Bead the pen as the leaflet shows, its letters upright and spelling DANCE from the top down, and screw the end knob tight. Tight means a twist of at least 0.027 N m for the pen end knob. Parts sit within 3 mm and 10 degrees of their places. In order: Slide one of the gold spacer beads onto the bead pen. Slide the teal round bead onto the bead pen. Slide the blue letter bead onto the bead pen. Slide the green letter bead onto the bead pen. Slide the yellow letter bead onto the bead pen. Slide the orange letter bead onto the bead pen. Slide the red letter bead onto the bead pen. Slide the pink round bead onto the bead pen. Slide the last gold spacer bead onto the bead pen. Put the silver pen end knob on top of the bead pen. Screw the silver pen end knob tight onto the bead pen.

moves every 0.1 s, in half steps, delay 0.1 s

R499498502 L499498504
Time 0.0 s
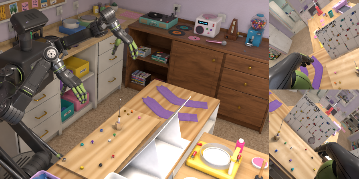C529 R442703586500600500594500466096t515488623i521606624m504606625r487607622l472604602e381705551 L497679657500600500406500534096t515512623i521394624m504394625r487393622l472396602e458671729

B505500500
B516500500
B528500500
R509502499 L509504497 B536500500
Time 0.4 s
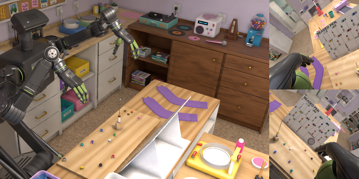C529 R446703584501600500594499466096t515488623i521606624m504606625r487607622l472604602e388705548 L501678656501600500406501534096t515512623i521394624m504394625r487393622l472396602e464671727

B535500500
B527500500
B512500500
hold
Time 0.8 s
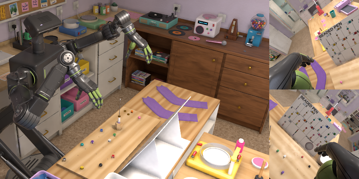C529 R461704579499600501594501466096t515488623i521606624m504606625r487607622l472604602e398705544 L516680650499600501406499534096t515512623i521394624m504394625r487393622l472396602e475671723

hold
hold
hold
hold
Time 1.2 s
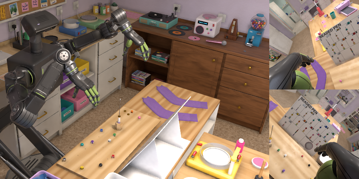C529 R457703581500600500594500466096t515488623i521606624m504606625r487607622l472604602e397705545 L512678652500600500406500534096t515512623i521394624m504394625r487393622l472396602e474671723

hold
hold
hold
hold
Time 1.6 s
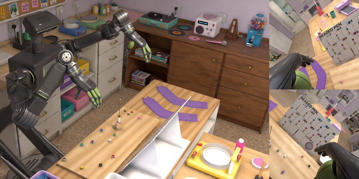C529 R458703580500600500594500466096t515488623i521606624m504606625r487607622l472604602e398705545 L513679651500600500406500534096t515512623i521394624m504394625r487393622l472396602e474671723

hold
Ri499500500m500495500r500499500
Ri497500500m500471496r500482501l500495503
Ri495500500m501446477r501452490l503467506
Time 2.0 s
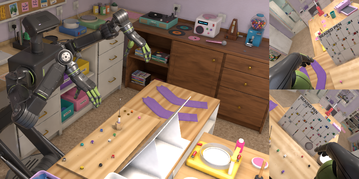C529 R458703580500600500594500466096t515488623i521606624m504603625r487606622l472604602e398705545 L513679651500600500406500534096t515512623i521394624m504394625r487393622l472396602e474671723

Ri495500500m502447460r502437461l507440489
Rm502468455r502455449l507442460
Rr501482459l502470454
Rr501498483l500494469
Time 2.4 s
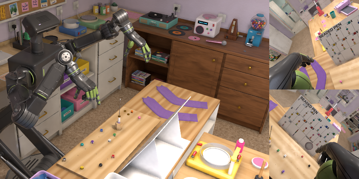C529 R458703580500600500594500466072t515488623i515605624m506544578r489540574l478537572e398705545 L513679651500600500406500534096t515512623i521394624m504394625r487393622l472396602e474671723

Rm500500496l501501489
Rm500500499r500500496l501500496
Rr500500496
hold
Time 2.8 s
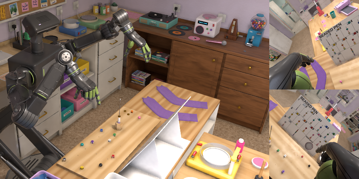C529 R458703580500600500594500466072t515488623i515605624m506544574r490540568l479539560e398705545 L513679651500600500406500534096t515512623i521394624m504394625r487393622l472396602e474671723

hold
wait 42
R503498509t500505502i500490502 L502504520
R510500516500502500500t500512502i500483502e509490505 L505510539500498500500
R519502527500504500500t500511501i500484501e509480505 L508516561500496500500
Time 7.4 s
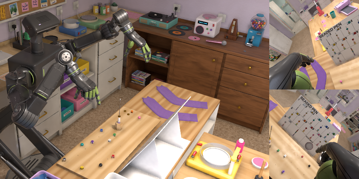C529 R459704581500600500594500466067t515490624i515600625m506544575r490540567l479539560e399704545 L514680653500600500406500534096t515512623i521394624m504394625r487393622l472396602e475672726

R525502533t500512500i500489500e516476509 L509520578500496500500
R527502534500504500500t500509500i500489500e518476510 L511522585500496500500
R527502529t500511500i500488500e517474512 L512522583500496500500
R525502529500504500500t500511500i500489500e515474511 L510522581500496500500
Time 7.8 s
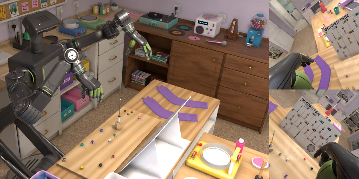C529 R465705587499600500593501463043t515505625i515582626m506544575r490540567l479539560e402698547 L516685670500600500405500531096t515512623i521394624m504394625r487393622l472396602e474678742

R523504528501504498500t500510500i500489500e515474513 L510522583500496500500
R522504530501504498500t500510500i500495500e515474513 L510522583499496502500
R524504531500504500500t500509500i500495500e518474516 L510522581499496502500
R527504529500504500500t500505500i500498500e519472519 L509524578502496501500
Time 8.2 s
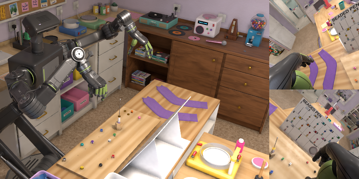C529 R470706593500600500592500461027t515516625i515571626m506544574r490540567l479539560e405694549 L519690686500600500404500528096t515512623i521394624m504394625r487393622l472396602e472683753

R527506529500504500500t500507499i501488498m500500499r500500498l500500499e519474519 L508528576502496501500
R524504531501504498500t500504500i500499500m500499500r500500499l501500500e519474519 L505530571500496500500
R522506530501504498500t501511498i501490498m500500499r500501499l500500499 L501536570500496500500
R522504530498504499500t500501500i499505501m500500501r500500501l500500501 L498542566
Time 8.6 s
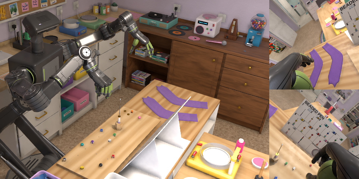C529 R477707600500600500591500458015t515525624i516565625m506543574r490540565l479539559e411687555 L521697704500600500403500525096t515512623i521394624m504394625r487393622l472396602e465691768

R523506528500504500500 L497548564500496500500
R525504529501504498500 L497550564
R525504529500504500500 L497550562500496500500
R525504527500504500500 L497552562500496500500
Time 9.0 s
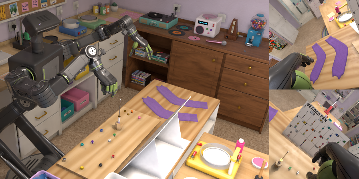C529 R483709607500600500589500455016t515525624i515568626m506544575r490540566l478539560e418686561 L521708719500600500402500522096t515512623i521394624m504394625r487393622l472396602e457698779

R525506527501504498500m500500499 L496552561500496500500
R525506527501504498500 L496550561500496500500
R523502526500504500500 L494548559501496498500
R519502525 L495542555
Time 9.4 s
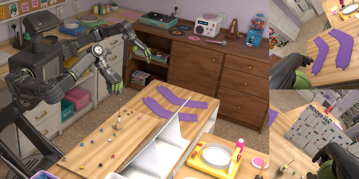C529 R489710613500600500588500452016t515525624i515569626m506544574r490540566l478539560e424685567 L521720733500600500402500519096t515512623i521394624m504394625r487393622l472396602e446703788

R517502520501502498500 L496534547500498500500
R512502514501502498500 L496526534
R507500511500502500500 L495516522502498501500
L496506511
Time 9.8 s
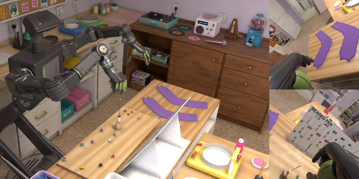C529 R493711617500600500587500451016t515525624i515569626m506544574r490540566l478539560e426685570 L521728742500600500402500518096t515512623i521394624m504394625r487393622l472396602e441705791

R498498499 L497500503
hold
hold
hold
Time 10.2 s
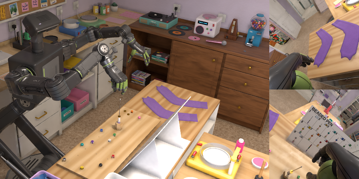C529 R493711618500600500587500450016t515525624i515569626m506544574r490540566l478539560e427685571 L521729743500600501401500517096t515512623i521394624m504394625r487393622l472396602e440705792

R498498499
hold
L497494497
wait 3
R503500516
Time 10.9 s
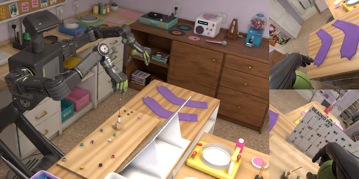C529 R493711618500600500587500450016t515525624i515569626m506544574r490540566l478539560e427685571 L521728743500600501401500517096t515512623i521394624m504394625r487393622l472396602e440705792

R511502533
R519502554
R524504570e529480561
R526506577e527474569
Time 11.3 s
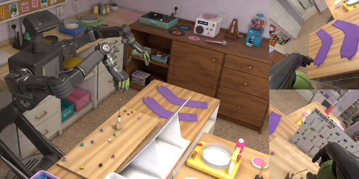C529 R497712627499600500587501450016t515525624i515569626m506544574r490540566l478539560e433683581 L521728743500600501401500517096t515512623i521394624m504394625r487393622l472396602e440705792

R527504575
R526508571
R525514567
R520532557
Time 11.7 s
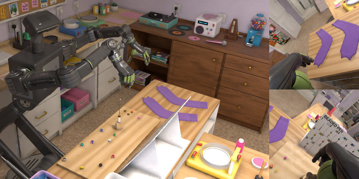C529 R503714642499600500587501450016t515525624i515569626m506544574r490540566l478539560e437681592 L521728743500600501401500517096t515512623i521394624m504394625r487393622l472396602e440705792

R514548544e512504542
R509564530
R505570518
R503578511e515548507
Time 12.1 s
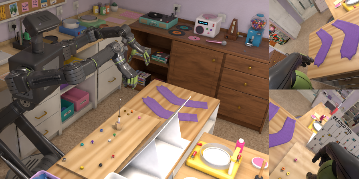C529 R507724652499600500587500450016t515525624i515569626m506544574r490540566l478539560e440683602 L521728743500600501401500517096t515512623i521394624m504394625r487393622l472396602e440705791

R503578509
R503582505
R501580504
R497570501e508560500
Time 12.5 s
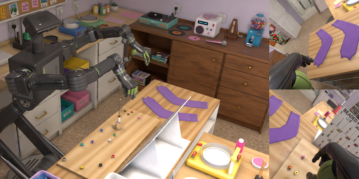C529 R508745655499600500587501450016t515525624i515569626m506544574r490540566l478539560e444695603 L521728743500600501401500517096t515512623i521394624m504394625r487393622l472396602e440705791

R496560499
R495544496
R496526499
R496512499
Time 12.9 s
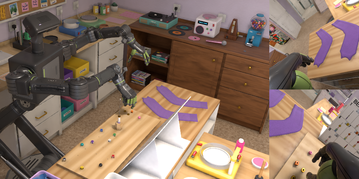C529 R508756655499600500587501451016t515525624i515569626m506544574r490540566l478539560e444703602 L521728743500600501401500517096t515512623i521394624m504394625r487393622l472396602e440706791

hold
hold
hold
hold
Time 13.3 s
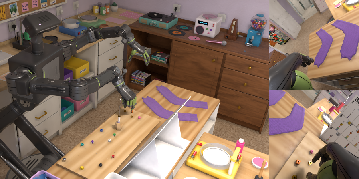C529 R508758655500600500587500450016t515525624i515569626m506544574r490540566l478539560e444704602 L521728743500600501401500517096t515512623i521394624m504394625r487393622l472396602e440706791

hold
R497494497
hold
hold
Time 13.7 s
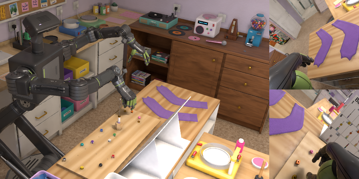C529 R508757655500600500587500450016t515525624i515569626m506544574r490540566l478539560e444703602 L521728743500600501401500517096t515512623i521394624m504394625r487393622l472396602e440706791

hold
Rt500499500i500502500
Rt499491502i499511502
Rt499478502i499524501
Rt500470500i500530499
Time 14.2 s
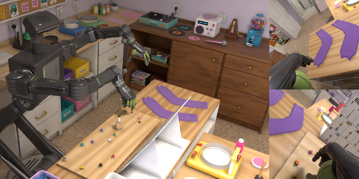C529 R508757655500600500587500450031t514516626i514580628m506544574r490540566l478539560e444703602 L521728743500600501401500517096t515512623i521394624m504394625r487393622l472396602e440706791

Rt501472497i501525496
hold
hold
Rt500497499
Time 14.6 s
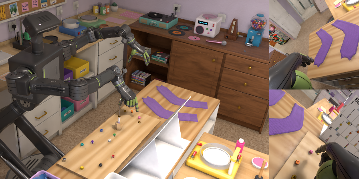C529 R508757655500600500587500450070t515489623i515605624m506544574r490540566l478539560e444703602 L521728743500600501401500517096t515512623i521394624m504394625r487393622l472396602e440706791

hold
Rt500504501i500497501
R495500503t500515501i500483498
R493504510t500515500i500483498
R488508517t500512497i500486493e503514516
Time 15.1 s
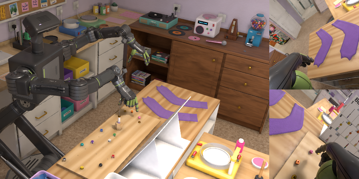C529 R508758655500600500587500450063t515493624i515599625m506544574r490540566l478539560e444703602 L521728743500600501401500517096t515512623i521394624m504394625r487393622l472396602e440706791

R485512522t500509491i501487484 Le497496501
R483514526t500512483i501489486
R485514527i501490491e506520523
R487514521t501511491i501491498e503532518 Le500502500
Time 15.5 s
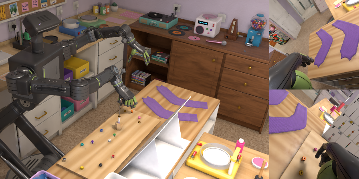C529 R505760660500600500587500451035t516511616i516577610m506544574r490540566l478539560e445705605 L521728743500600501401500517096t515512623i521394624m504394625r487393622l472396602e440705792

R490506513t501510497i501495500
R494502505t501510499i500495500e500514506
Rt499501499i500497499r500500499l501500499
Rt499495500i500499500l501500500
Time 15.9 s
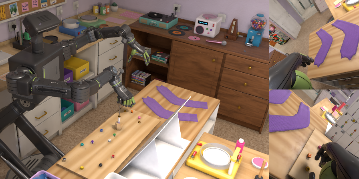C529 R504763664500600500587500450017t517524607i517569608m506544574r490540566l478539560e445711607 L521729743500600501401500517096t515512623i521394624m504394625r487393622l472396602e440706791

Rt500499500i500499500
Rt501503500
Ri500499500
Ri500497499
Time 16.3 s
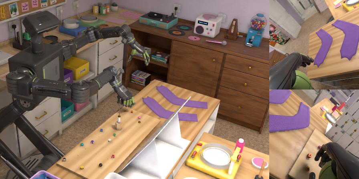C529 R504763664500600500587500450017t517524606i517568608m506544574r490540566l479539560e445710607 L521728743500600501401500517096t515512623i521394624m504394625r487393622l472396602e440705791

R496502499t501509497i502490496m500500498r500501498l500501498
R497508497t500502499i500498499m500500501r500501500l500501500
R497516495t500500501i499503501m500500501r500500501
R497518495t500497502l500499501
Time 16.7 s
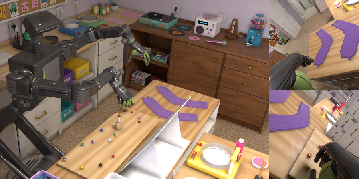C529 R504764663500600500587500450009t517529605i518563606m506543574r490541565l479540559e445712607 L521728743500600501401500517096t515512623i521394624m504394625r487393622l472396602e440705791

R497520495
R497520495
R499514497
R498506499
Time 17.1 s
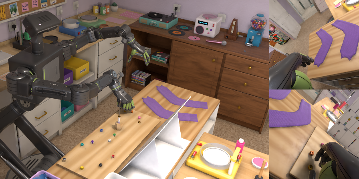C529 R504769663499600500587500450014t517527607i517567607m506543574r490540566l479539560e445713607 L521728743500600501401500517096t515512623i521394624m504394625r487393622l472396602e440706791

R496502499
hold
R498498499
hold
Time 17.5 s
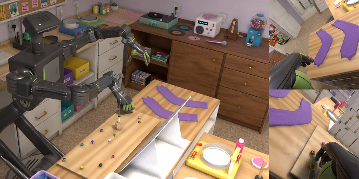C529 R504770663500600500587500450014t517527607i517567607m506543574r490540566l479539560e445714607 L521728743500600501401500517096t515512623i521394624m504394625r487393622l472396602e440706791

hold
R498500499
R498502499
R498504499
R498506499
R498506499
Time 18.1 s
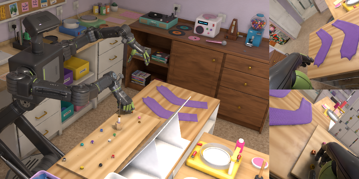C529 R504771663499600500587500450014t517527607i517567607m506543574r490540566l479539560e445715607 L521728743500600501401500517096t515512623i521394624m504394625r487393622l472396602e440706791

hold
R496500499
hold
hold
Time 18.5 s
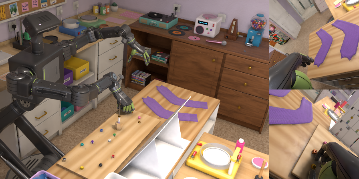C529 R504772663500600500587500450014t517527607i517567607m506543574r490540566l479539560e445715607 L521728743500600501401500517096t515512623i521394624m504394625r487393622l472396602e440706791

hold
hold
R498500499
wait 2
Rt500505500i500496501
hold
Ri500495501
Rt500502500i501495500
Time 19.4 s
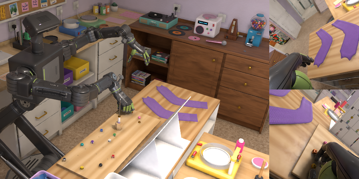C529 R504772663500600500587500450009t517530607i517565608m506543574r490540566l479539560e445715607 L521728743500600501401500517096t515512623i521394624m504394625r487393622l472396602e440705791

Ri501495500
Rt500501500i501495500
Rt500502500i500495500
Rt500503499i500495500
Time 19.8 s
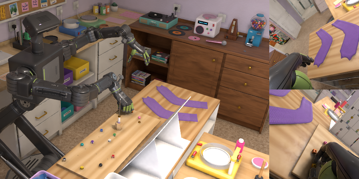C529 R504772663500600500587500450004t517532607i519559608m506543574r490540566l479539560e445715607 L521728743500600501401500517096t515512623i521394624m504394625r487393622l472396602e440705791

R496494499t500500499i500499500
R496488499t501502498i501498498m500500498r500500498l500501498
R499482497t501503498m500500497r500500497l501500497
R499478497t501504498i501496498m500500497
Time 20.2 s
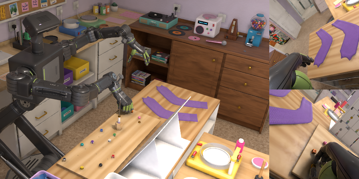C529 R503771663500600500587500450002t518533606i519557607m506543573r490540565l478539559e445714607 L521728743500600501401500517096t515512623i521394624m504394625r487393622l472396602e440706791

R499478497m500500497r500500497l501501497
R496478499t500503499m500500497r500500497l501500497
R496480499m500500497
R499480497m500500497r500500497l500500498
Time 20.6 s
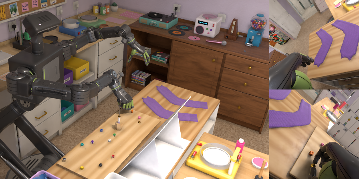C529 R503767663500600500587500450002t518534606i519557608m506544570r490540562l479540555e445712607 L521728743500600501401500517096t515512623i521394624m504394625r487393622l472396602e440706791

R501478498
R498476499i500496498m500500497r500501498
Rl500501499
R498494499
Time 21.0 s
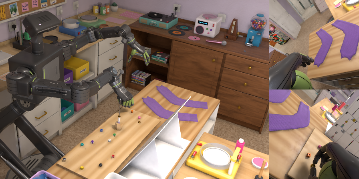C529 R504763663500600500587500450002t518534607i519557608m506544566r490540559l479540553e445710607 L521728743500600501401500517096t515512623i521394624m504394625r487393622l472396602e440705791

Rm500501499r499501499l500501499
hold
R496494499t499502499i500498499m500501500r500502500
R497484497m500500502r500501501l500500501
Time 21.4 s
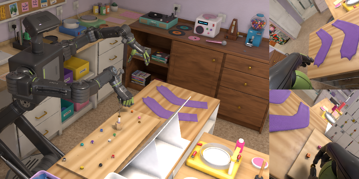C529 R504762663499600500587500450002t518534607i518557608m506545565r490541558l478541552e445710607 L521728743500600501401500517096t515512623i521394624m504394625r487393622l472396602e440706791

R497470495l500500502
R497454491m500499502r500499502
R495442488
R495436488
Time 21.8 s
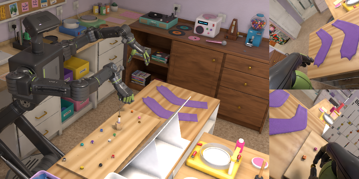C529 R503755662500600500587500450002t517534607i518557608m506544567r490541560l478541554e445706606 L521728743500600501401500517096t515512623i521394624m504394625r487393622l472396602e440706791

R495434488
R497434489e494450498
R497434489
R499434491e491444501
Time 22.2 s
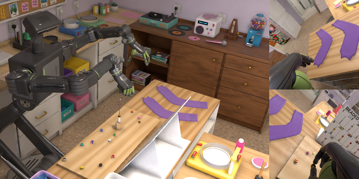C529 R503741659500600500587500450002t517534607i518557608m507544567r490541560l478541554e444697604 L521728743500600501401500517096t515512623i521394624m504394625r487393622l472396602e440706791

R499436489
R498440480
R495448469e486466483
R494452458e479456474
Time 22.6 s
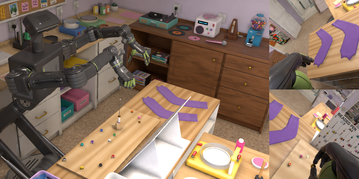C529 R503727655500600500587500450002t517534607i518557608m507544567r490541560l478541554e441685601 L521729743500600501401499517096t515512623i521394624m504394625r487393622l472396602e440705792

R490458451
R488460446
R488466444
R487480441
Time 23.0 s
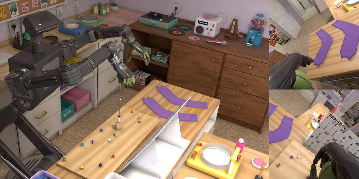C529 R501719645500600500587500450002t517534607i518557608m507544567r490541560l478541554e437680594 L521728743500600501401500517096t515512623i521394624m504394625r487393622l472396602e440705791

R487492441
R484498438
R481502440
R483502440
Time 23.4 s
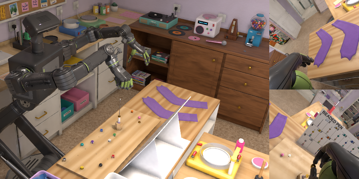C529 R498718631500600500587500450002t517534607i518557608m507544567r490541560l478541554e431680581 L521728743500600501401500517096t515512623i521394624m504394625r487393622l472396602e440705791

R485502441
R488508452
R491514468
R493518481
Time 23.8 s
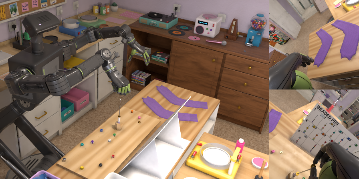C529 R496720621500600500587500451002t517534607i518557608m507544567r490541560l478541554e427681573 L521728743500600501401500517096t515512623i521394624m504394625r487393622l472396602e440705791

R496518492
R497510497
hold
hold
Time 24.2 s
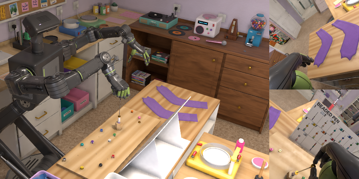C529 R496723620500600500587500450002t517534607i518557608m507544567r490541560l478541554e426683571 L521728743500600501401500517096t515512623i521394624m504394625r487393622l472396602e440705792

R498498499
R500500500
hold
R498500499
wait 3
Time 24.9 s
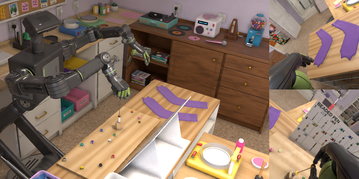C529 R496723620500600500587500450002t517534607i518557608m507544567r490541560l478541554e426683571 L521728743500600501401500517096t515512623i521394624m504394625r487393622l472396602e440705791

R496498499
R494500498
hold
R496502499
R498504499
R498504499
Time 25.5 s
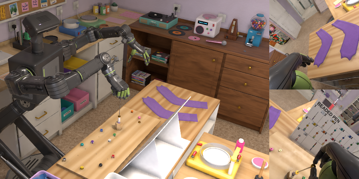C529 R495724620500600500587500450002t517534607i518557608m507544567r490541560l478541554e426684571 L521728743500600501401500517096t515512623i521394624m504394625r487393622l472396602e440705791

hold
R496502499
R496504499
R498504499
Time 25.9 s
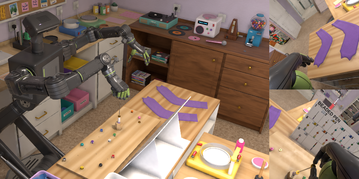C529 R495725620500600500587500451002t517534607i518557608m507544567r490541560l478541554e427684571 L521728743500600501401500517096t515512623i521394624m504394625r487393622l472396602e440705791

hold
hold
hold
R496502499
R498508499
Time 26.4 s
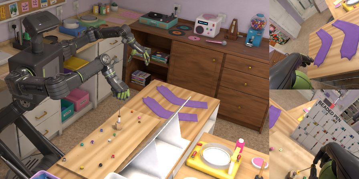C529 R496726620500600500587500450002t517534607i518557608m507544567r490541560l478541554e427685571 L521728743500600501401500517096t515512623i521394624m504394625r487393622l472396602e440705791

R499512497
R497514497
R497512497
R496510499
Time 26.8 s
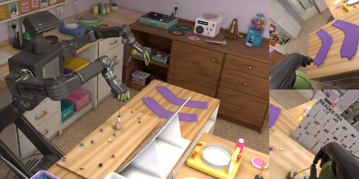C529 R496729620499600500587500450002t517534607i518557608m507544567r490541560l478541554e427686570 L521728743500600501401500517096t515512623i521394624m504394625r487393622l472396602e440705791

R498506499
hold
hold
hold
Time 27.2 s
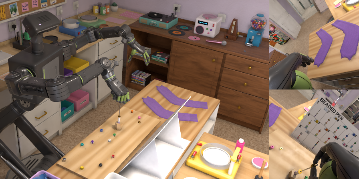C529 R496730620500600500587500450002t517534607i518557608m507544567r490541560l478541554e427687570 L521728743500600501401500517096t515512623i521394624m504394625r487393622l472396602e440705791

Rt500501499i500499500
Rt500500499i500499500
Rt500498500i500502500
Rt500495500i500504499
Rt500490501i499512500m500500502r500500501l500499501
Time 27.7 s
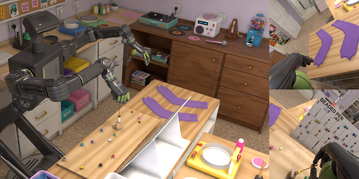C529 R496730620500600500587500450003t517533606i518558608m507544567r490541560l478541554e427687570 L521728743500600501401500517096t515512623i521394624m504394625r487393622l472396602e440705791

Rt500491501m500500504r500500502l500500502
Rt500495500i499508500m500500505l500500502
Rm500500505r500500502l500500502
Rr500500502
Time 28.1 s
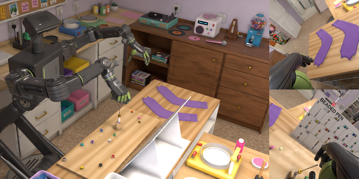C529 R496730620500600500587500450018t517524607i517569608m506543571r490541562l478541556e427687570 L521728743500600501401500517096t515512623i521394624m504394625r487393622l472396602e440705791

Rr500500502l500500502
Rr500500502
Rr500499502l501499502
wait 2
R488494484
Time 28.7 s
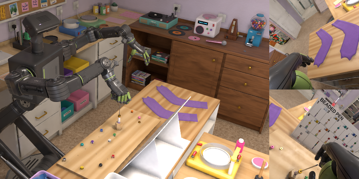C529 R496730620500600500587500450018t517524606i517570608m506543574r490540566l479539559e427687570 L521728743500600501401500517096t515512623i521394624m504394625r487393622l472396602e440705791

R477490468
R460492452
R448500446
R439508446
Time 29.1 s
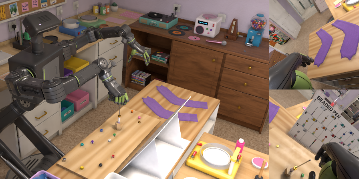C529 R490729612500600500587500450018t517524606i517570608m506543574r490540566l479539559e419687562 L521728743500600501401500517096t515512623i521394624m504394625r487393622l472396602e440705791

R437512447e441504448
R436514449
R436514451
R436516451
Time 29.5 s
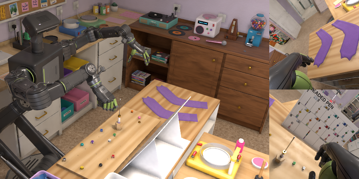C529 R478732602500600500587500451018t517524606i517570608m506543574r490540566l479539559e409688553 L521728743500600501401500517096t515512623i521394624m504394625r487393622l472396602e440705792

R438518449
R441526452
R444538457
R450550459
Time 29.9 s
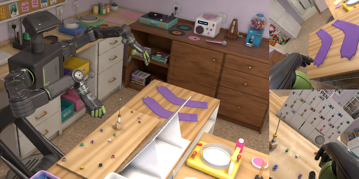C529 R463738591500600500587500450018t517524606i517570608m506543574r490540566l479539559e390695543 L521728743500600501401500517096t515512623i521394624m504394625r487393622l472396602e440705792

R456554461
R462550467
R468542475
R474532482
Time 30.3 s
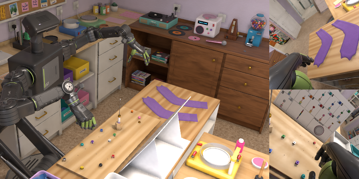C529 R455748584500600500587500450018t517524606i517570608m506543574r490540566l479539559e380700540 L521728743500600501401500517096t515512623i521394624m504394625r487393622l472396602e440705792

R483522486
R492510491
hold
hold
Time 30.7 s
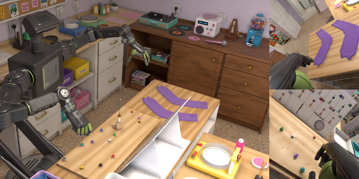C529 R451753581500600500587500450018t517524606i517570608m506543574r490540566l479539559e374703539 L520728743500600501401500517096t515512623i521394624m504394625r487393622l472396602e440705792

hold
hold
hold
R500500500
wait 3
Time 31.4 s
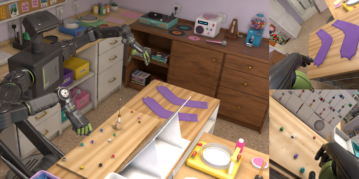C529 R451754581500600500587500450018t517524606i517570608m506543574r490540566l479539559e375703539 L521728743500600501401500517096t515512623i521394624m504394625r487393622l472396602e440705792

Rt500499501i499501502
Rt501494508i498508510
Rt502482516i498521516
Rt499471516i499528514
Rt500472508i500523506
Rt498481501
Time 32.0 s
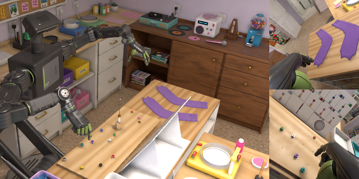C529 R451754581500600500587500450055t518501624i515597625m506543574r490540566l479539559e375703539 L521728743500600501401500517096t515512623i521394624m504394625r487393622l472396602e440705792

Rt498492498i501506498
hold
hold
R500502500t499514502i499489501
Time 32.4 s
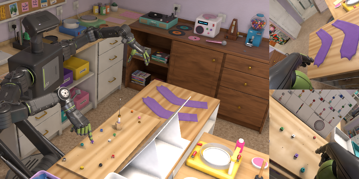C529 R451754581500600500587500450070t515488622i516602625m506543574r490540566l479539559e375703539 L521728743500600501401500517096t515512623i521394624m504394625r487393622l472396602e440705792

R500506500t500515502i500488501
R498512499i500489500
R498518499i500491499
R498520499i500490500
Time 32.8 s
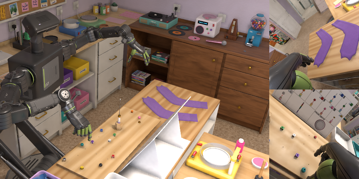C529 R452756581500600500587500451047t515504626i515589625m506543574r490540566l479539559e375704539 L521728743500600501401500517096t515512623i521394624m504394625r487393622l472396602e440705792

R497518501t500502498i500488500
R497516501t500508499i500488500
R500514500t500510500i500488500
R501510498t500511500i500495500
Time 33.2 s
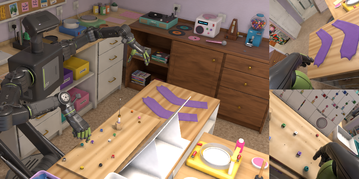C529 R452760581499600500587501450034t515510624i515574626m506543574r490540566l479539559e375706539 L521728743500600501401500517096t515512623i521394624m504394625r487393622l472396602e440705792

R499508497t500511500i500495500
Rt500510500
R498500499t500502500i500498500
Rt500503499i500493499m500500499r500500499l500500499
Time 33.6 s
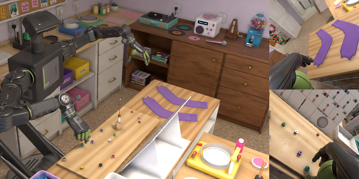C529 R452762581500600500587500450021t515521625i515569626m507543574r490540566l479539559e375706539 L521728743500600501401500517096t515512623i521394624m504394625r487393622l472396602e440705792

Rt500504500i500499500m500500501r500500501l500500501
R498500499t500504499i500497499m499500500r500501500l500499500
R498502499t500503500i500502500m500500501r500500501l500500501
R498506499
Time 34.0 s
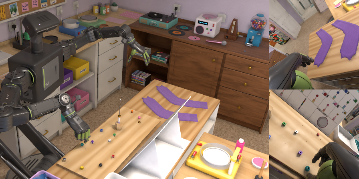C529 R452762581500600500587500450016t515524624i516566625m506543574r490540566l479539560e375706539 L521728743500600501401500517096t515512623i521394624m504394625r487393622l472396602e440705792

R500512500
R501516498
R499518497
R498516499e503500499
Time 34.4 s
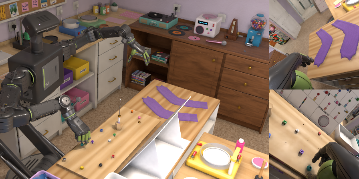C529 R452765581499600500587501450016t516525624i515568625m507543574r490540566l479539560e376708539 L521728743500600501401500517096t515512623i521394624m504394625r487393622l472396602e440705792

R498510499
R500506500
hold
hold
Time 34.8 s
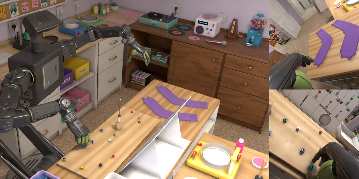C529 R452767581500600500587500450016t516525624i515568625m507543574r490540566l479539560e376707539 L521728743500600501401500517096t515512623i521394624m504394625r487393622l472396602e440705792

hold
Rt500504500i500496500
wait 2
Rt499503500i500496500
Rt499503500i500496500
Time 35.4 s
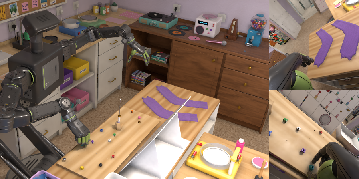C529 R452767581500600500587500450010t516529624i516564625m507543574r490540566l479539560e376708539 L521728743500600501401500517096t515512623i521394624m504394625r487393622l472396602e440705792

Rt499503500i500496500
Rt500503500i500496500
Rt500503500i500496500
Rt500504500i500497500
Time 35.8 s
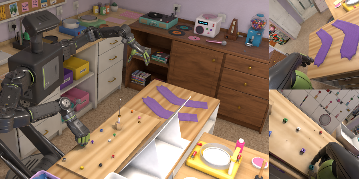C529 R452767581500600500587500450005t515532624i516560625m507543574r490540566l479539560e376708539 L521728743500600501401500517096t515512623i521394624m504394625r487393622l472396602e440705792

Rt500502499i500497499r500500499l500500499
Rt501506498i501493497m500500497r500500497l500500497
Rt501507498i501492497l501500497
Rt501509498m500500497r500500497
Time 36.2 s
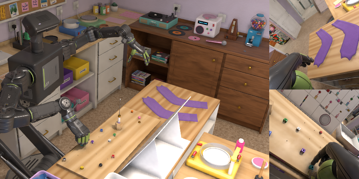C529 R452767581500600500587500450004t515532624i516558625m507543573r490540564l478539558e376708539 L521728743500600501401500517096t515512623i521394624m504394625r487393622l472396602e440705792

Rm500500497r500500497l501501497
Ri501493498m500500497r500500497
Rm500500497r500500497
Rm500500497r500500497l500500498
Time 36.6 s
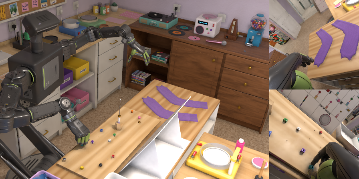C529 R452767581500600500587500450003t515534624i516558625m507544569r490540561l479540555e376707539 L521728743500600501401500517096t515512623i521394624m504394625r487393622l472396602e440705792

R498498499
R498494499t500507498m500500497r500501497l500500498
R500490500
R500488500m500500497l500501498
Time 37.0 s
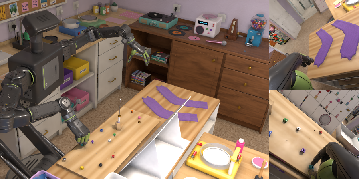C529 R452767581500600500587500450003t515534624i516558625m507544567r491540558l479540553e376707539 L521728743500600501401500517096t515512623i521394624m504394625r487393622l472396602e440705792

R498486499
R498484499m500501498r499501499
R500480500
R500474500
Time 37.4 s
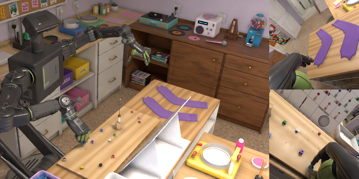C529 R452764581500600500587500450003t515534624i516558625m507544563r490541557l479541551e376706539 L521728743500600501401500517096t515512623i521394624m504394625r487393622l472396602e440705792

R498478499r500502499l500501500
R498488499
hold
hold
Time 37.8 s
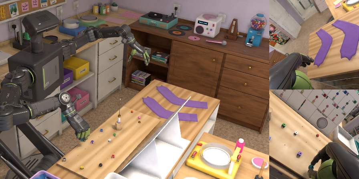C529 R452760581500600500587500450003t515534624i516558625m507545563r490543556l478542551e376705539 L521728743500600501401500517096t515512623i521394624m504394625r487393622l472396602e440705792

hold
R507490504
R515478513
R524464522
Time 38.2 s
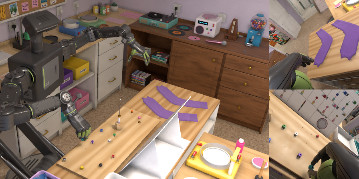C529 R454758583500600500587500450003t515534624i516558625m507545563r490543556l478542551e379704539 L520728743500600501401500517096t515512623i521394624m504394625r487393622l472396602e440705792

R532454531
R535450534
R535448534e555466519
R534450532
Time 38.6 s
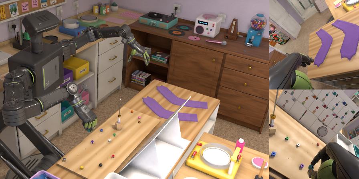C529 R462748590500600500587500451003t515534624i516558625m507545563r490543556l478542551e391698542 L521729743500600501401500517096t515512623i521394624m504394625r487393622l472396602e440705792

R534450533
R534450533
R532452531
R532452531
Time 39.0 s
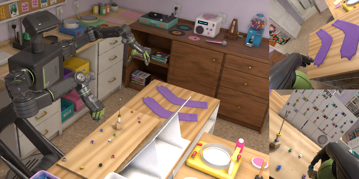C529 R470737597499600500587501450003t515534624i516558625m507545563r490543556l478542551e401692548 L521728743500600501401500517096t515512623i521394624m504394625r487393622l472396602e440705792

R532452531
R534450532
R535450530
R535450530
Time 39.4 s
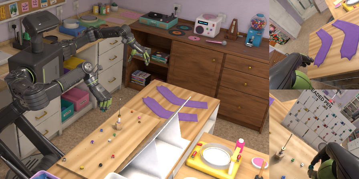C529 R478726604499600500587501450003t515534624i516558625m507545563r490543556l478542551e410686555 L521728743500600501401500517096t515512623i521394624m504394625r487393622l472396602e440705792

R534452532
R537456535
R541464538501500498500
R542472540
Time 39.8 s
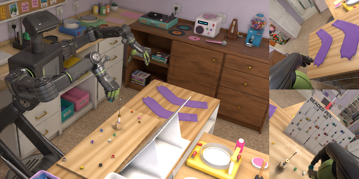C529 R487717612499600500587501450003t515534624i516558625m507545563r490543556l478542551e419681564 L521728743500600501401500517096t515512623i521394624m504394625r487393622l472396602e440705792

R541482542
R535496534
R528506523
R513514510
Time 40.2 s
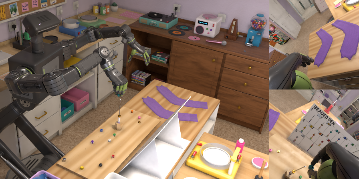C529 R495716620500600500587500450003t515534624i516558625m507545563r490543556l478542551e426680572 L521729743500600501401500517096t515512623i521394624m504394625r487393622l472396602e440705792

R502516501
R497510497
R496502499
hold
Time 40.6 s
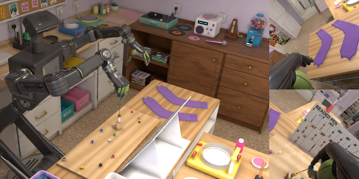C529 R496719620500600500587500450003t515534624i516558625m507545563r490543556l478542551e426681572 L521728743500600501401500517096t515512623i521394624m504394625r487393622l472396602e440705792

hold
hold
hold
R495498496
hold
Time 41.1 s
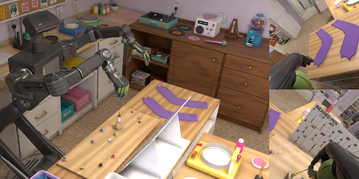C529 R496719620500600500587500450003t515534624i516558625m507545563r490543556l478542551e426681572 L521728743500600501401500517096t515512623i521394624m504394625r487393622l472396602e440705792

R496498499
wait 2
R499498497
R499500497
hold
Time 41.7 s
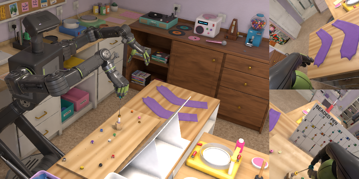C529 R496719620500600500587500450003t515534624i516558625m507545563r490543556l478542551e426681572 L521728743500600501401500517096t515512623i521394624m504394625r487393622l472396602e440705792

R496500499
R496502499
R497502497
R497502497
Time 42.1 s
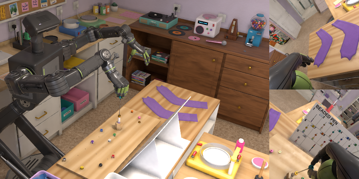C529 R496720620500600500587500450003t515534624i516558625m507545563r490543556l478542551e426681572 L521728743500600501401500517096t515512623i521394624m504394625r487393622l472396602e440705792

R496502499
R498504499
R498504499
R496504499
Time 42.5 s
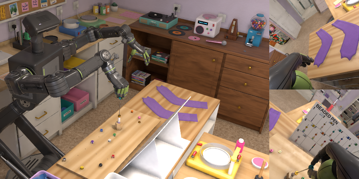C529 R496721620500600500587500450003t515534624i516558625m507545563r490543556l478542551e426682572 L521728743500600501401500517096t515512623i521394624m504394625r487393622l472396602e440705792

R496504499
hold
hold
hold
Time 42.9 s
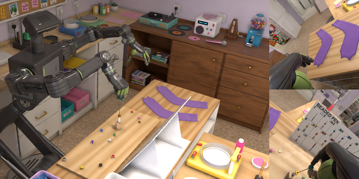C529 R496722620500600500587500450003t515534624i516558625m507545563r490543556l478542551e426682572 L521728743500600501401500517096t515512623i521394624m504394625r487393622l472396602e440705792

R498508499t499508498i501492498
R498518499
R496522499
R496520499
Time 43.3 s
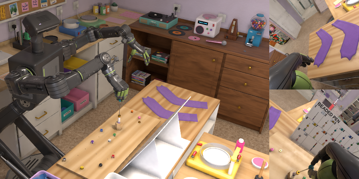C529 R496724620500600500587500450003t514534624i516558626m507545563r490543556l478542551e427683571 L521728743500600501401500517096t515512623i521394624m504394625r487393622l472396602e440705792

R499522497
R499520497
hold
R496502499
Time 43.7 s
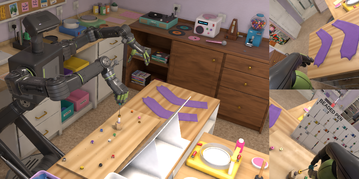C529 R496729620500600500587500450003t514534624i516558626m507545563r490543556l478542551e427686571 L521728743500600501401500517096t515512623i521394624m504394625r487393622l472396602e440705792

hold
hold
Rt501506498i501493498
Rt500502499i500498499
Rt500499500i500501500
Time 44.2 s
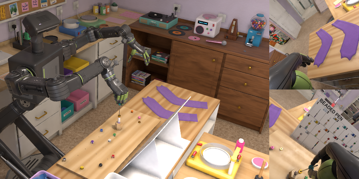C529 R496729620500600500587500450003t514534624i516558626m507545563r490543556l478542551e427686570 L521728743500600501401500517096t515512623i521394624m504394625r487393622l472396602e440705792

Rt500497500i500503500
Rt500495500i500505500
Rt500491500i499510499m500498503r500498504l501498503
Rt500494500i499508500m500499507l500499503
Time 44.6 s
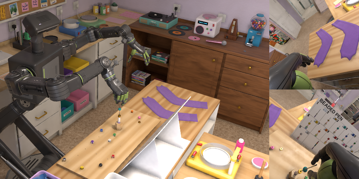C529 R496729620500600500587500450011t514528624i516564625m507544564r490543556l478542552e427686570 L521728743500600501401500517096t515512623i521394624m504394625r487393622l472396602e440705792

Rt501497500m499500506r500498507l500499504
Ri500501500m499500506r500500504l500499502
Rm500500502r500500502l501498504
Rm500500502r500500502l501499504
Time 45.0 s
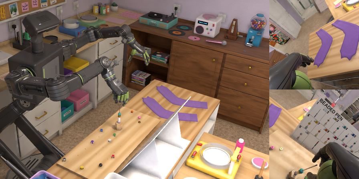C529 R496729620500600500587500450016t515525624i515569625m506543571r490541562l478540556e427686571 L521728743500600501401500517096t515512623i521394624m504394625r487393622l472396602e440705792

Rm500500502
Rr500500502l500500502
R497498497m500500502r500500502
R492496487m500500502
R484496476r500499501
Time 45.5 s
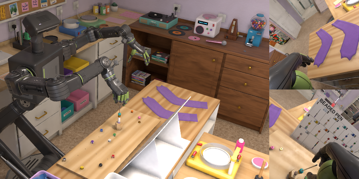C529 R495729620500600500587500450016t515525624i515569625m506543573r490541565l479539559e426686570 L521728743500600501401500517096t515512623i521394624m504394625r487393622l472396602e440705792

R476494461
R469496453
R463510463500494500500
R464526482500488500500
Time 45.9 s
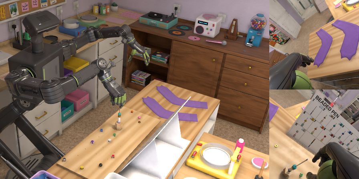C529 R490729611500600500587500451016t515525624i515569625m506543574r490540566l479539560e419687562 L521728743500600501401500517096t515512623i521394624m504394625r487393622l472396602e440705792

R462536494499484502500
R460540502499484502500
R461544503500484500500
R463544503500482500500e477518478
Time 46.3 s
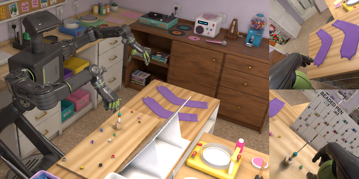C529 R483736611500600500592500460016t515525624i515569625m506543574r490540566l479539560e416691557 L521728743500600501401500517096t515512623i521394624m504394625r487393622l472396602e440705792

R466546502500484500500
R468550503500486500500
R474554504502488501500
R482552505502492501500
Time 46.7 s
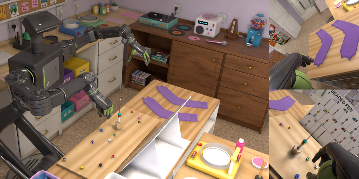C529 R475749612500600500596500473016t515525624i515569625m506543574r490540566l479539560e410697552 L521728743500600501401500517096t515512623i521394624m504394625r487393622l472396602e440706791

R487548502500494500500
R492540500
R494532500
R496520501
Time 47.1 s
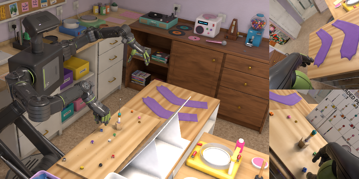C529 R473759612499600500597500476016t515525624i515569625m506543574r490540566l479539560e410703552 L521728743500600501401500517096t515512623i521394624m504394625r487393622l472396602e440706791

R498510499
hold
hold
hold
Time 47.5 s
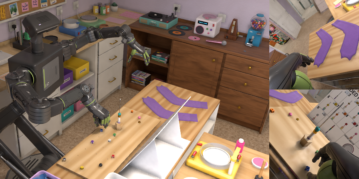C529 R473761613500600500597500476016t515525624i515569625m506543574r490540566l479539560e411704552 L521728743500600501401500517096t515512623i521394624m504394625r487393622l472396602e440706791

R498502499
R499506497
R499512497
R499516497
R500518500
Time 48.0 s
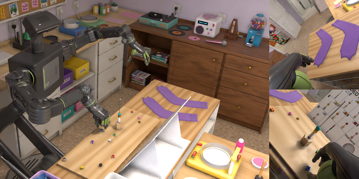C529 R473764612500600500597500476016t515525624i515569625m506543574r490540566l479539560e411705552 L521728743500600501401500517096t515512623i521394624m504394625r487393622l472396602e440706791

R499516502
R497512501
R498508499
hold
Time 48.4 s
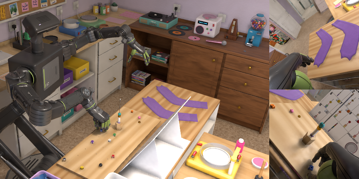C529 R473767613500600500597500476016t515525624i515569625m506543574r490540566l479539560e411707552 L521728743500600501401500517096t515512623i521394624m504394625r487393622l472396602e440706791

hold
hold
Rt500504500i500496500
hold
Rt500504500i500496500
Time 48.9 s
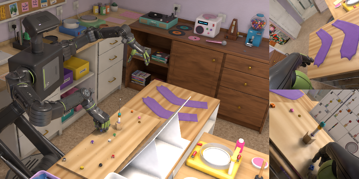C529 R473767613500600500597500476012t515528624i515566625m506543574r490540566l479539560e411707552 L521728743500600501401500517096t515512623i521394624m504394625r487393622l472396602e440706791

Rt500504500i500496500
Ri500496500
Rt500503500i500495500
Rt500503500i501495500
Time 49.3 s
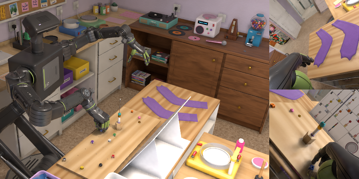C529 R474767613500600500597500476006t515532624i515562625m506543574r490540566l479539560e411707552 L521728743500600501401500517096t515512623i521394624m504394625r487393622l472396602e440706791

Rt500503500i501495500
Rt500503500i501495500
Rt500501500i500499500
Rt500503499i500496499
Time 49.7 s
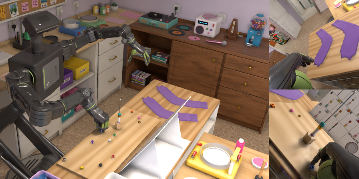C529 R474767613500600500597500476002t515534624i516558626m506543574r490540566l479539560e411707552 L521728743500600501401500517096t515512623i521394624m504394625r487393622l472396602e440706791

Rt501508498i501492497m500500497r500500497l500500498
Rl501500497
Rt500509497i501491497m500500497r500500497
Rm500500497r500500497l501501497
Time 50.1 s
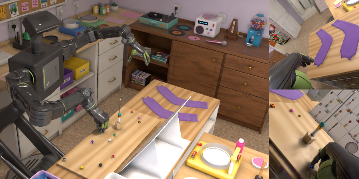C529 R474767613500600500597500476001t515534624i516557625m506543571r490540563l479539557e411707552 L521728743500600501401500517096t515512623i521394624m504394625r487393622l472396602e440706791

R498496499m500500497r500500497
R499492497t501508498m500500497r500500497l500500498
R499490497m500500497r500500497l500500498
R497488497
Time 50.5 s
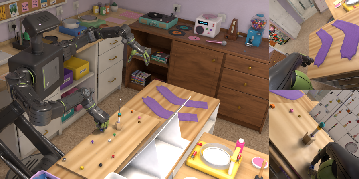C529 R474766613500600500597500476001t515534624i516557625m506543568r490540559l479540554e411706552 L521728743500600501401500517096t515512623i521394624m504394625r487393622l472396602e440706791

R498486499m500500497r500501498l500501498
R498482499
R499478497m500500497r500501498l500501498
R496476499
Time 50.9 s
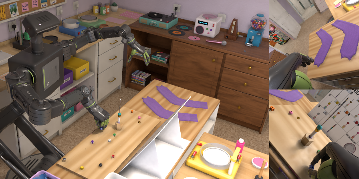C529 R474763612500600500597500476001t515534624i516557625m507544565r490541557l479541552e411705552 L521728743500600501401500517096t515512623i521394624m504394625r487393622l472396602e440706791

R496480499
R498488499m500501499r499502499l500501499
hold
R498498499
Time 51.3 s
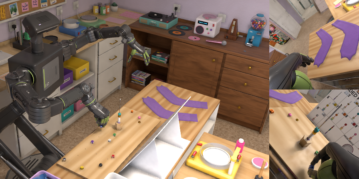C529 R474760613500600500597500476002t515534624i516557625m507545563r490542556l478542551e411703552 L521728743500600501401500517096t515512623i521394624m504394625r487393622l472396602e440706791

hold
R498490499
R500476500500504500500
R503458499500508500500
R504442501500512500500
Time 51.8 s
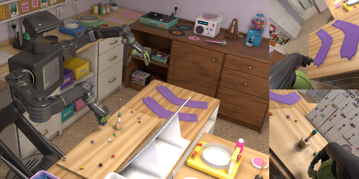C529 R474756613500600500596500473002t515534624i516557625m507545563r490543556l478542551e411701552 L521728743500600501401500517096t515512623i521394624m504394625r487393622l472396602e440706791

R506432502500514500500e510458514
R506432502500514500500
R506432502500512500500
R506430502500514500500
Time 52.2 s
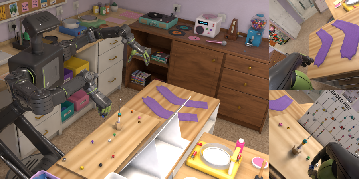C529 R476741613500600500593500463001t515535624i516557625m507545563r490543556l478542551e413692555 L521728743500600501401500517096t515512623i521394624m504394625r487393622l472396602e440706791

R506432502500514500500
R506432502500514500500
R506434502500512500500
R510436501500512500500
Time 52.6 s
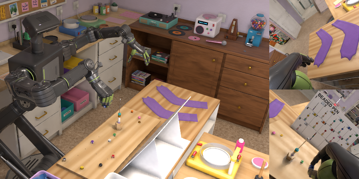C529 R478726614500600500589500454001t515535624i516557625m507545563r490543556l478542551e415685559 L521728743500600501401500517096t515512623i521394624m504394625r487393622l472396602e440706791

R522444505500510500500
R538454512
R552466516
R555476519
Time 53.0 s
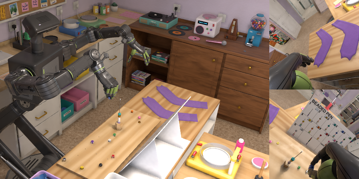C529 R486716616499600500587501450001t515535624i516557625m507545563r490543556l478542551e420680566 L521728743500600501401500517096t515512623i521394624m504394625r487393622l472396602e440706791

R550488520
R539500516
R524510510
R510514503
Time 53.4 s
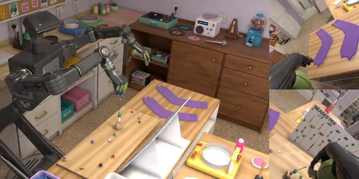C529 R495716620499600500587501450001t515535624i516557625m507545563r490543556l478542551e426680573 L521729743500600501401500517096t515512623i521394624m504394625r487393622l472396602e440706791

R500514500
hold
hold
hold
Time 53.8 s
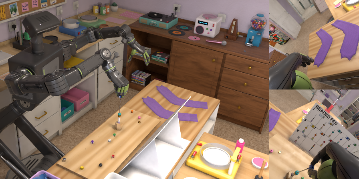C529 R496718620500600500587501450001t515535624i516557625m507545563r490543556l478542551e426681572 L521728743500600501401500517096t515512623i521394624m504394625r487393622l472396602e440706791

R498500499
R500502500
R498504499
R496504499
hold
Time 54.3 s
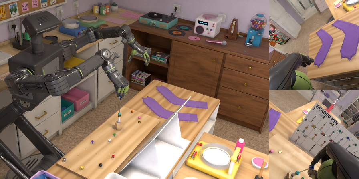C529 R496719620500600500587501450001t515535624i516557625m507545563r490543556l478542551e426681572 L521728743500600501401500517096t515512623i521394624m504394625r487393622l472396602e440706791

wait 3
R499500497
R499502497
R499502497
R498502499
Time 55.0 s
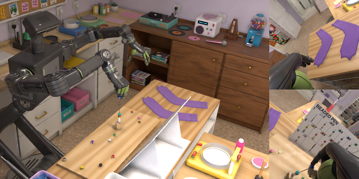C529 R496720620500600500587501450001t515535624i516557625m507545563r490543556l478542551e426681572 L521728743500600501401500517096t515512623i521394624m504394625r487393622l472396602e440706791

R498504499
R497504501
R498504499
R498504499
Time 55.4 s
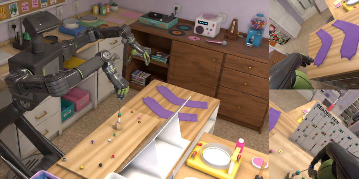C529 R496721620500600500587501450001t515535624i516557625m507545563r490543556l478542551e426682572 L521728743500600501401500517096t515512623i521394624m504394625r487393622l472396602e440706791

R498504499
R496502499
hold
hold
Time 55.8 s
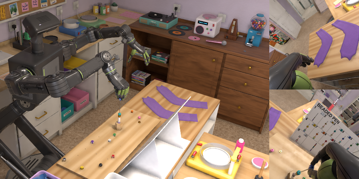C529 R496722621500600500587501450001t515535624i516557625m507545563r490543556l478542551e427682572 L521728743500600501401500517096t515512623i521394624m504394625r487393622l472396602e440706791

hold
R499508497
R499516497
R496520499
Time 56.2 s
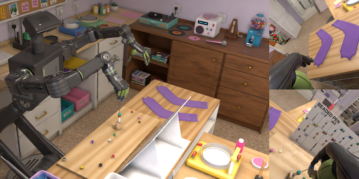C529 R496724620500600500587501450001t515535624i516557625m507545563r490543556l478542551e427683572 L521728743500600501401500517096t515512623i521394624m504394625r487393622l472396602e440706791

R496520499
R496520499
R496518499
hold
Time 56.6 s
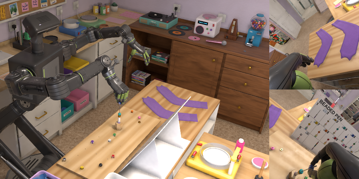C529 R496729620500600500587501450001t515535624i516557625m507545563r490543556l478542551e427686571 L521728743500600501401500517096t515512623i521394624m504394625r487393622l472396602e440706791

R498500499
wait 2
Rt501507498i501494498
Rt500502499i500498499
Rt500499500i500501500
Rt500497500i500503500
Rt500495500i499505500
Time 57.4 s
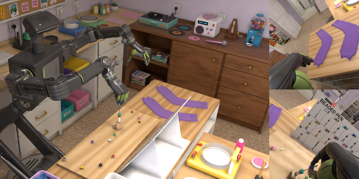C529 R496729621500600500587501450003t515533624i516558625m507545563r490543556l478542551e427686571 L521728743500600501401500517096t515512623i521394624m504394625r487393622l472396602e440706791

Rt500490500i499511500m500500502r500500503l500498504
Rt500493500i499509500m500499507r500499504l500499503
Rt500496500i500505500m500499505r500498507l501498506
Rr500499504
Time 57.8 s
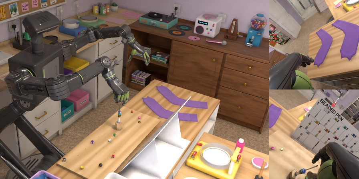C529 R496729621500600500587501450016t515525624i515568625m507544567r490542559l478541554e427686571 L521728743500600501401500517096t515512623i521394624m504394625r487393622l472396602e440706791

Rm500499504r500500504l500500503
Rr500500502l500500502
Rr500500502l500500502
Rm500500502r500500502l501499502
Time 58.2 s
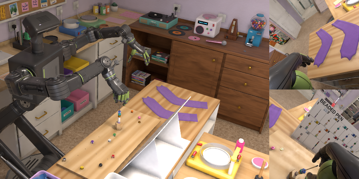C529 R496729621500600500587501450016t515525624i515569625m507542572r490541564l478540558e427686571 L521728743500600501401500517096t515512623i521394624m504394625r487393622l472396602e440706791

Rr500500502
Rm499501502r500499501
R497498497
R492498487
R483496474
R475494459
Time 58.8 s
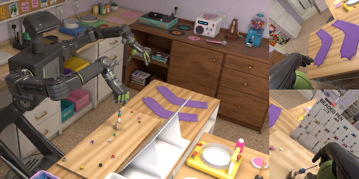C529 R495729619500600500587501450016t515525624i515569625m506543574r490540566l479539559e425686569 L521729743500600501401500517096t515512623i521394624m504394625r487393622l472396602e440706791

R472498449
R478518456500496500500
R490538465500490500500
R496550472500488500500
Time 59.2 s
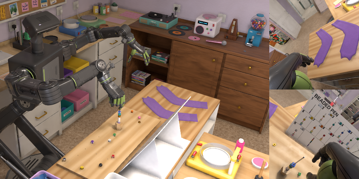C529 R490732609500600500588500452016t515525624i515569625m506543574r490540566l479539559e419689561 L520728743500600501401500517096t515512623i521394624m504394625r487393622l472396602e440706791

R498554474500490500500
R498558480500492500500
R500558487500494500500
R498558493500496500500e500524494
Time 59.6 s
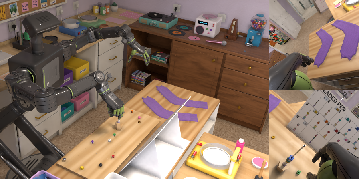C529 R491744605499600500591501459016t515525624i515569625m506543574r490540566l479539559e416696557 L521728743500600501401500517096t515512623i521394624m504394625r487393622l472396602e440706791

R497558497500496500500
R499552497
R499546497501498498500
R499532497
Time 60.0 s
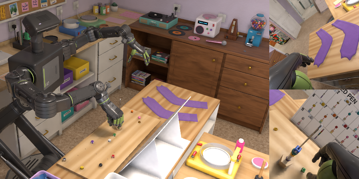C529 R491756604499600500592501461016t515525624i515569625m506543574r490540566l479539559e416700556 L521729743500600501401500517096t515512623i521394624m504394625r487393622l472396602e440705792

R498522499
R498510499
hold
hold
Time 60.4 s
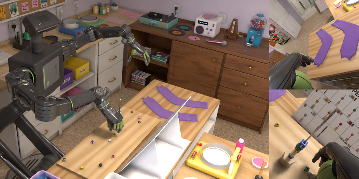C529 R491761604500600500592500462016t515525624i515569625m506543574r490540566l479539559e417703556 L521728743500600501401500517096t515512623i521394624m504394625r487393622l472396602e440705792

hold
R498502499500502500500
R498506499500506500500
R498510499500508500500
R498514499500508500500
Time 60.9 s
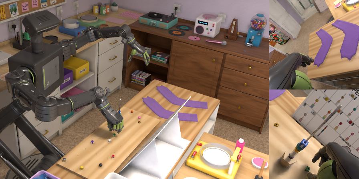C529 R491762604500600500591500459016t515525624i515569625m506543574r490540566l479539559e417704557 L521728743500600501401500517096t515512623i521394624m504394625r487393622l472396602e440705792

R498518499500506500500
R498520499500504500500
R498514499
R498508499
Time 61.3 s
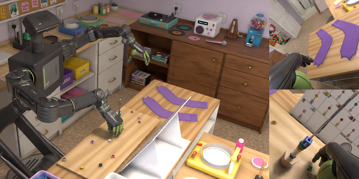C529 R491767604499600500589501455016t515525624i515569625m506543574r490540566l479539559e418706557 L521728743500600501401500517096t515512623i521394624m504394625r487393622l472396602e440705792

R498502499
hold
hold
Rt500504500i500495500
hold
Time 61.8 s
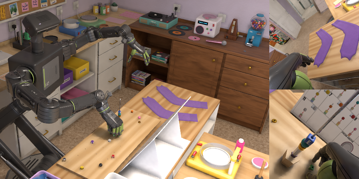C529 R491768604500600500589500455016t515525624i515569625m506543574r490540566l479539559e419707558 L521728743500600501401500517096t515512623i521394624m504394625r487393622l472396602e440705792

Rt500504500i500495500
Rt500504500i500495500
Rt500504500i500495500
Ri500494500
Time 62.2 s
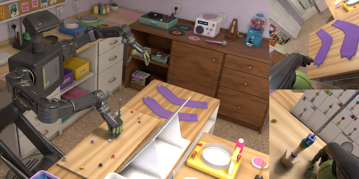C529 R491768604500600500589500455009t515529624i516563626m506543574r490540566l479539559e419707558 L521728743500600501401500517096t515512623i521394624m504394625r487393622l472396602e440705792

Rt500504500i501494500
Rt500504500i501494500
Rt500504500
Rt500503499i500495498
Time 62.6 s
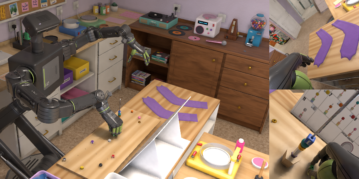C529 R491767604500600500589500455003t515533625i516557626m506543574r490540566l479539559e419706558 L521728743500600501401500517096t515512623i521394624m504394625r487393622l472396602e440705792

Rt500507497i501491496m500500497r500501498l500500498
Rt501508497r500500497l501500497
Rt501510497i501491497m501500497
Rm501500497r500500497l501501497
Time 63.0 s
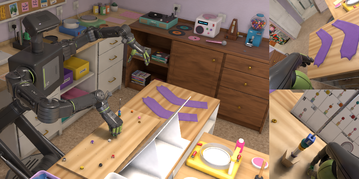C529 R491768604500600500589500455002t515533624i516556625m506543572r490540564l479539557e419707557 L521728743500600501401500517096t515512623i521394624m504394625r487393622l472396602e440705792

Rm500500497r500500497
Rm500500497l500500498
Rm500500497r500500497l500500498
hold
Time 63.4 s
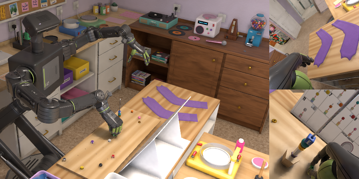C529 R491768604500600500589500455002t515533624i516556626m506544568r490540560l479539554e419707558 L521728743500600501401500517096t515512623i521394624m504394625r487393622l472396602e440705792

R497494497m500500497r500501497l500501498
R497490497
R499488497m500500497r500501498l500501498
R498486499
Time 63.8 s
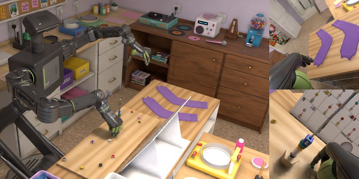C529 R491766604500600500589500455002t515533624i516556626m507544565r490541557l479540552e418706557 L521728743500600501401500517096t515512623i521394624m504394625r487393622l472396602e440705792

R497482501
R496480501m500501499r500501499l500501499
R496476499
R497478497
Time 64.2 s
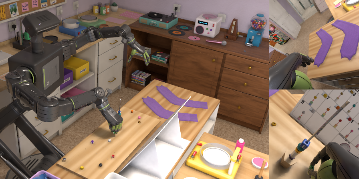C529 R491762604500600500589500455002t515533624i516556626m507545563r490542556l478542551e418704557 L521728743500600501401500517096t515512623i521394624m504394625r487393622l472396602e440705792

R496488499
hold
hold
R500484500
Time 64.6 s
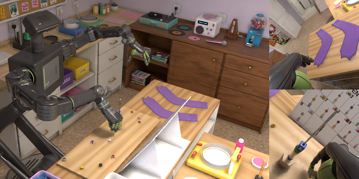C529 R491761604500600500589500455002t515533624i516556626m507545563r490542556l478542551e418703557 L521728743500600501401500517096t515512623i521394624m504394625r487393622l472396602e440705792

R499468502500502500500
R499452504
R499440504500502500500
R501436504500502500500
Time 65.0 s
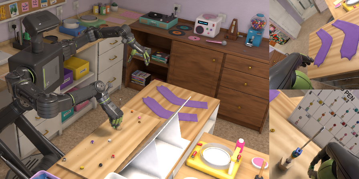C529 R491753605500600500589500454002t515533624i516556626m507545563r490542556l478542551e418700557 L521728743500600501401500517096t515512623i521394624m504394625r487393622l472396602e440705792

R501436504500502500500
R499438504500502500500
R498438506500502500500
R499438504500504500500
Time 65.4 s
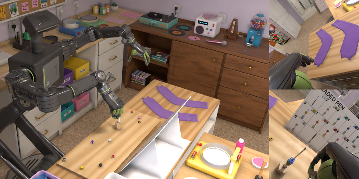C529 R491738606500600500588500453002t515533624i516556626m507545563r490542556l478542551e419692559 L521728743500600501401500517096t515512623i521394624m504394625r487393622l472396602e440705792

R499436502
R501434503500502500500
R502436507500502500500
R505442518
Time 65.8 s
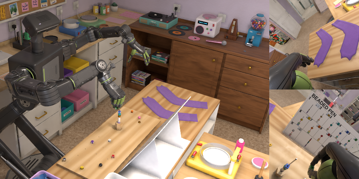C529 R492724608500600500587500451002t515534624i516556626m507545563r490542556l478542551e419685562 L521728743500600501401500517096t515512623i521394624m504394625r487393622l472396602e440705792

R508450530
R509462538
R512474543
R510490541
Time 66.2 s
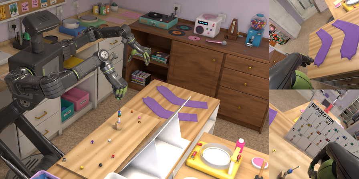C529 R495716616500600500587501451002t515534624i516556626m507545563r490542556l478542551e424680569 L521728743500600501401500517096t515512623i521394624m504394625r487393622l472396602e440705792

R507504531
R502516515
R499518502
R496510499t502509498r499501500
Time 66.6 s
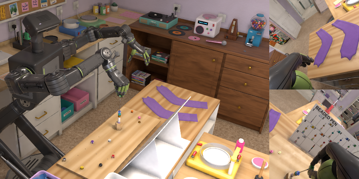C529 R496718620499600500587500451002t515534624i516556626m507545563r490542556l478542551e426681572 L521728743500600501401500517096t515512623i521394624m504394625r487393622l472396602e440705792

R496502499
hold
hold
hold
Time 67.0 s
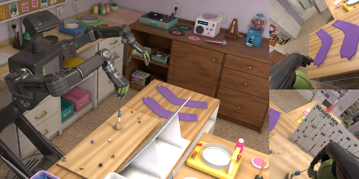C529 R496719620500600500587500451002t516534624i516556626m507545563r490543556l478542551e427681572 L521728743500600501401500517096t515512623i521394624m504394625r487393622l472396602e440705792

R499500497
R499502497
hold
R496502499
R496504499
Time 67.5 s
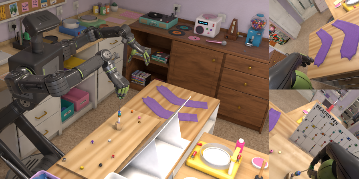C529 R496720620500600500587500451002t516534624i516556626m507545563r490543556l478542551e427682572 L521728743500600501401500517096t515512623i521394624m504394625r487393622l472396602e440705792

R498504499
R498504499
R498506499
R498506499
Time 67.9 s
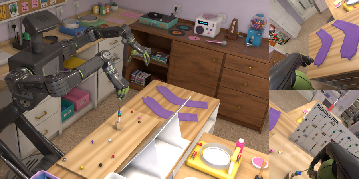C529 R496721620500600500587500451002t516534624i516556626m507545563r490543556l478542551e427682572 L521728743500600501401500517096t515512623i521394624m504394625r487393622l472396602e440705792

hold
hold
hold
R496508499
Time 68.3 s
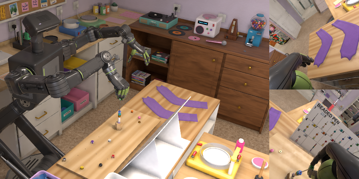C529 R496722620500600500587500451002t516534624i516556626m507545563r490543556l478542551e427683572 L521728743500600501401500517096t515512623i521394624m504394625r487393622l472396602e440705792

R496518499
R497522497
R499520497
R498518499
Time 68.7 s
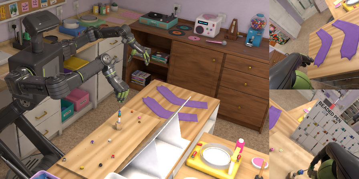C529 R496726620500600500587500451002t516534624i516556626m507545563r490543556l478542551e427684571 L521728743500600501401500517096t515512623i521394624m504394625r487393622l472396602e440705792

R496518501
R496510499
hold
hold
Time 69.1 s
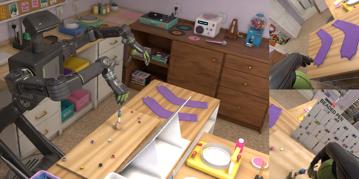C529 R496729620500600500587500451002t516534624i516556626m507545563r490543556l478542551e427686571 L521728743500600501401500517096t515512623i521394624m504394625r487393622l472396602e440705792

R498498499
Rt501507498i501493498
Rt500502499i500498499
Rt500499500i500501500
Rt500497500i500503500
Rt500495500i499505500
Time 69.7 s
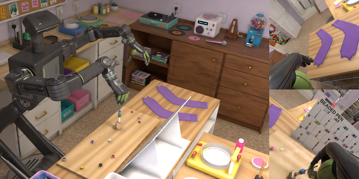C529 R496729620500600500587500451004t515532624i516557626m507545563r490543556l478542551e427686571 L521728743500600501401500517096t515512623i521394624m504394625r487393622l472396602e440705792

Rt500489500i499513499m500498503r500499502l500499504
Rt500494500i499510500m500499507r500498506l500499503
Rm500499505r500499504l501498506
Rt500501500i500501500m500500503l500499503
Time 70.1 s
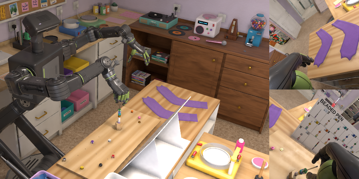C529 R496729620500600500587500451017t515524624i515568625m507543568r490541560l478541554e427686571 L521728743500600501401500517096t515512623i521394624m504394625r487393622l472396602e440705792

Rm500500502r501498503
Rr501498504l500500502
Rm500500502
Rm500500502r500501503l501499503
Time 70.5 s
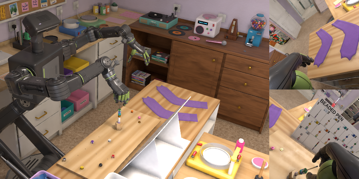C529 R496729620500600500587500451016t515525624i515569625m507543570r490539563l478540556e427686571 L521728743500600501401500517096t515512623i521394624m504394625r487393622l472396602e440705792

Rm499500502
Rm499500502
R495498496m500500502
R490498484m500500502
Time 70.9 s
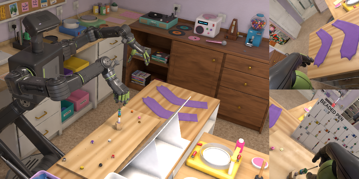C529 R496729620500600500587500451016t515525624i515569625m506543572r490540566l479539559e427686571 L521728743500600501401500517096t515512623i521394624m504394625r487393622l472396602e440705792

R482496469m500501502
R472496454
R466496441500502500500
R466502435500504500500
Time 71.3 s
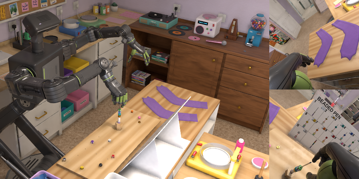C529 R493729614500600500587500451016t515525624i515569625m506543574r490540566l479539559e423687566 L521729743500600501401500517096t515512623i521394624m504394625r487393622l472396602e440705792

R466510433500504500500
R468516434500506500500e452508458
R470518436500506500500
R470514436500506500500
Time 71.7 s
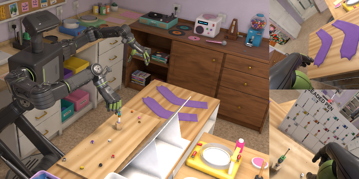C529 R485732598500600500585500447016t515525624i515569625m506544574r490540566l479539559e410689554 L521728743500600501401500517096t515512623i521394624m504394625r487393622l472396602e440705792

R466514433500506500500
R465514430500506500500
R466516433500506500500
R468514435500506500500
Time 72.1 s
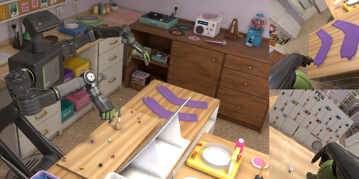C529 R478735584500600500582500443016t515525624i515569625m506544574r490540566l479539559e398693546 L521728743500600501401500517096t515512623i521394624m504394625r487393622l472396602e440705792

R468512435499506502500
R468512435499506502500
R468512435500506500500
R468514435
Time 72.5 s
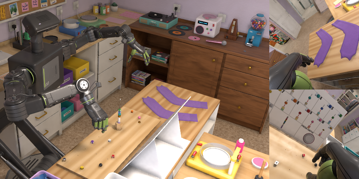C529 R472739570499600500580501440016t515525624i515569625m506544574r490540566l479539559e386697541 L521728743500600501401500517096t515512623i521394624m504394625r487393622l472396602e440705792

R468516434500504500500
R469520438500506500500
R468524442500506500500
R469530444498506499500
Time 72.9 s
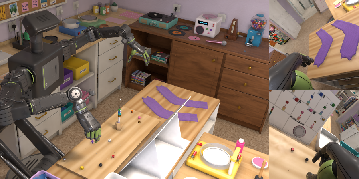C529 R465743556500600501578501437016t515525624i515569625m506544574r490540566l479539559e374701539 L521728743500600501401500517096t515512623i521394624m504394625r487393622l472396602e440705792

R469538446
R470542449500504500500
R473544452500504500500
R481544467
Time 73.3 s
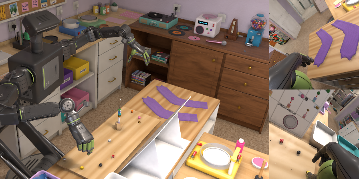C529 R458752544499600500575501434016t515525624i515569625m506544574r490540566l479539559e365705538 L520728743500600501401500517096t515512623i521394624m504394625r487393622l472396602e440705792

R487542481500502500500
R495532490
R497524495
R498512499
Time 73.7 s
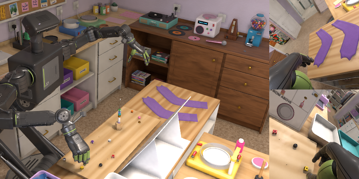C529 R456760540499600500575501434016t515525624i515569625m506544574r490540566l479539559e363706538 L520728743500600501401500517096t515512623i521394624m504394625r487393622l472396602e440705792

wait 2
R500498500
hold
R500502500500498500500
R500506500500496500500
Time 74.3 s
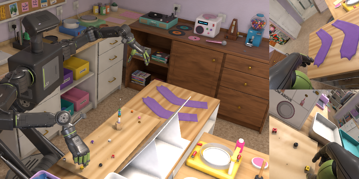C529 R456761540500600500575500434016t515525624i515569625m506544574r490540566l479539559e363707538 L521728743500600501401500517096t515512623i521394624m504394625r487393622l472396602e440705792

R501508498501492498500
R503512499501490498500
R501518498500492500500
R500520500
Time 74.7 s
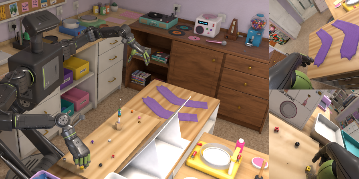C529 R457764540500600500578500437016t515525624i515569625m506544574r490540566l479539559e362707538 L520728743500600501401500517096t515512623i521394624m504394625r487393622l472396602e440705792

R500514500500498500500
R500510500
hold
R498500499
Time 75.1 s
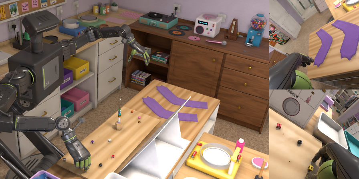C529 R457768540500600500579500439016t515525624i515569625m506544574r490540566l479539559e363708538 L521728743500600501401500517096t515512623i521394624m504394625r487393622l472396602e440705792

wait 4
R500498500
hold
R499498502
hold
hold
hold
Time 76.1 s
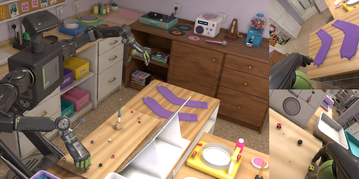C529 R457768540500600500579500439016t515525624i515569625m506544574r490540566l479539559e363708538 L520728743500600501401500517096t515512623i521394624m504394625r487393622l472396602e440705792

Rt500505500i500496500
hold
Rt500505500i500495500
Rt499504500i500495500
Rt499504500i500495500
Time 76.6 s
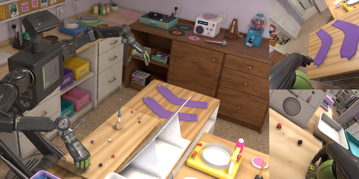C529 R457768540500600500579500439009t515530624i515564625m506544574r490540566l479539559e363708538 L521728743500600501401500517096t515512623i521394624m504394625r487393622l472396602e440705792

Rt500504500i501495500
Rt500504500i500495500
Rt500504500i500495500
Rt500501500i500498500
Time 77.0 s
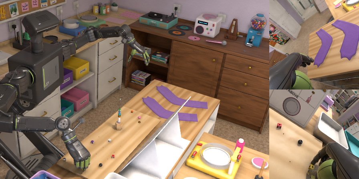C529 R457767540500600500579500439002t515534625i516559626m506544574r490540566l479539559e363708538 L520728743500600501401500517096t515512623i521394624m504394625r487393622l472396602e440705792

Rt501504498i501495498m500500499r500500499
Rt501509497i502491497m500500497r500500497l500500498
Ri501492497l501500497
Rm500500497r500500497
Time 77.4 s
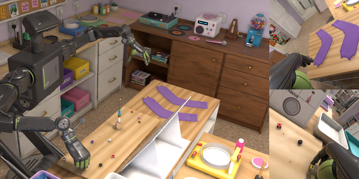C529 R457768540500600500579500439001t515535624i516557625m506544572r490540564l479539558e363708538 L521728743500600501401500517096t515512623i521394624m504394625r487393622l472396602e440705792

Rm500500497r500500497l501501497
Rm500500497
Rm500500497r500500497l500500498
Rm500500497r499500497l500500498
R500496500
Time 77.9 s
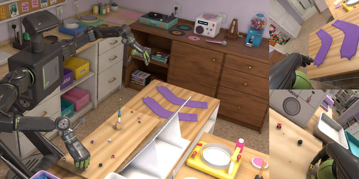C529 R457768540500600500579500439001t515535624i516557625m506544568r491540560l479539555e363708538 L520728743500600501401500517096t515512623i521394624m504394625r487393622l472396602e440705792

R500494500m500500497r500501497l500501498
R500492500
R500488500m500500497r500501498l500501498
R498486499
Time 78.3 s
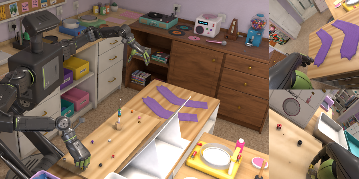C529 R457767540500600500579500439001t515535624i516557625m506544565r490541557l479540552e363708538 L521728743500600501401500517096t515512623i521394624m504394625r487393622l472396602e440705792

R498482499
R498478499m500501498r500502499l500501499
R497476501
R497480501
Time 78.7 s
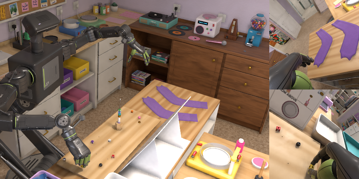C529 R457763540500600500579500439002t515535624i516557625m506545563r490542556l478541551e363707538 L520728743500600501401500517096t515512623i521394624m504394625r487393622l472396602e440705792

R497488501
hold
hold
R505492510e508490500 Le500502500
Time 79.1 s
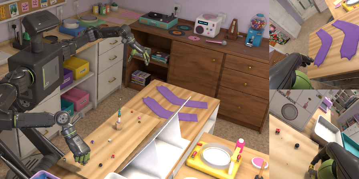C529 R457761540500600500579500439002t515535624i516558625m506545562r490543556l478542550e362707538 L520728743500600501401500517096t515512623i521394624m504394625r487393622l472396602e440705792

R511482524500498500500
R517470539
R522464551500496500500
R525464556
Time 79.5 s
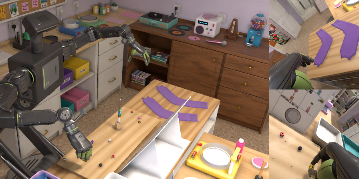C529 R460756546500600500580500440002t515535624i516558625m506545562r490543556l478542550e368704538 L520728743500600501401500517096t515512623i521394624m504394625r487393622l472396602e440705792

R524464558500496500500
R526466558
R526466556500496500500
R525466556
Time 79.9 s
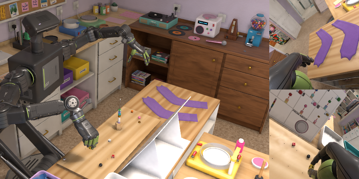C529 R465750557500600500582500442002t515535624i516558625m506545562r490543556l478542550e375702539 L521728743500600501401500517096t515512623i521394624m504394625r487393622l472396602e440705792

R523464555500496500500e546474512
R523464553
R523464553500498500500
R523462553500496500500
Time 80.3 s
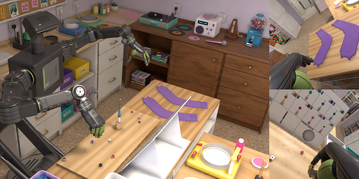C529 R472741571500600500583500444002t515535624i516557625m506545562r490543556l478542550e389696542 L521728743500600501401500517096t515512623i521394624m504394625r487393622l472396602e440706791

R523462555
R523464553502496501500
R526466552
R524468551501496498500
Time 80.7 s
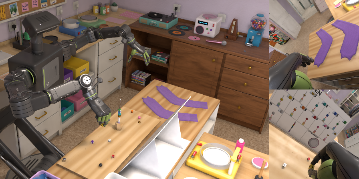C529 R478734583499600500585501447002t515535624i516557625m506545562r490543556l478542550e399691547 L521728743500600501401500517096t515512623i521394624m504394625r487393622l472396602e440706791

R523466553
R523466553500498500500
R523466555500496500500
R523464553
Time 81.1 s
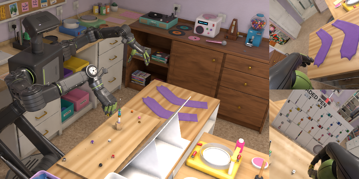C529 R484727595499600500586501449002t515535624i516557625m506545562r490543556l478542550e409686554 L521728743500600501401500517096t515512623i521394624m504394625r487393622l472396602e440706791

R521464553500496500500
R523464553
R525464556501500498500
R524470558
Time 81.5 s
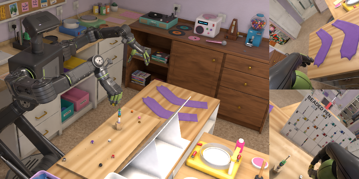C529 R490719608499600500587501451002t515535624i516557625m506545562r490543556l478542550e418681564 L521728743500600501401500517096t515512623i521394624m504394625r487393622l472396602e440706791

R524480558
R521494548
R517506534
R507514517
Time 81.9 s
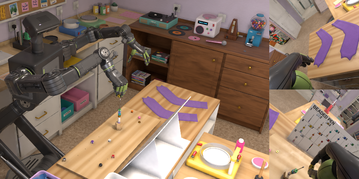C529 R495716619500600500587500450002t515535624i516557625m506545562r490543556l478542550e425679573 L521729743500600501401500517096t515512623i521394624m504394625r487393622l472396602e440706791

R501518503
hold
R496502499
hold
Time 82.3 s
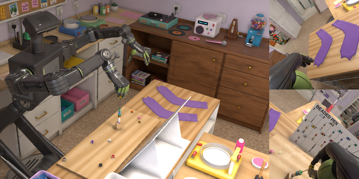C529 R496719621500600500587500450002t515535624i516557625m506545562r490543556l478542550e426681573 L521728743500600501401500517096t515512623i521394624m504394625r487393622l472396602e440706791

hold
hold
hold
R497498497
hold
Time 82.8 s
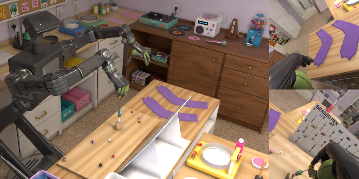C529 R496719621500600500587500450002t515535624i516557625m506545562r490543556l478542550e426680573 L521728743500600501401500517096t515512623i521394624m504394625r487393622l472396602e440706791

hold
hold
R495498496
hold
R495498496
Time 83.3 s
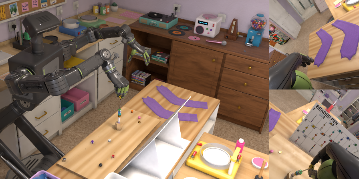C529 R496719620500600500587500450002t515535624i516557625m506545562r490543556l478542550e426681573 L521728743500600501401500517096t515512623i521394624m504394625r487393622l472396602e440706791

hold
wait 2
R498498499
R500498500
hold
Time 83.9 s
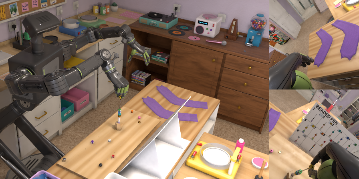C529 R496719620500600500587500450002t515535624i516557625m506545562r490543556l478542550e426681572 L521728743500600501401500517096t515512623i521394624m504394625r487393622l472396602e440706791

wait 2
R496500499
hold
R497502497
R497502497
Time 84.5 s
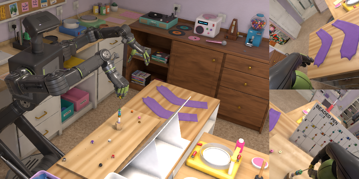C529 R496720620500600500587500450002t515535624i516557625m506545562r490543556l478542550e426681572 L521728743500600501401500517096t515512623i521394624m504394625r487393622l472396602e440706791

R496502499
R496502499
R498504499
R498504499
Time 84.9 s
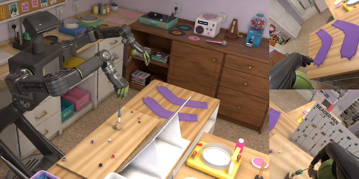C529 R496721620500600500587500450002t515535624i516557625m506545562r490543556l478542550e426681572 L521728743500600501401500517096t515512623i521394624m504394625r487393622l472396602e440706791

R498506499
R498506499
hold
R497500497
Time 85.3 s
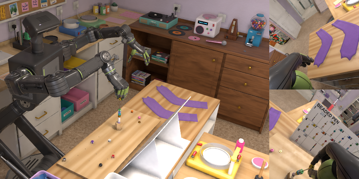C529 R496722621500600500587500450002t515535624i516557625m506545562r490543556l478542550e426682572 L521728743500600501401500517096t515512623i521394624m504394625r487393622l472396602e440706791

hold
hold
R496506499
R496516499
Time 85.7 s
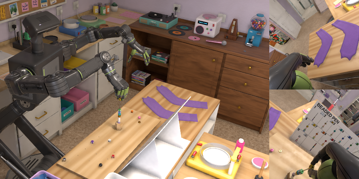C529 R496723620500600500587500450002t515535624i516557625m506545562r490543556l478542550e426682572 L521728743500600501401500517096t515512623i521394624m504394625r487393622l472396602e440706791

R498520499
R498520499
R499520497
R499518497
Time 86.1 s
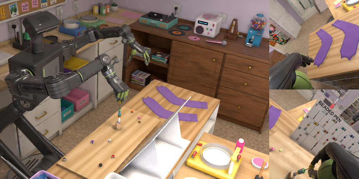C529 R496727620500600500587500450002t515535624i516557625m506545562r490543556l478542550e427685571 L521728743500600501401500517096t515512623i521394624m504394625r487393622l472396602e440706791

hold
hold
R496498499
hold
hold
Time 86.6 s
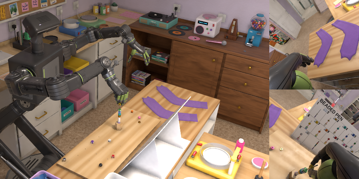C529 R496729620500600500587500450002t515535624i516557625m506545562r490543556l478542550e427685571 L521728743500600501401500517096t515512623i521394624m504394625r487393622l472396602e440706791

Rt500506498i501494498
Rt500502500i500498500
Rt500499500i500501500
Rt500496500i499503500
Rt500495500i499506500m500500501
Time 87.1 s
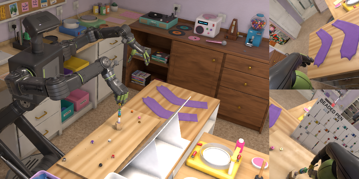C529 R496729620500600500587500450004t515534624i516559626m506545562r490543556l478542550e427685571 L521728743500600501401500517096t515512623i521394624m504394625r487393622l472396602e440706791

Rt500491500i499510500m500500502r500499502l500499503
Rt500493500m500498507r500498506l501497504
Rt500496500i500504500m500498508r500498505l501498506
Ri500501500m500499504r500497504l500499503
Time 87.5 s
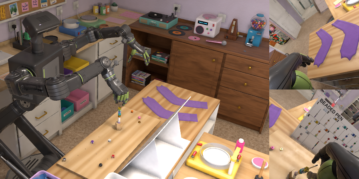C529 R496729620500600500587500450016t515525624i515568626m507544567r490541559l479540554e427685571 L521728743500600501401500517096t515512623i521394624m504394625r487393622l472396602e440706791

Rm500500502r500498503l500500502
Rm500500502r500499503l500500502
Rl501499502
Rm500500502l500500502
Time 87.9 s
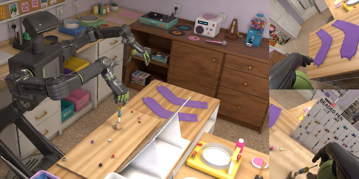C529 R496729620500600500587500450016t515525624i515569626m507543572r490539564l479539558e427685571 L521728743500600501401500517096t515512623i521394624m504394625r487393622l472396602e440706791

Rm500500502r500501501l500500502
Rm500500502r500501501
R498494499r500501501
R498482499m500501502r500500501
R496466499
R496446499
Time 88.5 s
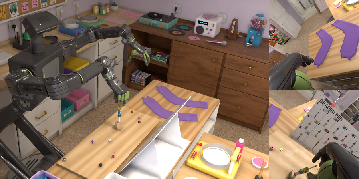C529 R496727620500600500587500450016t515525624i515569626m507543574r491540566l478539559e426684571 L521728743500600501401500517096t515512623i521394624m504394625r487393622l472396602e440706791

R501438504
R507452523500498500500
R515474545500494500500
R522490557500492500500
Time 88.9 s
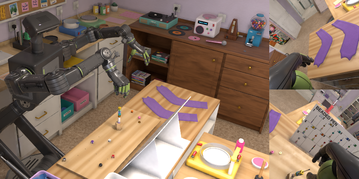C529 R497717623500600500587500451016t515525624i515569626m507544575r491540566l479539559e427679575 L521728743500600501401500517096t515512623i521394624m504394625r487393622l472396602e440706791

R525496562500492500500
R524496564500494500500
R523498562501494498500
R521512555501494498500
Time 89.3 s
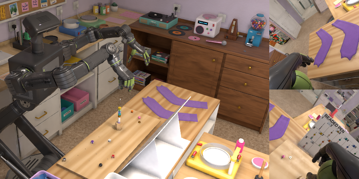C529 R503716638499600500590501456016t515525624i515569626m507544575r491540566l479539559e435678589 L521729743500600501401500517096t515512623i521394624m504394625r487393622l472396602e440706791

R518528550500494500500
R517542545500494500500
R517550541501494498500
R517554539501494498500
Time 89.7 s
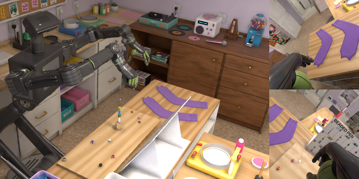C529 R508722648499600500592501460016t515525624i515569626m507544575r491540566l479539559e438681596 L521728743500600501401500517096t515512623i521394624m504394625r487393622l472396602e440706791

R517554539501494498500
R517554539501494498500
R515554538500494500500
R511558531500496500500
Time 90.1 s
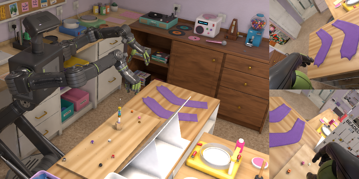C529 R512734657500600500593500464016t515525624i515569626m507544575r491540566l479539559e442688603 L521728743500600501401500517096t515512623i521394624m504394625r487393622l472396602e440706791

R505562518501498498500e514552517
R500566508
R497566501
R496560499e504546501
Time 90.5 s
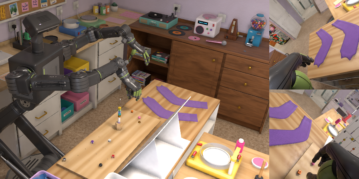C529 R514748662500600500594500466016t515525624i515569626m507544575r491540566l479539559e445697607 L521728743500600501401500517096t515512623i521394624m504394625r487393622l472396602e440705791

R496550499e504552501 Le497498501
R496534499
R497522497
R496512499
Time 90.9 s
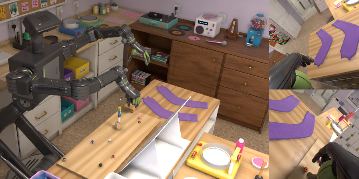C529 R514760662500600500594500466016t515525624i515569626m507544575r491540566l479539559e445706607 L521728743500600501401500517096t515512623i521394624m504394625r487393622l472396602e440705792

hold
hold
R497498497
R499502497500498500500
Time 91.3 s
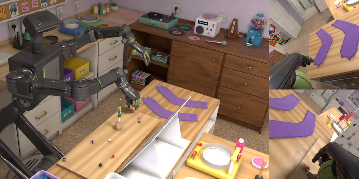C529 R514762662500600500594500466016t515525624i515569626m507544575r491540566l479539559e445707607 L521728743500600501401500517096t515512623i521394624m504394625r487393622l472396602e440705792

R499506497500496500500
R499510497500494500500
R497514497500494500500
R496516499e500522500
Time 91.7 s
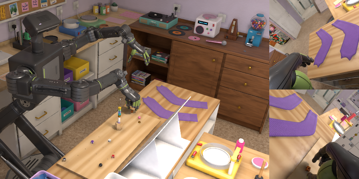C529 R514764662500600500595500470016t515525624i515569626m507544575r491540566l479539559e445709606 L521728743500600501401500517096t515512623i521394624m504394625r487393622l472396602e440705792

R496516499 Le497500501
R496512499e499522504
R499504497
hold
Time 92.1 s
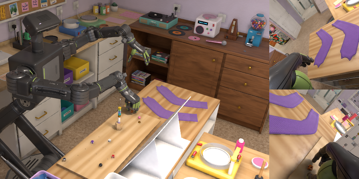C529 R514767661500600500595500470016t515525624i515569626m507544575r491540566l479539559e445713606 L521728743500600501401500517096t515512623i521394624m504394625r487393622l472396602e440704792

R498498499
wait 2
Rt500505500i500494500
hold
Rt500505500i500494500
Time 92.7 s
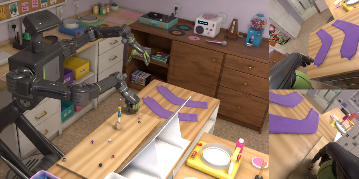C529 R514768662500600500595500470011t515528624i515564626m507544575r491540566l479539559e445713606 L521728743500600501401500517096t515512623i521394624m504394625r487393622l472396602e440705792

Rt501505500i501494500
Rt500504500i501494500
Rt500504500i501494500
Rt500504500i501494500
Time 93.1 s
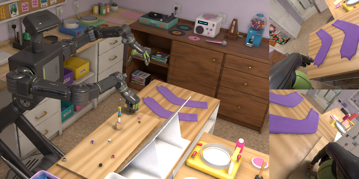C529 R514767662500600500595500470003t515533625i516558626m507544575r491540566l479539559e445713606 L521728743500600501401500517096t515512623i521394624m504394625r487393622l472396602e440705792

Rt500502499i500497499
Rt501506498i501493497m500500498r499500499l500500499
Rt501509497i501491496m500500497r500500497l501500497
hold
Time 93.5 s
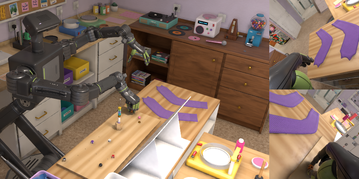C529 R514767662500600500595500470002t515534624i516556625m507544573r490540565l479539558e445713606 L521728743500600501401500517096t515512623i521394624m504394625r487393622l472396602e440705792

Rm500500497r500500497l501501497
Rm500500497r500500497l501501497
Rm500500497
Rm500500497r500500497l500500498
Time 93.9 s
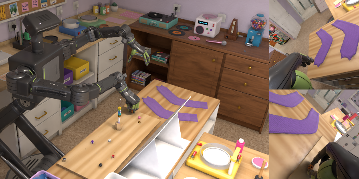C529 R514768662500600500595500470002t515534624i516556625m507544569r491540561l479540554e445713606 L521728743500600501401500517096t515512623i521394624m504394625r487393622l472396602e440705792

hold
R499494497m500500497r500501497l500500498
R499492497
R498488499m500500497l500501498
R498486499
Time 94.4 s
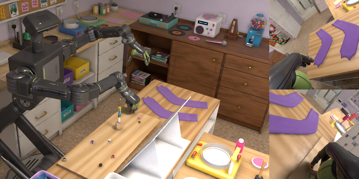C529 R514767661500600500595500470002t515534624i516556625m507544566r491541558l479540552e445712606 L521728743500600501401500517096t515512623i521394624m504394625r487393622l472396602e440705792

R498482499m500500497r499501499
R496480499
R496476499t501509497m500501498r499501499l500501499
R496474499e500494500
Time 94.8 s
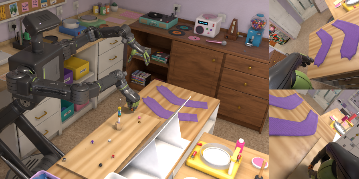C529 R514763662500600500595500470002t515534624i516556625m507544563r490541557l479541551e445710605 L521728743500600501401500517096t515512623i521394624m504394625r487393622l472396602e440705792

R496482499 Le500504500
Rr500502499
hold
hold
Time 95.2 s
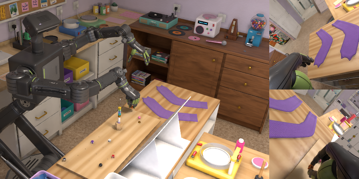C529 R514760662500600500595500470002t515534624i516556625m507545562r490543556l478542551e445709605 L521728743500600501401500517096t515512623i521394624m504394625r487393622l472396602e440705792

R497486491
R491470482500504500500e498492487
R487456473500506500500
R483448466500508500500
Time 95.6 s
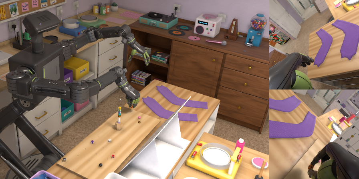C529 R513757659500600500595500468002t515534624i516556625m507545562r490543555l478542551e445707602 L521729743500600501401500517096t515512623i521394624m504394625r487393622l472396602e440706791

R482442463500510500500
R482442463500510500500
R484442464500508500500
R485440466500508500500
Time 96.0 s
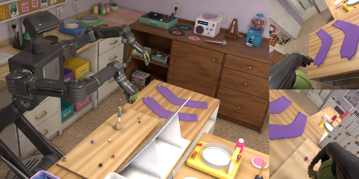C529 R510745651500600500592500462002t515534624i516556625m507545562r490543555l478542551e443700596 L521728743500600501401500517096t515512623i521394624m504394625r487393622l472396602e440706791

R483440466500508500500
R482438463500510500500
R482438465499510502500
R483440467499508502500
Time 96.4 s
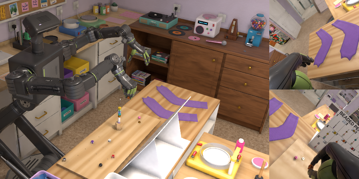C529 R507733645500600500590500456002t515534624i516556625m507545562r490543555l478542551e441695592 L521728743500600501401500517096t515512623i521394624m504394625r487393622l472396602e440706791

R483442466500508500500e490478484
R483446461500508500500e486470479
R481454454e476460469
R477462447
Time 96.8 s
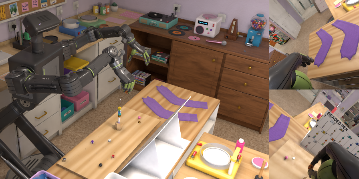C529 R504721637500600500587500451002t515534624i516556625m507545562r490543555l478542551e438688587 L521728743500600501401500517096t515512623i521394624m504394625r487393622l472396602e440705792

R474472444
R474480444
R475496452
R480506464
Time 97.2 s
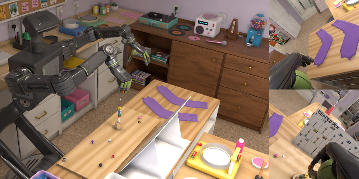C529 R498715624500600500587500450002t515534624i516556625m507545562r490543555l478542551e430684575 L521728743500600501401500517096t515512623i521394624m504394625r487393622l472396602e440705792

R488514479
R494516492
R497512497
R497506497
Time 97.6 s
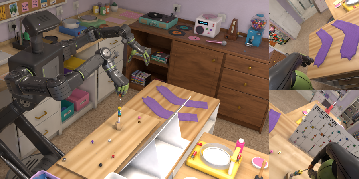C529 R496717620500600500587500450002t515534624i516556625m507545562r490543555l478542551e428686573 L521728743500600501401500517096t515512623i521394624m504394625r487393622l472396602e440705792

hold
R496500499
R496500499
hold
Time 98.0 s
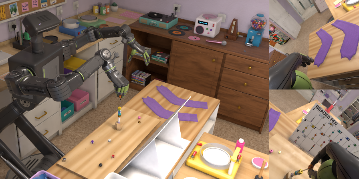C529 R496719620500600500587500450002t515534624i516556625m507545562r490543555l478542551e428687572 L521728743500600501401500517096t515512623i521394624m504394625r487393622l472396602e440705792

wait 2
R497500497
hold
R497502497
R499502497
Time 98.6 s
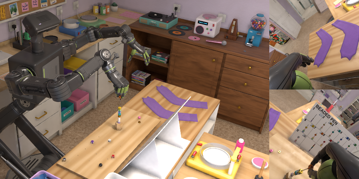C529 R496719620500600500587500450002t515534624i516556625m507545562r490543555l478542551e428687572 L521728743500600501401500517096t515512623i521394624m504394625r487393622l472396602e440705792

R498504499
R498504499
R498504499
R496506499
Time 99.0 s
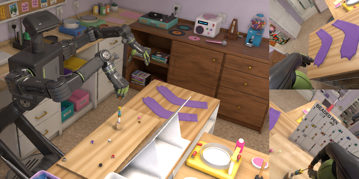C529 R496720620500600500587500450002t515534624i516556625m507545562r490543555l478542551e428688572 L521728743500600501401500517096t515512623i521394624m504394625r487393622l472396602e440705792

R496506499
hold
hold
hold
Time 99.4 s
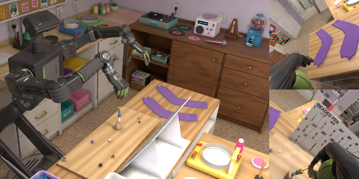C529 R496722620500600500587500450002t515534624i516556625m507545562r490543555l478542551e428688571 L521728743500600501401500517096t515512623i521394624m504394625r487393622l472396602e440705792

R498508499
R498520499
R498522499
R496520499
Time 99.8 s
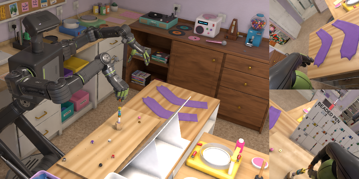C529 R496725620500600500587500451002t515534624i516556625m507545562r490543555l478542551e429690571 L521728743500600501401500517096t515512623i521394624m504394625r487393622l472396602e440705792

R496520499
R497520497
hold
R498502499
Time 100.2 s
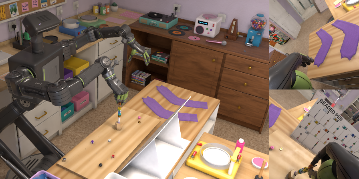C529 R496729620500600500587500450002t515534624i516556625m507545562r490543555l478542551e429692570 L521728743500600501401500517096t515512623i521394624m504394625r487393622l472396602e440705792

hold
hold
R496498499
Rt501505499i501495499
Rt500501500i500499500
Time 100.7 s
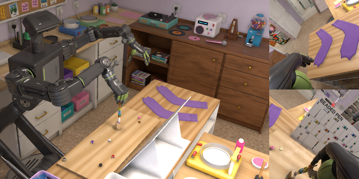C529 R496729620500600500587500450002t515534624i516557626m507545562r490543555l478542551e429692570 L521728743500600501401500517096t515512623i521394624m504394625r487393622l472396602e440705792

Rt500498500i500502500
Rt500496500i500503500
Rt500492500i499510500m500500502r500499501l500499501
Rt500491500i499511499r500499502
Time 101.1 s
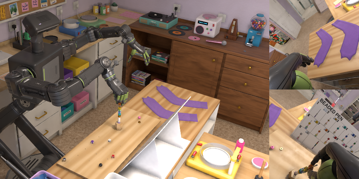C529 R496729620500600500587500450008t515530624i516561626m507545563r490543556l478542551e429692570 L521728743500600501401500517096t515512623i521394624m504394625r487393622l472396602e440705792

Rt500495500i499508499m500498507r500498506l500499504
Rt500499500i500503500m499498508r500499504l501499504
Rm499499508r500498507l501499506
Rr500499505
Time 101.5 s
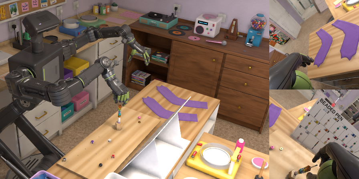C529 R496729620500600500587500450016t515525624i515569625m506543571r490541561l478540555e429692570 L521728743500600501401500517096t515512623i521394624m504394625r487393622l472396602e440705792

Rr500499504l500499504
Rm500500502r500500502l500500502
hold
R495498494
R489496482
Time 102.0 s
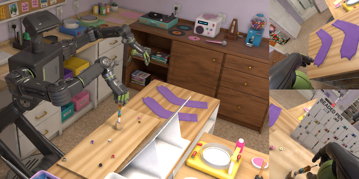C529 R496729620500600500587500450016t515525624i515569626m506543574r490540566l479539559e428692570 L521728743500600501401500517096t515512623i521394624m504394625r487393622l472396602e440705792

R479496466
R472496449
R473500439500496500500
R482510436500488500500
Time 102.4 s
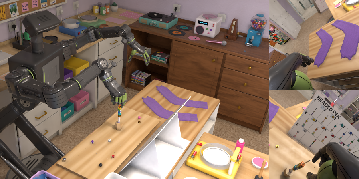C529 R492729613500600500587500450016t515525624i515569626m506543574r490540566l479539559e424692565 L521728743500600501401500517096t515512623i521394624m504394625r487393622l472396602e440705792

R491518434500482500500
R495522434500482500500
R498522432500482500500
R501522431500480500500
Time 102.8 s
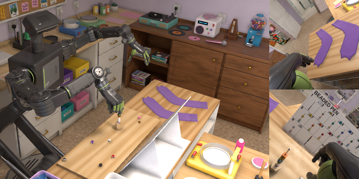C529 R490733599500600500592500461016t515525624i515569626m506543574r490540566l479539559e413697554 L521728743500600501401500517096t515512623i521394624m504394625r487393622l472396602e440705792

R501520431501480498500
R498520432501482498500
R500522433500482500500
R499524435502480501500
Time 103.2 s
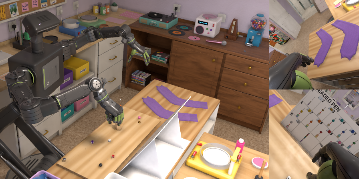C529 R490738582500600500597500476016t515525624i515569626m506543574r490540566l479539559e401703546 L521728743500600501401500517096t515512623i521394624m504394625r487393622l472396602e440705792

R501528437500482500500
R501538444500484500500
R501546450501486498500
R500552452501488498500
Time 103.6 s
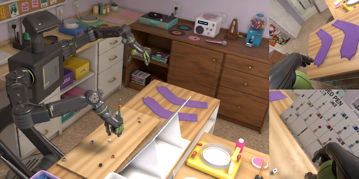C529 R491746569499600500599501490016t515525624i515569626m506543574r490540566l479539559e395707544 L521728743500600501401500517096t515512623i521394624m504394625r487393622l472396602e440705792

R498550460500490500500
R498548474500492500500
R499542489
R499530496
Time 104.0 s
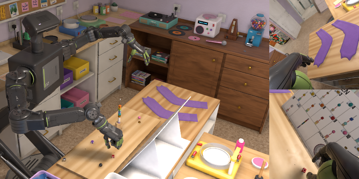C529 R491758562499600500600501497016t515525624i515569626m506543574r490540566l479539559e393712543 L521728743500600501401500517096t515512623i521394624m504394625r487393622l472396602e440705792

R498518499
R497506501
hold
hold
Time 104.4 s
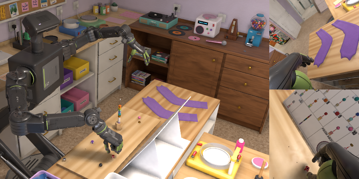C529 R491761562500600500600500497016t515525624i515569626m506543574r490540566l479539559e393713543 L521728743500600501401500517096t515512623i521394624m504394625r487393622l472396602e440705792

R498502499
R500506500500502500500
R499514502500504500500
R499516502500506500500
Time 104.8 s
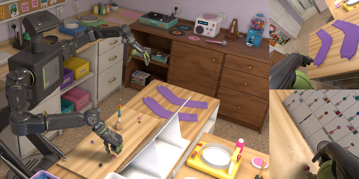C529 R491763562500600500600500495016t515525624i515569626m506543574r490540566l479539559e393714543 L521728743500600501401500517096t515512623i521394624m504394625r487393622l472396602e440705792

R499516502
R499516502
R498512499
R498508499
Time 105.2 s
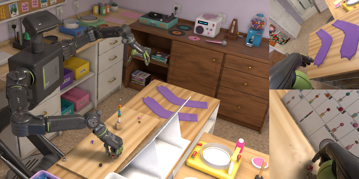C529 R491767562499600500600501494016t515525624i515569626m506543574r490540566l479539559e394715543 L521728743500600501401500517096t515512623i521394624m504394625r487393622l472396602e440705792

hold
hold
hold
Rt500504500i500494500
hold
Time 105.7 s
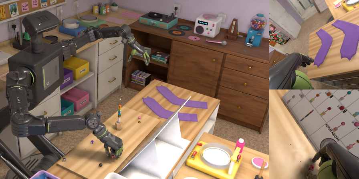C529 R491767562499600500600501494015t515526624i515568626m506543574r490540566l479539559e394715543 L521728743500600501401500517096t515512623i521394624m504394625r487393622l472396602e440705792

Rt500504500i500494500
Rt500504500i500494500
Ri500494500
Rt500503500i501494500
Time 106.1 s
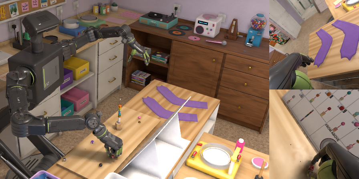C529 R491767562499600500600501494006t515531624i516560626m506543574r490540566l479539559e394715543 L521728743500600501401500517096t515512623i521394624m504394625r487393622l472396602e440705792

Rt500504500i501493500
Rt500504500i501494500
Rt500501500i500496499
Rt500506498i501493497m500500498r500500499l500500499
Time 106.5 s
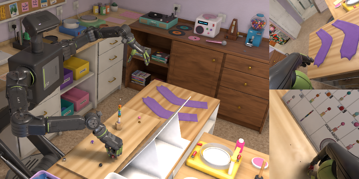C529 R492767562500600500600500494003t515532625i516556627m506543574r490540566l479539559e394715543 L521728743500600501401500517096t515512623i521394624m504394625r487393622l472396602e440705792

Rt501509497i502491496m500500497r500500497l501500497
Rt501511497i501494497m500500497
Rt501510497i500496497m500500497r500500497
Ri500496497m500500497r500500497l500500498
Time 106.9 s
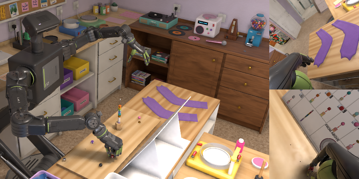C529 R491767562499600500600501494003t515530625i517552626m506543571r490540563l479539557e394715543 L521728743500600501401500517096t515512623i521394624m504394625r487393622l472396602e440705792

Rt502511497m500500497l500500498
R500500500i501493497m500500497r500500497l500500498
Rt501508498m500500497r500501497l500501498
R498498499
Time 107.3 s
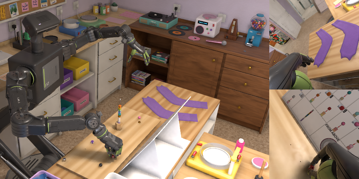C529 R492768562499600500600501494002t515533624i516556625m506544568r490540560l479540554e394715543 L521728743500600501401500517096t515512623i521394624m504394625r487393622l472396602e440705792

Rm500500497r500501498l500501498
hold
Rm500500497r500501498l500501498
R498496499
R498492499
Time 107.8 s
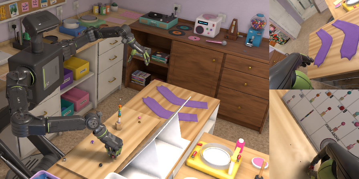C529 R492768562499600500600501494002t515533624i516556625m506544564r490541557l478541552e394715543 L521728743500600501401500517096t515512623i521394624m504394625r487393622l472396602e440705792

R498488499m500501499r499501499
R498486499
R498484499
R498480499
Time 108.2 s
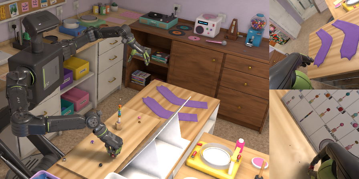C529 R492765562499600500600501494002t515533624i516556625m506545563r490542556l478542551e394714543 L521728743500600501401500517096t515512623i521394624m504394625r487393622l472396602e440705792

R498476499
R496474501
R497482501
hold
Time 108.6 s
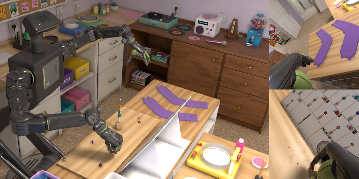C529 R491761562500600500600500494002t515533624i516556625m506545563r490542556l478542551e394713543 L521728743500600501401500517096t515512623i521394624m504394625r487393622l472396602e440705792

R498498499
hold
R498496499
R500488508500504500500
R500476521500508500500
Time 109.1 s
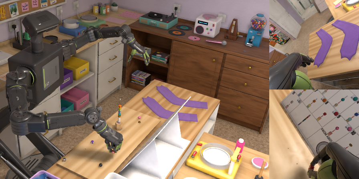C529 R491760563499600500600501494002t515533624i516556625m506545563r490542556l478542551e394713543 L521728743500600501401500517096t515512623i521394624m504394625r487393622l472396602e440705792

R500462534501510498500
R501452544500514500500
R500450548500516500500
R502450549500516500500
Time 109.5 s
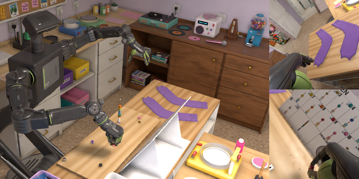C529 R492752571500600500599500484002t515533624i516556625m506545563r490542556l478542551e398709545 L521728743500600501401500517096t515512623i521394624m504394625r487393622l472396602e440705792

R502448547500516500500
R502448547500516500500e536468520
R502448547500516500500 Le500500500
R502450547499516502500
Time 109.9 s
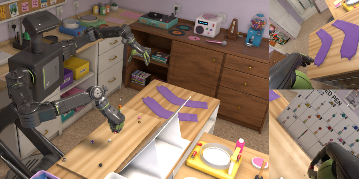C529 R493741581500600500596500472002t515533624i516556625m506545563r490542556l478542551e405702548 L521729743500600501401500517096t515512623i521394624m504394625r487393622l472396602e440706791

R504446547500516500500
R502454547500516500500
R502450547500516500500
R500450546500514500500
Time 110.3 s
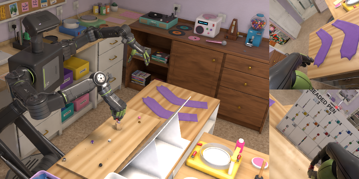C529 R494730592500600500592500460002t515533624i516556625m506545563r490542556l478542551e413695555 L521729743500600501401499517096t515512623i521394624m504394625r487393622l472396602e440705792

R500450548500514500500
R501452551500514500500
R502458553500508500500
R502464555
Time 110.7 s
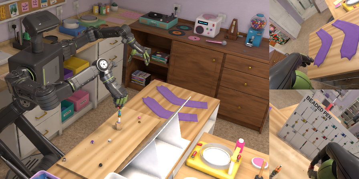C529 R495721602500600500587500451002t515533624i516556625m506545563r490542556l478542551e419690561 L521728743500600501401500517096t515512623i521394624m504394625r487393622l472396602e440705792

R501472559
R501482559
R501494551
R501504538
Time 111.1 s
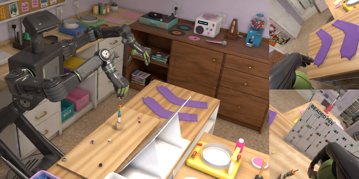C529 R496715615500600500587500451002t515533624i516556625m506545563r490542556l478542551e426685569 L521728743500600501401500517096t515512623i521394624m504394625r487393622l472396602e440705792

R498512518
R497516503
R498512499
R498506499
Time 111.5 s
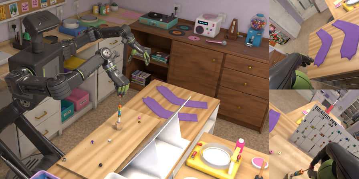C529 R496718620500600500587500451002t515533624i516556625m506545563r490542556l478542551e428686572 L521728743500600501401500517096t515512623i521394624m504394625r487393622l472396602e440705792

hold
R496500499
hold
hold
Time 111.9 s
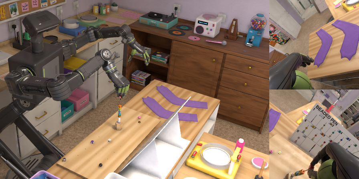C529 R496719620500600500587500451002t515533624i516556625m506545563r490542556l478542551e428686572 L521728743500600501401500517096t515512623i521394624m504394625r487393622l472396602e440705792

hold
hold
hold
hold
R496496499
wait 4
R496500499
R496502499
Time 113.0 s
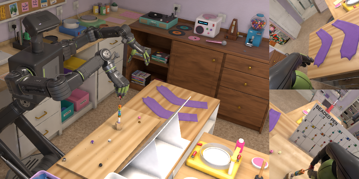C529 R496719620500600500587500451002t515533624i516556625m506545563r490542556l478542551e428686572 L521728743500600501401500517096t515512623i521394624m504394625r487393622l472396602e440705792

R498504499
R498504499
R498504499
R498504499
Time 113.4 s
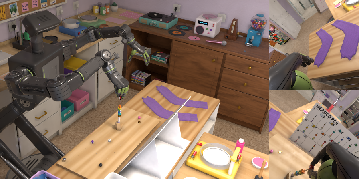C529 R496720620500600500587500451002t515533624i516556625m506545563r490542556l478542551e428687572 L521728743500600501401500517096t515512623i521394624m504394625r487393622l472396602e440705792

R498504499
R496506499
R496508499
hold
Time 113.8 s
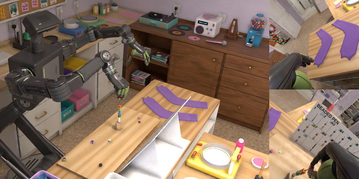C529 R496721620500600500587500451002t515533624i516556625m506545563r490542556l478542551e428687572 L521728743500600501401500517096t515512623i521394624m504394625r487393622l472396602e440705792

hold
hold
R497508497
R497516497
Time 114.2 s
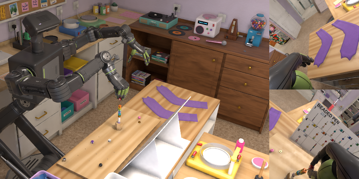C529 R496723620500600500587500451002t515533624i516556625m506545563r490542556l478542551e428688571 L521728743500600501401500517096t515512623i521394624m504394625r487393622l472396602e440705792

R498518499
R498516499
R498520499
R498518499
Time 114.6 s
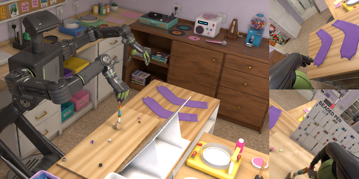C529 R496727620500600500587500451002t515533624i516556625m506545563r490542556l478542551e429690571 L521728743500600501401500517096t515512623i521394624m504394625r487393622l472396602e440705792

R498510499
R496502499
hold
hold
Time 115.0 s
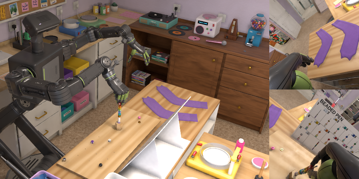C529 R496729620500600500587500451002t515533624i516556625m506545563r490542556l478542551e429691571 L521728743500600501401500517096t515512623i521394624m504394625r487393622l472396602e440705792

Rt501506498i501494498r500501500
Rt500502499i500498499r500501500
Rt500499500i500501500r500499500
Rt500497500i500503500r500499500
Rt500495500i499505500
Rt500490500i499513499m500499505r500500503l500498504
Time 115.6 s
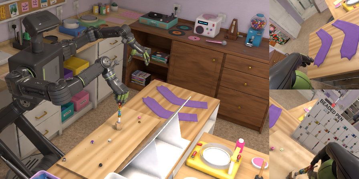C529 R496729620500600500587500451006t515531624i516558625m506545563r490542556l478542551e429691571 L521728743500600501401500517096t515512623i521394624m504394625r487393622l472396602e440705792

Rt500494500i499510500m500499504r500499504l500499503
Rt500498500m500499508r500499507l501498506
Rl501499504
Rm500501504r500499504l500500503
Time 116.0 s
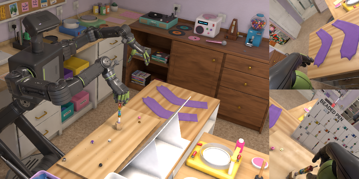C529 R496729620500600500587500451017t515525624i515569625m506543569r490541562l478539556e429691571 L521728743500600501401500517096t515512623i521394624m504394625r487393622l472396602e440705792

Rm500500502r500500502l500500502
Rm500500502r500500502l500500502
Rm500500502
R499496497m500500502
R499484497r500500501
R496466499
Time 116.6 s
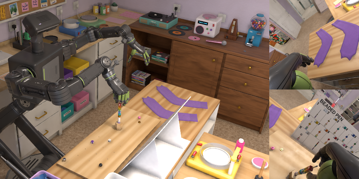C529 R496729620500600500587500451016t515525624i515569625m506543573r490540566l478539559e429691571 L521728743500600501401500517096t515512623i521394624m504394625r487393622l472396602e440705792

R496448501
R500440506
R512454521500498500500
R525474533500496500500
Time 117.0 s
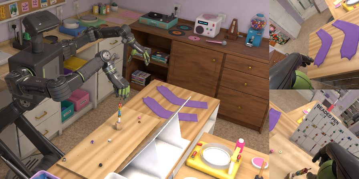C529 R497718622500600500587500451016t515525624i515569625m506543574r490540566l478539559e430685575 L521728743500600501401500517096t515512623i521394624m504394625r487393622l472396602e440705792

R535488542500494500500
R540494548500494500500
R540498552501494498500
R538500552501494498500
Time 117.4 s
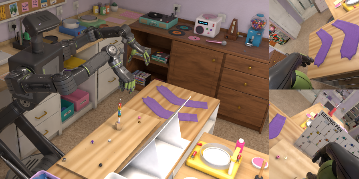C529 R505716632499600500589501454016t515525624i515569625m506543574r490540566l478539559e436684586 L521729743500600501401500517096t515512623i521394624m504394625r487393622l472396602e440705792

R536506547501494498500
R536516540501494498500
R535536530501494498500
R530552518500494500500
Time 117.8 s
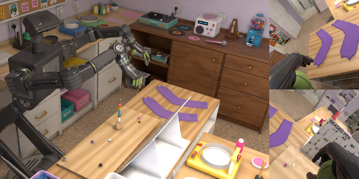C529 R514719642499600500591501459016t515525624i515569625m506543574r490540566l478539559e440686596 L521728743500600501401500517096t515512623i521394624m504394625r487393622l472396602e440705792

R525558514501494498500e515540519
R521560513501492498500
R521558513501492498500
R523556513501494498500
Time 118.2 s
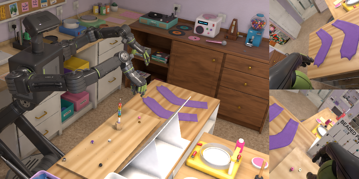C529 R520732645499600500593501464016t515525624i515569625m506543574r490540566l478539559e443694600 L521728743500600501401500517096t515512623i521394624m504394625r487393622l472396602e440705791

R518562510
R509566505500498500500
R501568498
R497566495
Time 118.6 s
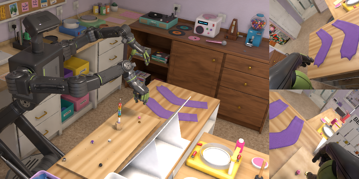C529 R524747647499600500594501466016t515525624i515569625m506543574r490540566l478539559e444702602 L521728743500600501401500517096t515512623i521394624m504394625r487393622l472396602e440705791

R497558495
R496548499
R498534499
R497520501
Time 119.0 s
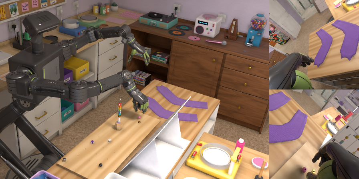C529 R524758646499600500594501466016t515525624i515569625m506543574r490540566l478539559e444707601 L521728743500600501401500517096t515512623i521394624m504394625r487393622l472396602e440705791

R498510499
hold
hold
hold
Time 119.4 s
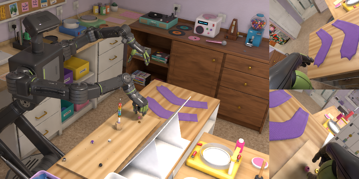C529 R524762647499600500594501466016t515525624i515569625m506543574r490540566l478539559e444708601 L521728743500600501401500517096t515512623i521394624m504394625r487393622l472396602e440705792

R498500499
R498506499
R496512499
R496514499
R496516499
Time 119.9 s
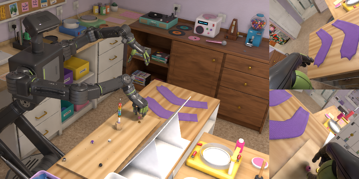C529 R524764647499600500594501466016t515525624i515569625m506543574r490540566l478539559e444710601 L521728743500600501401500517096t515512623i521394624m504394625r487393622l472396602e440705792

R498516499
R498512499
R496506499
hold
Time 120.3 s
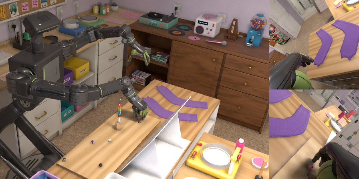C529 R524767647499600500594501466016t515525624i515569625m506543574r490540566l478539559e444711602 L521728743500600501401500517096t515512623i521394624m504394625r487393622l472396602e440705791

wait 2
Rt500504500i500495500
hold
Ri500495500
R498498499t500503501i500495500
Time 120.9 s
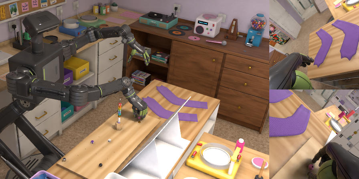C529 R524767647499600500594501466012t515528624i515566626m507543574r490540566l478539559e444711602 L521728743500600501401500517096t515512623i521394624m504394625r487393622l472396602e440705791

Ri501495500
Rt500503500i501494500
Rt500506500i501494500
Rt500506500i500494500
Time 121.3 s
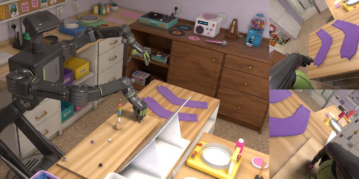C529 R524768647499600500594501466006t515531625i516560626m506543574r490540566l478539559e444711602 L521728743500600501401500517096t515512623i521394624m504394625r487393622l472396602e440705791

Rt500502499i500497499
Rt501506497i501493497m500500499r500500498l501500499
Rt501509497i502491496m500500497r500500497l501500497
hold
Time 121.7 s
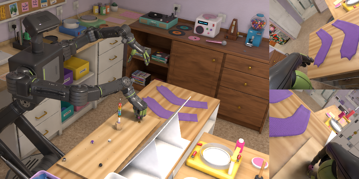C529 R524768647499600500594501466003t515532624i516557625m506543573r490540565l479539559e444711602 L521728743500600501401500517096t515512623i521394624m504394625r487393622l472396602e440705791

Rt501510498m500500497r500500497
Rm500500497r500500497l501500498
Rm500500497l501500498
Rm500500497r500500497l500500498
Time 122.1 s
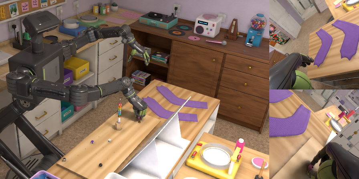C529 R524768647499600500594501466003t515533625i516557625m507544569r490540562l479539556e444711602 L521728743500600501401500517096t515512623i521394624m504394625r487393622l472396602e440705791

Rm500500497l500500498
R497496497
R497494497m500500497r500501497l500501498
R499490497
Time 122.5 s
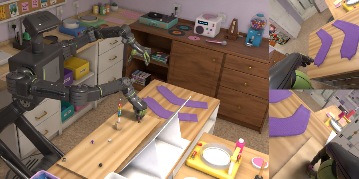C529 R524767647499600500594501466003t515533625i516557625m507544566r490540559l479539554e444711602 L521728743500600501401500517096t515512623i521394624m504394625r487393622l472396602e440705791

R498486499
R498484499m500501498r500501499l500501499
R496482499
R496478499
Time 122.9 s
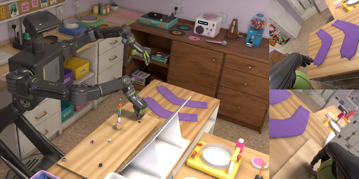C529 R524765647500600500594501466003t515533625i516557625m507544564r490541557l479541552e444710601 L521728743500600501401500517096t515512623i521394624m504394625r487393622l472396602e440705791

R498474499r500501499l500501499
R498476499
hold
hold
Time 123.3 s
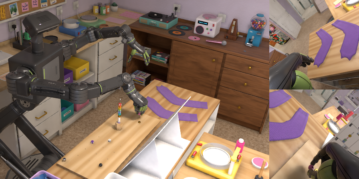C529 R524760647500600500594500466003t515533625i516557625m507545563r490542556l478542551e444707601 L521728743500600501401500517096t515512623i521394624m504394625r487393622l472396602e440705791

hold
hold
R494486494
R487472490500502500500
R481454486500506500500e495484484
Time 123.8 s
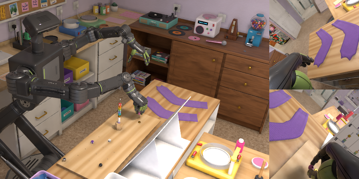C529 R524759646499600500594501466003t515533625i516557625m507545563r490542556l478542551e444706600 L521729743500600501401500517096t515512623i521394624m504394625r487393622l472396602e440705791

R476444482500508500500
R476440478500508500500
R477438478500506500500
R477438478500506500500
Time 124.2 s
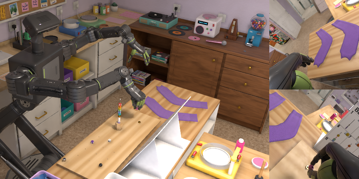C529 R519747642500600500592500461003t515533625i516557625m507545563r490542556l478542551e442700594 L521728743500600501401500517096t515512623i521394624m504394625r487393622l472396602e440705791

R479438479500508500500
R479440479500508500500
R477440478500508500500
R475440480500506500500t502509497r499501500
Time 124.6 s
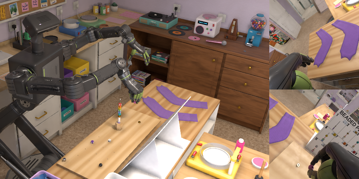C529 R515734638500600500590500455003t515533625i516557625m507545563r490542556l478542551e440693591 L521728743500600501401500517096t515512623i521394624m504394625r487393622l472396602e440705792

R476440478499506502500
R474444477499506502500
R470448476500506500500
R464454468
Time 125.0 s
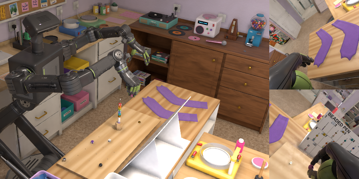C529 R509722633500600500587500451003t516533624i516557625m507545563r490543556l478542551e437686587 L521728743500600501401500517096t515512623i521394624m504394625r487393622l472396602e440705791

R459462462
R455474457
R454484459
R461494465
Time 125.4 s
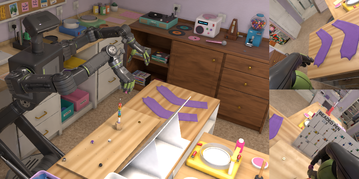C529 R501715625500600500587500451003t516533624i516557625m507545563r490543556l478542551e430683577 L521728743500600501401500517096t515512623i521394624m504394625r487393622l472396602e440705791

R470504474
R481514486
R493516496
R499512497
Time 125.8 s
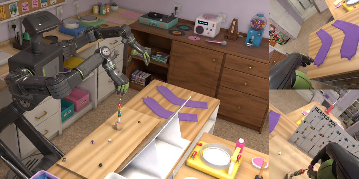C529 R495717620500600500587500451003t516533624i516557625m507545563r490543556l478542551e428685572 L521728743500600501401500517096t515512623i521394624m504394625r487393622l472396602e440705791

R499506497
hold
R497500497
hold
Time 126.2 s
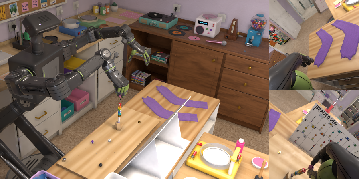C529 R496718620500600500587500451003t516533624i516557625m507545563r490543556l478542551e428686572 L521728743500600501401500517096t515512623i521394624m504394625r487393622l472396602e440705792

hold
R498498499
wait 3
R496500499
R497502497
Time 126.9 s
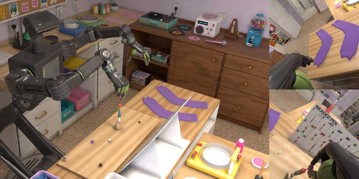C529 R496719620500600500587500451003t516533624i516557625m507545563r490543556l478542551e428686572 L521728743500600501401500517096t515512623i521394624m504394625r487393622l472396602e440705791

R497504497
R497504497
R499504497
R498504499e506510502
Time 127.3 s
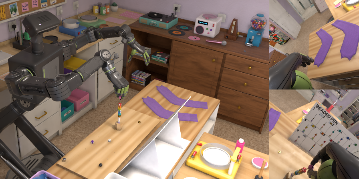C529 R496720620500600500587500451003t516533624i516557625m507545563r490543556l478542551e428686572 L521728743500600501401500517096t515512623i521394624m504394625r487393622l472396602e440705791

R498504499
R498504499
R496506499
R496504499
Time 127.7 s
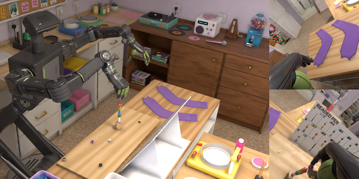C529 R496721620500600500587500451003t516533624i516557625m507545563r490543556l478542551e428688571 L521729743500600501401500517096t515512623i521394624m504394625r487393622l472396602e440705792

hold
hold
hold
R496508499
R496518499
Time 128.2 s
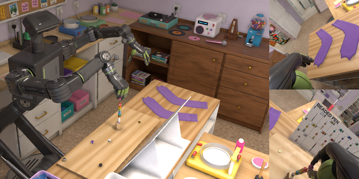C529 R496722620500600500587500451003t516533624i516557625m507545563r490543556l478542551e428689571 L521728743500600501401500517096t515512623i521394624m504394625r487393622l472396602e440705792

R497520497
R497518497
hold
R498502499
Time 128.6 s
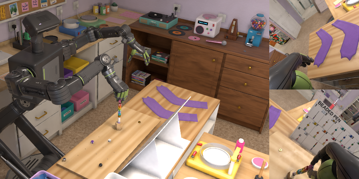C529 R496726620500600500587500451003t516533624i516557625m507545563r490543556l478542551e428691570 L521728743500600501401500517096t515512623i521394624m504394625r487393622l472396602e440705792

hold
hold
Rt501507498i500494498
Rt500502499i500498499
Rt500499500i500501500
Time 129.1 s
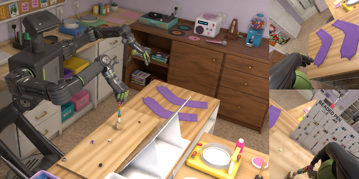C529 R496727620500600500587500451003t516533624i516557625m507545563r490543556l478542551e428691570 L521728743500600501401500517096t515512623i521394624m504394625r487393622l472396602e440705792

Rt500497500i500503500
Rt500495500i500505500
Rt500491500i499510500m500501503r500498503l500498504
Rt500495500i499508500m500499504r500499503l500499503
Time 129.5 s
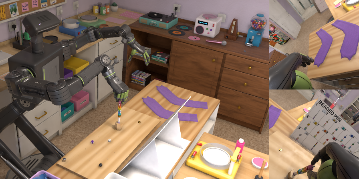C529 R496727620500600500587500451008t515530624i516560625m507545563r490543556l478542551e428691570 L521728743500600501401500517096t515512623i521394624m504394625r487393622l472396602e440705792

Rm500499508r500498507l501498506
Rr500500504l501500503
Rm499501504r500500504l500500503
Rm499500502r500500502l500500502
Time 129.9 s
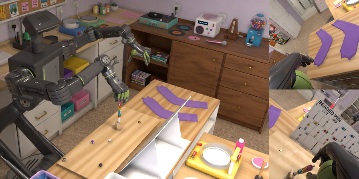C529 R496727620500600500587500451017t515525624i515569625m507544571r490541563l478540556e428691570 L521728743500600501401500517096t515512623i521394624m504394625r487393622l472396602e440705792

Rm500500502r500500502
Rm500499503r500500502
R498496499m500500502r500500501l500500501
R498482499r500499501
R499466497
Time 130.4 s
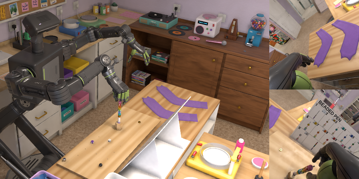C529 R496725620500600500587500451016t515525624i515569625m506543574r490541565l478540559e428690571 L521728743500600501401500517096t515512623i521394624m504394625r487393622l472396602e440705792

R501450498l501499501
R503440503500502500500
R519454514500510500500
R538478526500516500500
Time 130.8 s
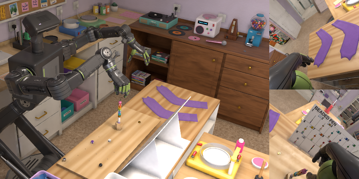C529 R498715621500600500585500448016t515525624i515569625m506543574r490540566l479539560e430684575 L520728743500600501401500517096t515512623i521394624m504394625r487393622l472396602e440705792

R552492535500522500500
R557498539500524500500
R559500539498524499500
R558502537499524497500
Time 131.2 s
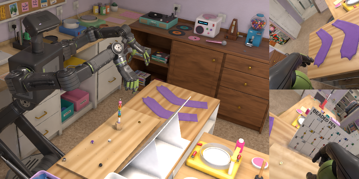C529 R511714630499600500575501434016t515525624i515569625m506543574r490540566l479539560e438682594 L521729743500600501401499517096t515512623i521394624m504394625r487393622l472396602e440705792

R549512532501520498500e520496590
R540526525501518498500
R527544515499516497500
R517562505499514497500
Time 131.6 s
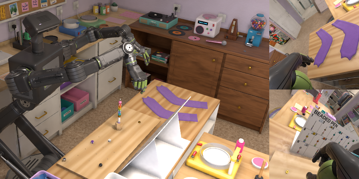C529 R521720636499600500565501424016t515525624i515569625m506543574r490540566l479539560e442684610 L521728743500600501401500517096t515512623i521394624m504394625r487393622l472396602e440705791

R514568502501514498500
R512568502501512498500
R508568502501508498500
R502566501
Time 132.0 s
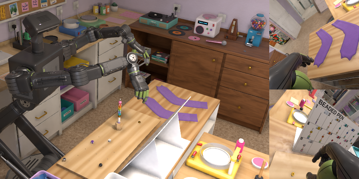C529 R524736636500600500558500418016t515525624i515569625m506543574r490540566l479539560e445693613 L521728743500600501401500517096t515512623i521394624m504394625r487393622l472396602e440705791

R498568499e509544499
R496568499
R496560499
R496550499
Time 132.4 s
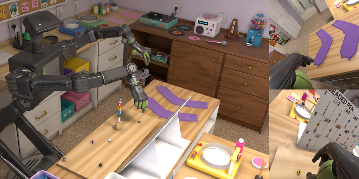C529 R524751636500600500558500418016t515525624i515569625m506543574r490540566l479539560e446701612 L521728743500600501401500517096t515512623i521394624m504394625r487393622l472396602e440705791

R496536499
R497524497
hold
R496500499
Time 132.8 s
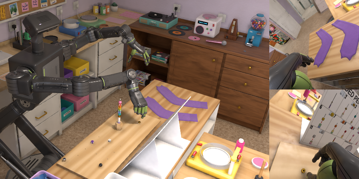C529 R524757636500600500558500418016t515525624i515569625m506543574r490540566l479539560e446704612 L521728743500600501401500517096t515512623i521394624m504394625r487393622l472396602e440705792

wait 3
Rt499496501i499505501
Rt499485502i499517502
Rt500473501i500529500
Rt501469498i501530497
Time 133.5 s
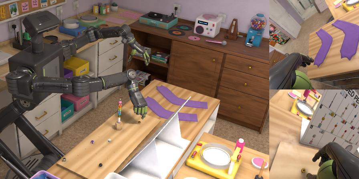C529 R524757636500600500558500418024t515520625i514575627m506544574r490540566l479539560e446704612 L521728743500600501401500517096t515512623i521394624m504394625r487393622l472396602e440705792

Rt501477497
hold
Ri500503499
hold
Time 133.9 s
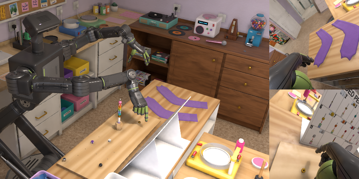C529 R524757636500600500558500418071t515488623i515605624m506544574r490540566l479539560e446704612 L521728743500600501401500517096t515512623i521394624m504394625r487393622l472396602e440705791

hold
R498502499t500506501i500488502
R498506499t500511501i500482497
R496510499t500514501i500484496
R496512499t500512497i500486486
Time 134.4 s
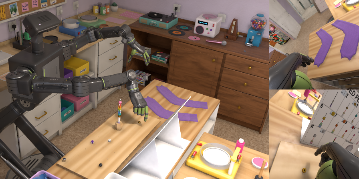C529 R524759637500600500558500418052t516499625i515588622m506544574r490540566l479539560e446705612 L521728743500600501401500517096t515512623i521394624m504394625r487393622l472396602e440705791

R496514499t500511491i501488486
R496514499t500513483i501489489e503518505
R496512499i501491495
R496512499t501511490i501492499e502518507
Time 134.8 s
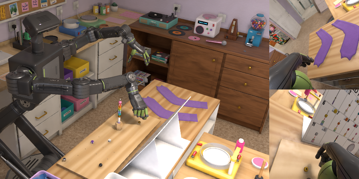C529 R524762637500600500558500418029t516515610i516574608m506544574r490540566l479539560e446708612 L521729743500600501401500517096t515512623i521394624m504394625r487393622l472396602e440705791

R497512501t501510497
R497512501t501510499i500496500
R496510499t500502500i500498500
R496510499
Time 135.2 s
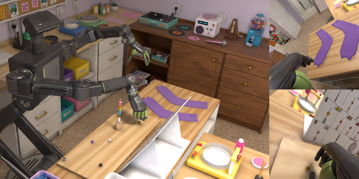C529 R524765637500600500557500418016t517525607i517568608m506544574r490540566l479539560e446710612 L521728743500600501401500517096t515512623i521394624m504394625r487393622l472396602e440705791

R498506499t500501500
R498502499t500500499
Rt500502499i500497499m500500499r500500499l500500499
Rt500502500i500499500m500500501r500500501l500501500
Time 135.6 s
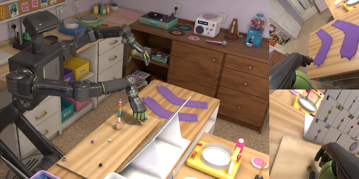C529 R524766637500600500558500418015t517525606i517566608m506544573r490540565l479539559e446711612 L521728743500600501401500517096t515512623i521394624m504394625r487393622l472396602e440705791

R497498497t500502499i500498499m501500500r501500500l500500499
Rt501501500i500501500m500500501r500500501l500500501
R498500499
R498504499
R497508497
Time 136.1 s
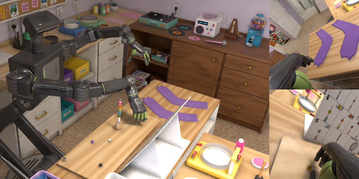C529 R524767637500600500558500418014t518526606i517566607m506543574r490540566l479539560e446711612 L521728743500600501401500517096t515512623i521394624m504394625r487393622l472396602e440705791

R497512497
R497514497
R496514499
R498512499
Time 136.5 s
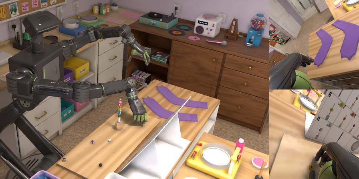C529 R524770636500600500558500418014t518526606i517567607m506543574r490540566l479539560e446713612 L521728743500600501401500517096t515512623i521394624m504394625r487393622l472396602e440705791

R498508499
R498504499
hold
R496500499
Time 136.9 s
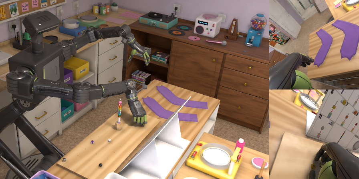C529 R524772637500600500558500418014t518526606i517567607m506543574r490540566l479539560e446714613 L521728743500600501401500517096t515512623i521394624m504394625r487393622l472396602e440705791

hold
hold
Rt500505500i500496500
hold
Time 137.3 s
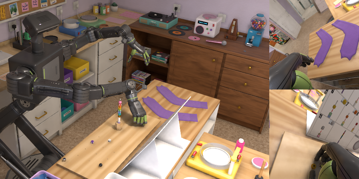C529 R524772637500600500558500418013t518527606i517566607m506543574r490540566l479539560e446714613 L521728743500600501401500517096t515512623i521394624m504394625r487393622l472396602e440705791

Ri501496500
Rt500502500i501496500
Rt500502500i501496500
Ri500496500
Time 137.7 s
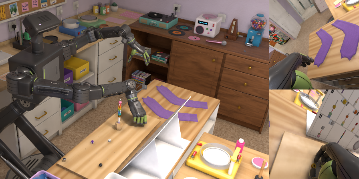C529 R524772636500600500558500418005t518532606i519561607m506543574r490540566l479539560e446714613 L521728743500600501401500517096t515512623i521394624m504394625r487393622l472396602e440705791

Rt500503500i500496500
Rt500503500i500496500
Rt500500499i500499500
Rt500502498i500498498m500500498r500500497l500500498
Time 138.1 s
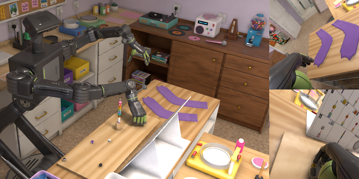C529 R524772636500600500558500418003t518534607i518558608m506543574r490540566l479539560e446714613 L521728743500600501401500517096t515512623i521394624m504394625r487393622l472396602e440705791

Rm500500497l501500497
Rt501504499i501496499m500500497r500500497
Ri501496499m500500497r500500497l501501497
Rm500500497r500500497
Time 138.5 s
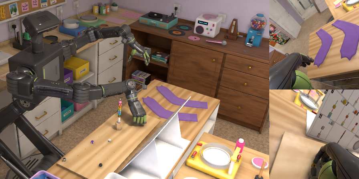C529 R524772636500600500558500418002t518534606i519558608m506543571r490540563l479539557e446714613 L521728743500600501401500517096t515512623i521394624m504394625r487393622l472396602e440705791

Rt500503499m500500497r500500497l500500498
Rm500500497r500500497l500500498
R496494499
R496488499m500500497r500501498l500501498
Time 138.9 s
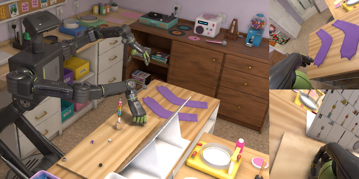C529 R524772637500600500558500418002t518534606i519558608m506544567r490540559l479540554e446714613 L521728743500600501401500517096t515512623i521394624m504394625r487393622l472396602e440705791

R498482499
R498478499
R496478499t500504499i500496498m500501499r500501499l500501499
R497478497
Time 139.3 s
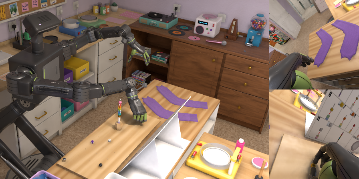C529 R524768637500600500558500418002t518534606i519558608m506544565r490541558l478541553e446712612 L521728743500600501401500517096t515512623i521394624m504394625r487393622l472396602e440705791

R497480497
R497480497
R496478499
R498478499
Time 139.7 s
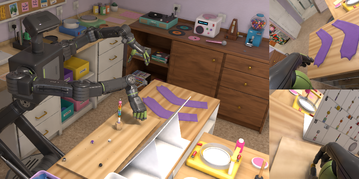C529 R524764636500600500558500418002t518534607i518558608m506544564r490542558l478542552e446709611 L521728743500600501401500517096t515512623i521394624m504394625r487393622l472396602e440705791

R498486499
hold
hold
R496484499
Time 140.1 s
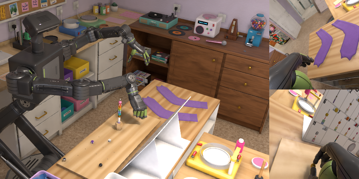C529 R524763637500600500558500418002t518534607i518558608m506544564r490542558l478542552e446709612 L521728743500600501401500517096t515512623i521394624m504394625r487393622l472396602e440705791

R496468499
R498450499
R498440499
R498434499
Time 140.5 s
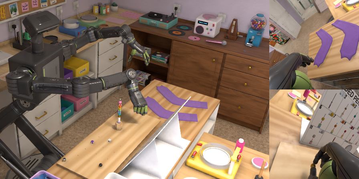C529 R524755637500600500558500418002t518534607i518558608m506544564r490542558l478542552e446705611 L521728743500600501401500517096t515512623i521394624m504394625r487393622l472396602e440705791

R498434499
R498434499
R497436497
R489438495500496500500e497476497
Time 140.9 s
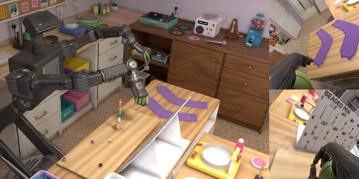C529 R524739637500600500558500418002t518534607i518558608m506544564r490542558l478542552e445696613 L521728743500600501401500517096t515512623i521394624m504394625r487393622l472396602e440705791

R481438492500490500500
R477440487500488500500
R473440485500486500500
R471444485500486500500e484456464
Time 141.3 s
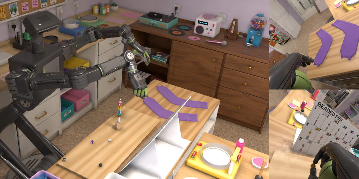C529 R520726634500600500564500424002t518534607i518558608m506544564r490542558l478542552e443690606 L521728743500600501401500517096t515512623i521394624m504394625r487393622l472396602e440705791

R468450482500484500500
R458466474499482502500
R449482467499478502500
R448488465502476501500
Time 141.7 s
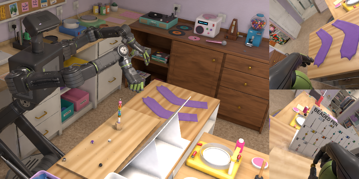C529 R513719630500600499573500432002t518534607i518558608m506544564r490542558l478542552e440684597 L521729743500600501401500517096t515512623i521394624m504394625r487393622l472396602e440705792

R446488464502476501500
R446492466500478500500
R446496471500480500500
R455504476499486502500
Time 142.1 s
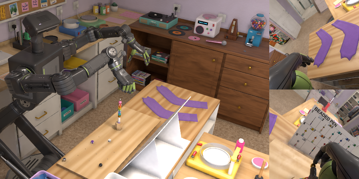C529 R500718622501600500585499447002t518534607i518558608m506544564r490542558l478542552e430684576 L521728743500600501401500517096t515512623i521394624m504394625r487393622l472396602e440705792

R468512482499492502500
R483516488
R494516494
R497512497502500501500
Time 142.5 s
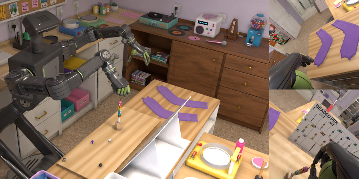C529 R496720620500600499587500450002t518534607i518558608m506544564r490542558l478542552e428685572 L521728743500600501401500517096t515512623i521394624m504394625r487393622l472396602e440705792

R496506499
R496502499
hold
R498500499
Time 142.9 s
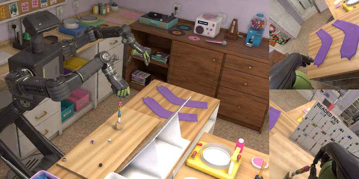C529 R495722620500600500587500450002t518534607i518558608m506544564r490542558l478542552e427686571 L521728743500600501401500517096t515512623i521394624m504394625r487393622l472396602e440705792

hold
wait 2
R497500497
R497502495
R497502495
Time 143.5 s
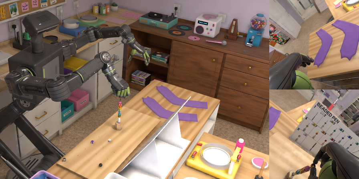C529 R496723620500600500587500450002t518534607i518558608m506544564r490542558l478542552e427687571 L521728743500600501401500517096t515512623i521394624m504394625r487393622l472396602e440705792

R497502497
hold
hold
hold
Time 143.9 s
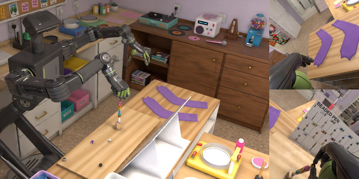C529 R496723619500600500587500450002t518534607i518558608m506544564r490542558l478542552e427687571 L521728743500600501401500517096t515512623i521394624m504394625r487393622l472396602e440705792

R498500499
R498502499
hold
R496500499
R496500499
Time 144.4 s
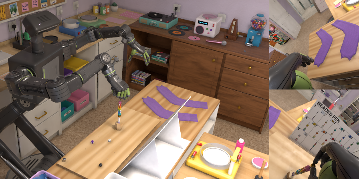C529 R496724620500600500587500450002t518534607i518558608m506544564r490542558l478542552e427687571 L521728743500600501401500517096t515512623i521394624m504394625r487393622l472396602e440705792

hold
hold
R498500499
hold
R498502499
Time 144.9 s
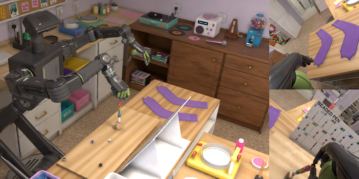C529 R496724620500600500587500450002t518534607i518558608m506544564r490542558l478542552e428688571 L521728743500600501401500517096t515512623i521394624m504394625r487393622l472396602e440705792

hold
R496502499
R496502499
R496504499
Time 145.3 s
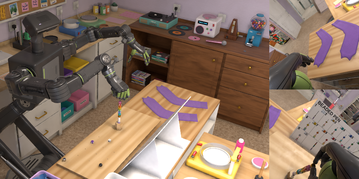C529 R496725620500600500587500450002t518534607i518558608m506544564r490542558l478542552e428688571 L521728743500600501401500517096t515512623i521394624m504394625r487393622l472396602e440705792

hold
R499502497
R499502497
hold
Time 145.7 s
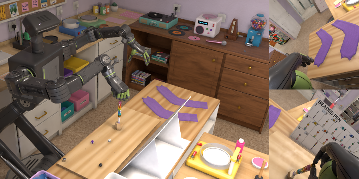C529 R496726620500600500587501450002t518534607i518558608m506544564r490542558l478542552e428688570 L521728743500600501401500517096t515512623i521394624m504394625r487393622l472396602e440705792

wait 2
R498500499
hold
R496502499
hold
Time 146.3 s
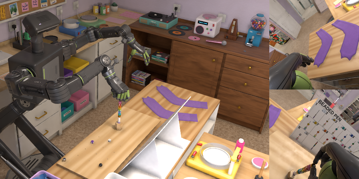C529 R496727620500600500587500450002t518534607i518558608m506544564r490542558l478542552e428689570 L521728743500600501401500517096t515512623i521394624m504394625r487393622l472396602e440705792

hold
hold
Rt499502499i500498499
Rt499500500i500499500
Rt500498500i500502500
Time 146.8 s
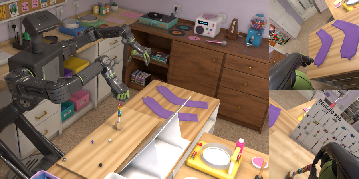C529 R495727620500600500587500450002t517534607i518558608m506544564r490542558l478542552e428689570 L521728743500600501401500517096t515512623i521394624m504394625r487393622l472396602e440705792

Rt501495501i500505500
Rt500490500i498512500m500500502r500500502l500500502
Rt499490500i498514500m500499505r500498503l500498504
Rt499491501m500500506r500499506l500499503
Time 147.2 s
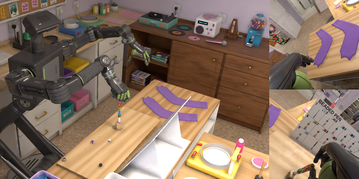C529 R495727620500600500587500450013t518527607i517566608m506544565r490541559l478541553e428689570 L521728743500600501401500517096t515512623i521394624m504394625r487393622l472396602e440705792

Rt499495500m500500506l501498504
Rm500500505r500500504
Rl501499503
Rr500500502l500500502
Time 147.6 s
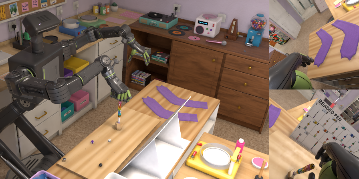C529 R496727620500600500587500450023t517521607i516573608m506544572r490540564l479539557e428689570 L521728743500600501401500517096t515512623i521394624m504394625r487393622l472396602e440705792

Rm500500501
hold
hold
R490490486
R480484471
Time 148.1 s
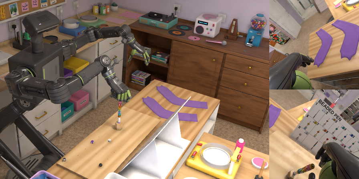C529 R495727619500600500587500450023t516521607i516573608m506544574r490540566l479539559e427689569 L521729743500600501401500517096t515512623i521394624m504394625r487393622l472396602e440705792

R471482453
R462488442
R456500438
R454510440
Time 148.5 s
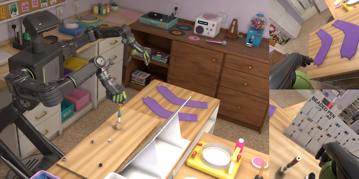C529 R487725607500600500587500450023t516521607i516573608m506544574r490540566l479539559e418689560 L521728743500600501401500517096t515512623i521394624m504394625r487393622l472396602e440705792

R449516440
R446518444
R446520444
R446518444
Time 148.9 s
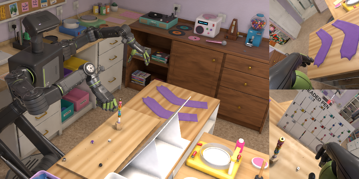C529 R476729595500600500587500450023t516521607i516573608m506544574r490540566l479539559e404693549 L521728743500600501401500517096t515512623i521394624m504394625r487393622l472396602e440705792

R446518444
R448518446
R445516447
R445516447
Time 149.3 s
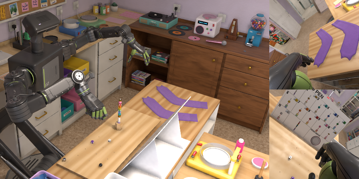C529 R465733583500600500587500450023t516521607i516573608m506544574r490540566l479539559e388698542 L521728743500600501401500517096t515512623i521394624m504394625r487393622l472396602e440705792

R446518445
R446518445
R446516445
R446516445
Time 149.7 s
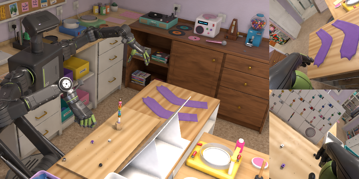C529 R455737572500600500587500450023t516521607i516573608m506544574r490540566l479539559e374701539 L521728743500600501401500517096t515512623i521394624m504394625r487393622l472396602e440705792

R447522448
R448528450
R452538452
R457546457
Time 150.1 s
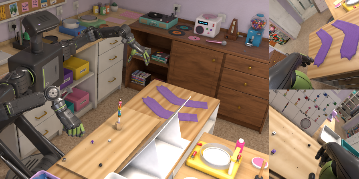C529 R443743561500600500587500450023t516521607i516573608m506544574r490540566l479539559e355705539 L520728743500600501401500517096t515512623i521394624m504394625r487393622l472396602e440705792

R465544464
R472534468
R478524476
R486516483
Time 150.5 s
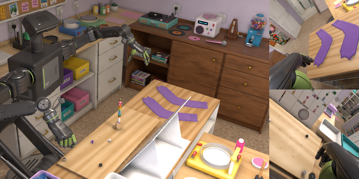C529 R435752553500600500587500450023t516521607i516573608m506544574r490540566l479539559e340707543 L520728743500600501401500517096t515512623i521394624m504394625r487393622l472396602e440705792

R492508491
hold
R500500500
hold
hold
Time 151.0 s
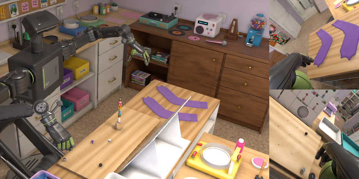C529 R434753552500600500587500450023t516521607i516573608m506544574r490540566l479539559e339707543 L520728743500600501401500517096t515512623i521394624m504394625r487393622l472396602e440705792

hold
R502500501
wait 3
Rt500500501i500501502
Rt501495508i499507510
Rt503484515i498519516
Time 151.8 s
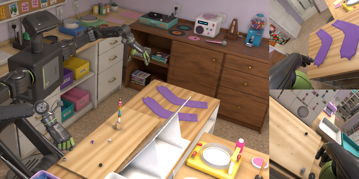C529 R435753552500600500587500450024t516520607i516574609m506544574r490540566l479539559e339707543 L520728743500600501401500517096t515512623i521394624m504394625r487393622l472396602e440705792

Rt500474515i499526513
Rt498474508i500520506
Rt499483502
Rt498493500i500505499
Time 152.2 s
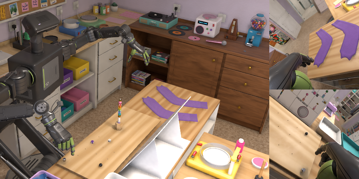C529 R435753552500600500587500450065t516493624i515602625m506544574r490540566l479539559e339707543 L520728743500600501401500517096t515512623i521394624m504394625r487393622l472396602e440705792

Rt499497499
Ri500503499
Rt499503501i500497501
R500502500t499517502i500483502
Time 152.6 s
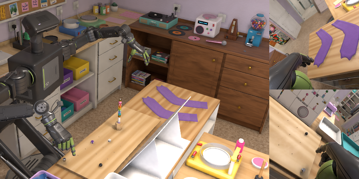C529 R435753552500600500587500450071t515488623i515605624m506544574r490540566l479539559e339707543 L520728743500600501401500517096t515512623i521394624m504394625r487393622l472396602e440705792

R500504500t500517501
R500508500t500512500i500487500
R500512500t500508499i500490499
R500516500t500513500i500489500
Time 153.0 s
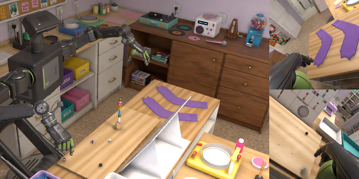C529 R435755552500600500587501450046t515505624i515587625m506544574r490540566l479539559e339707543 L520728743500600501401500517096t515512623i521394624m504394625r487393622l472396602e440705792

R500516500t500514500i500488500
R500516500t500512500i500488500
R500514500t500509500i500495500
R500512500t500507500i500495500
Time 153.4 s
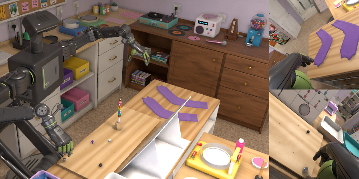C529 R435758552500600500587500450026t515519624i515575625m506544574r490540566l479539559e340707543 L520728743500600501401500517096t515512623i521394624m504394625r487393622l472396602e440705792

R500512500t500502500i500496500
R500510500i500498500
R498506499t501504499i501494499m500500499r500500499l500500499
Rt500501500i500499500m500499500r500500501l500500501
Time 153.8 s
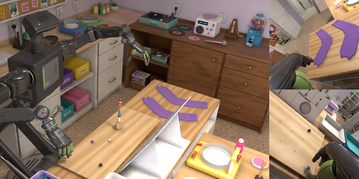C529 R435761552500600500587500450018t515523624i515570625m506544574r490540566l479539559e340707543 L520728743500600501401500517096t515512623i521394624m504394625r487393622l472396602e440705792

Rt500505499i500495499m500500499r500500499l500500499
Rt500499500i500501500
Ri500501500m500500501r499500500l501500500
Rm500500501r500500501
R501502498l500500501
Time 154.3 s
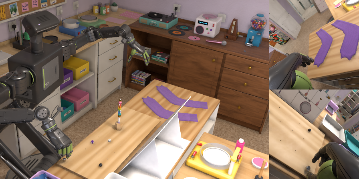C529 R435761552500600500587500450016t515525624i516568625m506543574r490540566l479539559e339707543 L520728743500600501401500517096t515512623i521394624m504394625r487393622l472396602e440705792

R503506499
R503512499
R503518497
R503520497
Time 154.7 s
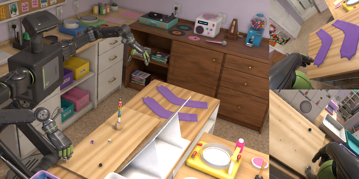C529 R435764552500600500587500450016t515525624i516568625m506543574r490540566l478539559e340708543 L520728743500600501401500517096t515512623i521394624m504394625r487393622l472396602e440705792

R501518498
R498514499
R498510499
hold
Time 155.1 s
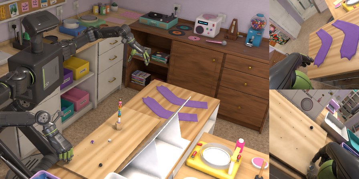C529 R435768552500600500587500450016t515525624i516568625m506543574r490540566l478539559e341708543 L520728743500600501401500517096t515512623i521394624m504394625r487393622l472396602e440705792

R500500500
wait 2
Rt500504500i499497500
hold
Rt500504500i500496500
Rt500503500i501496500
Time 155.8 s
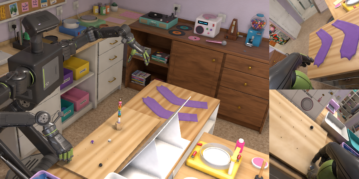C529 R435768552500600500587500450012t515528624i515566625m506543574r490540566l478539559e341708543 L520728743500600501401500517096t515512623i521394624m504394625r487393622l472396602e440705792

Rt500503500i501496500
Rt500503500i500496500
Rt500503500i500496500
Rt500503500i500495500
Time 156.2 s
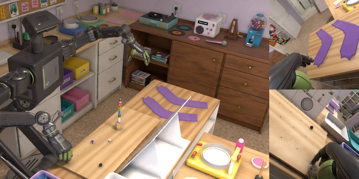C529 R435768552500600500587500450007t515532624i515563625m506543574r490540566l478539559e341708543 L520728743500600501401500517096t515512623i521394624m504394625r487393622l472396602e440705792

Rt500503500i501495500
Rt500503500i501494500
Rt500501500i501497499
Rt500505498i501493497m500500498r500500498l500500499
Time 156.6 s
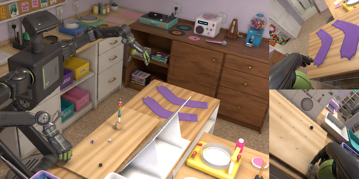C529 R436767552500600500587500450004t515533624i516560626m506543574r490540566l478539559e341708543 L520728743500600501401500517096t515512623i521394624m504394625r487393622l472396602e440705792

Rt500508497i501491496m500500497r500500497l501500497
Ri501493497m500500497
Rt501509498i501493498m500500497r500500497l501501497
Rm500500497r500500497l501501498
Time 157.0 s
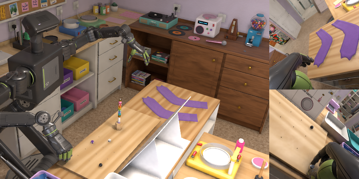C529 R435768552500600500587500450002t515534624i516558625m506544572r490540564l479539557e341708543 L520728743500600501401500517096t515512623i521394624m504394625r487393622l472396602e440705792

R500496500m500500497l500500498
R501492498m500500497r500500497l500500498
R501488498
R500486500i501492498m500500497r500501497l500501498
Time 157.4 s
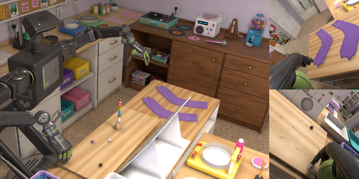C529 R435767551500600500587500450002t515535624i516559625m507544568r490540560l479540554e341708543 L520728743500600501401500517096t515512623i521394624m504394625r487393622l472396602e440705792

R500484500
R498482499m500500497r500501498l500501498
R497476501
R499474502
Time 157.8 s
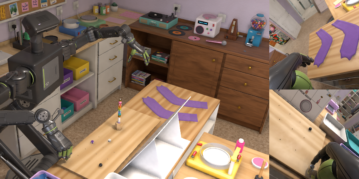C529 R435763551500600500587500450002t515535624i516559626m507544565r490541557l479541552e340707543 L520728743500600501401500517096t515512623i521394624m504394625r487393622l472396602e440705792

Rm500501498r499501499l500501499
R500496500
hold
hold
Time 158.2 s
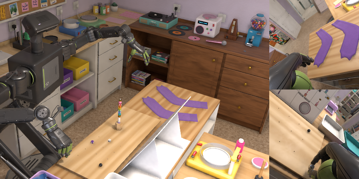C529 R435761552500600500587500450003t515535624i516559626m507545563r490542556l478542551e340707543 L520728743500600501401500517096t515512623i521394624m504394625r487393622l472396602e440705792

R510490509r500501499
R518482522
R529474534
R537468543
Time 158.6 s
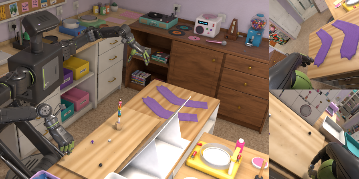C529 R438758555500600500587500450003t515535624i516559626m507545563r490543556l478542551e343707542 L520728743500600501401500517096t515512623i521394624m504394625r487393622l472396602e440705792

R542464547
R542464547e573488489 Le500502500
R542464547
R541464544
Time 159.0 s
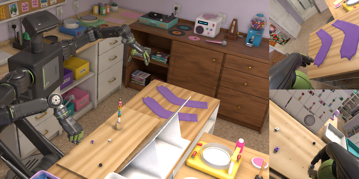C529 R448750566500600500587500450003t515535624i516559626m507545563r490543556l478542551e361706539 L520728743500600501401500517096t515512623i521394624m504394625r487393622l472396602e440705792

R540464546
R540464546
R540464546
R540464546
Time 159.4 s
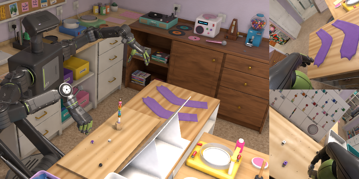C529 R458742577500600500587501450003t515535624i516559626m507545563r490543556l478542551e378702539 L521728743500600501401500517096t515512623i521394624m504394625r487393622l472396602e440705792

R540464546
R538464547e567472521
R538462547
R538464547
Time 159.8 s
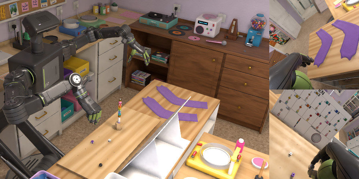C529 R467734587499600500587501450003t515535624i516559626m507545563r490543556l478542551e393697544 L521729743500600501401500517096t515512623i521394624m504394625r487393622l472396602e440706791

R538464547
R538464547
R538464545
R538464545
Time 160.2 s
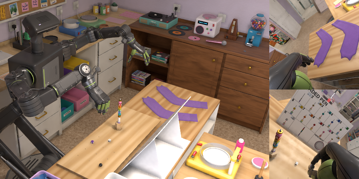C529 R476727598499600500587501450003t515535624i516559626m507545563r490543556l478542551e407691551 L521728743500600501401500517096t515512623i521394624m504394625r487393622l472396602e440706791

R536464547t502508498
R534462546
R534462544
R537466543
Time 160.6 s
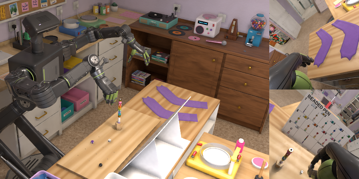C529 R485719608499600500587501450003t516535624i516559626m507545563r490543556l478542551e417686560 L521728743500600501401500517096t515512623i521394624m504394625r487393622l472396602e440706791

R538470545
R538478547
R535490542
R528502530
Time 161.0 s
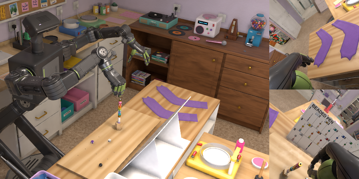C529 R494714618499600500587501450002t516535624i516559626m507545563r490543556l478542551e426683571 L521729743500600501401500517096t515512623i521394624m504394625r487393622l472396602e440706791

R515514513
R501518503
R496514499
R497506497
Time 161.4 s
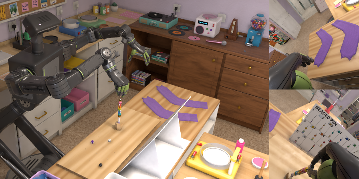C529 R496718620499600500587501450002t516535624i516559626m507545563r490543556l478542551e428684573 L521728743500600501401500517096t515512623i521394624m504394625r487393622l472396602e440706791

hold
R498500499
hold
hold
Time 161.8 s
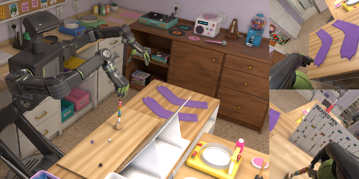C529 R496718620500600500587500450002t516535624i516559626m507545563r490543556l478542551e428684572 L521728743500600501401500517096t515512623i521394624m504394625r487393622l472396602e440706791

hold
hold
R496496499
R494496498
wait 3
R496500499
R496502499
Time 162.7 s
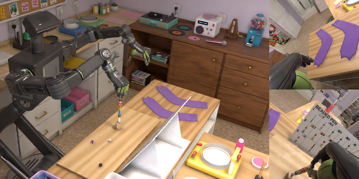C529 R496718620500600500587500450002t516535624i516559626m507545563r490543556l478542551e427684572 L521728743500600501401500517096t515512623i521394624m504394625r487393622l472396602e440706791

R497504497t500507497
hold
R496502499
hold
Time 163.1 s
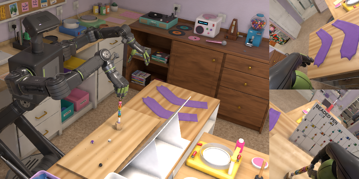C529 R495719620500600500587500450003t516535624i516559626m507545563r490543556l478542551e427685572 L521728743500600501401500517096t515512623i521394624m504394625r487393622l472396602e440706791

hold
hold
R498500499
hold
R499502497
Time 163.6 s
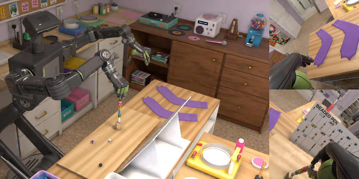C529 R495720620500600500587500450003t516535623i516559626m507545563r490543556l478542551e427685572 L521728743500600501401500517096t515512623i521394624m504394625r487393622l472396602e440706791

R499502497
hold
R496502499
R496502499
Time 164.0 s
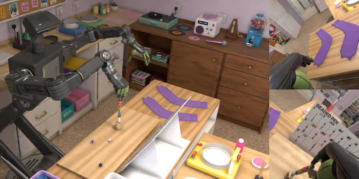C529 R496721620500600500587500450003t516535623i516559626m507545563r490543556l478542551e427686572 L521728743500600501401500517096t515512623i521394624m504394625r487393622l472396602e440706791

R498502499
hold
R498500499
R496500499
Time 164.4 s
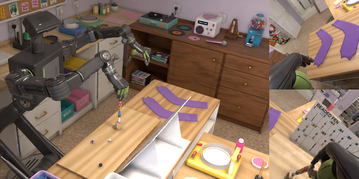C529 R496721620500600500587500450003t516535623i516559626m507545563r490543556l478542551e428686572 L521728743500600501401500517096t515512623i521394624m504394625r487393622l472396602e440706791

hold
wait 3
R498500499
hold
R496500499
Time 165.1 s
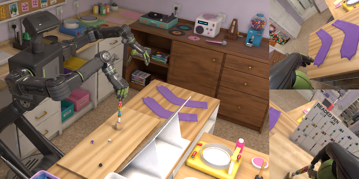C529 R496722620500600500587500450003t516534623i516559626m507545563r490543556l478542551e428686572 L521728743500600501401500517096t515512623i521394624m504394625r487393622l472396602e440706791

R496500499
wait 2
R499500497500506500500
R499500497500512500500
R496500499500520500500
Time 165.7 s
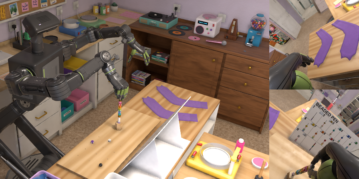C529 R496722620500600500585500447003t516534623i516558626m507545563r490543556l478542551e428686572 L521728743500600501401500517096t515512623i521394624m504394625r487393622l472396602e440706791

R496500499500526500500
R496500499500530500500e511478526
R498500499500530500500e506466527
R496498499500530500500e506466529
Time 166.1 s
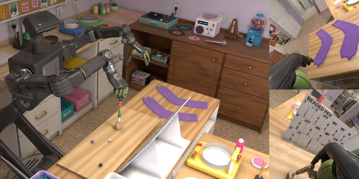C529 R496722620500600500571500430003t516534623i516558625m507545563r490543556l478542551e430681577 L521728743500600501401500517096t515512623i521394624m504394625r487393622l472396602e440705791

R496498501500528500500e505470531
R498500499500528500500e504470533
R498500499500530500500e506474535
R498500499500530500500
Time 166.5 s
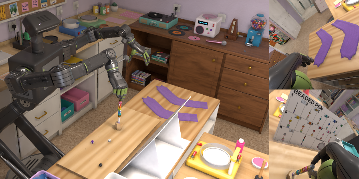C529 R496722620500600500556500417003t516534623i516558625m507545563r490543556l478542551e430676582 L521728743500600501401500517096t515512623i521394624m504394625r487393622l472396602e440705791

R496500499500528500500e507484531
R496500499500528500500e504478533
R496498499500528500500e504478535
R499500497500524500500
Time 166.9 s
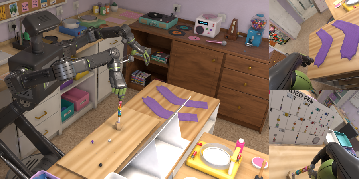C529 R495722620500600500534500406003t516534623i516558625m507545563r490543556l478542551e432671590 L521728743500600501401500517096t515512623i521394624m504394625r487393622l472396602e440705791

R498500499500516500500e503490524
R498500499500508500500
hold
hold
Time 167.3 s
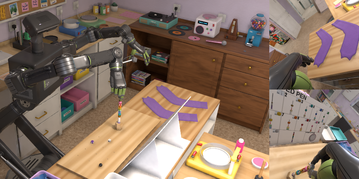C529 R496722620500600500526500403003t516534623i516558625m507545563r490543556l478542551e432669593 L521728743500600501401500517096t515512623i521394624m504394625r487393622l472396602e440706791

R497498497502506501500
R496498499502512501500
R498500499500520500500e505494525
R498500499500526500500
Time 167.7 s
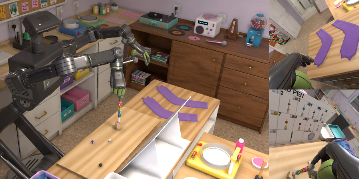C529 R495722620500600500520500402003t516534623i516558625m507545563r490543556l478542551e432670594 L521728743500600501401500517096t515512623i521394624m504394625r487393622l472396602e440706791

R496498499500530500500e507496531
R496500499500530500500
R496498499500528500500e514516521
R498500499500528500500e518528516
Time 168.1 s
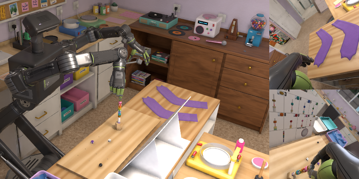C529 R495722620500600500495500400003t516534623i516558625m507545563r490543556l478542551e435670601 L521729743500600501401500517096t515512623i521394624m504394625r487393622l472396602e440705791

R498500499500530500500
R496498499500528500500e509504530
R496500499500528500500e504494535
R496500499500528500500e503494539
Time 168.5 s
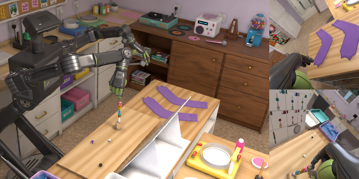C529 R495722620500600500473500404003t516534623i516558625m507545563r490543556l478542551e437672606 L521728743500600501401500517096t515512623i521394624m504394625r487393622l472396602e440705791

R498500499500530500500e504496541
R498500499500528500500e503498543
R498500499500522500500e501500536
R498498499501516498500e502502528
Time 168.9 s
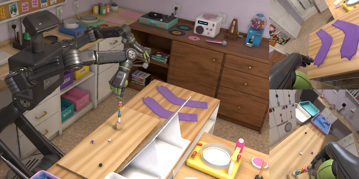C529 R495722621499600500454499411003t515534623i516558625m507545563r490543556l478542551e437671614 L521729743500600501401500517096t515512623i521394624m504394625r487393622l472396602e440705791

hold
R497500497500502500500
hold
hold
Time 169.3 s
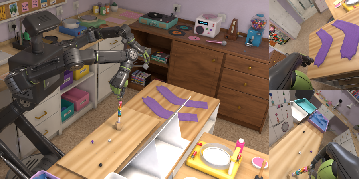C529 R495722620500600500451500413003t515534623i516558625m507545563r490543556l478542551e437671616 L521728743500600501401500517096t515512623i521394624m504394625r487393622l472396602e440705791

R496498499t501505499i501494498
Rt500502500i500498500
Rt500499500i500501500
Rt500497500i500504500
Rt500495500i499505500
Rt500491500i499510499m500499505r500500503l500498504
Rt500495501i499507500m500499504r500499504l500499503
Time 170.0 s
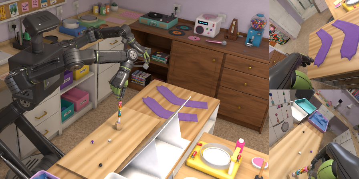C529 R495722620500600500451500413009t515530624i515563626m507545563r490543556l478542551e437671616 L521728743500600501401500517096t515512623i521394624m504394625r487393622l472396602e440705791

Rt500497500i500504500m500499508r500498507l501498506
Rm500500505r500499504l500500503
Rr500501504l500500503
Rm499500502r500500502l500500502
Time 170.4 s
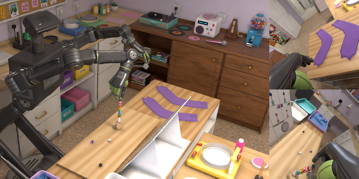C529 R495722620500600500451500413016t515526624i515569626m507544570r490541562l478540556e437671615 L521728743500600501401500517096t515512623i521394624m504394625r487393622l472396602e440705791

Rm499500502r500500502
Rm500500502
Rm500500502r500499501l500500501
Rm500500502r500499501
hold
Rr500500501l501499501
hold
R496498499500498500500
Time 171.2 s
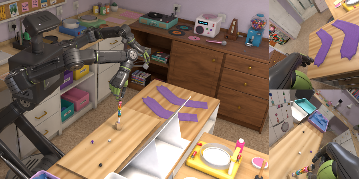C529 R495722620500600500451500413016t515526624i515569626m506543574r490540566l479539559e437671615 L521728743500600501401500517096t515512623i521394624m504394625r487393622l472396602e440705791

R496498499500490500500
R496498499500480500500e498496480
R498498499502470501500e497498468
R499498497502466501500e497500461
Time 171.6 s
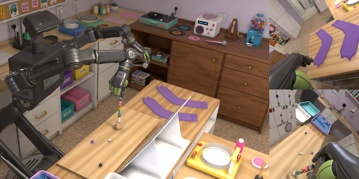C529 R495722621499600500460499408016t515526624i515569626m506543574r490540566l479539560e436670613 L521728743500600501401500517096t515512623i521394624m504394625r487393622l472396602e440705791

R497498497501464498500e495504461
R496498499501464498500e496508459
R498496499500464500500e499510462
R499496497500464500500e492492472
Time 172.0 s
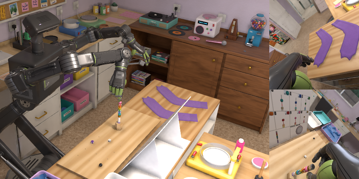C529 R495721620500600500491500400016t515526624i515569626m506543574r490540566l479539560e435671602 L521728743500600501401500517096t515512623i521394624m504394625r487393622l472396602e440705791

R497500497500462500500e480474483
R496498499500462500500
R496496499500464500500
R497498497501464498500
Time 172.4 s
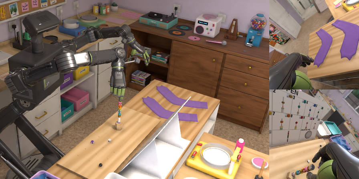C529 R495722620499600500519500402016t515526624i515569626m506543574r490540566l479539560e431666597 L521728743500600501401500517096t515512623i521394624m504394625r487393622l472396602e440705791

R497498497501464498500
R499498497500464500500
R499498497500464500500
R498498499502464501500
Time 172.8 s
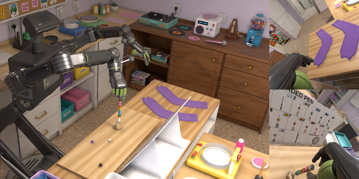C529 R496722620500600500545500411016t515526624i515569626m506543574r490540566l479539560e428665590 L521728743500600501401500517096t515512623i521394624m504394625r487393622l472396602e440705791

R496496499502464501500
R496498499501464498500
R499498497501464498500
R499498497500464500500
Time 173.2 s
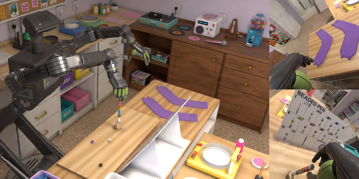C529 R496722620500600500568500427016t515526624i515569626m506543574r490540566l479539560e424666583 L521728743500600501401500517096t515512623i521394624m504394625r487393622l472396602e440705791

R496498499500464500500
R496498499500464500500
R497500497500464500500
R497500497500464500500
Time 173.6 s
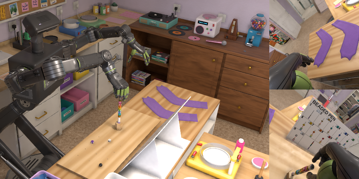C529 R496722620500600499586500449016t515526624i515569626m506543574r490540566l479539560e421667576 L521728743500600501401500517096t515512623i521394624m504394625r487393622l472396602e440705791

R498498499503464499500
R498496499503462499500
R498496499500462500500
R496498499500464500500
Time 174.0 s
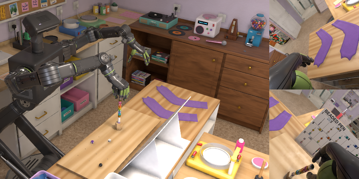C529 R496722620500600500597500475016t515526624i515569626m506543574r490540566l479539560e418671570 L521728743500600501401500517096t515512623i521394624m504394625r487393622l472396602e440705791

R496498499502464501500
R499498497502464501500
R499498497501464498500
R498498499501464498500
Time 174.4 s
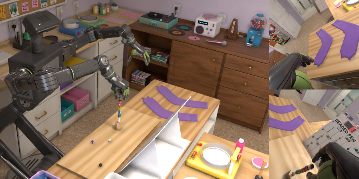C529 R496722620500600500600500503016t515526624i515569626m506543574r490540566l479539560e416675565 L521728743500600501401500517096t515512623i521394624m504394625r487393622l472396602e440705791

R496498499500464500500
R496498499500464500500
R499498497500464500500
R499498497500466500500
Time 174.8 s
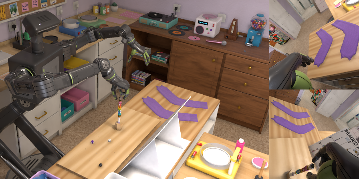C529 R496722620500600500596500527016t515526624i515569626m506543574r490540566l479539560e415679562 L521728743500600501401500517096t515512623i521394624m504394625r487393622l472396602e440705792

R498498499502474501500
R496498499503484499500
hold
R496498499500498500500
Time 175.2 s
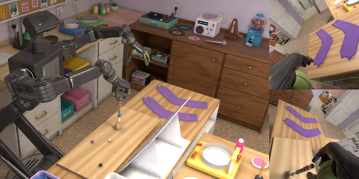C529 R496722620500600501591500543016t515526624i515569626m506543574r490540566l479539560e416683560 L521728743500600501401500517096t515512623i521394624m504394625r487393622l472396602e440705792

hold
hold
R498498499
R499498502
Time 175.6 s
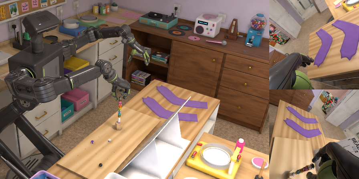C529 R496722620500600500590500543016t515526624i515569626m506543574r490540566l479539560e416683560 L521728743500600501401500517096t515512623i521394624m504394625r487393622l472396602e440705792

hold
hold
hold
R496498499t500503501i500494500
hold
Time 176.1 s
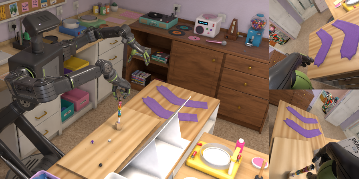C529 R496722621500600500590500543015t515526624i515569626m506543574r490540566l479539560e416683561 L521728743500600501401500517096t515512623i521394624m504394625r487393622l472396602e440705792

Rt500504500i500494500
Rt500505500i501494500
Rt500505500i501494500
Rt500504500i501494500
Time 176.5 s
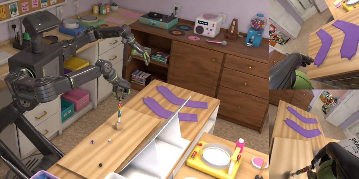C529 R496722621500600500590500543007t515531625i516561626m506543574r490540566l479539560e416683561 L521728743500600501401500517096t515512623i521394624m504394625r487393622l472396602e440705792

Rt499505500i500494500
Rt500504498i500495498
Rt500509497i501492496m500500497r500500497l500500498
Rt501509497i501491496l501500497
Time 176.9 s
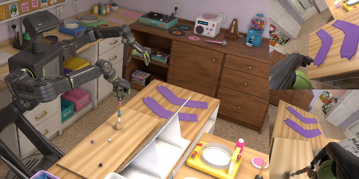C529 R496722621500600500590500543004t515532625i516557626m506543574r490540566l479539560e416683561 L521728743500600501401500517096t515512623i521394624m504394625r487393622l472396602e440705792

Rt501511497i501491497m500500497r500500497
Rm500500497r500500497l501500497
Rm500500497r500500497
Rt502509497m500500497l500500498
Rm500500497r500500497l500500498
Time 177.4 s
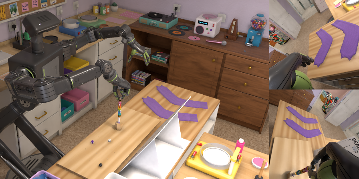C529 R496722621500600500590500543003t514533624i516557625m506544570r490540561l479539556e416683561 L521728743500600501401500517096t515512623i521394624m504394625r487393622l472396602e440705792

R498498499500504500500
R498500499500512500500m500500497r500501497l500501498
R496500499500520500500
R496498499500528500500t501509498m500500497l500501498e497476510
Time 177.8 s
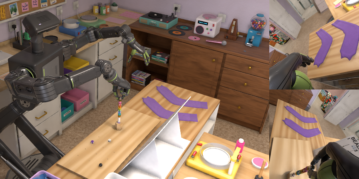C529 R496722621500600500593500537003t515533624i516557625m506544566r490541558l479540553e416681561 L521728743500600501401500517096t515512623i521394624m504394625r487393622l472396602e440705792

R496498499500532500500
R498498499498534499500m500501498r500501499l500501499
R499500497498536499500
R497500497500536500500
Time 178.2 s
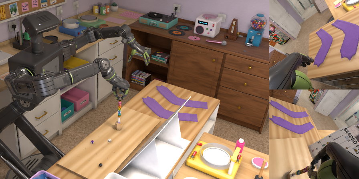C529 R496722621500600500599500513003t514533624i516557625m506545563r490541557l479541551e416676564 L521728743500600501401500517096t515512623i521394624m504394625r487393622l472396602e440705791

R496498499500534500500t502509497r499501499l500501499
R496500499500534500500
R496500499500534500500
R498498499500534500500
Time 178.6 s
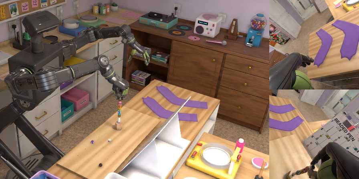C529 R496722620500600500599500487003t515533624i516557625m506545563r490542556l478542551e418672568 L521728743500600501401500517096t515512623i521394624m504394625r487393622l472396602e440705791

R498498499500534500500
R496498499500534500500
R496498499500534500500
R498498499500534500500
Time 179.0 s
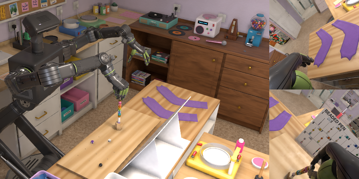C529 R496722620500600500592500461003t515533624i516557625m506545563r490542556l478542551e420669573 L521728743500600501401500517096t515512623i521394624m504394625r487393622l472396602e440705791

R498498499500536500500e514482536
R496500499500534500500
R496500499499534502500
R496498499499534502500
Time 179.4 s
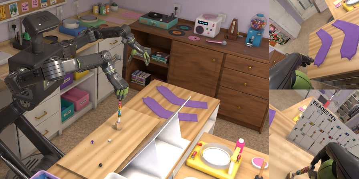C529 R496722620500600501579500438003t515533624i516557625m506545563r490542556l478542551e423666580 L521728743500600501401500517096t515512623i521394624m504394625r487393622l472396602e440706791

R498498499500534500500
R498498499498534499500
R496500499500534500500
R496500499500534500500
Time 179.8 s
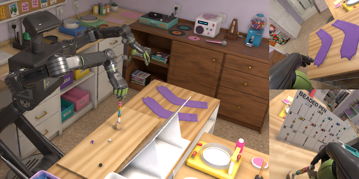C529 R496722620500600500562500422003t515533624i516557625m506545563r490542556l478542551e426666585 L521728743500600501401500517096t515512623i521394624m504394625r487393622l472396602e440706791

R496500499500536500500
R498500499500534500500t503509498r500501500
R498500499500534500500
R496500499500534500500
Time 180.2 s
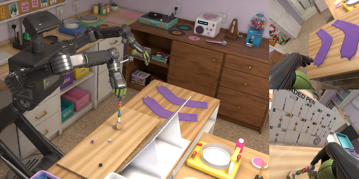C529 R496722620500600500540500408003t515533624i516557625m506545563r490543556l478542551e429666591 L521728743500600501401500517096t515512623i521394624m504394625r487393622l472396602e440706791

R496500499500534500500
R496500499499534502500
R498500499499534502500
R498500499500534500500
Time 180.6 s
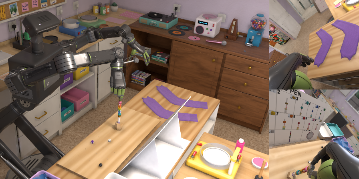C529 R495722620500600500514500401003t516533624i516557625m506545563r490543556l478542550e432668597 L521728743500600501401500517096t515512623i521394624m504394625r487393622l472396602e440706791

R498500499500534500500e518522522
R496500499500534500500
R496500499500534500500
R496500499500534500500e510508535
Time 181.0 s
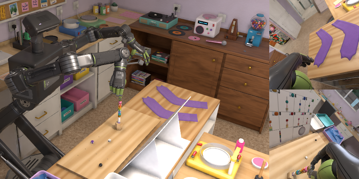C529 R495722621500600500488500401003t516533624i516557625m506545563r490543556l478542550e436671602 L521728743500600501401500517096t515512623i521394624m504394625r487393622l472396602e440705791

R498500499500530500500e505498537
R498500499500524500500e503496532
R499500497501516498500
hold
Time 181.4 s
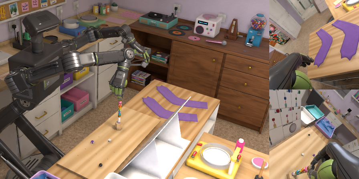C529 R495722621500600500464500407003t516533624i516557625m506545563r490543556l478542550e437671610 L521728743500600501401500517096t515512623i521394624m504394625r487393622l472396602e440705792

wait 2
Rt500505499i501496499
Rt500501500i500499500
Rt500498500i500502500
Rt500496500i499504500
Rt500491500i499511500m500500502r500499502l500499501
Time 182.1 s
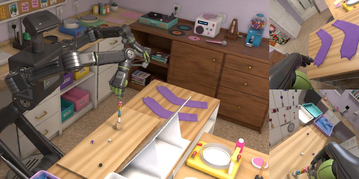C529 R495722621500600500463500407007t516531624i516559626m506545563r490543556l478542550e437672610 L521728743500600501401500517096t515512623i521394624m504394625r487393622l472396602e440705791

Ri499511500m500501504r500500504l501498505
Rt500497500i500507500m500500505r500499505l500498504
Ri500501500m500497506r500497505l501498504
Rm500497505r500497504l500499504
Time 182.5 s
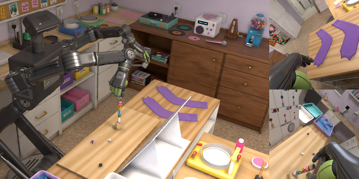C529 R495722621500600500463500407017t516525624i515569626m507544568r490541561l478540555e437672609 L521728743500600501401500517096t515512623i521394624m504394625r487393622l472396602e440705792

Rm500499504r500498503l501500504
Rm500501503r500500502
Rm500500502r500500502
Rm500500502l500500501
Rr500500501
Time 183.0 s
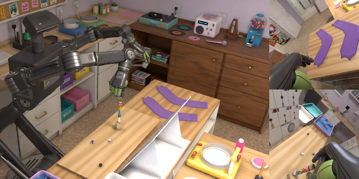C529 R495722621500600500463500407015t516525624i515568626m507543573r490540565l479539559e437671609 L521728743500600501401500517096t515512623i521394624m504394625r487393622l472396602e440705792

hold
R496498499500494500500
R497498497500486500500
R497496497500476500500e498504479
R497496497500468500500e498510466
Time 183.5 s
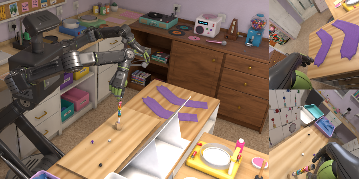C529 R495722620500600500470500405016t516525624i515568626m507543574r490540565l479539559e436671606 L521729743500600501401500517096t515512623i521394624m504394625r487393622l472396602e440705792

R497498497500464500500
R499496497500464500500
R498494499500464500500e485480481
R496496499500462500500
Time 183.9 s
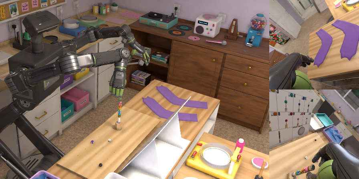C529 R496722620500600500493500400016t516525624i515568626m507543574r490540565l479539559e435670601 L521728743500600501401500517096t515512623i521394624m504394625r487393622l472396602e440705791

R496498499500462500500
R499498497503464499500
R499496497503464499500
R496496499500464500500
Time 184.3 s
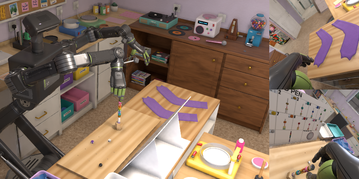C529 R496722620500600500522500402016t516525624i515568626m507543574r490540565l479539559e431667595 L521728743500600501401500517096t515512623i521394624m504394625r487393622l472396602e440705792

R496498499500464500500e484490478
R498498499500462500500
R499496497500462500500e489508467
R499496497501464498500
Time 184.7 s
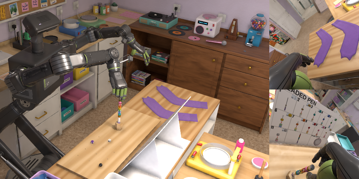C529 R496722620499600500548500412016t516525624i515568626m507543574r490540565l479539559e428665589 L521729743500600501401500517096t515512623i521394624m504394625r487393622l472396602e440705791

R499500497501464498500
R498500499500464500500
R498498499500462500500
R496498499502462501500
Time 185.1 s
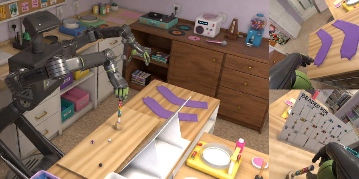C529 R496722620500600500573500432016t516525624i515568626m507543574r490540565l479539559e424668580 L521728743500600501401500517096t515512623i521394624m504394625r487393622l472396602e440705791

R496498499502464501500
R498498499500464500500
R498498499501464498500
R498498499501464498500
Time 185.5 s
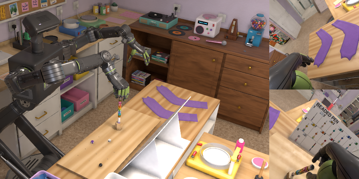C529 R496722620499600500590500455016t516525624i515568626m507543574r490540565l479539559e421670573 L521728743500600501401500517096t515512623i521394624m504394625r487393622l472396602e440705791

R496500499500462500500
R496498499502462501500
R498498499502464501500
R498498499500464500500
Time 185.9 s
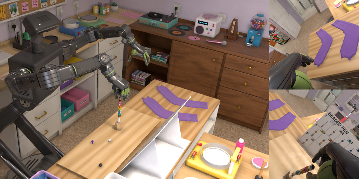C529 R496722620500600500599500483016t516525624i515568626m507543574r490540565l479539559e418674567 L521728743500600501401500517096t515512623i521394624m504394625r487393622l472396602e440705791

R498498499501464498500
R498498499501464498500
R496498499500462500500
R496498499502462501500
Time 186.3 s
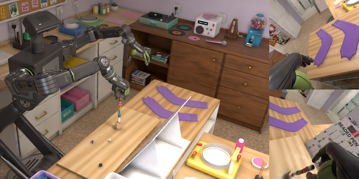C529 R496722620500600499599500511016t516525624i515568626m507543574r490540565l479539559e417678563 L521728743500600501401500517096t515512623i521394624m504394625r487393622l472396602e440705791

R498498499502464501500
R498498499500464500500e500514492
R498498499501468498500
R498498499501476498500
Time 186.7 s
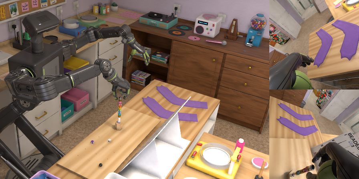C529 R496722621500600500593500538016t516525624i515568626m507543574r490540565l479539559e416682561 L521728743500600501401500517096t515512623i521394624m504394625r487393622l472396602e440705792

R497498497500486500500
hold
hold
hold
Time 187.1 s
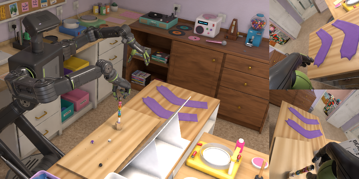C529 R496722621500600500589500546016t516525624i515568626m507543574r490540565l479539559e417683561 L521728743500600501401500517096t515512623i521394624m504394625r487393622l472396602e440705792

R498498499t499505500i500493500
hold
Rt499505500i500493500
Rt500505500i501493500
Rt500504500i501493500
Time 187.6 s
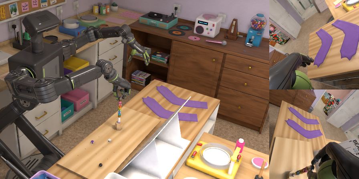C529 R496722621500600500589500546006t515531624i515560626m507543574r490540565l479539559e417683561 L521728743500600501401500517096t515512623i521394624m504394625r487393622l472396602e440705792

Rt500505500i501493500
Rt501503499i501495498
Rt501507498i501492497m500501498r500501499l500500499
Rt501510497i501491496m500500497r500500497l501500497
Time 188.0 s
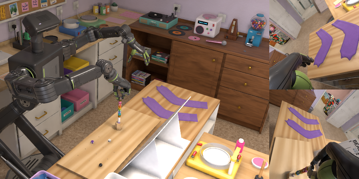C529 R496722621500600500589500546004t515532625i516557626m507543574r490540565l479539559e417683561 L521728743500600501401500517096t515512623i521394624m504394625r487393622l472396602e440705792

Rt501510497m500500497
Rt501511497i502490497m500500497r500500497
Rm500500497r500500497l501500498
Rt501510498m500500497l500500498
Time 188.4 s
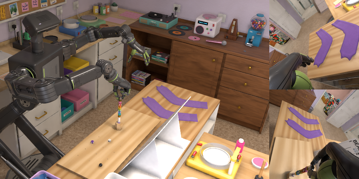C529 R496722621500600500589500546003t515533624i516557626m507544570r490540562l479539556e417683561 L521728743500600501401500517096t515512623i521394624m504394625r487393622l472396602e440705792

Rm500500497r500500497l500500498
Rm500500497r500501497l500500498
R496500499500504500500
R496502499500512500500t502510497m500500497r500501498l500501498
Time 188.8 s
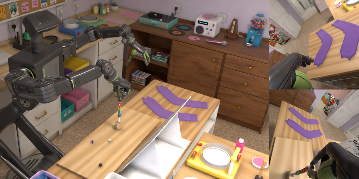C529 R496722621500600500589500545003t515533625i517557626m507544566r490540559l479539554e417683561 L521728743500600501401500517096t515512623i521394624m504394625r487393622l472396602e440705792

R496502499500520500500
R497502497500528500500
R499502497500534500500m500501498r500501499l500501499
R499500497500536500500
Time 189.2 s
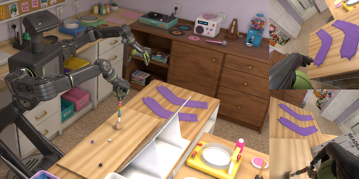C529 R496722620500600500597500526003t514533625i517557626m507544564r490541557l478541552e416680562 L521728743500600501401500517096t515512623i521394624m504394625r487393622l472396602e440705792

R499500497500536500500
R498502499500536500500r499501499l500501499
R498500499500536500500e506474523
R496500499500534500500
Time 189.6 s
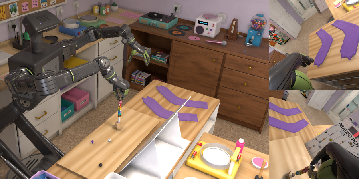C529 R496722620500600501600500499003t514533625i517557626m507545563r490542556l478542551e417675565 L521729743500600501401500517096t515512623i521394624m504394625r487393622l472396602e440705792

R497500497497534501500
R498500499497536501500
R498500499500536500500
R496500499500534500500
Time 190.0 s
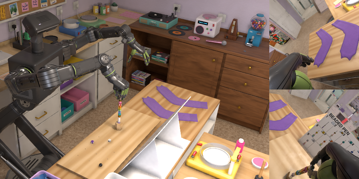C529 R496722620500600500596500472003t514533625i517557626m507545563r490542556l478542551e419671570 L521728743500600501401500517096t515512623i521394624m504394625r487393622l472396602e440705791

R496500499500536500500
R496500499500536500500
R496500499500534500500t504510497r500501500
R496502499500534500500
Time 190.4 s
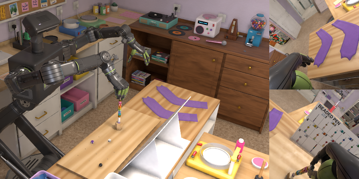C529 R496722620500600500585500448003t515533625i517557626m507545563r490542556l478542551e422669576 L521728743500600501401500517096t515512623i521394624m504394625r487393622l472396602e440705791

R497502497500536500500
R496500499499536502500
R498500499499534502500
R498500499500534500500
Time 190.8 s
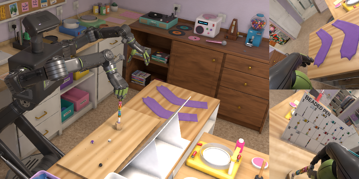C529 R496722620500600500568500427003t516533624i517557626m507545563r490543556l478542551e425667582 L521728743500600501401500517096t515512623i521394624m504394625r487393622l472396602e440705791

R496500501500536500500
R496500499500536500500
R496502499499534502500t501510498
R496502499499534502500
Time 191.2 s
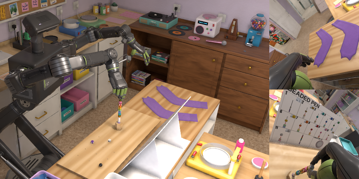C529 R496722620500600500546500411003t516533625i517557626m507545563r490543556l478542551e429667589 L521728743500600501401500517096t515512623i521394624m504394625r487393622l472396602e440705791

R496500499500536500500
R496500499500536500500
R496500501502534501500
R496500501502534501500
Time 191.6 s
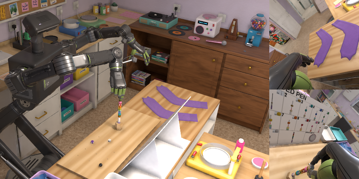C529 R495722620500600500520500402003t516533625i517557626m507545563r490543556l478542551e432668595 L521728743500600501401500517096t515512623i521394624m504394625r487393622l472396602e440705791

R498502499499536502500e513502538
R498502499499536502500
R497500501500534500500e517520526
R496502499500534500500
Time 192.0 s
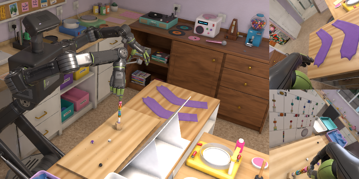C529 R495722620500600500493500400003t516533625i517557626m507545563r490543556l478542551e435670601 L521729743500600501401500517096t515512623i521394624m504394625r487393622l472396602e440705792

R497502497500530500500
R497500497500524500500
R498500499502516501500
hold
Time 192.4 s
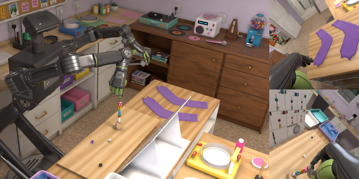C529 R495722620500600500476500403003t516533625i517557626m507545563r490543556l478542551e437672604 L521728743500600501401500517096t515512623i521394624m504394625r487393622l472396602e440705791

Re500496508
hold
hold
hold
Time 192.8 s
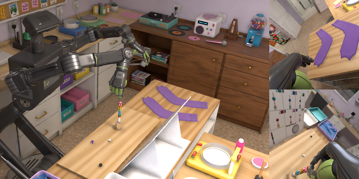C529 R495722620500600500474500403003t516533625i517557626m507545563r490543556l478542551e437672605 L521728743500600501401500517096t515512623i521394624m504394625r487393622l472396602e440705791

Rt501505499i500495499
Rt499500500i500499500
Rt500498500i500502500
Rt500496500i500504500
R496500499t500491499i499512499m500500502r500499502l500499501
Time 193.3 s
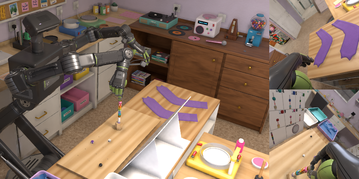C529 R495722620499600500474500403006t515531625i516558626m507545562r490543556l478542551e437672605 L521728743500600501401500517096t515512623i521394624m504394625r487393622l472396602e440705791

Rt500491499i499512499m500499507r500500504l501498505
Rt500496499i499508499m500499505r500499504l500499503
Ri499502500m500499507r500498506l501498506
Rt500502500m499500506r500498505
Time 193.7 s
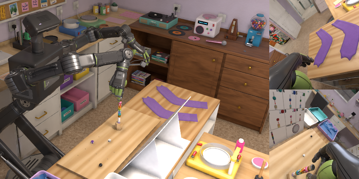C529 R495722620499600500474500403019t515523624i515569625m507544568r490542559l478540554e437672605 L521728743500600501401500517096t515512623i521394624m504394625r487393622l472396602e440705791

Ri500499500r500499504
Rr500500502l500500502
Rr500500502
Rm500500501
R496498499500492500500
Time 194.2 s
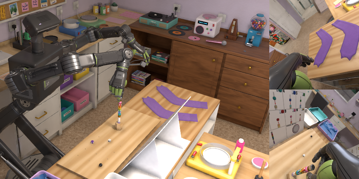C529 R495722620499600500475500403017t515525624i515569625m506543573r490540565l478539559e437672605 L521728743500600501401500517096t515512623i521394624m504394625r487393622l472396602e440705791

R496498499500478500500e497504482
R499498497501464498500
R499498497501450498500e480476471
R499496497500442500500
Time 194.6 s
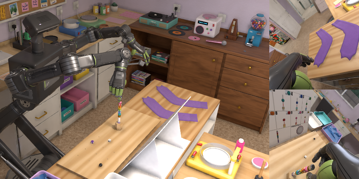C529 R496722620500600500495500400017t515525624i515569625m506543574r490540566l478539559e434670599 L521729743500600501401500517096t515512623i521394624m504394625r487393622l472396602e440706791

R499498497500440500500
R499498497500440500500
R498498499501440498500
R498498499501440498500
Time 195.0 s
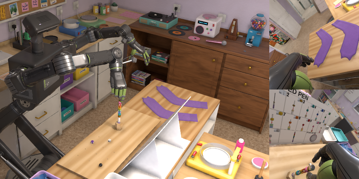C529 R496722620499600500540500408017t515525624i515569625m506543574r490540566l478539559e429667589 L521728743500600501401500517096t515512623i521394624m504394625r487393622l472396602e440706791

R498498499500440500500
R498498499502440501500
R498498499502440501500e475506452
R498498499500440500500
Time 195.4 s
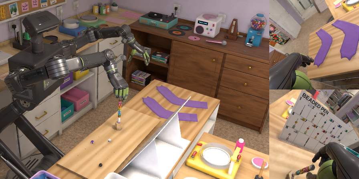C529 R496722620499600500577501436017t515525624i515569625m506543574r490540566l478539559e423668578 L521728743500600501401500517096t515512623i521394624m504394625r487393622l472396602e440706791

R498496499501440498500
R498498499503440499500
R498500499500442500500
R498500499500440500500
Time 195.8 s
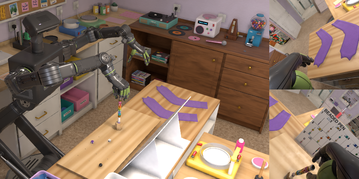C529 R496722620500600500597500477017t515525624i515569625m506543574r490540566l478539559e418672569 L521728743500600501401500517096t515512623i521394624m504394625r487393622l472396602e440705791

R498498499502440501500
R496498499503440499500
R496498499501440498500
R498498499500448500500
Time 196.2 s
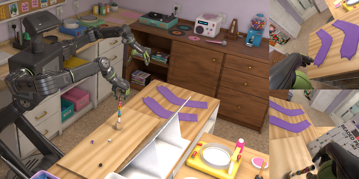C529 R496722621500600500597500522017t515525624i515569625m506543574r490540566l478539559e416680562 L521728743500600501401500517096t515512623i521394624m504394625r487393622l472396602e440705791

R498498499500462500500
R496498499500476500500
hold
hold
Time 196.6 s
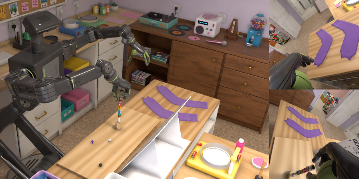C529 R496722621500600500589500546017t515525624i515569625m506543574r490540566l478539559e417684561 L521729743500600501401500517096t515512623i521394624m504394625r487393622l472396602e440705792

hold
Rt500504500i500495500
hold
Rt500504500i500495500
Rt500504500i500494500
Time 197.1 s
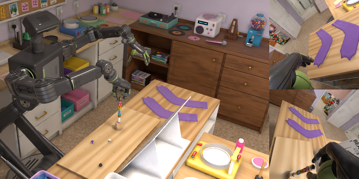C529 R496722621500600500589500546011t515528624i515565626m506543574r490540566l478539559e417684561 L521728743500600501401500517096t515512623i521394624m504394625r487393622l472396602e440705792

Rt499504500i500494500
Ri500494500
Rt500504500i501494500
Rt500504500i501494500
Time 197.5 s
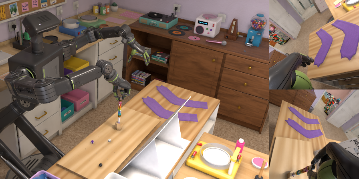C529 R496722621500600500589500546005t515532624i516559626m506543574r490540566l478539559e417684561 L521728743500600501401500517096t515512623i521394624m504394625r487393622l472396602e440705792

Rt501503499i501496498
Rt501507498i501492497m500500497r500500498l501500498
Rt501509497i501492496r500500497
Rt501510497i501491497m500500497l501501497
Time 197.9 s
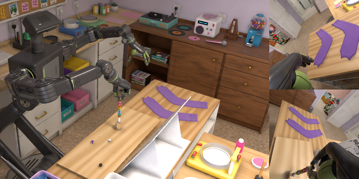C529 R496722621500600500589500546003t515532624i516557626m506543573r490540565l479539558e417684561 L521728743500600501401500517096t515512623i521394624m504394625r487393622l472396602e440705791

Rm500500497r500500497
R498498499501504498500m500500497r500500497l501500498e497490501
R498498499501512498500m500500497l500500498
R497498497500522500500m500500497r500500497l500500498
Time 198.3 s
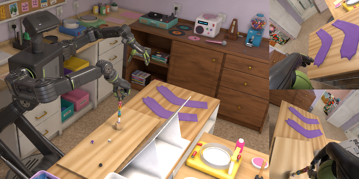C529 R496722621500600500589500545003t515533624i516557626m506544570r490540562l479540556e416683561 L521728743500600501401500517096t515512623i521394624m504394625r487393622l472396602e440705792

R496498499500530500500
R498498499500534500500m500500497r500501497l500501498
R498498499500536500500
R497498497500538500500m500500497r500501498l500501498
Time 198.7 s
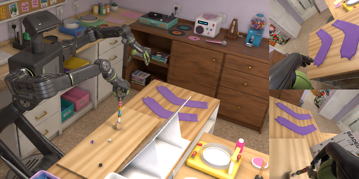C529 R496722621500600500597500525003t515533624i516557626m506544567r490541559l479540553e416679562 L521728743500600501401500517096t515512623i521394624m504394625r487393622l472396602e440705792

R497496497500538500500
R497498497500536500500
R498498499500536500500m500501498r500501499l500501499
R496498499500536500500
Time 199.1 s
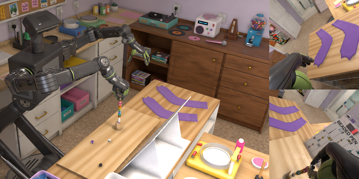C529 R496722620500600501600500494003t515533624i516557626m506544564r490541557l478541552e417674567 L521728743500600501401500517096t515512623i521394624m504394625r487393622l472396602e440705792

R497498497498538499500
R497498497500538500500
R498498499500538500500e513478533
R498498499500536500500
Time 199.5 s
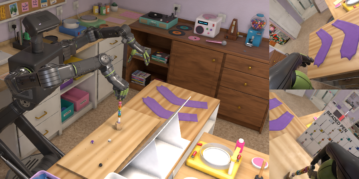C529 R496722620500600501594500465003t515533624i516557626m506545562r490542556l478542551e420669573 L521728743500600501401500517096t515512623i521394624m504394625r487393622l472396602e440705792

R496498499500536500500
R496498499499536502500
R496498499499536502500
R496498499500536500500
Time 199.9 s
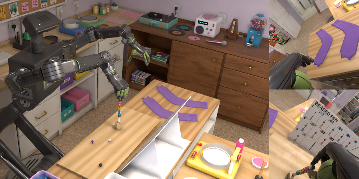C529 R496722620500600500581501441003t515533624i516557626m506545562r490542556l478542551e423667579 L521728743500600501401500517096t515512623i521394624m504394625r487393622l472396602e440705791

R496498499498538499500
R496498499500538500500
R496498499500536500500
R496498499500536500500
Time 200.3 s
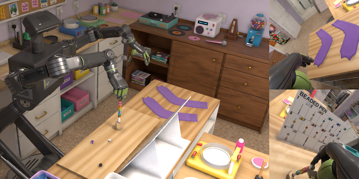C529 R496722620500600500560500420003t515533624i516557626m506545562r490542556l478542551e427666586 L521728743500600501401500517096t515512623i521394624m504394625r487393622l472396602e440705791

R497498497500536500500
R497498497500536500500
R496498499500536500500
R496498499500536500500
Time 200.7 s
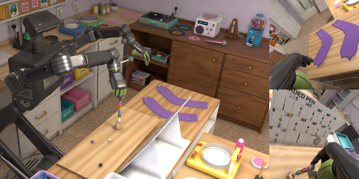C529 R496722620500600500536500407003t515533624i516557626m506545562r490542556l478542551e430667592 L521728743500600501401500517096t515512623i521394624m504394625r487393622l472396602e440705791

R498498499500536500500
R499498497500536500500
R496498499500536500500
R496498499500536500500
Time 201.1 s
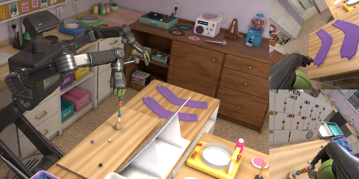C529 R496722620500600500512500401003t515533624i516557626m506545562r490542556l478542551e432668597 L521728743500600501401500517096t515512623i521394624m504394625r487393622l472396602e440705791

R498498499500538500500e521528526
R498498499500534500500
R496498499500524500500
R496498499500514500500
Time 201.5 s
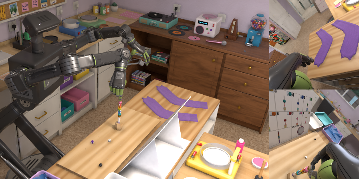C529 R496722620500600500482500402003t515533624i516557626m506545562r490542556l478542551e437673603 L521728743500600501401500517096t515512623i521394624m504394625r487393622l472396602e440705791

R496498499500506500500
hold
hold
R498498499500500500500t501507498i501493498r500501499
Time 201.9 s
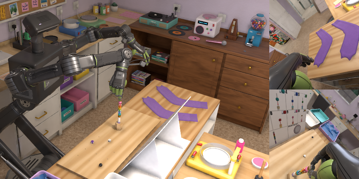C529 R495722620500600500478500402003t515533624i516557626m506545562r490542556l478542551e437673603 L521728743500600501401500517096t515512623i521394624m504394625r487393622l472396602e440705791

Rt500502499i500498499r500501500
Rt500499500i500501500r500499500
Rt500497500i500503500r500499500
Rt500495500i499505500
Rt500492500i499510499m500499505r500499504l500498504
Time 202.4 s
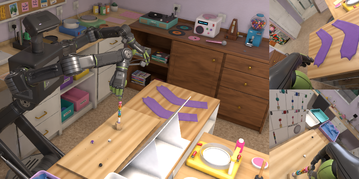C529 R496722620500600500478500402006t514531624i516559626m506545562r490542556l478542551e437673604 L521728743500600501401500517096t515512623i521394624m504394625r487393622l472396602e440705791

Rt500496500i499508500m500499504l500499503
Ri500505500m500499508r500499507l501498506
Ri500501500m500500505l500500503
Rr500500504l500500503
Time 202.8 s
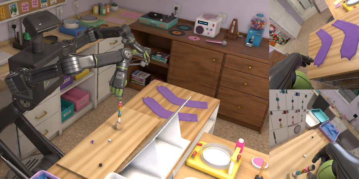C529 R496722620500600500478500402016t514525624i515568625m506544567r490541561l478540555e437673604 L521728743500600501401500517096t515512623i521394624m504394625r487393622l472396602e440705791

Rm500500502l500500502
Rm500500502r500500502l501499503
Rm500500502
R497498497500498500500m500500502
R497498497500486500500m500500502
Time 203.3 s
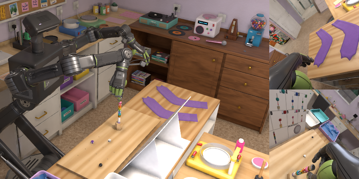C529 R496722620500600500479500402015t515526624i515568625m506543573r490540566l479539560e437673603 L521728743500600501401500517096t515512623i521394624m504394625r487393622l472396602e440705791

R496498499500472500500
R498496499500458500500e479470481
R499496497501446498500e472458477
R496496499500440500500
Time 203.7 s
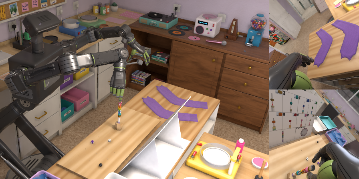C529 R496722620500600500503500400015t515526624i515568625m506543574r490540566l479539560e435670600 L521728743500600501401500517096t515512623i521394624m504394625r487393622l472396602e440705791

R496498499500440500500
R499498497500440500500
R498498499502442501500
R498498499503442499500
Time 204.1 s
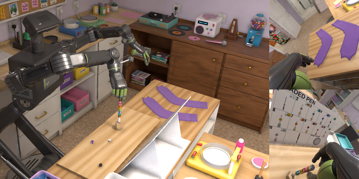C529 R496722620499600500552500415015t515526624i515568625m506543574r490540566l479539560e427665588 L521728743500600501401500517096t515512623i521394624m504394625r487393622l472396602e440705791

R498498499501440498500
R498498499500440500500
R498498499500442500500
R498498499503442499500
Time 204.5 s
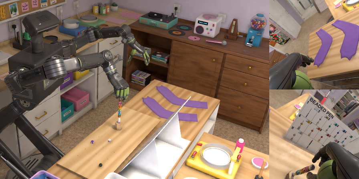C529 R496722620500600499585500447015t515526624i515568625m506543574r490540566l479539560e422667577 L521728743500600501401500517096t515512623i521394624m504394625r487393622l472396602e440705791

R498498499503442499500
R498498499500440500500
R498498499500440500500
R496498501502442501500
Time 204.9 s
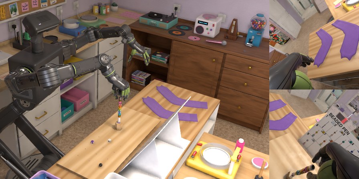C529 R496722620500600500599500489015t515526624i515568625m506543574r490540566l479539560e418673567 L521728743500600501401500517096t515512623i521394624m504394625r487393622l472396602e440705792

R496498499500440500500
R498498499501440498500
R498498499501444498500
R498498499500456500500
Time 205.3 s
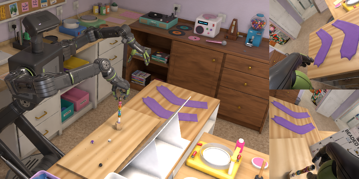C529 R496722621500600500594500533015t515526624i515568625m506543574r490540566l479539560e416680562 L521728743500600501401500517096t515512623i521394624m504394625r487393622l472396602e440705792

R498498499500470500500
hold
R496498499500496500500
hold
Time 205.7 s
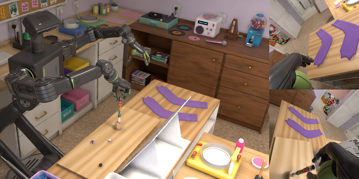C529 R496722621500600500589500546015t515526624i515568625m506543574r490540566l479539560e417683561 L521728743500600501401500517096t515512623i521394624m504394625r487393622l472396602e440705792

hold
Rt501504500i500496500
hold
Rt500504500i500496500
Rt500504500i500496500
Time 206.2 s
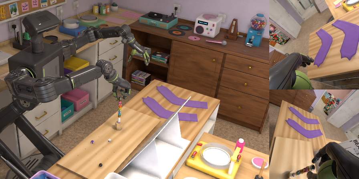C529 R496722621500600500589500546010t515529624i515565625m506543574r490540566l479539560e417683561 L521728743500600501401500517096t515512623i521394624m504394625r487393622l472396602e440705792

Ri500496500
Rt500503500i500496500
Rt500504500i501495500
Ri501495500
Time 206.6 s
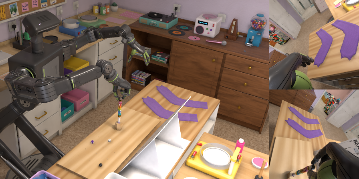C529 R496722621500600500589500546005t515532624i515561625m506543574r490540566l479539560e417683561 L521728743500600501401500517096t515512623i521394624m504394625r487393622l472396602e440705792

Rt500499500i500498500
Rt500504499i500496499l500500499
Rt501509497i501492497m500500497r500500497l500500497
Ri501493497
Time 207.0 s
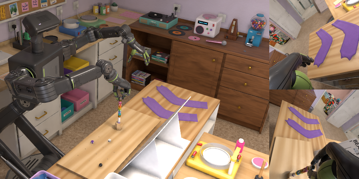C529 R496722621500600500589500546004t515532624i516559626m506543574r490540566l479539559e417683561 L521728743500600501401500517096t515512623i521394624m504394625r487393622l472396602e440705792

Rt501510497i501492497m500500497r500500497
Rm500500497r500500497l501501498
R497498497500508500500t501509498m500500497l501501498
R497498497500516500500m500500497r500500497l501501498
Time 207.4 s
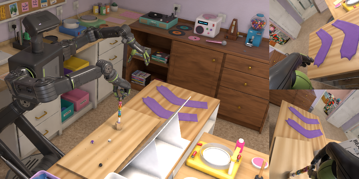C529 R496722621500600500590500544002t515534624i516558625m507544569r490540561l479540555e416682561 L521728743500600501401500517096t515512623i521394624m504394625r487393622l472396602e440705792

R496498499500526500500m500500497r500500497l500500498
R498498499501534498500
R498498499501536498500m500500497r499501497l500500498
R498498499500536500500
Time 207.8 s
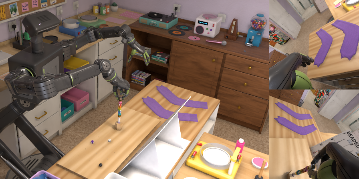C529 R496722621500600500597500525002t515534624i516558625m507544567r491540559l479540553e416680562 L521728743500600501401500517096t515512623i521394624m504394625r487393622l472396602e440705792

R496498499500538500500m500500497l500501498e504472520
R496498499500538500500
R496498499500536500500m500501498r500501499l500501499
R497498497500536500500
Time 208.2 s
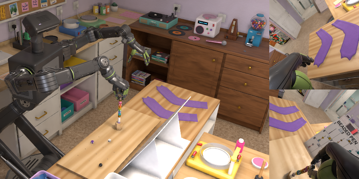C529 R496722621500600500600500497002t515534624i516558625m507544564r490541557l479541552e417674565 L521728743500600501401500517096t515512623i521394624m504394625r487393622l472396602e440705792

R499498497500536500500
R499498497500536500500r500502499
R498498499500538500500
R498498499500538500500
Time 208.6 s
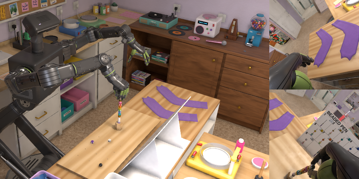C529 R496722620500600500594500465003t515534624i516558625m507545563r490543556l478542551e420670572 L521728743500600501401500517096t515512623i521394624m504394625r487393622l472396602e440705791

R498498499500536500500
R497498497500536500500
R497498497500536500500e514484536
R496498499500536500500
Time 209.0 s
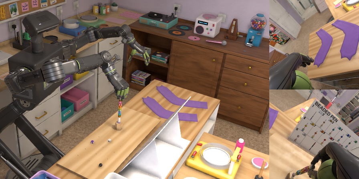C529 R496722620500600501580500441003t515534624i516558625m507545563r490543556l478542551e423667578 L521729743500600501401500517096t515512623i521394624m504394625r487393622l472396602e440705791

R496498499498536499500
R496498499499536502500
R498498499499536502500
R498498499500538500500
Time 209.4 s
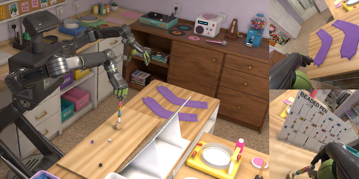C529 R496722620499600500561501421003t515534624i516558625m507545563r490543556l478542551e426666585 L521728743500600501401500517096t515512623i521394624m504394625r487393622l472396602e440705791

R496498499500538500500
R494500498500536500500
R496500499500536500500
R496498499500536500500
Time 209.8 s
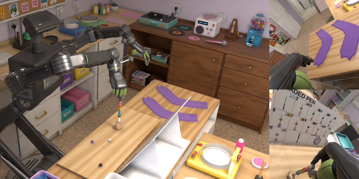C529 R496722620500600500536500407003t515534624i516558625m507545563r490543556l478542551e430666592 L521728743500600501401500517096t515512623i521394624m504394625r487393622l472396602e440705791

R497498497500536500500
R499500497498536499500
R498500499500536500500
R496498499500536500500
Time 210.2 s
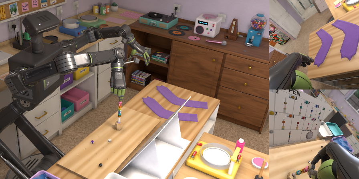C529 R496722620500600500512500401003t515534624i516558625m507545563r490543556l478542551e432668597 L521728743500600501401500517096t515512623i521394624m504394625r487393622l472396602e440705791

R496498499500538500500e521524527
R496498499500536500500e523534520
R497498497500528500500
R496498499500520500500e508504521
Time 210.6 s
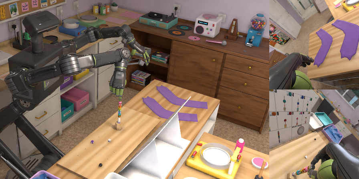C529 R496722620500600500483500401003t515534624i516558625m507545563r490543556l478542551e437673602 L521729743500600501401500517096t515512623i521394624m504394625r487393622l472396602e440705791

R496498499500510500500
hold
R496498499500500500500
hold
Rt501507498i501494498
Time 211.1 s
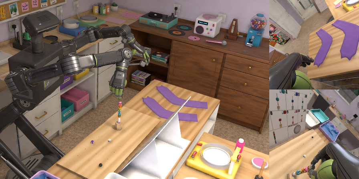C529 R495722620500600500478500402004t515533624i516559625m507545563r490543556l478542551e437673604 L521728743500600501401500517096t515512623i521394624m504394625r487393622l472396602e440705791

Rt500502499i500498499
Rt500499500i500501500
Rt500497500i500503500
Rt500495500i499505500
Rt500493500i499508500m500499505r500498504l500499501
Rt500495500i499506500m500499504r500499503l501498505
Ri500503500m500499508r500498507l500499504
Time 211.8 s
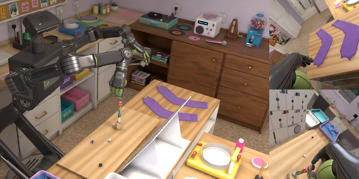C529 R495722620500600500478500402013t515527624i515566625m507544565r490542558l478541552e437673604 L521728743500600501401500517096t515512623i521394624m504394625r487393622l472396602e440705791

Rm499500504r500499504l500499503
Rm499501504r500500504l500500502
Rm500500502r500500502
Rm500500502r500500502l500500502
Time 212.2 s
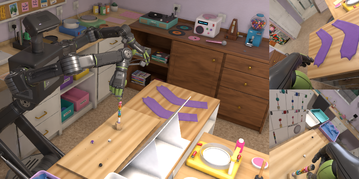C529 R495722620500600500478500402015t515526624i515567625m506544571r490541564l478540557e437673604 L521728743500600501401500517096t515512623i521394624m504394625r487393622l472396602e440705791

Rm500500502r500500502
R499498497500498500500m500500502r500500502l500500502
R499498497500486500500m500500502r500499501
R496498499500472500500r500499501
R496498499501458498500l501499501e479472479
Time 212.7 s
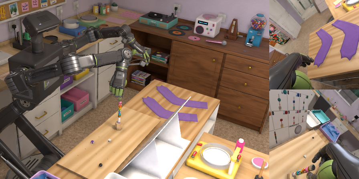C529 R496722620499600500483500402015t515526624i515567625m506543573r490541566l478540559e436672603 L521729743500600501401500517096t515512623i521394624m504394625r487393622l472396602e440705791

R499498497501446498500e472462475
R497496497500442500500
R499496497500440500500
R499500497500440500500
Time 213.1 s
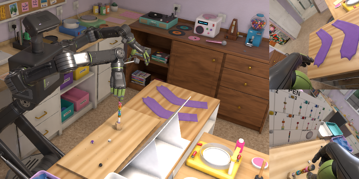C529 R496722620500600500526500403015t515526624i515567625m506543574r490540566l479539559e430666594 L521728743500600501401500517096t515512623i521394624m504394625r487393622l472396602e440705791

R498498499500440500500
R498498499500442500500
R498498499503442499500
R498498499503440499500
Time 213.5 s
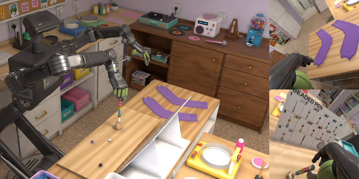C529 R496722620500600499566500425015t515526624i515567625m506543574r490540566l479539559e424666583 L521728743500600501401500517096t515512623i521394624m504394625r487393622l472396602e440705791

R498496499500442500500
R498496499500442500500
R496498499500442500500
R496500499502440501500
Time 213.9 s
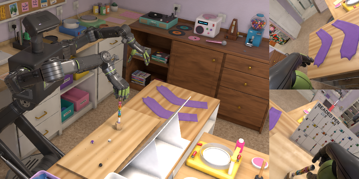C529 R496722620500600499592500462015t515526624i515567625m506543574r490540566l479539559e419669572 L521728743500600501401500517096t515512623i521394624m504394625r487393622l472396602e440705791

R496498499503442499500
R496498499501442498500
R498498499500440500500
R498498499500440500500
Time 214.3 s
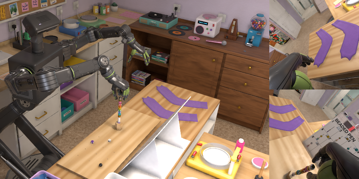C529 R496722620500600500600500506015t515526624i515567625m506543574r490540566l479539559e416676564 L521728743500600501401500517096t515512623i521394624m504394625r487393622l472396602e440705792

R498498499500444500500
R496498499502456501500
R496498499502470501500
R498498499501484498500
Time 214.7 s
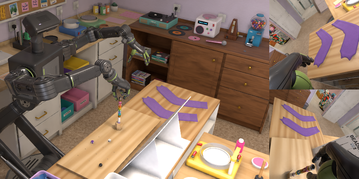C529 R496722621499600500591500542015t515526624i515567625m506543574r490540566l479539559e416683561 L521728743500600501401500517096t515512623i521394624m504394625r487393622l472396602e440705792

hold
hold
Rt500505500i500496500
hold
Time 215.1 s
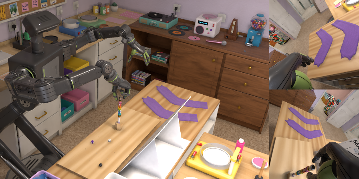C529 R496722621500600500589500546014t515527624i515567625m506543574r490540566l479539559e416683561 L521728743500600501401500517096t515512623i521394624m504394625r487393622l472396602e440705792

Rt500505500i500495500
Rt500504500i500495500
Rt500504500i500495500
Rt500504500i500495500
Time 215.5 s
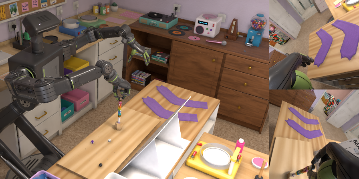C529 R496722621500600500589500546005t515532624i515561626m506544574r490540566l479539559e416683561 L521728743500600501401500517096t515512623i521394624m504394625r487393622l472396602e440705792

Rt500499500i501495500
Rt501503499i501496499
Rt501508497i501493497m500500497r500500497l500501498
Rt501511497l501500497
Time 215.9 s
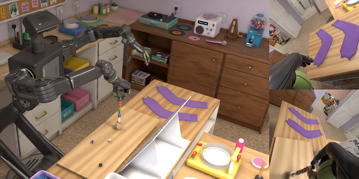C529 R496722621500600500589500546004t515532625i516558626m506544574r490540566l479539559e416683561 L521728743500600501401500517096t515512623i521394624m504394625r487393622l472396602e440705792

Ri501493497m500500497r500500497
Rm500500497r500500497l501500497
Ri501492498m500500497r500500497
Rm500500497r500500497l500500498
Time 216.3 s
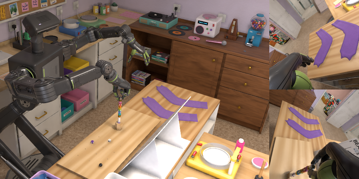C529 R496722621500600500589500546003t515534624i516559625m506544569r490540561l480539555e416683561 L521728743500600501401500517096t515512623i521394624m504394625r487393622l472396602e440705792

Rm500500497r500500497l500500498
R497498497500502500500
R497498497500508500500m500500497r500501497l500501498
R498498499500516500500
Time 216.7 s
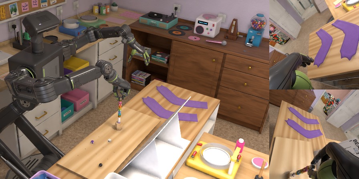C529 R496722620500600500590500544003t515534624i516559625m507544566r491540558l479540553e416683561 L521728743500600501401500517096t515512623i521394624m504394625r487393622l472396602e440705792

R498498499500526500500m500500497
R497498497500534500500r499501499l500501499
R497498497500536500500
R498498499500536500500m500501499r499501499
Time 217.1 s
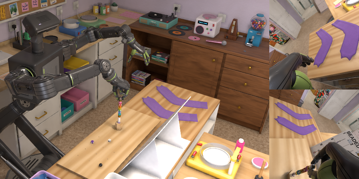C529 R496722620500600500598500521003t515534624i516559625m507544564r490541557l479541552e416679562 L521728743500600501401500517096t515512623i521394624m504394625r487393622l472396602e440705792

R498498499500536500500e504472520
R499498497500538500500
R496498499500538500500r500502499l500501499
R496498499500536500500
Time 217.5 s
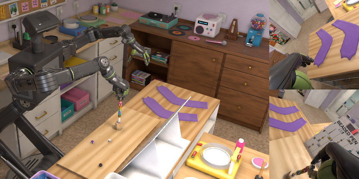C529 R496722620500600501600500497003t515534624i516559625m507545563r490542556l478541551e416675565 L521728743500600501401500517096t515512623i521394624m504394625r487393622l472396602e440705791

R498498499498536499500
R499498497498538499500
R497498497500538500500
R496498499500536500500
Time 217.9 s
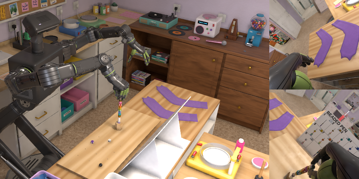C529 R496722620500600500594500465003t515534624i516559625m507545563r490543556l478542551e419670572 L521728743500600501401500517096t515512623i521394624m504394625r487393622l472396602e440705791

R496498499499536502500
R496498499499536502500
R498498499500536500500
R499498497500536500500
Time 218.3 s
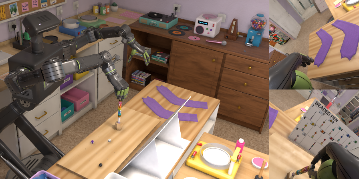C529 R496722620500600500581500441003t515534624i516559625m507545563r490543556l478542551e423668578 L521728743500600501401500517096t515512623i521394624m504394625r487393622l472396602e440705791

R496498499500538500500
R496498499500538500500
R496498499500536500500
R496498499500536500500
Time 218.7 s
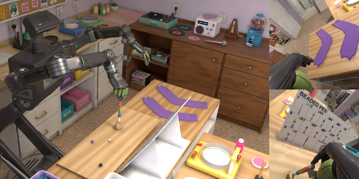C529 R496722620500600500561500420003t515534624i516559625m507545563r490543556l478542551e426666585 L521728743500600501401500517096t515512623i521394624m504394625r487393622l472396602e440705791

R496498499500536500500e515494538
R498498499500536500500
R496498499500536500500
R496498499500536500500
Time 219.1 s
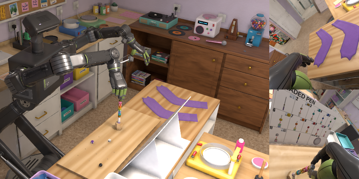C529 R496722620500600501539500408003t515534624i516559625m507545563r490543556l478542551e428666590 L521728743500600501401500517096t515512623i521394624m504394625r487393622l472396602e440705791

R496498499500536500500
R496498499500536500500
R496498499500538500500
R497498497500538500500
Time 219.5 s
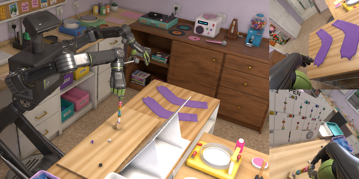C529 R495722620500600501508501400003t515534624i516559625m507545563r490543556l478542551e433668598 L521728743500600501401500517096t515512623i521394624m504394625r487393622l472396602e440705791

R496498499500536500500e521524526
R496498499500534500500e523534520
R499498497500528500500
R499498497500520500500e507504523
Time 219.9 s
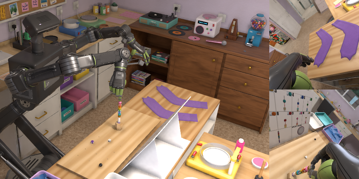C529 R495722620500600500485500401003t515534624i516558625m507545563r490543556l478542551e436672601 L521729743500600501401500517096t515512623i521394624m504394625r487393622l472396602e440706791

R496496499500512500500
hold
hold
hold
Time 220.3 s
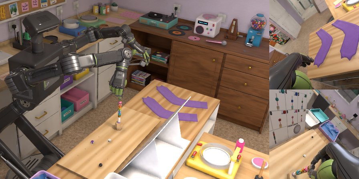C529 R495722620500600500478500403003t515534624i516559625m507545563r490543556l478542551e437672604 L521728743500600501401500517096t515512623i521394624m504394625r487393622l472396602e440706791

Rt501504499i501496499
Rt501500500i500499500
Rt500498500i500502500
Rt499496500i499504500
Rt499493500i499508500m500500502r500499502l500499501
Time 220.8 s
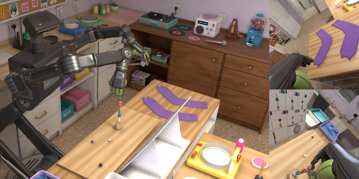C529 R495722620500600500478500403007t515531624i516561626m507545563r490543556l478542551e437672604 L521728743500600501401500517096t515512623i521394624m504394625r487393622l472396602e440706791

Rt500494500i499507500m500501504r500496504l501497503
Rt500497500m500499504r500499505l500499504
Rm500498507r500499503l500499503
Rr500501505l501499506
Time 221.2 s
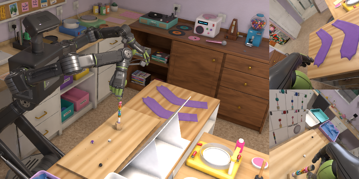C529 R495722620500600500478500403015t515526624i515567626m507545567r490541560l478540554e437672604 L521728743500600501401500517096t515512623i521394624m504394625r487393622l472396602e440706791

Rm499501504
Rm499500502
Rm500500502r500500502
Rm500500502
Rm500500502r500499501
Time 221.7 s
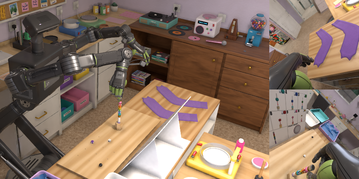C529 R495722620500600500478500403015t515526624i515568626m506544573r490541565l479539559e437672604 L521728743500600501401500517096t515512623i521394624m504394625r487393622l472396602e440706791

Rr500499501
R496500499500492500500
R498498499500478500500e498500485
R498496499500464500500e488484479
R499498497500450500500e475462480
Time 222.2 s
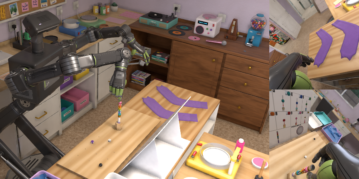C529 R496722620500600500489500401014t515526624i515568626m506543574r490540566l479539559e436672602 L521728743500600501401500517096t515512623i521394624m504394625r487393622l472396602e440705791

R497500497500444500500
R496498499500442500500
R498498499501440498500
R498498499501440498500
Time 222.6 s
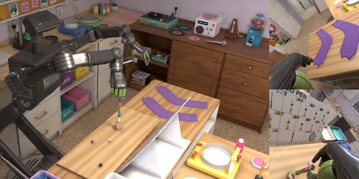C529 R496722620500600500537500407014t515526624i515568626m506543574r490540566l479539559e429665592 L521728743500600501401500517096t515512623i521394624m504394625r487393622l472396602e440705792

R498498499500442500500
R498496499500442500500
R498496499502442501500
R499498497502440501500
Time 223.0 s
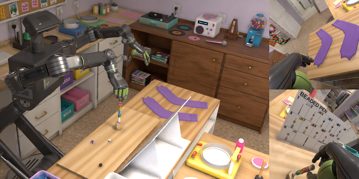C529 R496722620499600500574500433014t515526624i515568626m506543574r490540566l479539559e424666581 L521728743500600501401500517096t515512623i521394624m504394625r487393622l472396602e440705791

R499498497501440498500
R498500499501440498500
R497498501502442501500
R498498499502442501500
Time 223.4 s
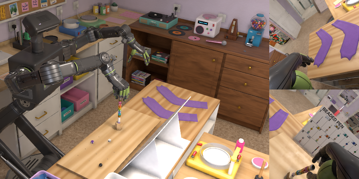C529 R496722620500600500596500472014t515526624i515568626m506543574r490540566l479539559e419670571 L521728743500600501401500517096t515512623i521394624m504394625r487393622l472396602e440705792

R498498499500440500500
R497498497501440498500
R497498497503442499500
R496498499500440500500
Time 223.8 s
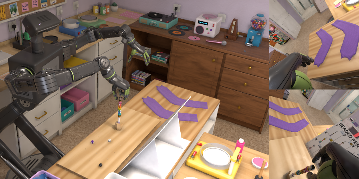C529 R496722620500600500599500517014t515526624i515568626m506543574r490540566l479539559e416678563 L521728743500600501401500517096t515512623i521394624m504394625r487393622l472396602e440705792

R498498499500448500500
R498498499500464500500
R499500497500478500500
R497498497
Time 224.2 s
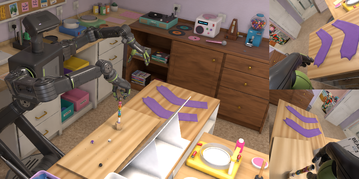C529 R496722621500600500589500545014t515526624i515568626m506543574r490540566l479539559e417683561 L521728743500600501401500517096t515512623i521394624m504394625r487393622l472396602e440705792

hold
R496498499
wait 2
Rt500505500i500494500
hold
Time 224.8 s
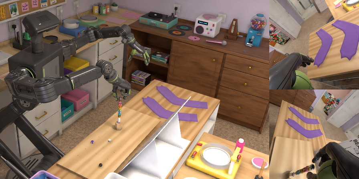C529 R496722620500600500589500546013t515527624i515567626m506543574r490540566l479539559e416683561 L521728743500600501401500517096t515512623i521394624m504394625r487393622l472396602e440705792

Ri501493500
Rt500504500i501493500
Rt500504500i501494500
Rt500504500i501493500
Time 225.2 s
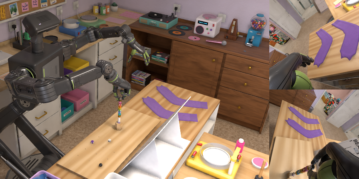C529 R496722620500600500589500546005t515532624i516560626m506543574r490540566l479539559e416683561 L521728743500600501401500517096t515512623i521394624m504394625r487393622l472396602e440705792

Rt500502499i500496498
Rt501507498i501492497m500500498r500500498l500501498
Rt501509497i501491496m500500497r500500497l500500497
Rt501510497
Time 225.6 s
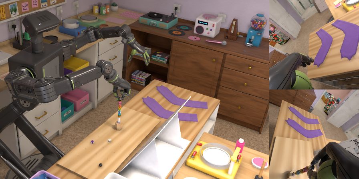C529 R496722620500600500589500546003t515532624i516557626m506544573r490540564l479539558e416683561 L521728743500600501401500517096t515512623i521394624m504394625r487393622l472396602e440705792

Rm500500497r500500497l501500497
Rm500500497r500500497
Rm500500497l501501498
Rm500500497r500500497l500500498
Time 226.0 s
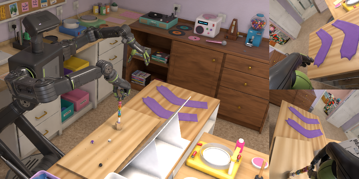C529 R496722620500600500589500546003t515533624i516557626m506544569r490540561l480540554e416683561 L521728743500600501401500517096t515512623i521394624m504394625r487393622l472396602e440705792

R498496499
Rm500500497r500501497l500500498
R498494499
Rm500500497r500501498l500501499
hold
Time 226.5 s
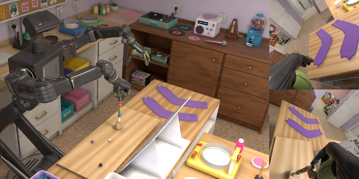C529 R496722620500600500589500546003t515533624i516557626m506544566r490541558l479540552e417683561 L521728743500600501401500517096t515512623i521394624m504394625r487393622l472396602e440705792

R496496499
Rm500501498r500501499l500501499
hold
hold
R498500499r499501499l500501500
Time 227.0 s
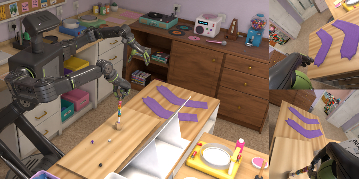C529 R496722621500600500589500546004t515533624i516557626m506545563r490542556l478541551e417683561 L521728743500600501401500517096t515512623i521394624m504394625r487393622l472396602e440705792

R498502499
hold
hold
hold
R496498499500508500500
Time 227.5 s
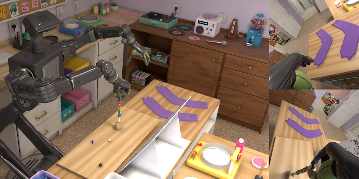C529 R496722621500600500589500546004t515533624i516557626m506545563r490543556l478542551e417683561 L521728743500600501401500517096t515512623i521394624m504394625r487393622l472396602e440705792

R496498499500516500500
R496498499500526500500
R496498499501534498500
R496498499501536498500e498472514
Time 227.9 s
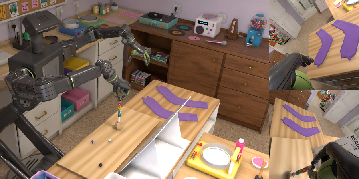C529 R496722620500600500595500532004t515533624i516557626m506545563r490543556l478542551e416680562 L521728743500600501401500517096t515512623i521394624m504394625r487393622l472396602e440705792

R496498499500536500500
R498498499500538500500
R499496497500538500500
R498498499500536500500
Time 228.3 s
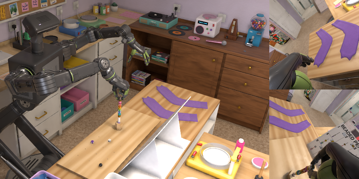C529 R496722620500600500600500504004t515533624i516557626m506545563r490543556l478542551e416675565 L521728743500600501401500517096t515512623i521394624m504394625r487393622l472396602e440706791

R496498499500536500500
R496498499500538500500
R496498499498538499500
R496498499497536501500
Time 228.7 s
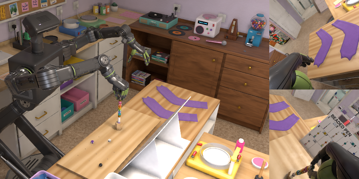C529 R496723620500600500597500475004t515533624i516557626m506545563r490543556l478542551e419671570 L521728743500600501401500517096t515512623i521394624m504394625r487393622l472396602e440706791

R496498499500536500500
R497498497500536500500
R497498497500536500500
R498498499500538500500
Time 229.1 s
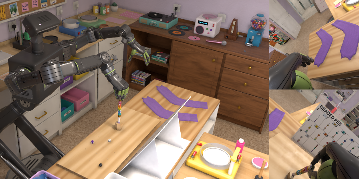C529 R496722620500600500586500450004t515533624i516557626m506545563r490543556l478542551e422668576 L521728743500600501401500517096t515512623i521394624m504394625r487393622l472396602e440706791

R498498499500538500500
R496498499500536500500
R497496497500536500500e514488536
R497496497500536500500
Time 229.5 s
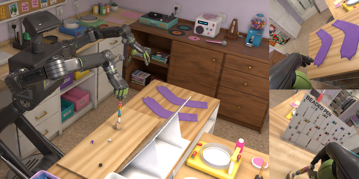C529 R496722620500600500569500427004t515533624i516557626m506545563r490543556l478542551e425666583 L521728743500600501401500517096t515512623i521394624m504394625r487393622l472396602e440706791

R496496499500536500500
R496498499500538500500
R496498499500538500500
R496498499499536502500
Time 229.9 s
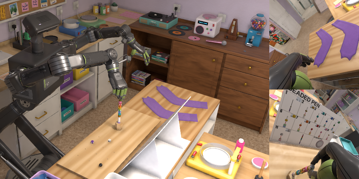C529 R496722620500600500545500411004t515533624i516557626m506545563r490543556l478542551e428666590 L521728743500600501401500517096t515512623i521394624m504394625r487393622l472396602e440706791

R496498499499536502500
R496498499500536500500
R496498499500536500500
R498498499500536500500
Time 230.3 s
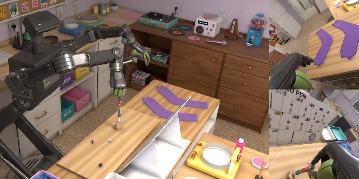C529 R495722620500600500519500402004t515533624i516557626m506545563r490543556l478542551e432667597 L521728743500600501401500517096t515512623i521394624m504394625r487393622l472396602e440706791

R498498499500536500500
R498498499500538500500e521524526
R496498499500536500500e524534518
R497498497500528500500
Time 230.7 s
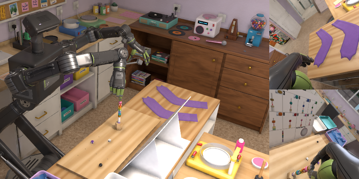C529 R495722620500600500491500400004t515533624i516557626m506545563r490543556l478542551e436672601 L521728743500600501401500517096t515512623i521394624m504394625r487393622l472396602e440705791

R497498497500520500500e506504521
R496498499498510499500
hold
hold
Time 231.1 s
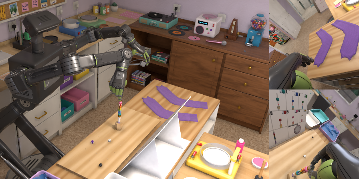C529 R495722620500600500478500402004t515533624i516557626m506545563r490543556l478542551e437673604 L521728743500600501401500517096t515512623i521394624m504394625r487393622l472396602e440705792

Rt502509498
Rt502507498i501493498
Rt500502499i500498499
Rt500499500i500501500
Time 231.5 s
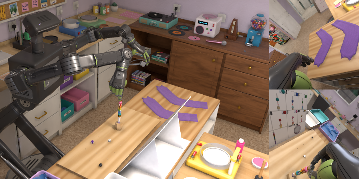C529 R495722620500600500478500402004t515533624i516558626m506545563r490543556l478542551e437673604 L521728743500600501401500517096t515512623i521394624m504394625r487393622l472396602e440705791

Rt500497500i500503500
Rt500495500i500505500
Rt500492500i499510500m500498503r500500503l501498503
Rt500496500i499507500m500498505r500499504l500499503
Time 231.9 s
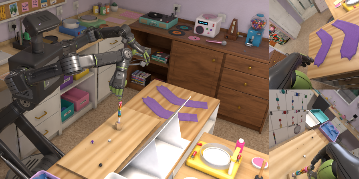C529 R495722620500600500478500402010t515529624i516562626m506545563r490543556l478542551e437673604 L521728743500600501401500517096t515512623i521394624m504394625r487393622l472396602e440705791

Rt500499500m500499508r500498507l501498505
Rr500499504l500499503
Rm500500503r500501503
Rm500500502r500500502l500500502
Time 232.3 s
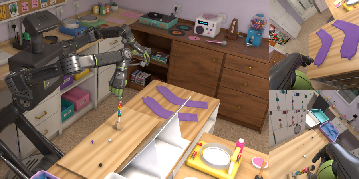C529 R495722620500600500478500402015t515526624i515568626m507543571r490541563l478540556e437673604 L521728743500600501401500517096t515512623i521394624m504394625r487393622l472396602e440705791

Rm500500502r500500502
Rm500500502
Rm500500502r500500502l500500502
R496498499502488501500m500501502
R498498499500472500500r500499501
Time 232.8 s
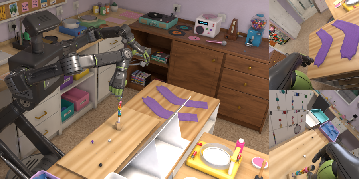C529 R495722620499600500482500402014t515526624i515568626m507543573r490541566l478540559e436672603 L521729743500600501401500517096t515512623i521394624m504394625r487393622l472396602e440705791

R499496497501456498500e480474477
R499496497501446498500e473464473
R496498499500440500500
R498498499500440500500
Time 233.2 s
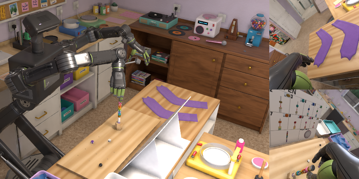C529 R496722620500600500521500402015t515526624i515568626m507544574r490540566l478540559e431666596 L521728743500600500401500517096t515512623i521394624m504394625r487393622l472396602e440705791

R498498499502442501500
R498498499502442501500
R499498497500440500500
R498498499501440498500
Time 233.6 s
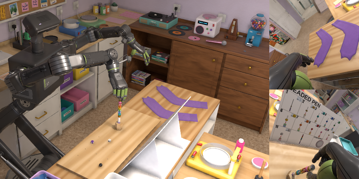C529 R496722620499600500562500421015t515526624i515568626m507544574r490540566l478540559e426665585 L521728743500600501401500517096t515512623i521394624m504394625r487393622l472396602e440705791

R498498499501440498500
R498498499500442500500
R498498499502442501500
R496498499502440501500
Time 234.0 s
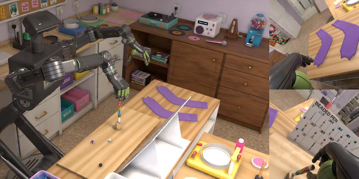C529 R496722620499600500590500456015t515526624i515568626m507544574r490540566l478540559e421668574 L521728743500600501401500517096t515512623i521394624m504394625r487393622l472396602e440705791

R496498499501440498500
R498498499501442498500
R498498499502442501500
R498498499502440501500
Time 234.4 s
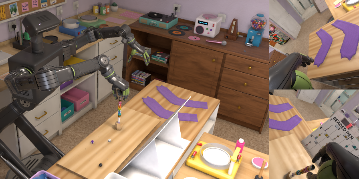C529 R496722620500600500600500501015t515526624i515568626m507544574r490540566l478540559e417675565 L521728743500600501401500517096t515512623i521394624m504394625r487393622l472396602e440705792

R498498499500440500500
R499498497501444498500
R498498499501456498500
R496498499500470500500
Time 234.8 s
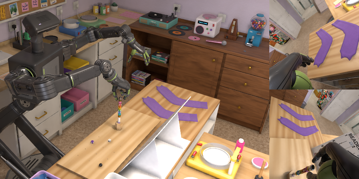C529 R496722621500600500592500540015t515526624i515568626m507544574r490540566l478540559e416682561 L521728743500600501401500517096t515512623i521394624m504394625r487393622l472396602e440705792

R496498499500486500500
R496498499500496500500
hold
hold
Rt500504500i500494500
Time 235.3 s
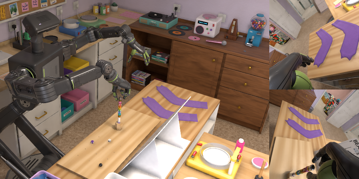C529 R496722621500600500589500546015t515526624i515568626m507544574r490540566l478540559e416683561 L521728743500600501401500517096t515512623i521394624m504394625r487393622l472396602e440705792

hold
Rt500504500i501494500
Rt500504500i501494500
Ri501494500
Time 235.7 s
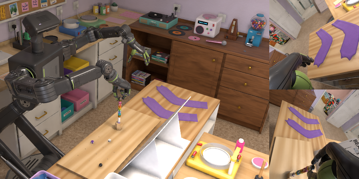C529 R496722621500600500589500546007t515531624i516561626m507544574r490540566l478540559e416683561 L521728743500600501401500517096t515512623i521394624m504394625r487393622l472396602e440705792

Rt500503500i501494500
Rt500501500i500497499
Rt501506498i501494497m500500498r500500499l501500499
Rt501509497i501492496m500500497r500500497l501500497
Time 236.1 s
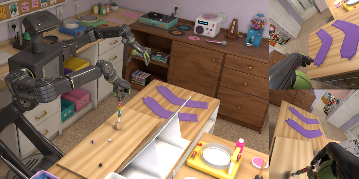C529 R496722621500600500589500546005t515531625i516558626m507544574r490540566l478540559e416683561 L521728743500600501401500517096t515512623i521394624m504394625r487393622l472396602e440705792

Ri501492497m500500497
Rt500509498i501492498m500500497r500500497
Rm500500497r500500497l501500498
R499498497500508500500i501491498m500500497l501501498
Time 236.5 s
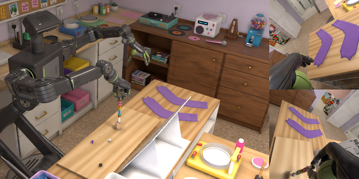C529 R496722621500600500589500546003t515533624i516558626m507544570r490540562l479540556e416683561 L521728743500600501401500517096t515512623i521394624m504394625r487393622l472396602e440705792

R499498497500516500500t501508498m500500497r500500497l500501498
R496498499500526500500m500500497r500501497l500500498
R496498499500534500500
R498498499500536500500m500500497r500501497l500501498
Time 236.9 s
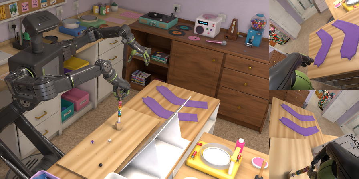C529 R496722620500600500596500528004t515532624i516557626m507544567r490541559l479540553e416680562 L521728743500600501401500517096t515512623i521394624m504394625r487393622l472396602e440705792

R498498499500538500500e501470517
R497498497500538500500
R497498497500536500500m500501498r500501499l500501499
R498498499500536500500
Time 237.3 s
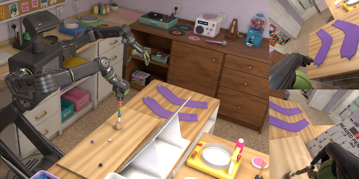C529 R496722620500600500600500504004t515532624i516557626m507544564r490541557l478541552e416676564 L521728743500600501401500517096t515512623i521394624m504394625r487393622l472396602e440705792

R496498499498538499500
R496498499498536499500
R499498497500536500500
R497498497500538500500
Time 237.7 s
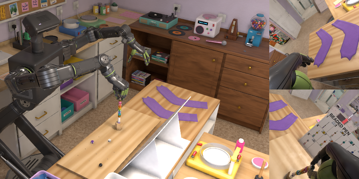C529 R496722620500600500596500473004t515532624i516557626m507545563r490542556l478542551e419671570 L521728743500600501401500517096t515512623i521394624m504394625r487393622l472396602e440705792

R496498499500538500500
R496498499500536500500
R498498499500536500500
R496498499500536500500
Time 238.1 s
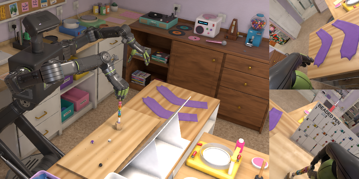C529 R496722620500600500585500447004t515532624i516557626m507545563r490542556l478542551e422668576 L521728743500600501401500517096t515512623i521394624m504394625r487393622l472396602e440705791

R496498499500536500500
R496498499500538500500
R497498497500538500500
R496498499500536500500
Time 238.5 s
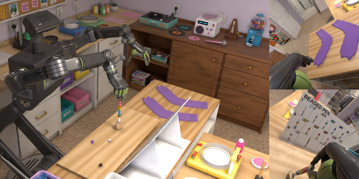C529 R496722620500600501566500425004t515532624i516557626m507545563r490542556l478542551e425667583 L521728743500600501401500517096t515512623i521394624m504394625r487393622l472396602e440705791

R496498499499536502500e515492538
R496498499499536502500
R498498499500536500500
R498500499500536500500
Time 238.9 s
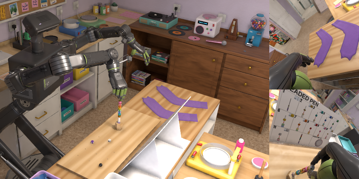C529 R496722620500600500543500410004t515532624i516557626m507545563r490542556l478542551e429666590 L521728743500600501401500517096t515512623i521394624m504394625r487393622l472396602e440705791

R496500499500538500500
R496498499500538500500
R496498499500536500500
R496498499500536500500
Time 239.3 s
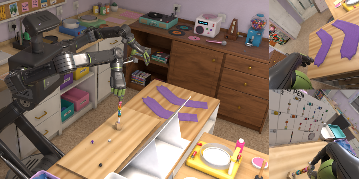C529 R496722620500600500515501401004t515532624i516557626m507545563r490542556l478542551e432667597 L521728743500600501401500517096t515512623i521394624m504394625r487393622l472396602e440705791

R496498499500536500500
R496500499498536499500e521526526
R496500499500534500500e523536520
R496500499500528500500
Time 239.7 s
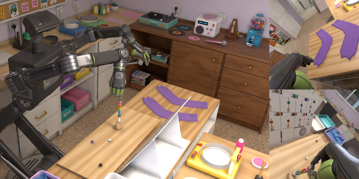C529 R495722620500600500491500400004t515532624i516557626m507545563r490542556l478542551e435670601 L521729743500600501401500517096t515512623i521394624m504394625r487393622l472396602e440705791

R496500499500522500500e508504521
hold
hold
R496500499500500500500
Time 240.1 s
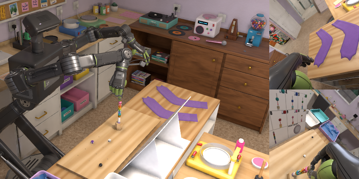C529 R495722620500600500478500402004t515532624i516557626m507545563r490542556l478542551e437672603 L521728743500600501401500517096t515512623i521394624m504394625r487393622l472396602e440705791

hold
R498498499
Rt500506498i501495498r500501500
Rt500501500i500499500r500501500
Rt500498500i500502500r500499500
Rt500496500i500503500r500499500
Rt500493500i499508499m500500501r500499501l500500501
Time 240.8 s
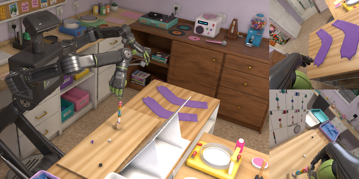C529 R495722620500600500478500402006t515531624i516558626m507545563r490542556l478542551e437673604 L521728743500600501401500517096t515512623i521394624m504394625r487393622l472396602e440705791

Rt500493500i499511499m500498504r500498503l501498503
Rt500498500i499507500m500497505r500499506l501497504
Rm499500505r500500504l500499504
Rm499500503r500500503l500500503
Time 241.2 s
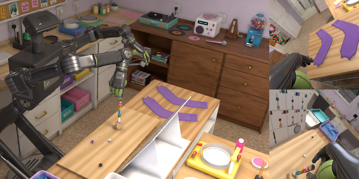C529 R495722620500600500478500402016t515525624i515568625m507543567r490540560l479540554e437673604 L521728743500600501401500517096t515512623i521394624m504394625r487393622l472396602e440705791

Ri500499500m500500502r500500502l500500503
Rm500500502r500500502
Rm500500502r500500502l500500502
Rm500500502r500500502
R497498497500496500500m500500502r500500502l500500501
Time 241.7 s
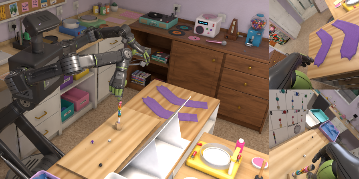C529 R495722620500600500478500402015t515526624i515568626m506543571r490540564l478540558e437673604 L521728743500600501401500517096t515512623i521394624m504394625r487393622l472396602e440705791

R496498499500484500500m500500502l501499501
R498498499500468500500m500500502
R498498499501454498500m500500502e479472479
R499496497501446498500m500501502e471464472
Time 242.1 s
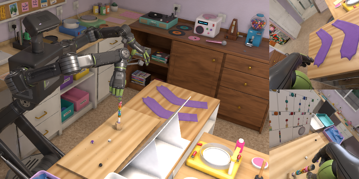C529 R496723620500600500501500400014t515526624i515568626m506543573r490540566l479539560e434669600 L521729743500600501401500517096t515512623i521394624m504394625r487393622l472396602e440705791

R497496497500442500500
R496498499500440500500
R498500499502440501500
R498498499502440501500
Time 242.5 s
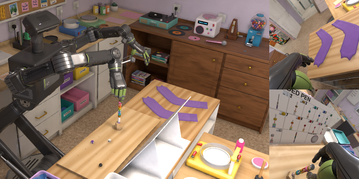C529 R495723620500600500544500410015t515526624i515568626m506544574r490540566l479539560e428665590 L521728743500600501401500517096t515512623i521394624m504394625r487393622l472396602e440705791

R498496499500440500500
R498496499501442498500
R498498499501442498500
R499498497500440500500
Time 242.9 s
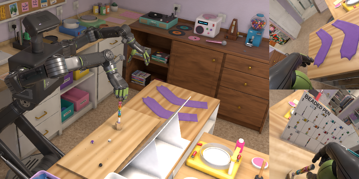C529 R496722620500600500576500435015t515526624i515568626m506544574r490540566l479539560e424666582 L521728743500600501401500517096t515512623i521394624m504394625r487393622l472396602e440705791

R499498497502442501500
R498498499502442501500
R498498499501440498500
R498498499501440498500
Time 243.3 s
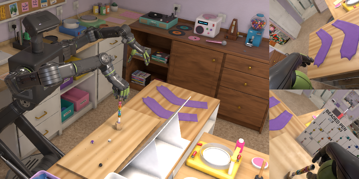C529 R496722620500600500598500480015t515526624i515568626m506544574r490540566l479539560e418672569 L521728743500600501401500517096t515512623i521394624m504394625r487393622l472396602e440705791

R498500499500442500500
R499500497500442500500
R498498499502440501500
R498496499502444501500
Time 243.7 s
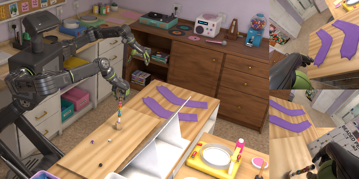C529 R496723620500600500598500519015t515526624i515568626m506544574r490540566l479539560e416677564 L521728743500600501401500517096t515512623i521394624m504394625r487393622l472396602e440705792

R496498499501458498500
R496498499501474498500
R496498499500488500500
hold
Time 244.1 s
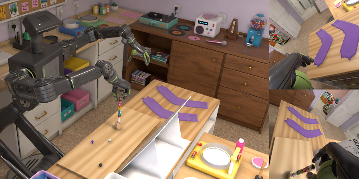C529 R496722621500600500589500546015t515526624i515568626m506544574r490540566l479539560e416683561 L521728743500600501401500517096t515512623i521394624m504394625r487393622l472396602e440705792

hold
Rt500502500i500496500
R499498497t500505500i501494500
Ri501494500
Rt500504500i501493500
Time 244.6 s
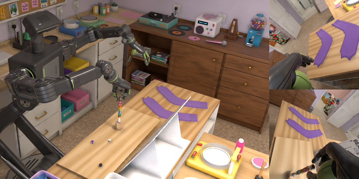C529 R496722621500600500589500546011t515528624i515565626m506544574r490540566l479539560e416683561 L521728743500600501401500517096t515512623i521394624m504394625r487393622l472396602e440705792

Rt499504500i500494500
Rt499504500i500494500
Rt500501500i500497499
Rt501505498i501493497m500500499r500500499l500500499
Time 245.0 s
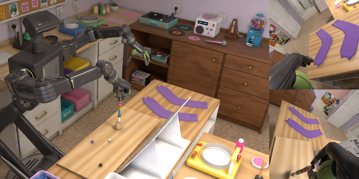C529 R496722621500600500589500546005t515532625i516558626m506544574r490540566l479539560e416683561 L521728743500600501401500517096t515512623i521394624m504394625r487393622l472396602e440705792

Rt502508497i502490496m500500497r500500497l500500497
Rt501509497i501492497
Rt501509498i501492498m500500497r500500497l501500497
Rm500500497r500500497l501501497
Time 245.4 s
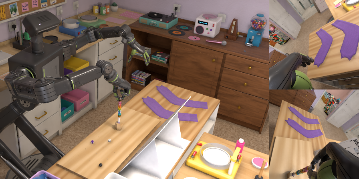C529 R496723620500600500589500546003t515532624i516557625m507544572r490540563l479539557e416683561 L521728743500600501401500517096t515512623i521394624m504394625r487393622l472396602e440705792

Rm500500497
Rm500500497r500500497l500500498
R496498499500506500500t500506498i501493498m500500497r500500497l500500498
R496498499500514500500t500504499i501496499m500500497r499501498
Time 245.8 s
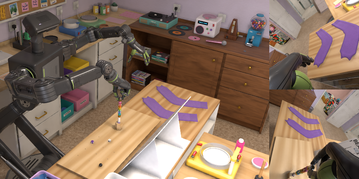C529 R496722621500600500590500544003t515533624i516557626m507544568r491540559l479540554e416683561 L521728743500600501401500517096t515512623i521394624m504394625r487393622l472396602e440705792

R496498499500522500500l500501500
R497498497500530500500m499500500r499501501
R497498497500536500500m500500501l500500501
R498498499500538500500
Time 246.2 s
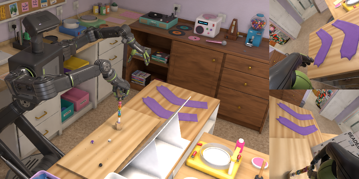C529 R496722620500600500597500524004t515532624i516558626m506544567r490541559l479540554e416679562 L521728743500600501401500517096t515512623i521394624m504394625r487393622l472396602e440705792

R498498499500536500500e503472518
R497498497498538499500
R497498497498538499500
R496498499500536500500
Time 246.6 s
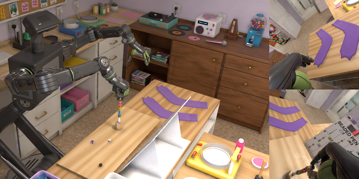C529 R496722620500600500600500495004t515532624i516558626m507544567r490541559l479540554e417674566 L521728743500600501401500517096t515512623i521394624m504394625r487393622l472396602e440705792

R498498499500536500500
R498498499500536500500
R496498499500538500500
R496498499500538500500
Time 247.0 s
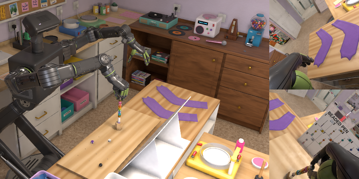C529 R496722620500600500595500467004t515532624i516558626m507544567r490541559l479540554e419670571 L521728743500600501401500517096t515512623i521394624m504394625r487393622l472396602e440705792

R498498499500536500500
R499498497500536500500t501505499i500494498
R497498497500536500500
R496498499500536500500t502506498
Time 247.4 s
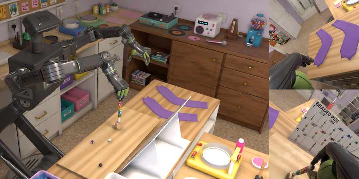C529 R496722620500600500584500445004t515532624i516557626m507544567r490541559l479540554e422668576 L521728743500600501401500517096t515512623i521394624m504394625r487393622l472396602e440705792

R496498499500536500500
R498498499498536499500
R498498499498538499500m500500499
R496498501500538500500
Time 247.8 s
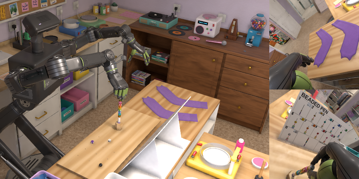C529 R496722620500600500562500422004t516532624i516557626m507544567r490541559l479540554e426667584 L521728743500600501401500517096t515512623i521394624m504394625r487393622l472396602e440705791

R496498499500536500500e514494536
R496498499500536500500t500505499i501496499
R496498499500536500500m500500501
R496498499500536500500
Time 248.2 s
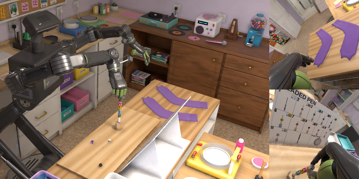C529 R496722620500600500538500408004t516532624i516558626m507544566r490541559l479540554e429666591 L521728743500600501401500517096t515512623i521394624m504394625r487393622l472396602e440705791

R498498499500538500500r500500501l500500501
R498498499500536500500
R496498499500536500500
R497498497500536500500
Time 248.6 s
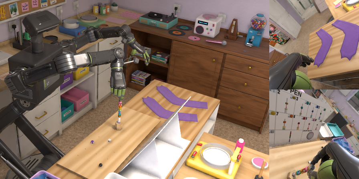C529 R496722620500600500511500401004t516532624i516558626m507544567r490541560l478540555e433668598 L521728743500600501401500517096t515512623i521394624m504394625r487393622l472396602e440705791

R496498499500536500500e519522527
R496498499500536500500e523534522
R496498499500532500500
R496498499500524500500
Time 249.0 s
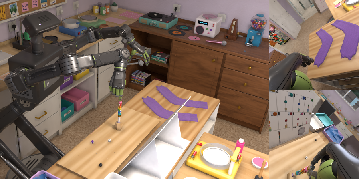C529 R495722620500600500484500401004t516532624i516558626m507544567r490541560l478540555e436673602 L521729743500600501401500517096t515512623i521394624m504394625r487393622l472396602e440706791

R496498499500514500500e503498518
hold
hold
hold
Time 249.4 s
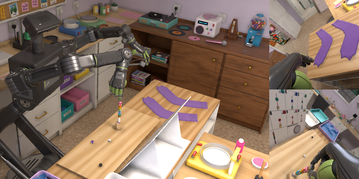C529 R495722620500600500478500403004t516532624i516558626m507544567r490541560l478540555e437673604 L521728743500600501401500517096t515512623i521394624m504394625r487393622l472396602e440706791

R499498497t500504499m500500501
Rt500502500i500498500
Rt500499500i500501500m500500499
Rt500497500i500503500m500500499
Rt500495500i499505500
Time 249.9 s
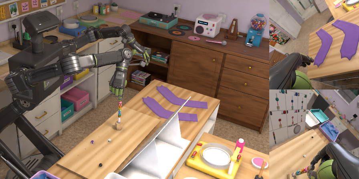C529 R495722620500600500478500402006t515531624i516559626m507544567r490541560l478540555e437673604 L521728743500600501401500517096t515512623i521394624m504394625r487393622l472396602e440706791

Rt500493500i499510499m500500502r500500502l500500502
Rt500497500i499508499r500499503l501499502
Ri500505499m500501503l501499503
Ri500501500m500500502r500499503l501499503
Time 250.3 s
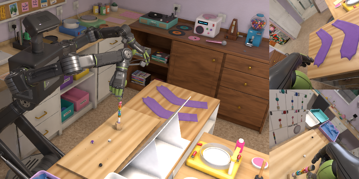C529 R495722620500600500478500402015t515525624i515567625m507544569r490541562l478540556e437673604 L521728743500600501401500517096t515512623i521394624m504394625r487393622l472396602e440706791

Rm499500502r500500502l500500502
Rm499500502r500500502
Rm500500502l500500501
Rm500500502
hold
R496498499500490500500m500500502
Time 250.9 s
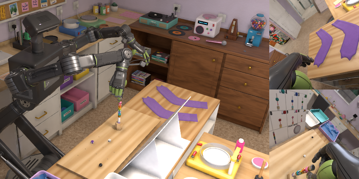C529 R495722620500600500478500402015t515526624i515568625m506544573r490540566l479539560e437673604 L521728743500600501401500517096t515512623i521394624m504394625r487393622l472396602e440706791

R496498499500476500500
R496496499500460500500m500499501
R499496497500448500500e475466473
R499498497502442501500
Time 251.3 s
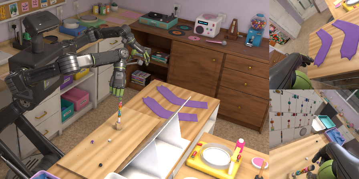C529 R496722620500600500506500400015t515526624i515568625m506543574r490540566l479539560e433668599 L521728743500600501401500517096t515512623i521394624m504394625r487393622l472396602e440705791

R496498499502440501500
R498500499501442498500
R501498498501442498500
R498498499500442500500
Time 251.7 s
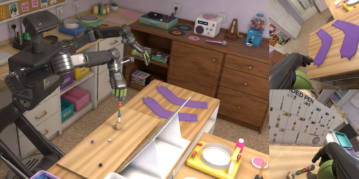C529 R496723620500600500549500413015t515526624i515568625m506543574r490540566l479539560e428666589 L521728743500600501401500517096t515512623i521394624m504394625r487393622l472396602e440705791

R498498499500442500500
R498498499502442501500
R498498499502440501500
R499498497501440498500
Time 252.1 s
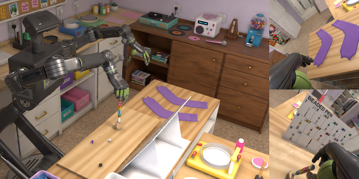C529 R496723620499600500583501444015t515526624i515568625m506543574r490540566l479539560e422667578 L521728743500600501401500517096t515512623i521394624m504394625r487393622l472396602e440705791

R497498497501442498500
R496498499502442501500
R497498501500440500500
R497498501501440498500
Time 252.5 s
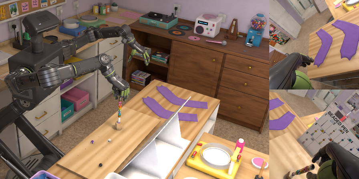C529 R496722620500600500599500486015t515526624i515568625m506543574r490540566l479539560e418673568 L521728743500600501401500517096t515512623i521394624m504394625r487393622l472396602e440705792

R498498499502442501500
R498498499502442501500
R498498499501440498500
R499498497501450498500
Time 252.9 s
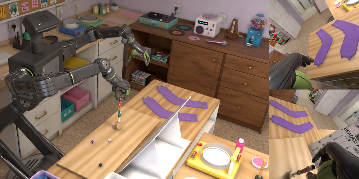C529 R496722621500600500595500531015t515526624i515568625m506543574r490540566l479539560e416680562 L521728743500600501401500517096t515512623i521394624m504394625r487393622l472396602e440705792

R499498497500468500500
R496498499500482500500
hold
hold
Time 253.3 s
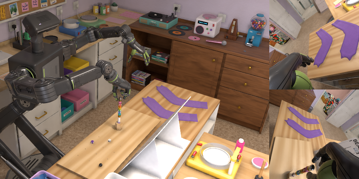C529 R496722621500600500589500546015t515526624i515568625m506543574r490540566l479539560e416683561 L521728743500600501401500517096t515512623i521394624m504394625r487393622l472396602e440705792

R498498499500500500500t500502500i500498500
Rt500505500i500495500
hold
Rt500504500i500495500
Rt500504500i500495500
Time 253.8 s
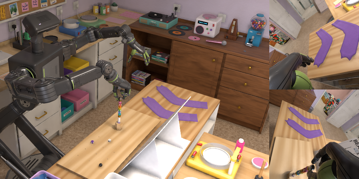C529 R496722621500600500589500546008t515531624i516563625m506543574r490540566l479539560e417683561 L521728743500600501401500517096t515512623i521394624m504394625r487393622l472396602e440705792

Rt499504500i500495500
Rt499504500i500495500
Rt500501499i500498499
Rt501506498i501494498m500500499r500500499l500500499
Rt502509497i502491497m500500497r500500497l501500497
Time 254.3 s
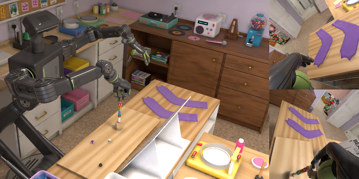C529 R496722621500600500589500546004t515532625i516559626m506543574r490540566l479539560e417683561 L521728743500600501401500517096t515512623i521394624m504394625r487393622l472396602e440705792

Ri501492497
Rm500500497r500500497l501501497
Rt501509498m500500497r500500497l501501497
Ri501493498m500500497
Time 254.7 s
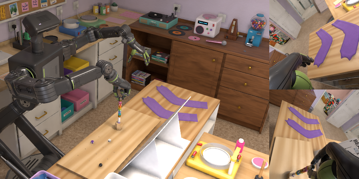C529 R496722621500600500589500546003t516533624i516558625m506543571r490540563l479539557e417683561 L521728743500600501401500517096t515512623i521394624m504394625r487393622l472396602e440705792

Rm500500497r500500497l500500498
Rm500500497r500501497l500500498
R497498497500506500500
R497498497500514500500t500508498m500500497r500501498l500501498
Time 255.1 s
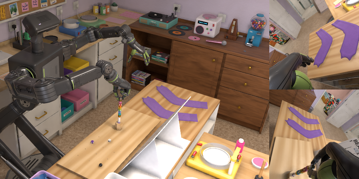C529 R496722621500600500589500546003t516534624i516559625m506544567r490540559l479540554e417683561 L521728743500600501401500517096t515512623i521394624m504394625r487393622l472396602e440705792

R498498499500522500500
R498498499500530500500
R498498499500536500500m500501498r500501499l500501499e498470514
R498498499500538500500
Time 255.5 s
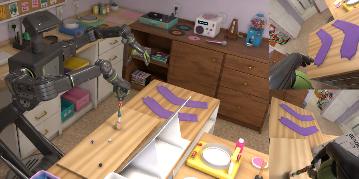C529 R496723620500600500596500527003t515534624i516559625m507544565r490541557l478541552e416679563 L521728743500600501401500517096t515512623i521394624m504394625r487393622l472396602e440705792

R496496499500538500500
R496498499500536500500r499501499
R496498499498536499500
R497498497498538499500
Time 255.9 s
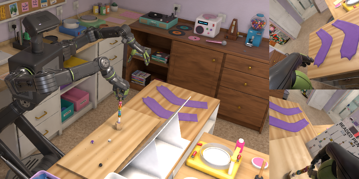C529 R496722621500600501600500503003t515534624i516559625m507545563r490542556l478542551e417675565 L521728743500600501401500517096t515512623i521394624m504394625r487393622l472396602e440705791

R497498497500538500500
R497498497500536500500
R496498499500536500500
R496498499500536500500
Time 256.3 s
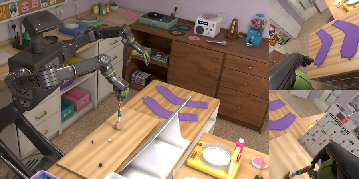C529 R496722620500600500596500471003t515534624i516559625m507545563r489542556l478542551e419670571 L521728743500600501401500517096t515512623i521394624m504394625r487393622l472396602e440705791

R496498499500536500500
R496498499500538500500
R496498499500538500500
R496498499498536499500
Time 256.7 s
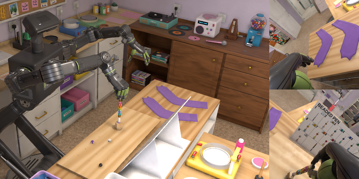C529 R496722620500600501584500445003t515534624i516559625m507545563r489542556l478542551e422668577 L521728743500600501401500517096t515512623i521394624m504394625r487393622l472396602e440705791

R498498499498536499500
R498498499500536500500
R497498497500536500500
R497498497500538500500
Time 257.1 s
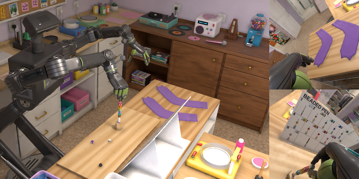C529 R496722620500600500565500424003t515534624i516559625m507545563r489542556l478542551e426666584 L521728743500600501401500517096t515512623i521394624m504394625r487393622l472396602e440705791

R496498499500538500500
R496500499500536500500e516496536
R496498499500536500500
R496498499500536500500
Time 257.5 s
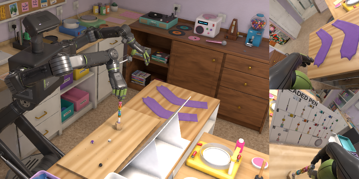C529 R496722620500600500541500409003t515534624i516559625m507545563r489542556l478542551e429666591 L521728743500600501401500517096t515512623i521394624m504394625r487393622l472396602e440705791

R498498499499536502500
R498498499499536502500
R496498499500536500500
R497498497501536498500
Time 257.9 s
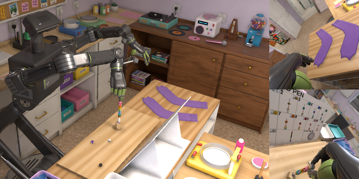C529 R496722620499600500514500401003t515534624i516559625m507545563r489542556l478542551e433668598 L521729743500600501401500517096t515512623i521394624m504394625r487393622l472396602e440705791

R497498497500538500500e519522527
R496498499500536500500e523534522
R498498499500530500500
R498498499500524500500
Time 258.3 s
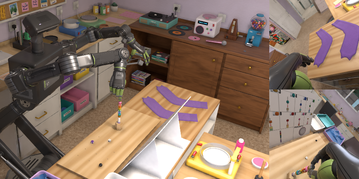C529 R495723620500600500487500401003t515534624i516559625m507545563r489542556l478542551e436673602 L521729743500600501401500517096t515512623i521394624m504394625r487393622l472396602e440706791

R496498499500514500500e505498518
hold
hold
hold
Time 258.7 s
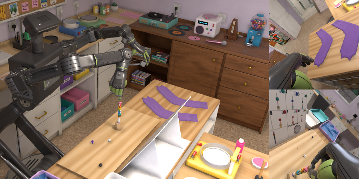C529 R495722620500600500478500402003t515534624i516559625m507545563r489542556l478542551e437673604 L521728743500600501401500517096t515512623i521394624m504394625r487393622l472396602e440705791

Rt501507498i501493498r500501500
Rt501503499i501497499
Rt500499500i500501500r500499500
Rt500497500i500503500r500499500
Rt500496500i499504500
Rt500493500i499507500m500499503r500499502l500499501
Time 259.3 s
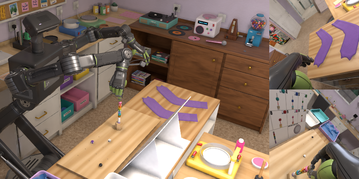C529 R495722620500600500478500402006t515532624i516561625m507545563r490542556l478542551e437673604 L521728743500600501401500517096t515512623i521394624m504394625r487393622l472396602e440705791

Rt499495500m500500504r500499506l501498505
Rt500497500m500497506r500499506l500499504
Rm500499507r500499504l500499503
Rr500500502l500500502
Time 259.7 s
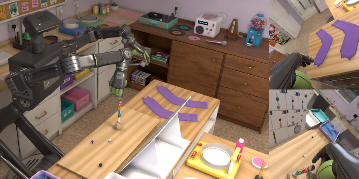C529 R495722620500600500478500402014t515526624i515567626m507543568r490541562l478540555e437673604 L521728743500600501401500517096t515512623i521394624m504394625r487393622l472396602e440705791

Rr500500502
Rm500500502r500500502l501500502
Rm500501502r500500502
Rr500500502l500500502
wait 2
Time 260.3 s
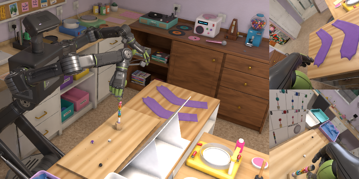C529 R495722620500600500478500402015t515526624i515568626m507544574r490540565l478540559e437673604 L521728743500600501401500517096t515512623i521394624m504394625r487393622l472396602e440705791

R496498499500490500500l501499501
R497498497500476500500
R499498497501462498500
R498498499501448498500e476466476
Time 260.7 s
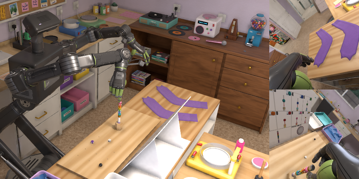C529 R496723620500600500495500400015t515526624i515568626m507544574r490540566l479539559e435671600 L521729743500600501401500517096t515512623i521394624m504394625r487393622l472396602e440705791

R498498499500442500500
R497496497500442500500
R499498497500442500500
R498498499500440500500
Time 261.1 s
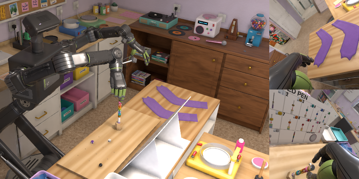C529 R496723620500600500539500408015t515526624i515568626m507544574r490540566l479539559e429666592 L521728743500600501401500517096t515512623i521394624m504394625r487393622l472396602e440705791

R498498499502440501500
R498496499503442499500
R498498499501442498500
R498498499500442500500
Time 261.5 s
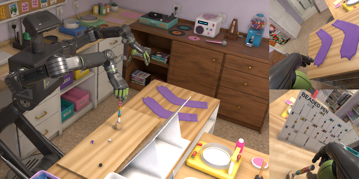C529 R496723620500600500576500435015t515526624i515568626m507544574r490540566l479539559e424666580 L521728743500600501401500517096t515512623i521394624m504394625r487393622l472396602e440705791

R498498499500440500500
R498500499500440500500
R498500499502442501500
R499498497503442499500
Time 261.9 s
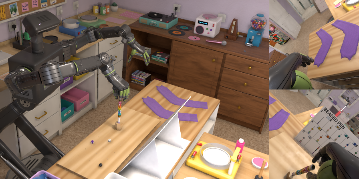C529 R496723620499600499597501474015t515526624i515568626m507544574r490540566l479539559e419671570 L521728743500600501401500517096t515512623i521394624m504394625r487393622l472396602e440705791

R498498499503440499500
R496498499500440500500
R496496499500440500500
R496498499500442500500
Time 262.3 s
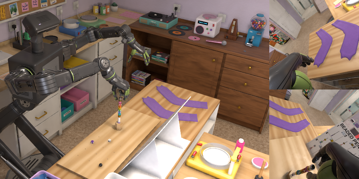C529 R496722620500600500598500520015t515526624i515568626m507544574r490540566l479539559e416678563 L521728743500600501401500517096t515512623i521394624m504394625r487393622l472396602e440705792

R498498499501452498500
R498498499501466498500
R496498499500482500500
hold
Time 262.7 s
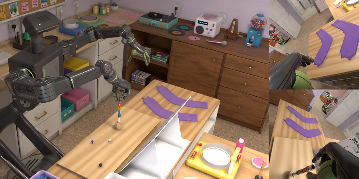C529 R496723621500600500590500544015t515526624i515568626m507544574r490540566l479539559e416683561 L521728743500600501401500517096t515512623i521394624m504394625r487393622l472396602e440705792

R496498499500498500500
hold
hold
Rt500503500i500497500
Rt500505500i501494500
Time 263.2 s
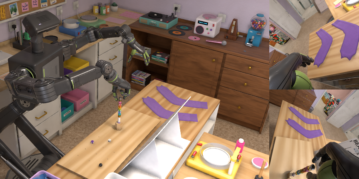C529 R496722621500600500589500546014t515527624i515567626m507544574r490540566l479539559e416683561 L521728743500600501401500517096t515512623i521394624m504394625r487393622l472396602e440705792

Rt500505500
Rt500505500i501494500
Rt500504500i500495500
Rt500504500i500495500
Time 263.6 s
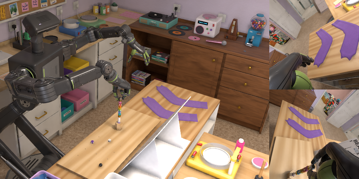C529 R496723621500600500589500546006t515532625i516561626m507544574r490540566l479539559e416683561 L521728743500600501401500517096t515512623i521394624m504394625r487393622l472396602e440705792

Rt500501500i500498500
Rt500505498i501495498m499500499r500500499l500500499
Rt501509497i502491497m500500497r500500497l500500497
Rl501500497
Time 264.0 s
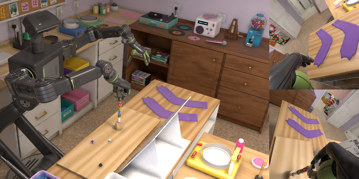C529 R496722621500600500589500546004t515533624i516559626m506544574r490540565l479539559e416683561 L521728743500600501401500517096t515512623i521394624m504394625r487393622l472396602e440705792

R498498499t501509497i501491497m500500497r500500497
Rm500500497r500500497l501501497
R498498499500506500500m500500497
R498498499500514500500m500500497r500500497
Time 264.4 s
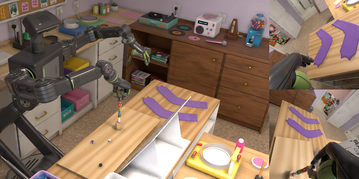C529 R496723621500600500590500544003t515533624i516558625m507544569r490540561l480540555e416683561 L521728743500600501401500517096t515512623i521394624m504394625r487393622l472396602e440705792

R496498499500524500500m500500497r500501497l500500498
R496498499500532500500
R496498499500536500500m500500497r500501497l500500498
R497498497500536500500e500472515
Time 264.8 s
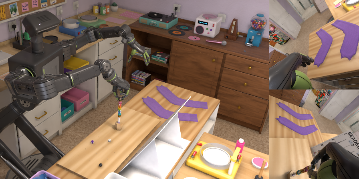C529 R496723621500600500597500523003t515533624i516558625m507544566r490541558l479540553e416679562 L521728743500600501401500517096t515512623i521394624m504394625r487393622l472396602e440705792

R499498497500536500500
R498498499500538500500m500501498r500501499l500501499
R496498499500538500500
R497498497500536500500
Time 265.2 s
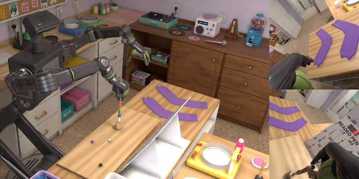C529 R496723620500600500600500495003t515533624i516558625m507545564r490542557l479541551e417674566 L521728743500600501401500517096t515512623i521394624m504394625r487393622l472396602e440705792

R499498497500536500500
R499498497500536500500r499501499l500501500
R496498499500536500500
R496498499498538499500
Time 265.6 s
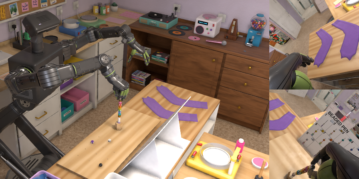C529 R496723620500600501596501471003t515533624i516558625m507545563r490542556l478541551e419671570 L521728743500600501401500517096t515512623i521394624m504394625r487393622l472396602e440705791

R498498499498538499500
R499496497500536500500
R497496497500536500500
R496498499500536500500
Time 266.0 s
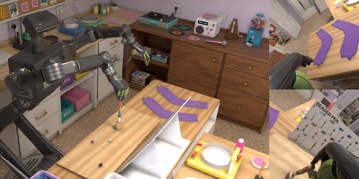C529 R496723620500600500584500445004t515533624i516558625m507545563r489543556l478542551e422668576 L521728743500600501401500517096t515512623i521394624m504394625r487393622l472396602e440705791

R496498499500536500500
R496498499500538500500
R496498499500538500500e515490538
R496498499500536500500
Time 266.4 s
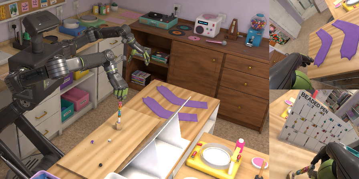C529 R496723620500600500562500422003t515533624i516558625m507545563r489543556l478542551e426666584 L521728743500600501401500517096t515512623i521394624m504394625r487393622l472396602e440705791

R496498499500536500500
R497498497499536502500
R497498497499536502500
R496498499500538500500
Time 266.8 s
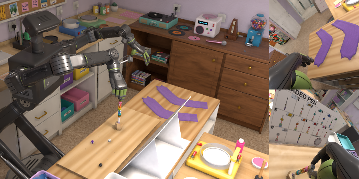C529 R496723620499600500538500408003t515533624i516558625m507545563r489543556l478542551e429666591 L521728743500600501401500517096t515512623i521394624m504394625r487393622l472396602e440705791

R496498499500538500500
R496498499500536500500
R498498499500536500500
R498498499500536500500
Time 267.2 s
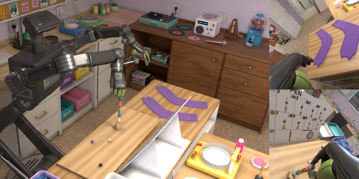C529 R495723620500600500510500401004t515533624i516558625m507545563r489543556l478542551e433668598 L521728743500600501401500517096t515512623i521394624m504394625r487393622l472396602e440705791

R496498499500536500500e519520527
R496498499500536500500e523532520
R496498499500532500500
R496498499500524500500
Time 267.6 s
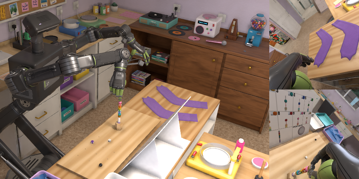C529 R495723620500600500486500401003t515533624i516558625m507545563r489543556l478542551e436672601 L521728743500600501401500517096t515512623i521394624m504394625r487393622l472396602e440705791

R496498499498514499500e503498518
hold
hold
hold
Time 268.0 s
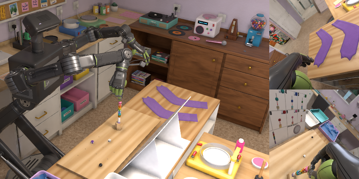C529 R495723620500600500478500403003t515533624i516558625m507545563r489543556l478542551e437673604 L521728743500600501401500517096t515512623i521394624m504394625r487393622l472396602e440705792

Rt500508498i501493498
Rt500504499i500497499
Rt500499500i500501500
Rt500497500i500502500
Rt500495500i499504500
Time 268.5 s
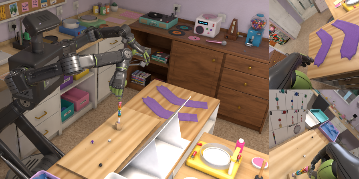C529 R495723620500600500478500402005t515532624i516559625m507545563r489543556l478542551e437673604 L521728743500600501401500517096t515512623i521394624m504394625r487393622l472396602e440705792

Rt500493500i499508500m500500502r500499502l500499501
Rt500496500m500499506r500498506l501498505
Rm500499504r500499505l500499504
Ri500501500m500499507r500499503l500499503
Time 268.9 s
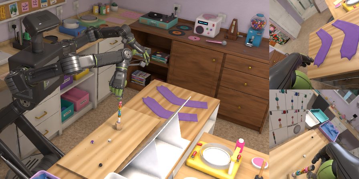C529 R495723620500600500478500402015t515526624i515567625m507544567r490541560l478540554e437673604 L521728743500600501401500517096t515512623i521394624m504394625r487393622l472396602e440705792

Rr500500502l500500502
Rm499500505
Rr500500502
Rm500500502r500500502l500500502
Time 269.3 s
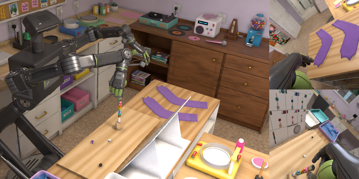C529 R495723620500600500478500402015t515526624i515568626m506544573r490541563l478540557e437673604 L521728743500600501401500517096t515512623i521394624m504394625r487393622l472396602e440705792

Rr500500502
R496498499502490501500m500500501r500500502
R498498499502476501500l501500501
R499496497501460498500
R499496497501448498500r500499501e474466477
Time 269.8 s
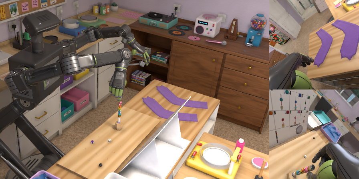C529 R495723620499600500490500400014t515526624i515567626m506544574r490541565l478540559e435671600 L521729743500600501401500517096t515512623i521394624m504394625r487393622l472396602e440705792

R497498497500442500500l500499501
R496498499500442500500
R501496498500440500500
R501498498500440500500
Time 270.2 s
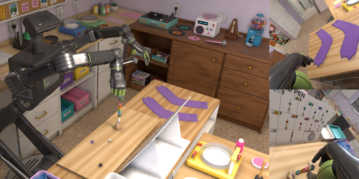C529 R496723620500600500534500406014t515526624i515567626m506544574r490540566l479539560e429666592 L521728743500600501401500517096t515512623i521394624m504394625r487393622l472396602e440705791

R498498499501442498500
R496498499501442498500
R496496499500442500500
R498498499502440501500
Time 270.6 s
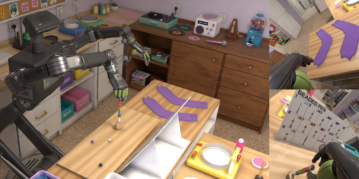C529 R496723620500600499572500430014t515526624i515567626m506544574r490540566l478539560e423666581 L521728743500600501401500517096t515512623i521394624m504394625r487393622l472396602e440705791

R500498500502440501500
R498500499500442500500
R498498499501442498500
R496498499503440499500
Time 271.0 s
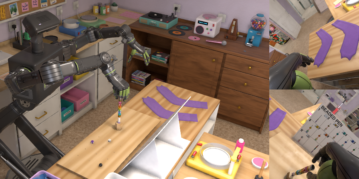C529 R496723620499600499595500469014t515526624i515567626m506544574r490540566l478539560e419671570 L521728743500600501401500517096t515512623i521394624m504394625r487393622l472396602e440705791

R496498499502440501500
R498498499500440500500
R498498499500440500500
R498498499500442500500
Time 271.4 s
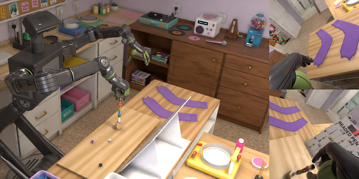C529 R496723620500600500600500509014t515526624i515567626m506544574r490540566l478539560e416676564 L521728743500600501401500517096t515512623i521394624m504394625r487393622l472396602e440705791

R499498497501452498500
R499498497501466498500
R496498499500480500500
R496498499
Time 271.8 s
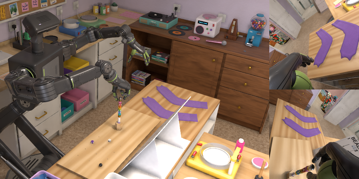C529 R496723620500600500589500545014t515526624i515567626m506544574r490540566l478539560e416683561 L521728743500600501401500517096t515512623i521394624m504394625r487393622l472396602e440705792

hold
hold
Rt500504500i500495500
hold
Ri500494500
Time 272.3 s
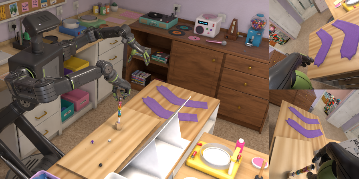C529 R496723620500600500589500546012t515528624i515565626m506544574r490540566l478539560e416683561 L521728743500600501401500517096t515512623i521394624m504394625r487393622l472396602e440705792

Rt500503500i501494500
Rt500503500i501494500
Ri501494500
Rt500499500i500497499
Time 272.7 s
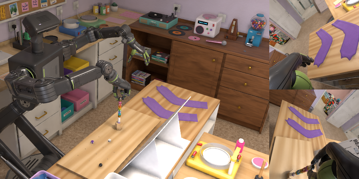C529 R496723620500600500589500546005t515531624i516559626m506544574r490540566l478539560e416683561 L521728743500600501401500517096t515512623i521394624m504394625r487393622l472396602e440705792

Rt500504499i500495498m500500499r500500499l500500499
Rt501508498i501493497m500500497r500500497l501500497
hold
Rt501509498i501493498m500500497r500500497l501501497
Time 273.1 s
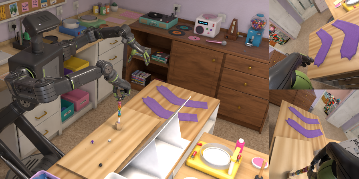C529 R496723620500600500589500546004t515531624i516557625m506544572r490540564l479539558e416683561 L521728743500600501401500517096t515512623i521394624m504394625r487393622l472396602e440705791

Rm500500497r500500497l501501497
Rm500500497
Rm500500497r500500497l500500498
Rm500500497r500501497l500500498
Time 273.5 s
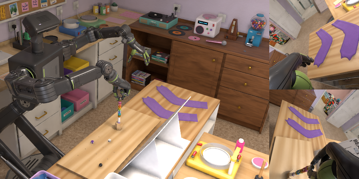C529 R496723620500600500589500546004t515532624i516557626m506544569r490540561l479540554e416683561 L521728743500600501401500517096t515512623i521394624m504394625r487393622l472396602e440705791

R498498499500502500500m500500497
R498498499500510500500m500500497r500501498l500501498
R496498499500518500500
R496498499500528500500m500500497r500501498
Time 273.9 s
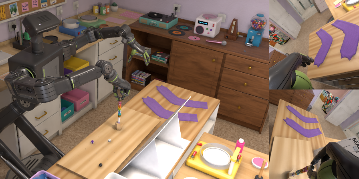C529 R496723620500600500592500539004t515532624i516557626m506544565r490541558l479540552e416682561 L521728743500600501401500517096t515512623i521394624m504394625r487393622l472396602e440705791

R498498499500534500500
R498498499500536500500m500501498r500501499l500501499e500472513
R496498499501538498500t501505498i501494498m500501500r500502499l500501500
R496498499501538498500t501503499i501496499m500500502r500501501l500500501
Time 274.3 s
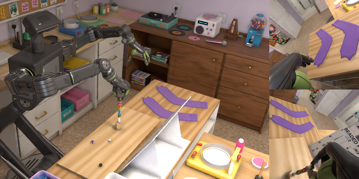C529 R496723620500600500599500513004t515532624i516557625m506545563r490542556l478541551e416677563 L521728743500600501401500517096t515512623i521394624m504394625r487393622l472396602e440705792

R497498497500536500500m500499503r500500502l501499502
R498496499500536500500i500497499m500499503r500499503l501499502
R496498499500536500500m500499503l501499502
R496498499500536500500
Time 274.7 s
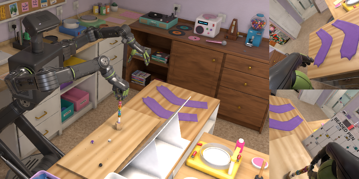C529 R496723620500600500599500488004t514532624i516557625m506544566r490542559l479540553e417674566 L521728743500600501401500517096t515512623i521394624m504394625r487393622l472396602e440705792

R496498499500538500500
R498498499500538500500
R498498499500536500500
R496498499500536500500t503505499r500500501e512482535
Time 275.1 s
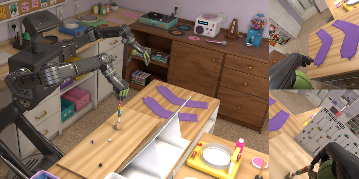C529 R496723620500600500591500458003t514532624i516557625m506543568r490542560l479540554e421670573 L521728743500600501401500517096t515512623i521394624m504394625r487393622l472396602e440705792

R496498499499536502500i501496499
R496498499499536502500t503506499i501495499m500501499r500500499l500501500
R498498499500538500500i501494498m500501498l500501499
R498498499498538499500t502506499i501493498r500501498
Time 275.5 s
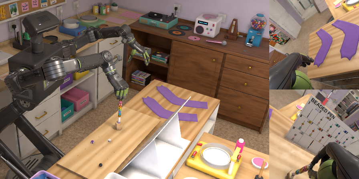C529 R496723620500600500577501437001t515534624i516556625m506544567r490542560l479540554e423667579 L521728743500600501401500517096t515512623i521394624m504394625r487393622l472396602e440706791

R497498501500536500500t503507498m500500497r500501498l500501498
R497498501500536500500t503508498i501493498m500500497r500501498
R497498501500536500500r499501498l500501498
R499498502500536500500
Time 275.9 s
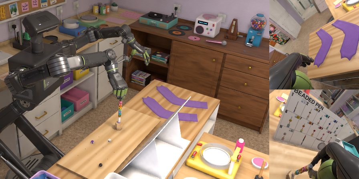C529 R495723620500600500556500417000t514535624i516555625m507544564r490543557l478542552e426666586 L521728743500600501401500517096t515512623i521394624m504394625r487393622l472396602e440706791

R500498500500536500500t504507498
R498498499500536500500
R497498501500536500500
R500498500502538501500
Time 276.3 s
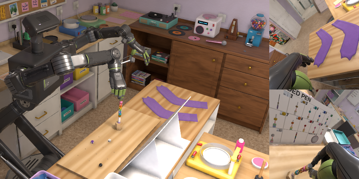C529 R495723620500600499528500404000t514536623i517553625m507544563r490543557l478542551e431667594 L521728743500600501401500517096t515512623i521394624m504394625r487393622l472396602e440706791

R500498500502538501500
R500498500500536500500
R500498500500536500500t506507498m500501499r500500499
R500498500500536500500e520524523
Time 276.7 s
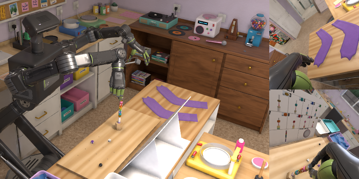C529 R495723620500600500500500400000t513537623i517553625m507545563r490543556l478542551e434669600 L521728743500600501401500517096t515512623i521394624m504394625r487393622l472396602e440706791

R500498500501534498500t503505499i501493498e522530517
R501498498501528498500
R501498498502520501500e506504521
Rt503504499i501494498
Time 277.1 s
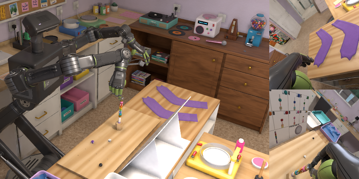C529 R495723620500600500480500402000t513538623i517551625m507545562r490543556l478542551e437673602 L521728743500600501401500517096t515512623i521394624m504394625r487393622l472396602e440705791

Ri501494498
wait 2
Rm500500501
Rt503499500i500501499m500498503r500499502l501499502
Rt503492501i499511500m500498508r501497505l501497504
Rt502488502i498515501m500499506r500499506l500499505
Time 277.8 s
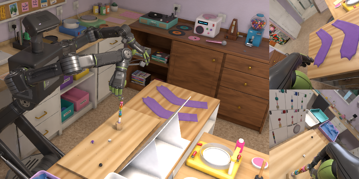C529 R495722620499600500478500402000t513538623i517552625m507545563r490543556l478542551e437673604 L521728743500600501401500517096t515512623i521394624m504394625r487393622l472396602e440705791

Rt502489502i498515501m500500504r500499505l500499504
Rt501493501m500500502
Rt501498500i500503500m500500502r500500502l500500502
Rm500500502r500500502l500500502
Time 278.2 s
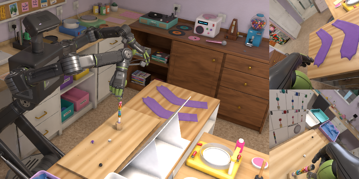C529 R495723620500600500478500402015t515526625i515568625m507544570r490541563l479540557e437673604 L521729743500600501401499517096t515512623i521394624m504394625r487393622l472396602e440705791

Rt500501500i500499500m500500502r500500502
Rm500500502r500500502
Rm499500502r500499502l501499501
Rm499500502
hold
R496498499500498500500m500500501
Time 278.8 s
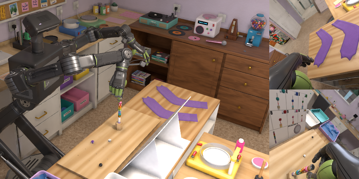C529 R495722620500600500478500402014t515527625i515568625m506543574r490540566l479539559e437673604 L521728743500600501401500517096t515512623i521394624m504394625r487393622l472396602e440705791

R499498497500490500500e500504494
R501498498500480500500
R499498497500472500500
R498496499501468498500
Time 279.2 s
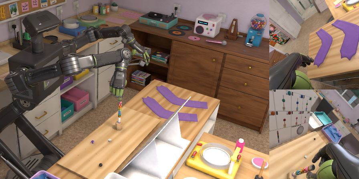C529 R496723620499600500492500400014t515527625i515568625m506543574r490540566l479539559e436672601 L521729743500600501401500517096t515512623i521394624m504394625r487393622l472396602e440705791

R496496499501466498500e484480483
R496498499500466500500
R499498497500466500500
R499498497500466500500
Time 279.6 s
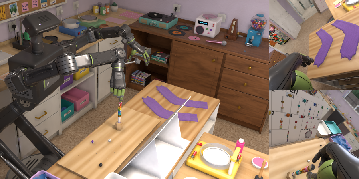C529 R496722620500600500518500402014t515527625i515568625m506543574r490540566l479539559e432669596 L521728743500600501401500517096t515512623i521394624m504394625r487393622l472396602e440706791

R499498497500466500500
R499498497501468498500
R496498499501476498500
R496498501500484500500
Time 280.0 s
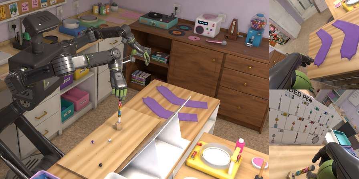C529 R496723620500600500540500408014t515527625i515568625m506543574r490540566l479539559e430668590 L521728743500600501401500517096t515512623i521394624m504394625r487393622l472396602e440706791

hold
hold
Rt500503500i500497500
Rt499506500i500495500
Ri500494500
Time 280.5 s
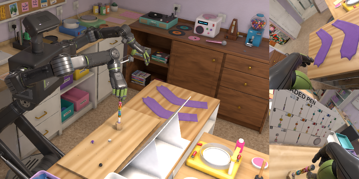C529 R496723620500600500543500410012t515528625i515567626m506543574r490540566l479539559e429668590 L521728743500600501401500517096t515512623i521394624m504394625r487393622l472396602e440706791

Rt500506500i501494500
Rt500505500i500494500
Rt500505500i500494500
Rt500502499i500498499
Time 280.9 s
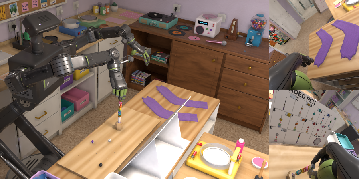C529 R496723620500600500543500410004t515534625i516561626m506543574r490540566l479539559e429668590 L521728743500600501401500517096t515512623i521394624m504394625r487393622l472396602e440706791

Rt501506498i501494498m500500499r500501498
Rt501510496i501491496m500500497r500500497l500500497
hold
Rm500500497r500500497l501500497
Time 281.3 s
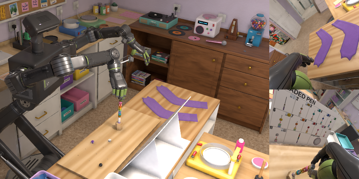C529 R496723620500600500543500410002t515535624i516559625m506544572r490540564l479539557e429668590 L521728743500600501401500517096t515512623i521394624m504394625r487393622l472396602e440706791

Rm500500497r500500497l501501497
Rt501509498m500500497r500500497
Rm500500497r500500497l500500498
R499496497500504500500m500500497r500500497l500500498
R499498497500508500500
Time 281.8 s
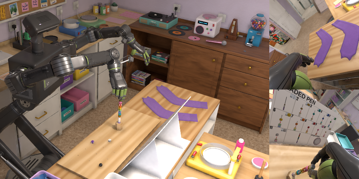C529 R496723620500600500543500410002t515535624i516559625m506544569r490540560l480540554e429668590 L521728743500600501401500517096t515512623i521394624m504394625r487393622l472396602e440706791

R498498499500510500500m500500497r500501497l500501498
R496498499500510500500
R496498499500508500500m500500497l500501499
hold
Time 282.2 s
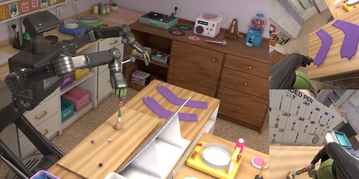C529 R496723620500600500536500407002t515535625i516559625m506544565r490541557l479540552e430668592 L521728743500600501401500517096t515512623i521394624m504394625r487393622l472396602e440706791

Rm500501498r500501499l500501499
hold
hold
R498498499501504498500i501492498r499502499
R498496499501508498500
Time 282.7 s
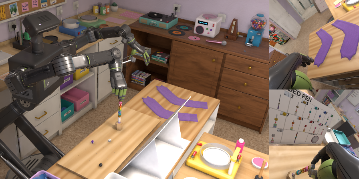C529 R496723620499600500535500406002t515535625i516559625m506545563r490542556l479541551e431668592 L521728743500600501401500517096t515512623i521394624m504394625r487393622l472396602e440706791

R496496499500512500500
R497496497500512500500
R497498497500508500500
hold
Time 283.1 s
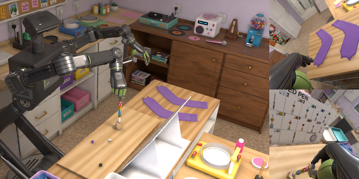C529 R496722620500600500527500404002t514535625i516559625m506545563r490543556l478541551e431668594 L521729743500600501401500517096t515512623i521394624m504394625r487393622l472396602e440706791

hold
hold
R498498499500506500500
R498498499500512500500
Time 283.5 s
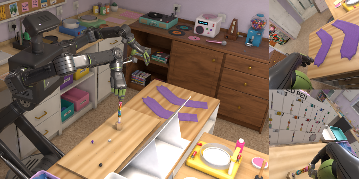C529 R496722620500600500526500403002t514535625i516559625m506545563r490543556l478541551e431668594 L521728743500600501401500517096t515512623i521394624m504394625r487393622l472396602e440706791

R496498499500514500500
R497498497500512500500
R497498497500508500500
hold
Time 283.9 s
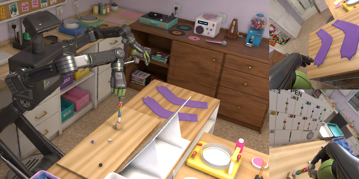C529 R496722620499600500516500401002t514535625i516559625m506545563r490543556l478541551e433669596 L521728743500600501401500517096t515512623i521394624m504394625r487393622l472396602e440706791

Rt503510497
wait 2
R497498497501506498500
R497498497501512498500
R496498499500514500500e505496518
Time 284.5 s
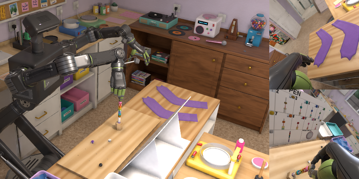C529 R496722620500600500513500401002t514535624i516559625m506545563r490543556l478541551e433669597 L521728743500600501401500517096t515512623i521394624m504394625r487393622l472396602e440706791

R498498499500512500500
R498498499500508500500t504510497
hold
R497498497
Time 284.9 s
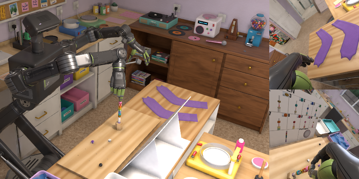C529 R496723620500600500506500400002t514535624i516559625m506545563r490543556l478541551e434669599 L521729743500600501401500517096t515512623i521394624m504394625r487393622l472396602e440705791

hold
hold
hold
R496498499500506500500
R496498499500512500500
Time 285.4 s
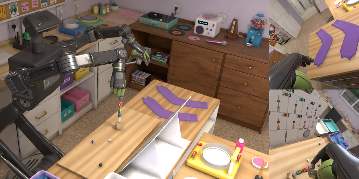C529 R496723620500600500506500400002t514535624i516559625m506545563r490543556l478541551e434669599 L521728743500600501401500517096t515512623i521394624m504394625r487393622l472396602e440705791

R498498499500514500500
R499498497501512498500
R497498497501508498500
R497498497500504500500
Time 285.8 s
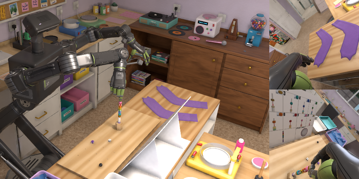C529 R496722620500600500497500400003t514535624i516559625m506545563r490543556l478541551e435670601 L521729743500600501401500517096t515512623i521394624m504394625r487393622l472396602e440705791

R496498499
hold
Rt505510497
R497498497500506500500e505510504
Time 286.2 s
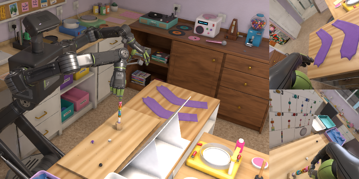C529 R496723620500600500495500400003t514535624i516559625m506545563r490543556l478541551e435670601 L521728743500600501401500517096t515512623i521394624m504394625r487393622l472396602e440705791

R497498497500512500500
R499498497500514500500e510518507
R498498499500512500500
R496498499500508500500
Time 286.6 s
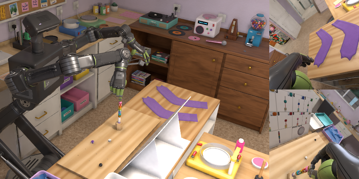C529 R496722620499600500487500401003t515534625i516559625m506545563r490543556l478541551e436672602 L521728743500600501401500517096t515512623i521394624m504394625r487393622l472396602e440705791

hold
hold
Rt502505499i500496499
Rt499500500i500499500
Rt500498500i500502500
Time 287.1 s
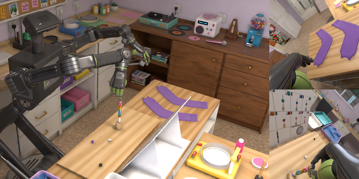C529 R496722620500600500485500401003t514534625i516559626m506545563r490543556l478541551e437673602 L521728743500600501401500517096t515512623i521394624m504394625r487393622l472396602e440705791

Rt501496500i500504500
Rt501491500i499510500m500500502r500499502l500499501
Rm500500504r501497503l500499503
Rt500495500i499505500m500499504r500499505l501498506
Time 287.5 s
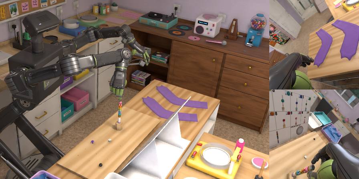C529 R496722620500600500485500401016t514526625i515567626m506545565r490542557l478541552e437673602 L521728743500600501401500517096t515512623i521394624m504394625r487393622l472396602e440705791

Rt501499500m500499507r500499504l500500504
Rm500500504r500501505l500499503
Rm500501504r500499505l500500502
Rm500500502
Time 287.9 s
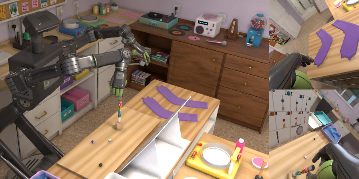C529 R496722620500600500485500401017t515525625i515569626m507544570r490541562l478540556e437673602 L521728743500600501401500517096t515512623i521394624m504394625r487393622l472396602e440705791

Rm500500502r500500502l500500502
Rm500500502r500500501
Rl500500502
Rm500500502l501500501
R499494497 L496492499
R499482497e502490501 L496482499e497482501
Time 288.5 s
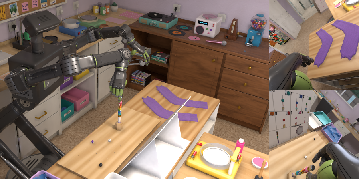C529 R496722620499600500485500401017t515525625i515569626m507544574r490540566l479539559e437673602 L521728743500600501401500517096t515512623i521394624m504394625r487393622l472396602e440705791

R496466499e502472501 L498466499e497464501
R496452499e499458502 L499452497e500456500
R497446497e499454504 L497446497e503458499
R496448499e501456504 L496448499e500458500
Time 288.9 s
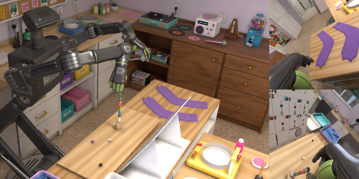C529 R496714620500600500485500401017t515525625i515569626m507544574r490540566l479539559e437667602 L521720743500600500401500517096t515512623i521394624m504394625r487393622l472396602e440699791

R496454499e501458504 L498452499e500458500
R498458499e501460504 L498456499e500458500
R498458499e501460503 L496458499e497460501
R496462499e502462501 L496460499e497458501
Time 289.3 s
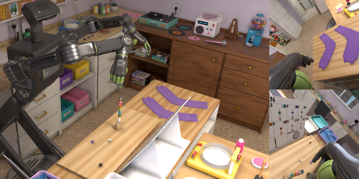C529 R496703620500600500485500401017t515525625i515569626m507544574r490540566l479539559e437655602 L521709743500600501401500517096t515512623i521394624m504394625r487393622l472396602e440687791

R497472497e502468501 L496470499e495462503
hold
R496498499
hold
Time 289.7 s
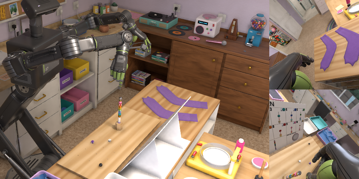C529 R496700620499600500485500401017t515525625i515569626m507544574r490540566l479539559e437651602 L521706743500600501401499517096t515512623i521394624m504394625r487393622l472396602e440682792

hold
hold
hold
Rt500496500i501506501m499500505
Rt499484502i501517502m498506525
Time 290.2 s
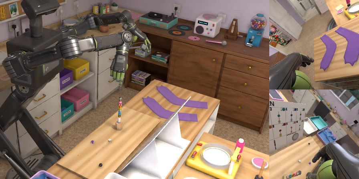C529 R496700620500600500485500401018t515524625i515570626m506544575r490540566l479539559e437651602 L521706743500600501401500517096t515512623i521394624m504394625r487393622l472396602e440682792

Rt500472500i504527500m498529544
Rt500469498i506527498m498549543
Rt500478496i506519497m501554525
Ri505511497m503536507
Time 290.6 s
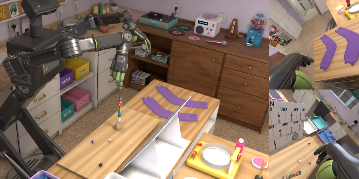C529 R496700620500600500485500401088t515492624i521601625m504588625r490540566l479539559e437651602 L521706743500600501401500517096t515512623i521394624m504394625r487393622l472396602e440682792

Rt500496499i503505499m502518501
Rm501507500
hold
hold
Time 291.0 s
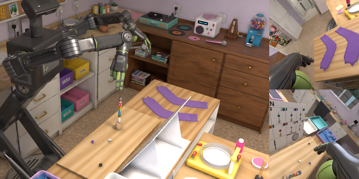C529 R496700620500600500485500401096t515488623i524606624m506606626r490540566l479539559e437651602 L521706743500600501401500517096t515512623i521394624m504394625r487393622l472396602e440682792

R496500499500486500500t500506501i500493501m500493499
R498504499500472500500t500511501i500488501m500488500
R496506499501466498500t500515501i500487501m500488500e487482481
R496506499501466498500t500513500i500488500m500487500e484476485
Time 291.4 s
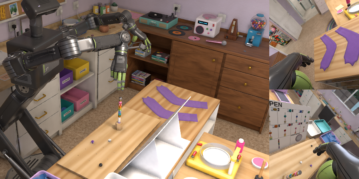C529 R496701620500600500499500400086t515496624i523596625m506598625r490540566l479539559e436650600 L521706743500600501401500517096t515512623i521394624m504394625r487393622l472396602e440682792

R497504497502468501500t500512500i500488500m500488500
R497506497502468501500t500513500i500489500m500488500
R498506499500466500500t500514500i500489500m500488500
R498506499500466500500t500512500i500488500m500488500
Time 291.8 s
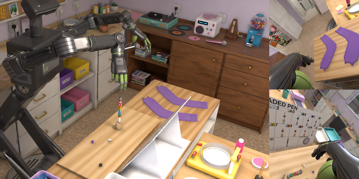C529 R496703620499600500527500404052t515514624i523580626m506581625r490540566l479539559e432647593 L521706743500600501401500517096t515512623i521394624m504394625r487393622l472396602e440682792

R498506499501468498500t500510500i500488500m500488500
R496506499501468498500t500499500i500499500m500499500
R496506499500468500500t500505499i500497499m500497499r500500499l500500499
R498506499500468500500t500503500i500497500m500497500r500500501l500500501
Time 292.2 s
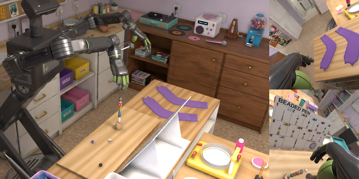C529 R496705620500600500550500414037t515521624i523573625m506573625r490540566l479539559e429647587 L521706743500600501401500517096t515512623i521394624m504394625r487393622l472396602e440682792

R498506499500468500500i500496500r500500501
R496506499500468500500t500501500i500499500m500500501r500500501l500500501
R496506499500466500500t500506499i500497499m500497499r500500498l500500499
R496504499503466499500t500501500i500499500m500499500r500500499l500499500
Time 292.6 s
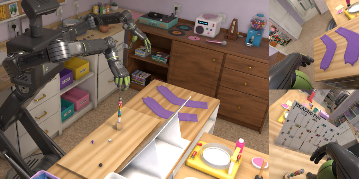C529 R496706620499600499568500427030t515525624i523569625m506570626r490540567l479539560e427647583 L521706743500600501401500517096t515512623i521394624m504394625r487393622l472396602e440682792

R498504499503468499500
R498506499500468500500i500501500r500500501
R499508497500466500500i500501500
R497508497500466500500t500499500l500501500
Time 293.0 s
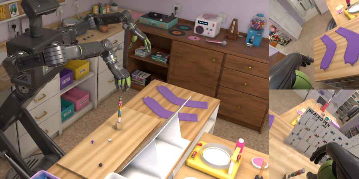C529 R496708620500600500586500449028t515526624i523568625m506568625r490540566l479538560e424650575 L521706743500600501401500517096t515512623i521394624m504394625r487393622l472396602e440682792

R497506497501468498500
R498504499501468498500
R498504499500468500500
R496504499502468501500
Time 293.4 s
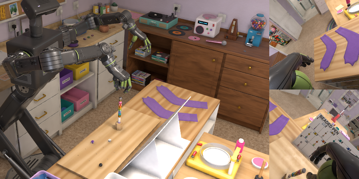C529 R496710620500600500595500469028t515525624i524568625m506568625r490540566l478539560e422652570 L521706743500600501401500517096t515512623i521394624m504394625r487393622l472396602e440682792

R496506499502466501500
R497508497500466500500
R496508499500468500500
R497506501501468498500
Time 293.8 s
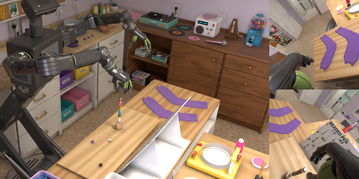C529 R496712620499600500600500498028t515525624i524568625m506568625r490540566l478539560e419657564 L521706743500600501401500517096t515512623i521394624m504394625r487393622l472396602e440682792

R498506499501468498500
R498508499502468501500
R498508499502466501500
R496506499500466500500
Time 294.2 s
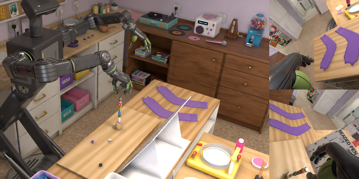C529 R496714621500600500598500519028t515525624i524568625m506568625r490540566l478539560e417660562 L521706743500600501401500517096t515512623i521394624m504394625r487393622l472396602e440682792

R496506499500466500500
R498506499501470498500
R498504499501482498500
hold
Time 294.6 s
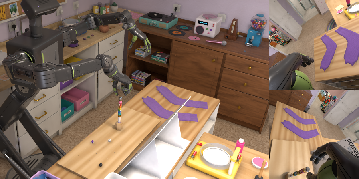C529 R496715621500600500591500542028t515525624i524568625m506568625r490540566l478539560e417665559 L521706743500600501401500517096t515512623i521394624m504394625r487393622l472396602e440682792

hold
hold
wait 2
Re502498501 Le504508499
hold
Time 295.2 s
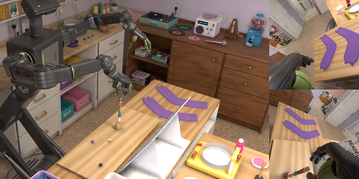C529 R496716621500600500591500542028t515525624i524568625m506568625r490540566l478539560e417666559 L521706743500600500401500517096t515512623i521394624m504394625r487393622l472396602e440683792

Le505510497
hold
Re502502501 Le505512497
hold
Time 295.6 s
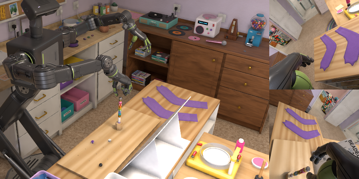C529 R496715621500600500591500543028t515525624i524568625m506568625r490540566l478539560e417666559 L521705743500600500401500517096t515512623i521394624m504394625r487393622l472396602e441685791

Re503500499 Le508516496
hold
Le509524492
Re501496503 Le513532492
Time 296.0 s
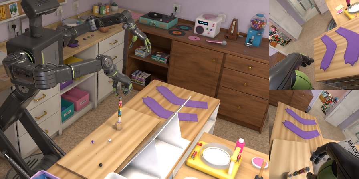C529 R496716621500600500591500542028t515525624i524568625m506568625r490540566l478539560e417666559 L521706743500600501401499517096t515512623i521394624m504394625r487393622l472396602e441686791

Le516534488
Le517536486
L499496497e523546480
Le525552474
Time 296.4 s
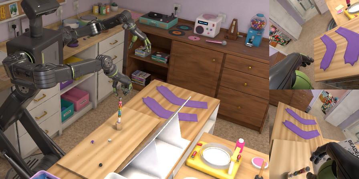C529 R496715621500600500591500542028t515525624i524568625m506568625r490540566l478539560e417665559 L521706743500600500401500517096t515512623i521394624m504394625r487393622l472396602e445696788

L496498499500500500500e528556469
L496498499e531560461
Le535558454
Le534550452
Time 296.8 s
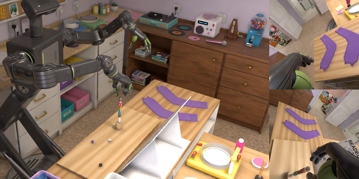C529 R496715621500600500591500542028t515525624i524568625m506568625r490540566l478539560e417665559 L521706743500600500401500517096t515512623i521394624m504394625r487393622l472396602e452709780

Le524534463
hold
hold
R496498499
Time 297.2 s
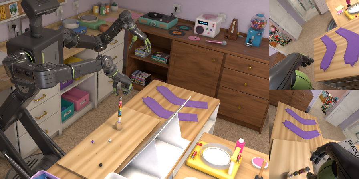C529 R496716621500600500591500542028t515525624i524568625m506568625r490540566l478539560e417665559 L521706743500600500401500517096t515512623i521394624m504394625r487393622l472396602e454713775

hold
hold
R498500499
R496502499
R496508499
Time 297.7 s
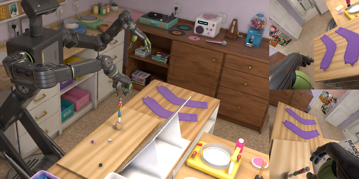C529 R496716621500600500591500542028t515525624i524568625m506568625r490540566l478539560e417665559 L521706743500600500401500517096t515512623i521394624m504394625r487393622l472396602e454713775

R496510499
R496512499
R497512497
R496510499
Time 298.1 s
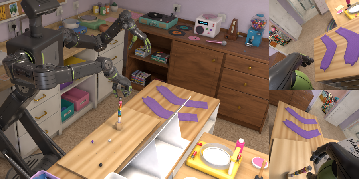C529 R496719621500600500591500542028t515525624i524568625m506568625r490540566l478539560e417666559 L521706743500600500401500517096t515512623i521394624m504394625r487393622l472396602e454713775

R496510501
R496510501
R496508499
R497504497
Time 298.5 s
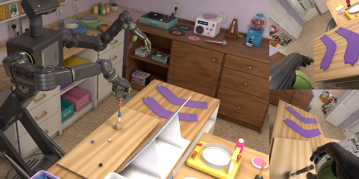C529 R496721621500600500590500543028t515525624i524568625m506568625r490540566l478539560e417668559 L521706743500600500401500517096t515512623i521394624m504394625r487393622l472396602e454713775

R499502497
hold
R496500499
hold
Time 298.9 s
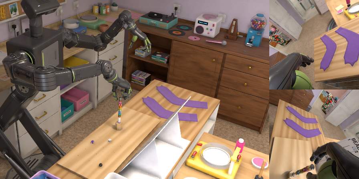C529 R496722621500600500591500543028t515525624i524568625m506568625r490540566l478539560e417668559 L521706743500600500401500517096t515512623i521394624m504394625r487393622l472396602e454713775

hold
R498500499
R498502499
hold
hold
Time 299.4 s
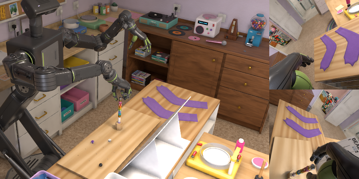C529 R496723621500600500591500542028t515525624i524568625m506568625r490540566l478539560e417668559 L521706743500600500401500517096t515512623i521394624m504394625r487393622l472396602e454713775

hold
Rt500505500i500496500m500495500
hold
R498498499i500495500m500495500
Rt500504500i500495500m500495500
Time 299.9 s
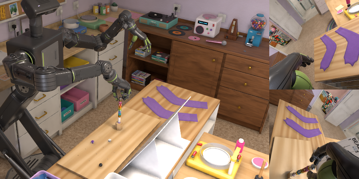C529 R496723621500600500591500542021t515529624i524565625m506564625r490540566l478539560e417668559 L521706743500600500401500517096t515512623i521394624m504394625r487393622l472396602e454713775

Rt500504500i500495500m500495500
Ri500495500m500495500
Rt500504500i500495500m500495500
Rt500504500i500495500m500495500
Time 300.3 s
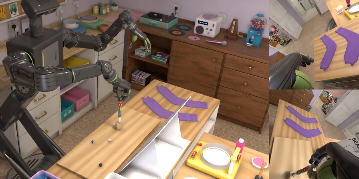C529 R496723621500600500591500542010t515533624i524558625m506558626r490540566l478539560e417668559 L521706743500600500401500517096t515512623i521394624m504394625r487393622l472396602e454713775

Rt500499500i500495500m500499500
Rt500502499i500499499m500498499
Rt500508498i499498499m500497498r500500498l501500499
Rt501511497m500496498r500500497l501500497
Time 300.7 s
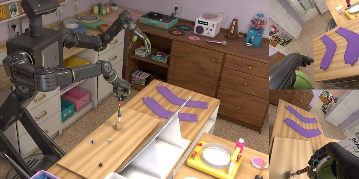C529 R496723621500600500591500542009t515532625i524556625m506557626r490540566l478539560e417668559 L521706743500600500401500517096t515512623i521394624m504394625r487393622l472396602e454713775

Rt501508498
Ri500497499r500500497l500500497
Rt500505499r500500497l500500498
Rl500500498
Ri499497499r500500497l500501498
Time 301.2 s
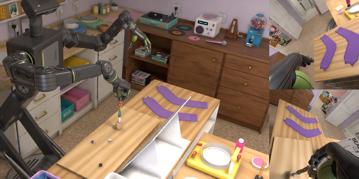C529 R496723621500600500591500542007t515534624i524557625m506556625r490540562l479540556e417668559 L521706743500600500401500517096t515512623i521394624m504394625r487393622l472396602e454713775

hold
R496498499500506500500t501507498r500501498l500501498
R496498499500512500500
R498498499500522500500
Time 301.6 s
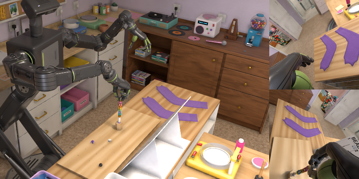C529 R496723621500600500592500538007t515535624i524557625m506556625r490541559l478541553e417668559 L521706743500600500401500517096t515512623i521394624m504394625r487393622l472396602e454713775

R498496499500530500500r499501499
R499496497500534500500
R499498497500534500500
R496498499500534500500
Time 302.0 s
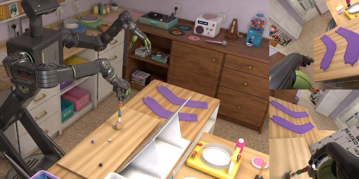C529 R496723620500600500598500518007t515535624i524557625m506556625r490542558l478541553e418666560 L521706743500600500401500517096t515512623i521394624m504394625r487393622l472396602e454713775

R496498499500534500500e511482518
R497498497500534500500
R496498499500534500500
R496498499500534500500
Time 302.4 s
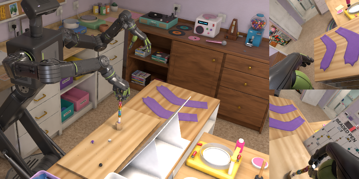C529 R496723621500600500599500489007t513535624i524556625m506557626r490542558l478541553e421662565 L521706743500600500401500517096t515512623i521394624m504394625r487393622l472396602e455713775

R498498499498534499500
R499498497498534499500t505507498
R498498499500534500500t506508498i499497499m500495498r500501499l500500499
R498498499500534500500l500501499
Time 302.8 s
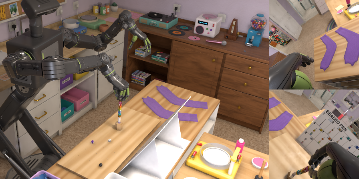C529 R496723621500600500593500463007t513535624i524557625m506556625r490542558l478541553e425660570 L521706743500600500401500517096t515512623i521394624m504394625r487393622l472396602e455713775

R498498499500534500500r500501498
R498498499500534500500t506509497i499495498l500501499
R498498499500534500500m499498499
R498498499500534500500
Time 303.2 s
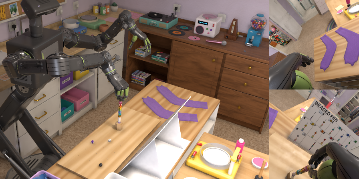C529 R496723620500600500580500441006t513535624i524557625m506555625r490543556l478542551e429659575 L521706743500600500401500517096t515512623i521394624m504394625r487393622l472396602e455713775

R498498499500534500500
R498498499500528500500t504507498m500498499
R496498499500520500500t503505499i499497499
R497498497500512500500t503506499r500500501l501499501
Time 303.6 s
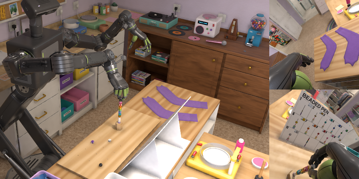C529 R496723621500600500566500425006t515535624i524556625m506556625r490543556l478542551e432659580 L521706743500600500401500517096t515512623i521394624m504394625r487393622l472396602e455713775

Rt504507498
Rt504509498i499496499
R498498499m500496499
Rr500500499l500501499
R498498499500506500500 L498498499
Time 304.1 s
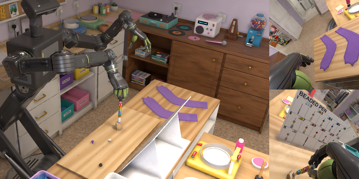C529 R496723621500600500565500424006t515535624i524556625m506556626r490543557l478541552e432659580 L521706743500600500401500517096t515512623i521394624m504394625r487393622l472396602e455713775

R496498499500514500500t504509497m500496498r500501499
R496498499500522500500
R498498499500530500500
R498498499500534500500
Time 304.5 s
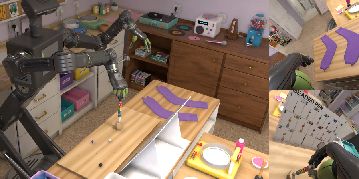C529 R496723621500600500552500414007t514535624i524556625m506557626r490543556l478542551e434659584 L521706743500600500401500517096t515512623i521394624m504394625r487393622l472396602e455713775

R497498501500534500500
R496498501500534500500
R496498499500534500500t501505498i499499499m500496498
R496498499500534500500r500499501l501499501
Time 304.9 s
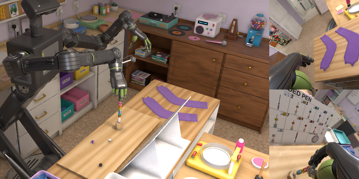C529 R496723621500600500528500404006t517535624i523555625m506558626r490543556l478542551e437661590 L521706743500600500401500517096t515512623i521394624m504394625r487393622l472396602e455713775

R496498499500534500500t500505499m500494498
R496498499500534500500
R496498499500534500500e510500535
R496498499500534500500
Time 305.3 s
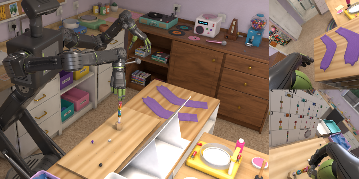C529 R496723621500600500502500400007t516534624i523555625m507557626r490542557l479541552e439662596 L521706743500600500401500517096t515512623i521394624m504394625r487393622l472396602e455713775

R498498499500534500500
R498500499500534500500e514528521
R496500499500534500500t502507498i500499500r500500501
R496500499500534500500t503508498m499494497
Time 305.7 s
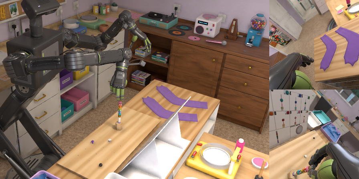C529 R496723621500600500476500403007t515534624i523555624m507558626r490542557l479541552e442665600 L521706743500600500401500517096t515512623i521394624m504394625r487393622l472396602e455713775

R496498499500534500500t502509497i500499500m499493497r500501500e508508530
R496498501500534500500r500501499l500500499e506498535
R498498499500534500500t500507498r500501498e505496537
R498498499500528500500t501506498i500501500m499494497r500500499e504498533
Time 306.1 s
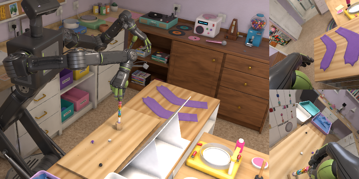C529 R496723621499600500451500413007t516535624i523555625m506558626r490543557l478541552e443666606 L521706743500600500401500517096t515512623i521394624m504394625r487393622l472396602e454713775

R496498499500520500500t501505499l500500501
R496498499501512498500r500499501e502500515
Ri500498500
Rm500496498
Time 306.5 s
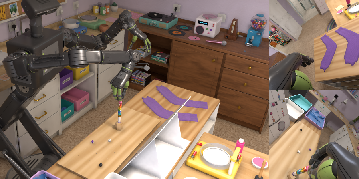C529 R496723621500600500443500418007t516535624i524557625m506557625r490542557l478541552e443665609 L521706743500600500401500517096t515512623i521394624m504394625r487393622l472396602e455713775

hold
Ri499498499m500496499
Rt500502499i500499499m500498499
Rt500499500i500501500m500501500
Rt500497500i500503500m500503500
Rt500495500i500505500m500505500
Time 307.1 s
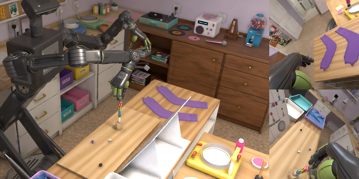C529 R496723621500600500443500418009t516534624i524557625m506558626r490542558l478541552e443665609 L521706743500600500401500517096t515512623i521394624m504394625r487393622l472396602e455713775

Rt500490500i501512500m500511500r500499502l500499502
Rt500493500i500509500m500509500r500497503l501498503
Rt499496500r500499506l500499502
Rm501501500l500500502
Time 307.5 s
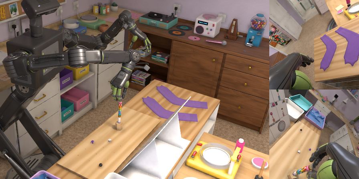C529 R496723621500600500443500418026t516526624i525567625m506567626r490541559l478540554e443665609 L521706743500600500401500517096t515512623i521394624m504394625r487393622l472396602e455713775

Rl500500502
Rr500500502
R496498499500488500500r500500502l500500502
R496496499500472500500e498500485
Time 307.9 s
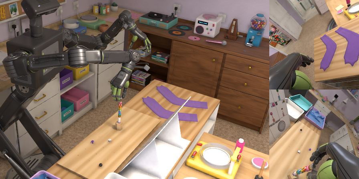C529 R496723621500600500444500417028t515525624i524568625m507568626r490541564l478539557e443664608 L521706743500600500401500517096t515512623i521394624m504394625r487393622l472396602e455713775

R497496497500458500500r500500501l500500502e497506468
R497498497500446500500l501499502e495506456
R496498499500438500500
R496498501501436498500e483468467
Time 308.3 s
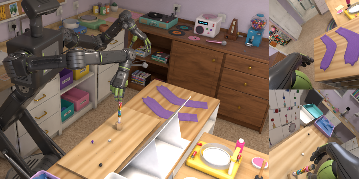C529 R496723621499600500476500403028t515525624i524568625m507568626r490540566l479539559e441664599 L521706743500600500401500517096t515512623i521394624m504394625r487393622l472396602e454713775

R496498499501438498500
R496498499500438500500
R498496499500438500500
R497498497500438500500
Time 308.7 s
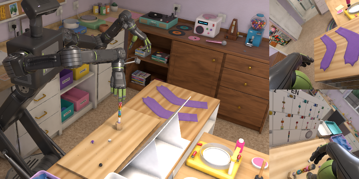C529 R496723621500600500524500403028t515525624i524568625m507568626r490540566l479539560e436658591 L521706743500600500401500517096t515512623i521394624m504394625r487393622l472396602e455713775

R497498497500440500500
R497498497502438501500
R496496499502438501500
R496496499501438498500
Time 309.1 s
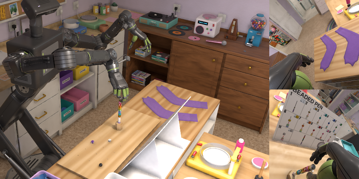C529 R496723621499600500561500421028t515525624i524568625m507568626r490540566l479539560e432657583 L521706743500600500401500517096t515512623i521394624m504394625r487393622l472396602e455713775

R496498499501438498500
R497498497502438501500
R499498497502438501500
R499498497500440500500
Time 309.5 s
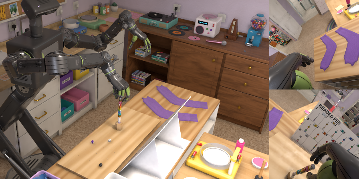C529 R496722621499600500593501463028t515525624i524568625m507568626r490540566l479539560e424659569 L521706743500600500401500517096t515512623i521394624m504394625r487393622l472396602e455713775

R497500497500438500500
R496500499501438498500
R496498499503438499500
R497498497502438501500
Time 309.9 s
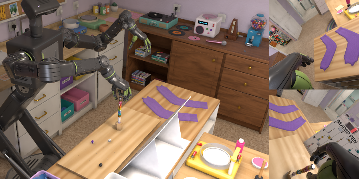C529 R496723621500600500600500504028t515525624i524568625m507568626r490540566l479539560e420662563 L521706743500600500401500517096t515512623i521394624m504394625r487393622l472396602e455713775

R499496497500450500500
R498498499501466498500
R498498499501482498500
hold
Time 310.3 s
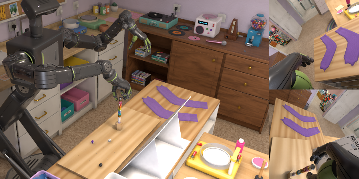C529 R496722621500600500591500542028t515525624i524568625m507568626r490540566l479539560e417667559 L521706743500600500401500517096t515512623i521394624m504394625r487393622l472396602e455713775

hold
Rt500503500i500497500m500496500
Rt500505500i500495500m500494500
hold
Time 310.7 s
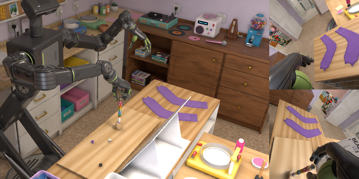C529 R496723621500600500590500543023t515528624i524566625m507565626r490540566l479539560e417667559 L521706743500600500401500517096t515512623i521394624m504394625r487393622l472396602e455713775

Rt500504500i500495500m500494500
Rt500504500i500495500m500494500
Rt500504500i500495500m500494500
Rt500504500i500495500m500494500
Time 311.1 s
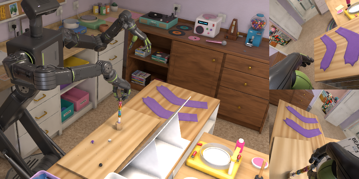C529 R496723620500600500590500543011t515532624i524559625m507558626r490540566l479539560e417667559 L521706743500600500401500517096t515512623i521394624m504394625r487393622l472396602e455713775

Rt500502500i500495500m500494499
Rt500499500i500495500m500499499
R496498499500506500500t500504499i499499500m499498499
R496498499500514500500t501510497i499498498m499497498r500500498l500501498
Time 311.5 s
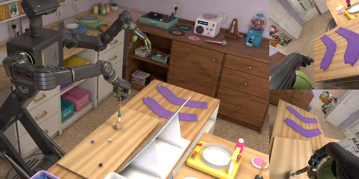C529 R496722621500600500591500541009t515532625i524556626m507555625r490540566l479539560e417667559 L521706743500600500401500517096t515512623i521394624m504394625r487393622l472396602e455713775

R496498499500524500500t501509498i499499499r500500497l501500497
R496498499500532500500t501508498i499497499m500497499
R496498499500534500500i499496499r500500497l500500498e508478515
R497498497500536500500r500500497l500500498
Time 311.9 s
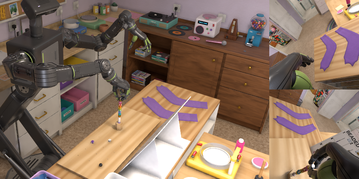C529 R496723620500600500598500520007t515534624i524557626m506555626r490540563l479539557e418663561 L521706743500600500401500517096t515512623i521394624m504394625r487393622l472396602e455713775

R496498499500536500500
R498498499500536500500r500501498l500501498
R498498499500536500500
R496498501498536499500
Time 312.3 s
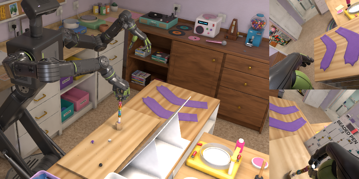C529 R496723620500600501600500493006t513535624i524556625m506555626r490541560l479540554e420661565 L521706743500600500401500517096t515512623i521394624m504394625r487393622l472396602e455713775

R496498501498536499500t504506499m500495498r499501498l500501499
R496500499500536500500
R497500497500536500500
R496498499500536500500t505508498
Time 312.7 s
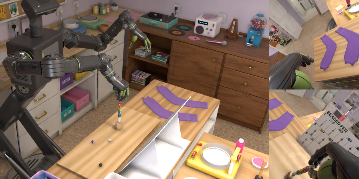C529 R496723620500600500594500466006t513535624i524557626m507554625r490542558l478541553e424659569 L521706743500600500401500517096t515512623i521394624m504394625r487393622l472396602e455713775

R497498501500536500500t505509497i499495498l500500499
R499500502500536500500i499494498r500501498
R498498499500536500500l500501498
R498498499499536502500i498494498
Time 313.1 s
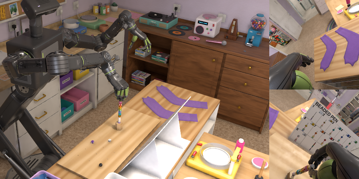C529 R496723620500600500581500441005t513535624i525557625m507553625r490543557l478541552e428657575 L521706743500600500401500517096t515512623i521394624m504394625r487393622l472396602e455713775

R497498501499536502500t506508498
R497498501500536500500
R498498499500536500500
R498498499500536500500t506508498i499495498
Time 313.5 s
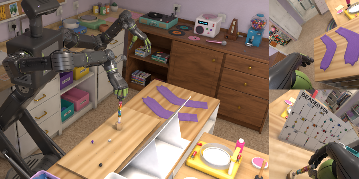C529 R496723621500600500562500422006t514535624i524556625m507555626r490543556l478542551e432657582 L521706743500600500401500517096t515512623i521394624m504394625r487393622l472396602e455713775

R498498499500536500500t506509498m499495498
R496498499500536500500
R497498501500536500500
R497498501500536500500i498494498m500497499
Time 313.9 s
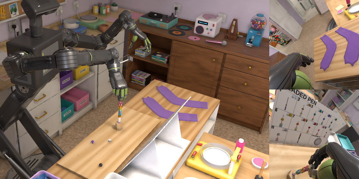C529 R496723621500600500538500408005t514535624i524557625m506553625r490543556l478542551e435658588 L521706743500600500401500517096t515512623i521394624m504394625r487393622l472396602e455713775

R498498499500534500500
R500498500500534500500
R500498500500536500500
R498498499500536500500
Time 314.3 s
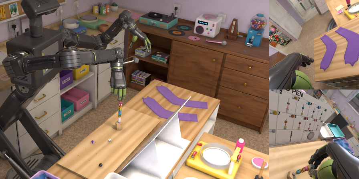C529 R496722621500600500516500401005t513535624i524557625m506553626r490543556l478542551e438660592 L521706743500600500401500517096t515512623i521394624m504394625r487393622l472396602e455713775

R498498499500536500500
R498500499501536498500t503506498i499496498m500497498
R498500499501536498500t502506498l501499501e514526523
R496498499500536500500i499496499r500500501e514534521
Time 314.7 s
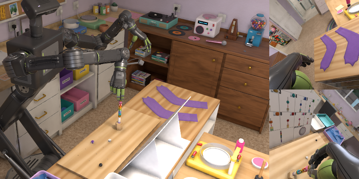C529 R496723621500600500485500401006t515535624i524556625m506555626r490543556l478542551e441664599 L521706743500600500401500517096t515512623i521394624m504394625r487393622l472396602e455713775

R498498499500536500500t503508498m500495498
R499500497500536500500i499495499m500494498e509506532
R498500499500536500500r500500499l500501499e506494535
R498498499500536500500i498494497m500496498e505494537
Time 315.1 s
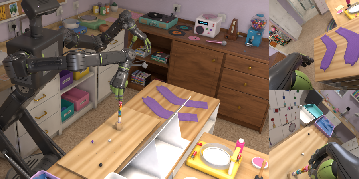C529 R496723621500600500461500408006t514535624i524557626m506554626r490543557l479541552e442667603 L521706743500600500401500517096t515512623i521394624m504394625r487393622l472396602e455713775

R499498497500530500500i498493497e504496535
R499498497500522500500t505507498i498494498r500501499
R497498497501512498500i499495499m500497499r500501500l500499501
R496498499t503506498i499496499r500500501
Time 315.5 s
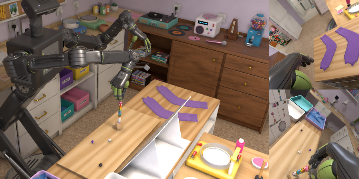C529 R496723621499600500444500417006t516535624i524556625m506555626r490543556l478542551e443666609 L521706743500600500401500517096t515512623i521394624m504394625r487393622l472396602e455713775

hold
Rr500499501l501500501
Rt501505499i499497499
Rt500502500i500499500m500499500
Rt500499500i500501500m500501500r500501499l499500500
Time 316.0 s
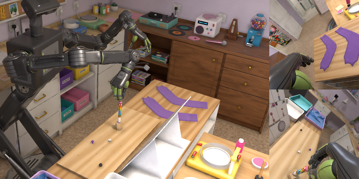C529 R496723621500600500443500418007t516534625i524557626m507555626r490542558l479541552e443666608 L521706743500600500401500517096t515512623i521394624m504394625r487393622l472396602e455713775

Rt500497500i500503500m500503500
Rt500495500i500505500m500505500
Rt500490499i500511499m500514499r500499502l501499502
Rt500494500i500509500m500512499r500496504l501498503
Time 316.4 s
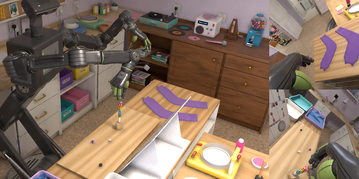C529 R496723621500600500443500418018t516529624i524562625m507562626r490543557l477541553e443666609 L521706743500600500401500517096t515512623i521394624m504394625r487393622l472396602e454713775

Rt499497500m500507499r500497504l501499502
Rr500500502l501498503
R496498499500488500500r500500502l501499503
R496498499500474500500m500499500r500500502
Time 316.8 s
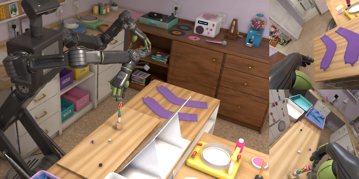C529 R496723621500600500446500416028t515526624i524568626m507569625r490541561l479538556e443665608 L521706743500600500401500517096t515512623i521394624m504394625r487393622l472396602e454713775

R495498496500458500500r500500502e495502469
R495498496500444500500r500500502l500500502e493508456
R497498497500438500500r500500502
R498496499500438500500r500500502e485468468
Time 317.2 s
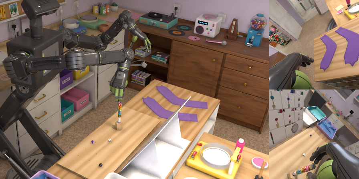C529 R496723621500600500483500401028t515526624i524568626m507568625r490540564l479538559e441664599 L521706743500600500401500517096t515512623i521394624m504394625r487393622l472396602e455713775

R496498499500440500500r500500502l500501501
R496498499500438500500
R496500499502438501500
R497496497502438501500
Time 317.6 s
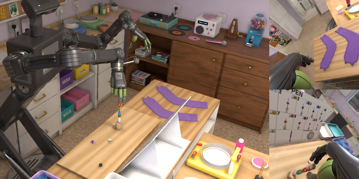C529 R496723621499600500530500405028t515526624i524568626m507568625r490540566l478539560e437658590 L521706743500600500401500517096t515512623i521394624m504394625r487393622l472396602e454713775

R497498497501438498500
R496498499501440498500
R496498499500440500500
R498498499500438500500
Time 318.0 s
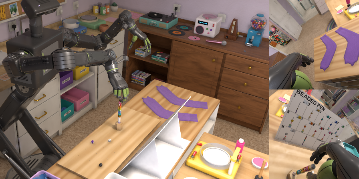C529 R496723621500600500570500429028t515526624i524568626m507568625r490540566l478539560e431657580 L521706743500600500401500517096t515512623i521394624m504394625r487393622l472396602e454713775

R499498497502438501500
R497498497502438501500
R496498499501438498500
R496498499501438498500
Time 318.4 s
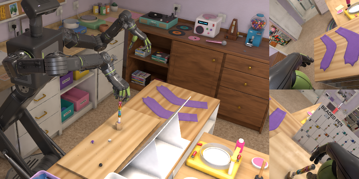C529 R496723621500600500595500469028t515526624i524568626m507568625r490540566l478539560e424659569 L521706743500600500401500517096t515512623i521394624m504394625r487393622l472396602e454713775

R497498497500438500500
R499496497502438501500
R499496497502438501500
R499498497501438498500
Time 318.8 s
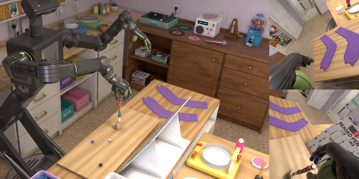C529 R496723621499600500599501510028t515526624i524568626m507568625r490540566l478539560e420662563 L521706743500600500401500517096t515512623i521394624m504394625r487393622l472396602e454713775

R499498497501450498500
R496498499500466500500
R496498499500482500500
hold
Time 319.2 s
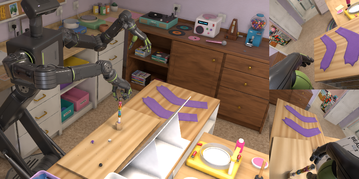C529 R496723621500600500590500543028t515526624i524568626m507568625r490540566l478539560e417667559 L521706743500600500401500517096t515512623i521394624m504394625r487393622l472396602e454713775

hold
Rt500504500i500496500m500497500
Rt500505500i500494500m500495500
Rt500505500i500494500
Rt500505500i500494500m500495500
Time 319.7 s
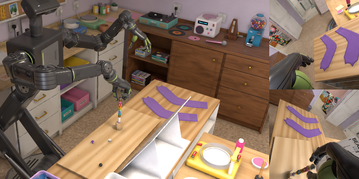C529 R496723620500600500590500543020t515529624i524564626m507564625r490540566l478539560e417667559 L521706743500600500401500517096t515512623i521394624m504394625r487393622l472396602e454713775

Rt500504500i500494500m500495500
Rt500504500i500494500m500495500
Rt500505500i499494500m500495500
Rt500500499i499497500m500495500
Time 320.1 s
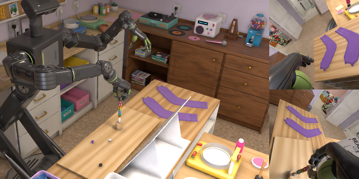C529 R496723620500600500590500543010t515533625i524558626m507559625r490540566l478539560e417667559 L521706743500600500401500517096t515512623i521394624m504394625r487393622l472396602e454713775

Rt500502499i499497499m500499500
R498498499500506500500t500507498i499496498m499499499r500500499l500500499
R498498499500514500500t501513497i499495498m499498498r500500497l501500497
R496498499501524498500t501512497
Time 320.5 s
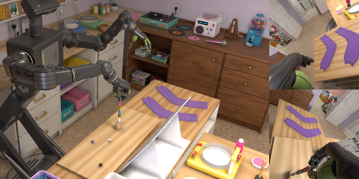C529 R496723621500600500592500540008t514534624i524556626m506557625r490540566l478539559e417666559 L521706743500600500401500517096t515512623i521394624m504394625r487393622l472396602e454713775

R496498499501532498500t502509497m500496498r500500497
R496498499500536500500t502508498i499494498r500500497l501500497
R497498497500536500500e509478518
R496498499500536500500r500500497
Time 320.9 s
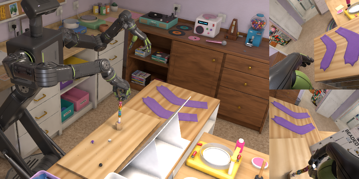C529 R496723621500600500598500520006t514536624i524556626m506557625r490540562l479539556e418664561 L521706743500600500401500517096t515512623i521394624m504394625r487393622l472396602e454713775

R496496499500536500500r500500497l500500498
R498498499500536500500
R498498499500536500500
R496498499500536500500t504509498r499501498l500501498
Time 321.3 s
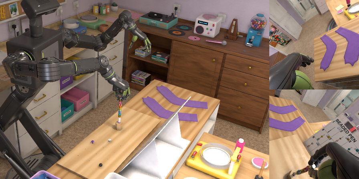C529 R496723621500600501599500489006t513535624i524555625m506557625r491540559l479539553e421660566 L521706743500600500401500517096t515512623i521394624m504394625r487393622l472396602e454713775

R496498499498536499500
R496498499497536501500t506509497
R496498499499536502500
R498498499500536500500t507508498m500495498r500502499l500501499
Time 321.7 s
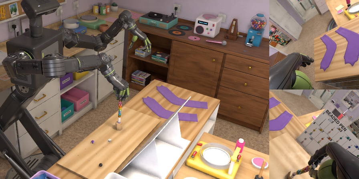C529 R496723621500600500593500463006t512536624i524555625m506558625r490541557l479540552e425658571 L521706743500600500401500517096t515512623i521394624m504394625r487393622l472396602e455713775

R499498497500536500500
R497498497500536500500
R497498497500536500500t502507498i499499500l500501500
R496498499500536500500t502508498
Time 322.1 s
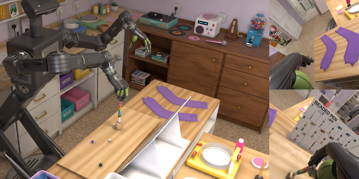C529 R496723621500600500579500439006t516536624i524553625m507559626r490542556l478541551e429657577 L521706743500600500401500517096t515512623i521394624m504394625r487393622l472396602e455713775

R496498499500536500500t502507498
R496498499500536500500m499493497
R499498497500536500500t503508498
R498498499500536500500t503508497
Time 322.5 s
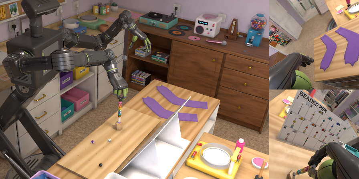C529 R496723621500600500562500422006t515535625i523554626m507559625r490542556l478542551e432657582 L521706743500600500401500517096t515512623i521394624m504394625r487393622l472396602e455713775

R496498499500536500500t501509497i500498499
R496498499500536500500
R496498499499536502500
R496498499499534502500t500508498m500492497
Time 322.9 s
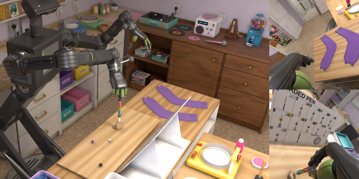C529 R496723621500600500535500406005t516536624i523552625m506559625r490542556l478542551e436659589 L521706743500600500401500517096t515512623i521394624m504394625r487393622l472396602e455713775

R496498499500536500500m500492497r500501500
R496498499500536500500
R496498499500536500500i500501501
R496498499500536500500
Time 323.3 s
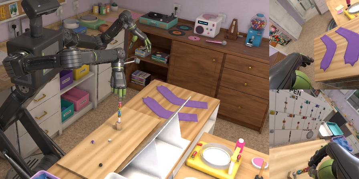C529 R496723621499600500508500400005t514535624i523552624m507560626r490543556l478542551e439661595 L521706743500600500401500517096t515512623i521394624m504394625r487393622l472396602e455713775

R498498499500534500500
R498498499500536500500e513526525
R496498499500536500500t502507498m499493497e514534521
R496498499500536500500r500499501l501499501
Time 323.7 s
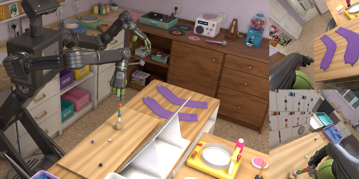C529 R496722621499600500484500401006t514535624i524554626m507559626r490543556l478542551e441664599 L521706743500600500401500517096t515512623i521394624m504394625r487393622l472396602e455713775

R497498497500536500500t503507498e509506532
R496500499500536500500t502507498e505494537
R498498499499534497500e505494539
R498498499500528500500m500492497r500500501l500500501e504498533
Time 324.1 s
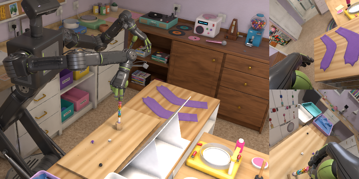C529 R496723621499600500455500411006t515536624i524553626m506559626r490542557l479541552e443665606 L521706743500600500401500517096t515512623i521394624m504394625r487393622l472396602e455713775

R496498499500522500500
R496498499500512500500m500492496e501500517
R496498499500504500500t502508498m499491496r500500499
Rt502509497l500500499
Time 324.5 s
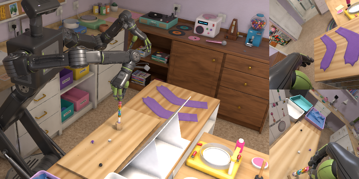C529 R496723621499600500443500418006t515535624i524553626m507559626r490542558l478541553e443665609 L521706743500600500401500517096t515512623i521394624m504394625r487393622l472396602e455713775

Rr500501498
Rt502508498m500492497
Rt501503500m500497499r499500500
Rt500499500i500501500m500501500r500499501l500500501
Rt500497500i500503500m500503500
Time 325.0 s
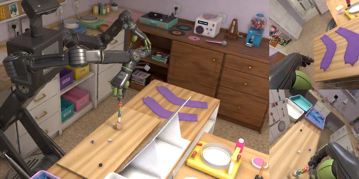C529 R496723621499600500443499418007t515535625i524553626m506560626r490542557l478541552e443665609 L521706743500600500401500517096t515512623i521394624m504394625r487393622l472396602e455713775

Rt500495500i500505500m500504500
Rt500489500i500515500m500510499r500500502l500500502
R496498499t500492500m500507500
Rt500496500i500509500m500504500r500499506l501498503
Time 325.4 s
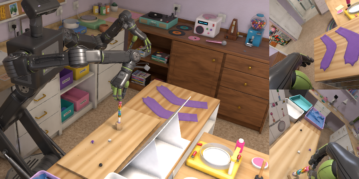C529 R496723621499600500443500418023t514527625i524563626m506567626r490542558l478541553e443665609 L521706743500600500401500517096t515512623i521394624m504394625r487393622l472396602e455713775

Rr500500504l501499503
Rr500500504l500500503
Rr500500502l500500503
R496498499501488498500
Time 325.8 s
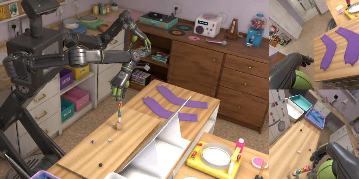C529 R496723621499600500443500418028t515526625i524568626m506569626r490541563l478540557e443665609 L521706743500600500401500517096t515512623i521394624m504394625r487393622l472396602e455713775

R496498499501474498500r500499502l501499502e498498480
R495496496500458500500e496506465
R496498499500444500500e494506458
R496498499500438500500
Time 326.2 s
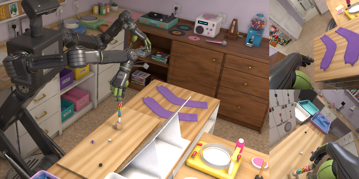C529 R496722621500600500460500408028t515526625i524568626m506569626r490541565l479539559e442665604 L521706743500600500401500517096t515512623i521394624m504394625r487393622l472396602e455713775

R496496499500438500500e483468467
R496496499500438500500
R496498499500438500500
R496498499502440501500
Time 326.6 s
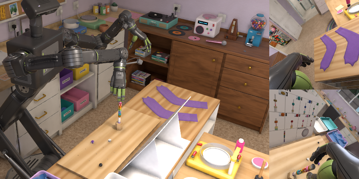C529 R496722621500600500507500400028t515526625i524568626m506569626r490540566l479539559e439660596 L521706743500600500401500517096t515512623i521394624m504394625r487393622l472396602e455713775

R496498499502438501500
R497498497501438498500
R497498497501440498500
R496498499500438500500
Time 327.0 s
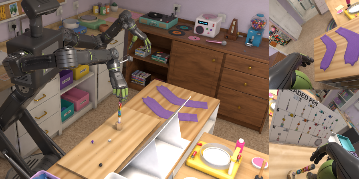C529 R496723621500600500556500417028t515526625i524568626m506569626r490540566l479539559e432657583 L521706743500600500401500517096t515512623i521394624m504394625r487393622l472396602e455713775

R498498499500438500500
R498498499503438499500
R496500499503438499500
R497500497500438500500
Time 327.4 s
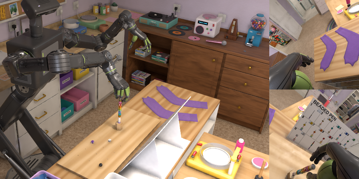C529 R496723621500600500588500453028t515526625i524568626m506569626r490540566l479539559e426658572 L521706743500600500401500517096t515512623i521394624m504394625r487393622l472396602e455713775

R497498497500438500500
R497498497502438501500
R496498499502438501500
R499498497501438498500
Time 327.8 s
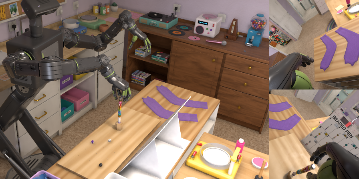C529 R496723621499600500600501498028t515526625i524568626m506569626r490540566l479539559e420662563 L521706743500600500401500517096t515512623i521394624m504394625r487393622l472396602e455713775

R499498497501440498500
R499498497500450500500
R499498497500466500500
R499498497501482498500
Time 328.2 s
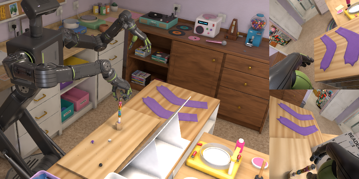C529 R496723621500600500592500538028t515526625i524568626m506569626r490540566l479539559e417667559 L521706743500600500401500517096t515512623i521394624m504394625r487393622l472396602e455713775

hold
hold
Rt500505500i500496500m500495500
Rt500506500i500494500m500494500
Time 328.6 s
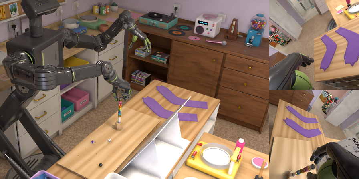C529 R496723620500600500590500543028t515526625i524568626m506569626r490540566l479539559e417667559 L521706743500600500401500517096t515512623i521394624m504394625r487393622l472396602e455713775

Rt500506500i500494500m500494500
Rt500506500i500494500m500494500
Rt500506500i500494500m500494500
Rt500506500i500494500m500493500
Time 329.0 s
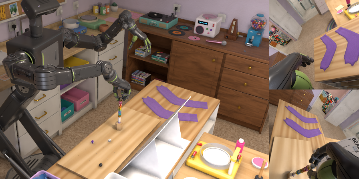C529 R496723620500600500590500543011t515534625i524560626m506560626r490540566l479539559e417667559 L521706743500600500401500517096t515512623i521394624m504394625r487393622l472396602e455713775

Rm500493499
Rt500501499i500499499m500493499
Rt501507498i499496499m500498499
Rt501512496i499494498m500498498r500500498l500500498
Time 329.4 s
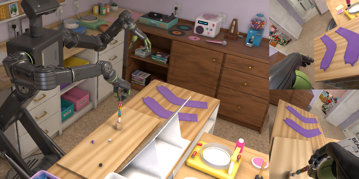C529 R496723620500600500590500543007t515534625i524558626m506554626r490540566l479539559e417667559 L521706743500600500401500517096t515512623i521394624m504394625r487393622l472396602e455713775

Rt501511497m500499498r500500497
R496498501500506500500t501509497l501500497
R496498501500514500500t501508498r500500497
R496496499500524500500r500500497l500500498
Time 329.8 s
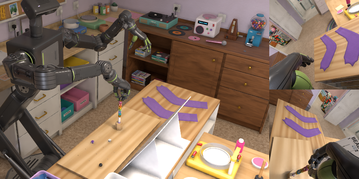C529 R496723621500600500593500538006t514536625i525558626m507556625r490540563l479539557e417666559 L521706743500600500401500517096t515512623i521394624m504394625r487393622l472396602e455713775

R496496499500532500500
R498498499500534500500t502509498r500501498l500501498e508478515
R498496499500536500500r500501498
R496496501500536500500t503509497m499496498l500501498
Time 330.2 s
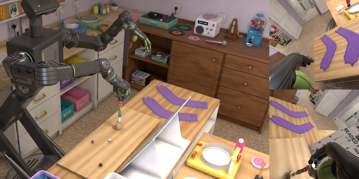C529 R496723621500600500599500513006t514536625i525557626m507556626r490541560l479540554e419662562 L521706743500600500401500517096t515512623i521394624m504394625r487393622l472396602e455713775

R496496499500536500500r499501498
R498498499500536500500l500501499
R498498499500536500500
R498498499500536500500t505510497l500501499
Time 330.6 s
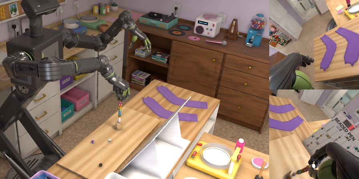C529 R496723621500600501599500489006t512536624i524557626m506556625r490542558l478541553e421660565 L521706743500600500401500517096t515512623i521394624m504394625r487393622l472396602e455713775

R498498499498536499500m500495498r500501499
R496498499498536499500t506511497i498495498l500500499
R496498499500536500500t507511497r500501498l500500499
R498498499500536500500
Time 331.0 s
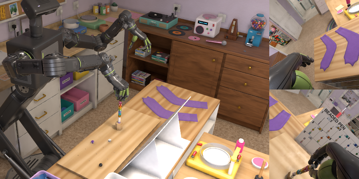C529 R496723621500600500593500463005t512537624i524557626m506555625r490543557l478541552e424658570 L521706743500600500401500517096t515512623i521394624m504394625r487393622l472396602e455713775

R498498499500536500500
R498498499500536500500i498493498m500498500
R498498499499536502500
R497498501499536502500
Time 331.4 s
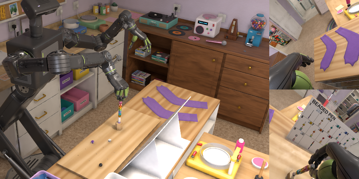C529 R496723620500600500577500436004t511537624i524557626m506554625r490543556l478542551e429657577 L521706743500600500401500517096t515512623i521394624m504394625r487393622l472396602e455713775

R497498501500536500500
R498498499500536500500
R496498499500536500500
R496498499500536500500
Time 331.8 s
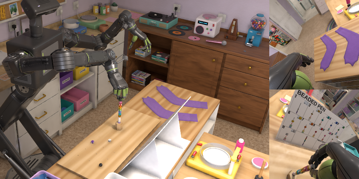C529 R496723621500600500557500418004t510537624i524558626m506554626r490543556l478542551e433657583 L521706743500600500401500517096t515512623i521394624m504394625r487393622l472396602e455713775

R497498501502536501500
R499498502502536501500t509509498m500499499
R500498500500536500500
R498498499500536500500
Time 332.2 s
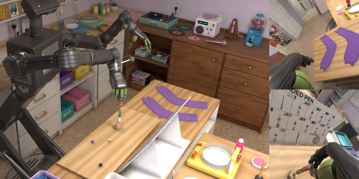C529 R496723621500600500532500405002t511538624i524558626m506552624r490543556l478542551e436659590 L521706743500600500401500517096t515512623i521394624m504394625r487393622l472396602e455713775

R496498499500536500500
R496498499500536500500
R498498499500536500500
R500498500500536500500
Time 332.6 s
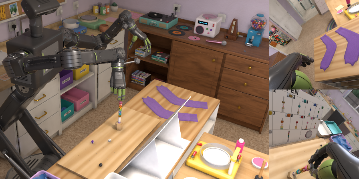C529 R496723621500600500505500400002t512539624i524558626m506552624r490543556l478542551e439661595 L521706743500600500401500517096t515512623i521394624m504394625r487393622l472396602e455713775

R500500500500536500500t508507498i498491496m500499499
R500500500500536500500e514526523
R501498498500534500500e514534521
R501498498500534500500i499492498
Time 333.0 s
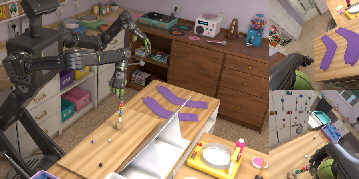C529 R496723621500600500481500402000t512539624i524558626m506552624r490543556l478542551e441664599 L521706743500600500401500517096t515512623i521394624m504394625r487393622l472396602e455713775

R499498497500536500500e508508530
R501500498500538500500t504507498i499494498e505494537
R503500499501536498500e505492537
R503498499501528498500e503496532
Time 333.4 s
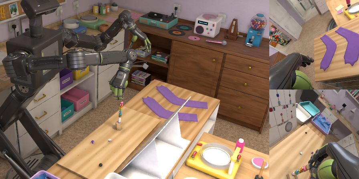C529 R496723621499600500455499411000t511540623i524556626m506552624r490543556l478542551e443666605 L520706743500600500401500517096t515512623i521394624m504394625r487393622l472396602e455713775

R501498496501520498500
R501498496501512498500e501500517
hold
hold
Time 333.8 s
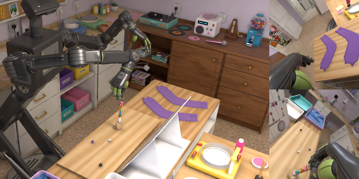C529 R496723621500600500443500418000t510541623i524557625m506553624r490543556l478542551e443665609 L521706743500600500401500517096t515512623i521394624m504394625r487393622l472396602e455713775

R501498498500500500500
hold
hold
Rl500500499
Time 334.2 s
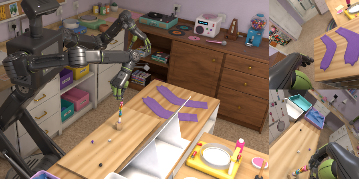C529 R496723621499600500443499418000t510541623i524557625m506553624r490543556l478542551e443665610 L521706743500600500401500517096t515512623i521394624m504394625r487393622l472396602e455713775

Rt505502499i499497499m500501500r500500501l500500501
Rt505493501i500504500m500508501r500499502l500500503
Rt505486501i500510500m500514501r500498505l501498507
Rt505484502i500510500m500513501r500498508l501498504
Rt504486501i500509500l501499502
Rt501495500i500503500r500499505l500500502
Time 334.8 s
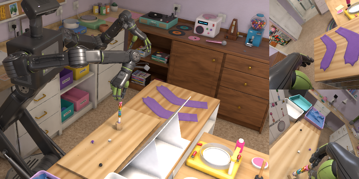C529 R496723621500600500443500418023t515528624i524566625m506566625r490541563l478540557e443665610 L521706743500600500401500517096t515512623i521394624m504394625r487393622l472396602e455713775

Rt500499500r500500502
hold
Rt499501500l501500501
hold
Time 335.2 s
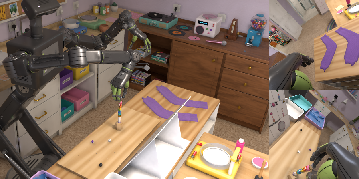C529 R496723621500600500443500418028t515525624i524568625m506568625r490540566l478540559e443665610 L521706743500600500401500517096t515512623i521394624m504394625r487393622l472396602e455713775

hold
R497498497500486500500l500499501
R494498498500472500500e499500477
R494496498502458501500e497508461
R497498497502446501500e494504458
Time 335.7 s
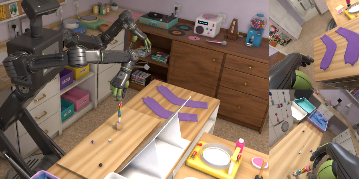C529 R496723621499600500456500410028t515525624i524568625m506568625r490540566l479539560e443665604 L521706743500600500401500517096t515512623i521394624m504394625r487393622l472396602e455713775

R496498499501442498500
R497496501501442498500e484466472
R496498499500442500500
R494498498500444500500
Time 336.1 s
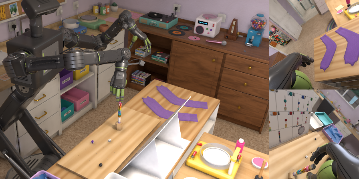C529 R496723621500600500493500400028t515525624i524568625m506568625r490540566l478539560e440662598 L521706743500600500401500517096t515512623i521394624m504394625r487393622l472396602e455713775

R496498499500444500500
R497498497500446500500
R497498497501458498500
R498496499501472498500
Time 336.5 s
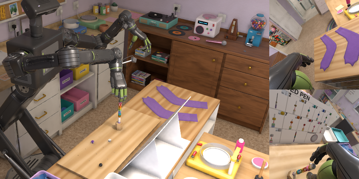C529 R496723621500600500539500408028t515525624i524568625m506568625r490540566l478539560e435657588 L521706743500600500401500517096t515512623i521394624m504394625r487393622l472396602e455713775

R498496499500486500500
R498498499
hold
hold
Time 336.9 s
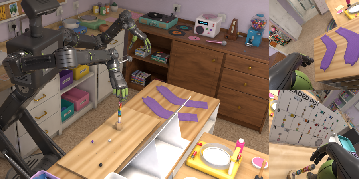C529 R496723621500600500548500412028t515525624i524568625m506568625r490540566l478539560e434657587 L521706743500600500401500517096t515512623i521394624m504394625r487393622l472396602e455713775

Rt500505500i500495500m500495500
hold
Ri500495500m500495500
Rt500504500i500495500m500495500
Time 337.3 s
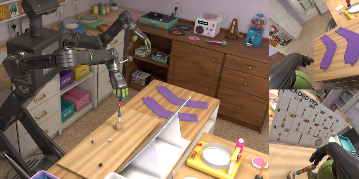C529 R496723621500600500547500412018t515530624i524563625m506563625r490540566l478539560e434657587 L521706743500600500401500517096t515512623i521394624m504394625r487393622l472396602e455713775

Rt500504500i500495500m500495500
Rt500504500i500495500m500495500
Rt500504500i500494500m500495500
Rt500499500i500494500m500499500
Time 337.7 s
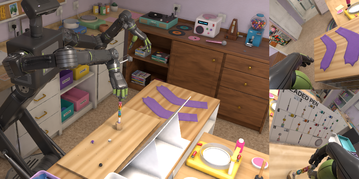C529 R496723621500600500547500412010t515533625i524557626m506558626r490540566l478539560e434657587 L521706743500600500401500517096t515512623i521394624m504394625r487393622l472396602e455713775

Rt500499500i500494500
Rt500505499i500499499m500498499
Rt501511497i499498498m500496498r500500498l501501498
Rt501509498i499500499r500500497
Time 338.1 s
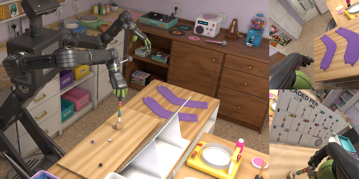C529 R496723621500600500547500412008t515534624i524555625m506558625r490540566l479539559e434657587 L521706743500600500401500517096t515512623i521394624m504394625r487393622l472396602e455713775

Ri499498499l501500497
Ri499497499m500495498r500500497l500500498
Rt500507498r500500497l500500498
R496498499500504500500l500500498
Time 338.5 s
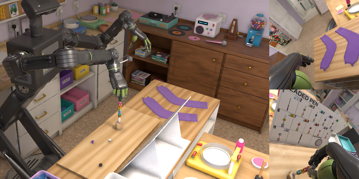C529 R496723621500600500547500412007t515534624i524555625m506557625r490540562l479539556e434657587 L521706743500600500401500517096t515512623i521394624m504394625r487393622l472396602e455713775

R496498499500514500500r500500497l501501498
R496498499500520500500
Rr500501498l500501498
hold
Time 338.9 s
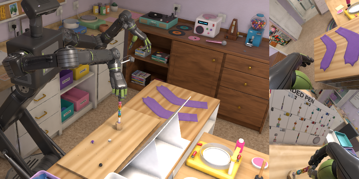C529 R496723621500600500538500408007t515534624i524555625m506558625r490540559l479540554e435657588 L521706743500600500401500517096t515512623i521394624m504394625r487393622l472396602e455713775

hold
R499496497501512498500r500501499l500501499
R498498499500522500500
R498498499500516500500
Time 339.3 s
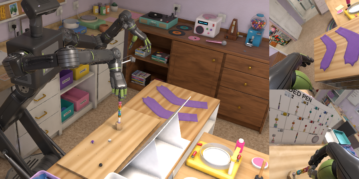C529 R496723621500600500530500405007t515534624i524555625m507558625r490542558l478541552e436658591 L521706743500600500401500517096t515512623i521394624m504394625r487393622l472396602e455713775

hold
hold
Rt502508498r499501499
hold
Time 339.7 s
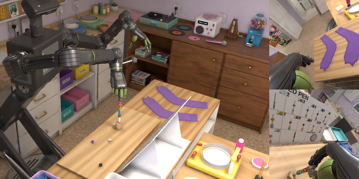C529 R496723621500600500528500404007t515534624i523555625m507558625r490542558l478542552e437658591 L521706743500600500401500517096t515512623i521394624m504394625r487393622l472396602e455713775

R496498499500504500500l500500499
R496498499500514500500m499494498
R498498499500520500500t501509497r500500499
R498498499500514500500
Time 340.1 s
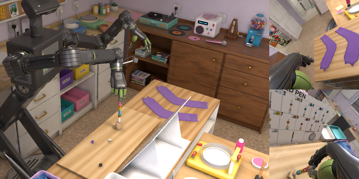C529 R496723621500600500522500402007t515535624i523555625m506557626r489543557l478542551e437658592 L521706743500600500401500517096t515512623i521394624m504394625r487393622l472396602e455713775

Rt502509497r500501499
R496498499
Ri499496499m500494497
Rt503512496i499495498m500493496
Rt503517494i498492497m500490495
R496498499500502500500
R496496499500512500500t503517494
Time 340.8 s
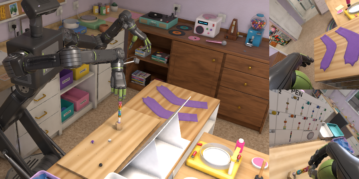C529 R496723621500600500518500402005t515536624i523555625m506556625r490543556l478542551e438659593 L521706743500600500401500517096t515512623i521394624m504394625r487393622l472396602e455713775

R498496499502518501500
hold
hold
R496496499501512498500
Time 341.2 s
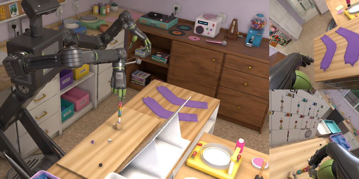C529 R496723621499600500509500400005t514536624i523555625m506557625r490543556l478542551e439660595 L521706743500600500401500517096t515512623i521394624m504394625r487393622l472396602e455713775

R496496499501522498500
R496496499500516500500
hold
hold
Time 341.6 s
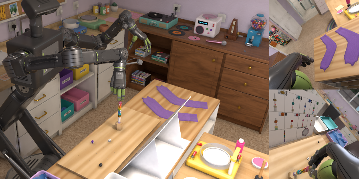C529 R496723621500600500499500400005t514536624i523554625m506557625r490543556l478542551e439661597 L521706743500600500401500517096t515512623i521394624m504394625r487393622l472396602e455713775

hold
hold
R496498499500512500500
R498498499500522500500
R498498499500516500500t506517494
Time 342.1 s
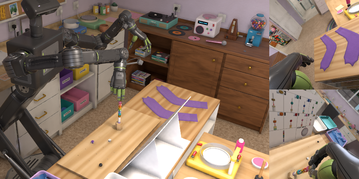C529 R496723621500600500493500400005t513536624i523554625m506557625r490543556l478542551e440662598 L521706743500600500401500517096t515512623i521394624m504394625r487393622l472396602e455713775

R496498499
Rm499489495
hold
Rt505513496i499495498m499492496
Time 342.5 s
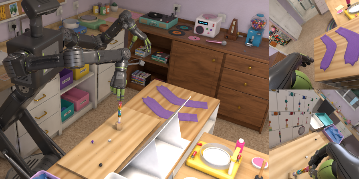C529 R496723621500600500489500401005t513536624i523554625m506557625r490543556l478542551e440662599 L521706743500600500401500517096t515512623i521394624m504394625r487393622l472396602e455713775

Rt502504499i500498500m500497499
Rt500499500i500501500m501501500
Rt500497500i500503500m501503500
Rt500495500i500505500m500505500
Rt502483500i500520500m500517499r500498503l501498502
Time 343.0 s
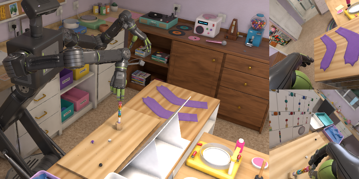C529 R496723621500600500489500401011t513532624i524557625m506560625r490543556l478542551e440662599 L521706743500600500401500517096t515512623i521394624m504394625r487393622l472396602e455713775

Rt502473500i499530499m500523499r500499503l501498503
Rt502474500i499525500m500527499r500498506l501498505
Ri500518500m500517500r500499503
Rr500500502
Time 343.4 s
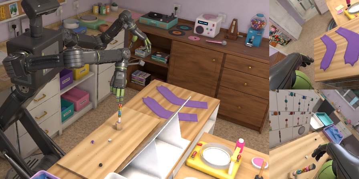C529 R496723621500600500489500401068t515505624i523587625m506588625r490541562l479539556e440662599 L521706743500600500401500517096t515512623i521394624m504394625r487393622l472396602e455713775

Rr500500502l500500502
hold
R496496499r500500502l500500502
R496490499r500500502l500500502
R497480497r500500502
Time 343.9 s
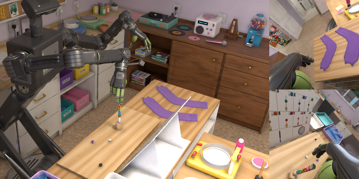C529 R496722621500600500489500401073t515502624i524591626m506590625r490541564l478539558e440661599 L521706743500600500401500517096t515512623i521394624m504394625r487393622l472396602e455713775

R497470497
R498464499r500499501
R498460499
R497460497e499496504
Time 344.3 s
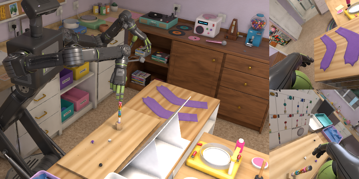C529 R496716621500600500489500401073t515502624i524591626m506590625r490540566l478539559e439658599 L521706743500600500401500517096t515512623i521394624m504394625r487393622l472396602e455713775

R495462496
R492466493e493482502
R487472488500492500500e486464491
R479480481500482500500e477458478
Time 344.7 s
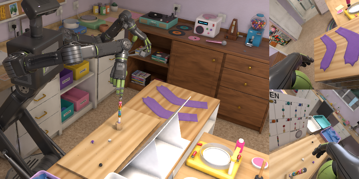C529 R496709620500600500489500401073t515502624i524591626m506590625r490540566l478539559e438656599 L521706743500600500401500517096t515512623i521394624m504394625r487393622l472396602e455713775

R472486477500476500500e470458470
R468492473500476500500e466464467
R468492473500476500500
R472494475500476500500
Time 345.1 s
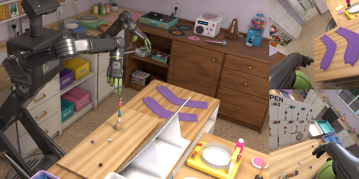C529 R490706615500600500507500400073t515502624i524591626m506590625r490540566l478539559e430646590 L521706743500600500401500517096t515512623i521394624m504394625r487393622l472396602e455713775

R472494475500476500500
R470492474500476500500
R471492472500476500500
R469494472500478500500
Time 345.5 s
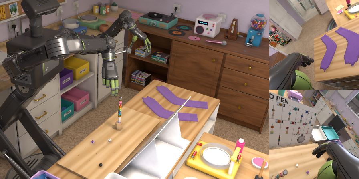C529 R485705610500600500523500403073t515502624i524591626m506590625r490540566l478539559e425644582 L521706743500600500401500517096t515512623i521394624m504394625r487393622l472396602e455713775

R468494473500478500500
R468492475500476500500
R470492476502476501500
R470492474500476500500
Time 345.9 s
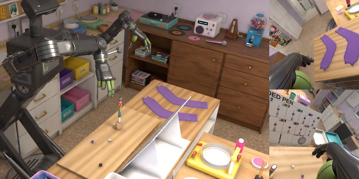C529 R478704604500600500543500410073t515502624i524591626m506590625r490540566l478539559e414643570 L521706743500600500401500517096t515512623i521394624m504394625r487393622l472396602e455713775

R474494477500480500500
R477494480500484500500e468498475
R482496484500488500500
R487498488500492500500
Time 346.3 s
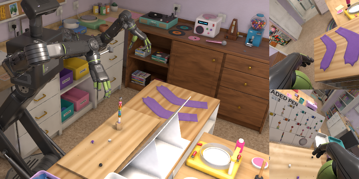C529 R473703600500600500554500416073t515502624i524591626m506590625r490540566l478539559e408643565 L521706743500600500401500517096t515512623i521394624m504394625r487393622l472396602e455713775

R494498494500494500500
R496498499500498500500
hold
hold
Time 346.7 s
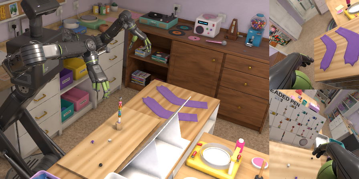C529 R472703599500600500558500418073t515502624i524591626m506590625r490540566l478539559e406643563 L521706743500600500401500517096t515512623i521394624m504394625r487393622l472396602e455713775

hold
hold
hold
hold
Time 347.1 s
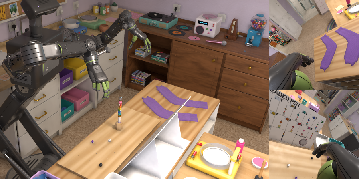C529 R472703599500600500558500418073t515502624i524591626m506590625r490540566l478539559e406643563 L521706743500600500401500517096t515512623i521394624m504394625r487393622l472396602e455713775

hold
hold
hold
hold
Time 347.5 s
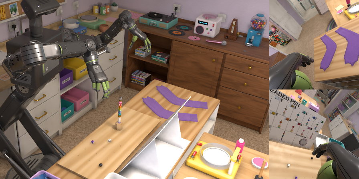C529 R472703599500600500558500418073t515502624i524591626m506590625r490540566l478539559e406643563 L521706743500600500401500517096t515512623i521394624m504394625r487393622l472396602e455713775

done
